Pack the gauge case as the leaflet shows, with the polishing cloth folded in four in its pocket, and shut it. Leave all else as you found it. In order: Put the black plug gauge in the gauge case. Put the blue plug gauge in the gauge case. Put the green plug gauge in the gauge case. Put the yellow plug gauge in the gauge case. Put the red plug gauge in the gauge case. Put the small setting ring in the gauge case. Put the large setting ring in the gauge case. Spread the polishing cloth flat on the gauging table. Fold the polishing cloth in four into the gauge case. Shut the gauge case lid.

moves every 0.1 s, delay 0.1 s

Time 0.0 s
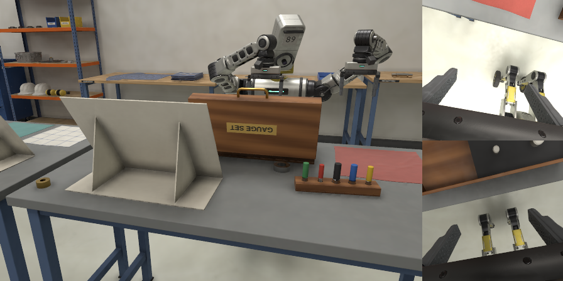C518 R554560568500600500404500527110e508537613 L646557565500600500404500527110e690519620

hold
R500499500 L500499500
R500495500e500495500 L500495500e500495500
R500490500e500490500 L500490500e500489500
R500486500e499485500 L500485500e500485500
R500482500e500482500 L500482500e500482500
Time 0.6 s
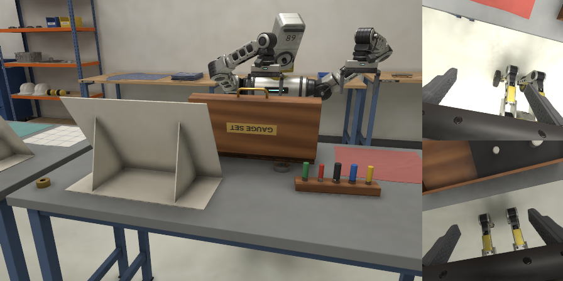C518 R554557568500600500404500527110e508533613 L646554565500600500404500527110e690515620

R500477500e501479500 L500478500e499479500
R500474500e502476501 L500474500e498477500
R500477500e501478500 L500476500e499478500
R500478500e500479500 L500479500e500479500
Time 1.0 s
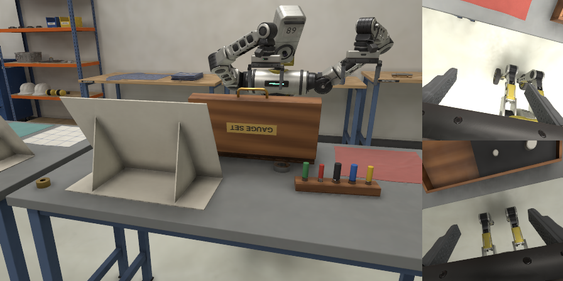C518 R554547568500600500404500527110e509523613 L646544565500600500404500527110e689505620

R500479500e500479500 L500480500e500480500
R500479500e500479500 L500479500e500480500
R500481500e499480500 L500481500e500480500
R500480500e500480500 L500481500e500480500
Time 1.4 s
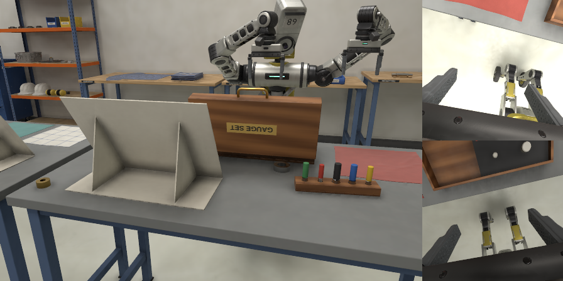C518 R554537568500600500404500527110e509514614 L646534565500600500404500527110e690496620

R500481500e500481500 L500481500e500481500
R500482500e500481500 L500481500e500481500
R500482500e499481500 L500481500e500481500
R500480500e500480500 L500480500e500480500
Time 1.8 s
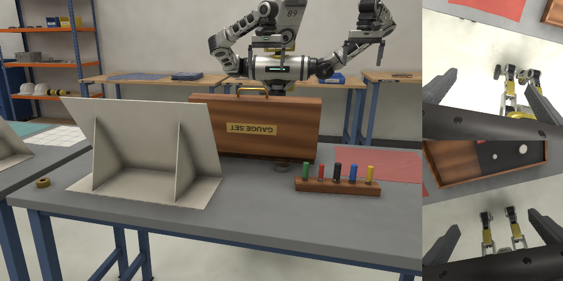C518 R554529568500600500404500527110e509505614 L646526565500600500404500527110e689488620

R500480500e500481500 L500481500e500480500
R500480500e500481500 L500481500e500480500
R500480500e500480500 L500480500e500480500
R500480500e500480500 L500479500e500480500
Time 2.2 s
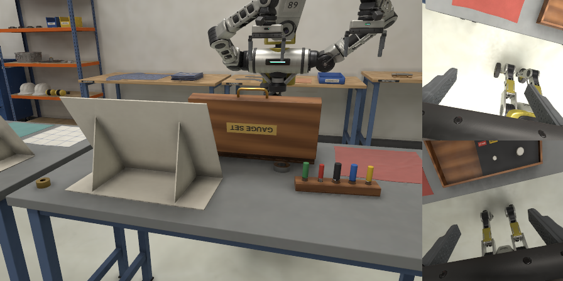C518 R554520568500600500404500527110e509497614 L646517565500600500404500527110e689479620

R500481500e500480500 L500480500e500480500
R500480500e500480500 L500480500e500480500
R500480500e500480500 L500480500e500480500
R500480500e500480500 L500480500e500480500
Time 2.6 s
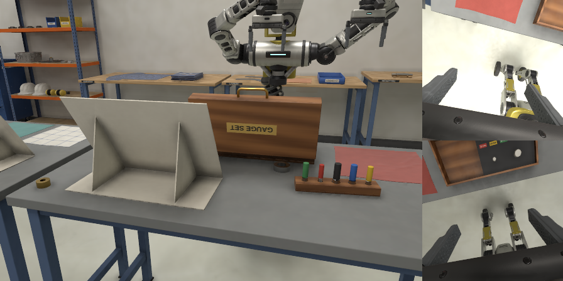C518 R554511568500600500404500527110e509488614 L646508565500600500404500527110e689470620

R500481500e500480500 L500481500e500481500
R500481500e500481500 L500482500e501481500
R500484500e498482499 L500484500e502482500
R500489500e497486499 L500488500e502484499
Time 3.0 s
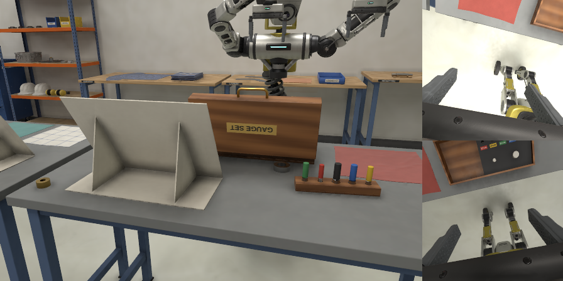C518 R554503568500600500404500527110e508479613 L646500565500600500404500527110e690461620

R500494500e498492500 L500494500e501491500
hold
hold
hold
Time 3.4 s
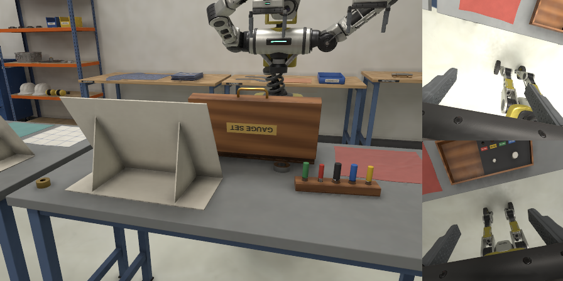C518 R554501568500600500404500527110e508477613 L646498565500600500404500527110e690459620

R500499500
hold
R499500501
R496502503500501500500
R491504507500502500500e487496507
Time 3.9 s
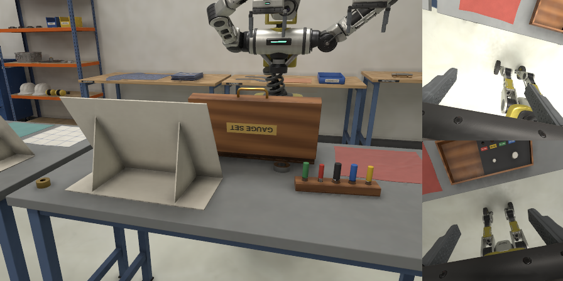C518 R554501568500600500404500527110e507477614 L646498565500600500404500527110e690459620

R484505513500504500500e477491515
R477506519500505500500e469489522
R470510523500506500500e464488529
R467512525500507500500e464486535
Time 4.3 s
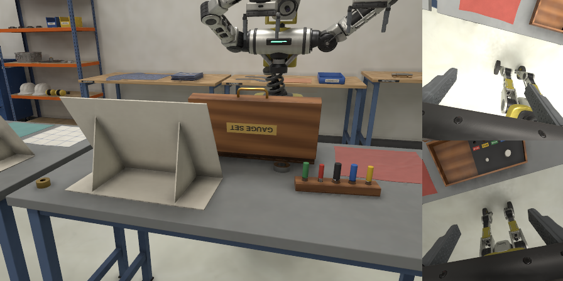C518 R546504575500600500406500533110e494473623 L646498565500600500404500527110e690459620

R468512526500507500500e467490535
R469513525500507500500e469499532
R467515525501507500500
R467516525501507499500
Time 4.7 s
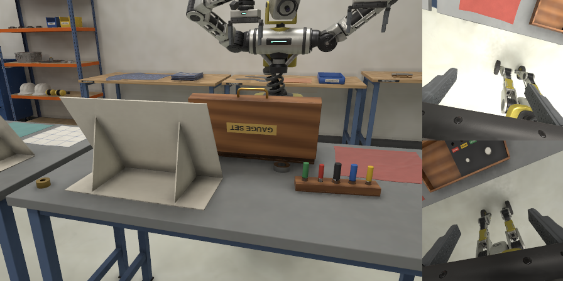C518 R531510586500600499410500543110e480472637 L646498565500600500404500527110e690459620

R468514524501507500500
R469513524500507500500
R469513525500508500500
R468514526501507500500e480514535
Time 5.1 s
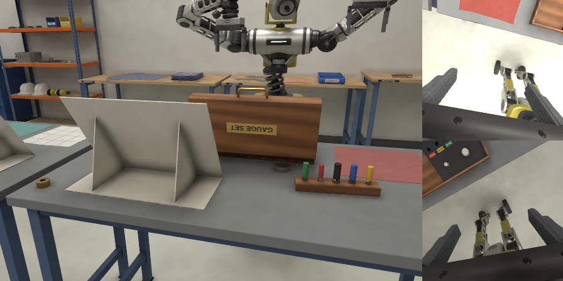C518 R517516597500600499415501553110e468479651 L646498565500600500404500527110e690459620

R467514525501507501500
R469513524500507501500
R472512522500506500500
R477510518500505500500
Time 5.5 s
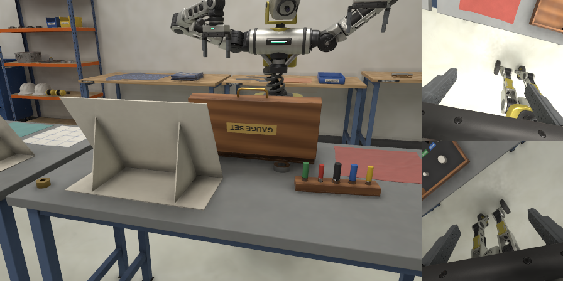C518 R503522608500600499421500562110e461487666 L646498565500600500404500527110e690459620

R485506512
R492503506501502500500
R497501502
hold
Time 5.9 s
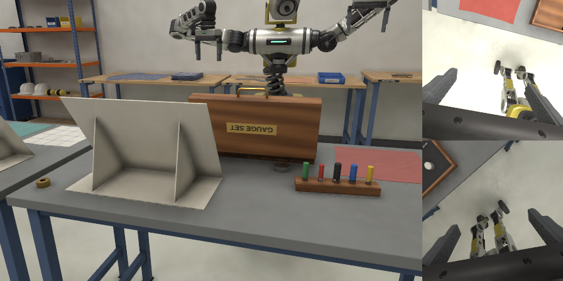C518 R497525612500600500424500565110e460490671 L646498565500600500404500527110e690459620

hold
R500500500 B502500500
B511500500
B524500500
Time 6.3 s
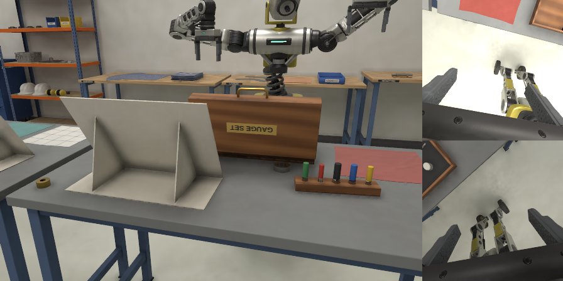C518 R497524611500600500424500565110e459490669 L646497564500600500404500527110e690459619

B538500501
B549500501
B557500501
B560500501
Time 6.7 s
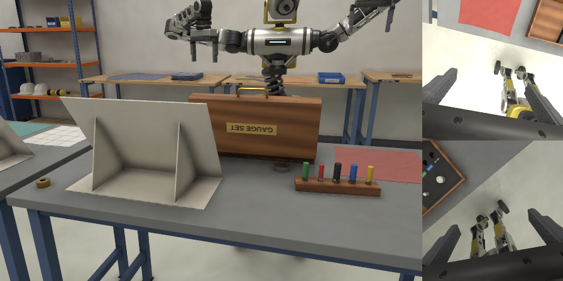C518 R491525591500600500424500565110e454490649 L641497544500600500404500526110e684459599

B559500501
B554500500
B546500500
B536500500
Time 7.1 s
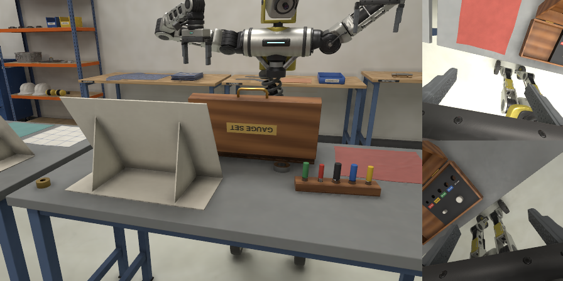C518 R485525567500600500424500565110e448490626 L634498521500600500404500526110e678459576

B523500501
B509500500
B500500492
B498500478
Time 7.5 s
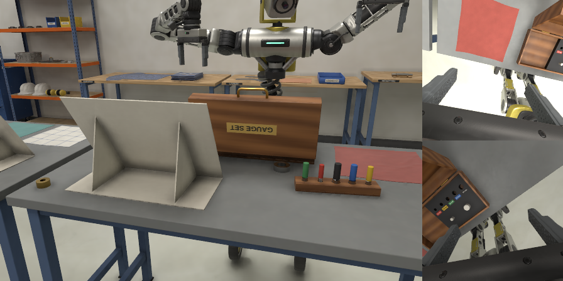C518 R483525562500600500424500565110e446490621 L632498515500600500404500527110e676459569

R499500501 B499500463
L498500498 B500500451
L498500499 B501500441
R500500501 B501500433
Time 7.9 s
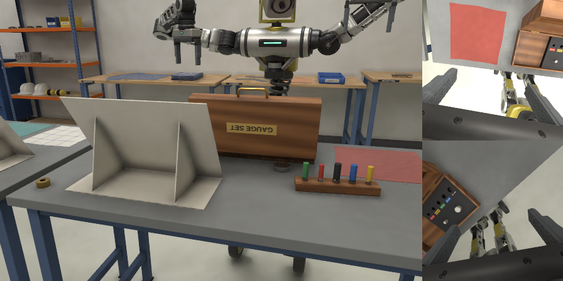C518 R475525576500600500435500576110e447490640 L616497508500600500409500540110e667459556

R500500501 B501500429
B500500430
B500500434
B500500441
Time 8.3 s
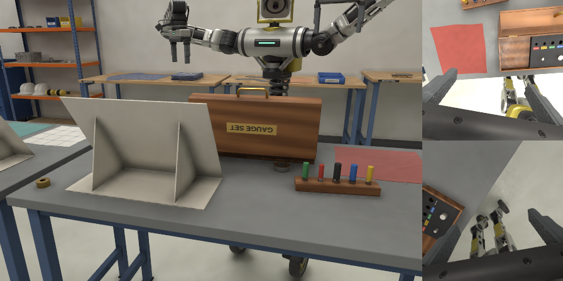C518 R467525599500600500452500588110e453490667 L590497502500600500419500559110e650459538

B500500451
R500500499 B500500464
L501500500 B500500479
hold
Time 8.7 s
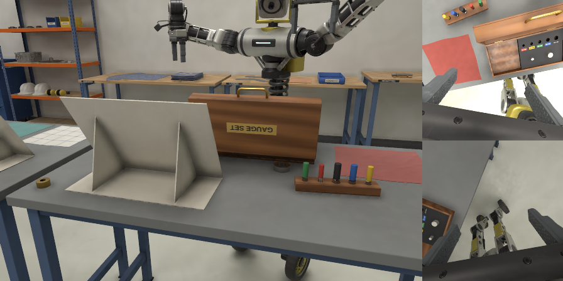C518 R464525612500600500463500593110e459490681 L575497501500600500427500568110e639459530

R501500499 L502500500
hold
hold
R499500500
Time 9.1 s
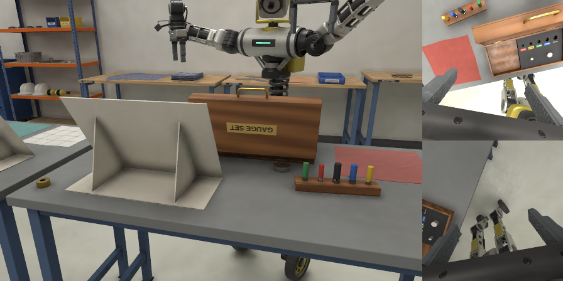C518 R465525611500600500463500593110e458490680 L576497501500600500427500568110e640459530

hold
hold
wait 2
L502500498
L506499495500499501500
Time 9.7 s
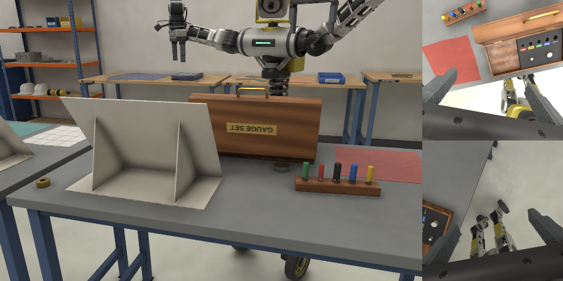C518 R464525611500600500463500593110e458490680 L576497501500600500427500568110e640459530

L510499491499498502500e508503503
L514499489499497503500e511503505
L517499487499497504500e513505505
L520499484500497504500e515508504
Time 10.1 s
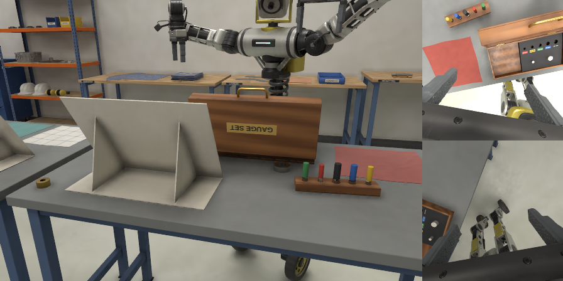C518 R464525611500600500463500593110e458490680 L582497496495600499424497565110e645461532

L524501482500496505500e516510504
L527503481499496505500e518512505
L530505481499497505500e519514505
L532508480500497506500e519517505
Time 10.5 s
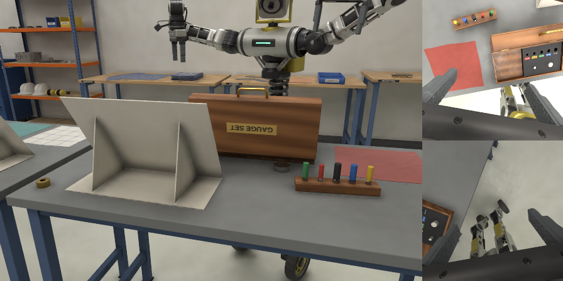C518 R464525611500600500463500593110e458490680 L594498488487599498421491561110e653467534

L532513480501497506500e519519505
L532517480501497506500e518522503
L531521481501498506500e517524502
L529526482502500506500e514526500
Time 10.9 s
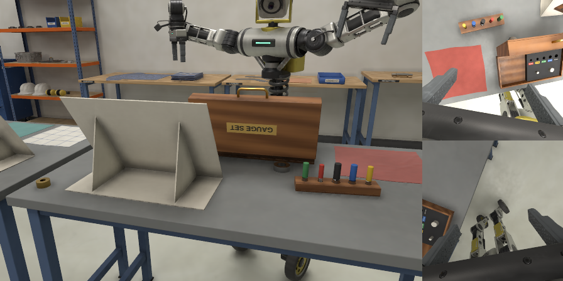C518 R464525611500600500463500593110e458490680 L608505480477597499420482558110e661477535

L526530483502501506500e512528498
L521534484502502506500e509529496
L515536486502504505500e505530493
L509538487502506504500e502528493
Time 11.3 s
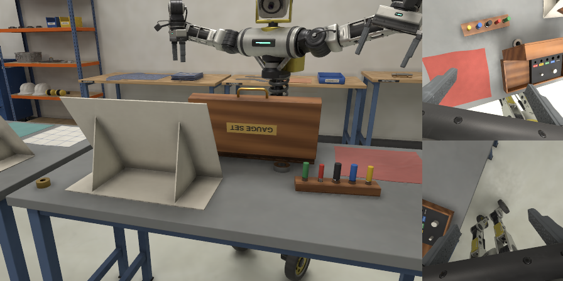C518 R465525611500600500463500593110e458490680 L617520473468595503425472560110e665490533

L503539488502508504500e498527490
L498539489501509503500e495527487
L492537489501510501500e491524486
L487534490500511500500e488519484
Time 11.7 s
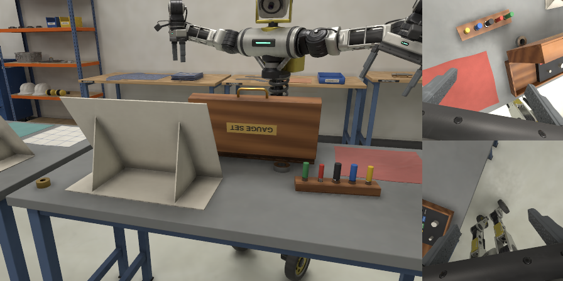C518 R465525611500600500463500593110e458490680 L617537467464593510435468569110e663501528

L484532490499513500500e485517484
L482527490498514499500e483515483
Re501498500 L481522490498514498500e481509483
Re501499500 L481517490497514497500e481503484
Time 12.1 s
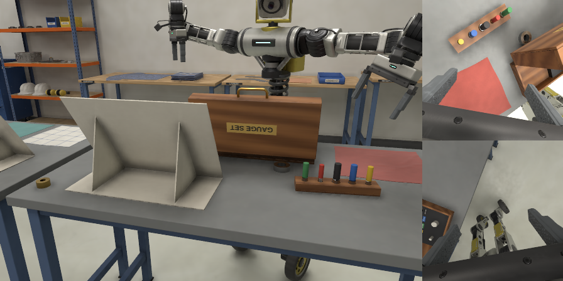C518 R464525611500600500463500593110e459490680 L609549463468593515450469581110e655507521

L480513488495515495500e480501484
Re500500499 L481509487494515494500e478497484
L484505488495514494500e481495487
Re500500500 L488500488494512494500e482492489
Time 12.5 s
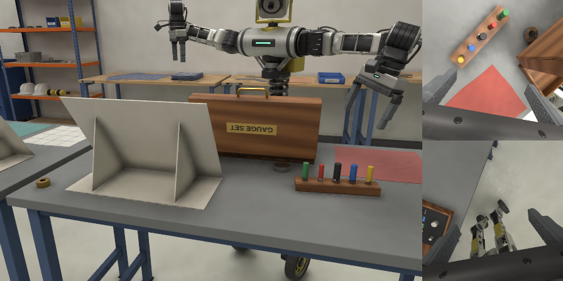C518 R464525611500600500463500593110e459490680 L601553458478597514467479592110e646507514

L490498488494511494500e483490492
L492494488494510494500e485489493
L494492488494510494500e486491493
L496491488494508494500e487490494
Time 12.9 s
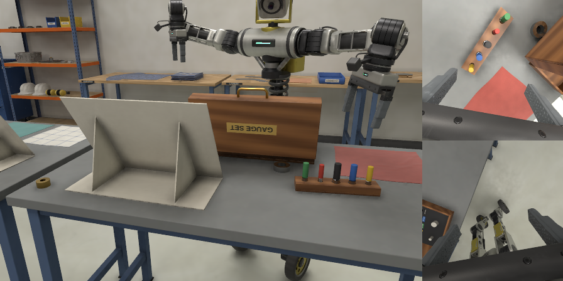C518 R464525611500600500463500593110e459490681 L598551452489599508482490598110e639502510

L498492490495507494500e490489497
L499491491495506495500e492492497
L499492493496504496500e494494498
L500494494497503497500e495493499
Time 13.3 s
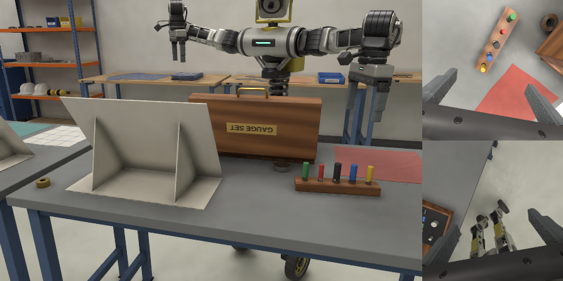C518 R464525611500600500463500593110e459490681 L597547448498600502490498599110e636498509

L500495496498502498500e496493499
L500497498499501499500e498498499
Le499500499
L501500500
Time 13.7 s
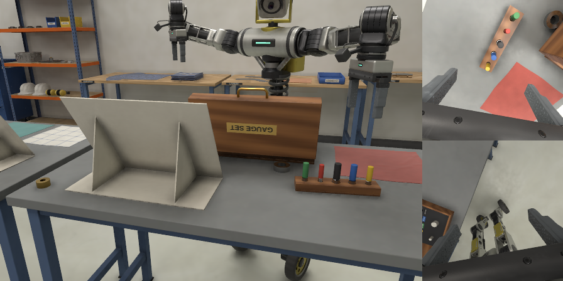C518 R464525611500600500463500593110e459490680 L597546447500600500492500600110e635497509

hold
hold
L499504500500500500494
L497509501500500500477
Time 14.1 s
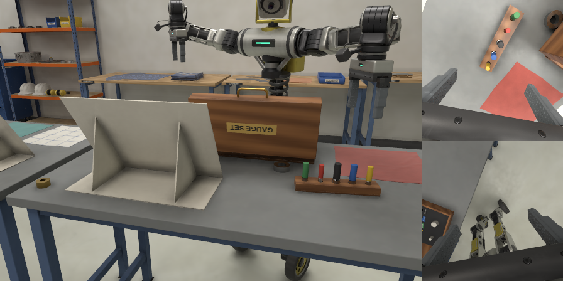C518 R464525611500600500463500593110e459490681 L597546447500600500492500600108e635497509

L493515502
L490522502500500500475
L487529502
L485534502500500500485
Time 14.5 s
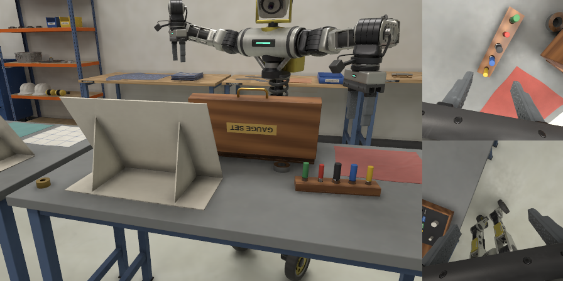C518 R464525611500600500463500593110e459490681 L593556448500600500492500600062e633500508

L487535502
L490533502500500500495
L492530502
L494527502e494504499
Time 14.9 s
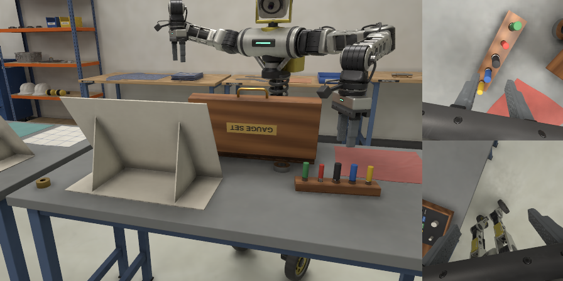C518 R465525611500600500463500593110e459490681 L588570449500600500492500600042e630504507

L497522502e497503499
L498516501
L499511501
L499506500
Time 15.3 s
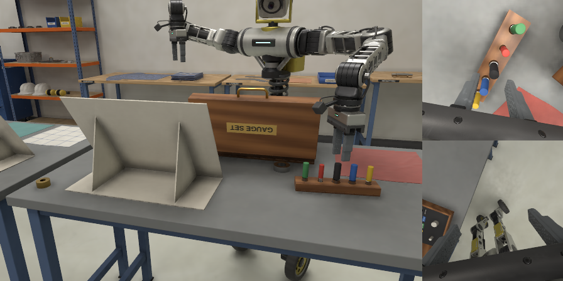C518 R464525611500600500463500593110e459490681 L587578450500600500492500600042e628506506

hold
hold
hold
L500502501
L499504501
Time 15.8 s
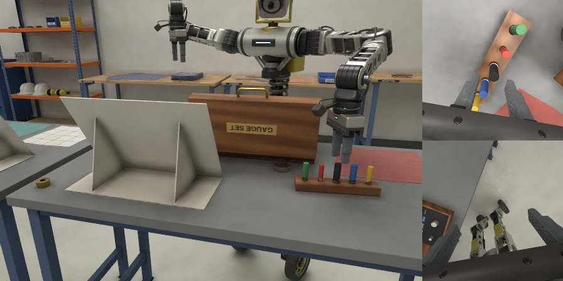C518 R464525611500600500463500593110e459490681 L587579450500600500492500600042e628506506

L499508501
L498511501
L498513501
L499515500
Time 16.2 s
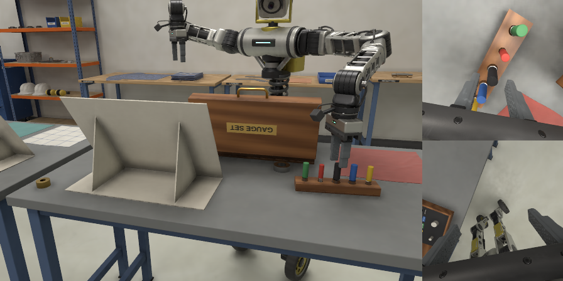C518 R464525611500600500463500593110e459490681 L586584450500600500492500600042e627508506

L500514500
L500511500
L499507500
L500505500
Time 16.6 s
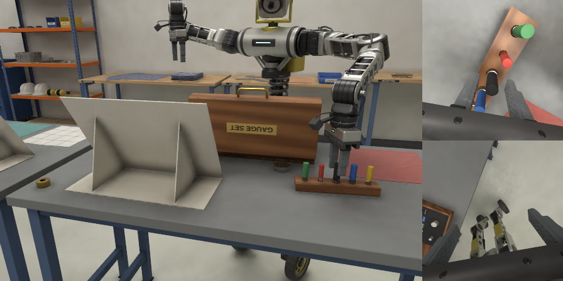C518 R464525611500600500463500593110e459490681 L586589450500600500492500600042e626510505

L500502500
hold
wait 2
L500500500500500500460
L500500500500500500460
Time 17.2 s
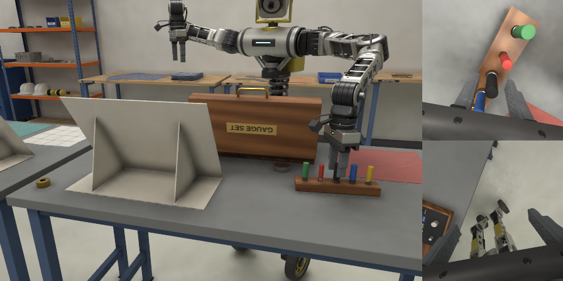C518 R464525611500600500463500593110e459490681 L586589450500600500492500600042e626511505

L500500500500500500460
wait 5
L500499500
L500497501
L500492500
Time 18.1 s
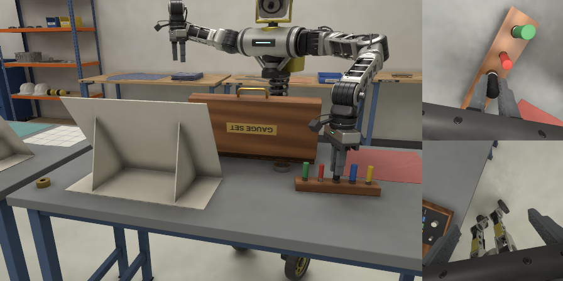C518 R464525611500600500463500593110e459490681 L586589450500600500492500600017e626510506

L499488500
L499484501
L500480501
L501475500
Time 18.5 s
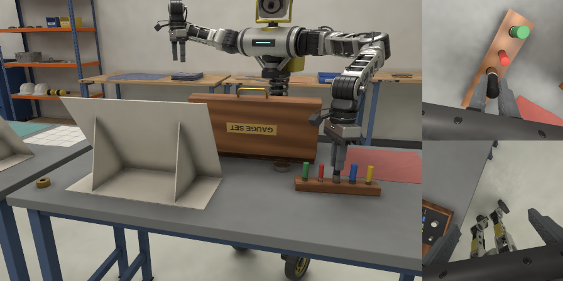C518 R464525611500600500463500593110e459490681 L586583450500600500492500600017e628508506

L501472499
L500472499e502488501
L500476499
L500482500
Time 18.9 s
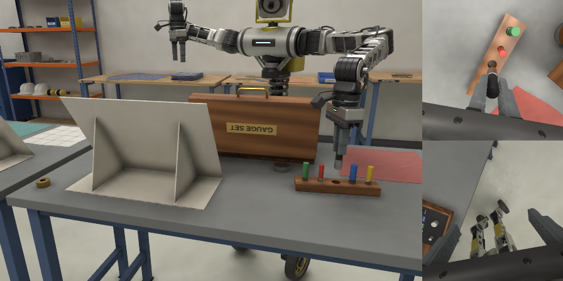C518 R464525611500600500463500593110e459489681 L586571450500600500492500600017e630503506

L499489500
L499495500
L499498500
hold
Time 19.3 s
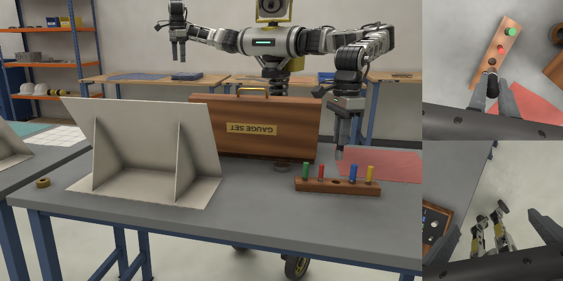C518 R464525611500600500463500593110e459489681 L586567450500600500492500600017e630503507

hold
L504500500
L508500499
L514500499500499500500
L520500500500498500500
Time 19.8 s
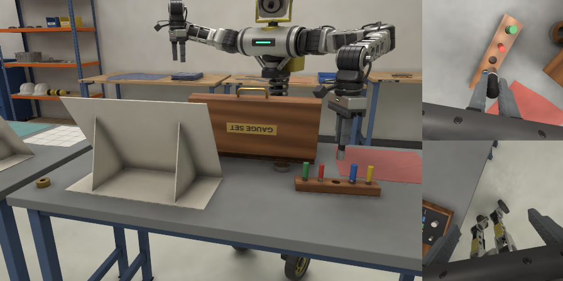C518 R464525611500600500463500593110e459489681 L588567450500600500492500600017e632503507

L525500505500496500500
L529501512500494500500
L531500519500491500500
L531499525500488500500
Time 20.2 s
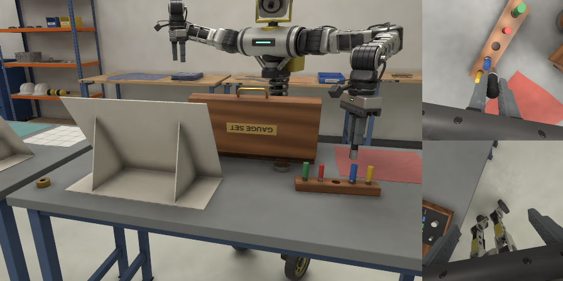C518 R464525611500600500463500593110e459489681 L600568453500600500484500599017e644504513

L526498530500486500500
L521498533501485500500
L517498537501486500500
L514498540501487500500e527509527
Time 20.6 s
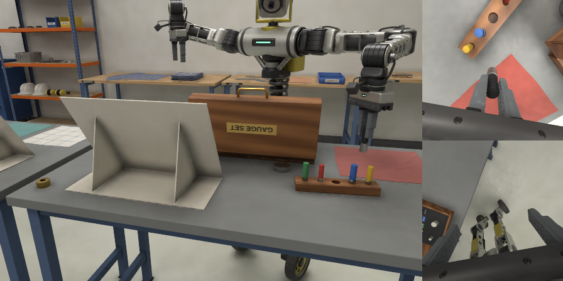C518 R464525611500600500463500593110e459489681 L610567467500600500464500593017e659506524

L509498541501487500500e523511527
L504500542501488500500
L498502541501489500500
L494503538501489500500
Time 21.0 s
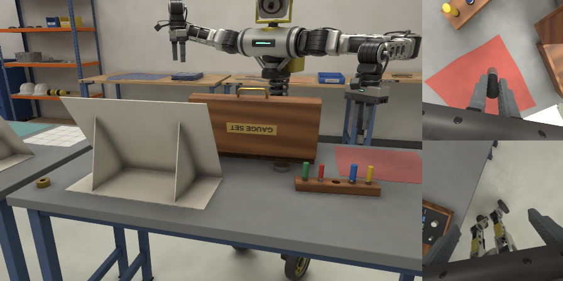C518 R465525611500600500463500593110e459490680 L614567485500600500447500585017e668510535

L486501535500489500500
L480501532500490500500
L474501529501491500500
L470501526501491500500
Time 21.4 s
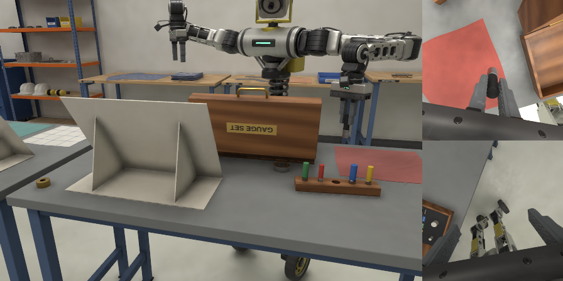C518 R465525611500600500463500593110e459490680 L607567500500600499434501575017e669510535

L466501525501492500500
L463502524500492500500
L462501522500492500500
L462501520501493501500
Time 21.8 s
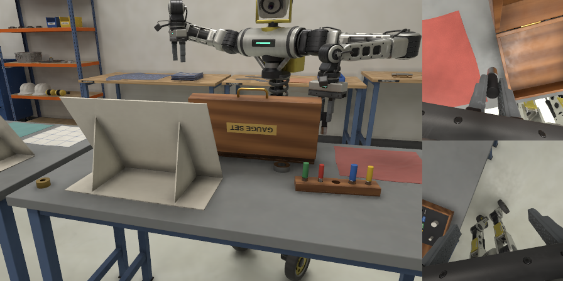C518 R465525611500600500463500593110e459490680 L591568511501600499425501566017e660507524

Re500500499 L461501517501494501500e465490471
L460501514500494500500
L460500512499495500500
L460500513500496501500
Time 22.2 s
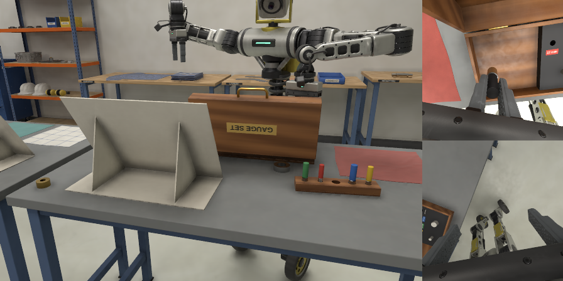C518 R464525611500600500463500593110e459490680 L574569518501600500419501559017e642503512

L459500511500496501500
L458501510500496500500
L457501510500496500500e451493488
L457501510500496501500e451494493
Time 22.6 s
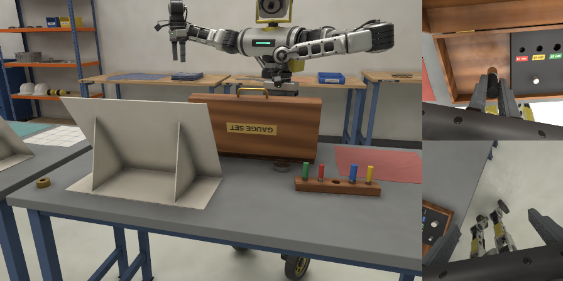C518 R464525611500600500463500593110e459490680 L555569523501600500416501553017e621500504

L458501510500496501500
L458501509500496500500
L457500508500496500500
L456499508500496501500
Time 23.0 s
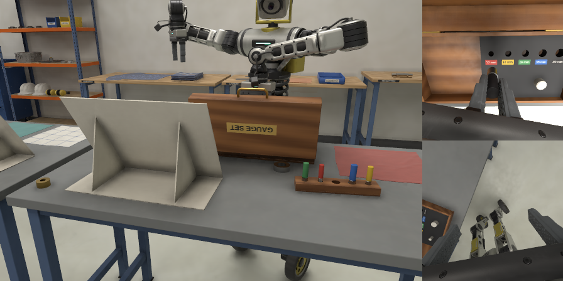C518 R465525611500600500463500593110e459490680 L536570527501600500412501548017e600500504

L457499508500496501500
L458500507500497501500e462500509
L461502506500497501500e464500511
L464503506500497500500
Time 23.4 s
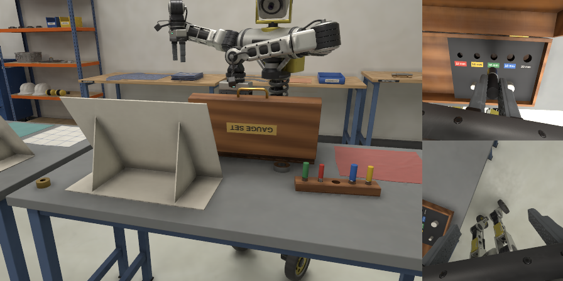C518 R464525611500600500463500593110e459490680 L517570530500600500410500543017e582500508

L469505504500498500500
L473505502
L478505500500499501500
L483505499
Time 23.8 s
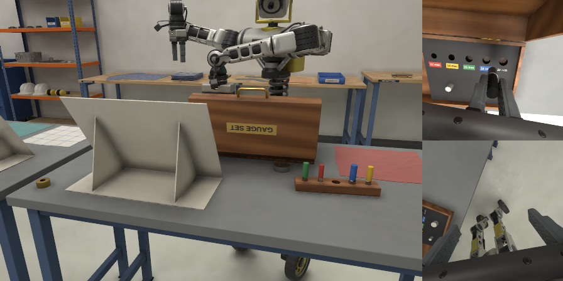C518 R464525611500600500463500593110e459490680 L504572532500600500409500541017e571503513

L490503499
L495502500
L498501500
hold
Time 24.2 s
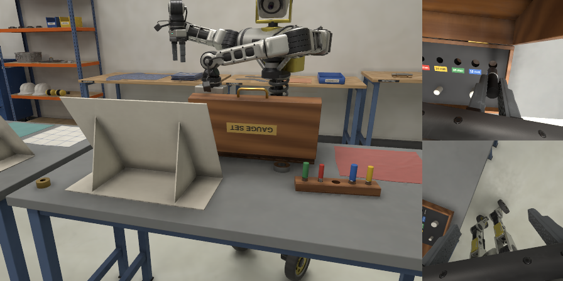C518 R464525611500600500463500593110e459490680 L500573532500600500408500540017e569504514

hold
L500501500
L500503500
L500506501
L499508501
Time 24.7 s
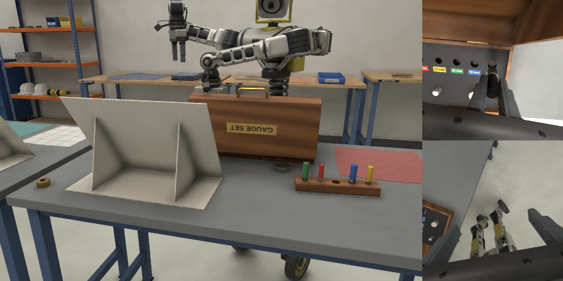C518 R464525611500600500463500593110e459490680 L500575532500600500408500540017e568505514

L500511501
L500512501
L500511501
L500509500
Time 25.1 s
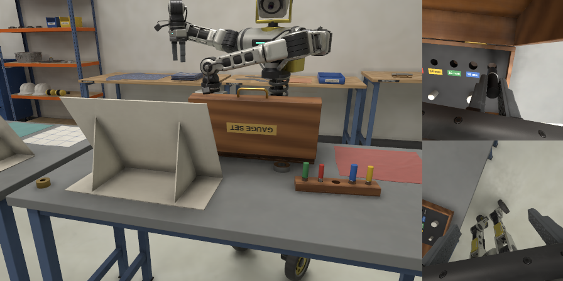C518 R464525611500600500463500593110e459490680 L500579532500600500408500540017e568508515

L499506500
L499503500
hold
hold
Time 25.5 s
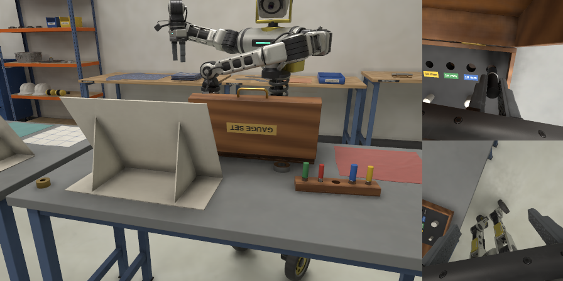C518 R464525611500600500463500593110e459490680 L500582532500600500408500540017e567509515

hold
L501500499
hold
L501500500
L501500500
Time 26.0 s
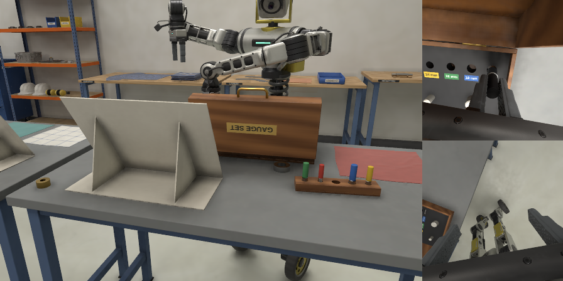C518 R464525611500600500463500593110e459490680 L500582532500600500408500540017e568509515

hold
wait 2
L500501501
L500502501
L500503500
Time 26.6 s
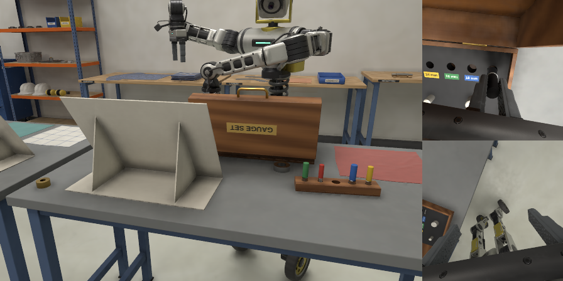C518 R464525611500600500463500593110e459490680 L500583532500600500408500540017e568509515

L500504500
L500505500
L500508500e499500501
L500509500
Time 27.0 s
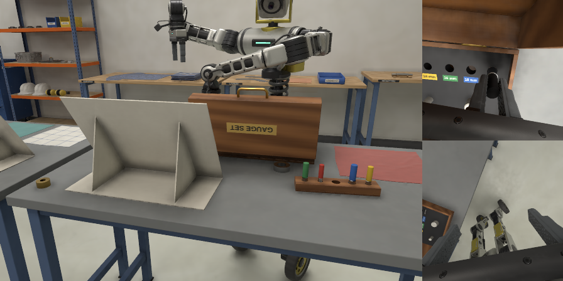C518 R464525611500600500463500593110e459490680 L500585532500600500408500540017e567510515

L500507500
L501506500
L501504500
L500503500
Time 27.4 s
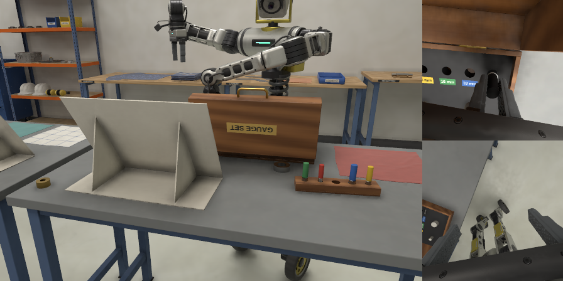C518 R464525611500600500463500593110e459490680 L500588532500600500408500540017e567511515

hold
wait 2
L501501500
L501502500
hold
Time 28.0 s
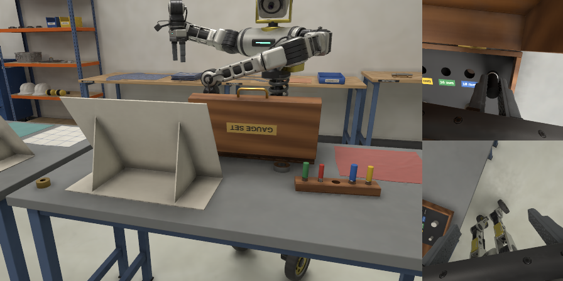C518 R464525611500600500463500593110e459490680 L500588532500600500408500540017e567512515

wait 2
L501501500
L500501501500500500509
L500500501
L500498501500500499514
L500493501500500499510
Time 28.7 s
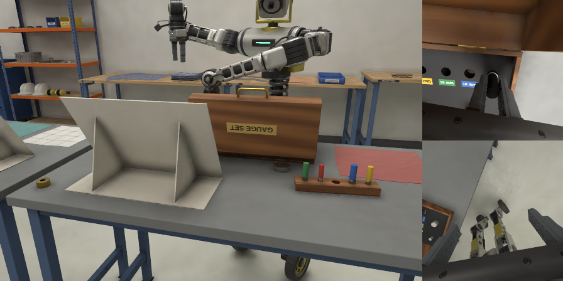C518 R465525611500600500463500593110e459490680 L500588532500600500408500540030e567511515

L500487500500500500500
L502482500500500500503
L507478501500500500507
L513475504
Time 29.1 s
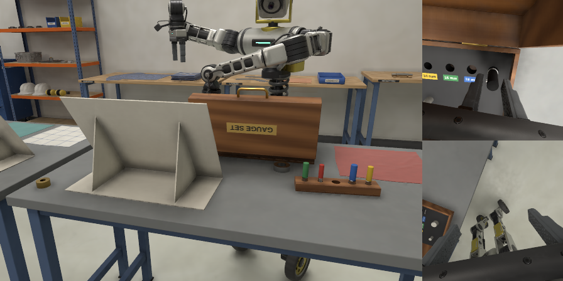C518 R464525611500600500463500593110e459490680 L501582532500600500408500540035e569508514

L522476503500501500503
L531481501500502500500e526485487
L527487499e522489490
L513495499e510494496
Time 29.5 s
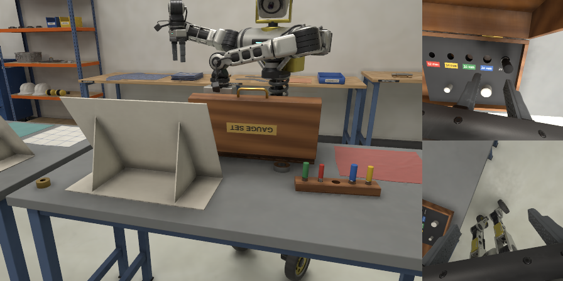C518 R465525611500600500463500593110e459490681 L512572533500600500409500542038e579501509

Le503498499
hold
L500500500
L510499498500501500500
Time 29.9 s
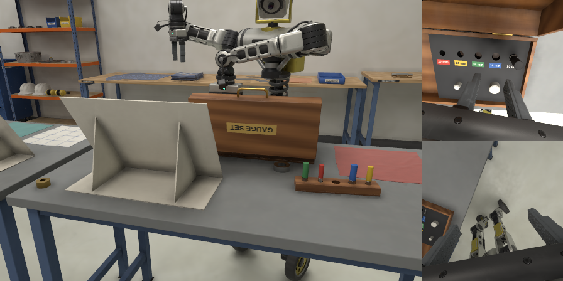C518 R464525611500600500463500593110e459490680 L513572533500600500409500542038e579501509

L528499493500503500500
L541498490500504500500
L545497490500504500500
L544497490500504500500
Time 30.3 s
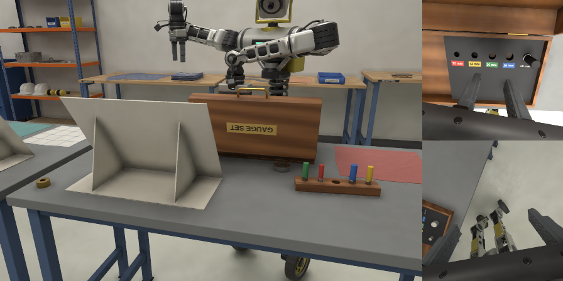C518 R465525611500600500463500593110e459490680 L526571530499600500411500545038e595500504

L544499489500504499500
L545500489500504499500e546497499
L544499490500504499500
L543499491500504500500
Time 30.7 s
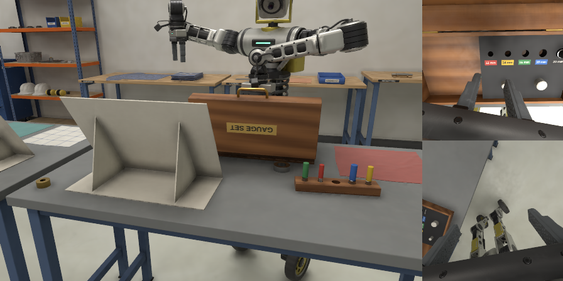C518 R464525611500600500463500593110e459490680 L546571525500600500414500551038e616500504

L544501491500504500500
L544501490500504499500
L543499488500504499500
L542498487500504499500
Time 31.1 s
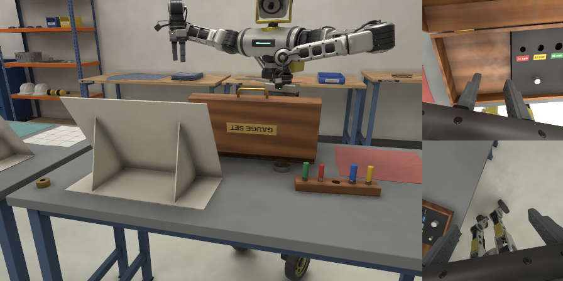C518 R465525611500600500463500593110e459490680 L565571521500600500417500556038e638503510

L543498486500504499500
L542498485500505500500
L540498482500506500500
L538497479500507499500
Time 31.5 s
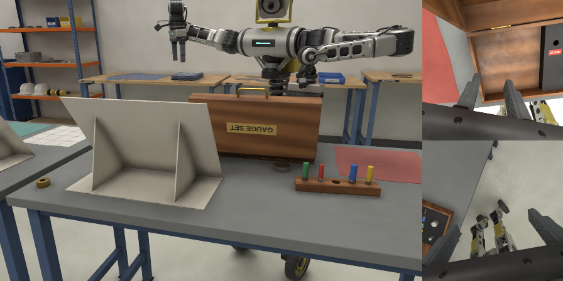C518 R465525611500600500463500593110e459490680 L584570515499600500422499562038e658507523

L536496475500508499500
L535497474500508499500
L536499474500508499500e517508522
L534499473500509500500e513508518
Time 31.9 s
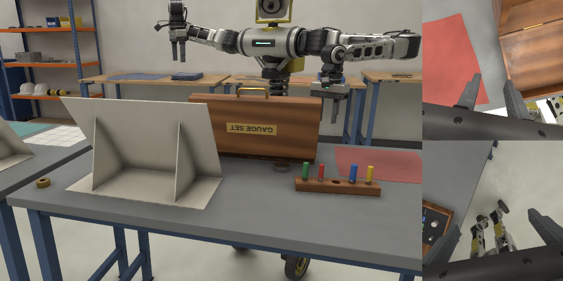C518 R464525611500600500463500593110e459490680 L600568504500600500429500571038e668510534

L529499472500510500500e506505510
L522499469499510499500
L514499464499511499500
L507499461500512500500
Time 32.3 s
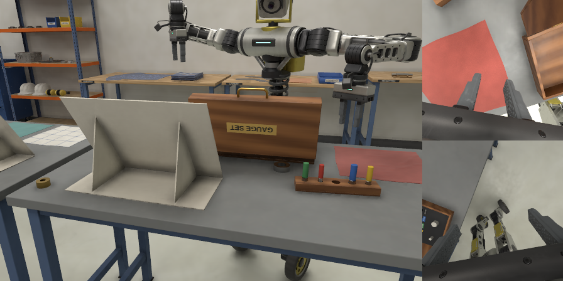C518 R465525611500600500463500593110e459490681 L612568491500600500441500581038e668511535

L502499458500512500500
L498500457499513500500
L494500457499513500500
L488501460499514500500
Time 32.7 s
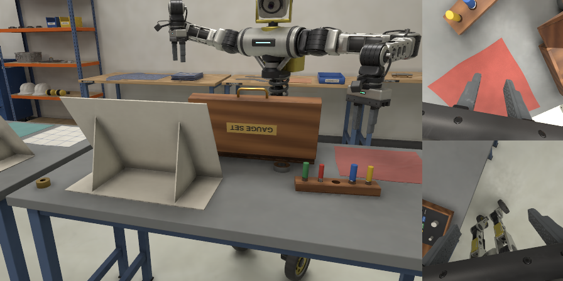C518 R465525611500600500463500593110e459490681 L613568473500600501457499590038e660507524

L482502464499515500500
L477503466499515500500
L475504469499515500500
L476508474499513500500
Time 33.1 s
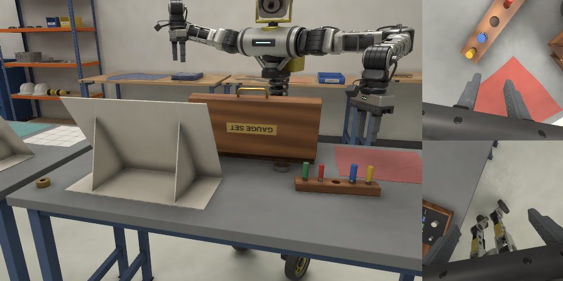C518 R464525611500600500463500593110e459490681 L605569457500600500479500598038e645504513

L481514480500510500500
L486518487500506500500
L492519493499503500500
L497516497
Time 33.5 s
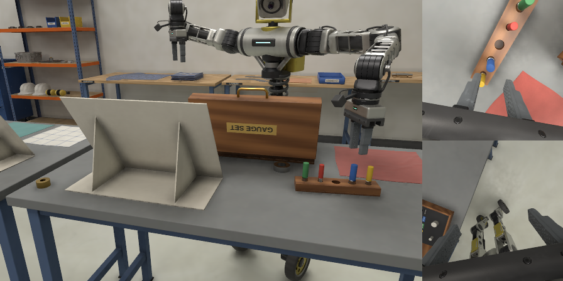C518 R464525611500600500463500593110e459490681 L597575449500600501492499600038e635506508

L499511499
L499505500
L499502500
hold
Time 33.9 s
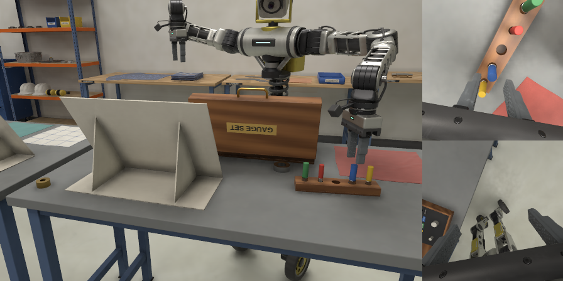C518 R464525611500600500463500593110e459490681 L597579448500600500492500600038e634507508

hold
hold
L500501500
L500504500e498498498
L500508500
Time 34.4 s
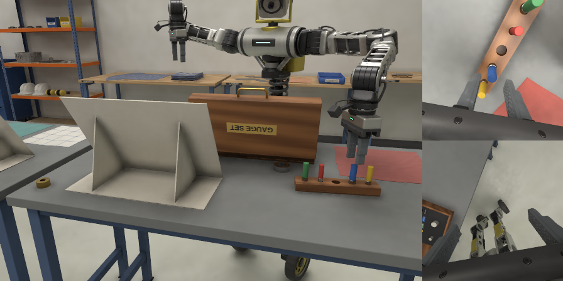C518 R464525611500600500463500593110e459490681 L597580448500600500492500600038e633506508

L500510499
L500514499
L500515499
L500514500
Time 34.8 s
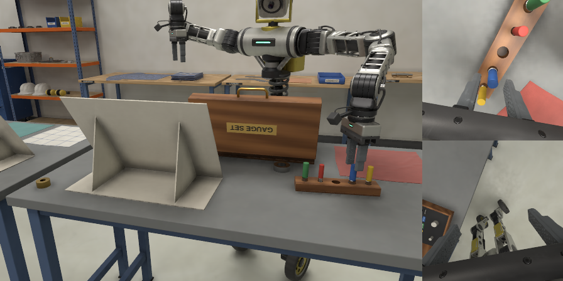C518 R464525611500600500463500593110e459490681 L597586448500600500492500600038e632508507

L501511500
L500507500
L500505500
hold
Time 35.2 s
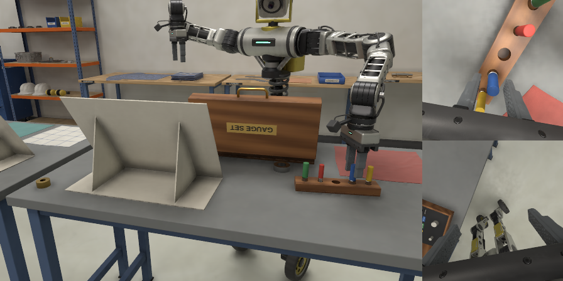C518 R464525611500600500463500593110e459490681 L597590448500600500492500600038e631510507

hold
hold
L500500500500500500462
hold
hold
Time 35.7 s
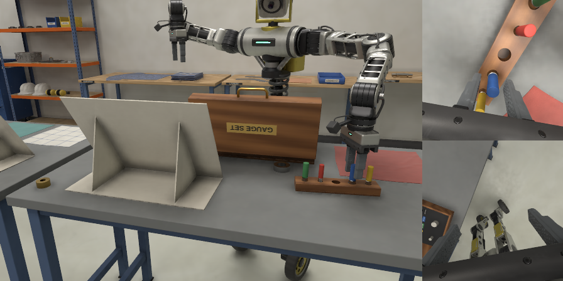C518 R464525611500600500463500593110e459490681 L597590448500600500492500600016e631510507

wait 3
L499498500
L499495499
L500491499
L501487500
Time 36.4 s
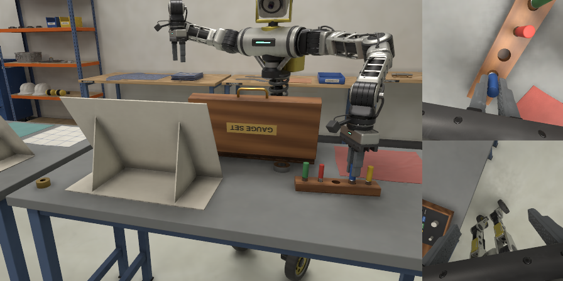C518 R464525611500600500463500593110e459490681 L596588448500600500492500600016e631509507

L500481501
L500476502
L503472501
L505471500
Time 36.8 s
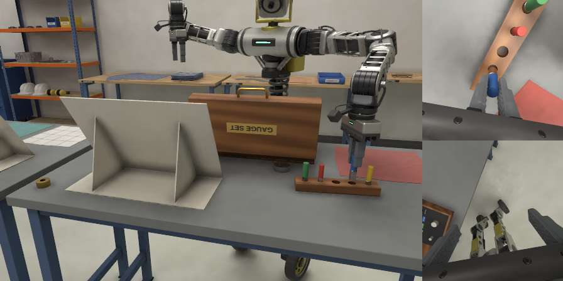C518 R464525611500600500463500593110e459490681 L597579448500600500492500600016e634506508

L508473504500498500500
L511477510500495500500
L516485517500492500500
L521493524501489500500
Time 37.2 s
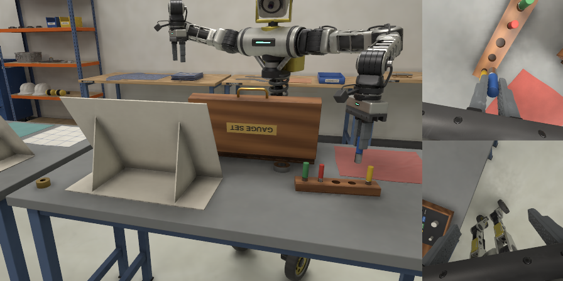C518 R464525611500600500463500593110e459490681 L601568451500600499487501599016e643504512

L523497528501486500500
L521498531500485500500
L518498535500486500500
L514499539501486500500
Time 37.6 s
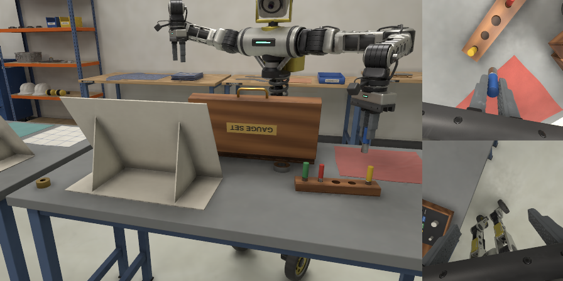C518 R465525611500600500463500593110e459490681 L610567464500600499466501594016e657506522

L508500542501487500500e524510525
L504500543501488500500e521512525
L500500543501488500500e517513523
L496501543501488500500e514510520
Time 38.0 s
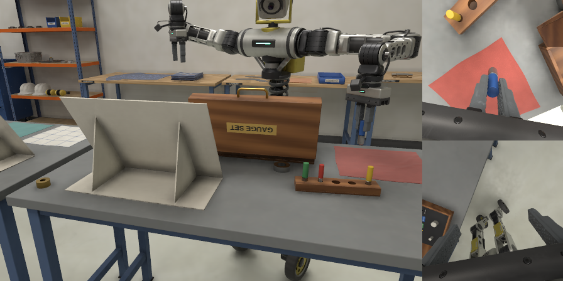C518 R464525611500600500463500593110e459490680 L614567483500600499448501586016e667511533

L489501540501489500500e509504513
L482500535501490500500
L474500530501490500500
L468501528501491500500
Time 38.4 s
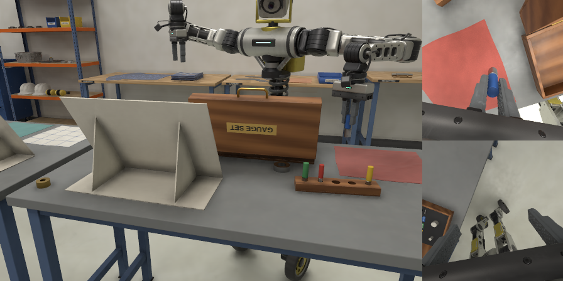C518 R465525611500600500463500593110e459490681 L608567499500600500435500576016e669511536

L467503527500492500500
L467503525500492500500
L465502524501491501500
L463501523501492501500
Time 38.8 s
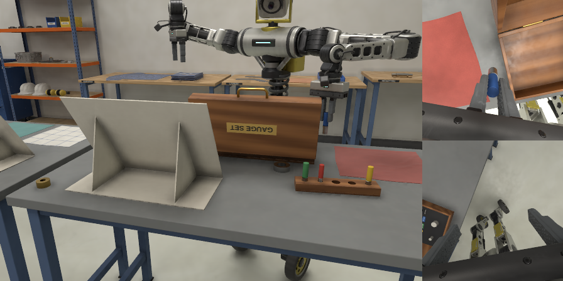C518 R465525611500600500463500593110e459490680 L593568511501600500426501567016e661508526

L461500519500493501500
L460500515500494500500
L458501511500494500500e456486472
L458502508500495501500e453487476
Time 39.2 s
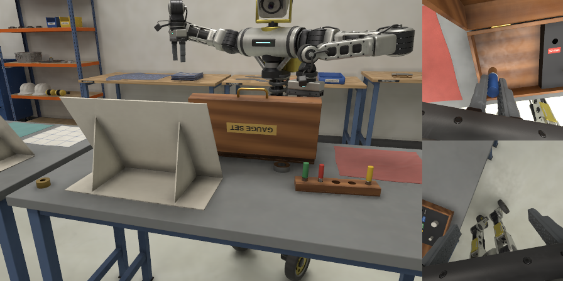C518 R465525611500600500463500593110e459490680 L575568519501600500419500559016e644502513

L458501507500495501500e452490481
L458502509500495500500
L458500509500496500500
L458499509500496501500
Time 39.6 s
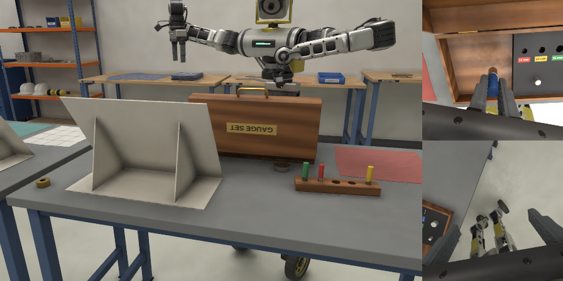C518 R465525611500600500463500593110e459490680 L557569522501600500415501552016e622499505

L459499510500495501500
L458499510500495501500
L457499510500496500500
L457499509500496500500
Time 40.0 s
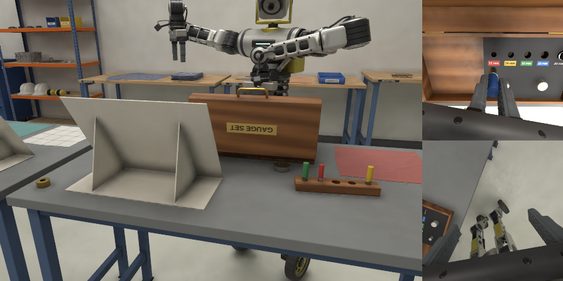C518 R465525611500600500463500593110e459490680 L538569526500600500411500546016e602498504

L458501508500496501500
L461504507500496501500e462501508
L467508504e469501508
L472509501500499501500
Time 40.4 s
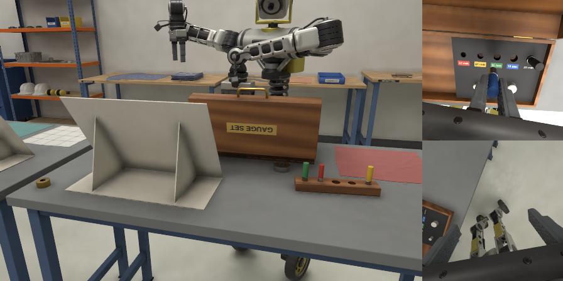C518 R464525611500600500463500593110e459490680 L520570530500600500409500541016e585499507

L479512499
L485513499
L491514500
L495514500
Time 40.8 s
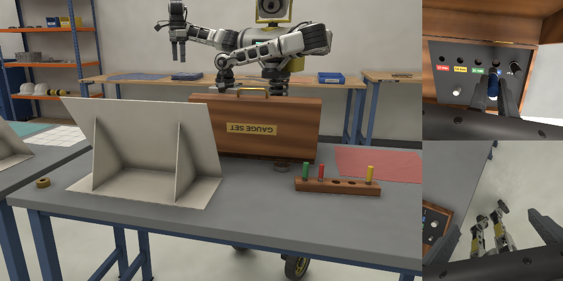C518 R464525611500600500463500593110e459490680 L511576529500600500408500540016e578503509

L498513500
L500511499
L500508500
L501505500
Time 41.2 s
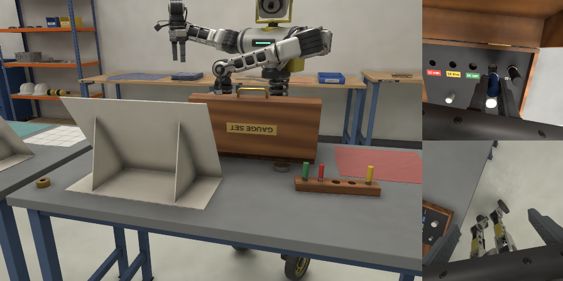C518 R464525611500600500463500593110e459490680 L510581529500600500408500540016e577506510

L500502500
hold
hold
hold
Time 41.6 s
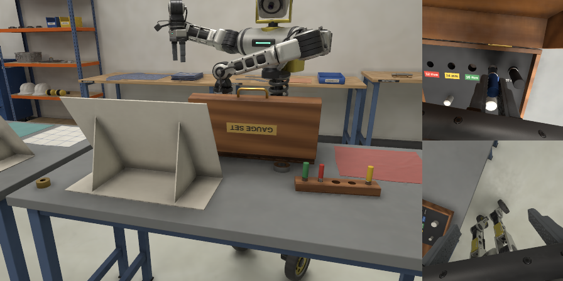C518 R464525611500600500463500593110e459490680 L510582529500600500408500540016e577506510

L500500500
L500501500
L501503500
L501505500
L500506500
L499506500
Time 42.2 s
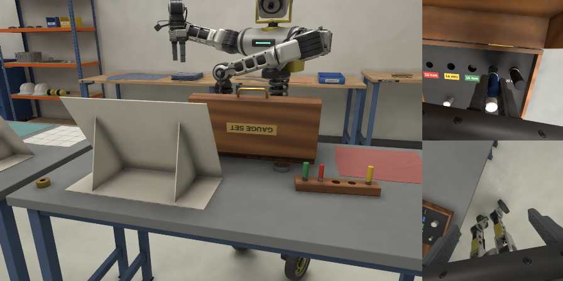C518 R464525611500600500463500593110e459490680 L511584529500600500408500540016e577507510

L499508500
L500508500
L500508500
L500507501
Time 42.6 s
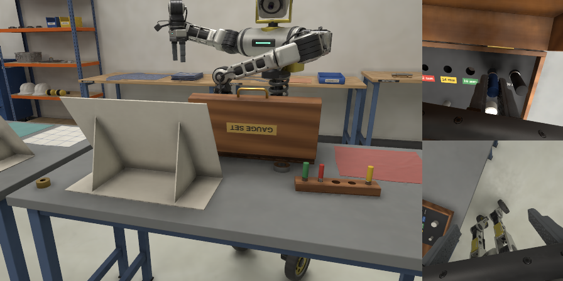C518 R464525611500600500463500593110e459490680 L510587529500600500408500540016e576509510

L500505501
L500503501
hold
hold
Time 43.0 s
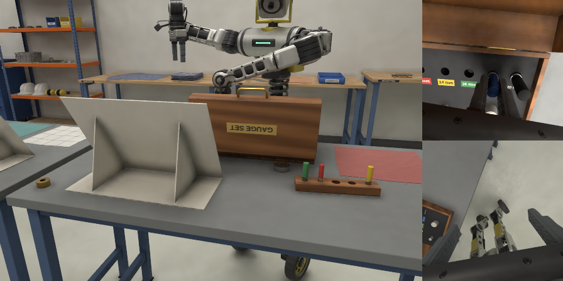C518 R464525611500600500463500593110e459490680 L510589529500600500408500540016e576510510

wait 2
L500500501500500500507
hold
L500498500501500500515
L500496500501500500507
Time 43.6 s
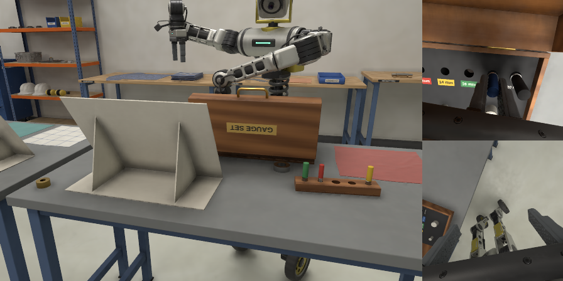C518 R464525611500600500463500593110e459490680 L510589530500600500409500540029e576510510

L500491499500499500495
L500485499
L500481498e501487499
L500480498
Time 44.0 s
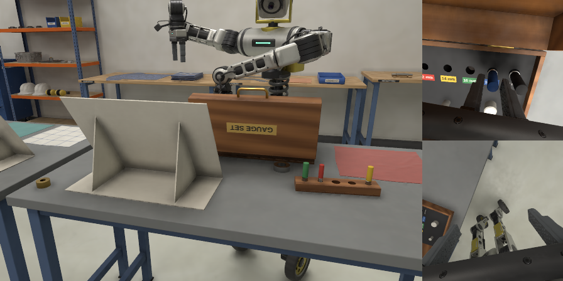C518 R464525611500600500463500593110e459490681 L510584529500600500408500540026e577506510

L500484499
L500489500
L499494501
hold
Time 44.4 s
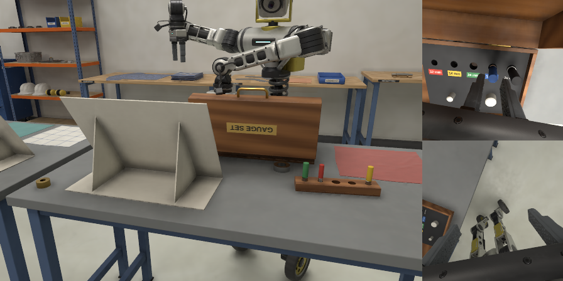C518 R464525611500600500463500593110e459489681 L510578529500600500408500540026e577504510

L500499500
hold
hold
L503498501500500500503
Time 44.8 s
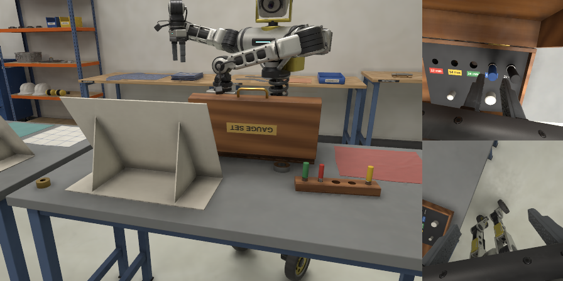C518 R464525611500600500463500593110e459489681 L510577529500600500408500540026e577503510

L508495502500500500509
L516491501500501500500
L524489501500501500503
L532490500500502500500
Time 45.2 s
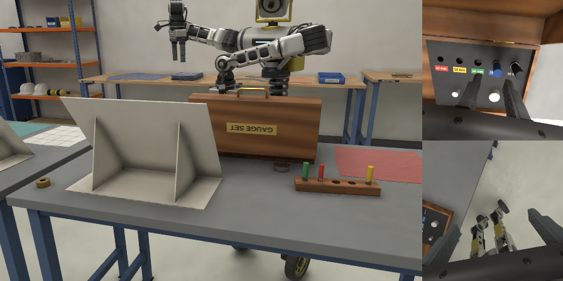C518 R464525611500600500463500593110e459489681 L515574530500600500409500540038e583501507

L537493499500503499500
L541496495500504499500e536493493
L543498492500505500500
L542498491500505500500
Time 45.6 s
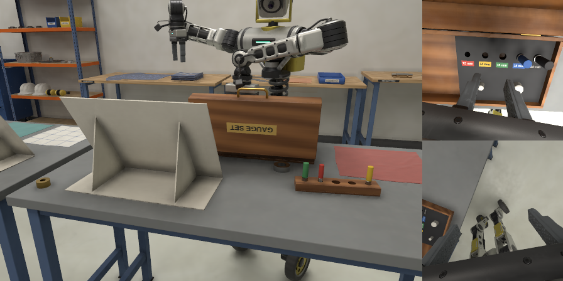C518 R464525611500600500463500593110e459490680 L532572528500600500411500545038e601499504

L542498490500504499500
L542497491501504499500
L543497490500504500500
L544498489500505499500
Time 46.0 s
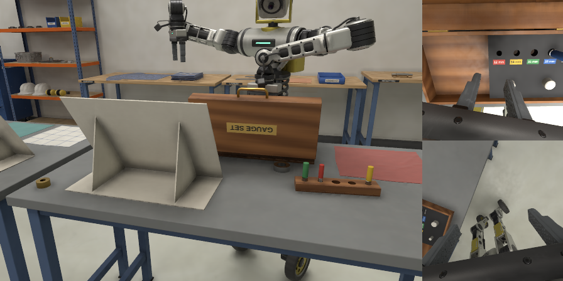C518 R464525611500600500463500593110e459490680 L551570524499600500414499551038e622500505

L544499489500505499500
L543500489500504500500
L543500489500504500500
L542499489500505499500
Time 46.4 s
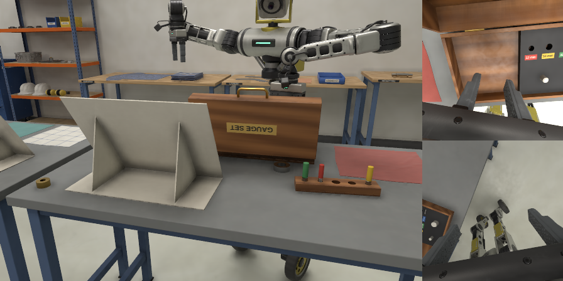C518 R464525611500600500463500593110e459490680 L570570520499600500418499557038e644503513

L541499487500506499500
L539499483500506499500
L537499480500507499500
L536500478500508499500
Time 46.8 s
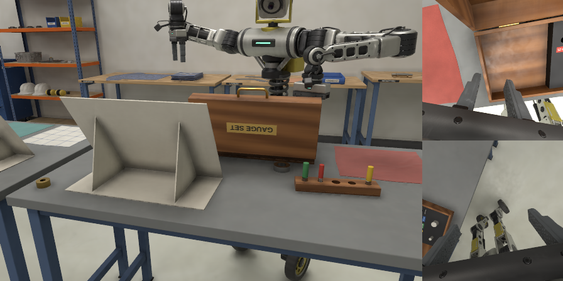C518 R465525611500600500463500593110e459490680 L588569513500600500423500564038e661508526

L536500476500508500500e522511527
L536499475500508500500
L535498474500509500500
L530497471499510499500
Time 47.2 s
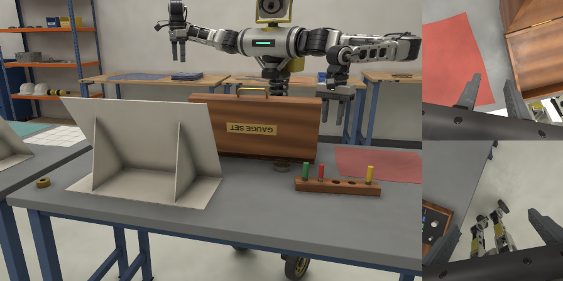C518 R465525611500600500463500593110e459490680 L604569503499600501432499573038e669512536

L522497468499510499500
L514498464500510499500
L507499460500511500500
L501500457499512500500
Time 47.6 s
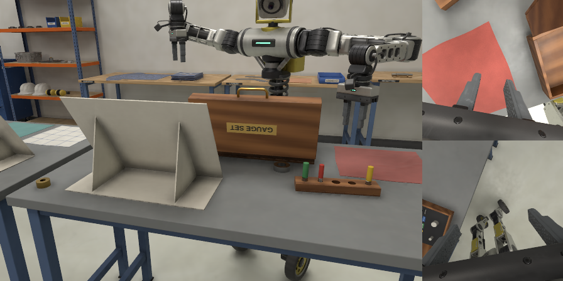C518 R465525611500600500463500593110e459490680 L613568488500600501444499583038e667510533

L497500457499512500500
L494501459499513500500
L490501461499513500500
L484501463499514499500
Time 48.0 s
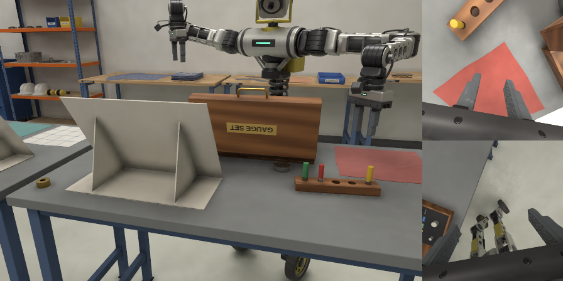C518 R464525611500600500463500593110e459490680 L612568469499600500461499592038e657506522

Re500500500 L479501465500514499500e466489474
L475501467500514500500e462489475
L471501468499513500500
L468503476499511500500
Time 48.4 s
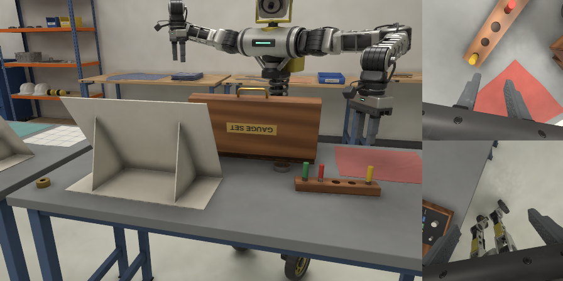C518 R464525611500600500463500593110e459490680 L602569454500600501481499598038e641503511

L465503484499508500500
L462503494499505500500
L460503502
L459504507500501500500
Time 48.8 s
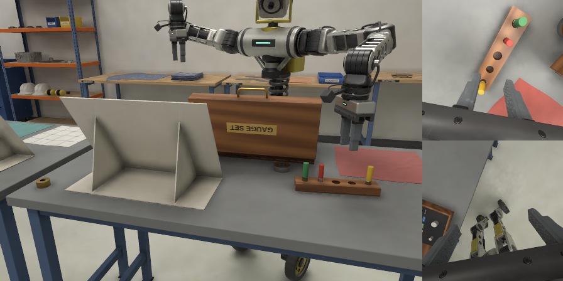C518 R464525611500600500463500593110e459490680 L587570448500600500492500600038e627503506

L460505509e475498495
L464508509
L470511509
L480516506
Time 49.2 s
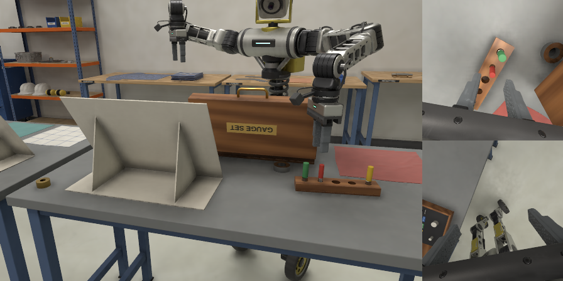C518 R464525611500600500463500593110e459490680 L570573452501600500492500600038e617503504

L488517503
L494513502
L498508500
L500504500
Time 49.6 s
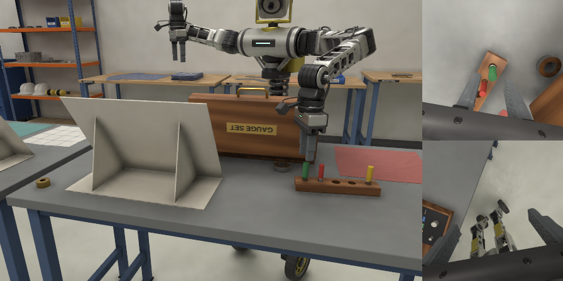C518 R464525611500600500463500593110e459490680 L565579453500600500492500600038e613506503

hold
hold
hold
L501502500
L502505500
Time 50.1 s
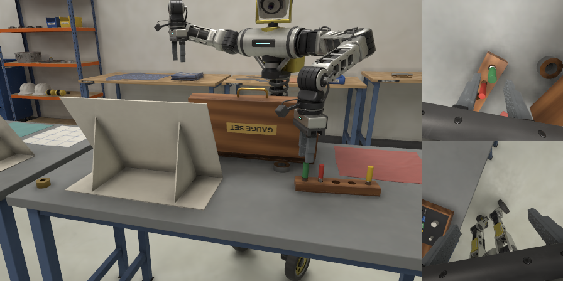C518 R464525611500600500463500593110e459490680 L565580453500600500492500600038e614506503

L501508500
L500511500
L500513501
L500515501
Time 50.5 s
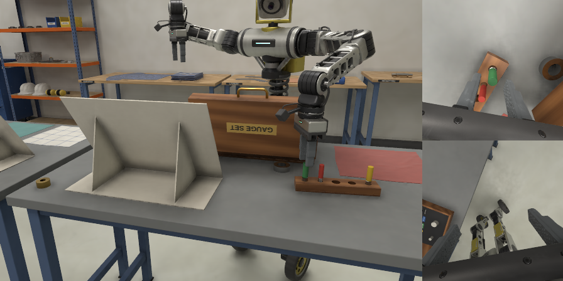C518 R464525611500600500463500593110e459490680 L565584454500600500492500600038e613508503

L500514500
L501511499
L501507499
L500504500
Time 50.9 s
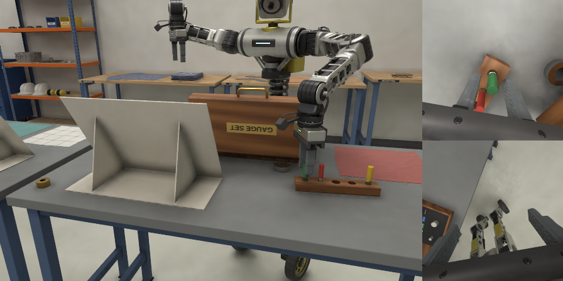C518 R464525611500600500463500593110e459490680 L566590454500600500492500600038e612511503

L500502500
hold
hold
L500500500500500500462
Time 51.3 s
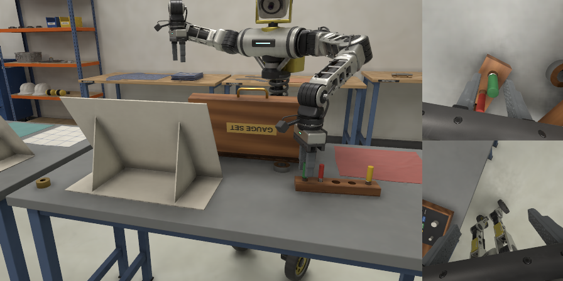C518 R464525611500600500463500593110e459490680 L566590453500600500492500600038e612511503

hold
hold
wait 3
L500498500
L500495500
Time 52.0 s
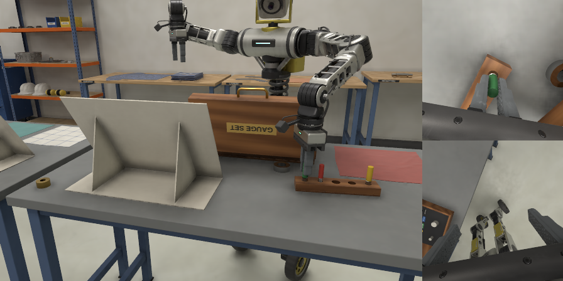C518 R464525611500600500463500593110e459490680 L566590453500600500492500600015e612511503

L500490500e502492500
L500485500e503490500
L500479500e505489500
L500474500e506489500
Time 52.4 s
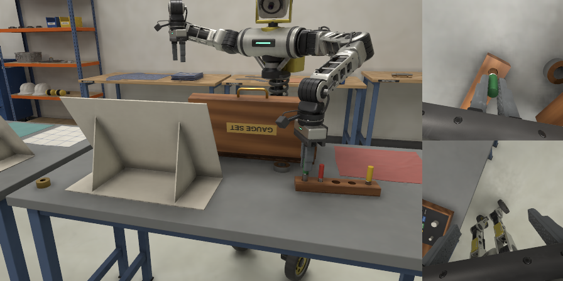C518 R464525611500600500463500593110e459490680 L566585453500600500492500600015e613507503

L501471500e506487501
L504470499
L510473497
L517478494
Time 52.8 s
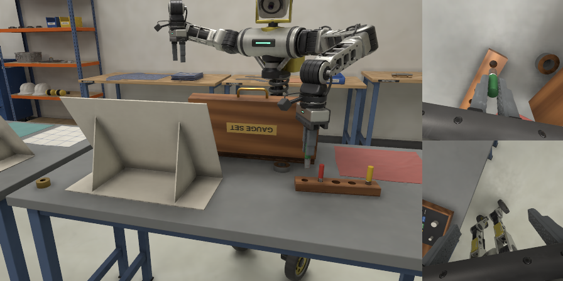C518 R464525611500600500463500593110e459490680 L567572453500600500492500600015e617502504

L528487491
L536494490
L540497490
L541498491500499500500
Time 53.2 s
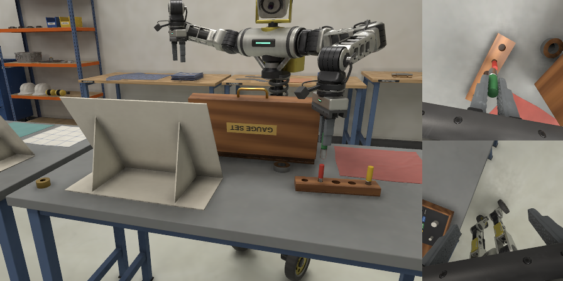C518 R464525611500600500463500593110e459490680 L580567449500600500492500600015e626502506

L540499496500497500500
L538500504500495500500
L533501515500492500500e534499514
L529502524500489500500
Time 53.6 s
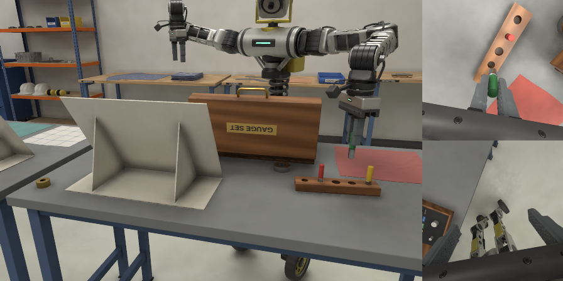C518 R464525611500600500463500593110e459490680 L598567449500600500486500599015e639502510

L527502530500487500500
L526501534500486500500
L522500537501486500500
L517499539501486500500
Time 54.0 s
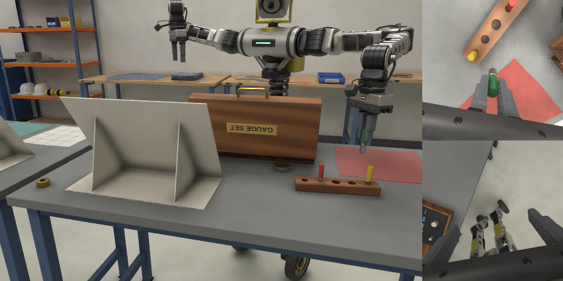C518 R465525611500600500463500593110e459490680 L609568463500600499467501594015e656506521

L510498542501487499500
L504498545501487500500
L499499544501488500500
L495500542501488500500e514509519
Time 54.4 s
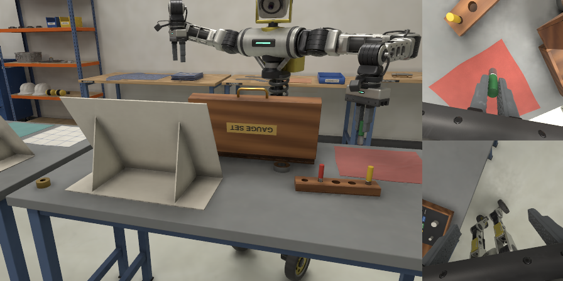C518 R464525611500600500463500593110e459490680 L613567482500600499448500586015e667510532

L489501538501489500500e509509513
L483501535501490500500
L476500531501490500500
L471498528500491500500
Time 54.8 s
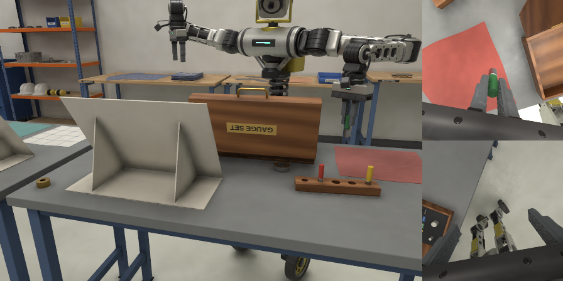C518 R465525611500600500463500593110e459490680 L607567499500600500435500576015e668512535

L468499527500491500500
L466501526501491500500
L465502525501492500500
L464502524500492501500
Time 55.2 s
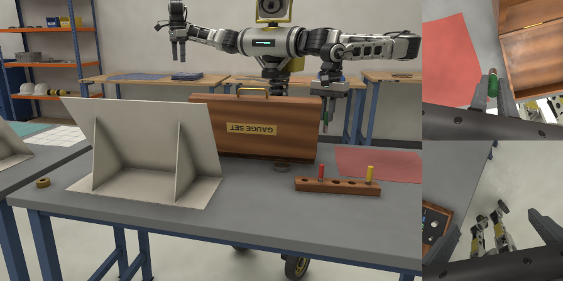C518 R465525611500600500463500593110e459490680 L593567510501600500425501566015e661508525

L463502520500492501500
L462502516500493500500
L459502512500494500500e456485472
L456502510500494501500
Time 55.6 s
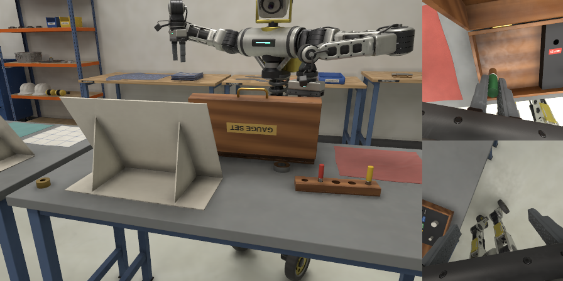C518 R465525611500600500463500593110e459490680 L576569518501600500418501558015e644502513

L455500508500494501500
L456500508501495501500
L456500508501495501500
L456500508500495500500
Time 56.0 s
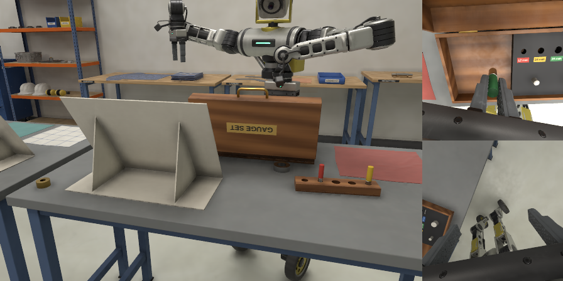C518 R464525611500600500463500593110e459490680 L556569522500600500414500551015e622498505

L456500509500495500500e450492496
L456500508500494501500e455494499
L460501507499495501500
L464504506500496500500
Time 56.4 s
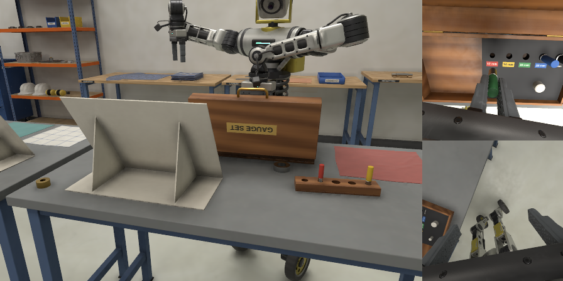C518 R464525611500600500463500593110e459490680 L537569526500600500410500543015e601496504

L468507504
L473509502500499501500
L480512500
L487514498
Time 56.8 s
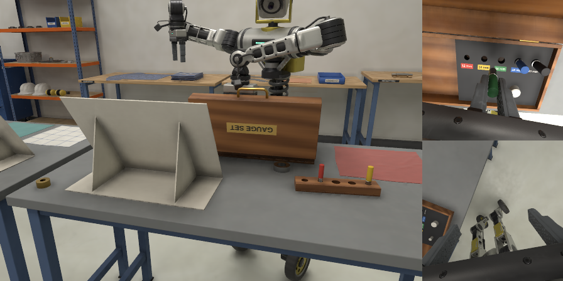C518 R464525611500600500463500593110e459490680 L523573527500600500408500540015e589499506

L493515498
L497515499
L499514500
L500511501
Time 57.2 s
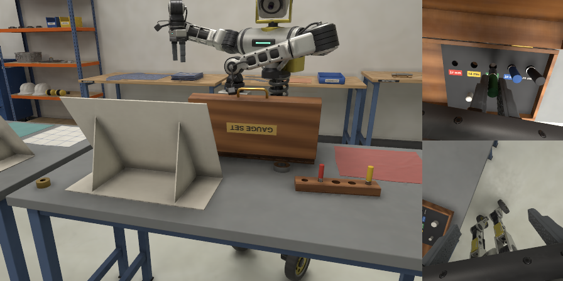C518 R464525611500600500463500593110e459490680 L521579526500600500408500540015e586503506

L500507500
L500504500
L500502500
hold
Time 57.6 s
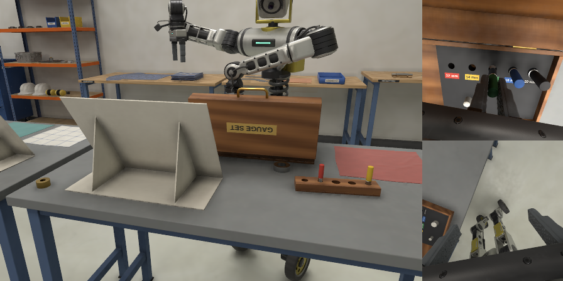C518 R464525611500600500463500593110e459490680 L520582527500600500409500540015e586504506

hold
L500500499
L500501499
L500503500
L501505500
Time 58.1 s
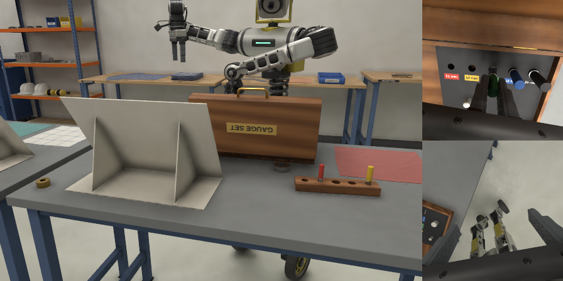C518 R464525611500600500463500593110e459490680 L520583526500600500408500540015e586505506

L501506500e497500501
L500507499
L500508500
L500508501
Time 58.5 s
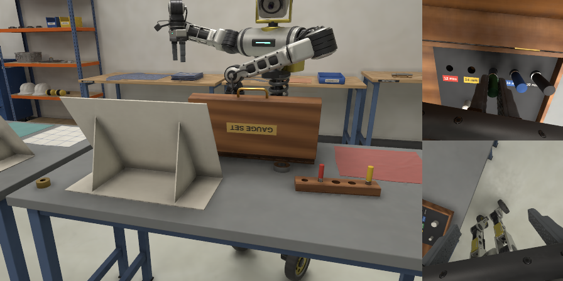C518 R464525611500600500463500593110e459490680 L521586526500600500408500540015e585506506

L500508501
L500507500
L500505500
L499503500
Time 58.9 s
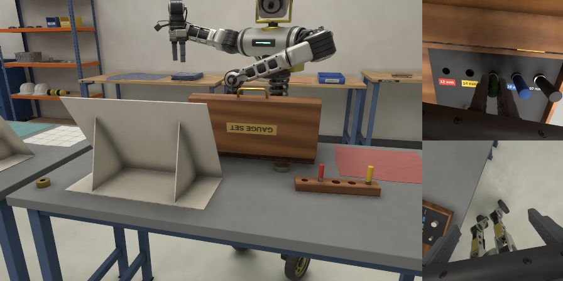C518 R464525611500600500463500593110e459490680 L521589526500600500408500540015e585507507

L499502500
hold
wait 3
L500501500500500500508
hold
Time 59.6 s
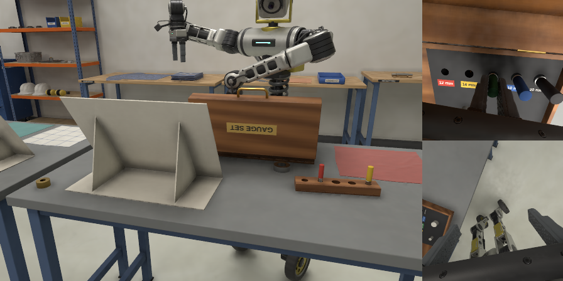C518 R465525611500600500463500593110e459490680 L521590526500600500408500540015e584508507

L500500500500499500515
L500497500500499501507
L500491500500500501495
L500485500
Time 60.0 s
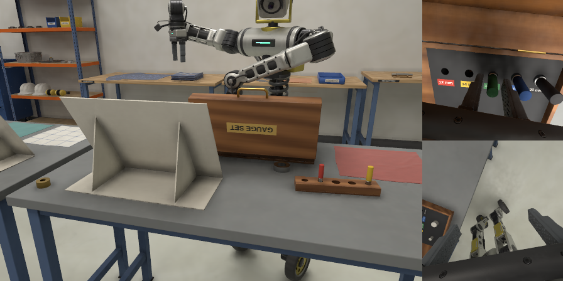C518 R464525611500600500463500593110e459490681 L521589526500600500408500540022e585507507

L500482501
L500480501
L500483500
L500488499
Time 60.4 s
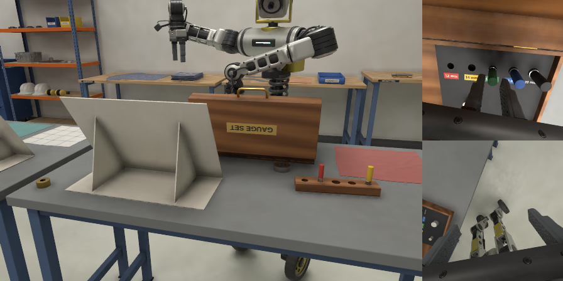C518 R464525611500600500463500593110e459490680 L520581527499600500408499540025e586503506

L500493500
hold
hold
hold
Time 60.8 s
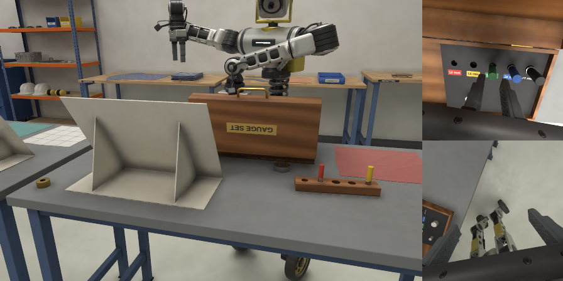C518 R464525611500600500463500593110e459490680 L521578527500600500408500540025e587502506

L503497500500500500503
L508493501500500500508e506492499
L516488501500501500500
L523486501500501499503
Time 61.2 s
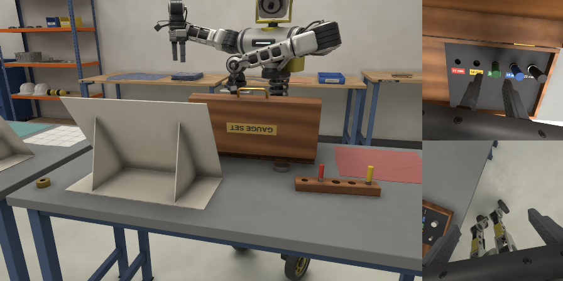C518 R464525611500600500463500593110e459490680 L524575527500600500409500540033e590499505

L531488500500502499500
L537491498500504500500
L541494494500505500500
L543496491500505500500
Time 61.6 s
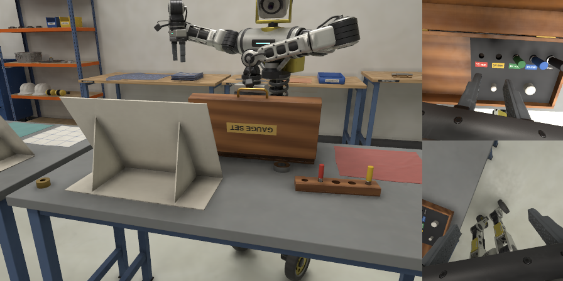C518 R464525611500600500463500593110e459490680 L540571526500600500411500545036e606497504

L543498491500505499500
L543498491500505499500e545501506
L543499491500505500500e548502510
L543500490500505500500
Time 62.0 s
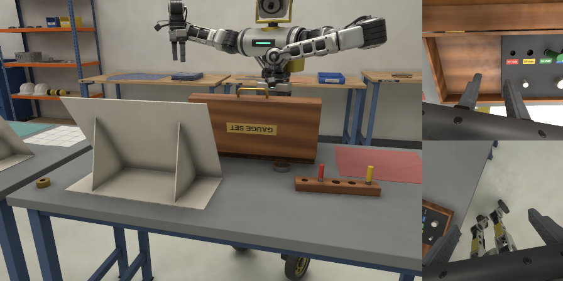C518 R464525611500600500463500593110e459490680 L559570522499600500414500552036e628498506

L543500490500506499500
L541499489500506499500
L541499487500505499500
L541500484500506499500
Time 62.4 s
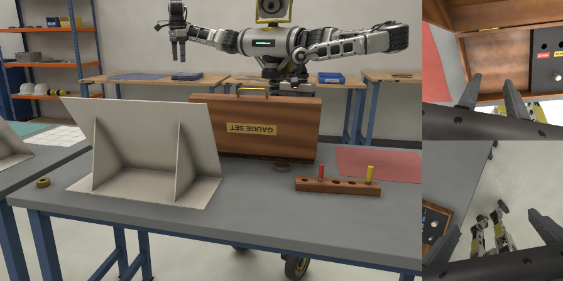C518 R464525611500600500463500593110e459490680 L578569517500600500419500559036e649504516

L540499480500507500500
L538499478500507500500
L537499477500508499500
L536499477500509499500
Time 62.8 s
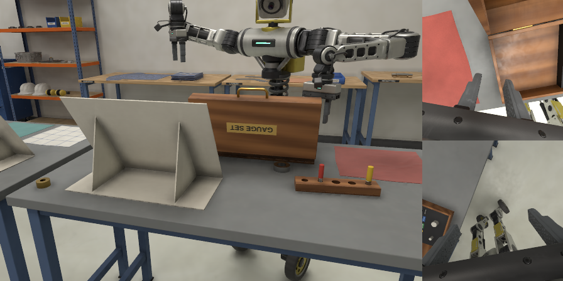C518 R465525611500600500463500593110e459490680 L595569508500600500426500568036e664509529

L535499476500509499500
L533498474500509499500e512509517
L527498470500509500500
L521499466499510500500
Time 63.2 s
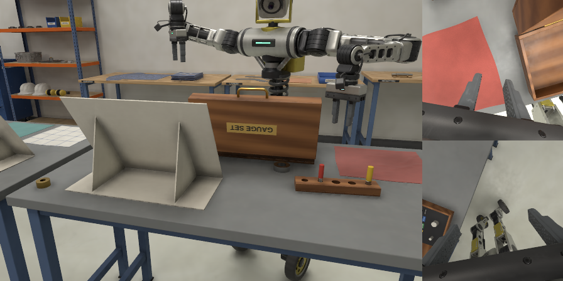C518 R465525611500600500463500593110e459490680 L609568496500600501436499577036e669512536

L514500463499511499500
L506500461500511499500
L502500458500512500500
L500500456499513500500
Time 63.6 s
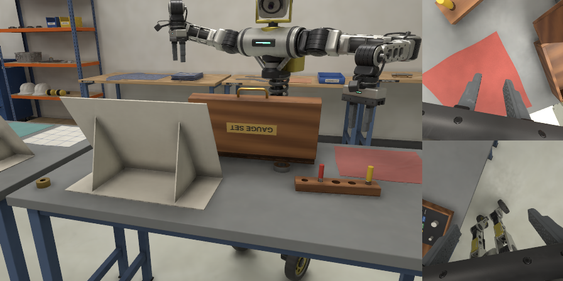C518 R464525611500600500463500593110e459490681 L613568479500600501451499587036e664509529

L498501458499513500500
L495501462499513500500
L494501464499514500500
L493502465499515500500
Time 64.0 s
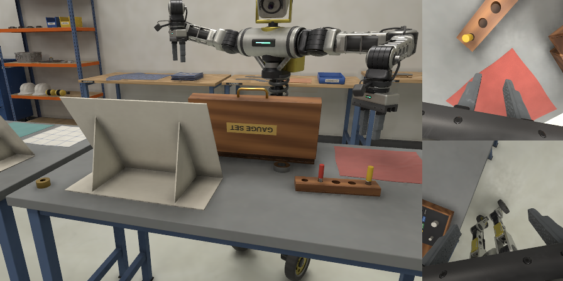C518 R464525611500600500463500593110e459490680 L612569462500600500469500595036e654505519

L492504468500515500500
L491507472500514500500
L492511477499510500500e474496486
L494515483499507500500
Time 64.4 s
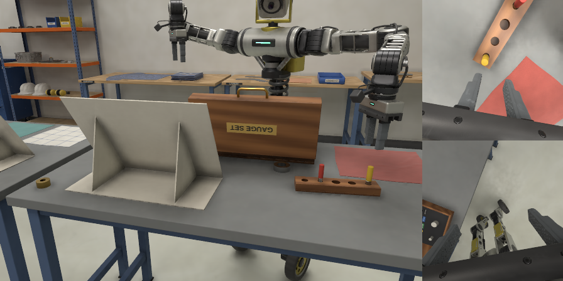C518 R464525611500600500463500593110e459490681 L608572449500600501489499599036e642503511

L496517490
L498519496
L499515498
L499509499
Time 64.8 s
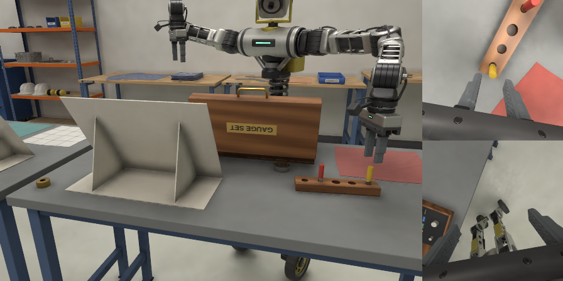C518 R465525611500600500463500593110e459490680 L607579446500600500492500600036e637505509

L499504500
hold
hold
L500502500
L500504501
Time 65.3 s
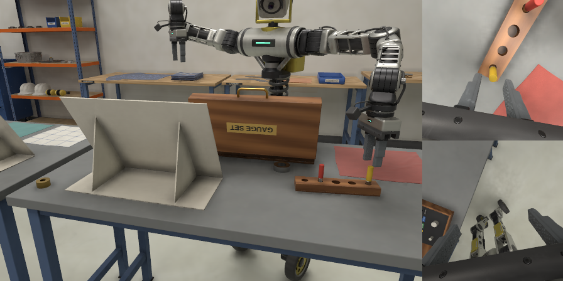C518 R464525611500600500463500593110e459490680 L607580446500600500492500600036e636506509

L500507501
L500510501
L500512501
L500514501
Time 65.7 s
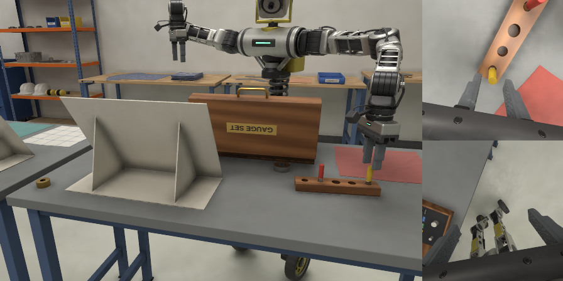C518 R464525611500600500463500593110e459490680 L607584447500600500492500600036e636507509

L500513500
L500511500
L500508500
L500505500
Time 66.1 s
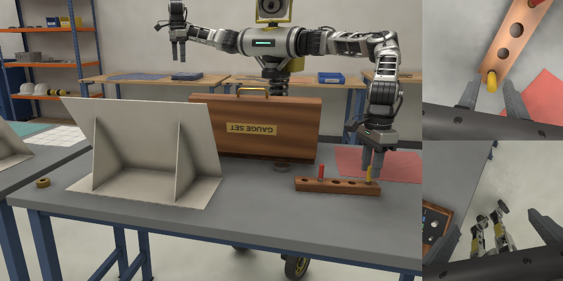C518 R464525611500600500463500593110e459490680 L607589447500600500492500600036e635509508

hold
hold
hold
L500500500500500500464
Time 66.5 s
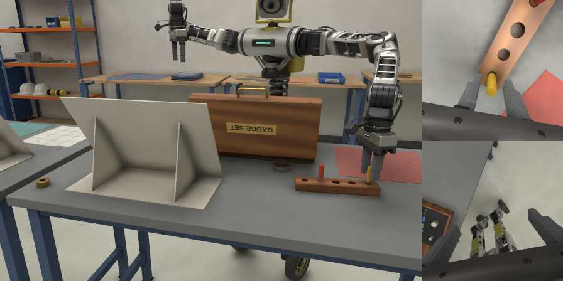C518 R464525611500600500463500593110e459490680 L607590447500600500492500600036e634509508

hold
hold
hold
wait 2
L500498500
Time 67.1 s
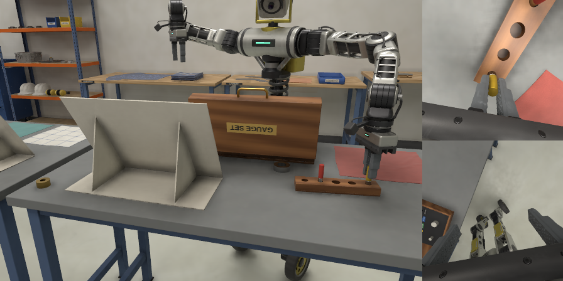C518 R464525611500600500463500593110e459490680 L607590447500600500492500600014e634509508

L500495500
L499490500
L499485500
L500480499
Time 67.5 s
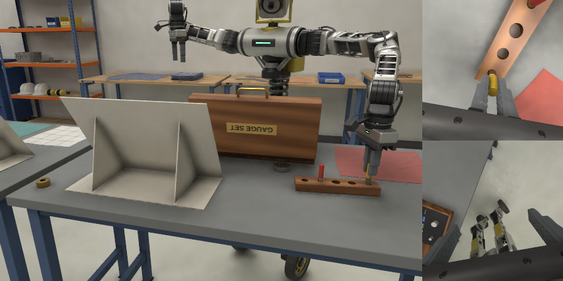C518 R464525611500600500463500593110e459490680 L607586447500600500492500600014e636508509

L500475499
L501471500
L502469502e508488505
L504473506500498500500
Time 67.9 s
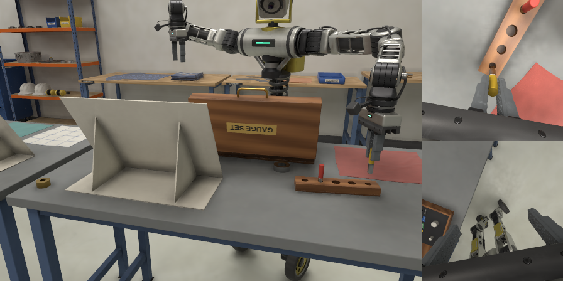C518 R464525611500600500463500593110e459490680 L607574447500600500492500600014e639504510

L507479512500495500500
L510487519500492500500
L510492526501489500500
L508497532501486500500
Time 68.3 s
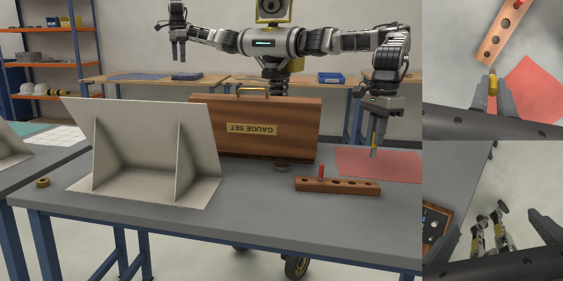C518 R465525611500600500463500593110e459490680 L611567455500600500480500598014e649503516

L506500536500485500500
L505501539500485500500
L503499540501486500500
L501499540501487500500
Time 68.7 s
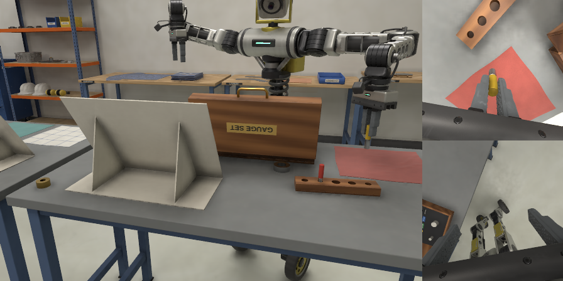C518 R465525611500600500463500593110e459490680 L613567472500600499459501591014e661508526

L500501541501487500500
L499501541501488500500
L496501540501488500500
L490500538501489500500e508509513
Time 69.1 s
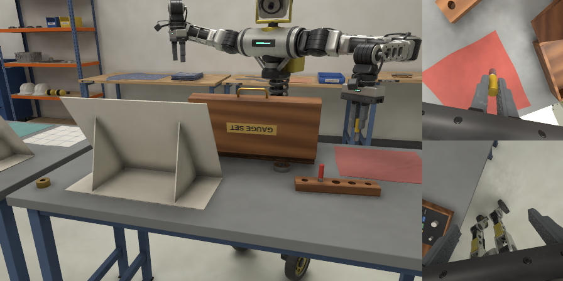C518 R465525611500600500463500593110e459490680 L612567489500600499442501582014e668512535

L483500535501490500500
L476500531501491500500
L471502529501491500500
L466501527500491501500
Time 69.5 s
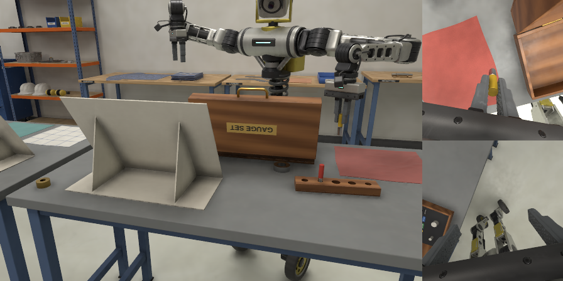C518 R464525611500600500463500593110e459490681 L602568504501600500431500572014e668512534

L464500525500491501500
L463500523501492500500
L462501521501492500500
L461502519500492501500
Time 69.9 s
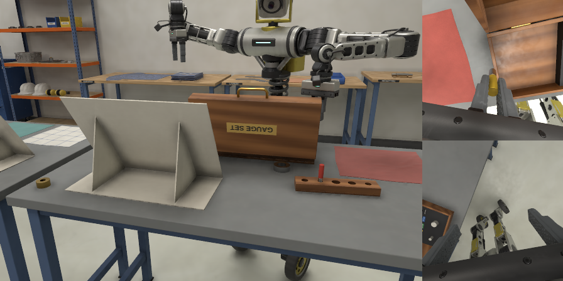C518 R464525611500600500463500593110e459490681 L586568514501600500422500563014e657506522

L460502515500492501500
L459500511500493500500
L458499508500493500500e453483477
L457500506500493501500e453487481
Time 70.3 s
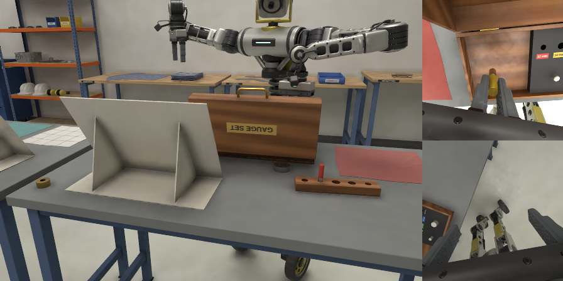C518 R465525611500600500463500593110e459490680 L568568519501600500416501554014e637499510

L457501505500493501500e453491485
L457502507500494501500e451492489
L458502507500494500500
L461502506500494500500
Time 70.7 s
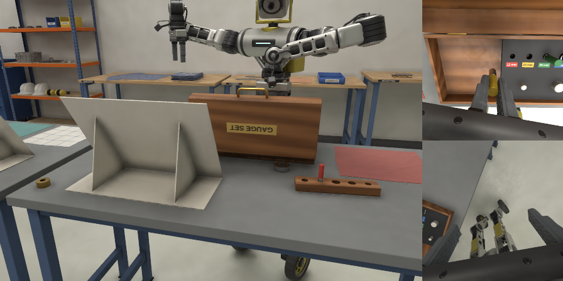C518 R464525611500600500463500593110e459490680 L549569522501600500411501545014e616496504

L464504506500495501500
L468508504500497501500
L473512502
L479514500
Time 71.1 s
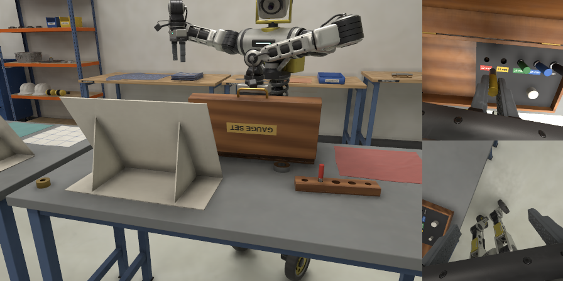C518 R464525611500600500463500593110e459490680 L535573524501600500408500540014e601497504

L485513499
L492514498
L497515499
L499514500e496504500
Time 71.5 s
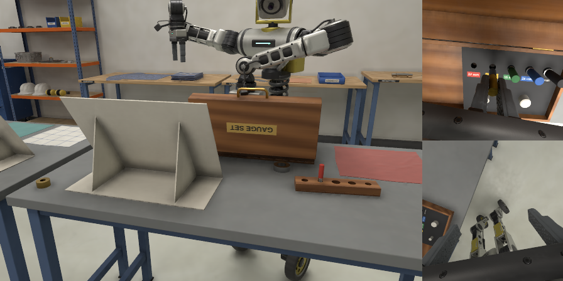C518 R464525611500600500463500593110e459490680 L530579523500600500409500540014e596501504

L499511500e497503500
L500508501e499501500
L501506501
hold
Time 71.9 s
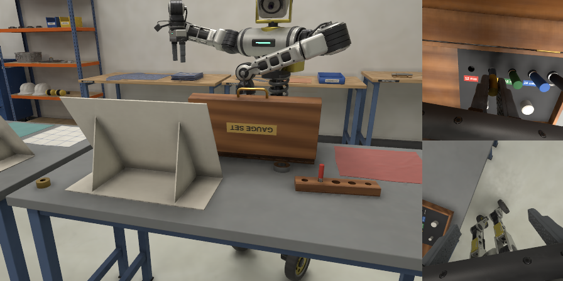C518 R464525611500600500463500593110e459490680 L530583523500600500408500540014e594502504

hold
hold
L501500501
hold
hold
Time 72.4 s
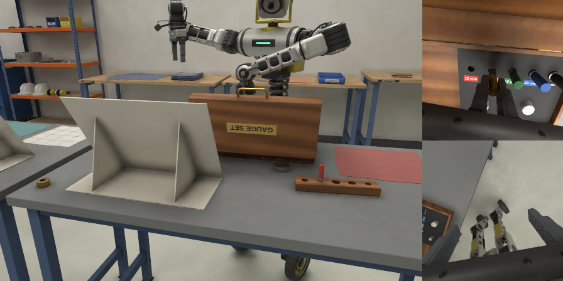C518 R464525611500600500463500593110e459490680 L530583524500600500409500540014e595502504

L500500500500499500500
hold
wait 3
L501501500
hold
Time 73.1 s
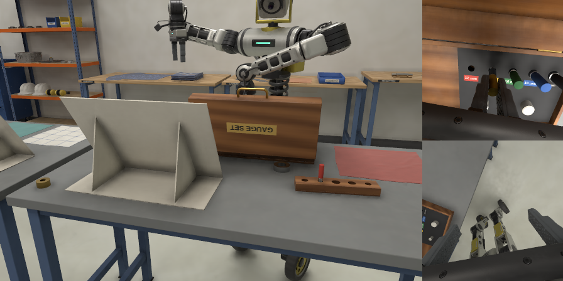C518 R464525611500600500463500593110e459490680 L530583524500600500408500540014e595502504

L501502500
L500503500
L500505500
L500506501
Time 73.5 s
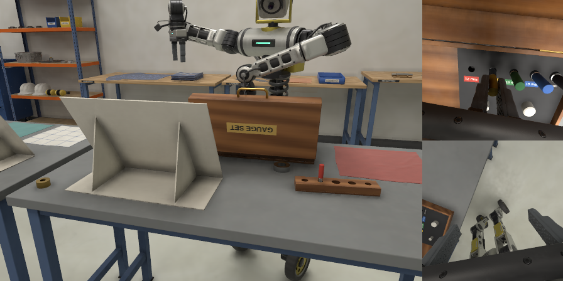C518 R464525611500600500463500593110e459490680 L531585524500600500408500540014e595503504

L501507501
L501508500
L501508500
L501507500
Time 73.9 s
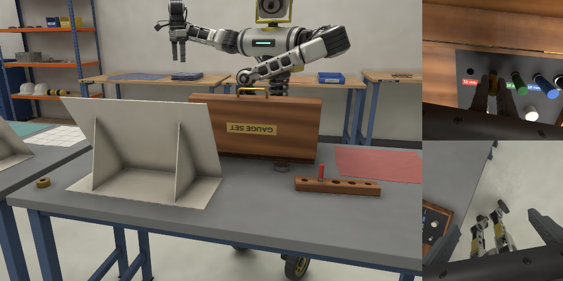C518 R464525611500600500463500593110e459490680 L531588524500600500408500540014e594504504

L501505500
L500503501
L500502501
hold
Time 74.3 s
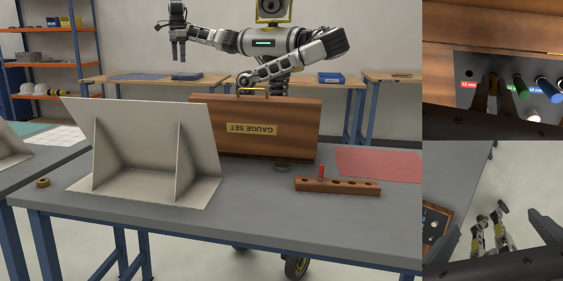C518 R464525611500600500463500593110e459490680 L531590524500600499408500540014e594505504

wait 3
L500500501501500500509
hold
L500499500500500500514
L500496500500500500508
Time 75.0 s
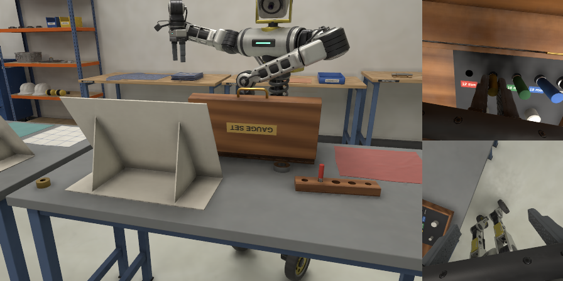C518 R465525611500600500463500593110e459490680 L531589524500600500408500540028e594505504

L500491500500500500496
L500485500
L499481501
L499480501
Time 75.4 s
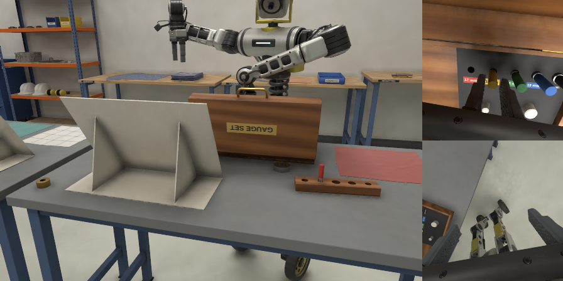C518 R465525611500600500463500593110e459490680 L531584524500600500408500540024e595502504

L499483501
L500488500
L500493500
hold
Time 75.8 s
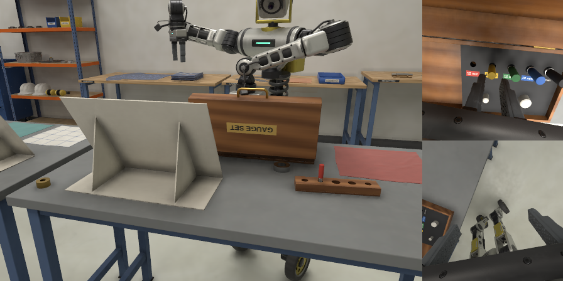C518 R464525611500600500463500593110e459490680 L531578524500600500408500540024e596500504

hold
hold
L503498500500500500503
L508494501500500500509
L514489502500501500500e514491499
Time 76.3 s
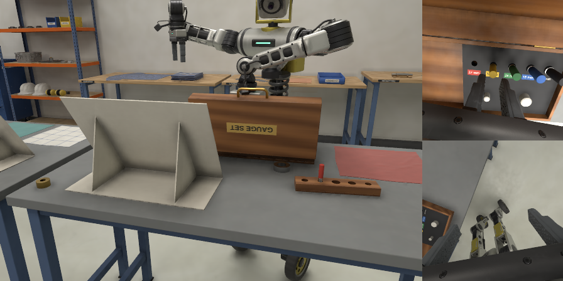C518 R464525611500600500463500593110e459490680 L532577524500600500408500540033e598499504

L521487502500502500503e520491499
L530489499500503500500e531492499
L537491496500504500500e540496500
L541494494500505500500e546501502
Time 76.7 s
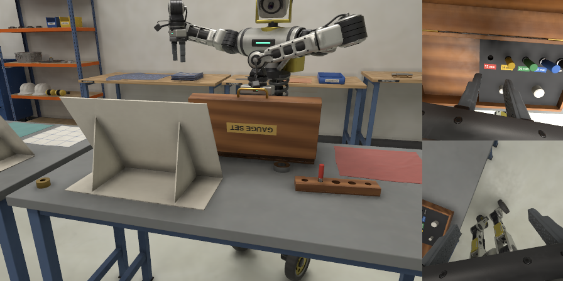C518 R464525611500600500463500593110e459490680 L545572524500600500410500544036e611496504

L542496492500506500500e546503506
L542498491500506499500
L542499491500506499500
L542498491500507499500
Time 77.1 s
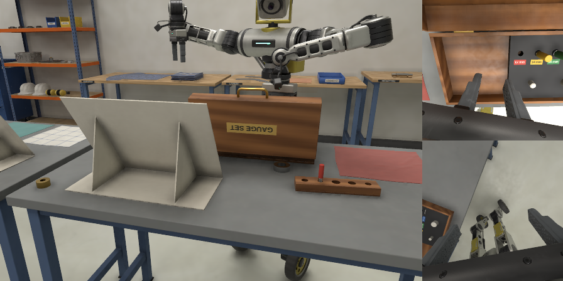C518 R464525611500600500463500593110e459490680 L563570521499600500414500552036e633499508

L542497492500507499500
L540497490500506500500
L539499488500506500500
L538499484500507499500
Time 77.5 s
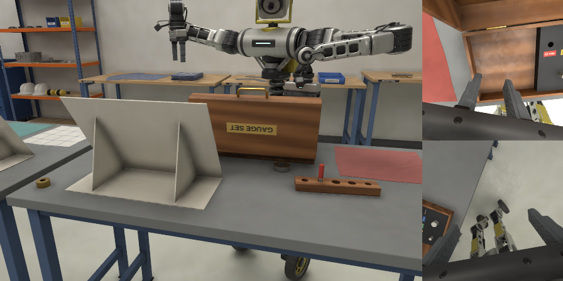C518 R464525611500600500463500593110e459490680 L581569516499600500420499560036e653505519

L536499481500508499500
L535499478500508499500
L535500476500508499500
L535500475500509500500
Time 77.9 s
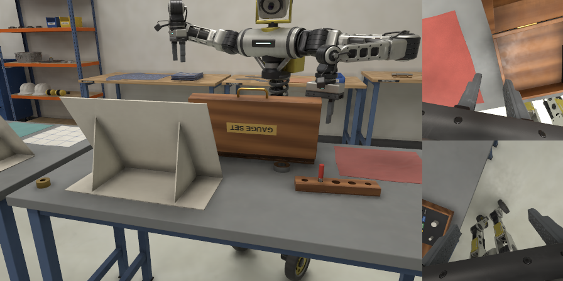C518 R464525611500600500463500593110e459490680 L597569507500600500428500569036e665511531

L535498474500509500500
L529498472500509499500e507507511
L522499470500509499500
L514500465499510500500
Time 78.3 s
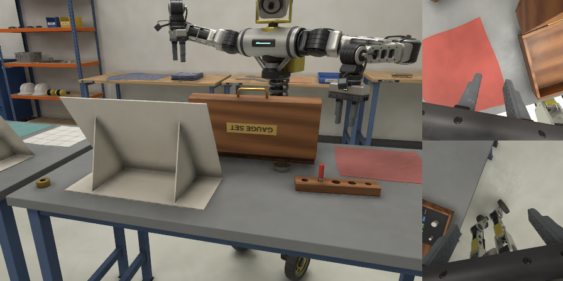C518 R465525611500600500463500593110e459490680 L610568495500600501438499579036e669513536

L509500462499511500500
L503499460500512500500
L499499459500512499500
L496500459499513499500
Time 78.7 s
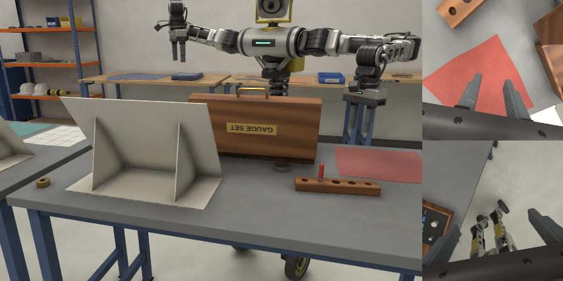C518 R465525611500600500463500593110e459490680 L612568477500600501453499588036e663509528

L493501460499513500500
L487503462499513500500
L481503463499514500500
L476502465499515500500e462487475
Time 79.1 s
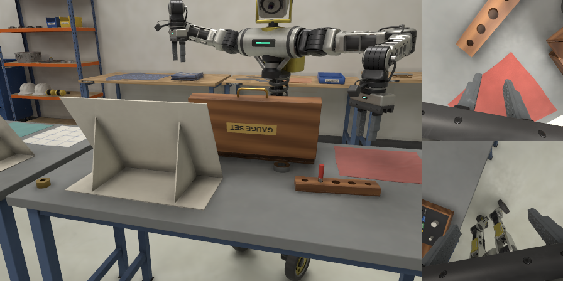C518 R465525611500600500463500593110e459490680 L607569460500600500472500596036e651504517

L473501468500514500500
L469502475499511500500
L467506484499509500500
L465506494
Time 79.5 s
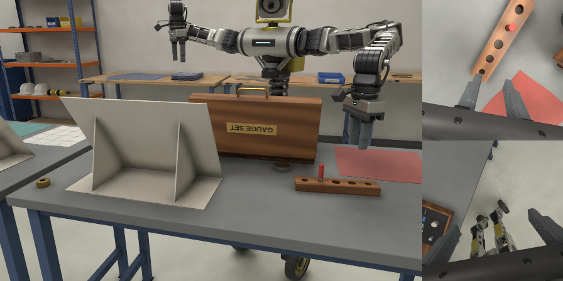C518 R464525611500600500463500593110e459490680 L594570449500600500490500600036e633501508

L464507502500502500500
L467511507
L471515508
L479516506e486503497
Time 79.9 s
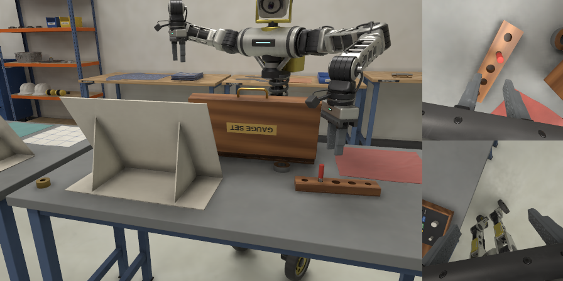C518 R464525611500600500463500593110e459490681 L580575451500600500492500600036e624503505

L486515503e487502497
L493512501
L497508501
hold
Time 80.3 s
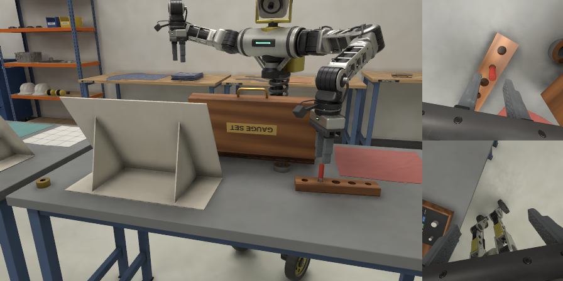C518 R464525611500600500463500593110e459490680 L576581452500600500492500600036e620504504

L500501500
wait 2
L501501500
L501503500
L500506501
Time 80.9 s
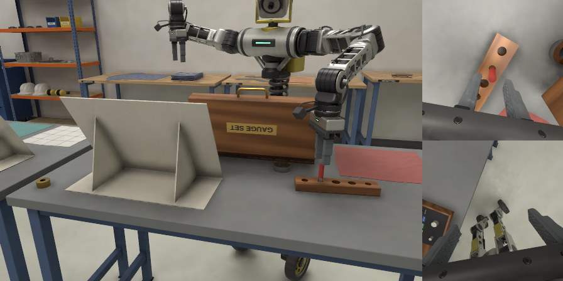C518 R464525611500600500463500593110e459490680 L576582452500600500492500600036e620504504

L500510501
L500513500
L500514499
L500513500
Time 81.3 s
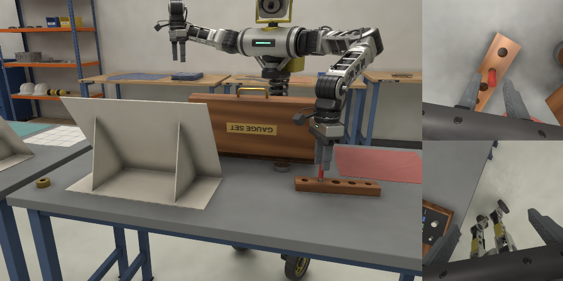C518 R464525611500600500463500593110e459490680 L576587452500600500492500600036e619507504

L500511500
L500508500
L501505500
hold
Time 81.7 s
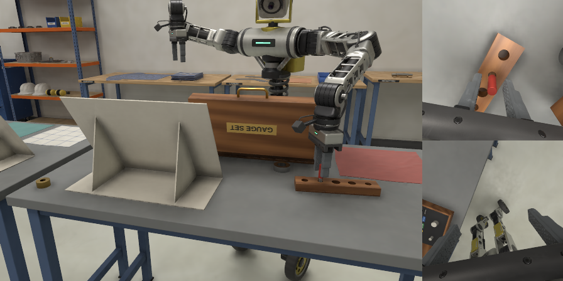C518 R464525611500600500463500593110e459490680 L576591452500600500492500600036e618509504

hold
hold
L500500500500500500464
hold
hold
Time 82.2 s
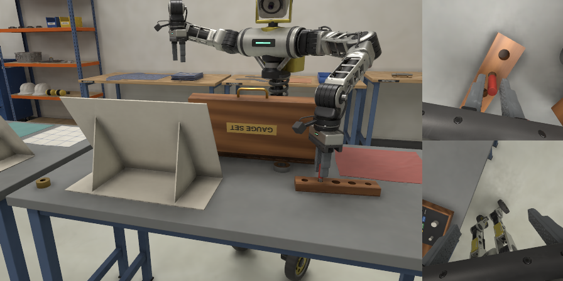C518 R464525611500600500463500593110e459490680 L576591452500600500492500600012e618509504

hold
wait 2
L500497500
L500495500
L500491500
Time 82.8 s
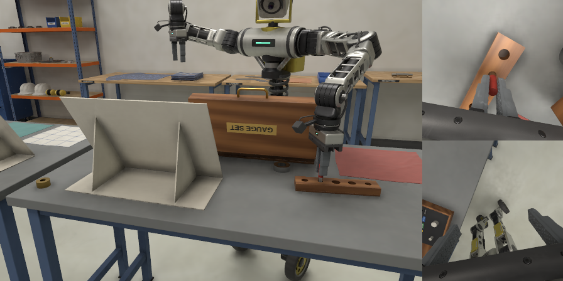C518 R464525611500600500463500593110e459490680 L576589452500600500492500600012e618508504

L501487500
L500481499
L499475500
L500472501e505486501
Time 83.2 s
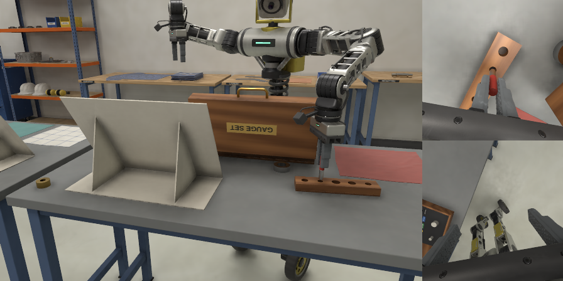C518 R464525611500600500463500593110e459490680 L576581452500600500492500600012e621505504

L504471500
L511473498
L519478496
L528486493
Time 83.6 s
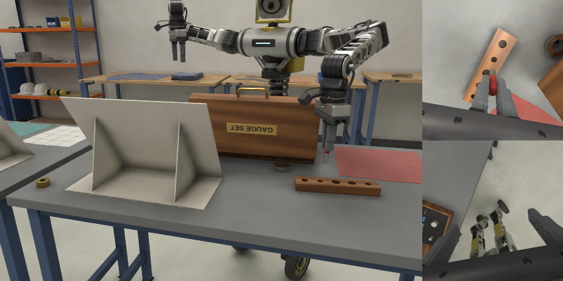C518 R464525611500600500463500593110e459490680 L581570451500600500492500600012e626500506

L535493493
L538497498500498500500
L537498505500495500500
L534498515500491500500
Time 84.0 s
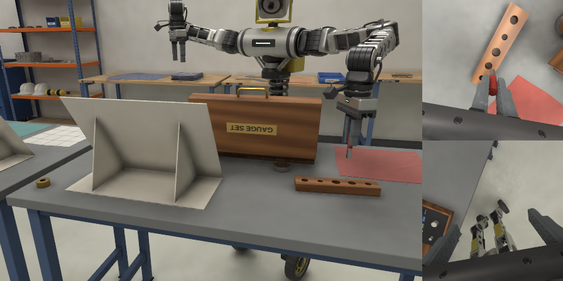C518 R465525611500600500463500593110e459490680 L597568450500600500488500599012e637501509

L531499524500488500500
L528501530500487500500
L524502533500486500500
L519500536501485499500
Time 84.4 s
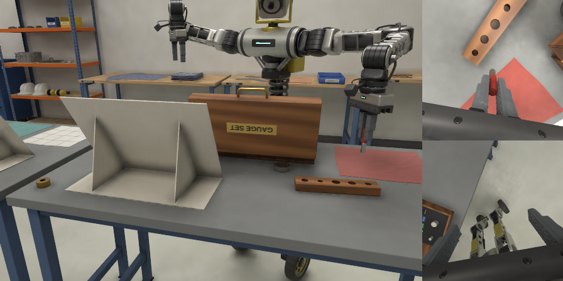C518 R465525611500600500463500593110e459490680 L609568463500600499469501595012e654505519

L514498538501486499500
L508498539500487500500
L504500541501488500500e521514525
L501501542501488500500e518514523
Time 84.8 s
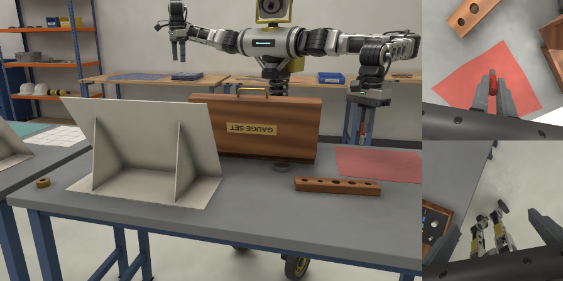C518 R464525611500600500463500593110e459490680 L613567480500600499450501587012e665511531

L496501541501488500500e514513520
L490501539501489500500
L483501536501490500500
L475501532501490500500
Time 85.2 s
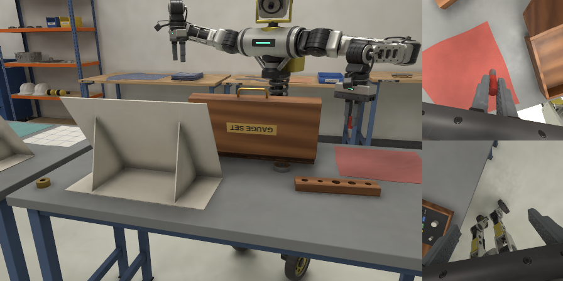C518 R465525611500600500463500593110e459490680 L609568498500600500436501577012e669514537

L469500528500491500500
L466501526500492500500
L465502526501492501500
L465503525501491501500
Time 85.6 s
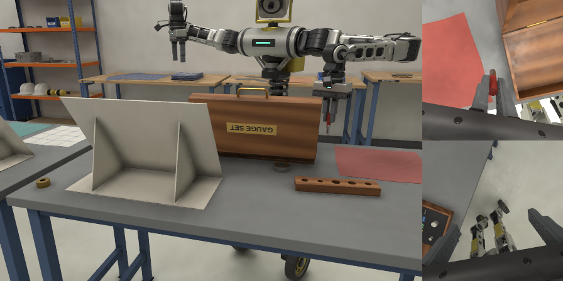C518 R464525611500600500463500593110e459490680 L595568509500600500427501568012e664510529

L464503523500491500500
L462503518500491500500
L460502514501491501500e459481471
L458501510501491501500
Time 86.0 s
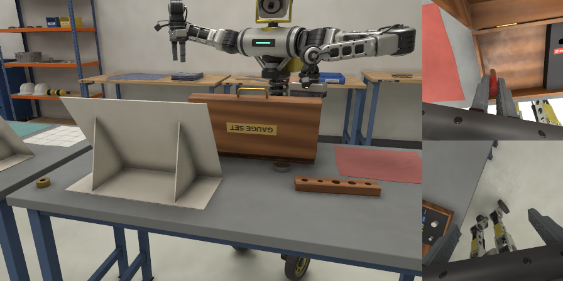C518 R464525611500600500463500593110e459490680 L578570518501600500418500557012e648502515

L457500508500492501500
L456500506500492501500
L456500504500491501500
L459502503500492500500
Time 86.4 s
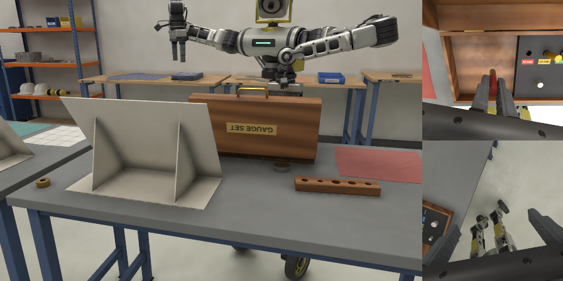C518 R464525611500600500463500593110e459490680 L559570521500600500411500546012e627496506

L462504503500494500500e457494493
L468507502e464497496
L475509500500498501500e473501498
L483512498
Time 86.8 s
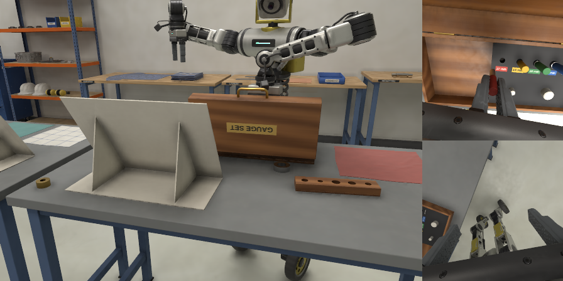C518 R464525611500600500463500593110e459490680 L544573521501600500408500540012e610495504

L489514498
L494514499
L497514499
L499513499
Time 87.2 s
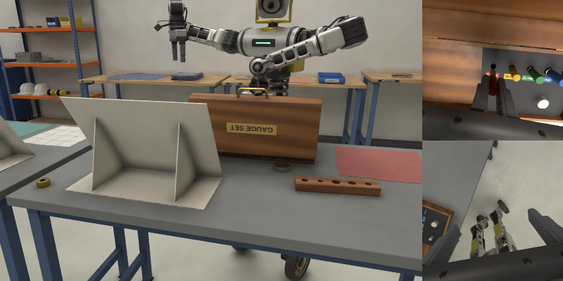C518 R464525611500600500463500593110e459490680 L541579521500600500408500540012e606498504

L500511500
L500508500
L500505501
L500502501
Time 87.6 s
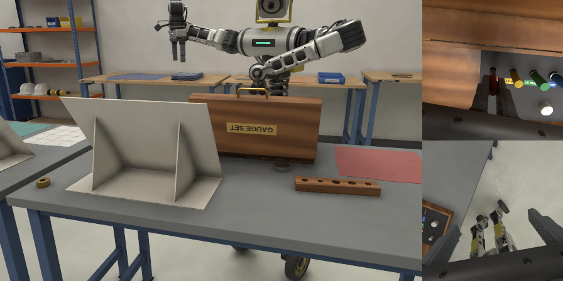C518 R464525611500600500463500593110e459490680 L541583521500600500408500540012e605500503

hold
L500500500
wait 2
L500500500
L500501500
L500503500
L500504500
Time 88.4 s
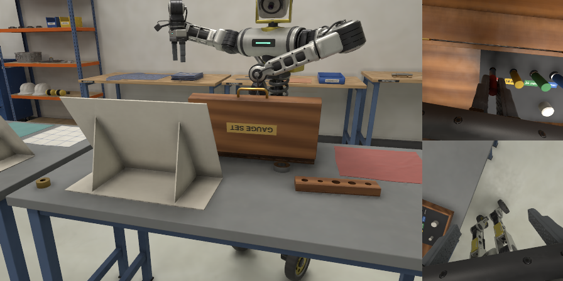C518 R464525611500600500463500593110e459490680 L541584521500600500408500540012e605501503

L500505501
L500506501
L501508501
L501508500500500500500
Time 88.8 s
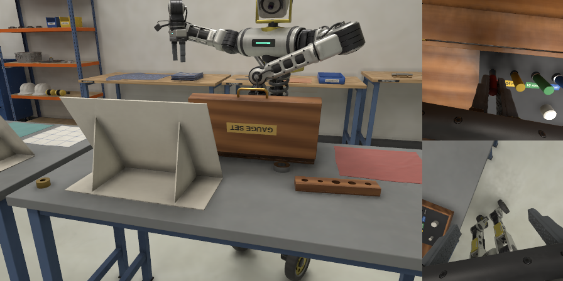C518 R464525611500600500463500593110e459490680 L541587521500600500408500540012e604502503

L501508500
L500507500
L500505500
L500503500
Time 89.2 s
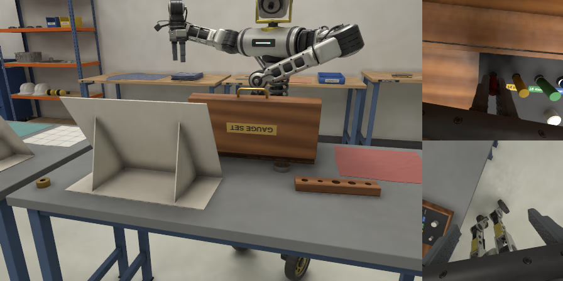C518 R464525611500600500463500593110e459490680 L541590521500600500408500540012e604504503

L500502500
hold
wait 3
L500500500500500500514
L500500500500500500503
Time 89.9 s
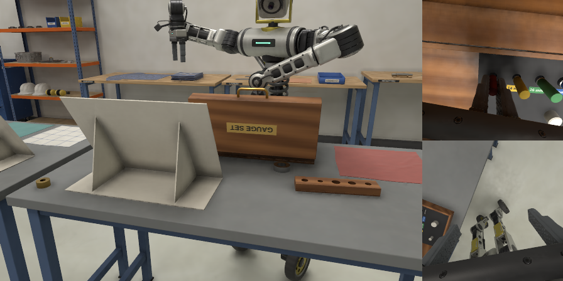C518 R464525611500600500463500593110e459490680 L541590521500600500408500540017e604504503

L500496500500500500506
L500490500
L500484500500500500508e504489500
L500479501500501500500e502487501
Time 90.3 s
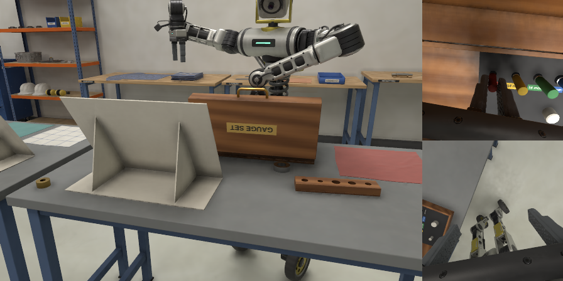C518 R464525611500600500463500593110e459490680 L541586521500600500408500540015e604501503

L499478502500503500514
L499481505500506500500
L499484507500510500510
L498487508500513500500
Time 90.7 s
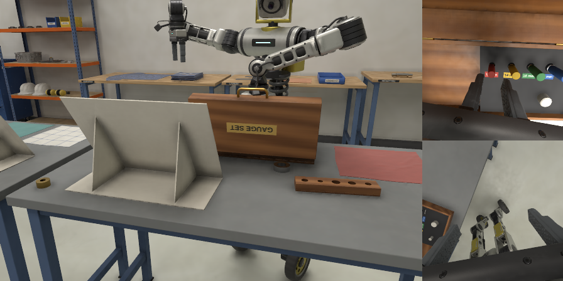C518 R464525611500600500463500593110e459490681 L540577523500600500412500548039e606497504

L498490509500515499510
L498491509500516500500
L498491509500515500509
L498492509500515500500
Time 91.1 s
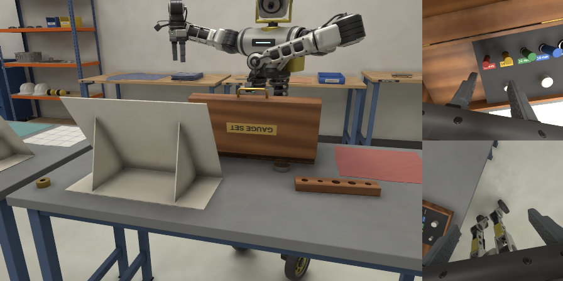C518 R464525611500600500463500593110e459490681 L540573527500600500426500567058e604495504

L497494508500513500504
L498496506500508500500
L499498503500504500500
L500499501
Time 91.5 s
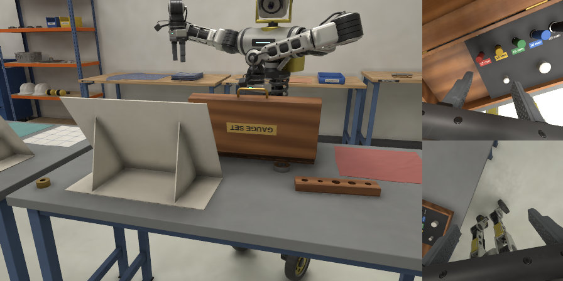C518 R464525611500600500463500593110e459490681 L539571529500600500436500577062e603495504

hold
hold
hold
B500500495
B500500487
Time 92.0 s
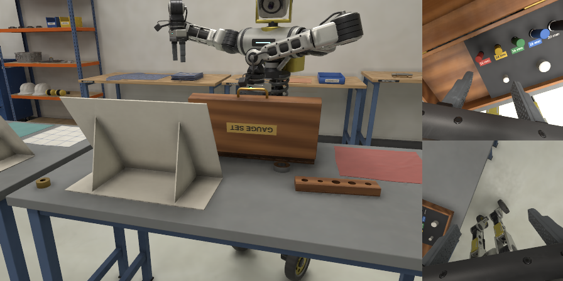C518 R464525612500600500463500593110e459490681 L538571530500600500436500577062e602495504

B500500478
L499500501500501500500 B500500468
R500500501 B500500459
B500500452
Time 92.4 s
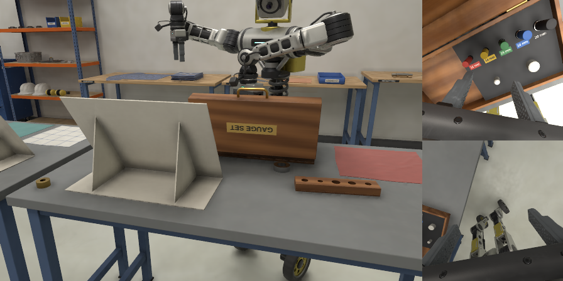C518 R464525622500600500472500596110e465490692 L529571534500600500445500583062e591495502

B500500445
B500500438
B500500433
R500500501 B500500428
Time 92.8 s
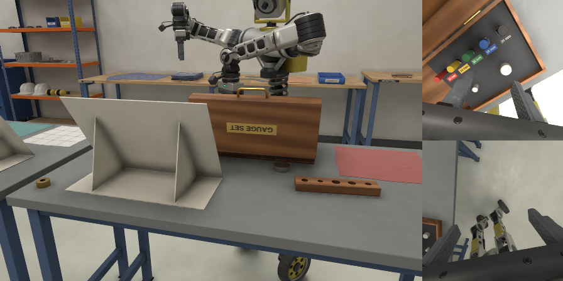C518 R465525643500600500490500600110e479490711 L513571544500600500461500592062e568495501

B500500424
B500500422
L499500501 B500500421
Le499497501 B500500420
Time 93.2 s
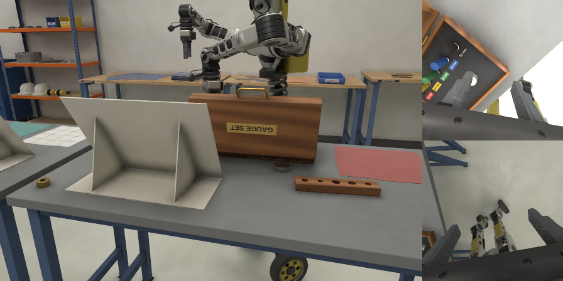C518 R473525669500600500514500599110e503490732 L496571561500600500484500599062e538495507

L500500500 B500500421
B500500423
L500500500500500500500 B500500426
B500500430
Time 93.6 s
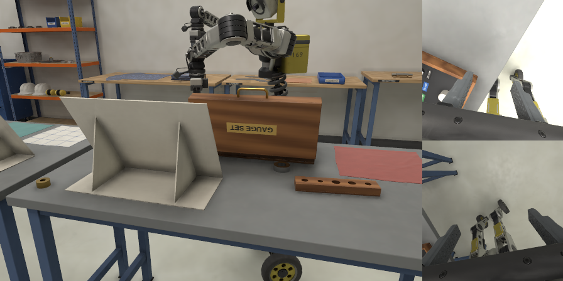C518 R486525692500600500537500593110e530490746 L483571582500600500508500600062e511494519

B500500435
B500500441
B500500448
L500500499 B500500455
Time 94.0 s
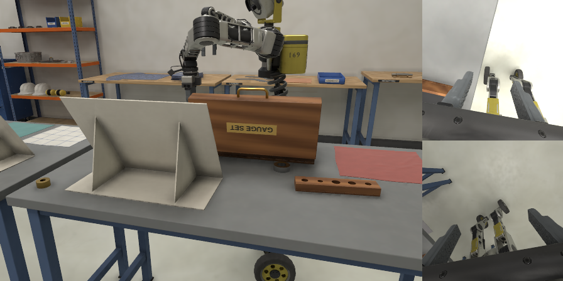C518 R500525707500600500554500584110e553490752 L477571599500600500526500597062e493494533

B500500464
R499500499 B500500472
B500500481
L500500499 B500500491
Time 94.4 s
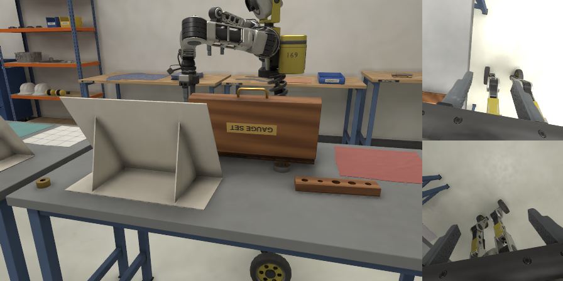C518 R508525714500600500561500579110e565490754 L475571608500600500535500594062e485494540

B503500498
B509500500
B518500498
B528500497
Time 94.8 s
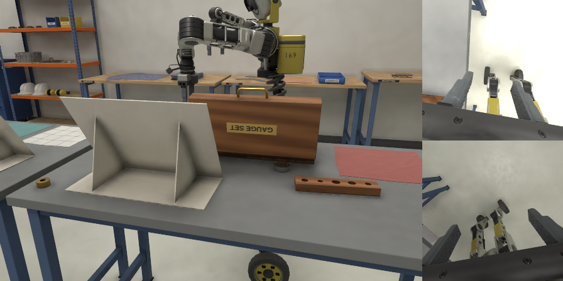C518 R505524715500600500562500579110e562490754 L471571609500600500535500594062e481494541

B537500496
L499500500 B545500496
B552500495
B557499495
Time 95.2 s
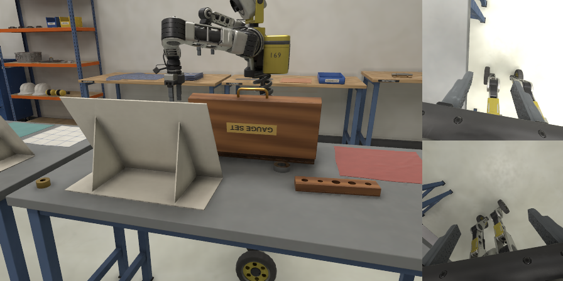C518 R487525720500600500563500578110e545490759 L452571615500600500537500593062e461494547

B561499494
B564500494
B567500493
B568500493
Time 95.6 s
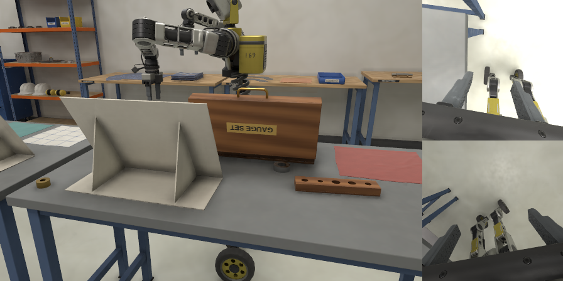C518 R461525728500600500564500577110e520490766 L424571624500600500538500592062e432494556

B567499494
R500500500 B565499494
B563500494
B559500494
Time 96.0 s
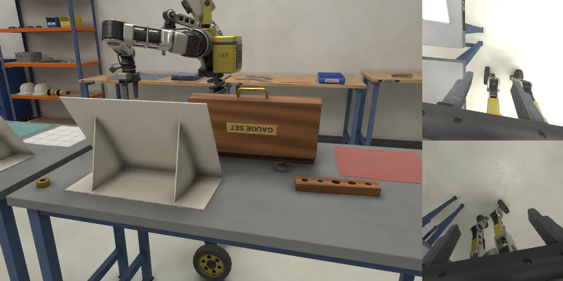C518 R435525737500600500566500576110e494490774 L396571634500600500540500592062e402494565

B553500495
B546500496
B539500497
B531500497
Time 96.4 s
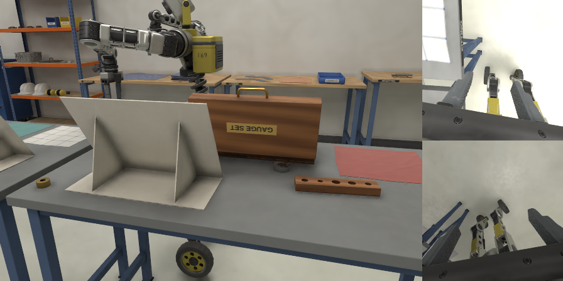C518 R416525744500600500566500575110e475490780 L375571641500600500541500591062e381494572

B522500498
B512500499
hold
hold
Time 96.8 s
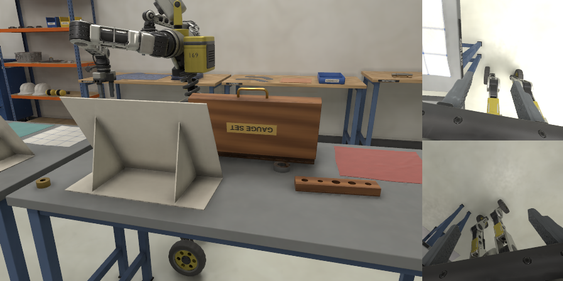C518 R410525746500600500567500574110e470490781 L369571643500600500542500591062e375494574

hold
hold
hold
hold
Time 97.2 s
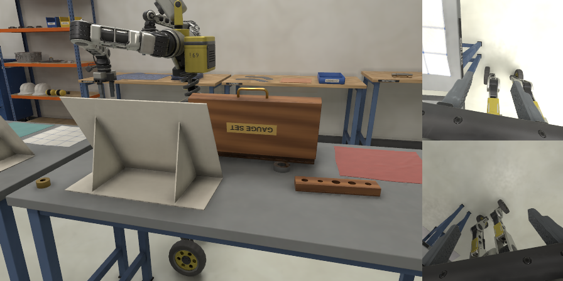C518 R410525746500600500567500574110e470490781 L369571643500600500542500591062e375494574

L500500496500501500500
L499500492500502500500
L498501484499504499500
L498502477499506499500
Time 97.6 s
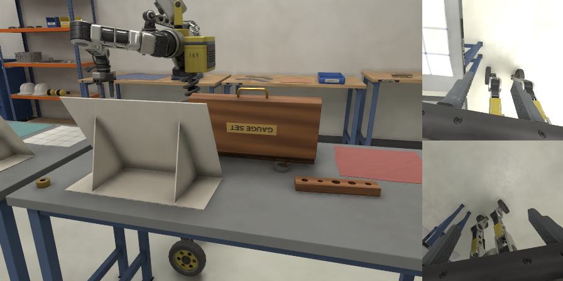C518 R410525746500600500567500574110e470490781 L369571639500600499545500589062e376494571

L498503469499508499500
L497503462499509498500
L494503458499510498500
L492503457498511498500e522504470
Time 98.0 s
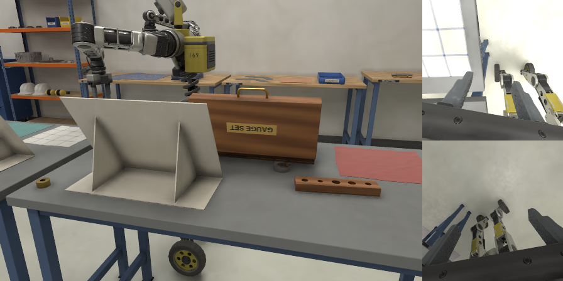C518 R410525746500600500567500574110e470490781 L367572623502600498556500583062e384497557

L494504456498511498500e524504471
L495505456498511499500e525506473
L496504456498511499500
L496502458498511498500
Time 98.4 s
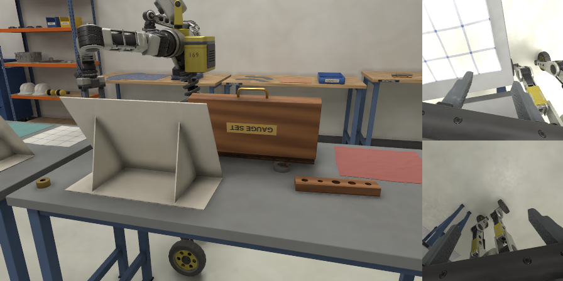C518 R410525746500600500567500574110e470490781 L365574604504600495570500572062e396500545

L497502458498510498500
L497502457497510498500
L498504455496510498500
L498505455496510498500
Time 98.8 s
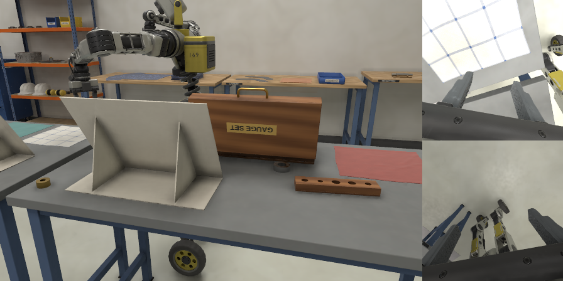C518 R410525746500600500567500574110e470490781 L364575585506599491580500560062e407504537

L499505456496510498500
L499504457496509498500
L498504457495509499500
L498504457495510499500
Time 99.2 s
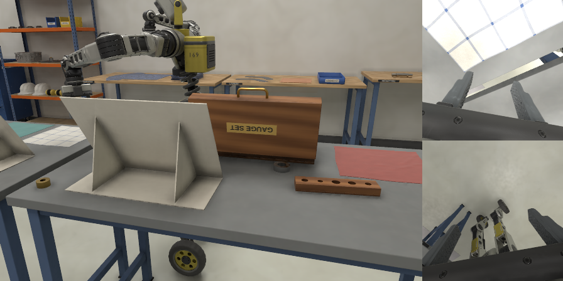C518 R410525746500600500567500574110e470490781 L364577565507598484588501548062e416507533

L497503456496509498500
L496503456496509498500
L496504457495510498500e511506498
L497504458495510498500e510506498
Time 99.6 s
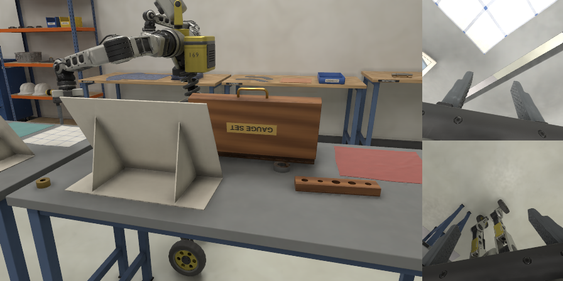C518 R410525746500600500567500574110e470490781 L362579546508597477594501534062e423509531

L498503458495509498500e510506498
L499502458495509499500
L502502457495509499500
L505501457495509499500
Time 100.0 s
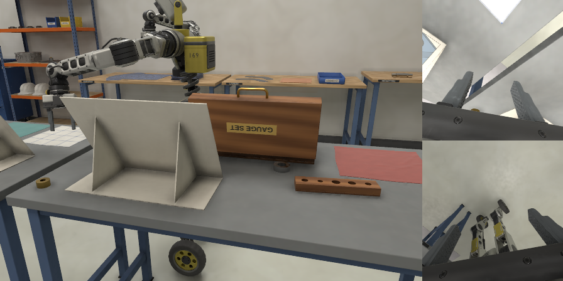C518 R410525746500600500567500574110e470490781 L362580527506595469598500521062e428511530

L507501457495509500500
L507500456495509500500
L506500456494510500500
L506500456494510500500e513505499
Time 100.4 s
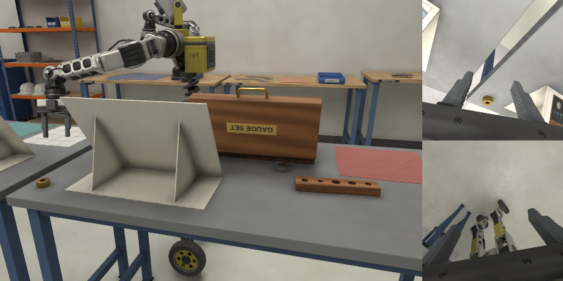C518 R410525746500600500567500574110e470490781 L365580508502592461600501506062e434512529

L508501458495509500500e512505499
L509503460495508500500e510503499
L508503462496507500500e508504500
L506503465497505500500
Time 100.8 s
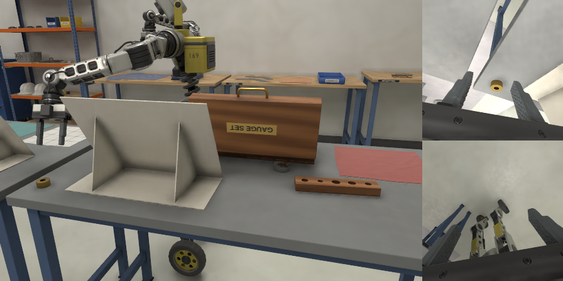C518 R410525746500600500567500574110e470490781 L369581489497589455600500494062e439514528

L506504468497503500500
L508504471498502500500
L507504474
L506505476
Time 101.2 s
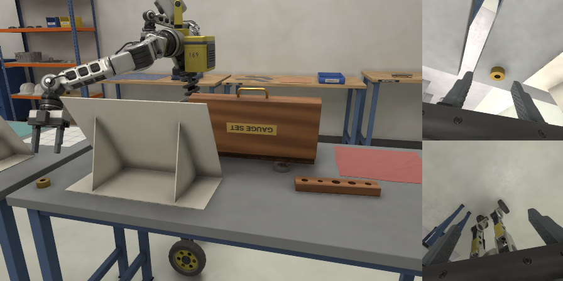C518 R410525746500600500567500574110e470490781 L372583476496588453600500490062e439514528

L505504480
L505503485
L504502490
L501502494
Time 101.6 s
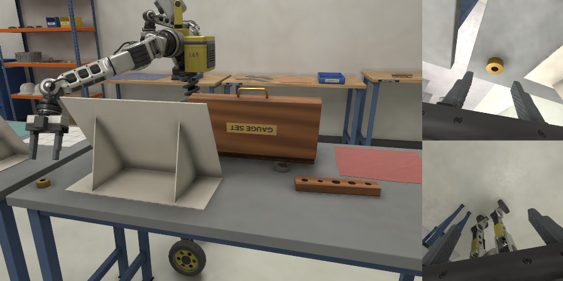C518 R410525746500600500567500574110e470490781 L374584469496588453600500491062e437514528

hold
hold
L501500500
hold
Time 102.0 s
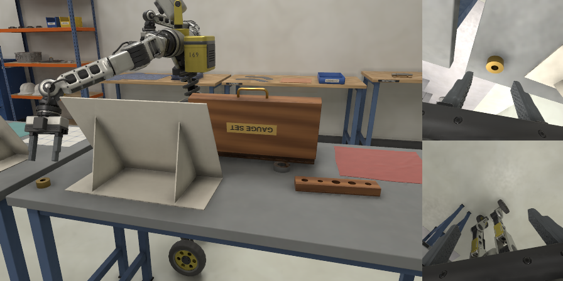C518 R410525746500600500567500574110e470490781 L374585469496588453600500490062e436514529

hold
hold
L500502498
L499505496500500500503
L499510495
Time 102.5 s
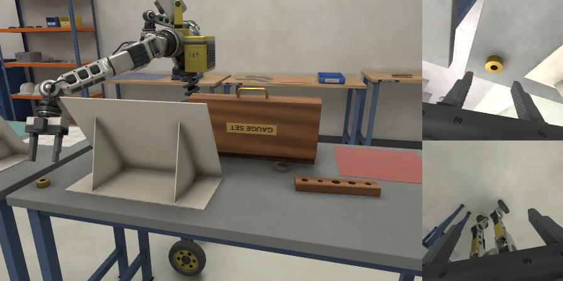C518 R410525746500600500567500574110e470490781 L374586468496588453600500490065e435514529

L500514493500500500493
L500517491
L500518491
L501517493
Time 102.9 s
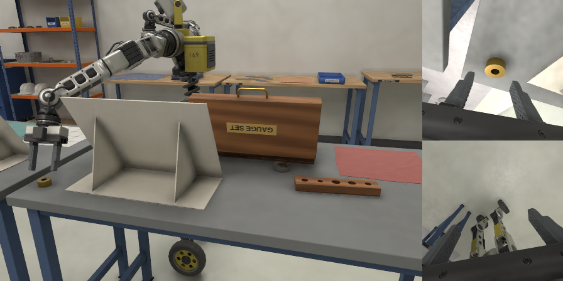C518 R410525746500600500567500574110e470490781 L374593464496588453600500490058e428513530

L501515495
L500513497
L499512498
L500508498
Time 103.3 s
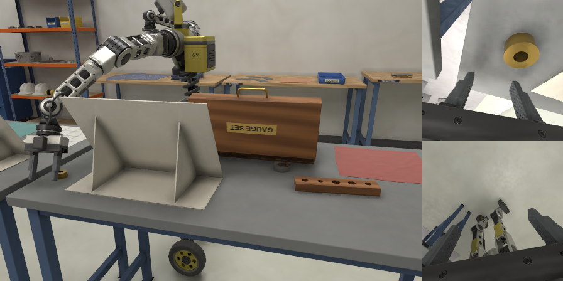C518 R410525746500600500567500574110e470490781 L375599462496588453600500490058e417510533

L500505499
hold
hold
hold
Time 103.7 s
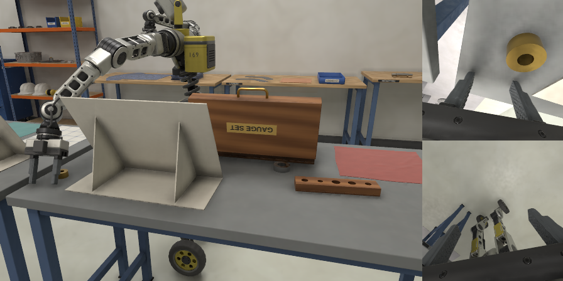C518 R410525746500600500567500574110e470490781 L374600462496588453600500490058e415511533

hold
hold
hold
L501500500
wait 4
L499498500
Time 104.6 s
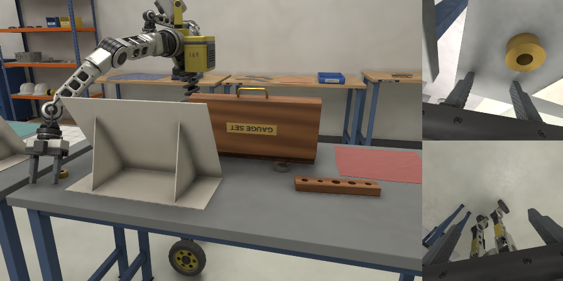C518 R410525746500600500567500574110e470490781 L375600462496588453600500490058e415511533

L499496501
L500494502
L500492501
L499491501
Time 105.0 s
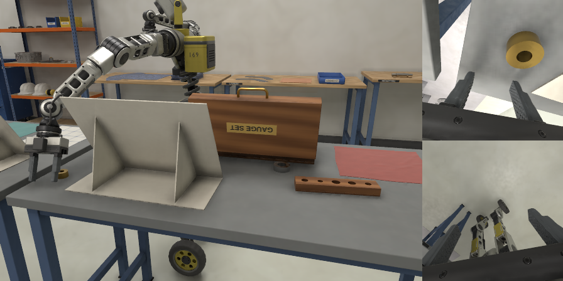C518 R410525746500600500567500574110e470490781 L374598462496588453600500490058e419510532

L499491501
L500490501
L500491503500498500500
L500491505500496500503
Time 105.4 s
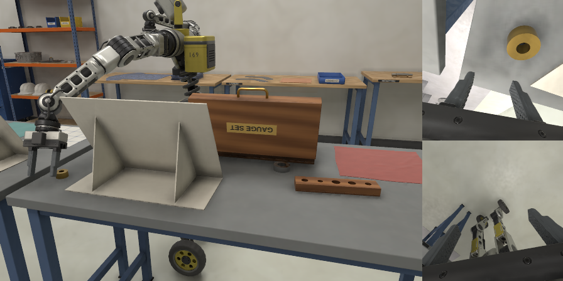C518 R410525746500600500567500574110e470490781 L374594463496588453600500492058e424510530

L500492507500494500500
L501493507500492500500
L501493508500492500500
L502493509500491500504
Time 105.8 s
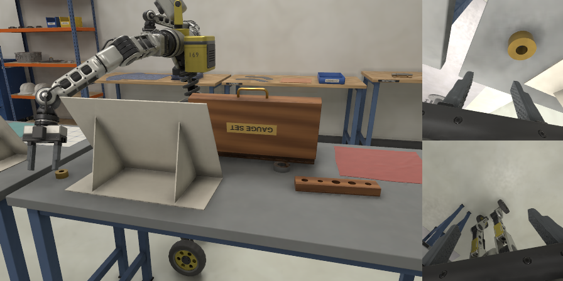C518 R410525746500600500567500574110e470490781 L374590467501588453600500502061e427509530

L503494509500490500500e502496499
L503495510500491500500
L504497510500491500500
L505498510500491500500
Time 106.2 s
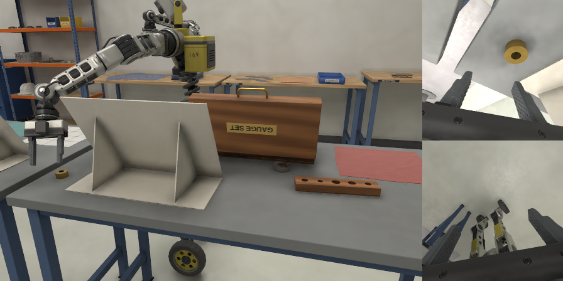C518 R410525746500600500567500574110e470489781 L376588471508588454599500517065e428508529

L507499509500491500500
L507501509500490500500
L507502509500490499500
L507501509500491499500
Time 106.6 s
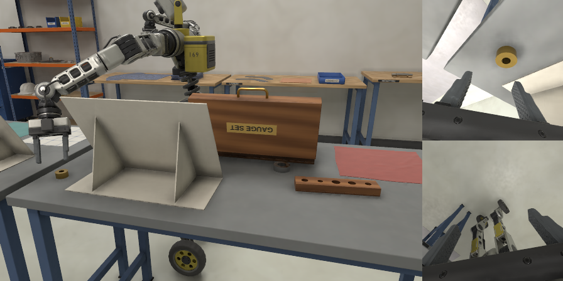C518 R410525746500600500567500574110e470489781 L379588475515588455595500531065e429508529

L507501508501492500500
L506501507501494500500
L503500505500496500500
L501500503500497500500
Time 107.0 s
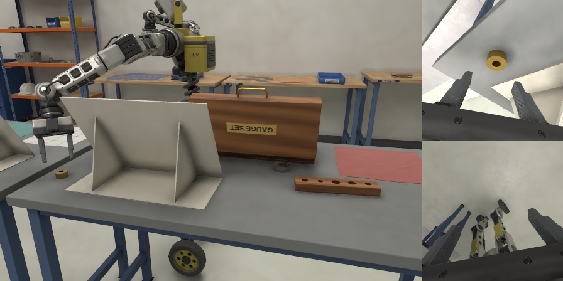C518 R410525746500600500567500574110e470489781 L381588478519588457592500540065e430508529

L501500501
hold
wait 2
L500501500
L501503500
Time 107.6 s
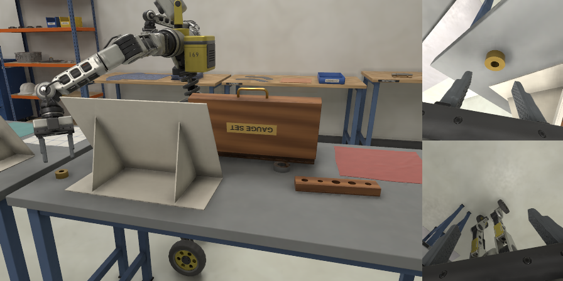C518 R410525746500600500567500574110e470489781 L381588478519588457591500541065e429508529

L501507499
L500509499
L499511500
L500512499
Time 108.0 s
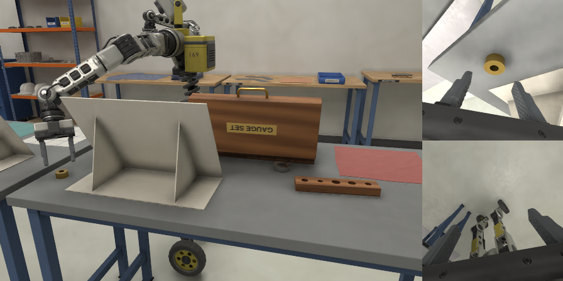C518 R410525746500600500567500574110e470489781 L382592478520588457591500541065e427508530

L500512499
L500510499
L500509500
L499509500
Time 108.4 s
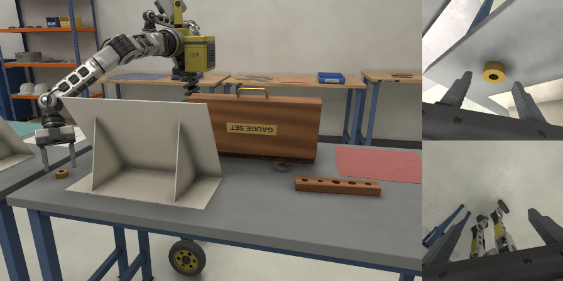C518 R410525746500600500567500574110e470489781 L382597478520588457591500541065e423508530

L499509500
L500508500
L500505500
L500502501
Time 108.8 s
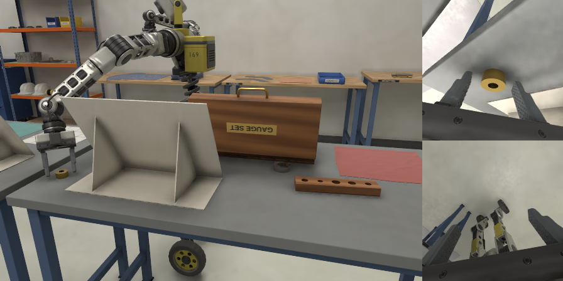C518 R410525746500600500567500574110e470489781 L381600478520588457591500541065e420509531

L500501501
hold
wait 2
L500500500500500500460
L500500500500500500460
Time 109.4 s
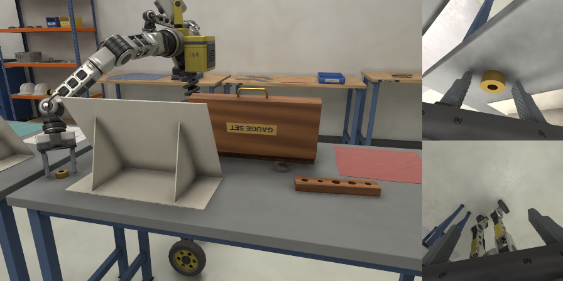C518 R410525746500600500567500574110e470489781 L381600478520588457591500541065e420509531

L500500500500500500460
L500500500500500500490
L500500500500500500490
L500500500500500500490
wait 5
L500499500
L500497500
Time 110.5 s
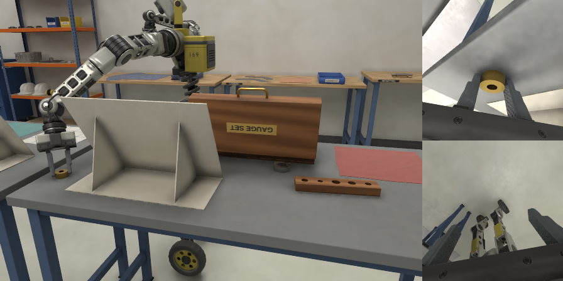C518 R410525746500600500567500574110e470489781 L381600478519588457591500541037e420509531

L500494500
L500491500
L500488501
L499486502
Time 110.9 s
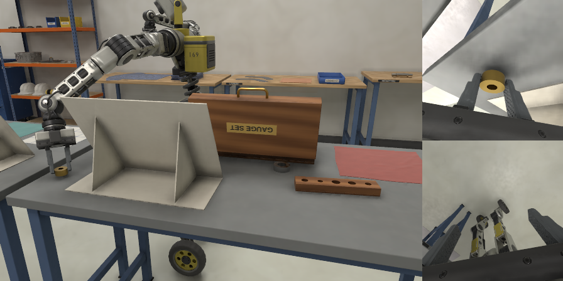C518 R410525746500600500567500574110e470489781 L381597478519588457591500541037e424508530

L499485505
L498485509
L496486514
L494486519
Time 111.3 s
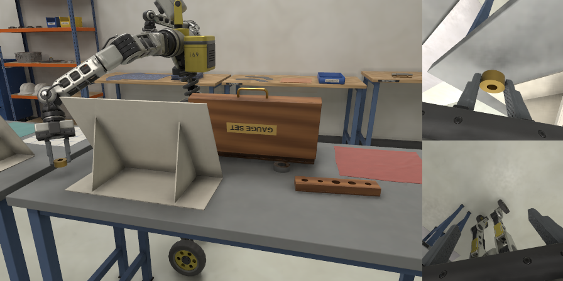C518 R410525746500600500567500574110e470489781 L380590482519588457591500541037e429508529

L493485524
L493485527
L492487530500501500500
L490489532500502500500
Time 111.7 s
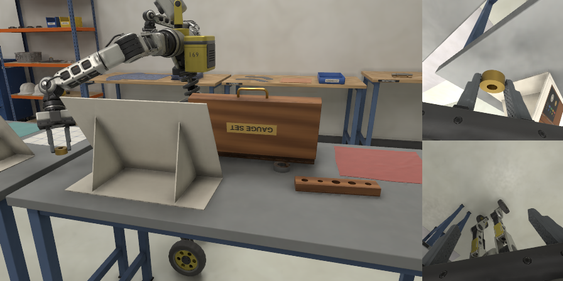C518 R410525746500600500567500574110e470489781 L377584494519588457591500540037e432507529

L490490534500503500500
L489491537500505500500
L489493539500507500500
L490495541500508499500
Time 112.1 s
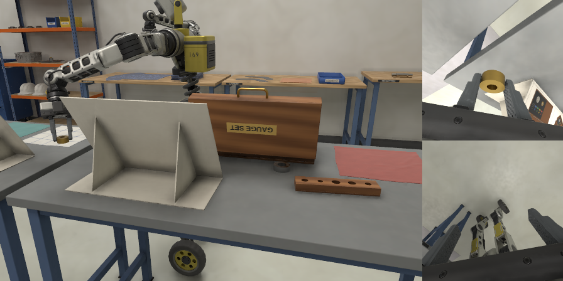C518 R410525746500600500567500574110e470489781 L372580510515588455594501533037e431506529

L492494541500508499500
L492493542501508500500
L492493541501508500500
L491493540500508500500
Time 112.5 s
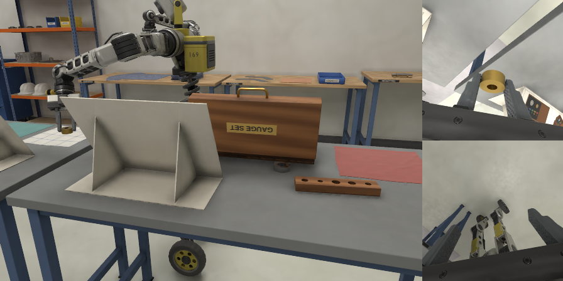C518 R410525746500600500567500574110e470489781 L368577528510588454598500521037e427506529

L490494540500508500500
L491495542500509500500
L493497543500509500500
L494498543500509500500
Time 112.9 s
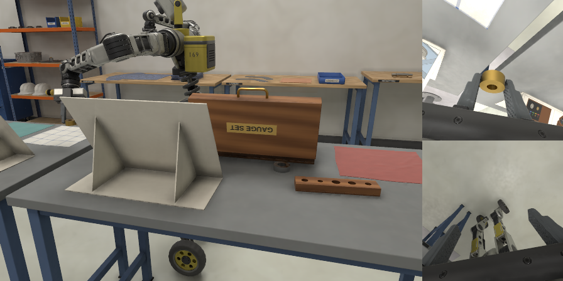C518 R410525746500600500567500574110e470489781 L364575546503588453600501508037e419507532

L494499543501509499500
L494499544501510499500
L495498543500510500500
L496497543500510500500
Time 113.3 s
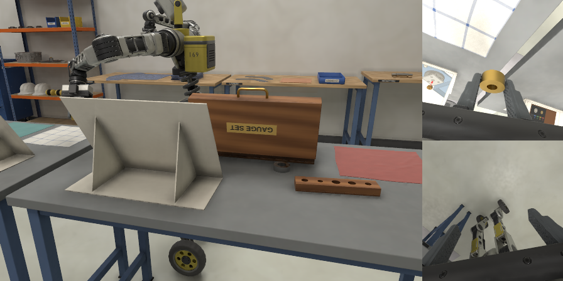C518 R410525746500600500567500574110e470489781 L362574566497588453600500493037e407508537

L497497542500510500500
L496498540500510500500
L495498541500511500500
L494497544500510500500e470500525
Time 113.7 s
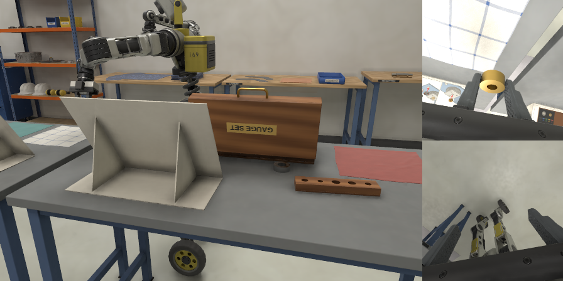C518 R410525746500600500567500574110e470489781 L360573584489588454597500477037e395510545

L496498544500510500500e471498527
L499499543501510500500
L504500543501510500500
L507500544500509500500
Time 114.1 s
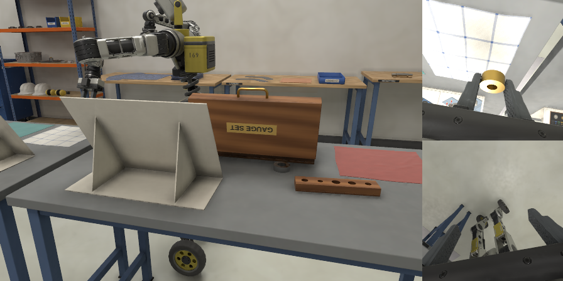C518 R410525746500600500567500574110e470490781 L359573603482588457593500463037e383510558

L509500544500509500500
L511500543500509500500e479494538
L511499541500509500500e481487538
L510498538500508500500e484486538
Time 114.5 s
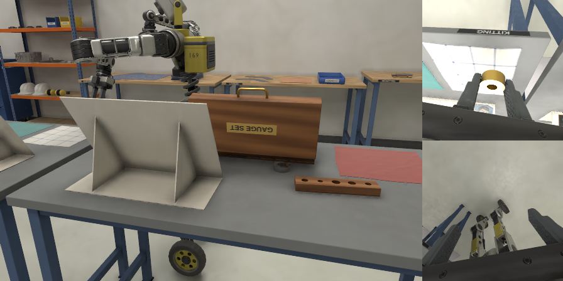C518 R410525746500600500567500574110e470490781 L364573622476588459587500450037e374509575

L510499532501507500500e489490532
L509499526501506500500e493490526
L506499517500504499500e495491518
Re500500500 L503500509500502500500e498494512
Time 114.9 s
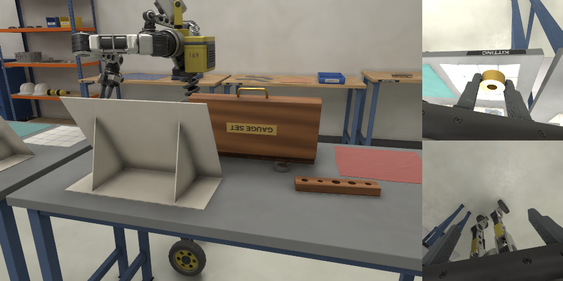C518 R410525746500600500567500574110e470489781 L367572634473588461582500443037e370504587

L502501504500501500500
hold
hold
hold
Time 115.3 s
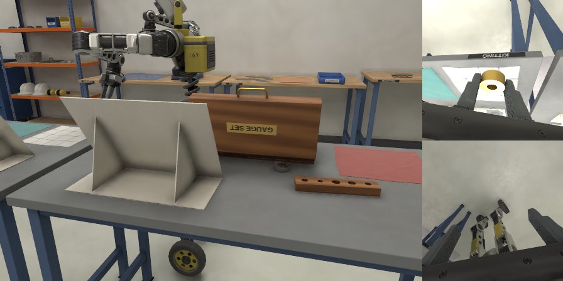C518 R410525746500600500567500574110e470490781 L368573635473588462581500442037e370504588

hold
Le500489503
Le500478506
Le501475509
Le502474511
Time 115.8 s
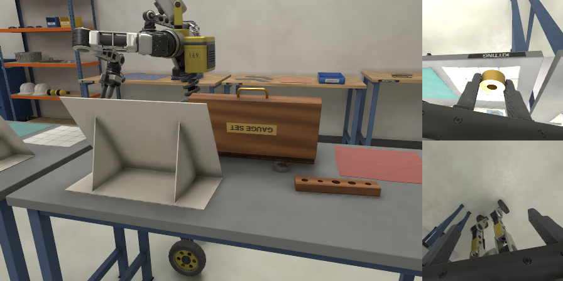C518 R410524746500600500567500574110e470490781 L368573635473588462581500442037e370496591

L500499500e502481508
Le501492503
hold
hold
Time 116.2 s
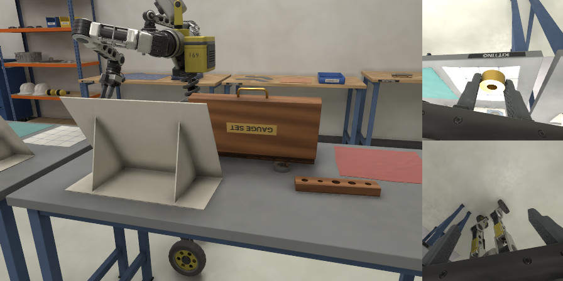C518 R410525746500600500567500574110e470490781 L368573635473588462581500442037e370492593

B498500500
B493500500
B487500500
B480500499
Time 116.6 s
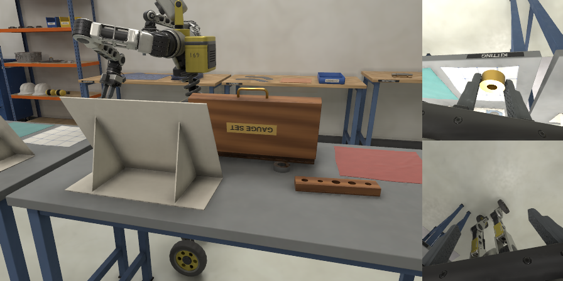C518 R413525745500600500567500574110e472490781 L370573634473588462581500442037e373492592

B473500499
B466500499
B460500499
B454500498
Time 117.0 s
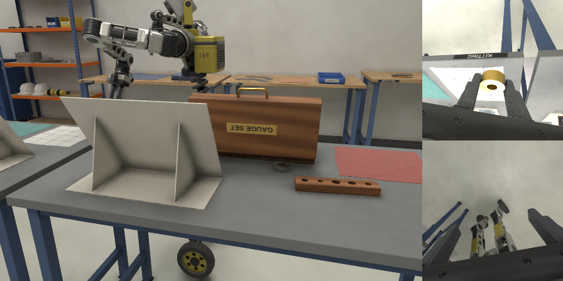C518 R427525741500600500567500574110e487490776 L384573630473588462581500442037e387492588

B449500498
B445500498
B441500498
B438500498
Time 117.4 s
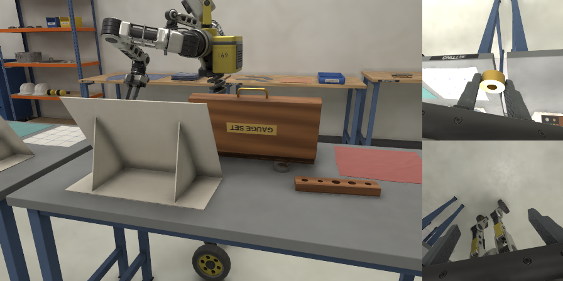C518 R451525734500600500568500574110e511490769 L407573624473588462581500441037e409492582

B435500498
B432500498
B430500498
B429500498
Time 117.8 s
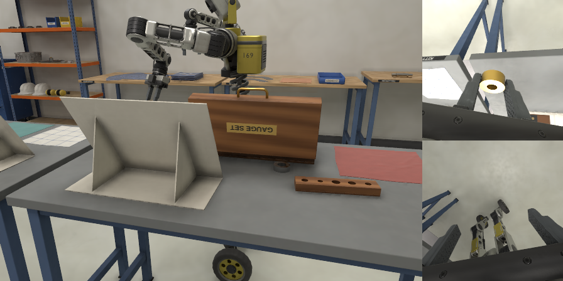C518 R480525726500600500568500573110e540490760 L436573616472588462581500441037e438492573

B429501498
B429501498
B430500498
B432500498
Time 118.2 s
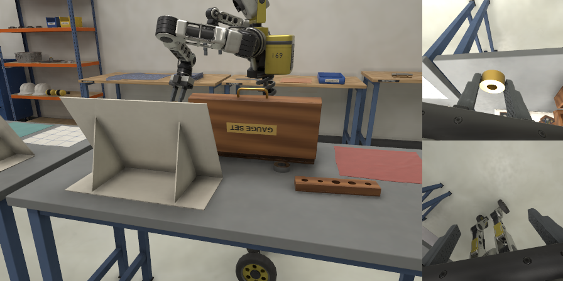C518 R511525716500600500568500573110e571490751 L465573606472588462580500440037e467492564

B435500498
B438500498
B442500498
B446500498
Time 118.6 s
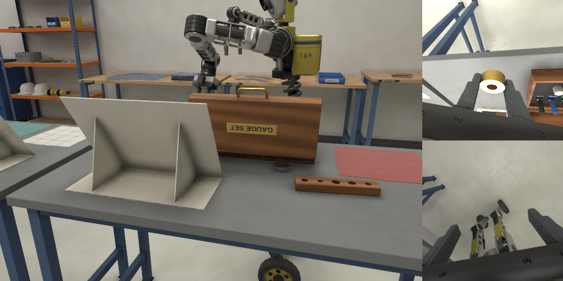C518 R538525708500600500569500572110e598490742 L492573598472588463580500440037e493492556

B450500498
B456500498
B462500499
B468500499
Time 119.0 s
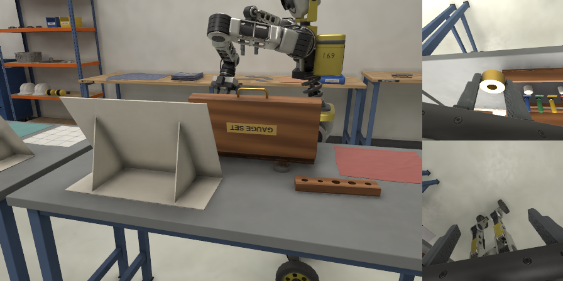C518 R557525702500600500569500572110e618490736 L511572593471588463579500439037e512492550

B474500499
B480500499
B487500500
hold
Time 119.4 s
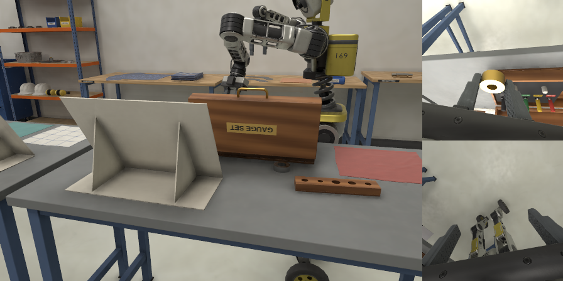C518 R566525699500600500569500572110e627490733 L520572590471588463579500439037e521492548

hold
hold
hold
hold
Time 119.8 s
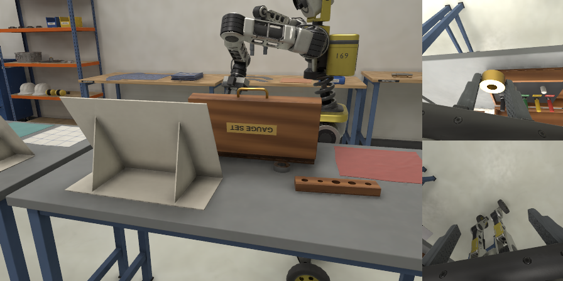C518 R566525699500600500569500572110e626490733 L519573590472588463579500439037e521492548

B500500502
B500500511
B500500526
L500500499 B500500540
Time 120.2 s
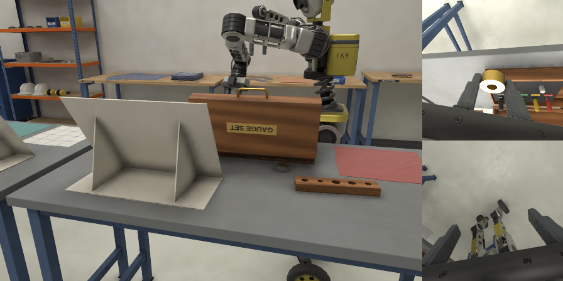C518 R562525697500600500567500575110e622490733 L520573586473588462582500442037e523492544

R499500499 B500500552
R499500499 L500500499 B500500562
B500500568
B500500570
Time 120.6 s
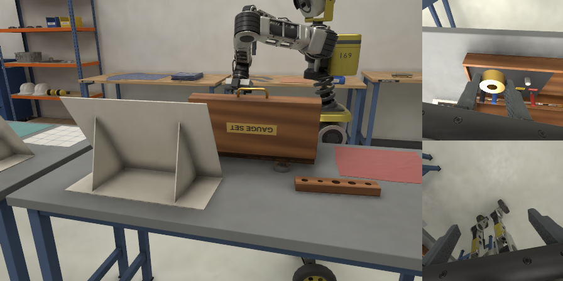C518 R546525684500600500552500585110e598490730 L525573567480588457591500458037e535492526

B500500569
R500500500 B500500565
B500500558
B500500547
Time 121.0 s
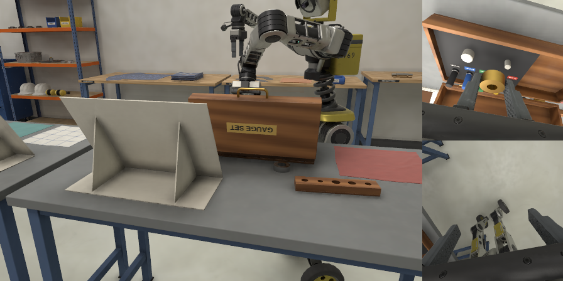C518 R531525667500600500534500594110e573490723 L534573548489588454597500477037e552492510

B500500534
L500499501 B500500520
R501500502
hold
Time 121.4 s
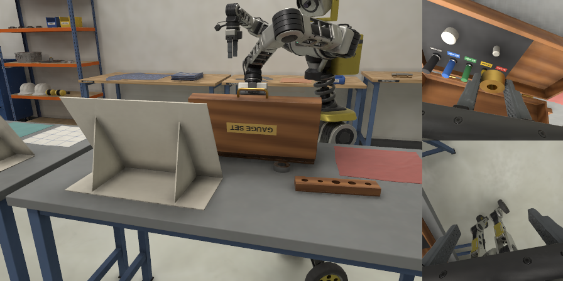C518 R527525660500600500527500596110e565490719 L538573542493588454599500484037e559492506

hold
hold
hold
L500502500
L500505499
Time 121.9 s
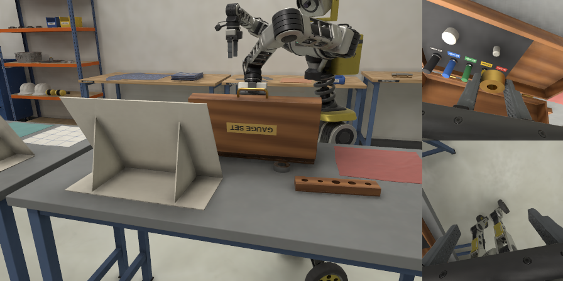C518 R528525661500600500527500596110e565490719 L538573543492588454599500484037e559492506

L500510498
L500514498
L500517499
L499517500
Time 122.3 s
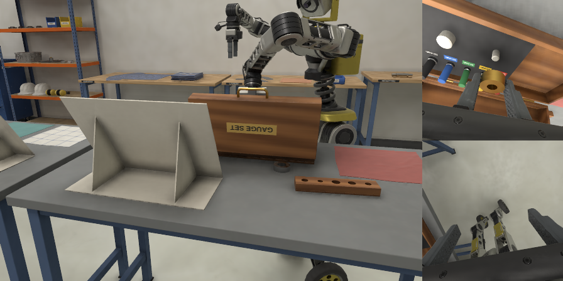C518 R528525661500600500527500596110e565490719 L538579542492588454599500484037e558495506

L499516500
L500514499
L500511499
L500509499
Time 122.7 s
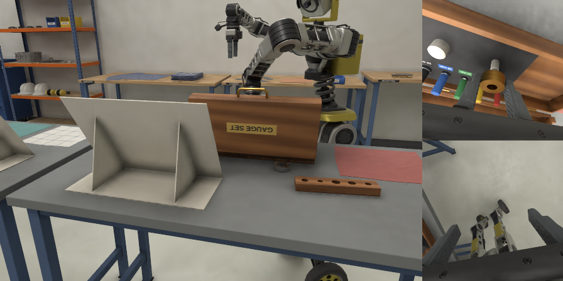C518 R528525661500600500527500596110e565490719 L537585541492588454599500484037e557500507

L500506500
L500504501
hold
hold
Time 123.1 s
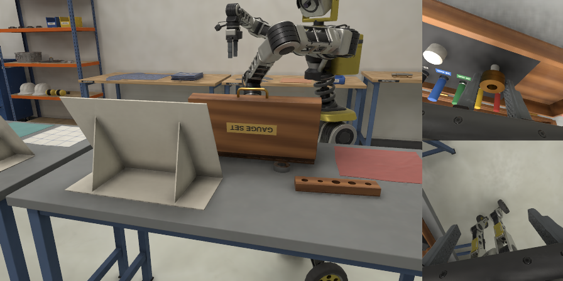C518 R528525661500600500527500596110e565490719 L538587542492588454599500484037e556501507

hold
hold
hold
L499499500
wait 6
L501500500
hold
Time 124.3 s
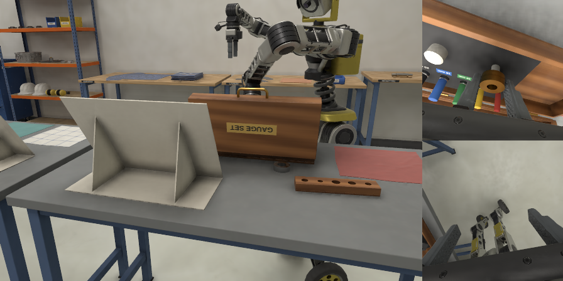C518 R527525661500600500527500596110e565490719 L537587542492588454599500484037e556501507

L501501500
L501502500
L501503500
L500504500
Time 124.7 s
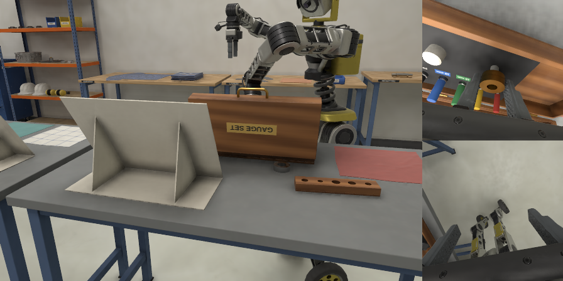C518 R528525661500600500527500596110e565490719 L538588541492588454599500484037e556501507

L500505501
L500506501
L501506500
L501506500
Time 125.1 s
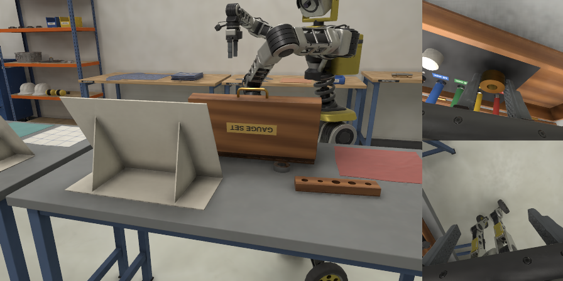C518 R527525661500600500527500596110e565490719 L538591542493588454599500484037e556503508

L500505500
L500503500
L500502500
hold
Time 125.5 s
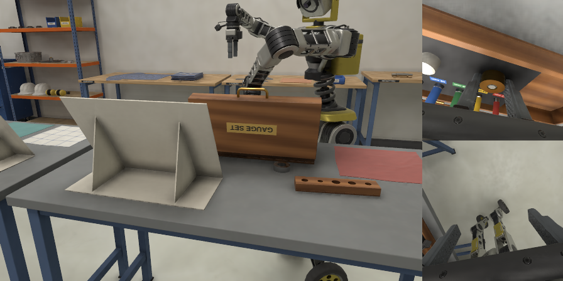C518 R528525661500600500527500596110e565490719 L538593542492588454599500484037e556504508

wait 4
L500499500
hold
L500497500500500500514
L500494501500500500511
L500488502
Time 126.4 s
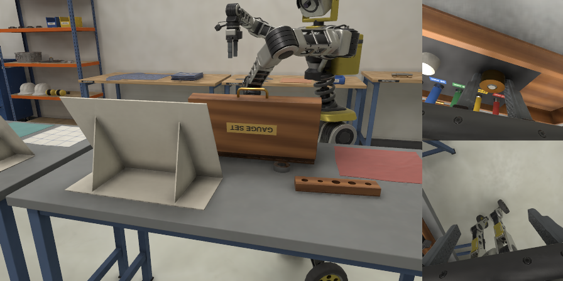C518 R528525661500600500527500596110e565490719 L538592542492588454599500484051e556504508

L500482503e501487500
L501478504500500500504e501483501
L502477504
L502481503
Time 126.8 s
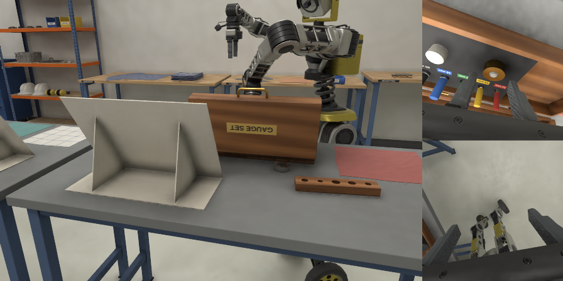C518 R528525661500600500527500596110e565490719 L538584543492588454599500484052e556497508

L501488501
L500493500
hold
hold
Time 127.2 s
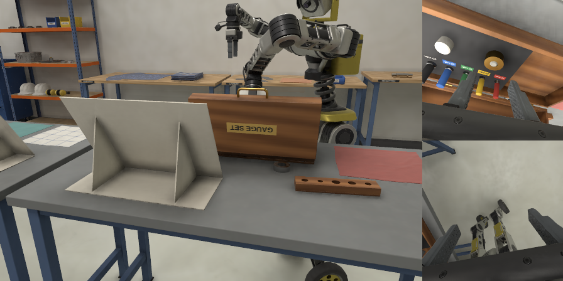C518 R528525661500600500527500596110e565490719 L538579544492588454599500484052e557495507

hold
hold
L501497498501500500500
L503492494502500501500
L506483489503500501500
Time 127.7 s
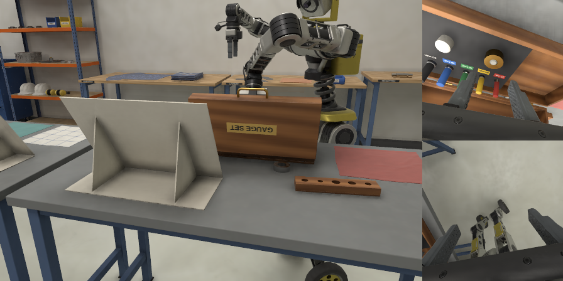C518 R527525661500600500527500596110e565490719 L539577542492589455599501484052e559494505

L509476485505500501500
L511470482506500501500
L512467480507500501500
L512466479507500502500
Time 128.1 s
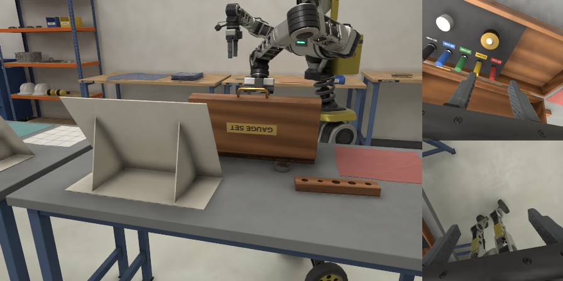C518 R527525661500600500527500596110e565490719 L544564535490593463599504484052e572488492

L513466477507500502500
L513466477507500501500
L512466476507500501500
L510469473507500501500
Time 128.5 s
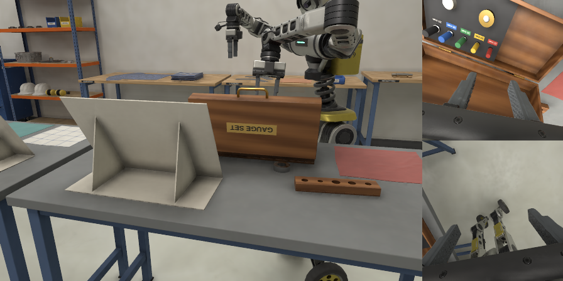C518 R528525661500600500527500596110e565490719 L549549525487596474598509484052e595487479

L510473470506501500500
L510479466505501499500
L511485462505501499500
L512490459504501499500
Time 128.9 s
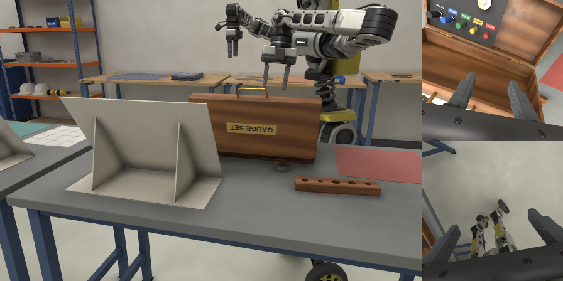C518 R527525661500600500527500596110e565490719 L554539510487598484598510483052e616496473

L513492458504502499500
L513494459504502499500
L512495459504502499500
L508496458503502499500
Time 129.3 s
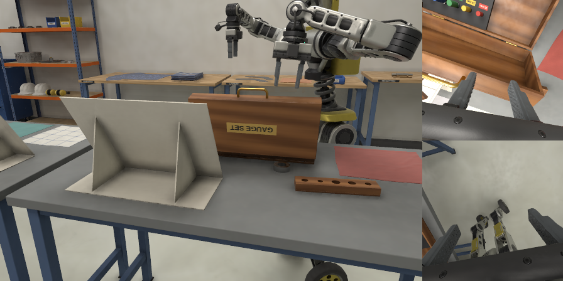C518 R528525661500600500527500596110e565490719 L560536492488599491598511481052e630507473

L503499458502502499500
L497502457502502498500
L492503457501503497500
L489505457500503498500
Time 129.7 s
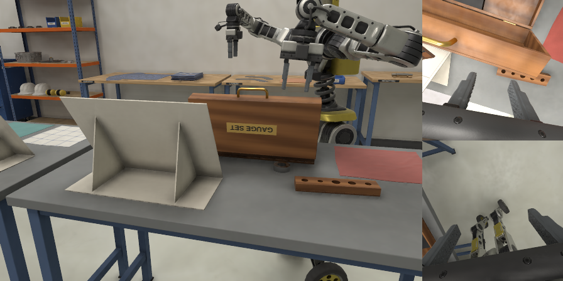C518 R528525661500600500527500596110e565490719 L559536473490599496597509478052e632508473

L488507458500503498505
L488509464501503498500
L488511472501503497507
L489517483501502497500
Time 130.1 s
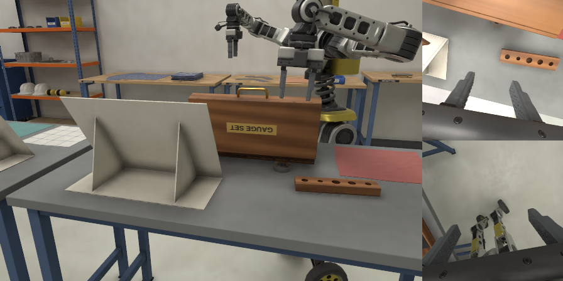C518 R528525661500600500527500596110e565490719 L555540457494600498596506474059e626504472

L490523493502501497508
L492527501503500497500
L493529506503500497505e492496500
L495530509504500497500e492496501
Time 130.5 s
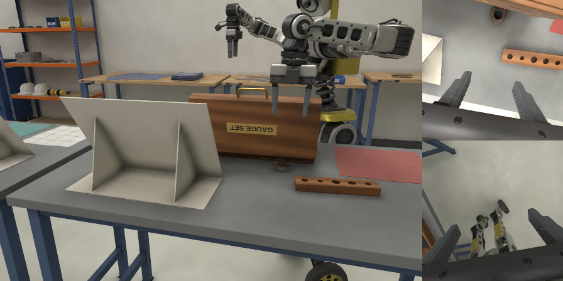C518 R527525661500600500527500596110e565490719 L551552456499600503596502473072e622503472

L498530510506500497500e492499501
L499529511508500497500e492500501
L499527513509500497500
L500525514511500497500
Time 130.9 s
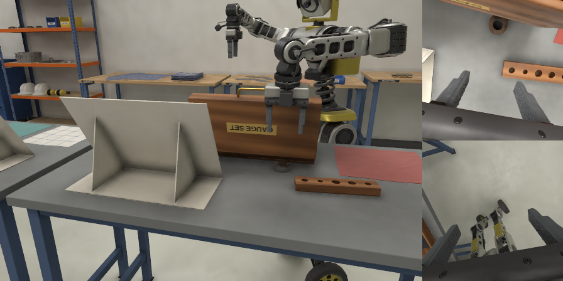C518 R528525661500600500527500596110e565490719 L550565461504599514596500473072e618502472

L501524514512500497505
L501522513512500497500
L502521513511500497500
L503521514510500497497
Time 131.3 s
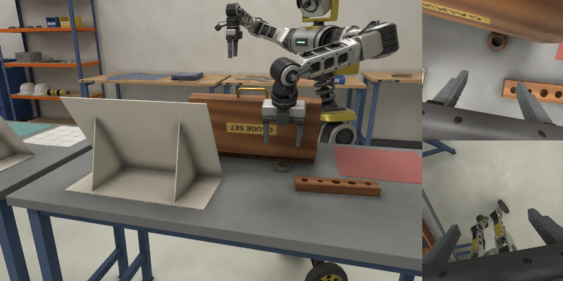C518 R527525661500600500527500596110e565490719 L551575467509594532596500473077e612503472

L505520515510500497500
L505518515510500497500
Re500500500 L504517515509500498507e493510501
L503516514508500498500
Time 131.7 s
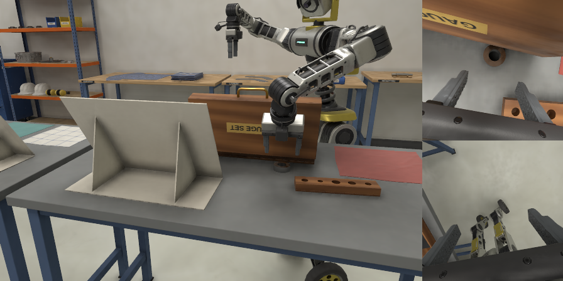C518 R528525661500600500527500596110e565490719 L553583474513588546596500473077e608506473

L502515512507500498500
L501510509505500499500
L501506505503500499500
L501502502
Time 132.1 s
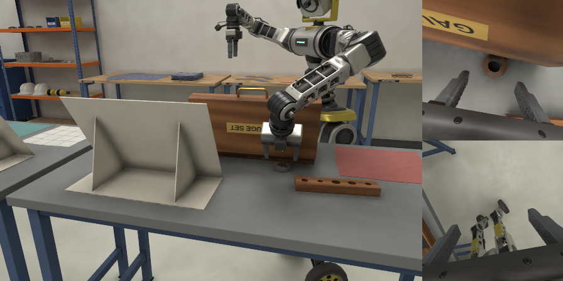C518 R527525661500600500527500596110e565490719 L554588478514584553596500473074e605509473

hold
L500500500
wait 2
L501501501
L501502503
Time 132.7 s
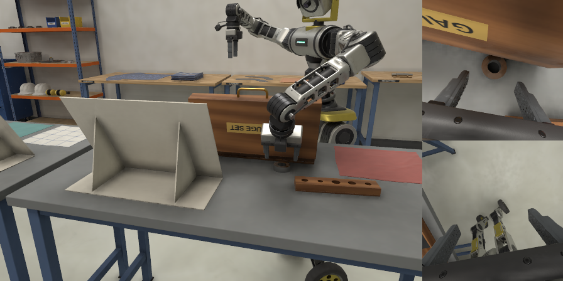C518 R528525661500600500527500596110e565490719 L554588478515584553596500473074e605509473

L502504504501500500500
L502506505
L502508506501500499500
L503509508502500499500
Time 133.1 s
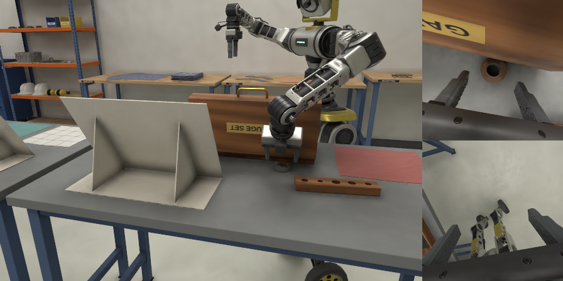C518 R528525661500600500527500596110e565490719 L555591480515583554596500473074e605510473

L503508508
L503508507501500500500
L502508505
L501509504
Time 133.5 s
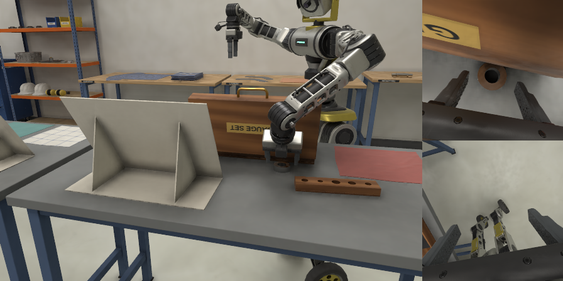C518 R528525661500600500527500596110e565490719 L556595483515582555596500473074e605511474

L501509504
L501508504
L501507504
L501507503
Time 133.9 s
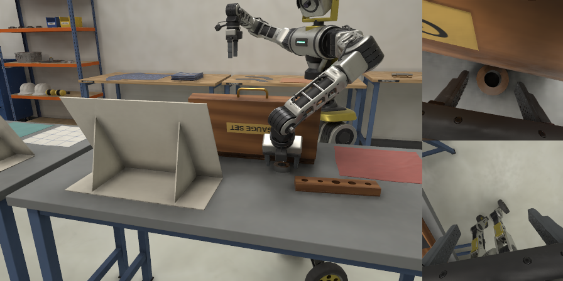C518 R528525661500600500527500596110e565490719 L556598485516582555596500473074e604512474

L501505502
L500503501
hold
hold
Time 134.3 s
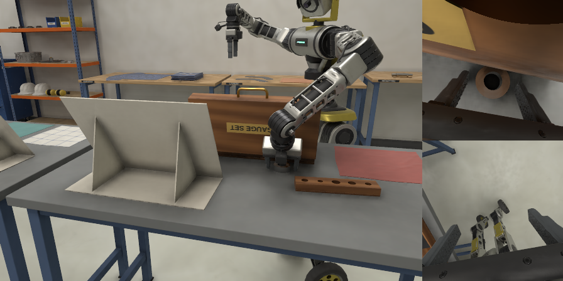C518 R528525661500600500527500596110e565490719 L556600486515582555596500473074e604513474

hold
L500500500500500500460
L500500500500500500460
L500500500500500500460
L501500500500500500490
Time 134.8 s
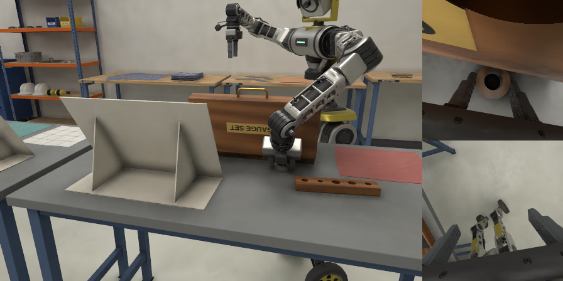C518 R527525661500600500527500596110e565490719 L556600486515582555596500473052e603513474

L501500500500500500490
L500500500500500500490
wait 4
L500499499
L500499498
L499498495
L498496493
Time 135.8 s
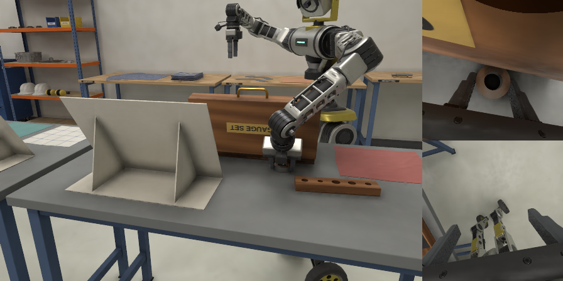C518 R528525661500600500527500596110e565490719 L556600485515582555596500473052e603513474

L497495492
L497495492
L496493491
L496491490499500500500
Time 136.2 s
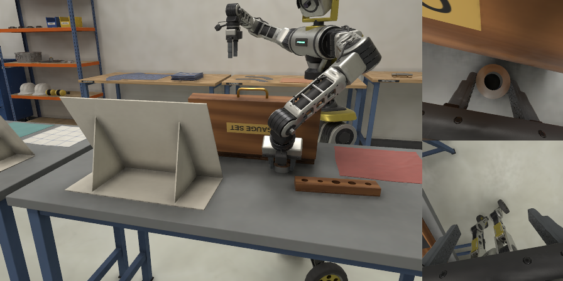C518 R528525661500600500527500596110e565490719 L555597481515582555596500473052e602513474

L497488490
L497486490498500501500
L497484491497500501500
L497483491497500501500
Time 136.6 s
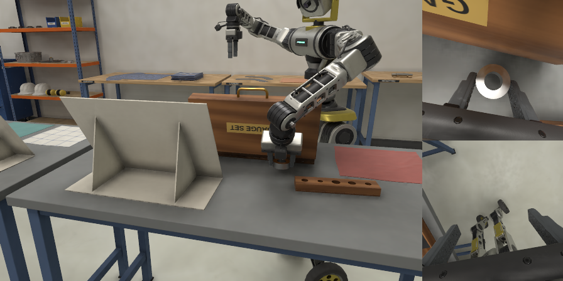C518 R528525661500600500527500596110e565490719 L554592477514584552596500473052e603511474

L497482489496500501500
L496481487494500502500
L496480485492500502500
L497479485490500502500
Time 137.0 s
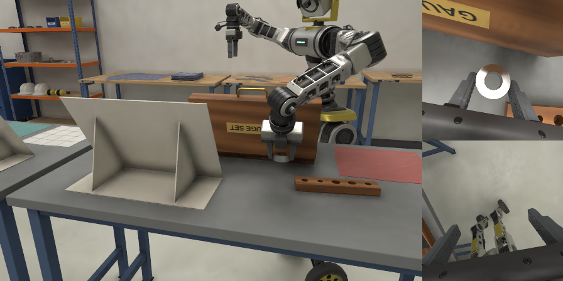C518 R527525661500600500527500596110e565490719 L552583471512589544596500473052e607508473

L497479485490500503500
L497479486490500503500
L497477487489500503500
L497475488489500503500
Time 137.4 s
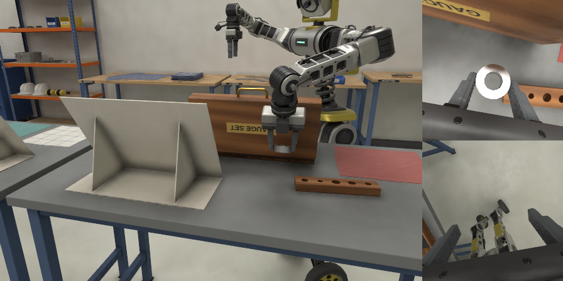C518 R527525661500600500527500596110e565490719 L551574464508595529596500473052e612505472

L498475488489500504500
L499475488489500504500
L500475488489500503500
L500474489490500503500
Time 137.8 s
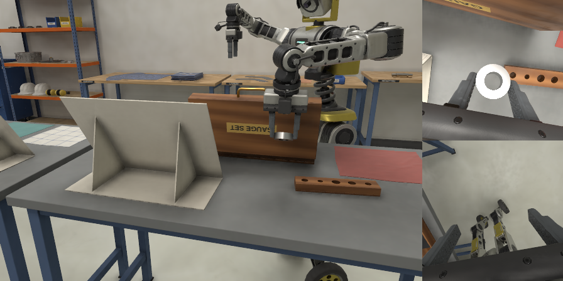C518 R528525661500600500527500596110e565490719 L550563459503599512596501473052e618504472

L501472492492499503500
L502470494494499503500
L503468495495499503500
L503468496496499503500
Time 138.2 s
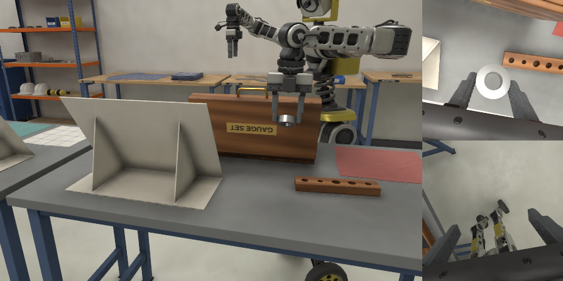C518 R528525661500600500527500596110e565490719 L551550456498600502597502474052e622504472

L504469498497498503500
L504472502497498503500
L506478510498498502500
L508483517499497502500
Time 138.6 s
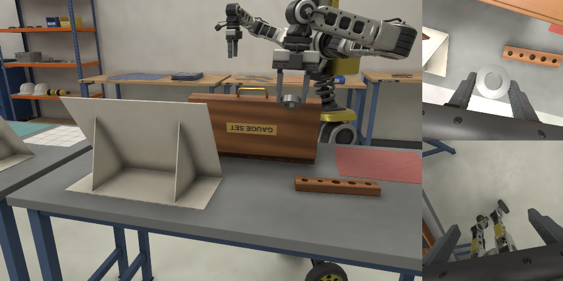C518 R528525661500600500527500596110e565490719 L553538457494600497597505477052e625504472

L509489525500496502500
L509493531500496502500
L509496534500496501500
L511497536501496501500
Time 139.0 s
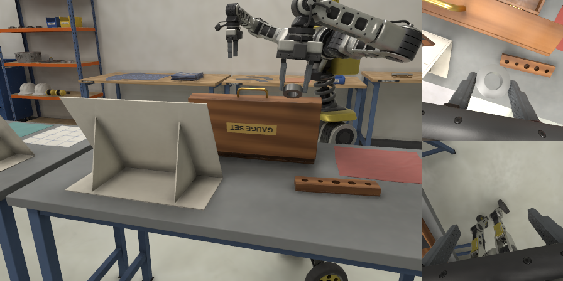C518 R528525661500600500527500596110e565490719 L557535470491599496598508483052e630506473

L511497536501495501500
L510497534501495501500
L504499533501494501500
L498501534501493500500
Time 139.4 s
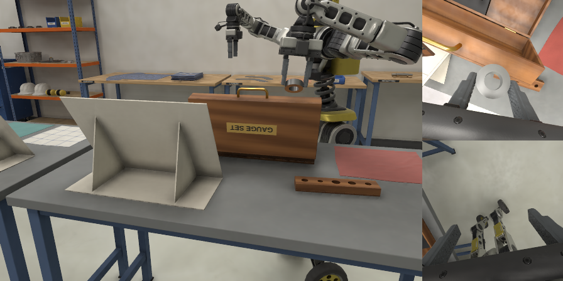C518 R528525661500600500527500596110e565490719 L561534485489599495599510491052e632506473

L494503535501493499500
L492504534500492499500
L493504534500491499500
Re500501500 L493503533501491499500e478487500
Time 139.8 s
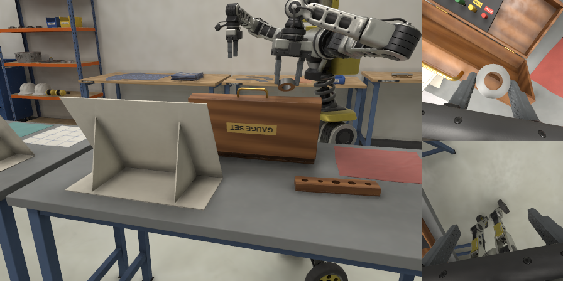C518 R527525661500600500527500596110e565490719 L558536500491599494600509504052e624503472

L492502532501491499500
L491502530501491499500
L489506526502489500500
L488508522504487501500
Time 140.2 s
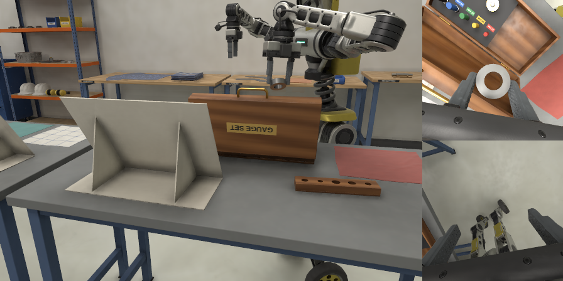C518 R527525661500600500527500596110e565490719 L554537513493600495598508519052e613497473

L488509518505487501500
L486509515505486501500
L485508514505485501500
L485507514505485502500
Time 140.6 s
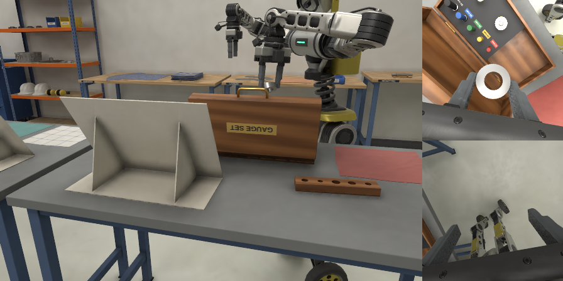C518 R527525661500600500527500596110e565490719 L547542520492600501591507540052e606496474

L485508514505485502500
L484509514505485502500e487495504
L485509515505485502500
L486507515505485502500
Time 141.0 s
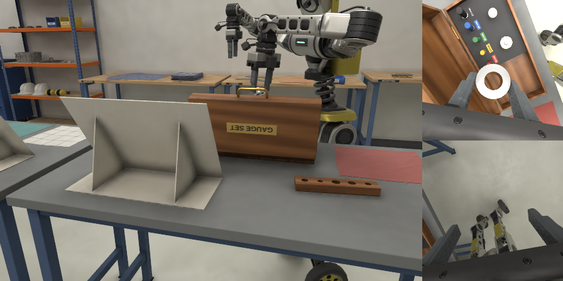C518 R527525661500600500527500596110e565490719 L541546527489599506579505561052e600494475

L486508513505485501500
L484509512505485502500
L485510513505485502500
L486509514504486503500
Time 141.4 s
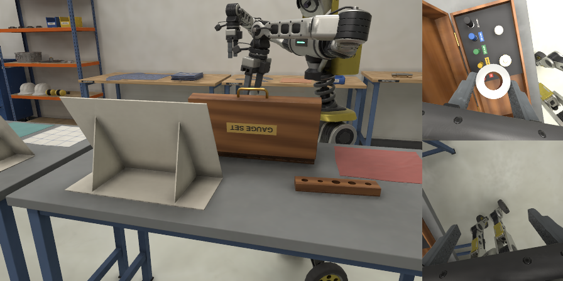C518 R527525661500600500527500596110e565490719 L534550533485598510563502578052e595494477

L487510513504486504500
L487512512504486506500
L488513511503486507500
L489512510502486508500
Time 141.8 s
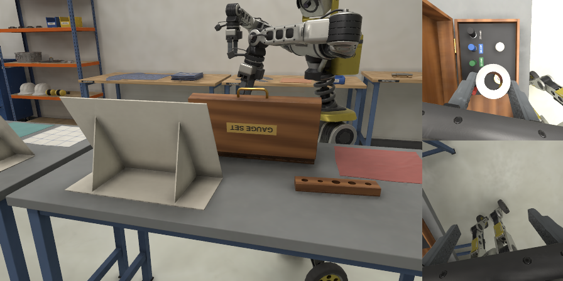C518 R527525661500600500527500596110e565490719 L528555538474596511544502590052e590496479

L490512510502487508500
L489512510502487508500e490503504
L489513510502487508500e487502507
L489512511503487509500
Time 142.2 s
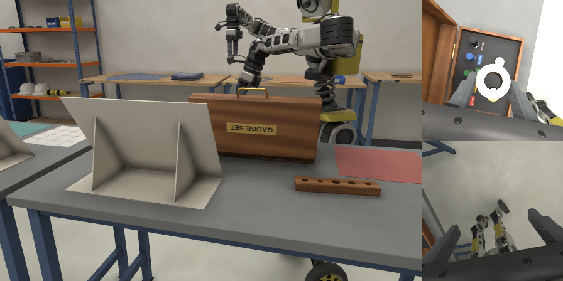C518 R528525661500600500527500596110e565490719 L523561542461592507525504597052e585497481

L489511510503486509500
L489511509502486508500
L489513510502487508500
L489514510502488508500
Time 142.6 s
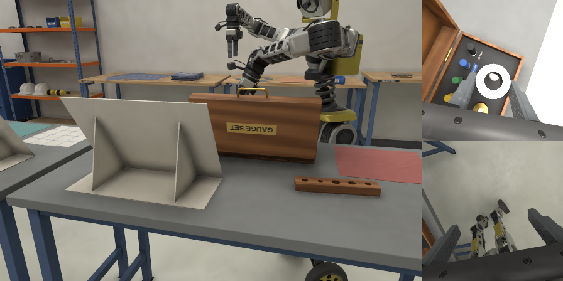C518 R527525661500600500527500596110e565490719 L518567547449586500504502600052e578502485

L492514507502490506500
L495514504502493504500
L498516500501496503500
L500517499
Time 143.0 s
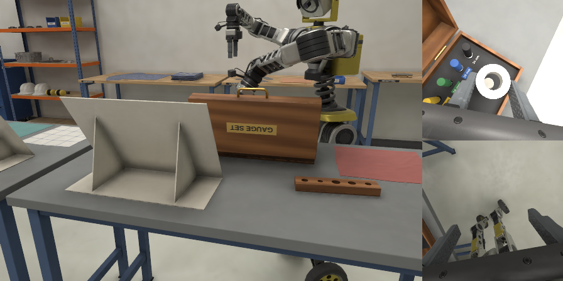C518 R527525661500600500527500596110e565490719 L515574549443582496493500600052e574508488

L500516500e497506503
L499514500
L499510500
L500506500
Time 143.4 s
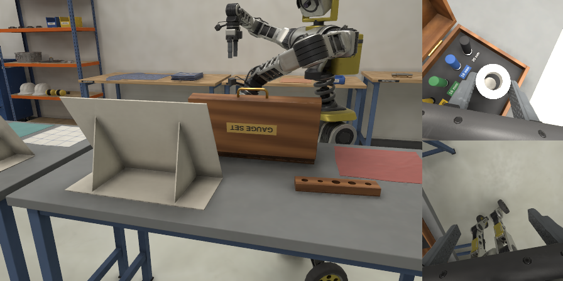C518 R527525661500600500527500596110e565490719 L515580549443582496493500600052e573510489

hold
L501500500
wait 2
L500500499
L501501499
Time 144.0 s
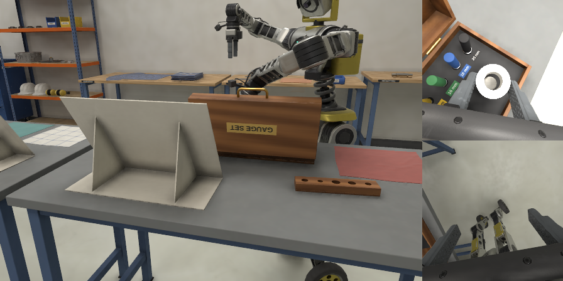C518 R527525661500600500527500596110e565490719 L515581549443582496493500600052e573511488

L501503500
L502505501
L501507500
L500508500
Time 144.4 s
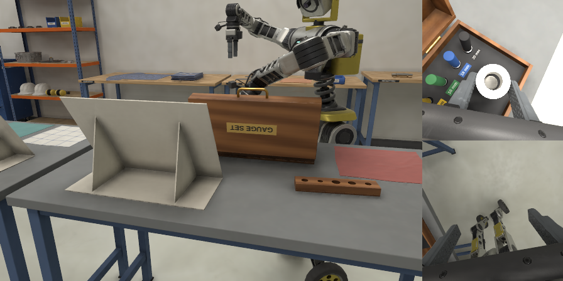C518 R527525661500600500527500596110e565490719 L516583549443582496493500600052e573512489

L500507500
L500506500
L500504500
hold
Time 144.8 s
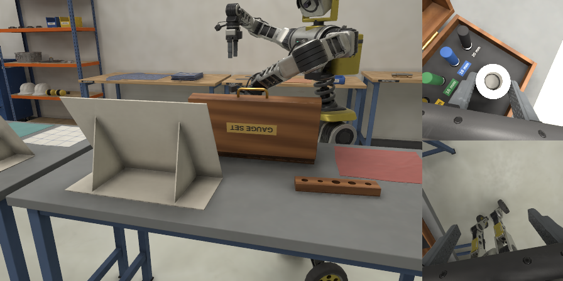C518 R527525661500600500527500596110e565490719 L515586548443582496493500600052e573514489

L501500499
hold
hold
hold
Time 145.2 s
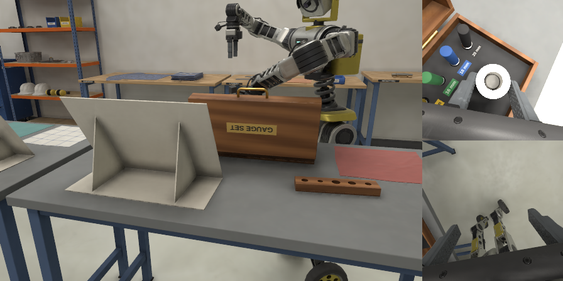C518 R527525661500600500527500596110e565490719 L515587548443582496493500600052e573514489

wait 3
L499500501
hold
L500501501
L500501501
L500501501
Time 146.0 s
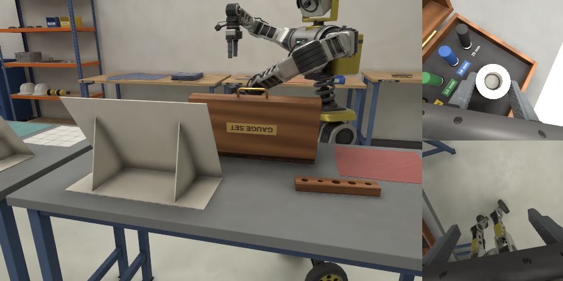C518 R527525661500600500527500596110e565490719 L515587549443582496493500600052e572515489

L500502501
L500503501
L500503500
L501504500
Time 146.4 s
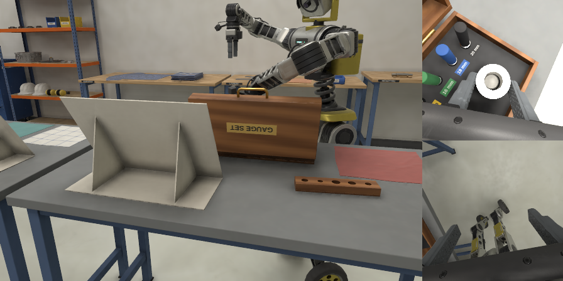C518 R528525661500600500527500596110e565490719 L515588549442582496492500600052e572515490

L501505500
L500504500
L500504500
L500504500
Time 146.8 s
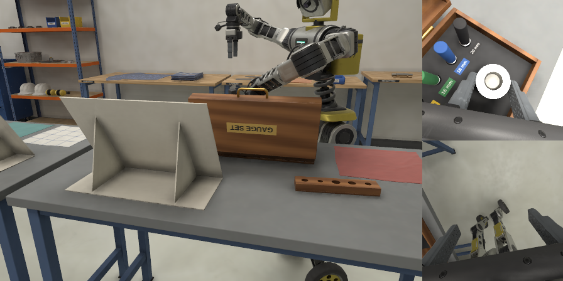C518 R528525661500600500527500596110e565490719 L515590549443582496493500600052e572517490

L500505500
L500505500e497500503
L500503500
hold
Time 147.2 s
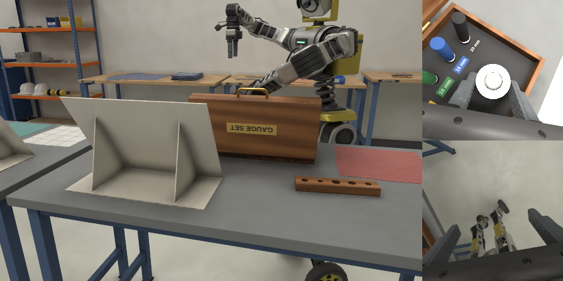C518 R528525661500600500527500596110e565490719 L515592549442582496493500600052e571517491

hold
L500500499500500500514
L500499498500500500507
L500498499
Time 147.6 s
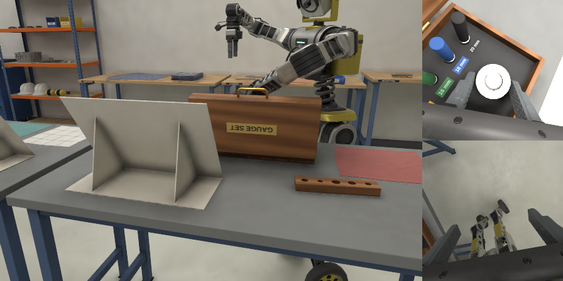C518 R528525661500600500527500596110e565490719 L515592548443582496493500600059e572517490

L500499500
hold
hold
L501498500
L501494500
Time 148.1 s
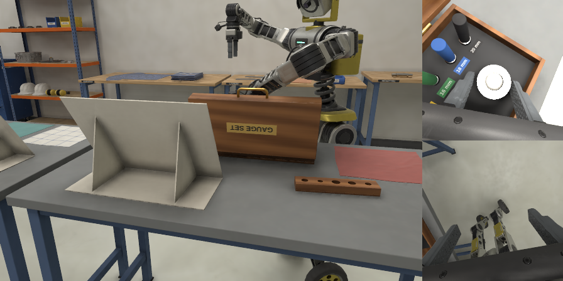C518 R528525661500600500527500596110e565490719 L515592548443582496493500600059e572516490

L501489499
L503485499
L505481499500500499500
L507479500500499497500
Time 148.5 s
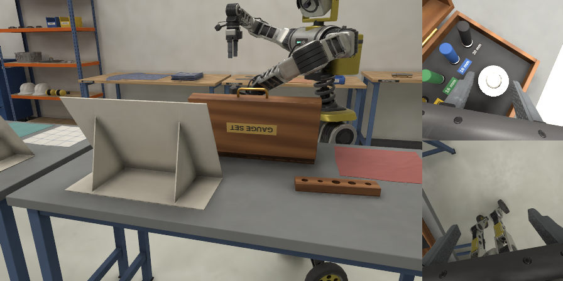C518 R528525661500600500527500596110e565490719 L517585548443582496493500600059e574513488

L509481501501498494500
L510484500501498490503
L512485498501498488500e500482498
L513485496501497486495
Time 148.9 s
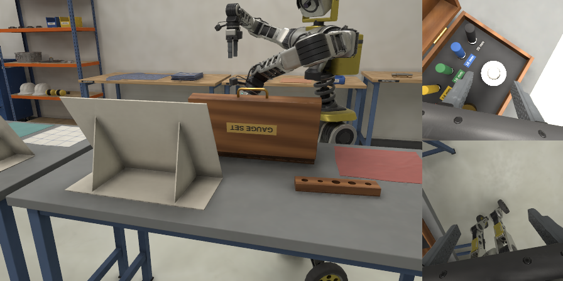C518 R527525661500600500527500596110e565490719 L521578548454589496490499599062e574507487

L514486497502497485500
L513487498502497485500
L511488499501498487500
L509489499501498489500
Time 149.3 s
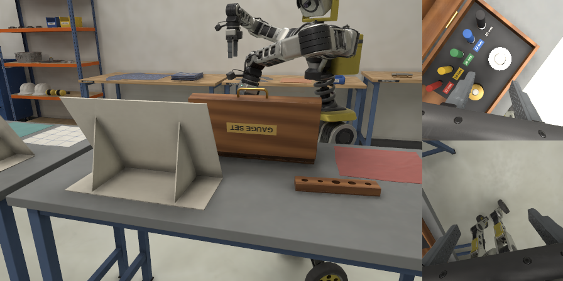C518 R528525661500600500527500596110e565490719 L527572547474597497486500599057e575502487

L507493499501498492500
L504495500501499495500
hold
hold
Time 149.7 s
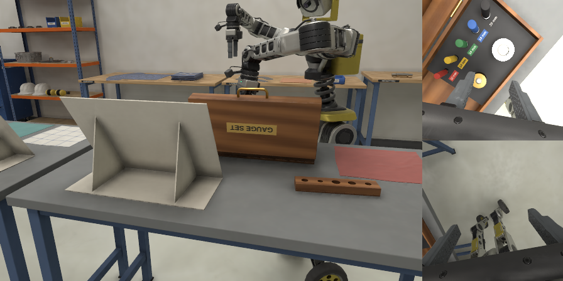C518 R528525661500600500527500596110e565490719 L529569547483598498484499599057e575500487

hold
hold
hold
L500501500
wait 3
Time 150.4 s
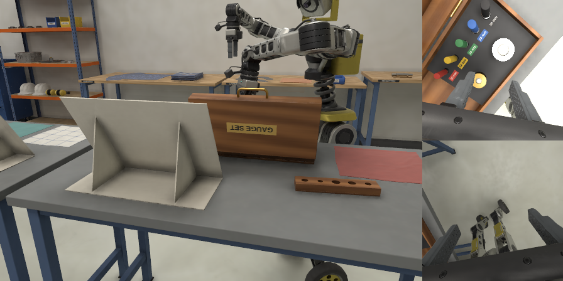C518 R528525661500600500527500596110e565490719 L529569547483598498484500599057e575501487

B496500500
B486500500
B472500500
L502499500 B458500500
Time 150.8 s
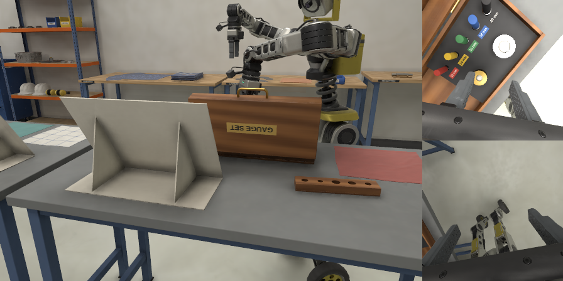C518 R533525662501600500527500596110e571490720 L534570548483599498484500599057e580501488

B448500500
B443500500
B443500499
B447500499
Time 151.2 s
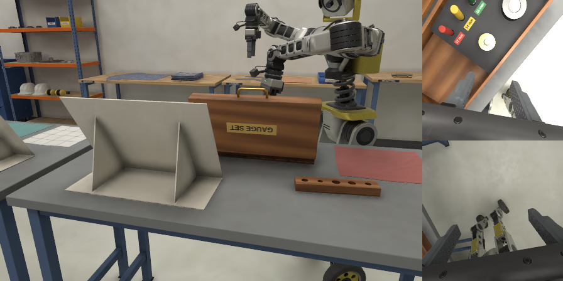C518 R558525666500600500527500596110e595490724 L559569552483598498484500599057e604501492

B455500500
B466500501
B481500500
B494500501
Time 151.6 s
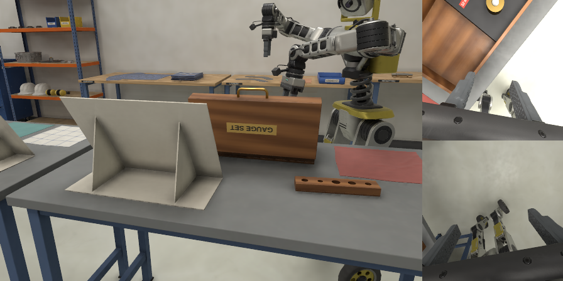C518 R574524668500600500527500596110e611490727 L575569554482598498484500599057e620501495

B502500507
B503500517
B503500527
B503500537
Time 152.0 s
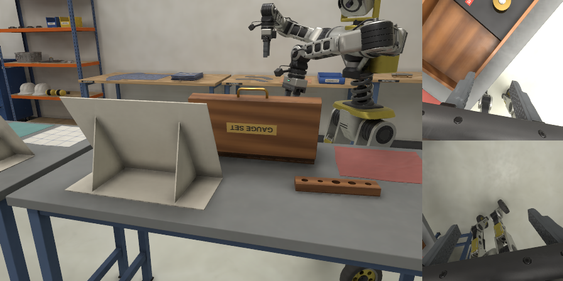C518 R569525664500600500523500597110e604490723 L576569549483598497479500598057e624501492

R500500499 L501500499 B504500545
B504500553
R500500499 B505501560
B506501566
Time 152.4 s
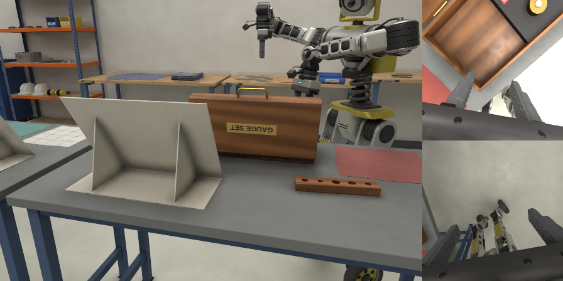C518 R560525647500600500507500600110e585490711 L585569535484598494464500593057e642501486

L500500499 B506500571
B506500575
R500500500 B507501578
B508501579
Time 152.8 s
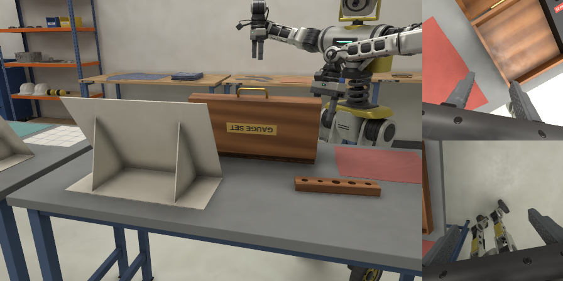C518 R552525620500600500484500599110e561490689 L602569517485598490444500583057e669501483

B507500578
B507500577
B507501575
B507501571
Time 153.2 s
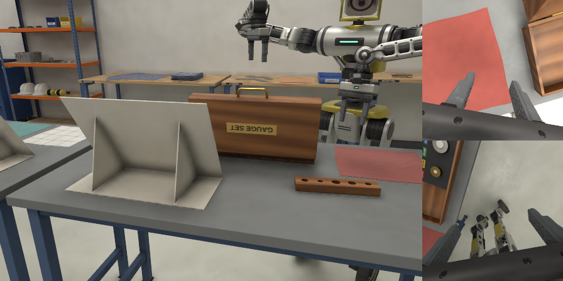C518 R550525591500600500461500592110e543490660 L623569503488598487426499567057e696501486

B506500565
B505500559
B504500552
B504500544
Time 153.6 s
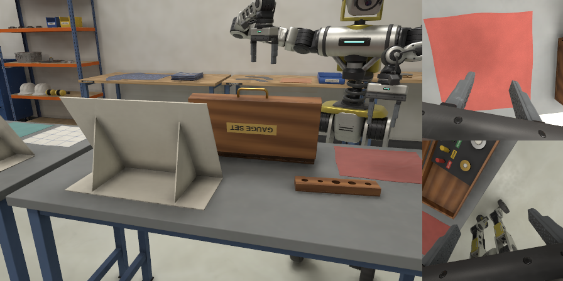C518 R553525569500600500445500583110e533490636 L641569496490598485415499552057e716501492

R500500501 L499500500 B503500535
R499500501 B503500525
B502500516
R499500501 L499500500
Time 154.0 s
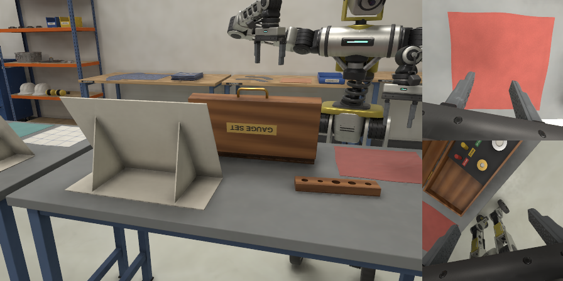C518 R556525560500600500438500579110e531490624 L649569494492598485411499545057e724501496

hold
R500500501
hold
hold
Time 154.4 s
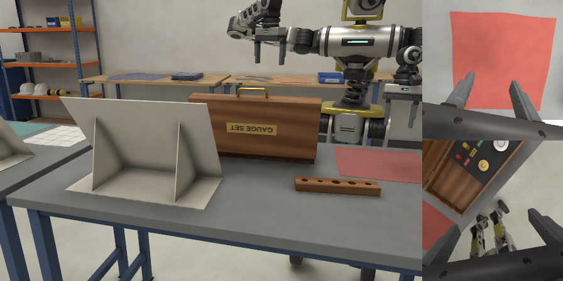C518 R556525560500600500438500578110e531490624 L649569494492598485410500545057e724501496

R503502499500502500500 L499501499
R506504499500504500496 L499501498
R511506497500507500500 L498502495501499500500
R515509496500511500497 L497504493
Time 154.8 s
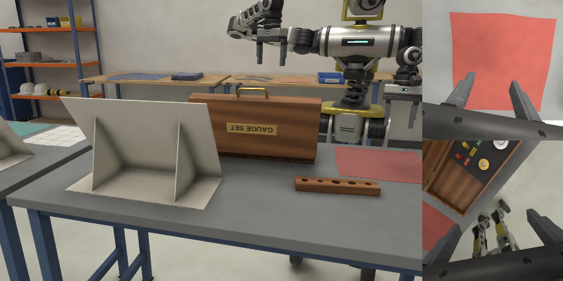C518 R558526559500600500443500582106e531490623 L649570493492599485410499544057e724501496

R520513494500514499500 L495505492502498499500
R522515493500516499496 L495505492
R523515493500517499500 L494506491501498499500
R523515493500517500497 L494507491502498499500
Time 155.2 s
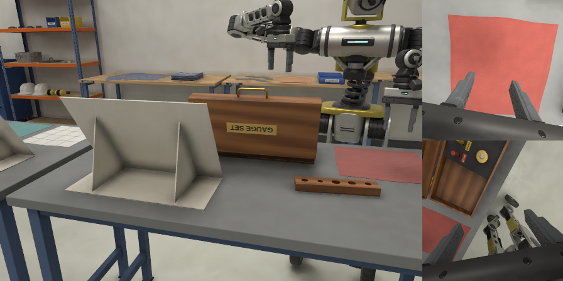C518 R568532556501600500464500593099e531489617 L646572489494599487409500542057e720502495

R521515492500517500500 L494506491502498499500
R521514491500517499496e503493482 L493506491501498500500
R522513491500517499500 L493506490501498500500
R522512492499517499497 L494506490502498499500
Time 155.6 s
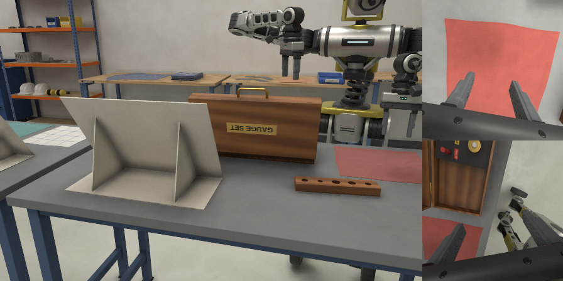C518 R577539553501600500489500599092e532486609 L644575485495599490408499539057e716504494

R522512493499517499500 L494505490
R523513493500517499496 L494505491501499500500
R523514494500517500500 L494506491502498500500
R523514494500517500497 L495507490502498499500
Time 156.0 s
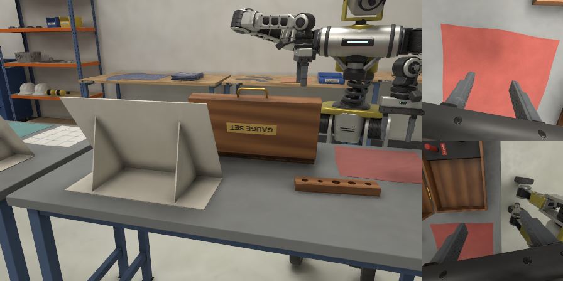C518 R588545550501600499516500599085e534484599 L641578481496600492407499536057e713506494

R522513494500517499500 L494506490501498499500
R522513494500517499496e509495477 L494506491501498499500
R522514494500517499500e511495476 L494507491502498500500
R522514493499516500496 L494507491502498500500
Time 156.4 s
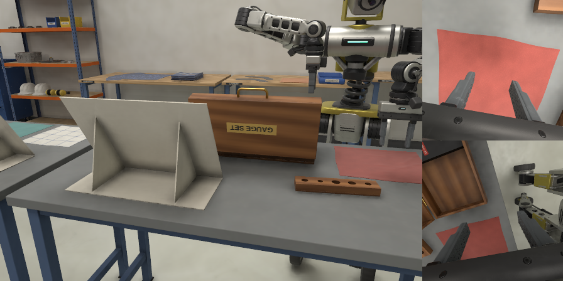C518 R598551547502600499541500591078e538483588 L638581476498600495406499534057e708508493

R523514492499517500500 L494506490501498499500
R523514492500517499497 L494506490501498499500
R522514492500517499500 L495507491
R521514491499517499500 L496507491502499500500
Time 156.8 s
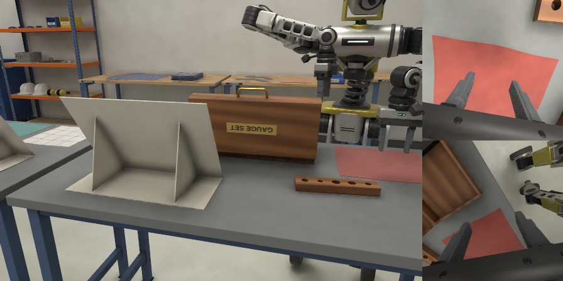C518 R607557544502600498563500578071e545483577 L636584472499600497405500531057e704510493

R521514492499517499500 L495506491502498499500
R521514492500516500496 L495505492501498499500
R521514491499516500500e519502478 L496505494
R521514491499517500500e519502480 L498504496501499500500e494500500
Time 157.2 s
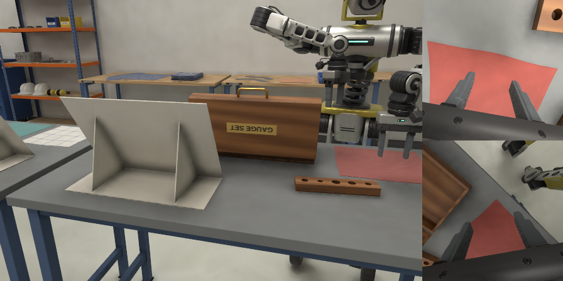C518 R617564540502600497580500560067e553485566 L634586469500600499404500529057e699512493

R520514491499517499500e519504481 L499504498
R519514491499516499496 L498503499
R519515490499516500500 L499504500
R520516489499517500500 L500504499
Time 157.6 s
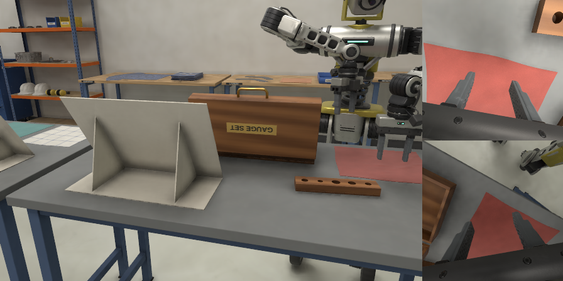C518 R626570536501600496593501537063e562487558 L633588468500600500404500528057e698512493

R521515490498517500500 L501504499
R521514491498516500497 L500505500
R521514491499516499500 L500505500
R520514490499517499500 L500505500
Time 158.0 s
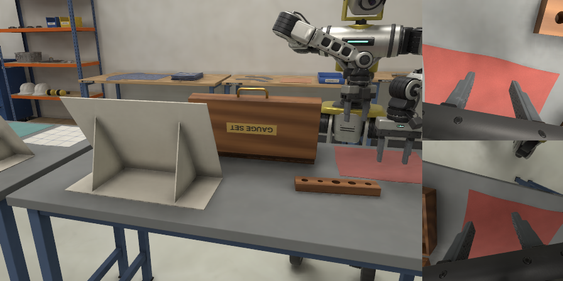C518 R635577532500600494599501513060e571492551 L633590468500600500404500528057e697513494

R520515489499517500500 L500504500
R520515489499516500497 L500504500
R519514490499515500500 L500504500
R518514492499514499500 L499504500
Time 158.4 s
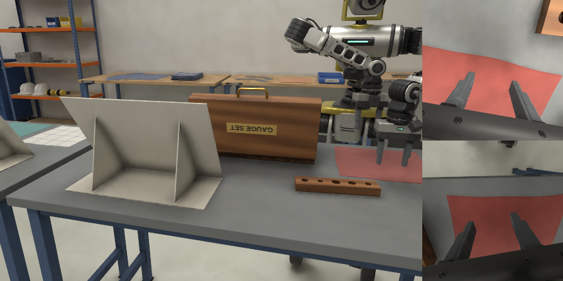C518 R644583527498600493599501488057e581498546 L634592468500600500404500528057e697514494

R514515493499511499500 L499504500
R509516493499508500500 L500504500
R506515494499505500500 L500504500
R504514496500503500503 L500504500
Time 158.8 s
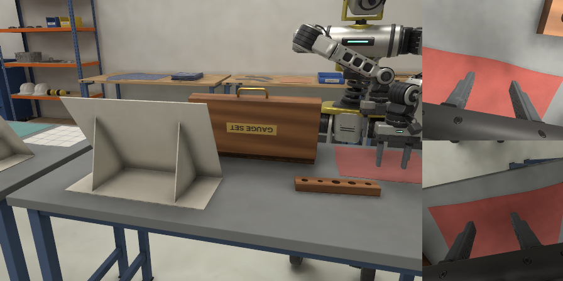C518 R649590524498600492597500474057e587503544 L633593468500600500404500528057e697515494

R503513497500502500500 L500504500
R503511498500502500496 L500504500
R503507499
R502505500 L500501500
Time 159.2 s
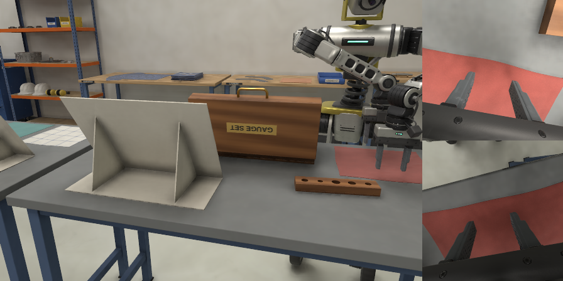C518 R650595523497600492596501472056e590506544 L633595468500600500404500528057e696516494

hold
hold
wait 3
R499502500 L500502500
R499505500 L501505500
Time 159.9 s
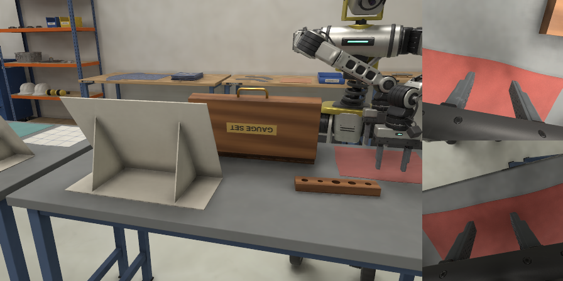C518 R650595523497600492596500472056e590507544 L633595468500600500404500528057e696516494

R499508499 L500509500
R500510499499500499500 L500511500
R501510500e498513501 L500510501
R501509501e498514501 L501509501
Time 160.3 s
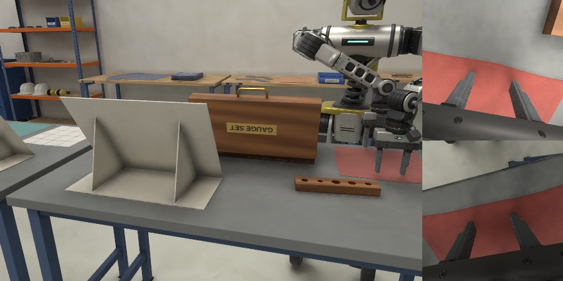C518 R650599523498600492596500472056e590511544 L634599468500600500404500528057e696519494

R500507501e498508501 L501507500
R499504500e501504500 L500505500
R500503500e501502500 L499503500
R500503500e501502500 L500503500500501499500
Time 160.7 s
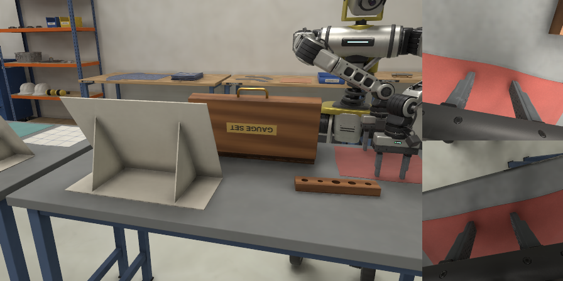C518 R650601523498600491596499472056e589513544 L634602468500600500404500528057e695520495

Re501502500
hold
hold
R500503500500500500492 L500503500500500500491
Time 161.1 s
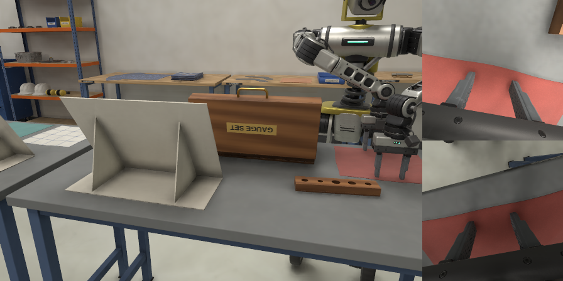C518 R650601523498600491596500472056e590513544 L634602468500600500404500529056e695520495

hold
hold
hold
R500503500500500500494 L501503500500500500495
hold
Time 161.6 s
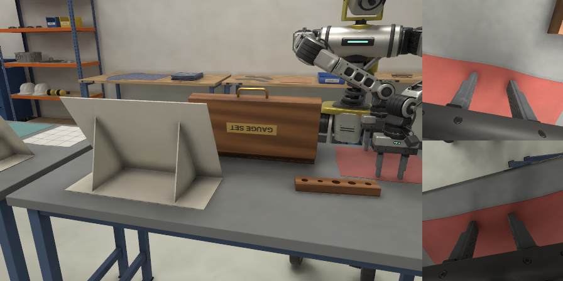C518 R650601523498600491596500472044e590513544 L633602468500600500404500529044e695520495

hold
R500503500500500499493 L500503500501500499493
hold
hold
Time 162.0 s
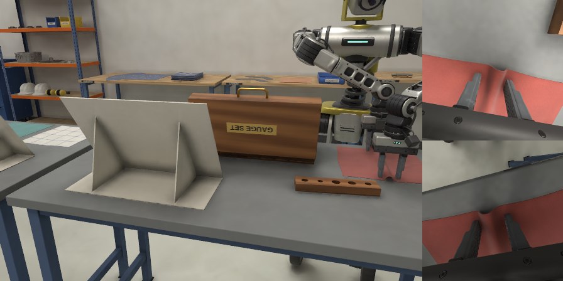C518 R650601523498600491596499472038e589513544 L633602468500600500404500529037e694520495

L501503500
R500503500500500500494 L501503500500500500495
hold
hold
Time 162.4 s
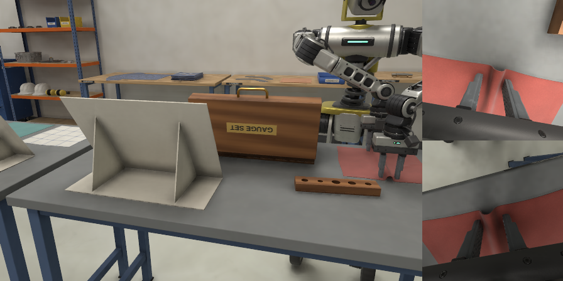C518 R650601523498600491596500472033e589513544 L633602468500600500404500529033e695520495

hold
R501503500500500500493 L501503500500499500493
hold
hold
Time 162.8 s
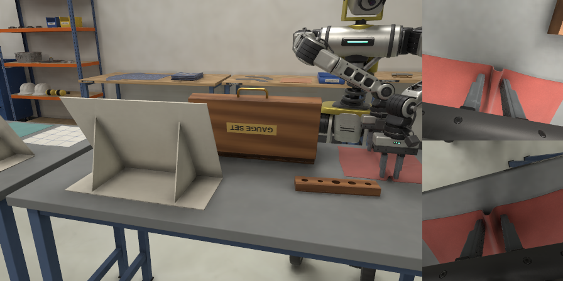C518 R650601523497600491596500472026e590513544 L633602468500600500404500528027e695520495

hold
R500503500500500499494 L501503500500500499494
hold
hold
hold
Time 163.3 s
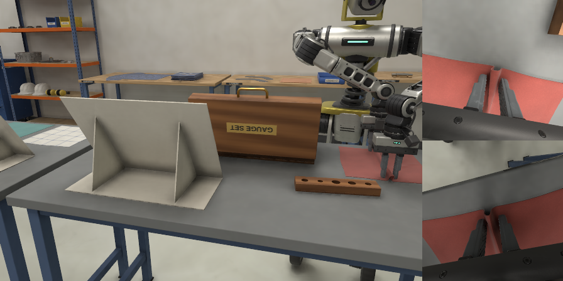C518 R650601523498600491596499472021e589513544 L633602468500600499404501528021e695520495

R500503500500500500494 L501503500501500500494
hold
hold
hold
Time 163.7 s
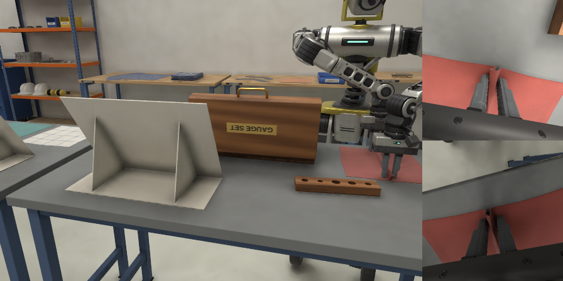C518 R650601523498600491596500471016e589513544 L633602468500600500404500529016e695520495

R501503500500500500494 L501503500500500500494
hold
hold
hold
R500503500501500500496 L500503501500500499497
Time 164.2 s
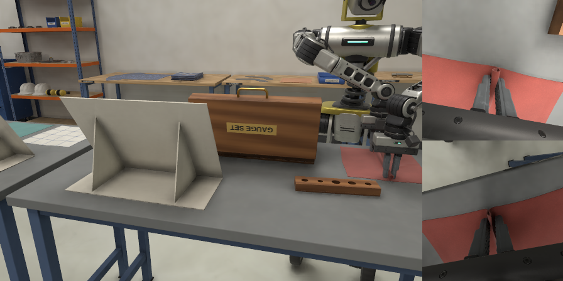C518 R650601523498600491596500471011e590513544 L633602468500600500404500529010e695520495

L500503501500500499497
R500503500500500500503
hold
R500503500500500500495
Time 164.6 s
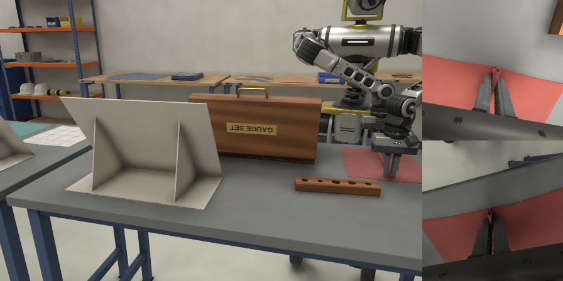C518 R650601523498600491596500471005e590513544 L633602468501600499404501528008e695520495

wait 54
R500502500 L500502500
R500501500
R500500500 L500501500
R500499500 L500500500
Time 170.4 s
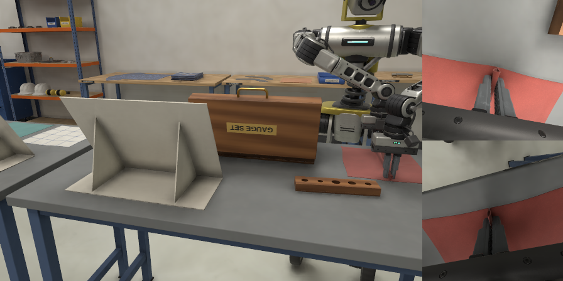C518 R650601523497600491596500471002e590513544 L633602468501600500404501529008e695520495

R500497499 L500498500
R500496500500500499500 L500497500
R500496500 L501495500
R501494500499500499500 L502493500500500499500
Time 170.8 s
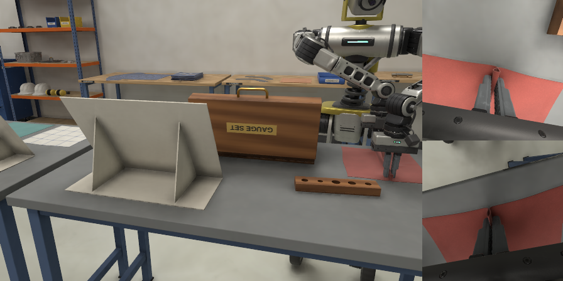C518 R650600523498600491596499471002e589512544 L634600468501600500404501529008e695519495

R502492500499500498500 L502491499499500498500
R503489499499500497500 L503490499499500497500
R503488499500500497500 L504489499499500497500
R504487499500500497500 L504488499499500497500
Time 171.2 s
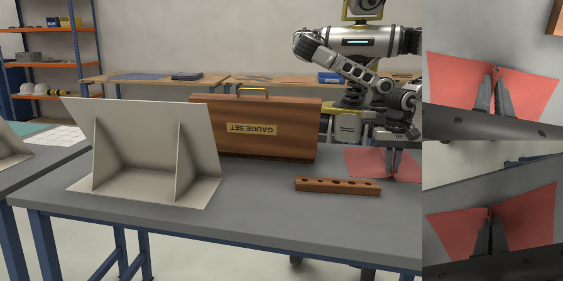C518 R651595523502599490596495471002e587510544 L635596468505600498404505529008e695517494

R504487498499500497500 L504487499499500496500e498489499
R504487499499500496500 L504487499499500496500e498490499
R504488499499500496500 L503487500499500497500e499491499
R505488499499500497500 L504487499500500497500
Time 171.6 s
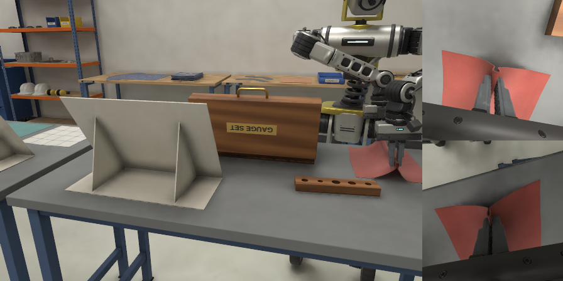C518 R653590522507599489595490472002e584507545 L636590467510599497405510528008e695512494

R506487498499500497500 L506487499500500496500
R507487497499500496500 L508487498499500496500
R509488496499500496500 L509487497499500496500
R509488497499500496500 L509487496499500496500
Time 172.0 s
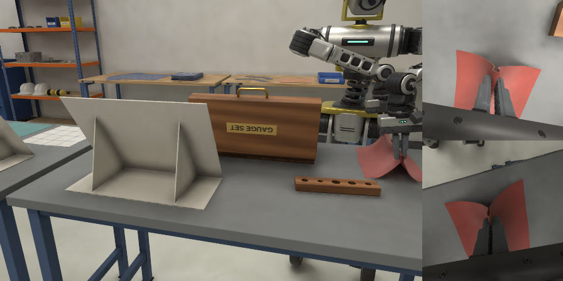C518 R656584521513598487595484472002e583505545 L640584466515599496405516528008e696509493

R509488498499500496500 L509489497499500496500
R509489498499500496500 L509489497499500496500
R509489498499500496500 L509489497499500496500
R510488498499500496500 L509489497499500496500
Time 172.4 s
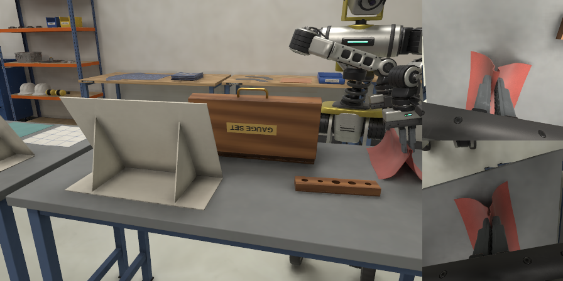C518 R660579520519597486593478472002e583504545 L644579465521598494407522528008e697506493

R509488498499500496500 L509488496498500496500
R510488497498500496500 L509488496498500496500
R510488497498500496500 L509489497499500496500
R510489498499500496500 L510488498499500496500
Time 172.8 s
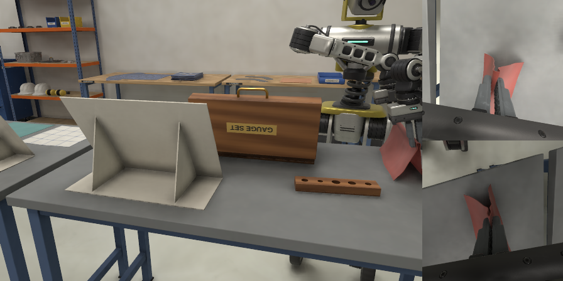C518 R664573519524596483592472473002e583503545 L648574464527596492408528528008e698503493

R510489497499500496500 L511488498499500496500
R509490497499500496500 L510490498499500496500e500491500
R507491497499500497500 L507492498500500497500
R504494498499500498500 L504493498500500498500
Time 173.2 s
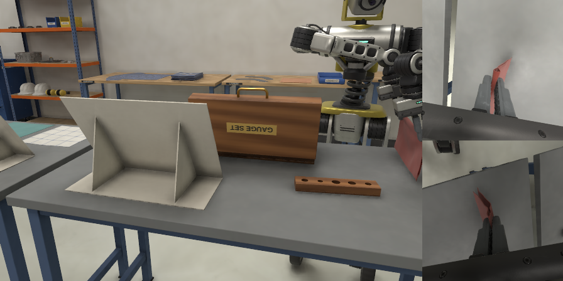C518 R668569518529594482590467473002e584502545 L652569463532594491410533527008e699500493

R502496499500500498500 L503496498
R501498499 L501498499
hold
hold
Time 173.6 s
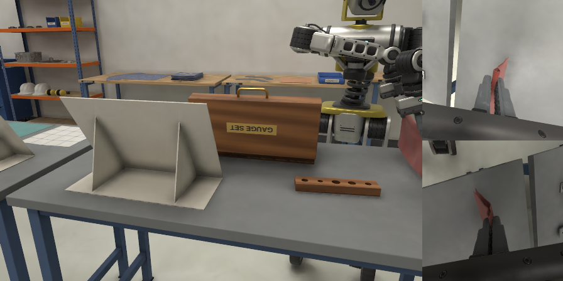C518 R669568517531593482590465473002e583502545 L653568462533594491410534527008e700499493

hold
hold
hold
hold
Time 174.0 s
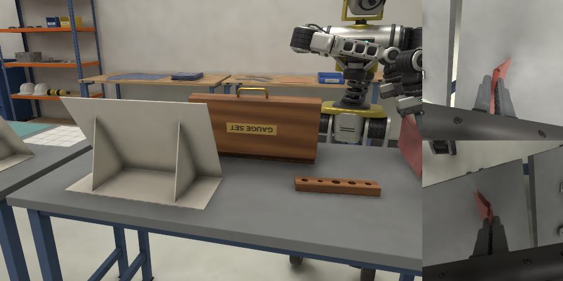C518 R669568517531593482590465473002e583502545 L653568462533594491410534527008e699499493

hold
hold
hold
hold
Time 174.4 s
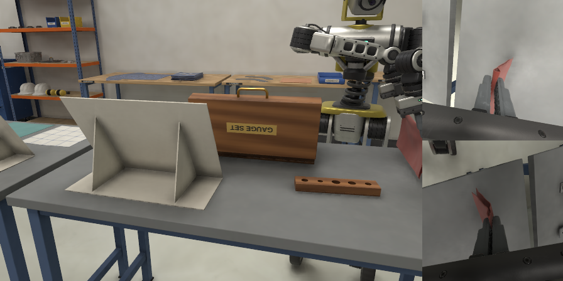C518 R669568517531593482590465473002e583502545 L653568462533594491410534527008e699499493

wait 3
R499501501 L499501501
R498503501 L498502501
R496505502 L495504501
R494506502 L493506502
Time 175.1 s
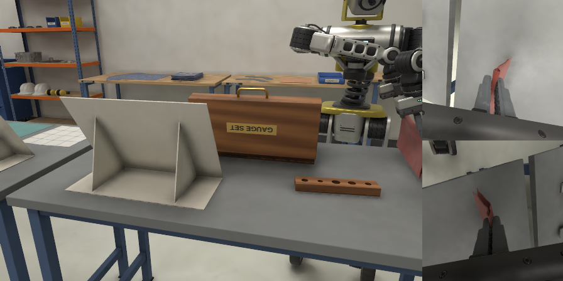C518 R668569518531593482590465473002e582503546 L652569463533594491410534527008e698500493

R492507503 L492507503
R491509503 L491509502
R491509502 L490510502
R490510502 L489510503
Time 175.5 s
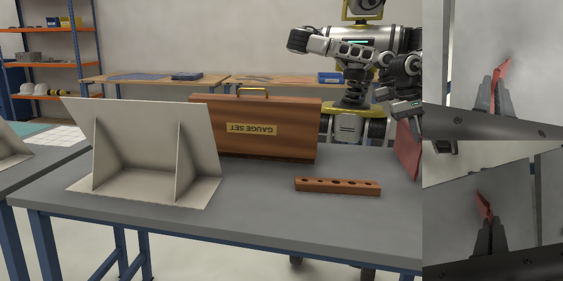C518 R665572519531593482590465473002e579504547 L648572464533594491410534527008e694502494

R489510503 L489510503
R489510504 L488511503
R488510504 L489510503
R488511504 L490510504
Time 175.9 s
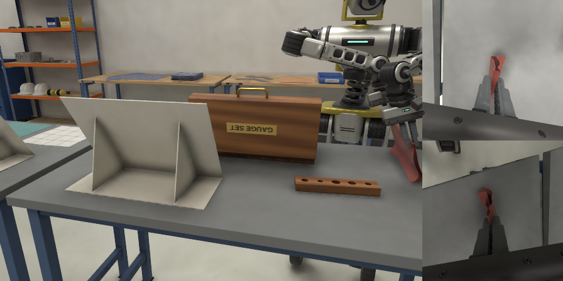C518 R660576520531593482590465473002e575507548 L643577465533594491410534527008e689505494

R489511503 L490511504
R489511503 L489511503499500500500
R489511502 L489510504
R490510503e494500503 L489510504
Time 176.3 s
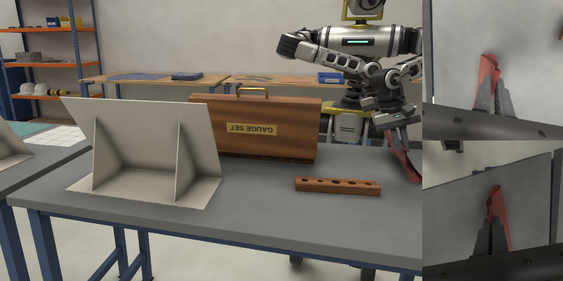C518 R655581521531593482590465473002e571509550 L638582467533594491410534527008e684509495

R490510503e494499503 L489511503
R489510503e493503504 L490511502
R489512504e491506505 L490510502
R489512504e492507505 L490510503
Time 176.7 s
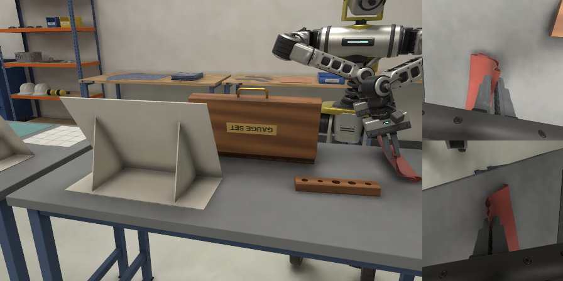C518 R650586523531593482590465473002e567510552 L634586468533594490410535527008e679512497

R490511503 L490511504
R490511503 L489511503
R490511503 L489511503
R490511503 L489511504
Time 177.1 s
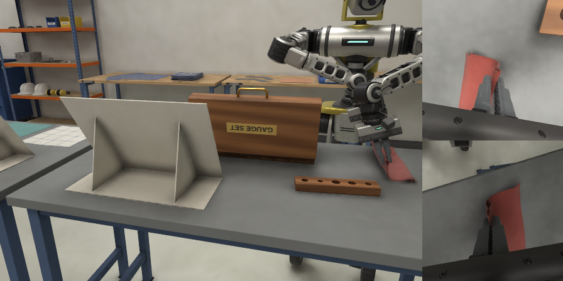C518 R645591524531593482590465473002e564513554 L629591469533594490410535527008e673516500

R490511503 L489511503
R490510503 L490511503
R489509503 L490509503
R490508503 L490508503
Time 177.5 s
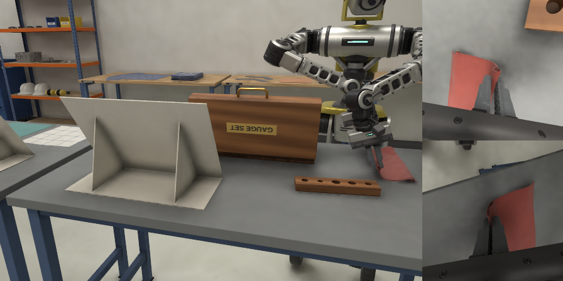C518 R641596526531593482590465473002e561515556 L624596471533594491410535527008e668520503

R491507503 L491506502
R492505503 L492505501
R494503502 L493504501
R495503502 L495502502
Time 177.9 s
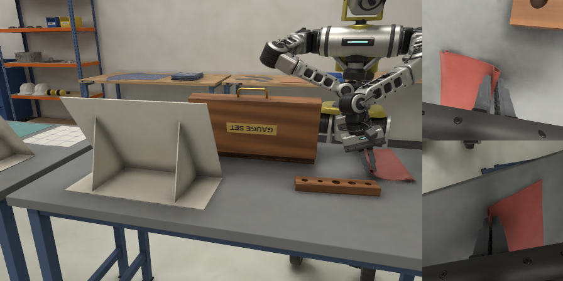C518 R637598527531593482590465473002e558516558 L621599471533594491410535527008e663522506

R496502501 L497501501
R498501500 L498501501
R499501500
hold
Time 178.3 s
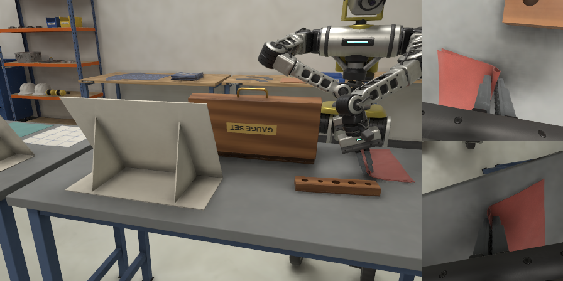C518 R636599527531593482590465473002e558516559 L619599472533594490410535527008e662523507

hold
hold
R500500500500500500514 L500500500500500500497
R500499500500500500505
R499499501500500500514 L499500500500500500509
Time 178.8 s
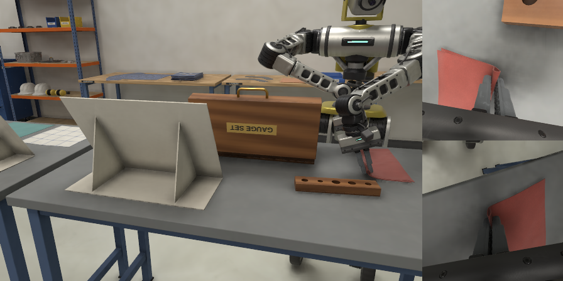C518 R636599527531593482590465473011e557516559 L619599472533594490410535527007e662523507

hold
R498499500500500500523 L499499501501500500511
R498499500 L499499501
R498498501500500501509 L498497501500500500509
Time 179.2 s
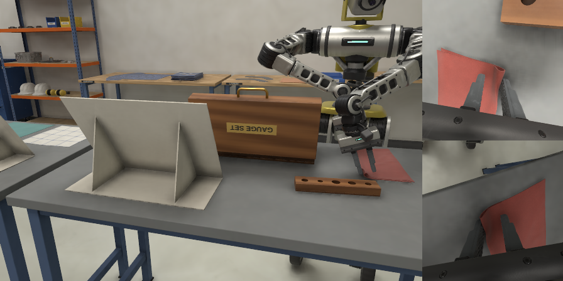C518 R635599527531593482590465473028e557516559 L619599472533594491410534527027e661523508

R498496501500500502500 L498495501500500501500
R498493500500500502507 L498493501500500502508
R497492501501500502500e500489497 L498492500500500503500e504490494
R497491501501500503506 L497491501501500503506
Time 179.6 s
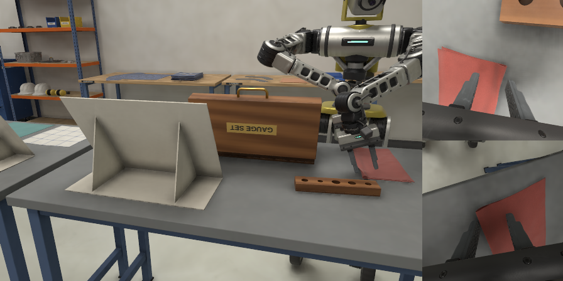C518 R634597528529594482591467473044e557513559 L618597473531595491409532527044e663520506

R498490501501500503500 L497490501501500503500
R499489501501500504503 L498489501501500504503
R499487500502500505500 L500488501502500505500
R501486499502500505500 L502487500502500505500
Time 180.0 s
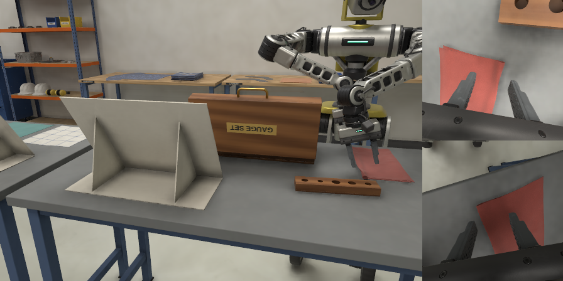C518 R633592528523596484592473472053e558508557 L617592473526596492408527528053e667516503

R501486499501500506500 L503487499502500505500
R501488500501500505503 L502488499502500505503
R502491500501500503500 L501491500501500504500
R501495500501500502500 L501496501
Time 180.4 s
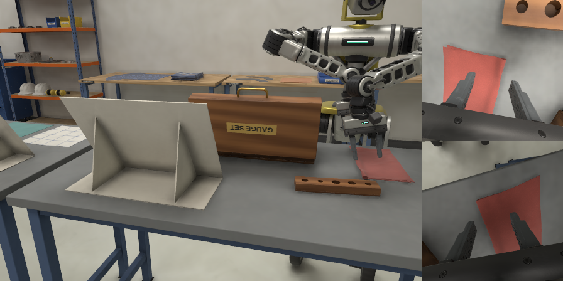C518 R633586528516598486594481472056e562504555 L618586473518598495406519528056e674513499

L500498500500500501500
hold
hold
hold
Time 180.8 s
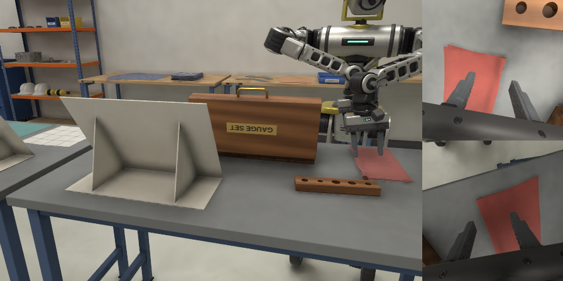C518 R634585528515598486594482472056e562503555 L618586473517598495406518528056e674513499

R500500500501501500500 L502500499501501500500
R499499500501503501500 L506499498501504501500
R498499501502507501500 L511499496501507502500
R497498501503511502500 L515499495501510503500
R495498501504513502500 L519499494501513503500
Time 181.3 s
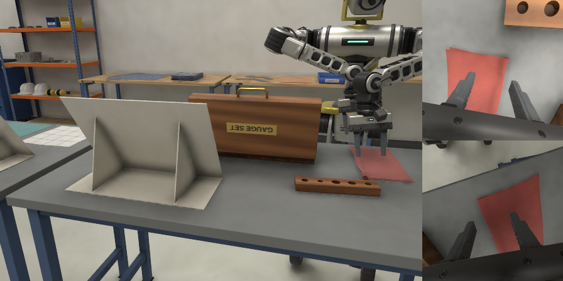C518 R633585528513598488592484464056e563503554 L621585472514599495408515536056e681512496

R494498500504515502500e504495498 L522498494502515504500
R493499501504516503500 L523498493502516504500
R493499501504515503500 L524499493502516504500
R493498501505515502500 L523499494502516504500e529496496
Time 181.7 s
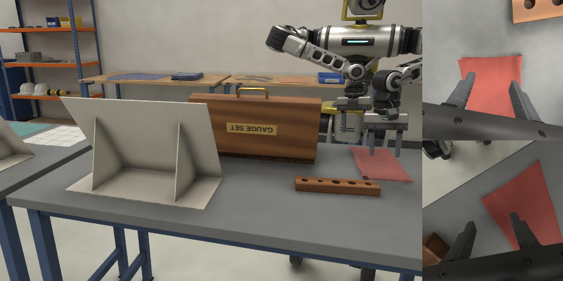C518 R630585529506599492582490443056e564502554 L631585469507600495418509557056e695511493

R492498500505516502500 L522499495502516504500e529496498
R493499499504516502500 L522499496502516504500e527499499
R494499498503515502500 L522500498502516504500e526499500
R495500495503516501500 L520501501502516503500
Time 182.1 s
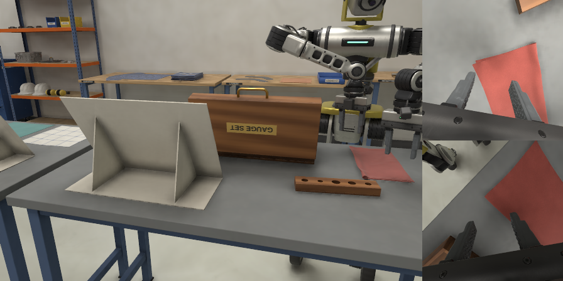C518 R627584528502600497566497425056e564502554 L641584467500600497434502575056e708509493

R496500491503516500500 L517500505501516502500
R496503489502516499500 L514502509500516502500
R496504488501517498500 L512504513500516502500
R496504486501517498500 L512504514500517502500
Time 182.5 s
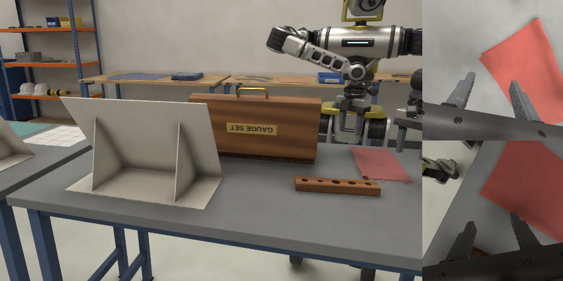C518 R625585524502600501545500411056e563504554 L648585470495600498455500589056e717510494

R497504485501517498500 L511504514500517502500
R498504485500516497500 L511505514500516501500
R497504485500516497500 L511505514500516501500
R496504485500517498500 L510505515500517502500
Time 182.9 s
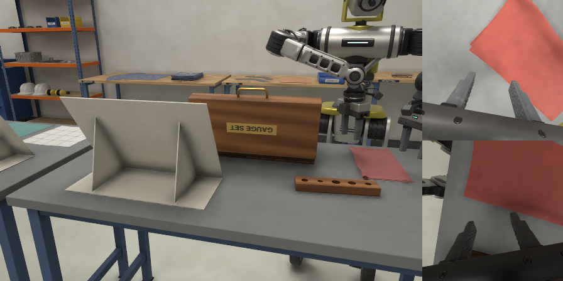C518 R624586518507600501521499402056e563507554 L653587476493600499479499598056e724511496

R496504486501517498500 L509505515499517502500e512499504
R498504485501515498500 L507505515499515501500
R499505484500514498500 L503505516500514501500
R502507484500512499500 L500506517501512500500
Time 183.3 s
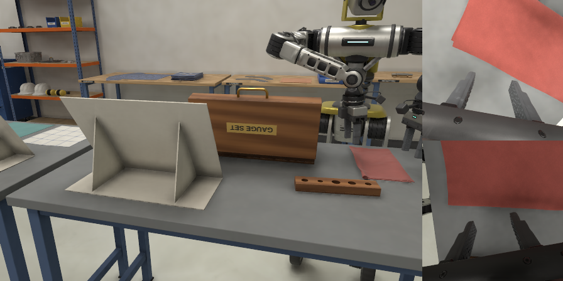C518 R623588511510600500496500400056e565509553 L656589483490599500504500600056e729511498

R504507484500511500500 L497505517500510500500
R506508485499509500500 L493506516500509500500
R507508485499507500500 L491507515500508500500
R506507487500505500500 L491507512500505500500
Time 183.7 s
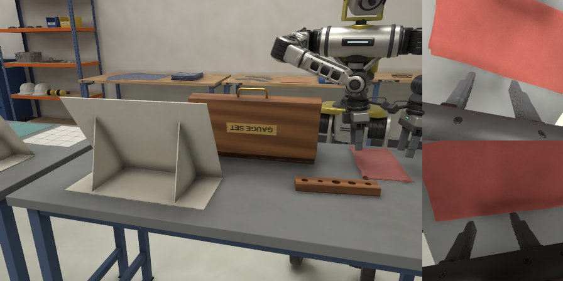C518 R625591504510599498481500402056e570512551 L654592490490599502519500598056e726512497

R505506491500503500500 L492507509500503500500
R505505494 L493507506
R504505496 L494506503
R503504498 L496504502
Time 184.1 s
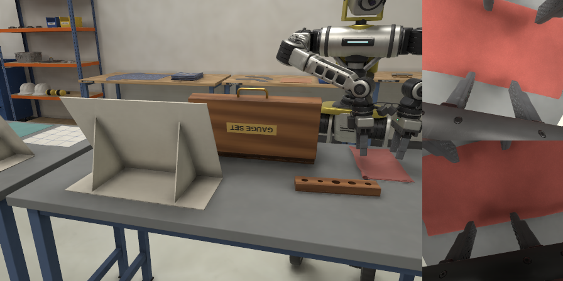C518 R627594500510599498477500403056e574514549 L651595494490599502524500597056e723514496

R502502500 L498502501
R501501500
hold
hold
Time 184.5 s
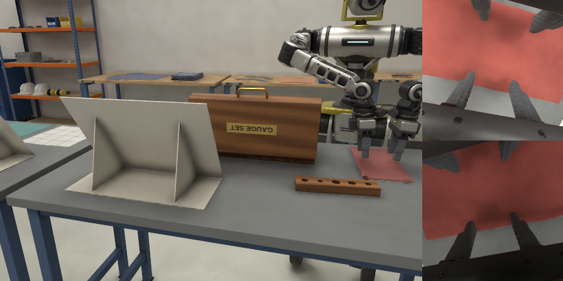C518 R628595500510599498477500403056e574515549 L650595494490599502523500597056e722514496

hold
R500502500500501500500 L500501500
R500505500 L499503500
R500508500 L499506500
R499510500 L499507500
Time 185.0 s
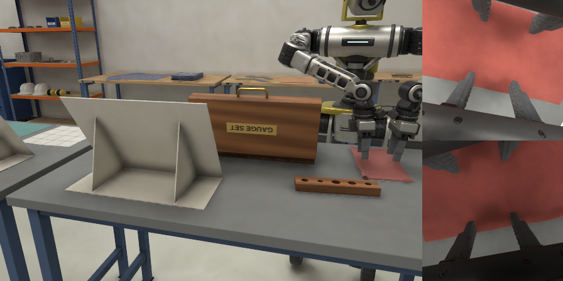C518 R628597500510599498476500403056e575516549 L650597494490599503523500597056e722515496

R499510500 L499508501500501501500
R500508501 L499508500
R500506501 L500507500
R499505500 L500505500
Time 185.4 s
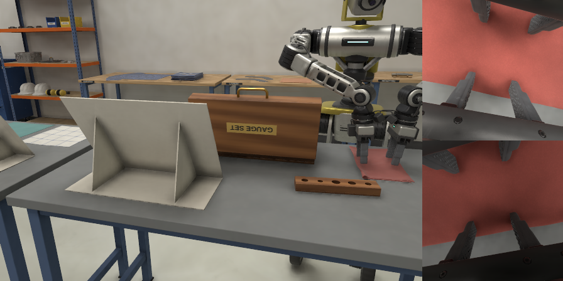C518 R628601500510599498476500403056e575518549 L649600494490599503524500597056e721517496

L499504501
R500502500 L499503501
hold
R500502500500501500500
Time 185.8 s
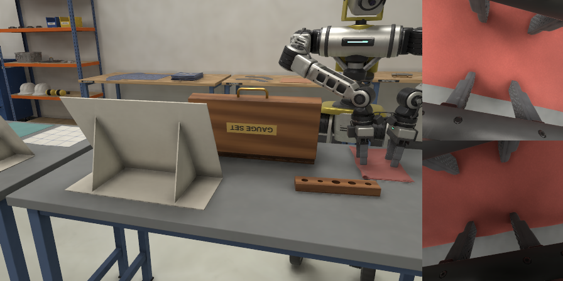C518 R627601500510599498476500403056e575519549 L649601495489599503524500597056e721518496

hold
hold
R500502500500500500490 L500501500500500500490
R500502500500500500490 L500501500500500500490
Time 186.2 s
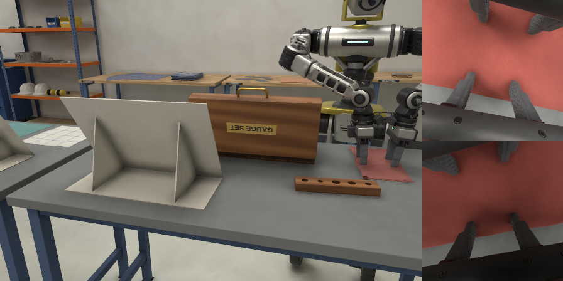C518 R627601500510599497475500403046e575519549 L649601495490599503524500597046e721518496

R500502500500500500503 L500501500500500500503
hold
R500502500500500500490 L500501500500500500493
R500502500500500500490 L500501500500500500490
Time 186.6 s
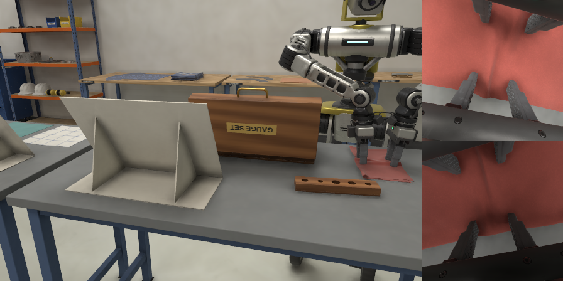C518 R628601500510599497475500403039e575519549 L649601495490599502524500597049e721518496

R499502500500500500503 L500501500500500500490
L500501499500500500503
R500502500500500500490 L500500499500500500494e497497499
R500502500500500500490 L500500500500500500490
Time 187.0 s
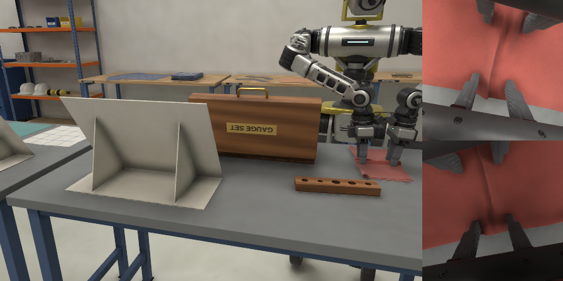C518 R628601500510599497475500403033e575519549 L649601495490599502524500597035e721517496

L500501500
L500501500500500500503
hold
R499502500500500500494 L500501500501500500495
hold
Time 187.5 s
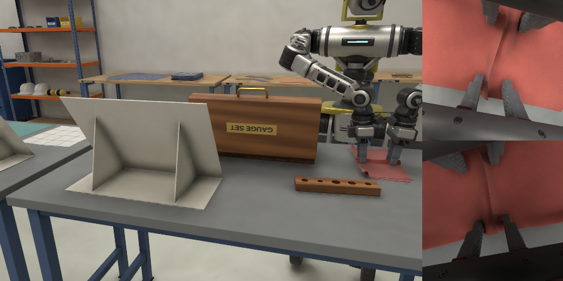C518 R628601500510599497476500403031e575519549 L649601495490599502524500597032e721517496

hold
hold
hold
hold
R500502500500500500492 L500501500500500500491
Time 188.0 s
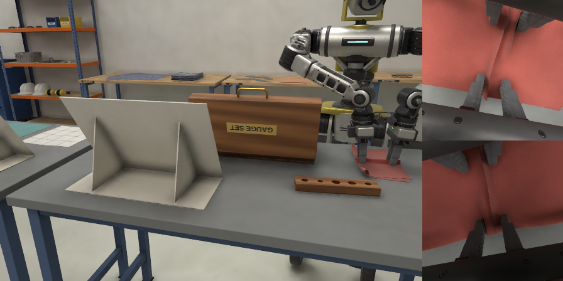C518 R627601500510599497476500403027e575519549 L649601495489599503524500597027e721517496

hold
L500501500500500500503
hold
R499502500500500500492 L500501500500500500492
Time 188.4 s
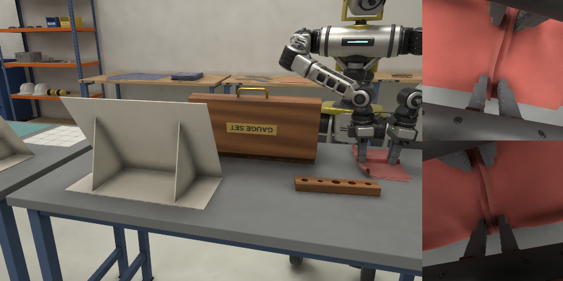C518 R628601500510599497476500403020e575519549 L649601495489599503524500597021e721517496

L500501499500500500490
L500501499500500500490
hold
R500502500500500500495 L500501499500500500496
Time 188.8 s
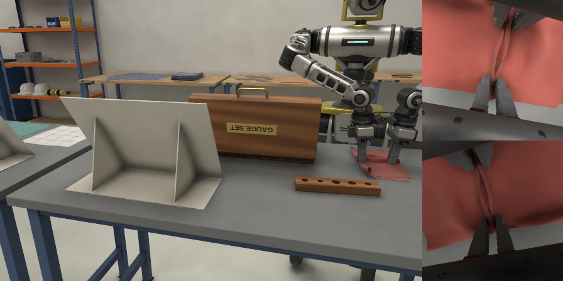C518 R628601500510599497476500403012e575519549 L649601495489599503524500597011e721517496

hold
hold
L500501500500500500503
L500501500500500500495
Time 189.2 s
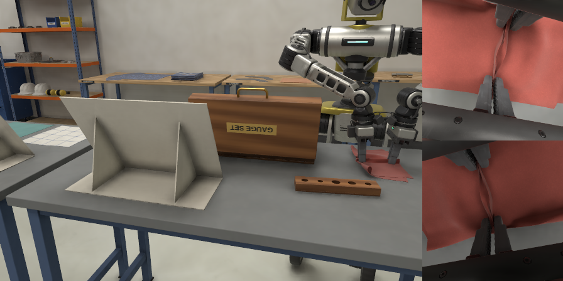C518 R628601500510599497476500403008e575519549 L649601495489599503524500597005e721517496

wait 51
L500500499
L500499499
L500498499
L499498500
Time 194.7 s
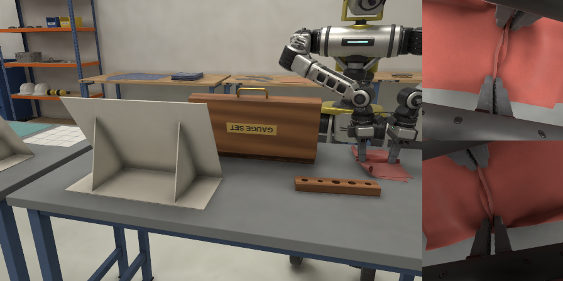C518 R628601500510599497476500403008e575519549 L649601495489599503524500597003e721517496

L499498500
L498498500500500501500
L498499500501500503500
L498499500501500505500
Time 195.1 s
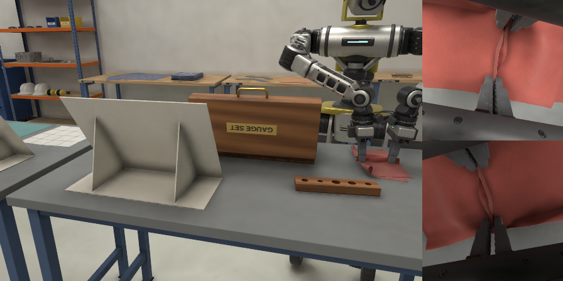C518 R628601500510599497476500403008e575519549 L649600495488599503524500597003e721516496

L497499500501500505500
L496499501501500505500
L496500501502500505500
L497500500502500505500
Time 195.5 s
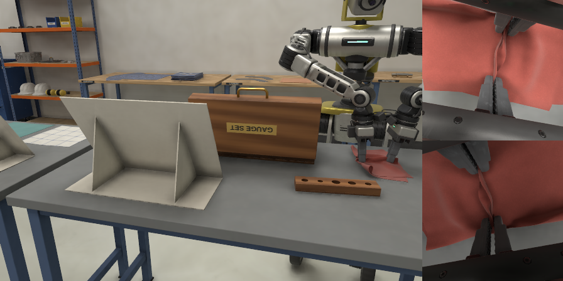C518 R628601500510599497476500403008e575519549 L647600495481598505524500597003e724517497

L496500500501500505500
L496500501501500505500
L496500501501500505500
L496499501502499506500
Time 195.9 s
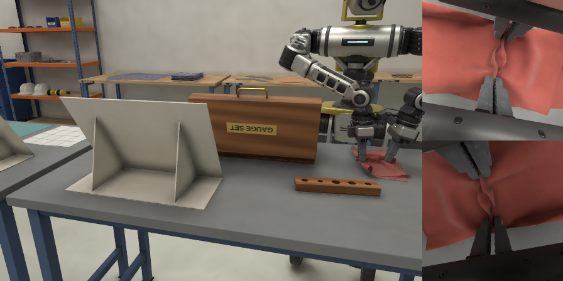C518 R628601500510599497476500403008e575519549 L646600495474596507525500597003e727518498

L496499501502500506500
L497500501501500504500
L498500501501500503500
L498500501
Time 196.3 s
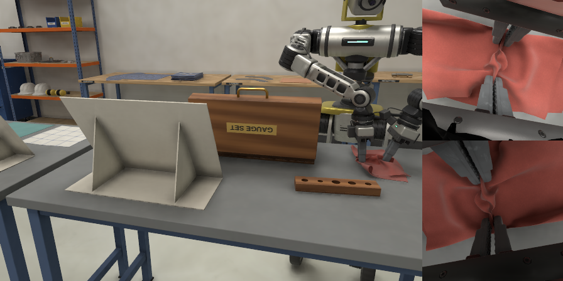C518 R628601500510599497476500403008e575519549 L644599496467594509524500597003e729519499

L499500500500500501500
hold
hold
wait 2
L500501500500500500515
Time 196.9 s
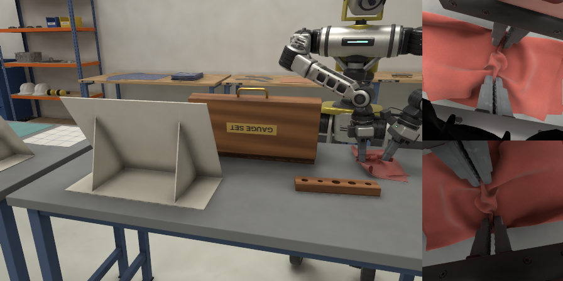C518 R628601500510599497476500403008e575519549 L644599496465593509524500597003e729519499

L500500499500500500505
hold
L500499499500500500510
L500499499500500500522
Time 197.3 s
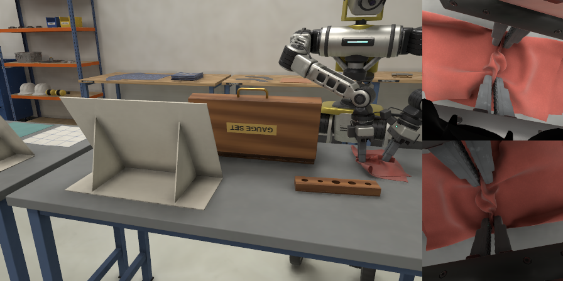C518 R628601500510599497476500403008e575519549 L644599496465593509524500597006e729519499

L501498499500500499500
L502496498500500498508
L502495498499500498500
L503494498499500497508
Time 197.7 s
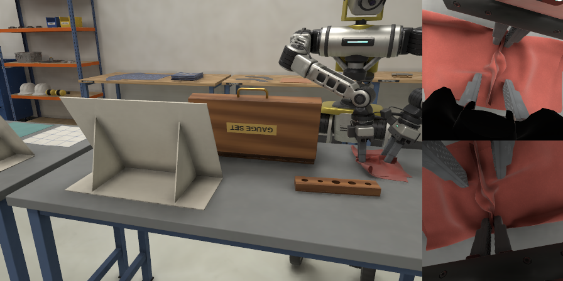C518 R628601500510599497476500403008e575519549 L644598495467594509524500597036e729518499

L504494499499500496500
L505495498499500496500
L507498497499501495500
L509501497499501494500
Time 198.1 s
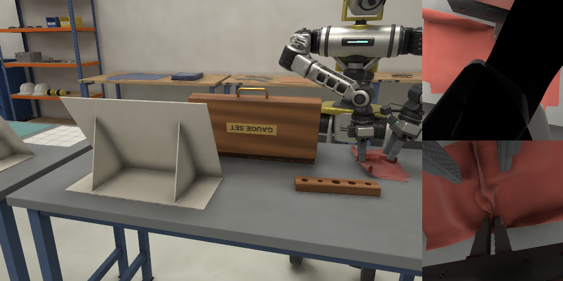C518 R628601500510599497476500403008e575519549 L647595494472596507524500597044e728516498

L510503497498500493500
L510503497498500493505
L509503496499500494500
L506504496499500495497
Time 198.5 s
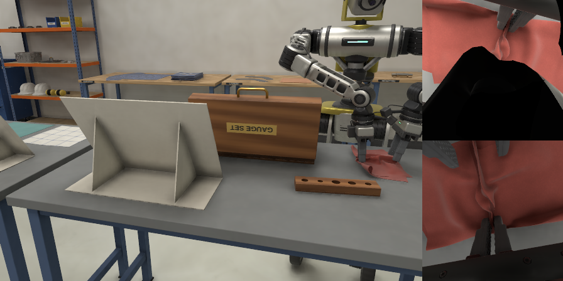C518 R628601500510599497476500403008e575519549 L651596493482598505525500597049e727516498

L503505498499500496500e492497497
L501504500499500497500
L500504500
L500503500500500499500
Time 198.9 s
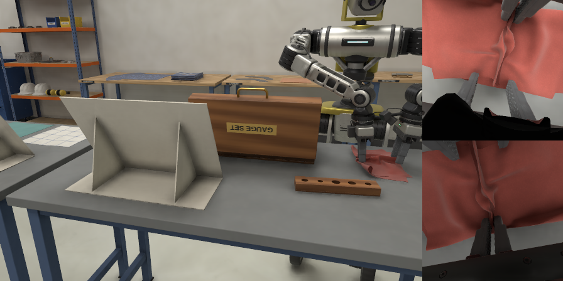C518 R628601500510599497476500403008e575519549 L652598493487599503525500597046e725515497

hold
hold
hold
L500501500500500501496
L500502500500500502500
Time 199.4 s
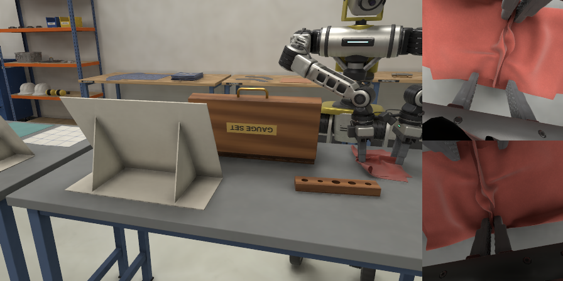C518 R628601500510599497476500403008e575519549 L652599493488599504525500597045e725515497

L501503500501500504500
L500503501501499506500
L501503501501499506500
L501502501501499505500
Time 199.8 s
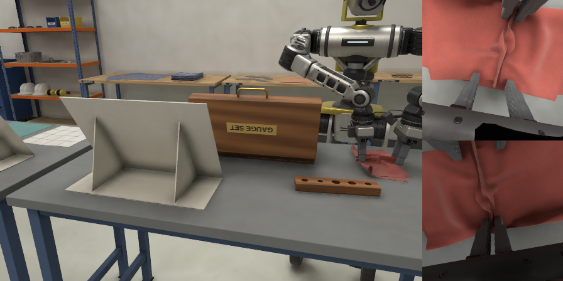C518 R628601500510599497476500403008e575519549 L652600493481598504524500597042e729516498

L501502500501499503500
L500503500501500502500
L500503500
L500503501
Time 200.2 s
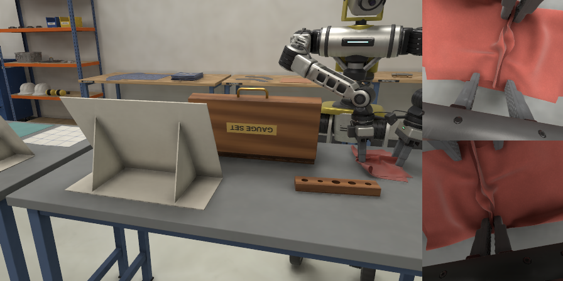C518 R628601500510599497476500403008e575519549 L652601493477597506524500597042e730517499

L500504500
L500504500
hold
hold
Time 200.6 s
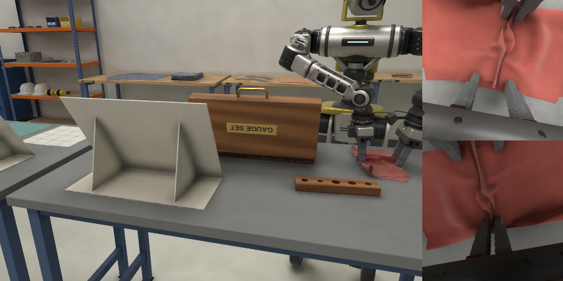C518 R627601500510599497476499403008e575519549 L652601493477597506524500597042e730517499

R499501500
L500503501
R499499500 L500501501
R499498500 L500500501
R499498500 L499499501
R499498500 L500498501
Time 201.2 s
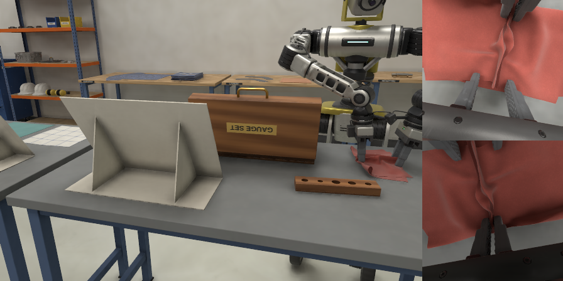C518 R627601500510599497476500403007e575518549 L652601493477597506524500597042e730517499

R498498500
R498499501 L500499499
R497500501
R497501501 L500500499
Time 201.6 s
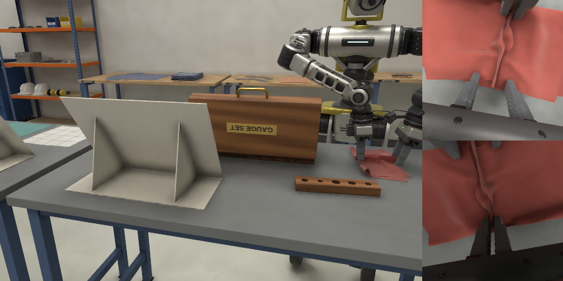C518 R626600501510599497476500403007e574518550 L652600493477597506524500597042e730517499

R497501501
R496500501 L501501499
R496500500
R497500500
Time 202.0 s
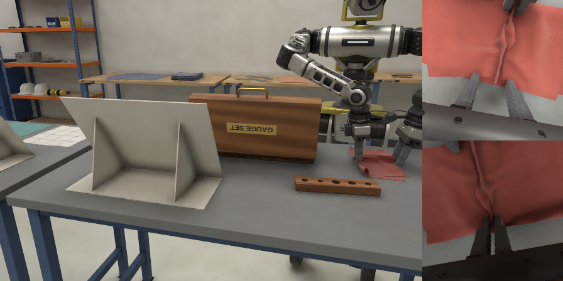C518 R625600501510599497476500403007e573518550 L653600493477597506524500597042e730517499

R498500501 L500500499
R498500501
hold
hold
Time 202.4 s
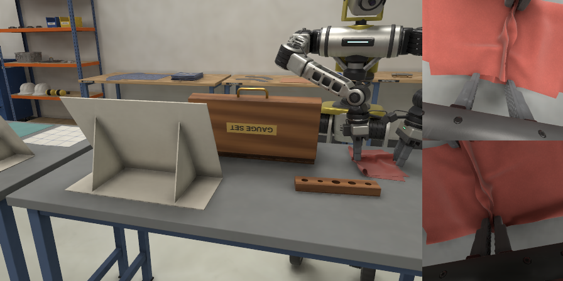C518 R624600501510599497476500403007e572518550 L653600493477597506523500597042e730517499

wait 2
L500499500499500498495
L501497500499500496500
L501496500499500494500
L502497500498500492495
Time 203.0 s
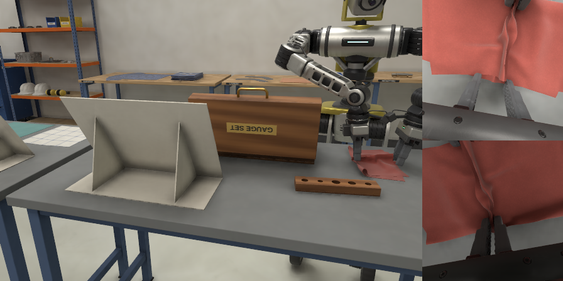C518 R624600501510599497476500403007e572518550 L653600493481598505523500597037e728516498

L502498500497501490500
L501499500497501489500
L501500500497500489500
L501501500497500489500
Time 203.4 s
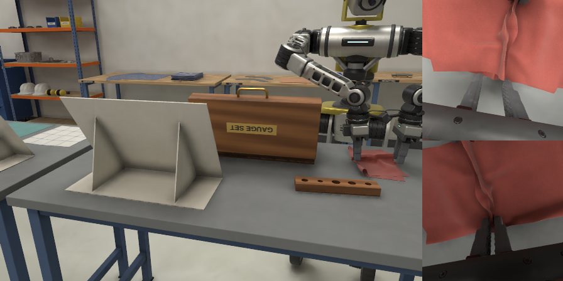C518 R624600501510599497476500403007e572518550 L653599493496600501524500597032e721515496

L501502500497500488500
L500502499498500489500
L500502499498501493500
L500503500
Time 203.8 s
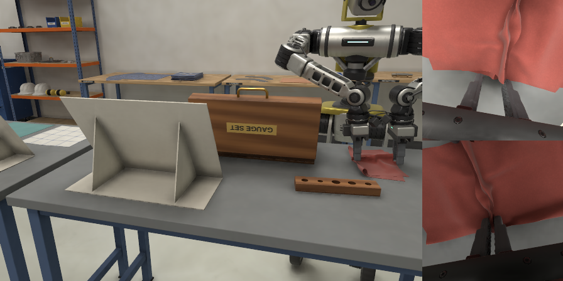C518 R624600501510599497476500403007e572518550 L654599492512599497525500597032e713515494

L500503500500500499500
L500502500
hold
hold
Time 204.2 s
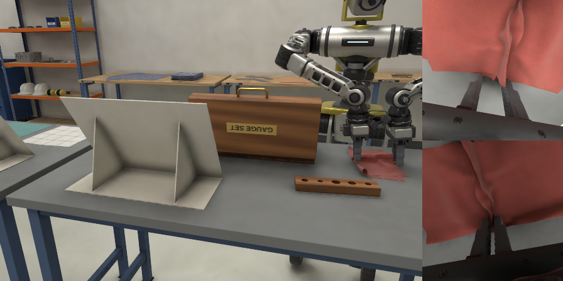C518 R624600501510599497476500403007e572518550 L654600493514599496525500597032e712516494

hold
L500501501
L500503501
L500503500
L500503500
L500503500
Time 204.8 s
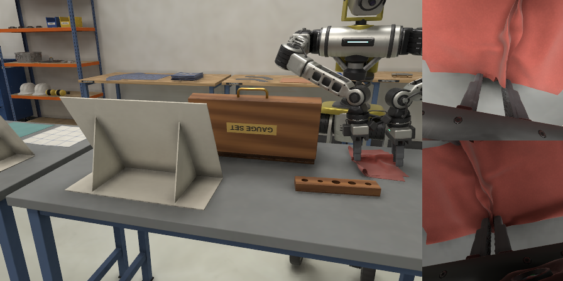C518 R624600501510599497476500403007e572518550 L654601493513599496525500597032e712516494

L500504500
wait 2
R500500499 L501504500500500500490
L501504500500500500490
L500504500500500500497
L500504498499500500503
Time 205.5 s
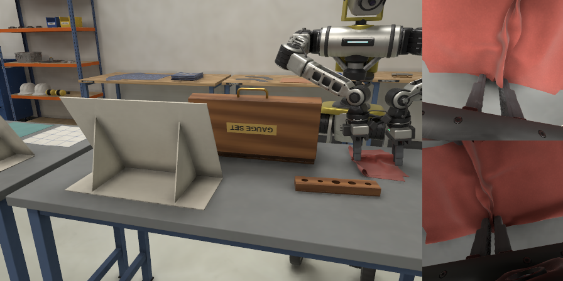C518 R624600501510599497476500403007e572518550 L654601493513599497525500597025e712516494

L500504500499500500492
L501504500500500500490
L501504499500500500490
L500504498499499500503e499499500
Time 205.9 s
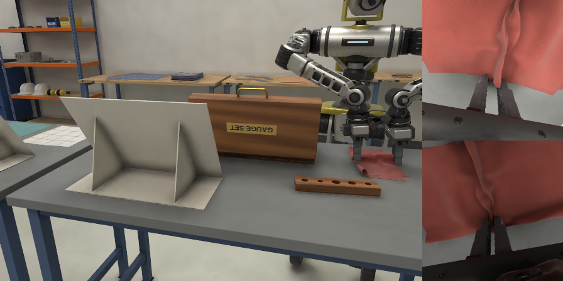C518 R624600501510599497476499403007e572518550 L654601493513599497525499597011e712516494

Le499499500
hold
L501504500500500500490
L501504500500500500490
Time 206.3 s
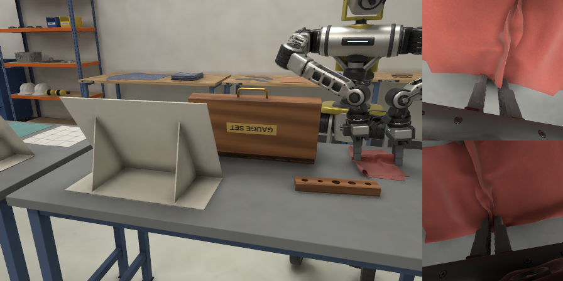C518 R624600501510599497476500403007e572517550 L654601493513599497525500597019e712516494

hold
L500504497499500500503
L500504497499500500497
hold
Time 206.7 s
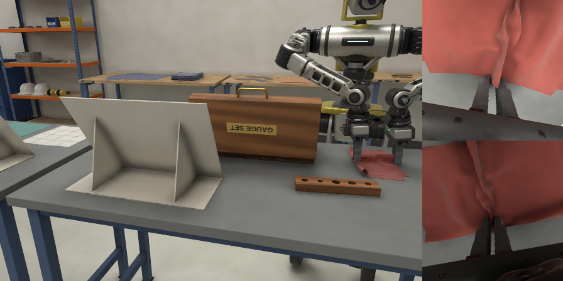C518 R624600501510599497476500403007e572517550 L654601493513599497525500597014e712516494

hold
hold
hold
hold
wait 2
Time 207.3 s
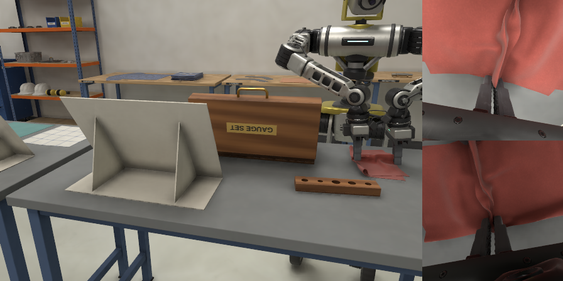C518 R624600501510599497476499403007e572517550 L654601494513599497525500597005e712516494

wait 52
L501503498
hold
R500500500 L500502498
R501500500 L500501499
L500500499
L500499500499500500495
R500499500 L499498501
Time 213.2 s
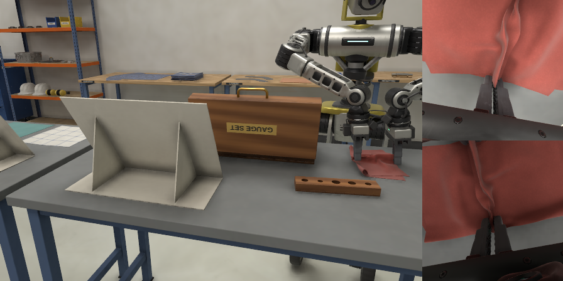C518 R624600501510599497476500403007e572517550 L654601493513599497525500597004e712515494

R500498499 L499497501
R500497499 L499496500
R501497500 L499496499
R500497500 L500495499
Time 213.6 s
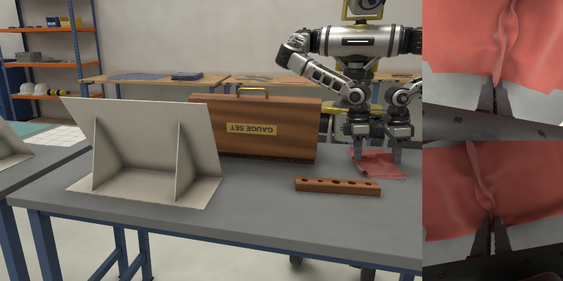C518 R624599501510599497476500403007e572517550 L653600494513599496525501597002e712515494

R500496500 L500495499
R500495501 L499494500
R500494501 L499493500501500501500
R499492500 L499492500
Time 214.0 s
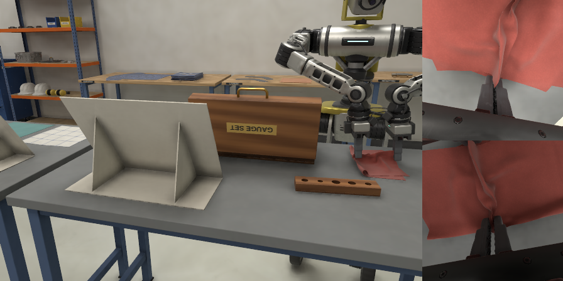C518 R624597501510599497476500403007e571515550 L653597493513599496525501597002e713514494

R500490500 L499491500501500501500
R500490500 L499491500500500502500
R500491500 L499491500500500502500
R500491500 L500490500501500502500
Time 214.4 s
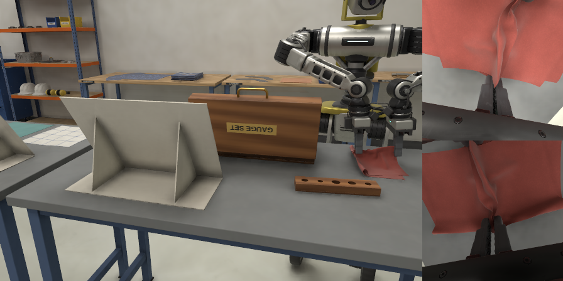C518 R624593501510599497476500403007e571513550 L653593493510599497525501597002e715512494

R500491501 L501490499501500502500
R501491500 L501490499e504491500
R501492500 L500490500500500501500e503492500
R500494500 L500493501501500501500
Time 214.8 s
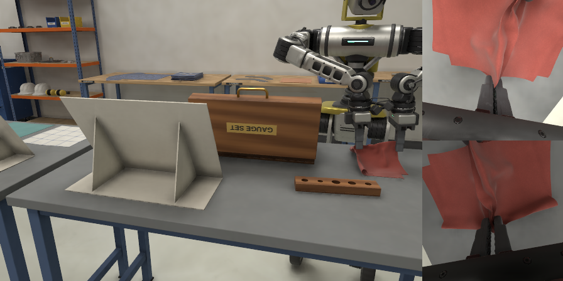C518 R624589501510599497476499403007e570511550 L653589493508600498525500597002e717509494

R499496500 L500496501501500501500
hold
hold
hold
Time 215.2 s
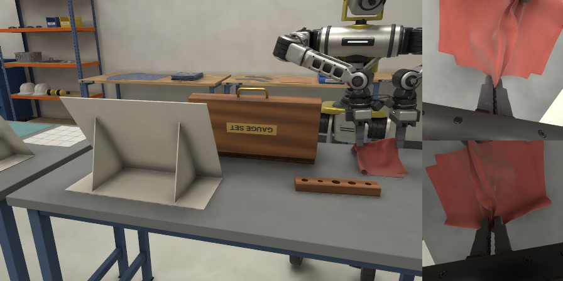C518 R624587501510599497476500403007e570510551 L653587493507600498525500597002e717509495

hold
R500499500 L500499500
R500497499 L500497501
R500494499 L500494500
R500491500 L500491500500500501500
R500489500 L500489500
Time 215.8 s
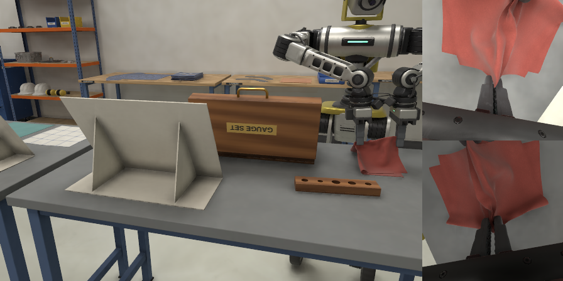C518 R624585501510599497476500403007e569509551 L653584494506600498525500597002e718508495

R499487500 L501488500500500501500
R499486500 L501488499
R499487501 L500487500
R500488501 L500486501501500501500
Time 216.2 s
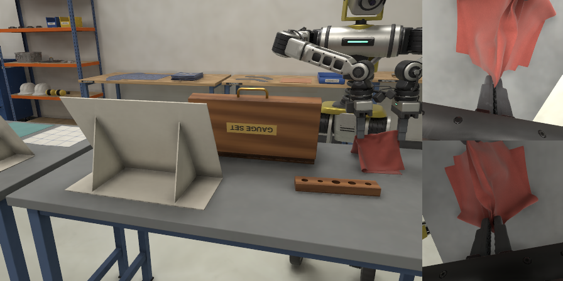C518 R624579501510599497476500403007e568506551 L653579493505600498525500597002e720505495

R501487500 L501486501
R502487500 L502487500500500501500
R501487500e502490499 L501487500
R500487500 L500487500
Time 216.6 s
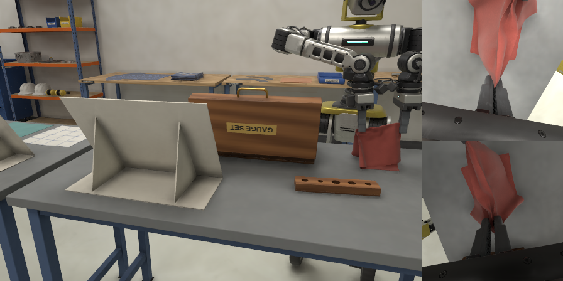C518 R624573501510599497475500403007e568502551 L653573494503600499525500597002e722503496

R500488500 L500487501501500501500
R500488500 L500487501
R500487500 L500487500
R500487500 L500488500
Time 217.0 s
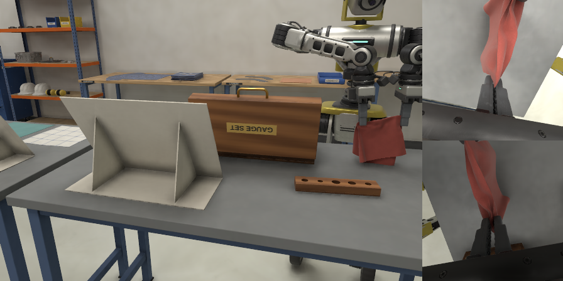C518 R624568501510599497476500403007e568499552 L653567494502600500525500597002e723501496

R500487500 L500488500500501501500e501493501
R499488501 L498487500e501492501
R498488502 L497487501500500501500e501492501
R497488501 L497487501
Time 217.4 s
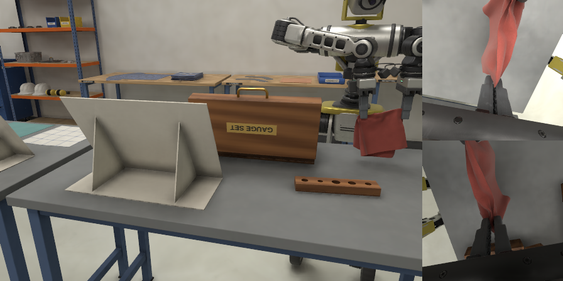C518 R624562502510599497476500403007e567496553 L653561494501600499526500597002e724498497

R498486500 L497487502
R499488501 L497488502500500501500
R499491501 L497491502
R499494501 L497494501
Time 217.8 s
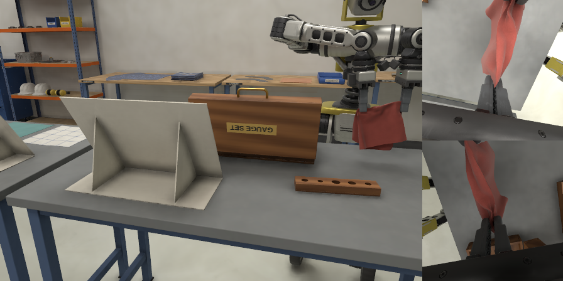C518 R623557502510599497476500403007e566493553 L652556495500600499525501597002e724496497

R499496501 L498496500
hold
L500500500
hold
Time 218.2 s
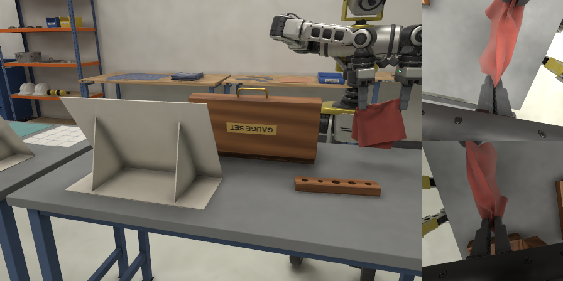C518 R623556502510599497476500403007e566493554 L651555495500600499525501597002e723495497

hold
hold
hold
hold
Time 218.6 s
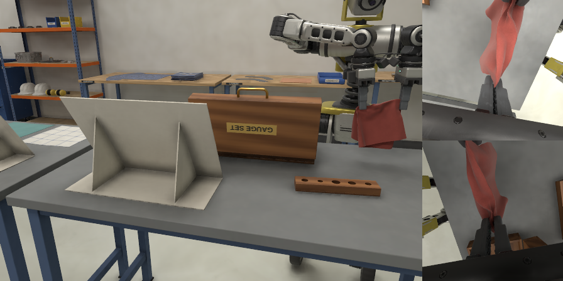C518 R623556502510599497476500403007e566493554 L651555495500600499525501597002e723495497

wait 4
L500500500501500501508
L500500499501500503500
L500500499501500505500
L500499500502500506508
L500500500502500506500
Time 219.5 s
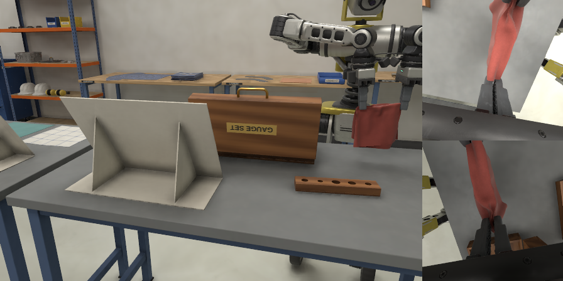C518 R623556502510599497476500403007e566493554 L651555495495600501525500597003e727497498

L500501499502500507500
L501501499502500508500
L501500500502500508500
L500499500502501507500
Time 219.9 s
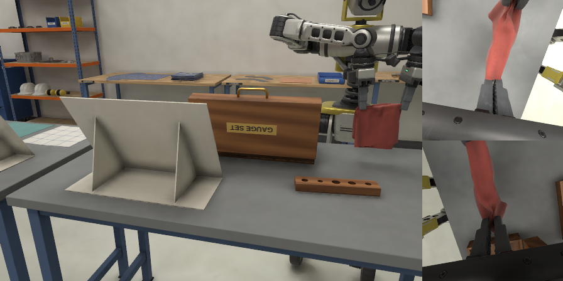C518 R623556502510599497476500403007e566493554 L651556494484599504525500597003e733499500

L500499499502501507500
L500499499502500507500
L500499499502500508500
L500499499503500508500
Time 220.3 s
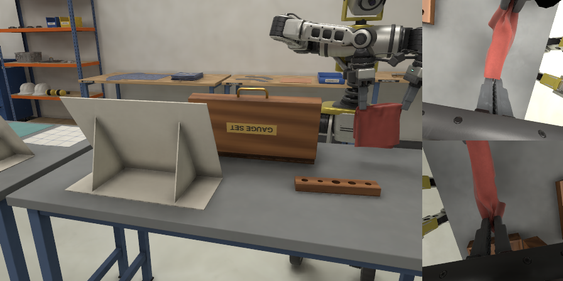C518 R623556502510599497476500403007e566493554 L651555494473596507526500597003e738501502

L500500500503500507500
L500499500502500507500
L500499500502500507500
L500499500501500505500
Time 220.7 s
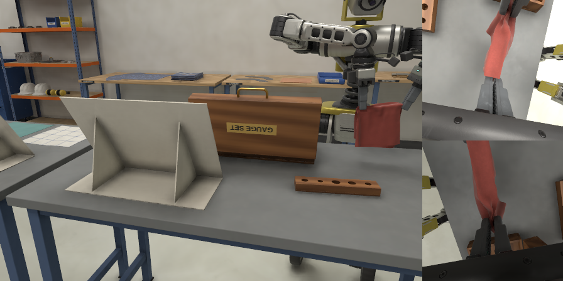C518 R623556502510599497476500403007e566493554 L651555494462592511526500597003e743504505

L500500500501500503500
hold
hold
hold
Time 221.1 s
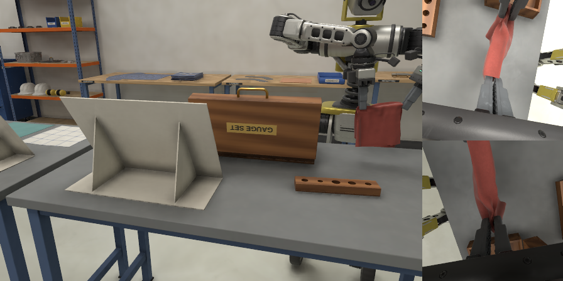C518 R623556502510599497476500403007e566493554 L651555494459590512526499597003e744504505

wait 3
R498500501 L498500500499500500490
R496499502 L496500501499500499500
R493498503498500500500 L493499502498500499500
R490498504497501501500 L490499503497500499500
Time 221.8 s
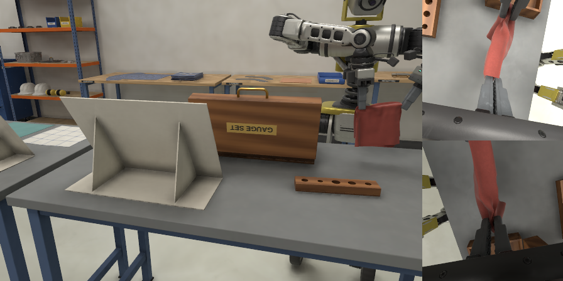C518 R622556503510599497476499403007e564493555 L650555494459591511526500597002e742504504

R487498504497501501500 L488499504496500498500
R486498504497501501500 L487499505495500497500e485493492
R485497505497500501500 L485498505495500498500e483491492
R485497505496500501500 L484497505495500498500
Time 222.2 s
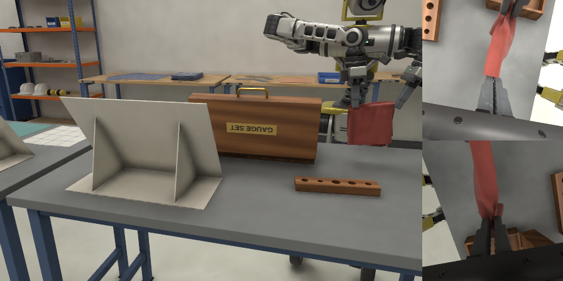C518 R616555504509599492474494404007e559491559 L644554496462593504526506596002e736501501

R483498506496500501500 L483498505495500498500
R480499506497501501500 L481498506495500498500
R477500506497501501500 L479498507496500498500
R475500506496500501500 L477498506496499499500
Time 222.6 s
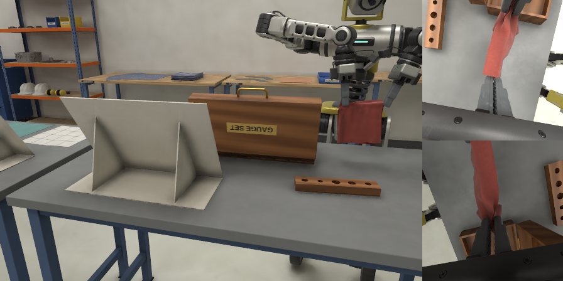C518 R608554507507599486474488404007e552490565 L636553499465594498527512596002e726499497

R475499505496500501500 L474499505495499499500
R475499505497500501500 L473499505495500499500
R474500505497500501500 L474500505495500499500
R474500505496500502500 L475500506496499499500
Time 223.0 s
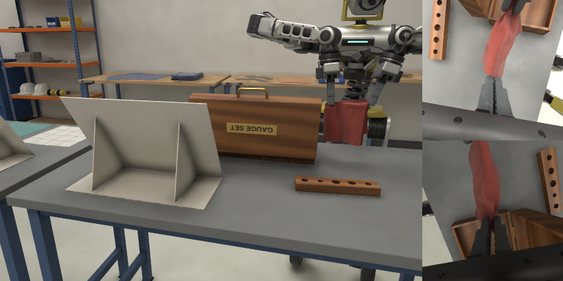C518 R597554509506598480474482405007e544491574 L625553501467594491526518595002e712497494

R475500506496500502500 L475500507496499498500e467491499
R475500506497500501500 L475499507495500498500
R475500507497500501500 L475500507495500499500
R475499507497500501500e489498522 L475500507496499499500
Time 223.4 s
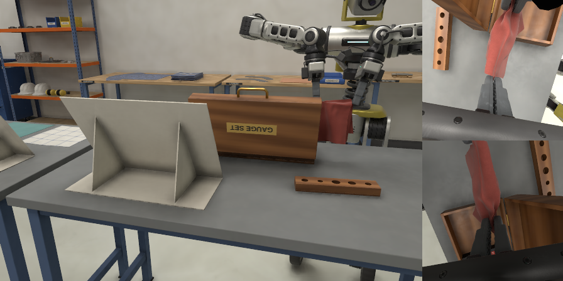C518 R585554512504597475475477406007e538492583 L614553504470594484526524594002e698494494

R476499505497500501500e490499521 L476500507496499499500
R477500504497500501500 L477500505496500499500
R479502504497500501500 L478500504497500499500
R480501503 L480500503498500500500
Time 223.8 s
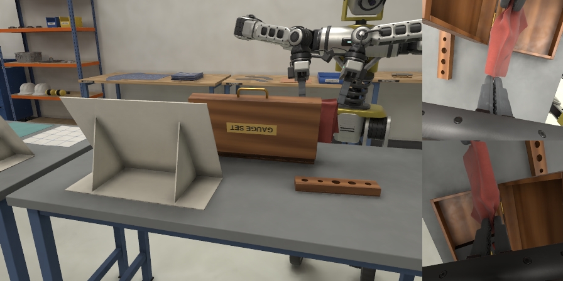C518 R575554514503595470475472407007e534493592 L603553506472594479526529592002e685493496

R482500503499500500500 L482501501498500501500
R483500502499500500500 L483501500
R482501501499500501500 L482500501499500500500
R481501501499500501500 L482500501499500500500
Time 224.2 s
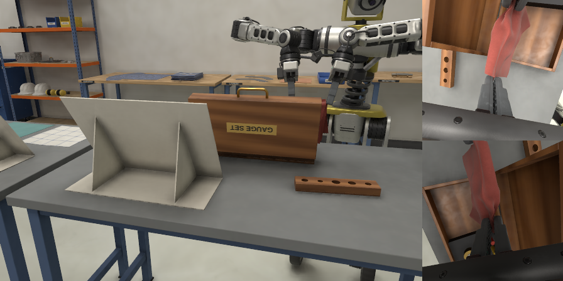C518 R567554515502595468475470408007e532494597 L595553507472593477525531592002e678494498

R481501502499500500500 L482501501499500501500
R482501501499500500500 L482501502498500501500
R484501501499500501500 L481501501
R484500501 L481502500
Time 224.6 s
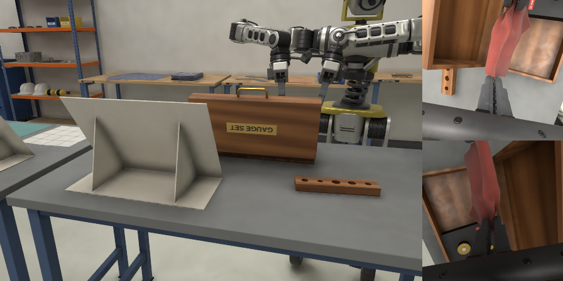C518 R559555516502594467476468408007e531496601 L587554507472592475525533591002e670495501

R484501500499500500500 L483502500499500501500
R486503499499500500500 L486503500
R490505499 L490505499e491500505
R494508498 L493507498499500500500
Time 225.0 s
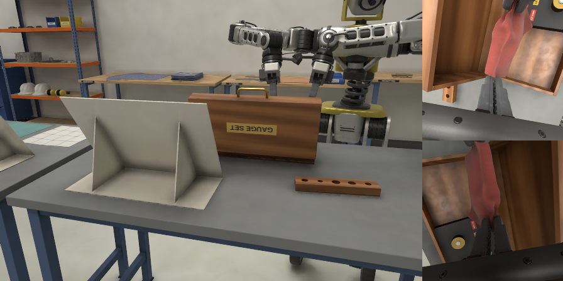C518 R552556515501594465476467409007e530497603 L580555507471592474525534591002e665496504

R497510497499500500500 L496509497
R499510497 L499512497
R499509498 L500512498
R499510498 L500511498
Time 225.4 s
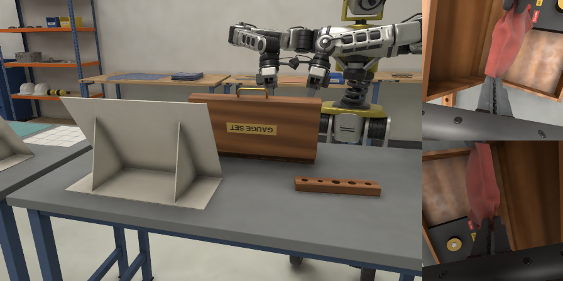C518 R551560514501593465476466409007e530499602 L579559506471592473525534591002e664498504

R499510497 L500509497
R500508497 L500508497
R500505499e501498497 L500506498
R500503500 L500503499
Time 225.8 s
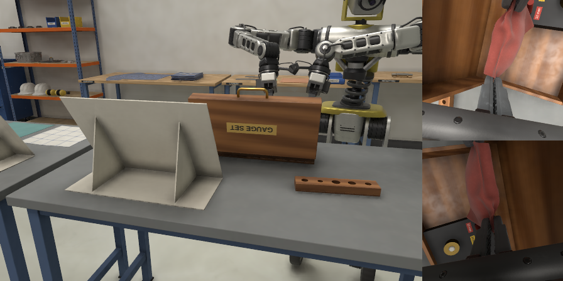C518 R551564513501594465476466409007e531499601 L579563505471592473525534591002e664501504

L500501499
hold
hold
hold
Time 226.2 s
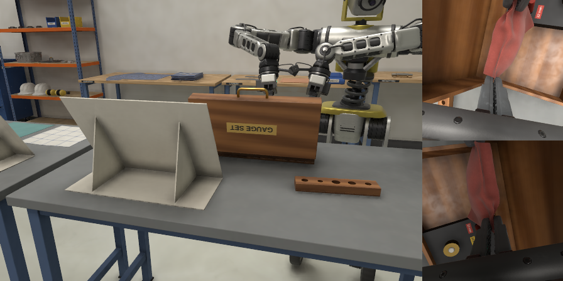C518 R551564513501593465476466409007e531499601 L578564505471592473525534590002e664501504

hold
hold
hold
hold
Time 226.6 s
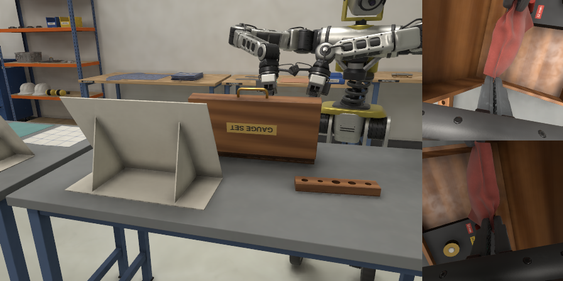C518 R551564513501593465476466409007e531499601 L578564505471592473525534591002e664501504

hold
hold
R499501500 L500501501
R499502501
R501504502 L501502503
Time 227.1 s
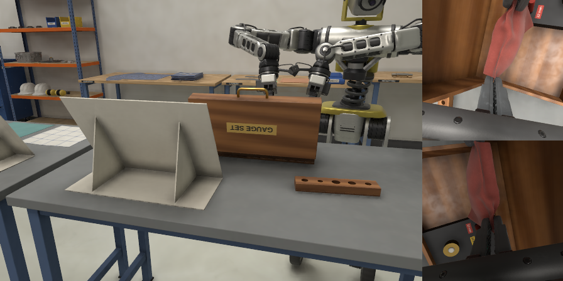C518 R550564513501593465476466409007e531499601 L579564505471592473525534591002e664501504

R502505503 L502504505
R502506504 L503506506
R503507505 L503506507
R503508506 L503507509
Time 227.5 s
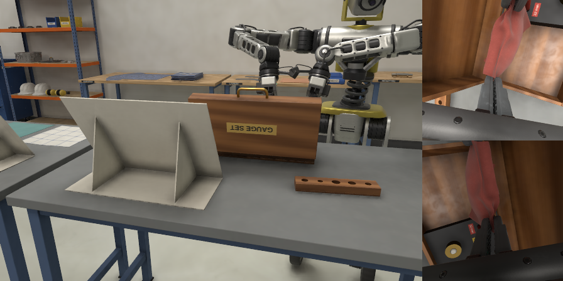C518 R551567515501594465476466409007e530500602 L580566507471592473525535590002e664502504

R502508507 L503508509
R502508509 L503508510
R503508510 L503507510
R504508510 L503507510
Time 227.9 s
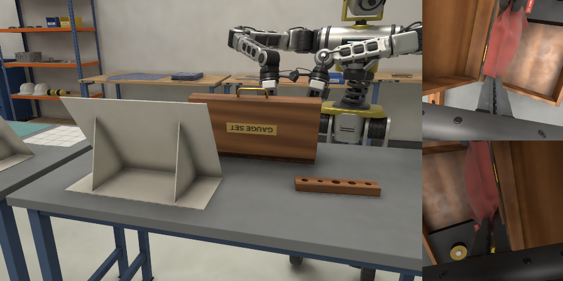C518 R553571519501593465476466409007e530502605 L581570512471592473525534591002e664503504

R504507509 L502507509e499499501
R503508509501500500500 L501508509
R502509510 L501508509501500500500
R503509510 L502510509
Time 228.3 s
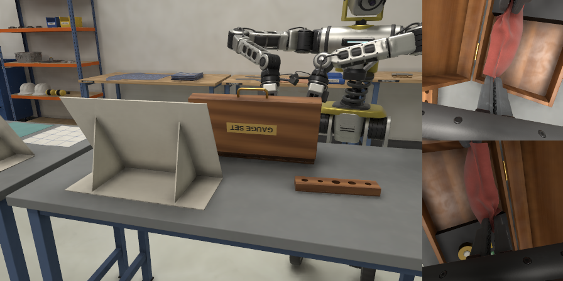C518 R554574523501594465476467409007e529503607 L582573516471592474525534591002e662504505

R503509509501500500500 L503511509501500500500
R502510510 L502511510
R502511510501500500500 L501511510501500499500
R501512509 L502510509
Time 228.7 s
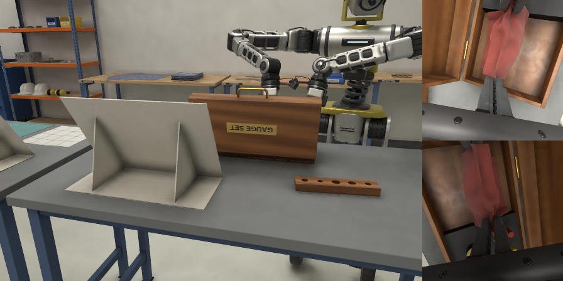C518 R555579527501594466476468409007e529505610 L582578520472592475525533591002e661507505

R502511508501500499500 L502510508501500500500
R503511509 L502511509501500500500
R503511510501500500500 L502511509
R501510509501500500500 L503511509501500500500
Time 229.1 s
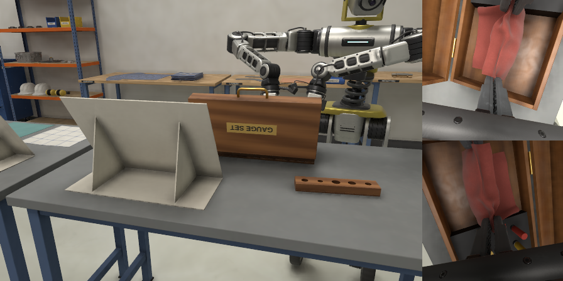C518 R556584531502595468475469408007e529507612 L583583524472593476525532591002e660510506

R501510508 L503511509
R502511508501500500500e500500500 L503511508501500500500
R503511509501500500500 L502511508501500499500
R503510508501500500500 L502510508
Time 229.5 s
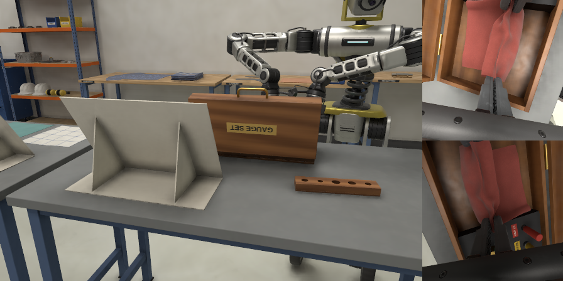C518 R557588535502595469475470408007e529507613 L585588528472593477525530592002e659513507

R502510508502500499500 L502509507501500500500
R502509507 L502509506502500500500
R503508507 L503509505
R503508506501500500500 L503508505501500500500
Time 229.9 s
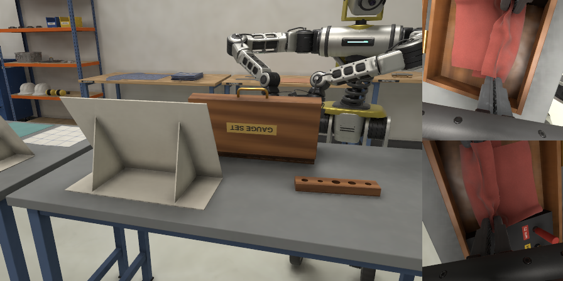C518 R558592538503595470475472407007e529509613 L585592530473594479525528593002e659515508

R502507505502500500500 L502507505
R501506504 L501507504501500499500
R501506504 L500507504e498501502
R500505503501500499500 L500505504501500500500
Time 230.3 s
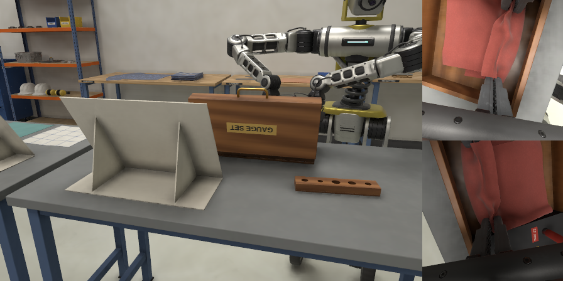C518 R559595540503596472475474407007e529510613 L586595532473594480526526593002e658517508

R500502502 L500502502
R500501501500500500500 L501502501
hold
R500500500 L500500500
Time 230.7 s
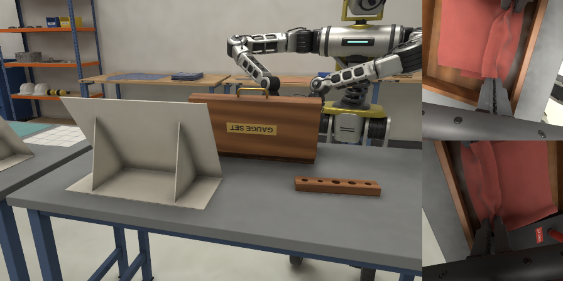C518 R559596541503596473475474407007e529510614 L586596533473594481525526593002e658517509

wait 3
R500499499 L500499499
R500497498 L500497499
R500494497499500500500 L500494498499500500500
R500491496 L500492497
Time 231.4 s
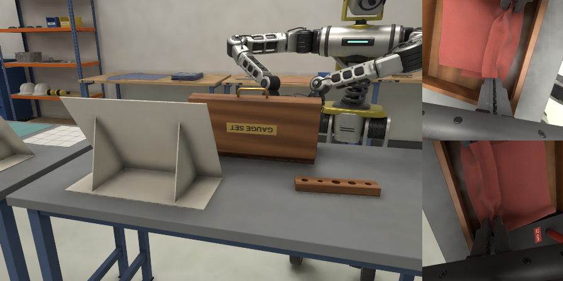C518 R559595540503596472475474407007e529510614 L586594533473594480525527593002e659517508

R500489495499500501500 L500490496498500499500
R500489493498500501500 L500488495498500499500
R499488492 L499487494498500499500
R498486493498500500500 L499487492498500499500
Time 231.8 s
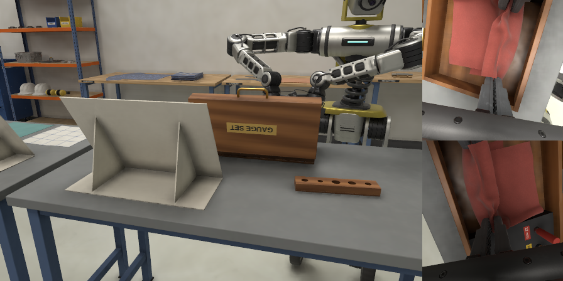C518 R558590537502595470475472407007e529508613 L586589530474594478526529592002e659513508

R498484491497500501500 L499486490497500500500
R498484490497500501500 L498484490497499500500
R498483489497500501500 L498483490497499499500
R497484489497500501500e500492498 L498483490497499499500e499495500
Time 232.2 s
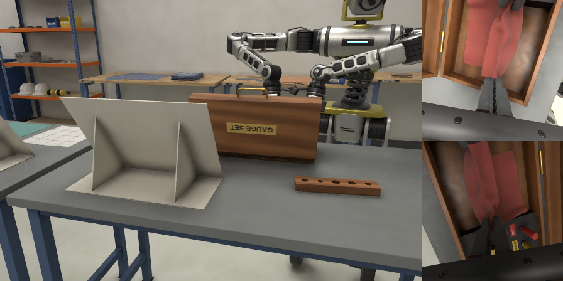C518 R557582533501594466476467409007e529507614 L585582526475593474525532591002e659509507

R497484490 L498483489497500499500e499486500
R498484489498500500500 L498483488496500499500
R498483489497500501500 L497482489496499500500
R499484490497500501500 L498482490497499500500
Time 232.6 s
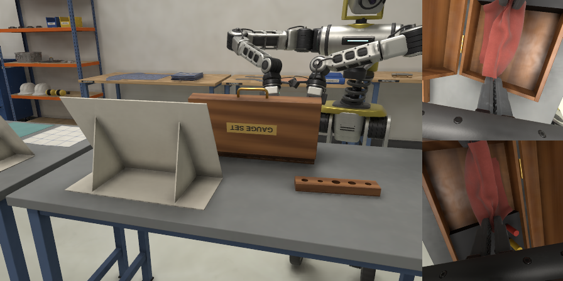C518 R556575528500593462476463410007e529503612 L584575521476592469525537589002e659503507

R499483489497500501500 L498482488497499499500
R498483488497500501500 L498484487497500499500
R497484488497500501500 L497486488497500500500
R497486488497500501500 L498486489496499500500
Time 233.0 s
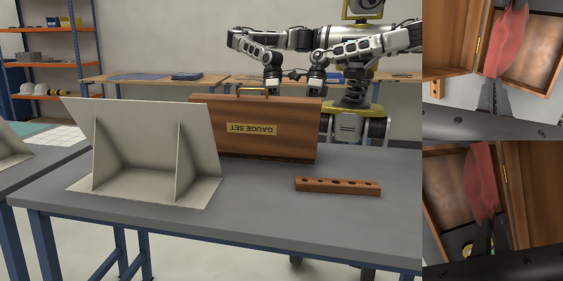C518 R556568523499591458477459412007e529501611 L584567516477591465525541588002e660500507

R496486488497500501500 L497486488496499500500
R496486487496500501500 L496487488496500500500
R497487487496500501500 L496487488496500500500
R497488487497500501500 L496487488496500500500
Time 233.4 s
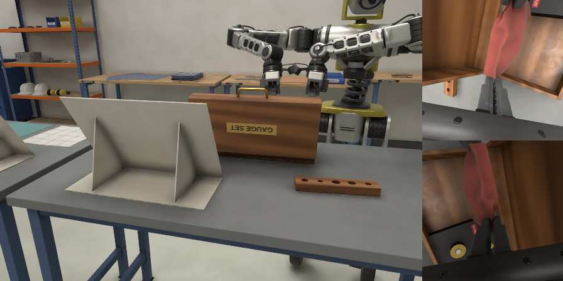C518 R554562518498588453477454414007e529500609 L582561511478588459524546586002e660496507

R497488487497500501500 L496488487496499501500
R497487487496500501500 L496489487496499501500
R497488488496500501500 L496489488497500500500
R497490489497500501500 L497489489497500500500e500493502
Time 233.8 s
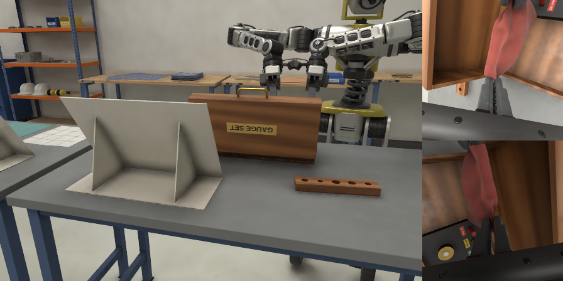C518 R553556512496586449478449417007e529499607 L580556505478586454523550583002e660494508

R497492488497500501500e501497494 L497492488497500501500e500493502
R496494488497500500500e502496493 L497495488497500501500
R496497487498500500500 L496497487
R496500487 L496500487498500500500
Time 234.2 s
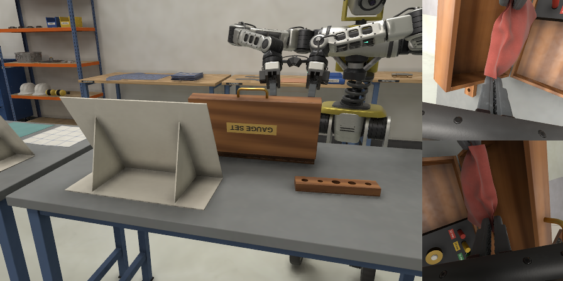C518 R551554507496584446478446419007e530498604 L579554500477584451523554581002e660493508

R496501487498500501500 L496501486498500500500
R496502487 L496502486498500501500
R496502488498500500500 L497502487498500501500
R497502488498500500500 L497502489
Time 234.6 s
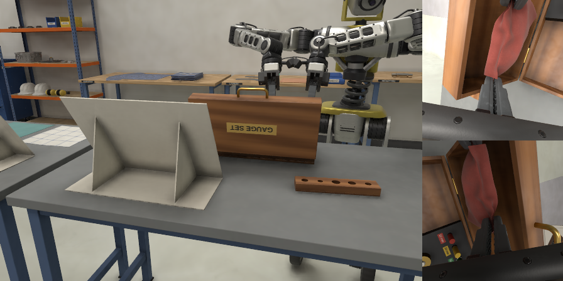C518 R549555501495583444479444420007e531499600 L577554494477582448522556580002e659494508

R498503491 L497503491499500500500
R498504494 L498504494
R499505497 L499505496499500501500
R500506499 L500506498
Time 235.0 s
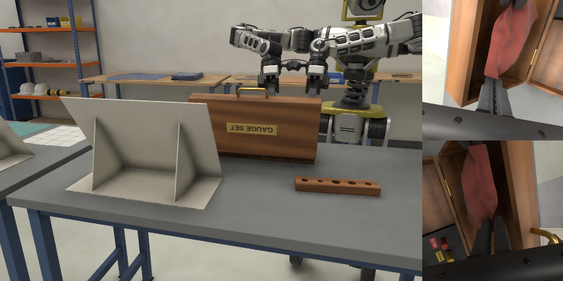C518 R549556498495582443479443420007e531499598 L576556491476582448522557579002e659496508

R501507500 L500506499
R501507500 L500505501
R500505500 L500504501
L499503500
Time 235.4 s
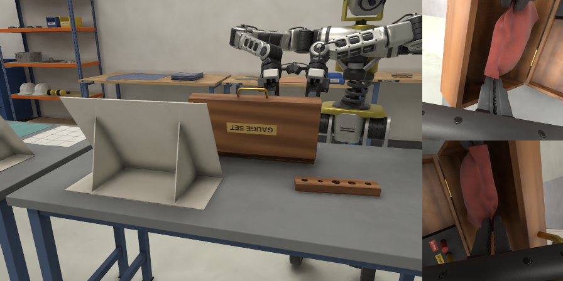C518 R549559498495582443479443420007e531501597 L576558491476582447522557579002e659497508

R500501501
hold
hold
hold
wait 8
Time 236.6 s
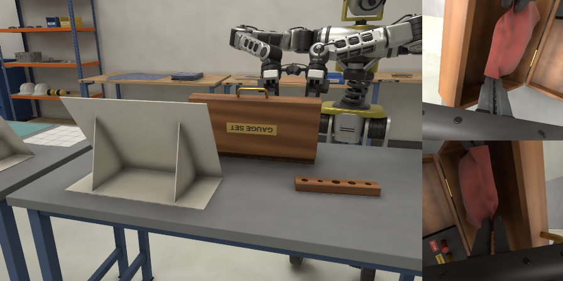C518 R549559498495582443479443421007e531501597 L576559490476582447522557579002e659497508

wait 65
R500501501 L501501501
R500503502 L501502502500500499500
R501505504501500500500 L502504504501500499500
R502507505 L502507506502500500500
R503509506502500500500 L502508507502500500500
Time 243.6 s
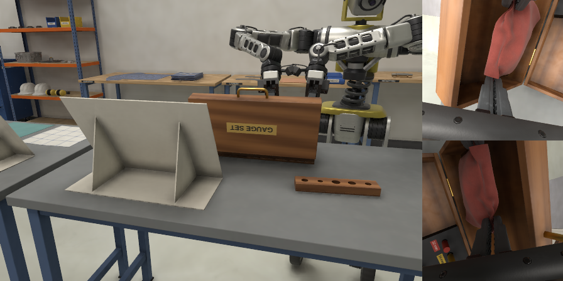C518 R549561499495582443479444420007e531501598 L577560492477582448522556580002e659498508

R503510508502500499500 L502509508502500499500
R502510509502500499500 L502509508502500499500e498502501
R502509508502500499500 L502509508502500499500e499500501
R503508508502500500500 L502508508502500499500
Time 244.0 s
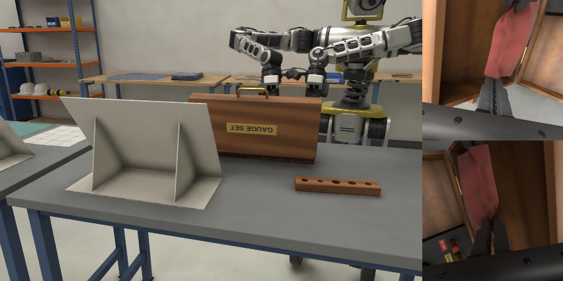C518 R550565503496584446478446418007e531503599 L578564495477584451523554581002e658499508

R503507509503500500500 L502509508502500499500
R503507510503500499500 L503508509503500500500
R503508510503500499500 L504508511503500500500
R502507511503500499500 L504506511503500499500
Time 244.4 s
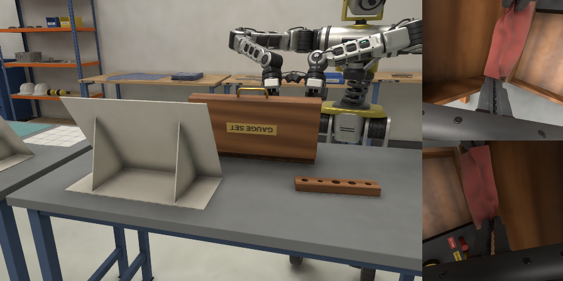C518 R552568507497586449478450416007e530503601 L579568499478586454523550583002e658501508

R501506511503500499500 L503505510503500499500
R502505511503500499500 L502505511503500499500
R503504510503500499500e500496502 L502505511503500499500
R504504510503500499500 L503505511503500499500
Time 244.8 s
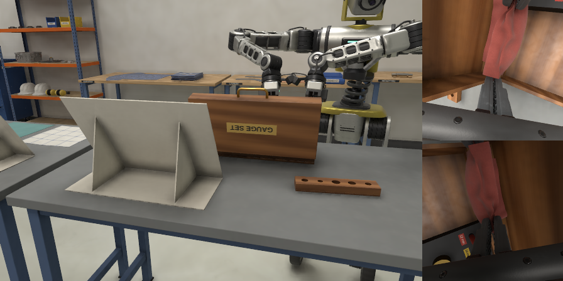C518 R553571512498588453477454414007e530503603 L580570504479588458524546585002e658502508

R504504511503500499500 L503505511503500499500
R503505511503500499500 L504505511503500499500
R503506510503500499500 L504506511503500499500
R503506510503500499500 L503507510503500499500
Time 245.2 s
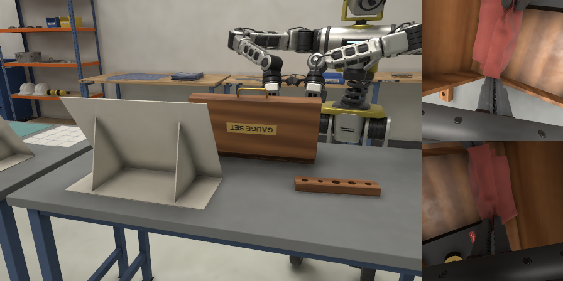C518 R554573516499590457476458412007e530503605 L582572509481590462525542587002e658503508

R504506510503500499500 L503507510503500499500
R504507511503500500500 L503507511503500499500
R503508511502500500500 L504508511
R503508511502500499500 L504508511502500500500
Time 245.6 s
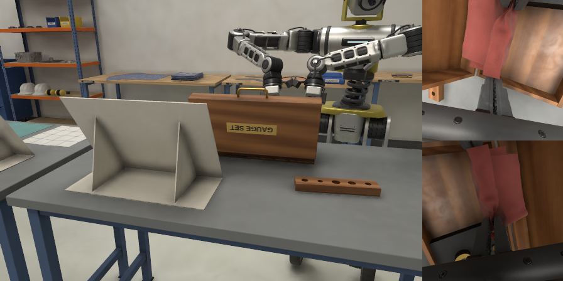C518 R556576521500592461476462411007e529504606 L583575514482592466525538589002e658505508

R503508511503500499500 L503508511503500499500e499502500
R503508511 L502508510e497501502
R502508511502500499500 L502508510502500499500
R502508510502500499500 L503508510502500499500
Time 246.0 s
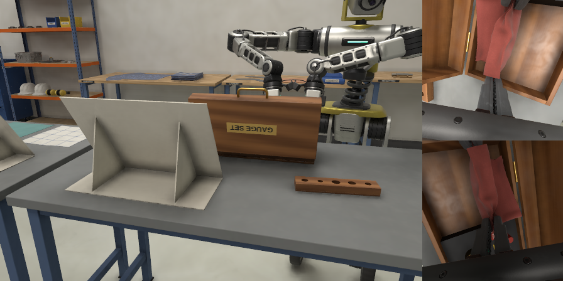C518 R557580526501593464476465409007e529505609 L584579518483593469525535590002e657507508

R502508509502500500500 L503508509502500499500
R503509509502500500500 L502509510
R503510510502500499500 L502510511501500499500
R503510509 L503510510502500499500
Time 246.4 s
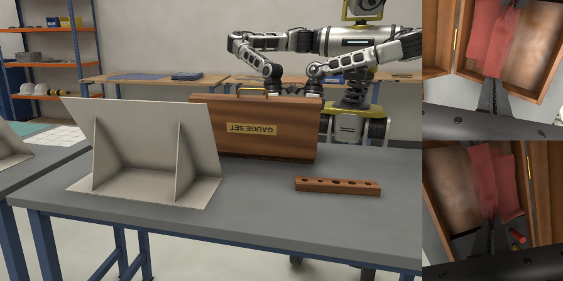C518 R558583530501594467475468408007e529507610 L585583523484594471526532591002e656509509

R503509508501500500500 L503510509502500499500
R502509508502500500500 L503510508502500499500
R501509508 L503509508
R501510507501500499500 L502509507501500499500
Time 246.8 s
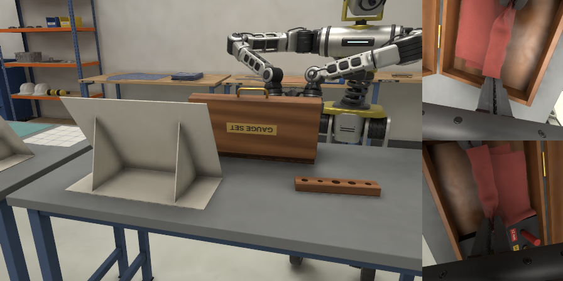C518 R559587534502595469475470408007e529508611 L587587526485595474526529592002e655512510

R502510506502500499500 L502509507
R501509506e500500499 L502508506501500500500
R501508506501500500500e500498499 L502507506502500500500
R502507506e500502502 L502507506
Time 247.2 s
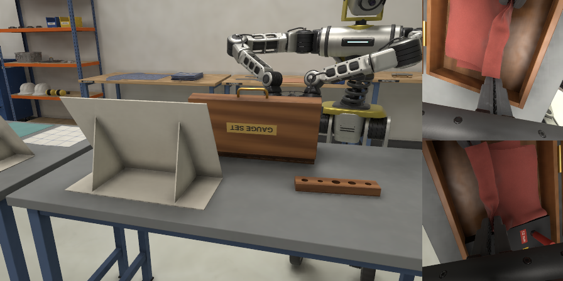C518 R559592537503596471475472407007e529509611 L587591529486596475526528592002e655514511

R502508505501500500500e500503500 L501508506
R501507505 L501508505501500500500
R501505503501500500500 L501506503
R502504503501500499500 L501504502
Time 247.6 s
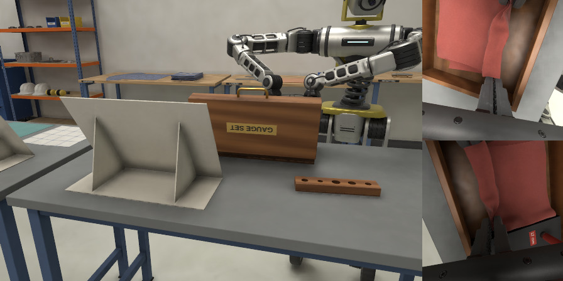C518 R560595539503596472475473407007e529510611 L588594532486596477526526593002e655516511

R502503503 L500503502
hold
hold
hold
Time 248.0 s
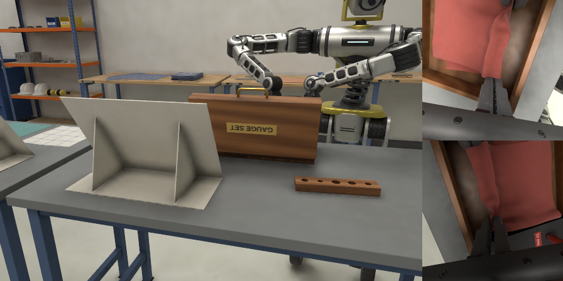C518 R561596540503596473475474407007e529510612 L588595532486596477526526593002e654517512

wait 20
R500500500500500500506 L500500500500500500515
L500500500500500500511
R499500500
hold
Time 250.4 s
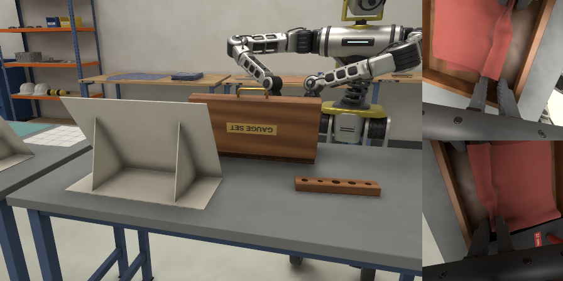C518 R561596540503596473475474407013e529510612 L588595532486596477526526593013e654517512

hold
hold
R500499500500500500504 L500500500500500500504
hold
R500499499500500500504 L500499499500500500505
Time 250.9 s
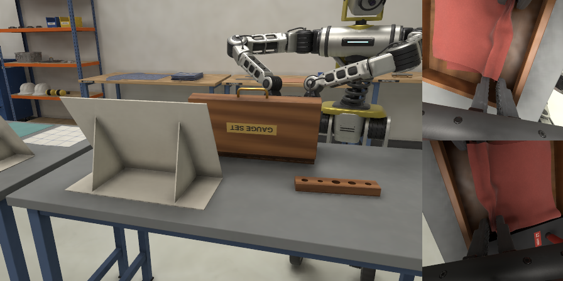C518 R560595540503596473475474407017e529510612 L588595532486596477526526593017e654517512

R500499499 L500498499
R500498499500500500504 L500498498500500500504
R500496499 L501497499
R500496500500500500504 L501496499500500500504
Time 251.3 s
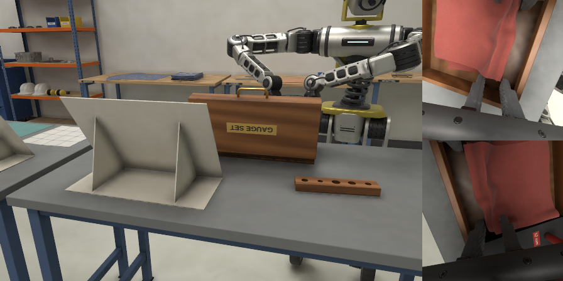C518 R560595539504596473475474407025e529510612 L588595532486596477526526593025e655516511

R501495500 L501495500
R501494501500500500504 L501494500501500500504
R501491502 L501490501
R501487502 L500487501
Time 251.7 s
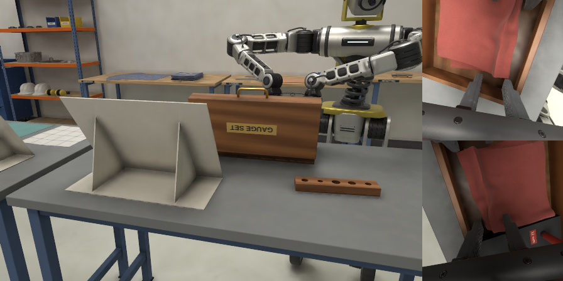C518 R561592540503596473475474407033e529509613 L589592532486596478526525593033e656515510

R500485502 L500485502e498488500
R500484502 L500484502
R500482501501500500500 L499482503501500499500
R500481501502500500500 L500481503
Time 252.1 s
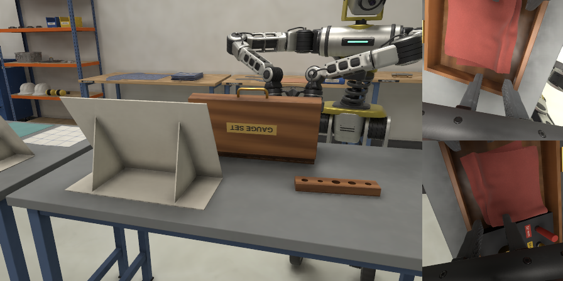C518 R561585540503596472475474407033e528506616 L589585533486596478526525593033e655510510

R500480500503500499500 L499480502502500499500
R500480500503500499500 L499480500503500499500
R500484499 L499483500
R500488500502500500500 L500488501502500500500
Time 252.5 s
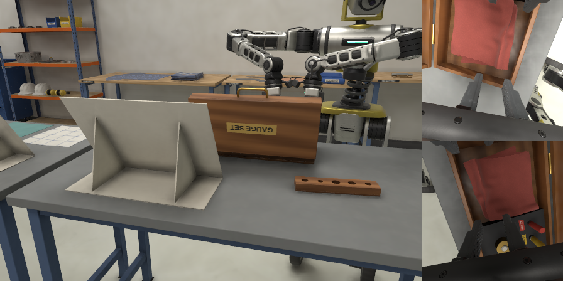C518 R561577540504597476474478406033e528504616 L588576533488597481526522594033e656506509

R500493500 L500494501
hold
hold
hold
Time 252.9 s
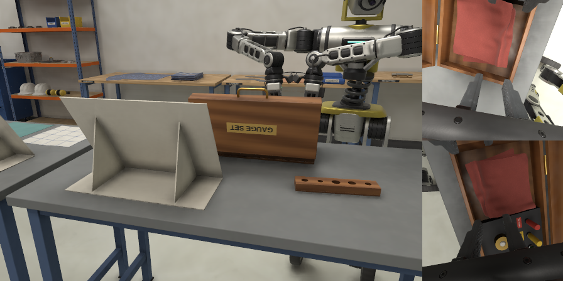C518 R561574540504597478474479406033e529503616 L588574534488598482527520594033e657506509

R499497499 L502498499500499499505
R497492498 L505495499500499499506
R495485495 L509490497501498499500
R494479493e501491497 L513487497502498499506
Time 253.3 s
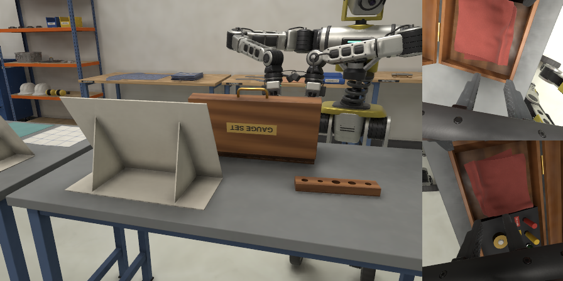C518 R559570539504597477474479406033e529502616 L590572533489598483525520595039e658504508

R494475490500500501500e501488495 L518485497502497499500
R494472489501501502500 L521483498502497498505
R493472489 L522482497502496498500
R491472488 L523483496502495498506
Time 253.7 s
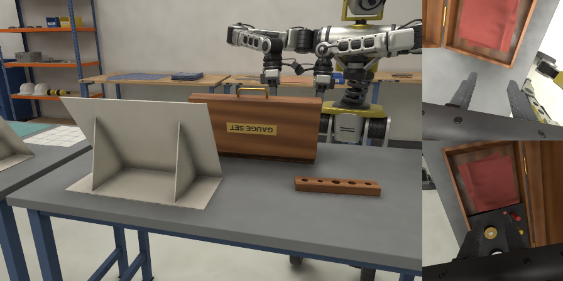C518 R557559535502598478474480406033e529497613 L599564532492599485521516596050e665500503

R488474486500500501500 L524487496503495498500e520491490
R487477482500500502504 L526491497503494499506e522492490
R487479480500501502500 L527495497502494499500
R487479479501501502500 L529497496501493499506
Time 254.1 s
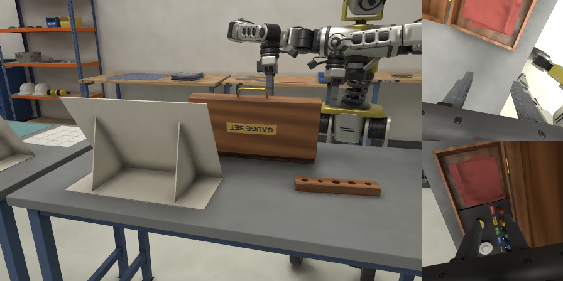C518 R551548527500598478474479406037e530494608 L610560530494599488512512598062e675497499

R486478479501500502500 L530496496502493499500
R485478478500500502500 L531495495502493499506
R485478479500501502500 L532495495502493499500
R485478480500501502503e507488483 L531495496502493499506
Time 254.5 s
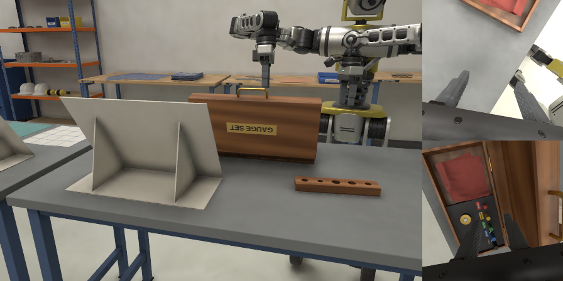C518 R545538518498598480474480406037e532490600 L624558528496599490502510600074e687496495

R485479480500500502500e508487482 L531494496502493499500
R485482480 L532494497502493500506
R487488480500500501496 L531493497502493500500
R489494480 L530493497502493499506
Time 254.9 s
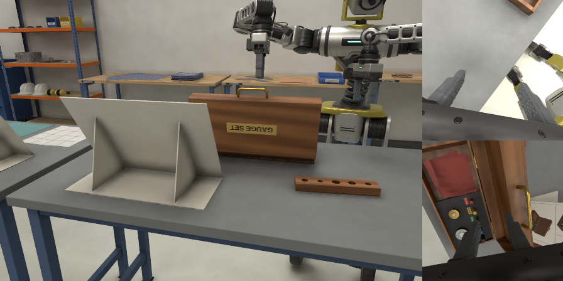C518 R539530509496598480474480406037e536485591 L638555527497600493491507599086e701496494

R489497479500501501500 L529493497502493499500
R489498479 L529493496502493499506e532495504
R491499480 L530493495502493499500
R493501483 L531494495502493499506
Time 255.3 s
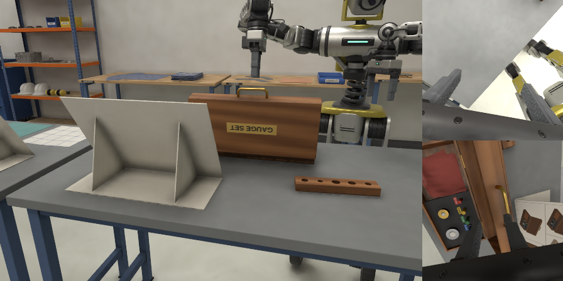C518 R534529500495598480474480406036e540486582 L651552525499600496480504598098e716494495

R495503487 L531495496502493499500
R496504490 L530495497502493499505
R497505493 L528495497502494499500
R498505496 L524497496501495499500
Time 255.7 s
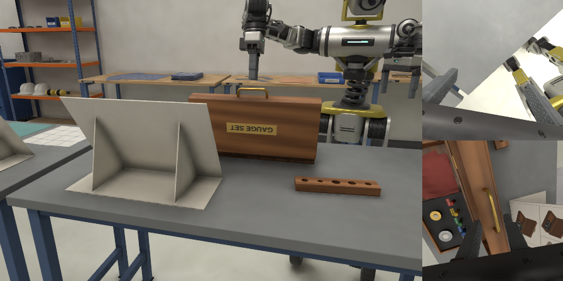C518 R532531495495598480474479406036e543487577 L665550524500600499470501595109e733495500

R499504498 L516498497501496499500
R500502499 L509498499
L504499500500499500500
hold
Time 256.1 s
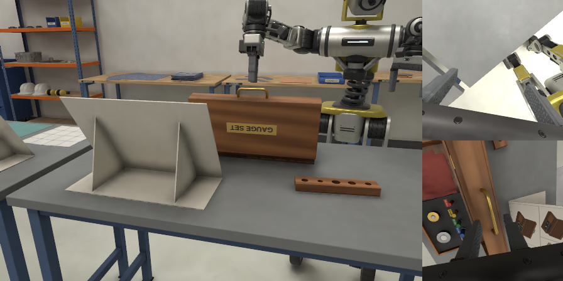C518 R532532495495598480474479406036e543487577 L669549523500600499466501594109e739496503

R500500500
hold
R500500500500500500497
R500502500
R500504499500500500497
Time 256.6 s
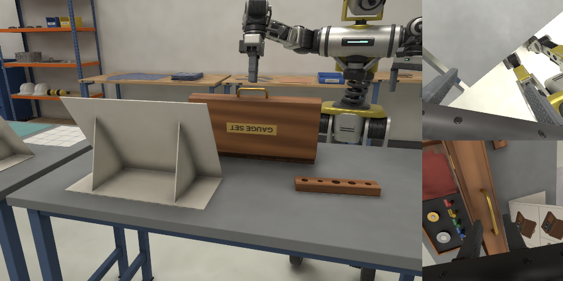C518 R532533494495598480474479406033e543487577 L670549523500600499466501594109e739496503

R499507498
R499510498500500500497
R499511498
R500511497500500500497
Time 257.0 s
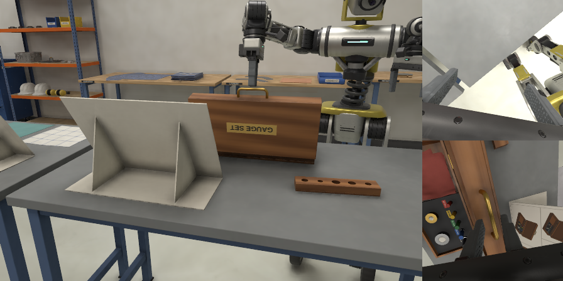C518 R532536494495598480474479406027e543489576 L669549523500600499466501594109e739496503

R500511497
R499511498
R499509499
R500505499
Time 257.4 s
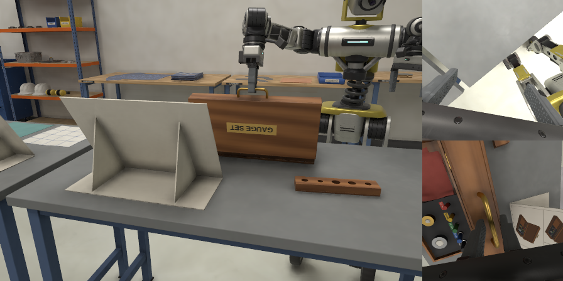C518 R532541493495598480474479406024e543491575 L669549523500600499466501594109e739496503

R500502499
hold
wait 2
R500500500500500500496
hold
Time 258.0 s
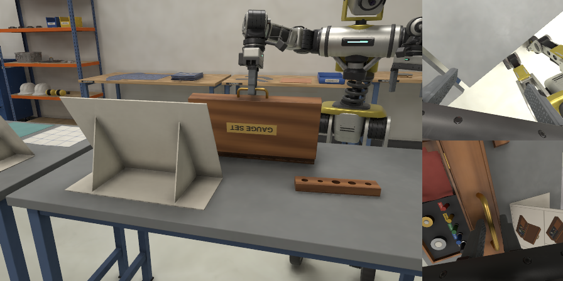C518 R532542492495598480474479406024e543492575 L669549523500600499466501594109e739496503

hold
R500500500500500500496
hold
R500500500500500500496
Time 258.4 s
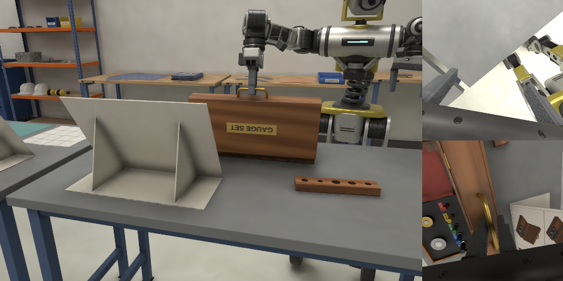C518 R532542492495598480474479406016e543492575 L669549523500600499466501594109e739496503

hold
R500500500500500500497
hold
R500500499500500501497
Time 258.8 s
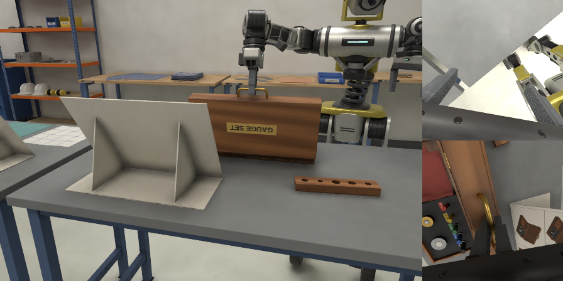C518 R532542493495598480474479406008e543492575 L669549523500600499466501594109e739496503

hold
hold
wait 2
R500499501
R500498502
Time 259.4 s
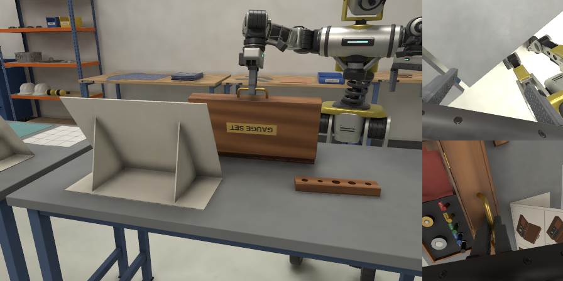C518 R532542493494598480473479406008e543492575 L669549523500600499466501594109e739496503

R501497506
R502496509
R503496511 L500500500
R503496513499499500500
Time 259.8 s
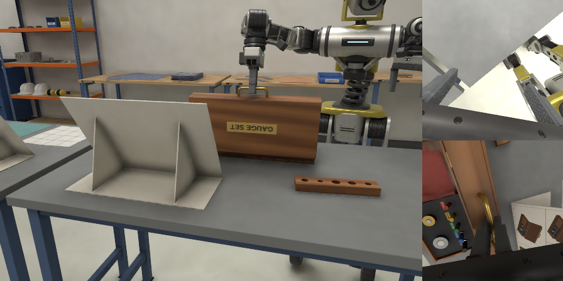C518 R532541495494598480473479406008e541491579 L669549523500600499466501594109e739496503

R503496515
R503497516
R503498518
R504499520
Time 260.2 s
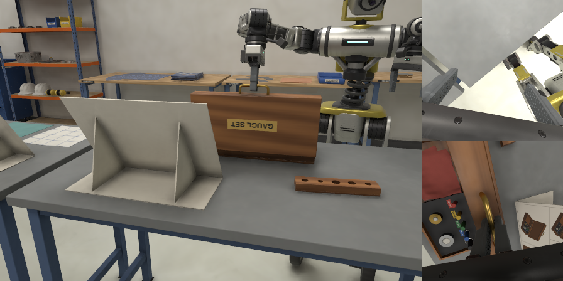C518 R534540502495598479474478406008e537490587 L670549523500600499466501594109e739496503

R504500520500500501500
R503500520
R503501520
R503501521500500500500e494499521
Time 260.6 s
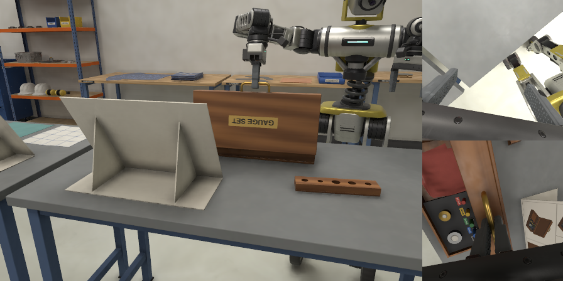C518 R537539510494597478474477406008e534490595 L670549523500600499466501594109e739496503

R504502521e495498520
R504503520
R504504519500500501500
R505505519
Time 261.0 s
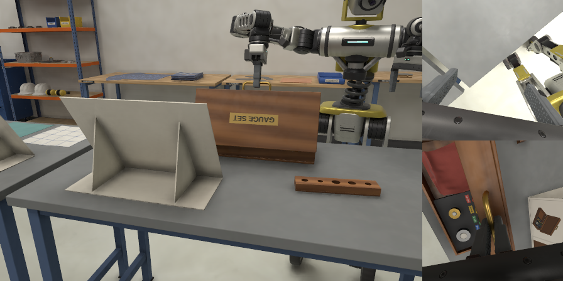C518 R539540518494597477474476406008e531490603 L669549523500600499466501594109e739496503

R505507519500500500500
R505508519
R505509518500500500500
R505509517
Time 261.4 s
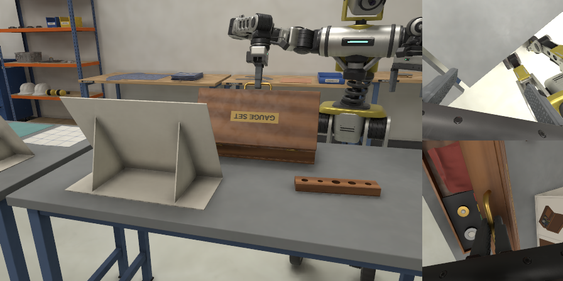C518 R541543527493597476474475407008e530492611 L670549523500600499466501594109e739496503

R505509518 L500500500
R505509518500500500500
R505509516
R504509515499500500500
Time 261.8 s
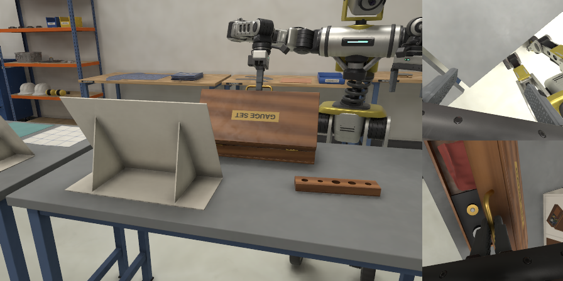C518 R543547534493597476474475407008e529495618 L670549523500600499466501594109e739496503

R504510514
R504511514
R504512514
R504512513
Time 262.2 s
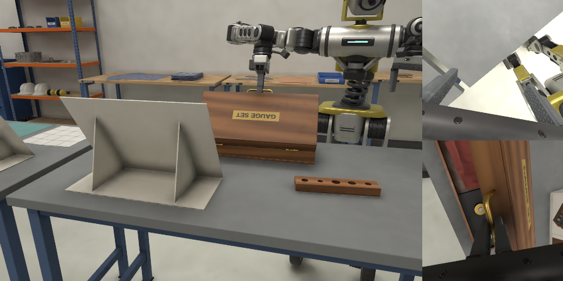C518 R545551541493596475474474407008e529498625 L670549523500600499466501594109e739496503

R503509509
R502505505499500499500
R501502502
R500501501500500500500
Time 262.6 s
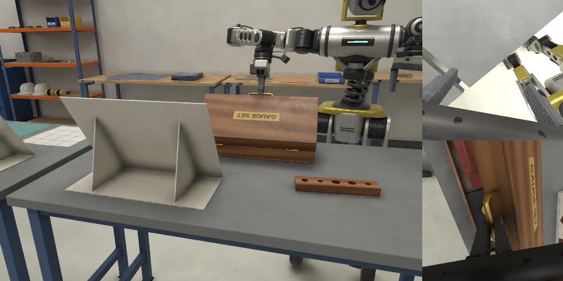C518 R546555544493596474475473407008e530500628 L670549523500600499466501594109e739496503

R500500500
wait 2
R500501501
R501503503
R502505506
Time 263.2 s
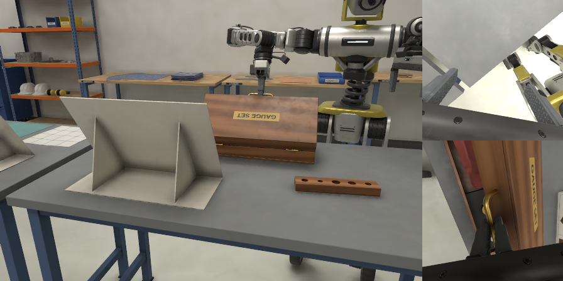C518 R546555545493596474475473407008e530500629 L670549523500600499466501594109e739496503

R502508508
R502510510
R502512510499500500500
R502513511
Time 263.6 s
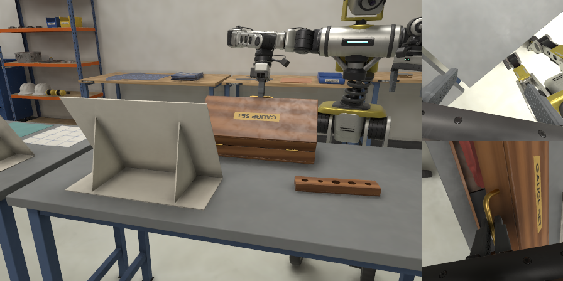C518 R547559548493596474475473407008e530502632 L670549523500600499466501594109e739496503

R503514512
R502514511
R502514511500501500500
R502515510499501500500
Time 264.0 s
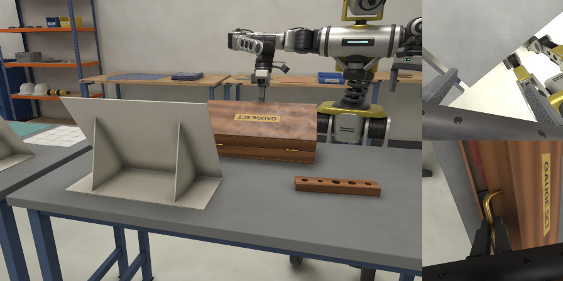C518 R549566553493596473475472407008e531505637 L670549523500600499466501594109e739496503

R502516510
R502516509
R501517508
R501516507
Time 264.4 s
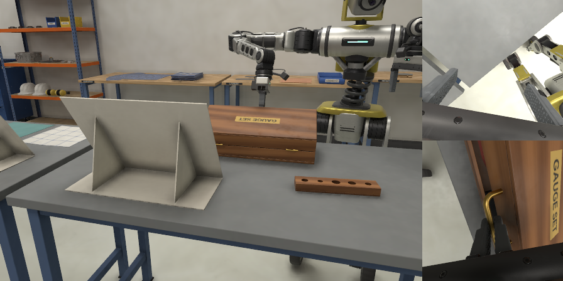C518 R550573557492596472475471408008e532506639 L670549523500600499466501594109e739496503

R501514506499501500500
R501513506
R501512505
R500511505
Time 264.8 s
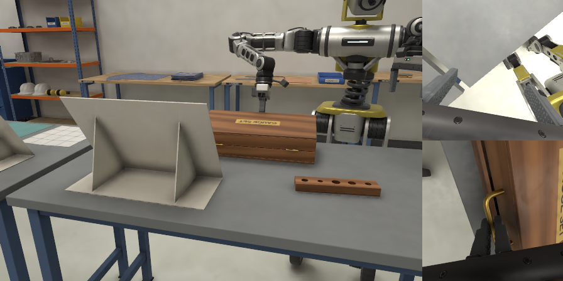C518 R550580559492595471475470408008e532507640 L669549523500600499466501594109e739496503

R500510504
R500509503
R500507502
R500506502
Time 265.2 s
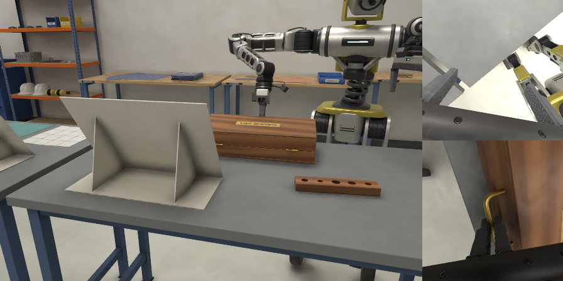C518 R550584560492595471475470408008e532508640 L670549523500600499466501594109e739496503

R500506502
R500506501
R499504501500500500500
R499503501
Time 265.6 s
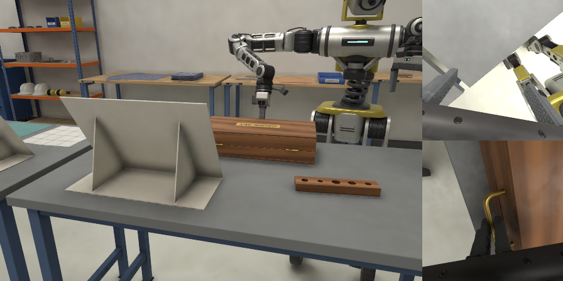C518 R551587560492595471475470408008e532508639 L670549523500600499466501594109e739496503

R499503501
R499503501
R500504501500501500500
R500505501
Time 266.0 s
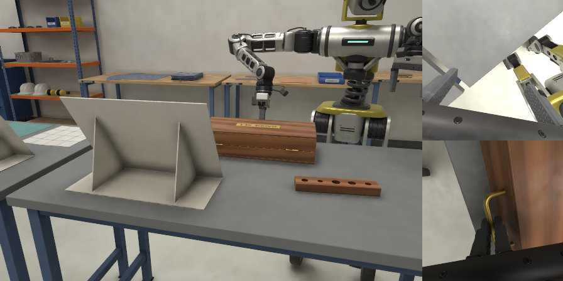C518 R551588560492595470475469408008e532508639 L670549523500600499466501594109e739496503

hold
hold
R499503500501500500506
R498501500500500500511
hold
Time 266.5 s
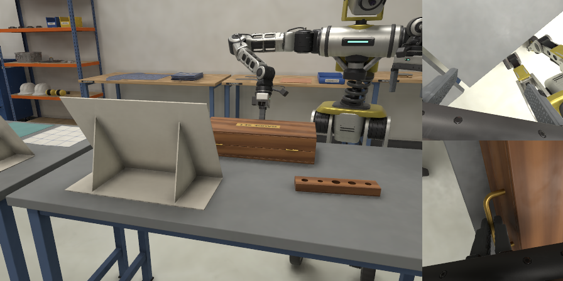C518 R550588560491595470476469408019e532509639 L670549523500600499466501594109e739496503

R500500501500500500503
R501500502
R501499502
R501497502
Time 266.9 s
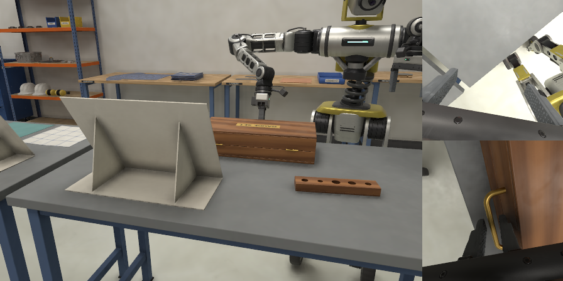C518 R550588561491595470475469408022e532509640 L670549523500600499466501594109e739496503

R501495502
R501492503
R501489503
R501487504
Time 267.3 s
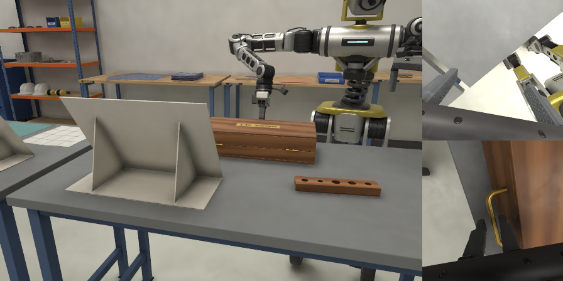C518 R551585562491595470475469408022e533508643 L670549523500600499466501594109e739496503

R501485505500500500505
R499484505501499500500
R497482504502498499515
R492482503504497498500
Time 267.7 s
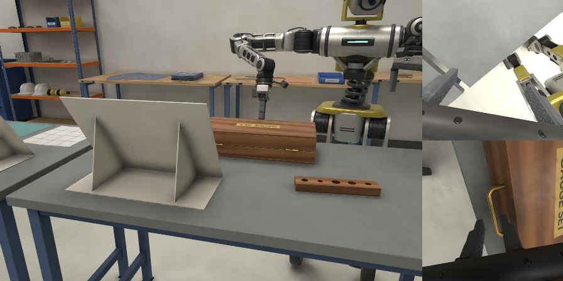C518 R551578564492595471476469408038e535508647 L670549523500600499466501594109e739496503

R488481502505496498513
R488481501506496498500
R488481501506496498513
R488481502506495498500
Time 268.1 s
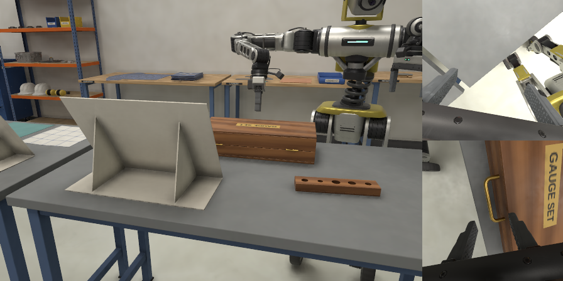C518 R546570565496597478481477404063e535507647 L670549523500600499466501594109e739496503

R487481503506495498510
R484482502506495499500
R482484502505495499509
R480486501504495499500
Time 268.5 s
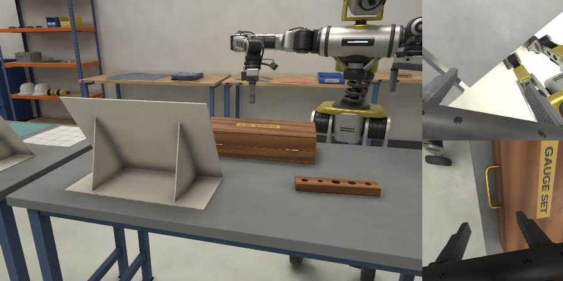C518 R539562566500599486488486402083e534506645 L670549523500600499466501594109e739496503

R478487501504494499508
R477488501504494499500
R477489502504494499509
R476489503504495499500
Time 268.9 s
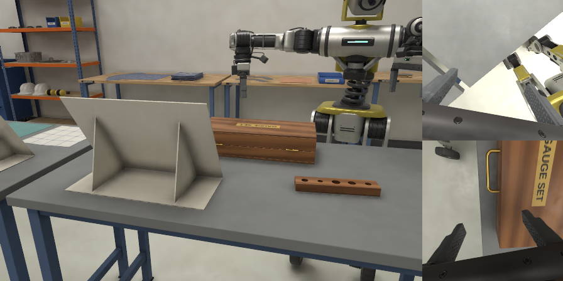C518 R530556566503600492497492400100e533505642 L670549523500600499466501594109e739496503

R476489503504495499507e497493491 Le500500501
R477490502504495499500
R479490502503495500503
R485494503502496500500
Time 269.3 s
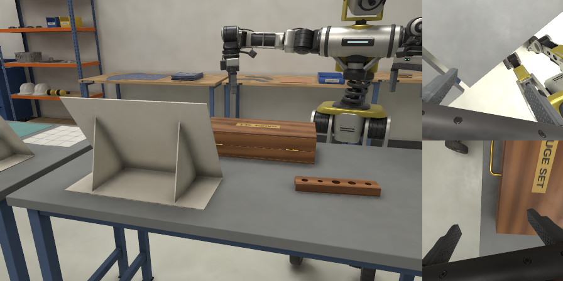C518 R519551567505600499505498400110e532502638 L670549523500600499466501594109e739496503

R490496502501498500500
R495498500501499500500
hold
hold
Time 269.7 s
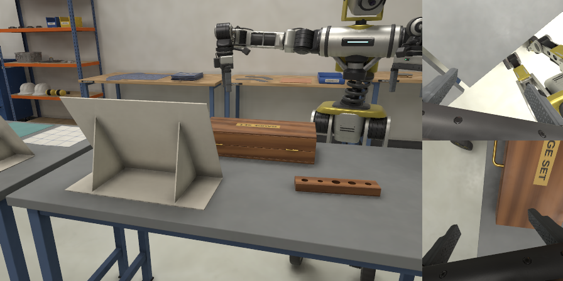C518 R516549568505600500508500400110e531502637 L670549523500600499466501594109e739496503

hold
hold
hold
hold
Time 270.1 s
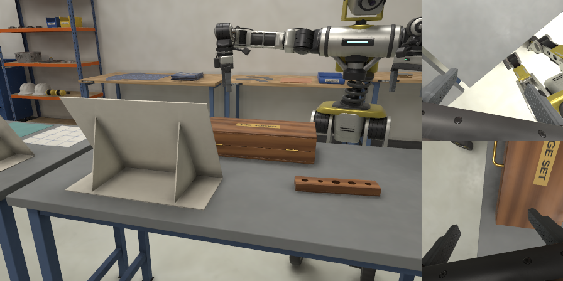C518 R516549568505600501508500400110e531502637 L670549523500600499466501594109e739496503

hold
hold
hold
hold
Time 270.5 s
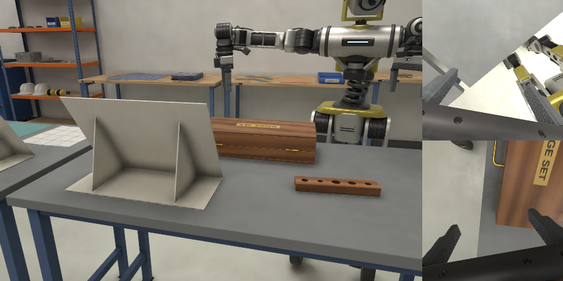C518 R516549568505600501508500400110e531502637 L670549523500600499466501594109e739496503

done
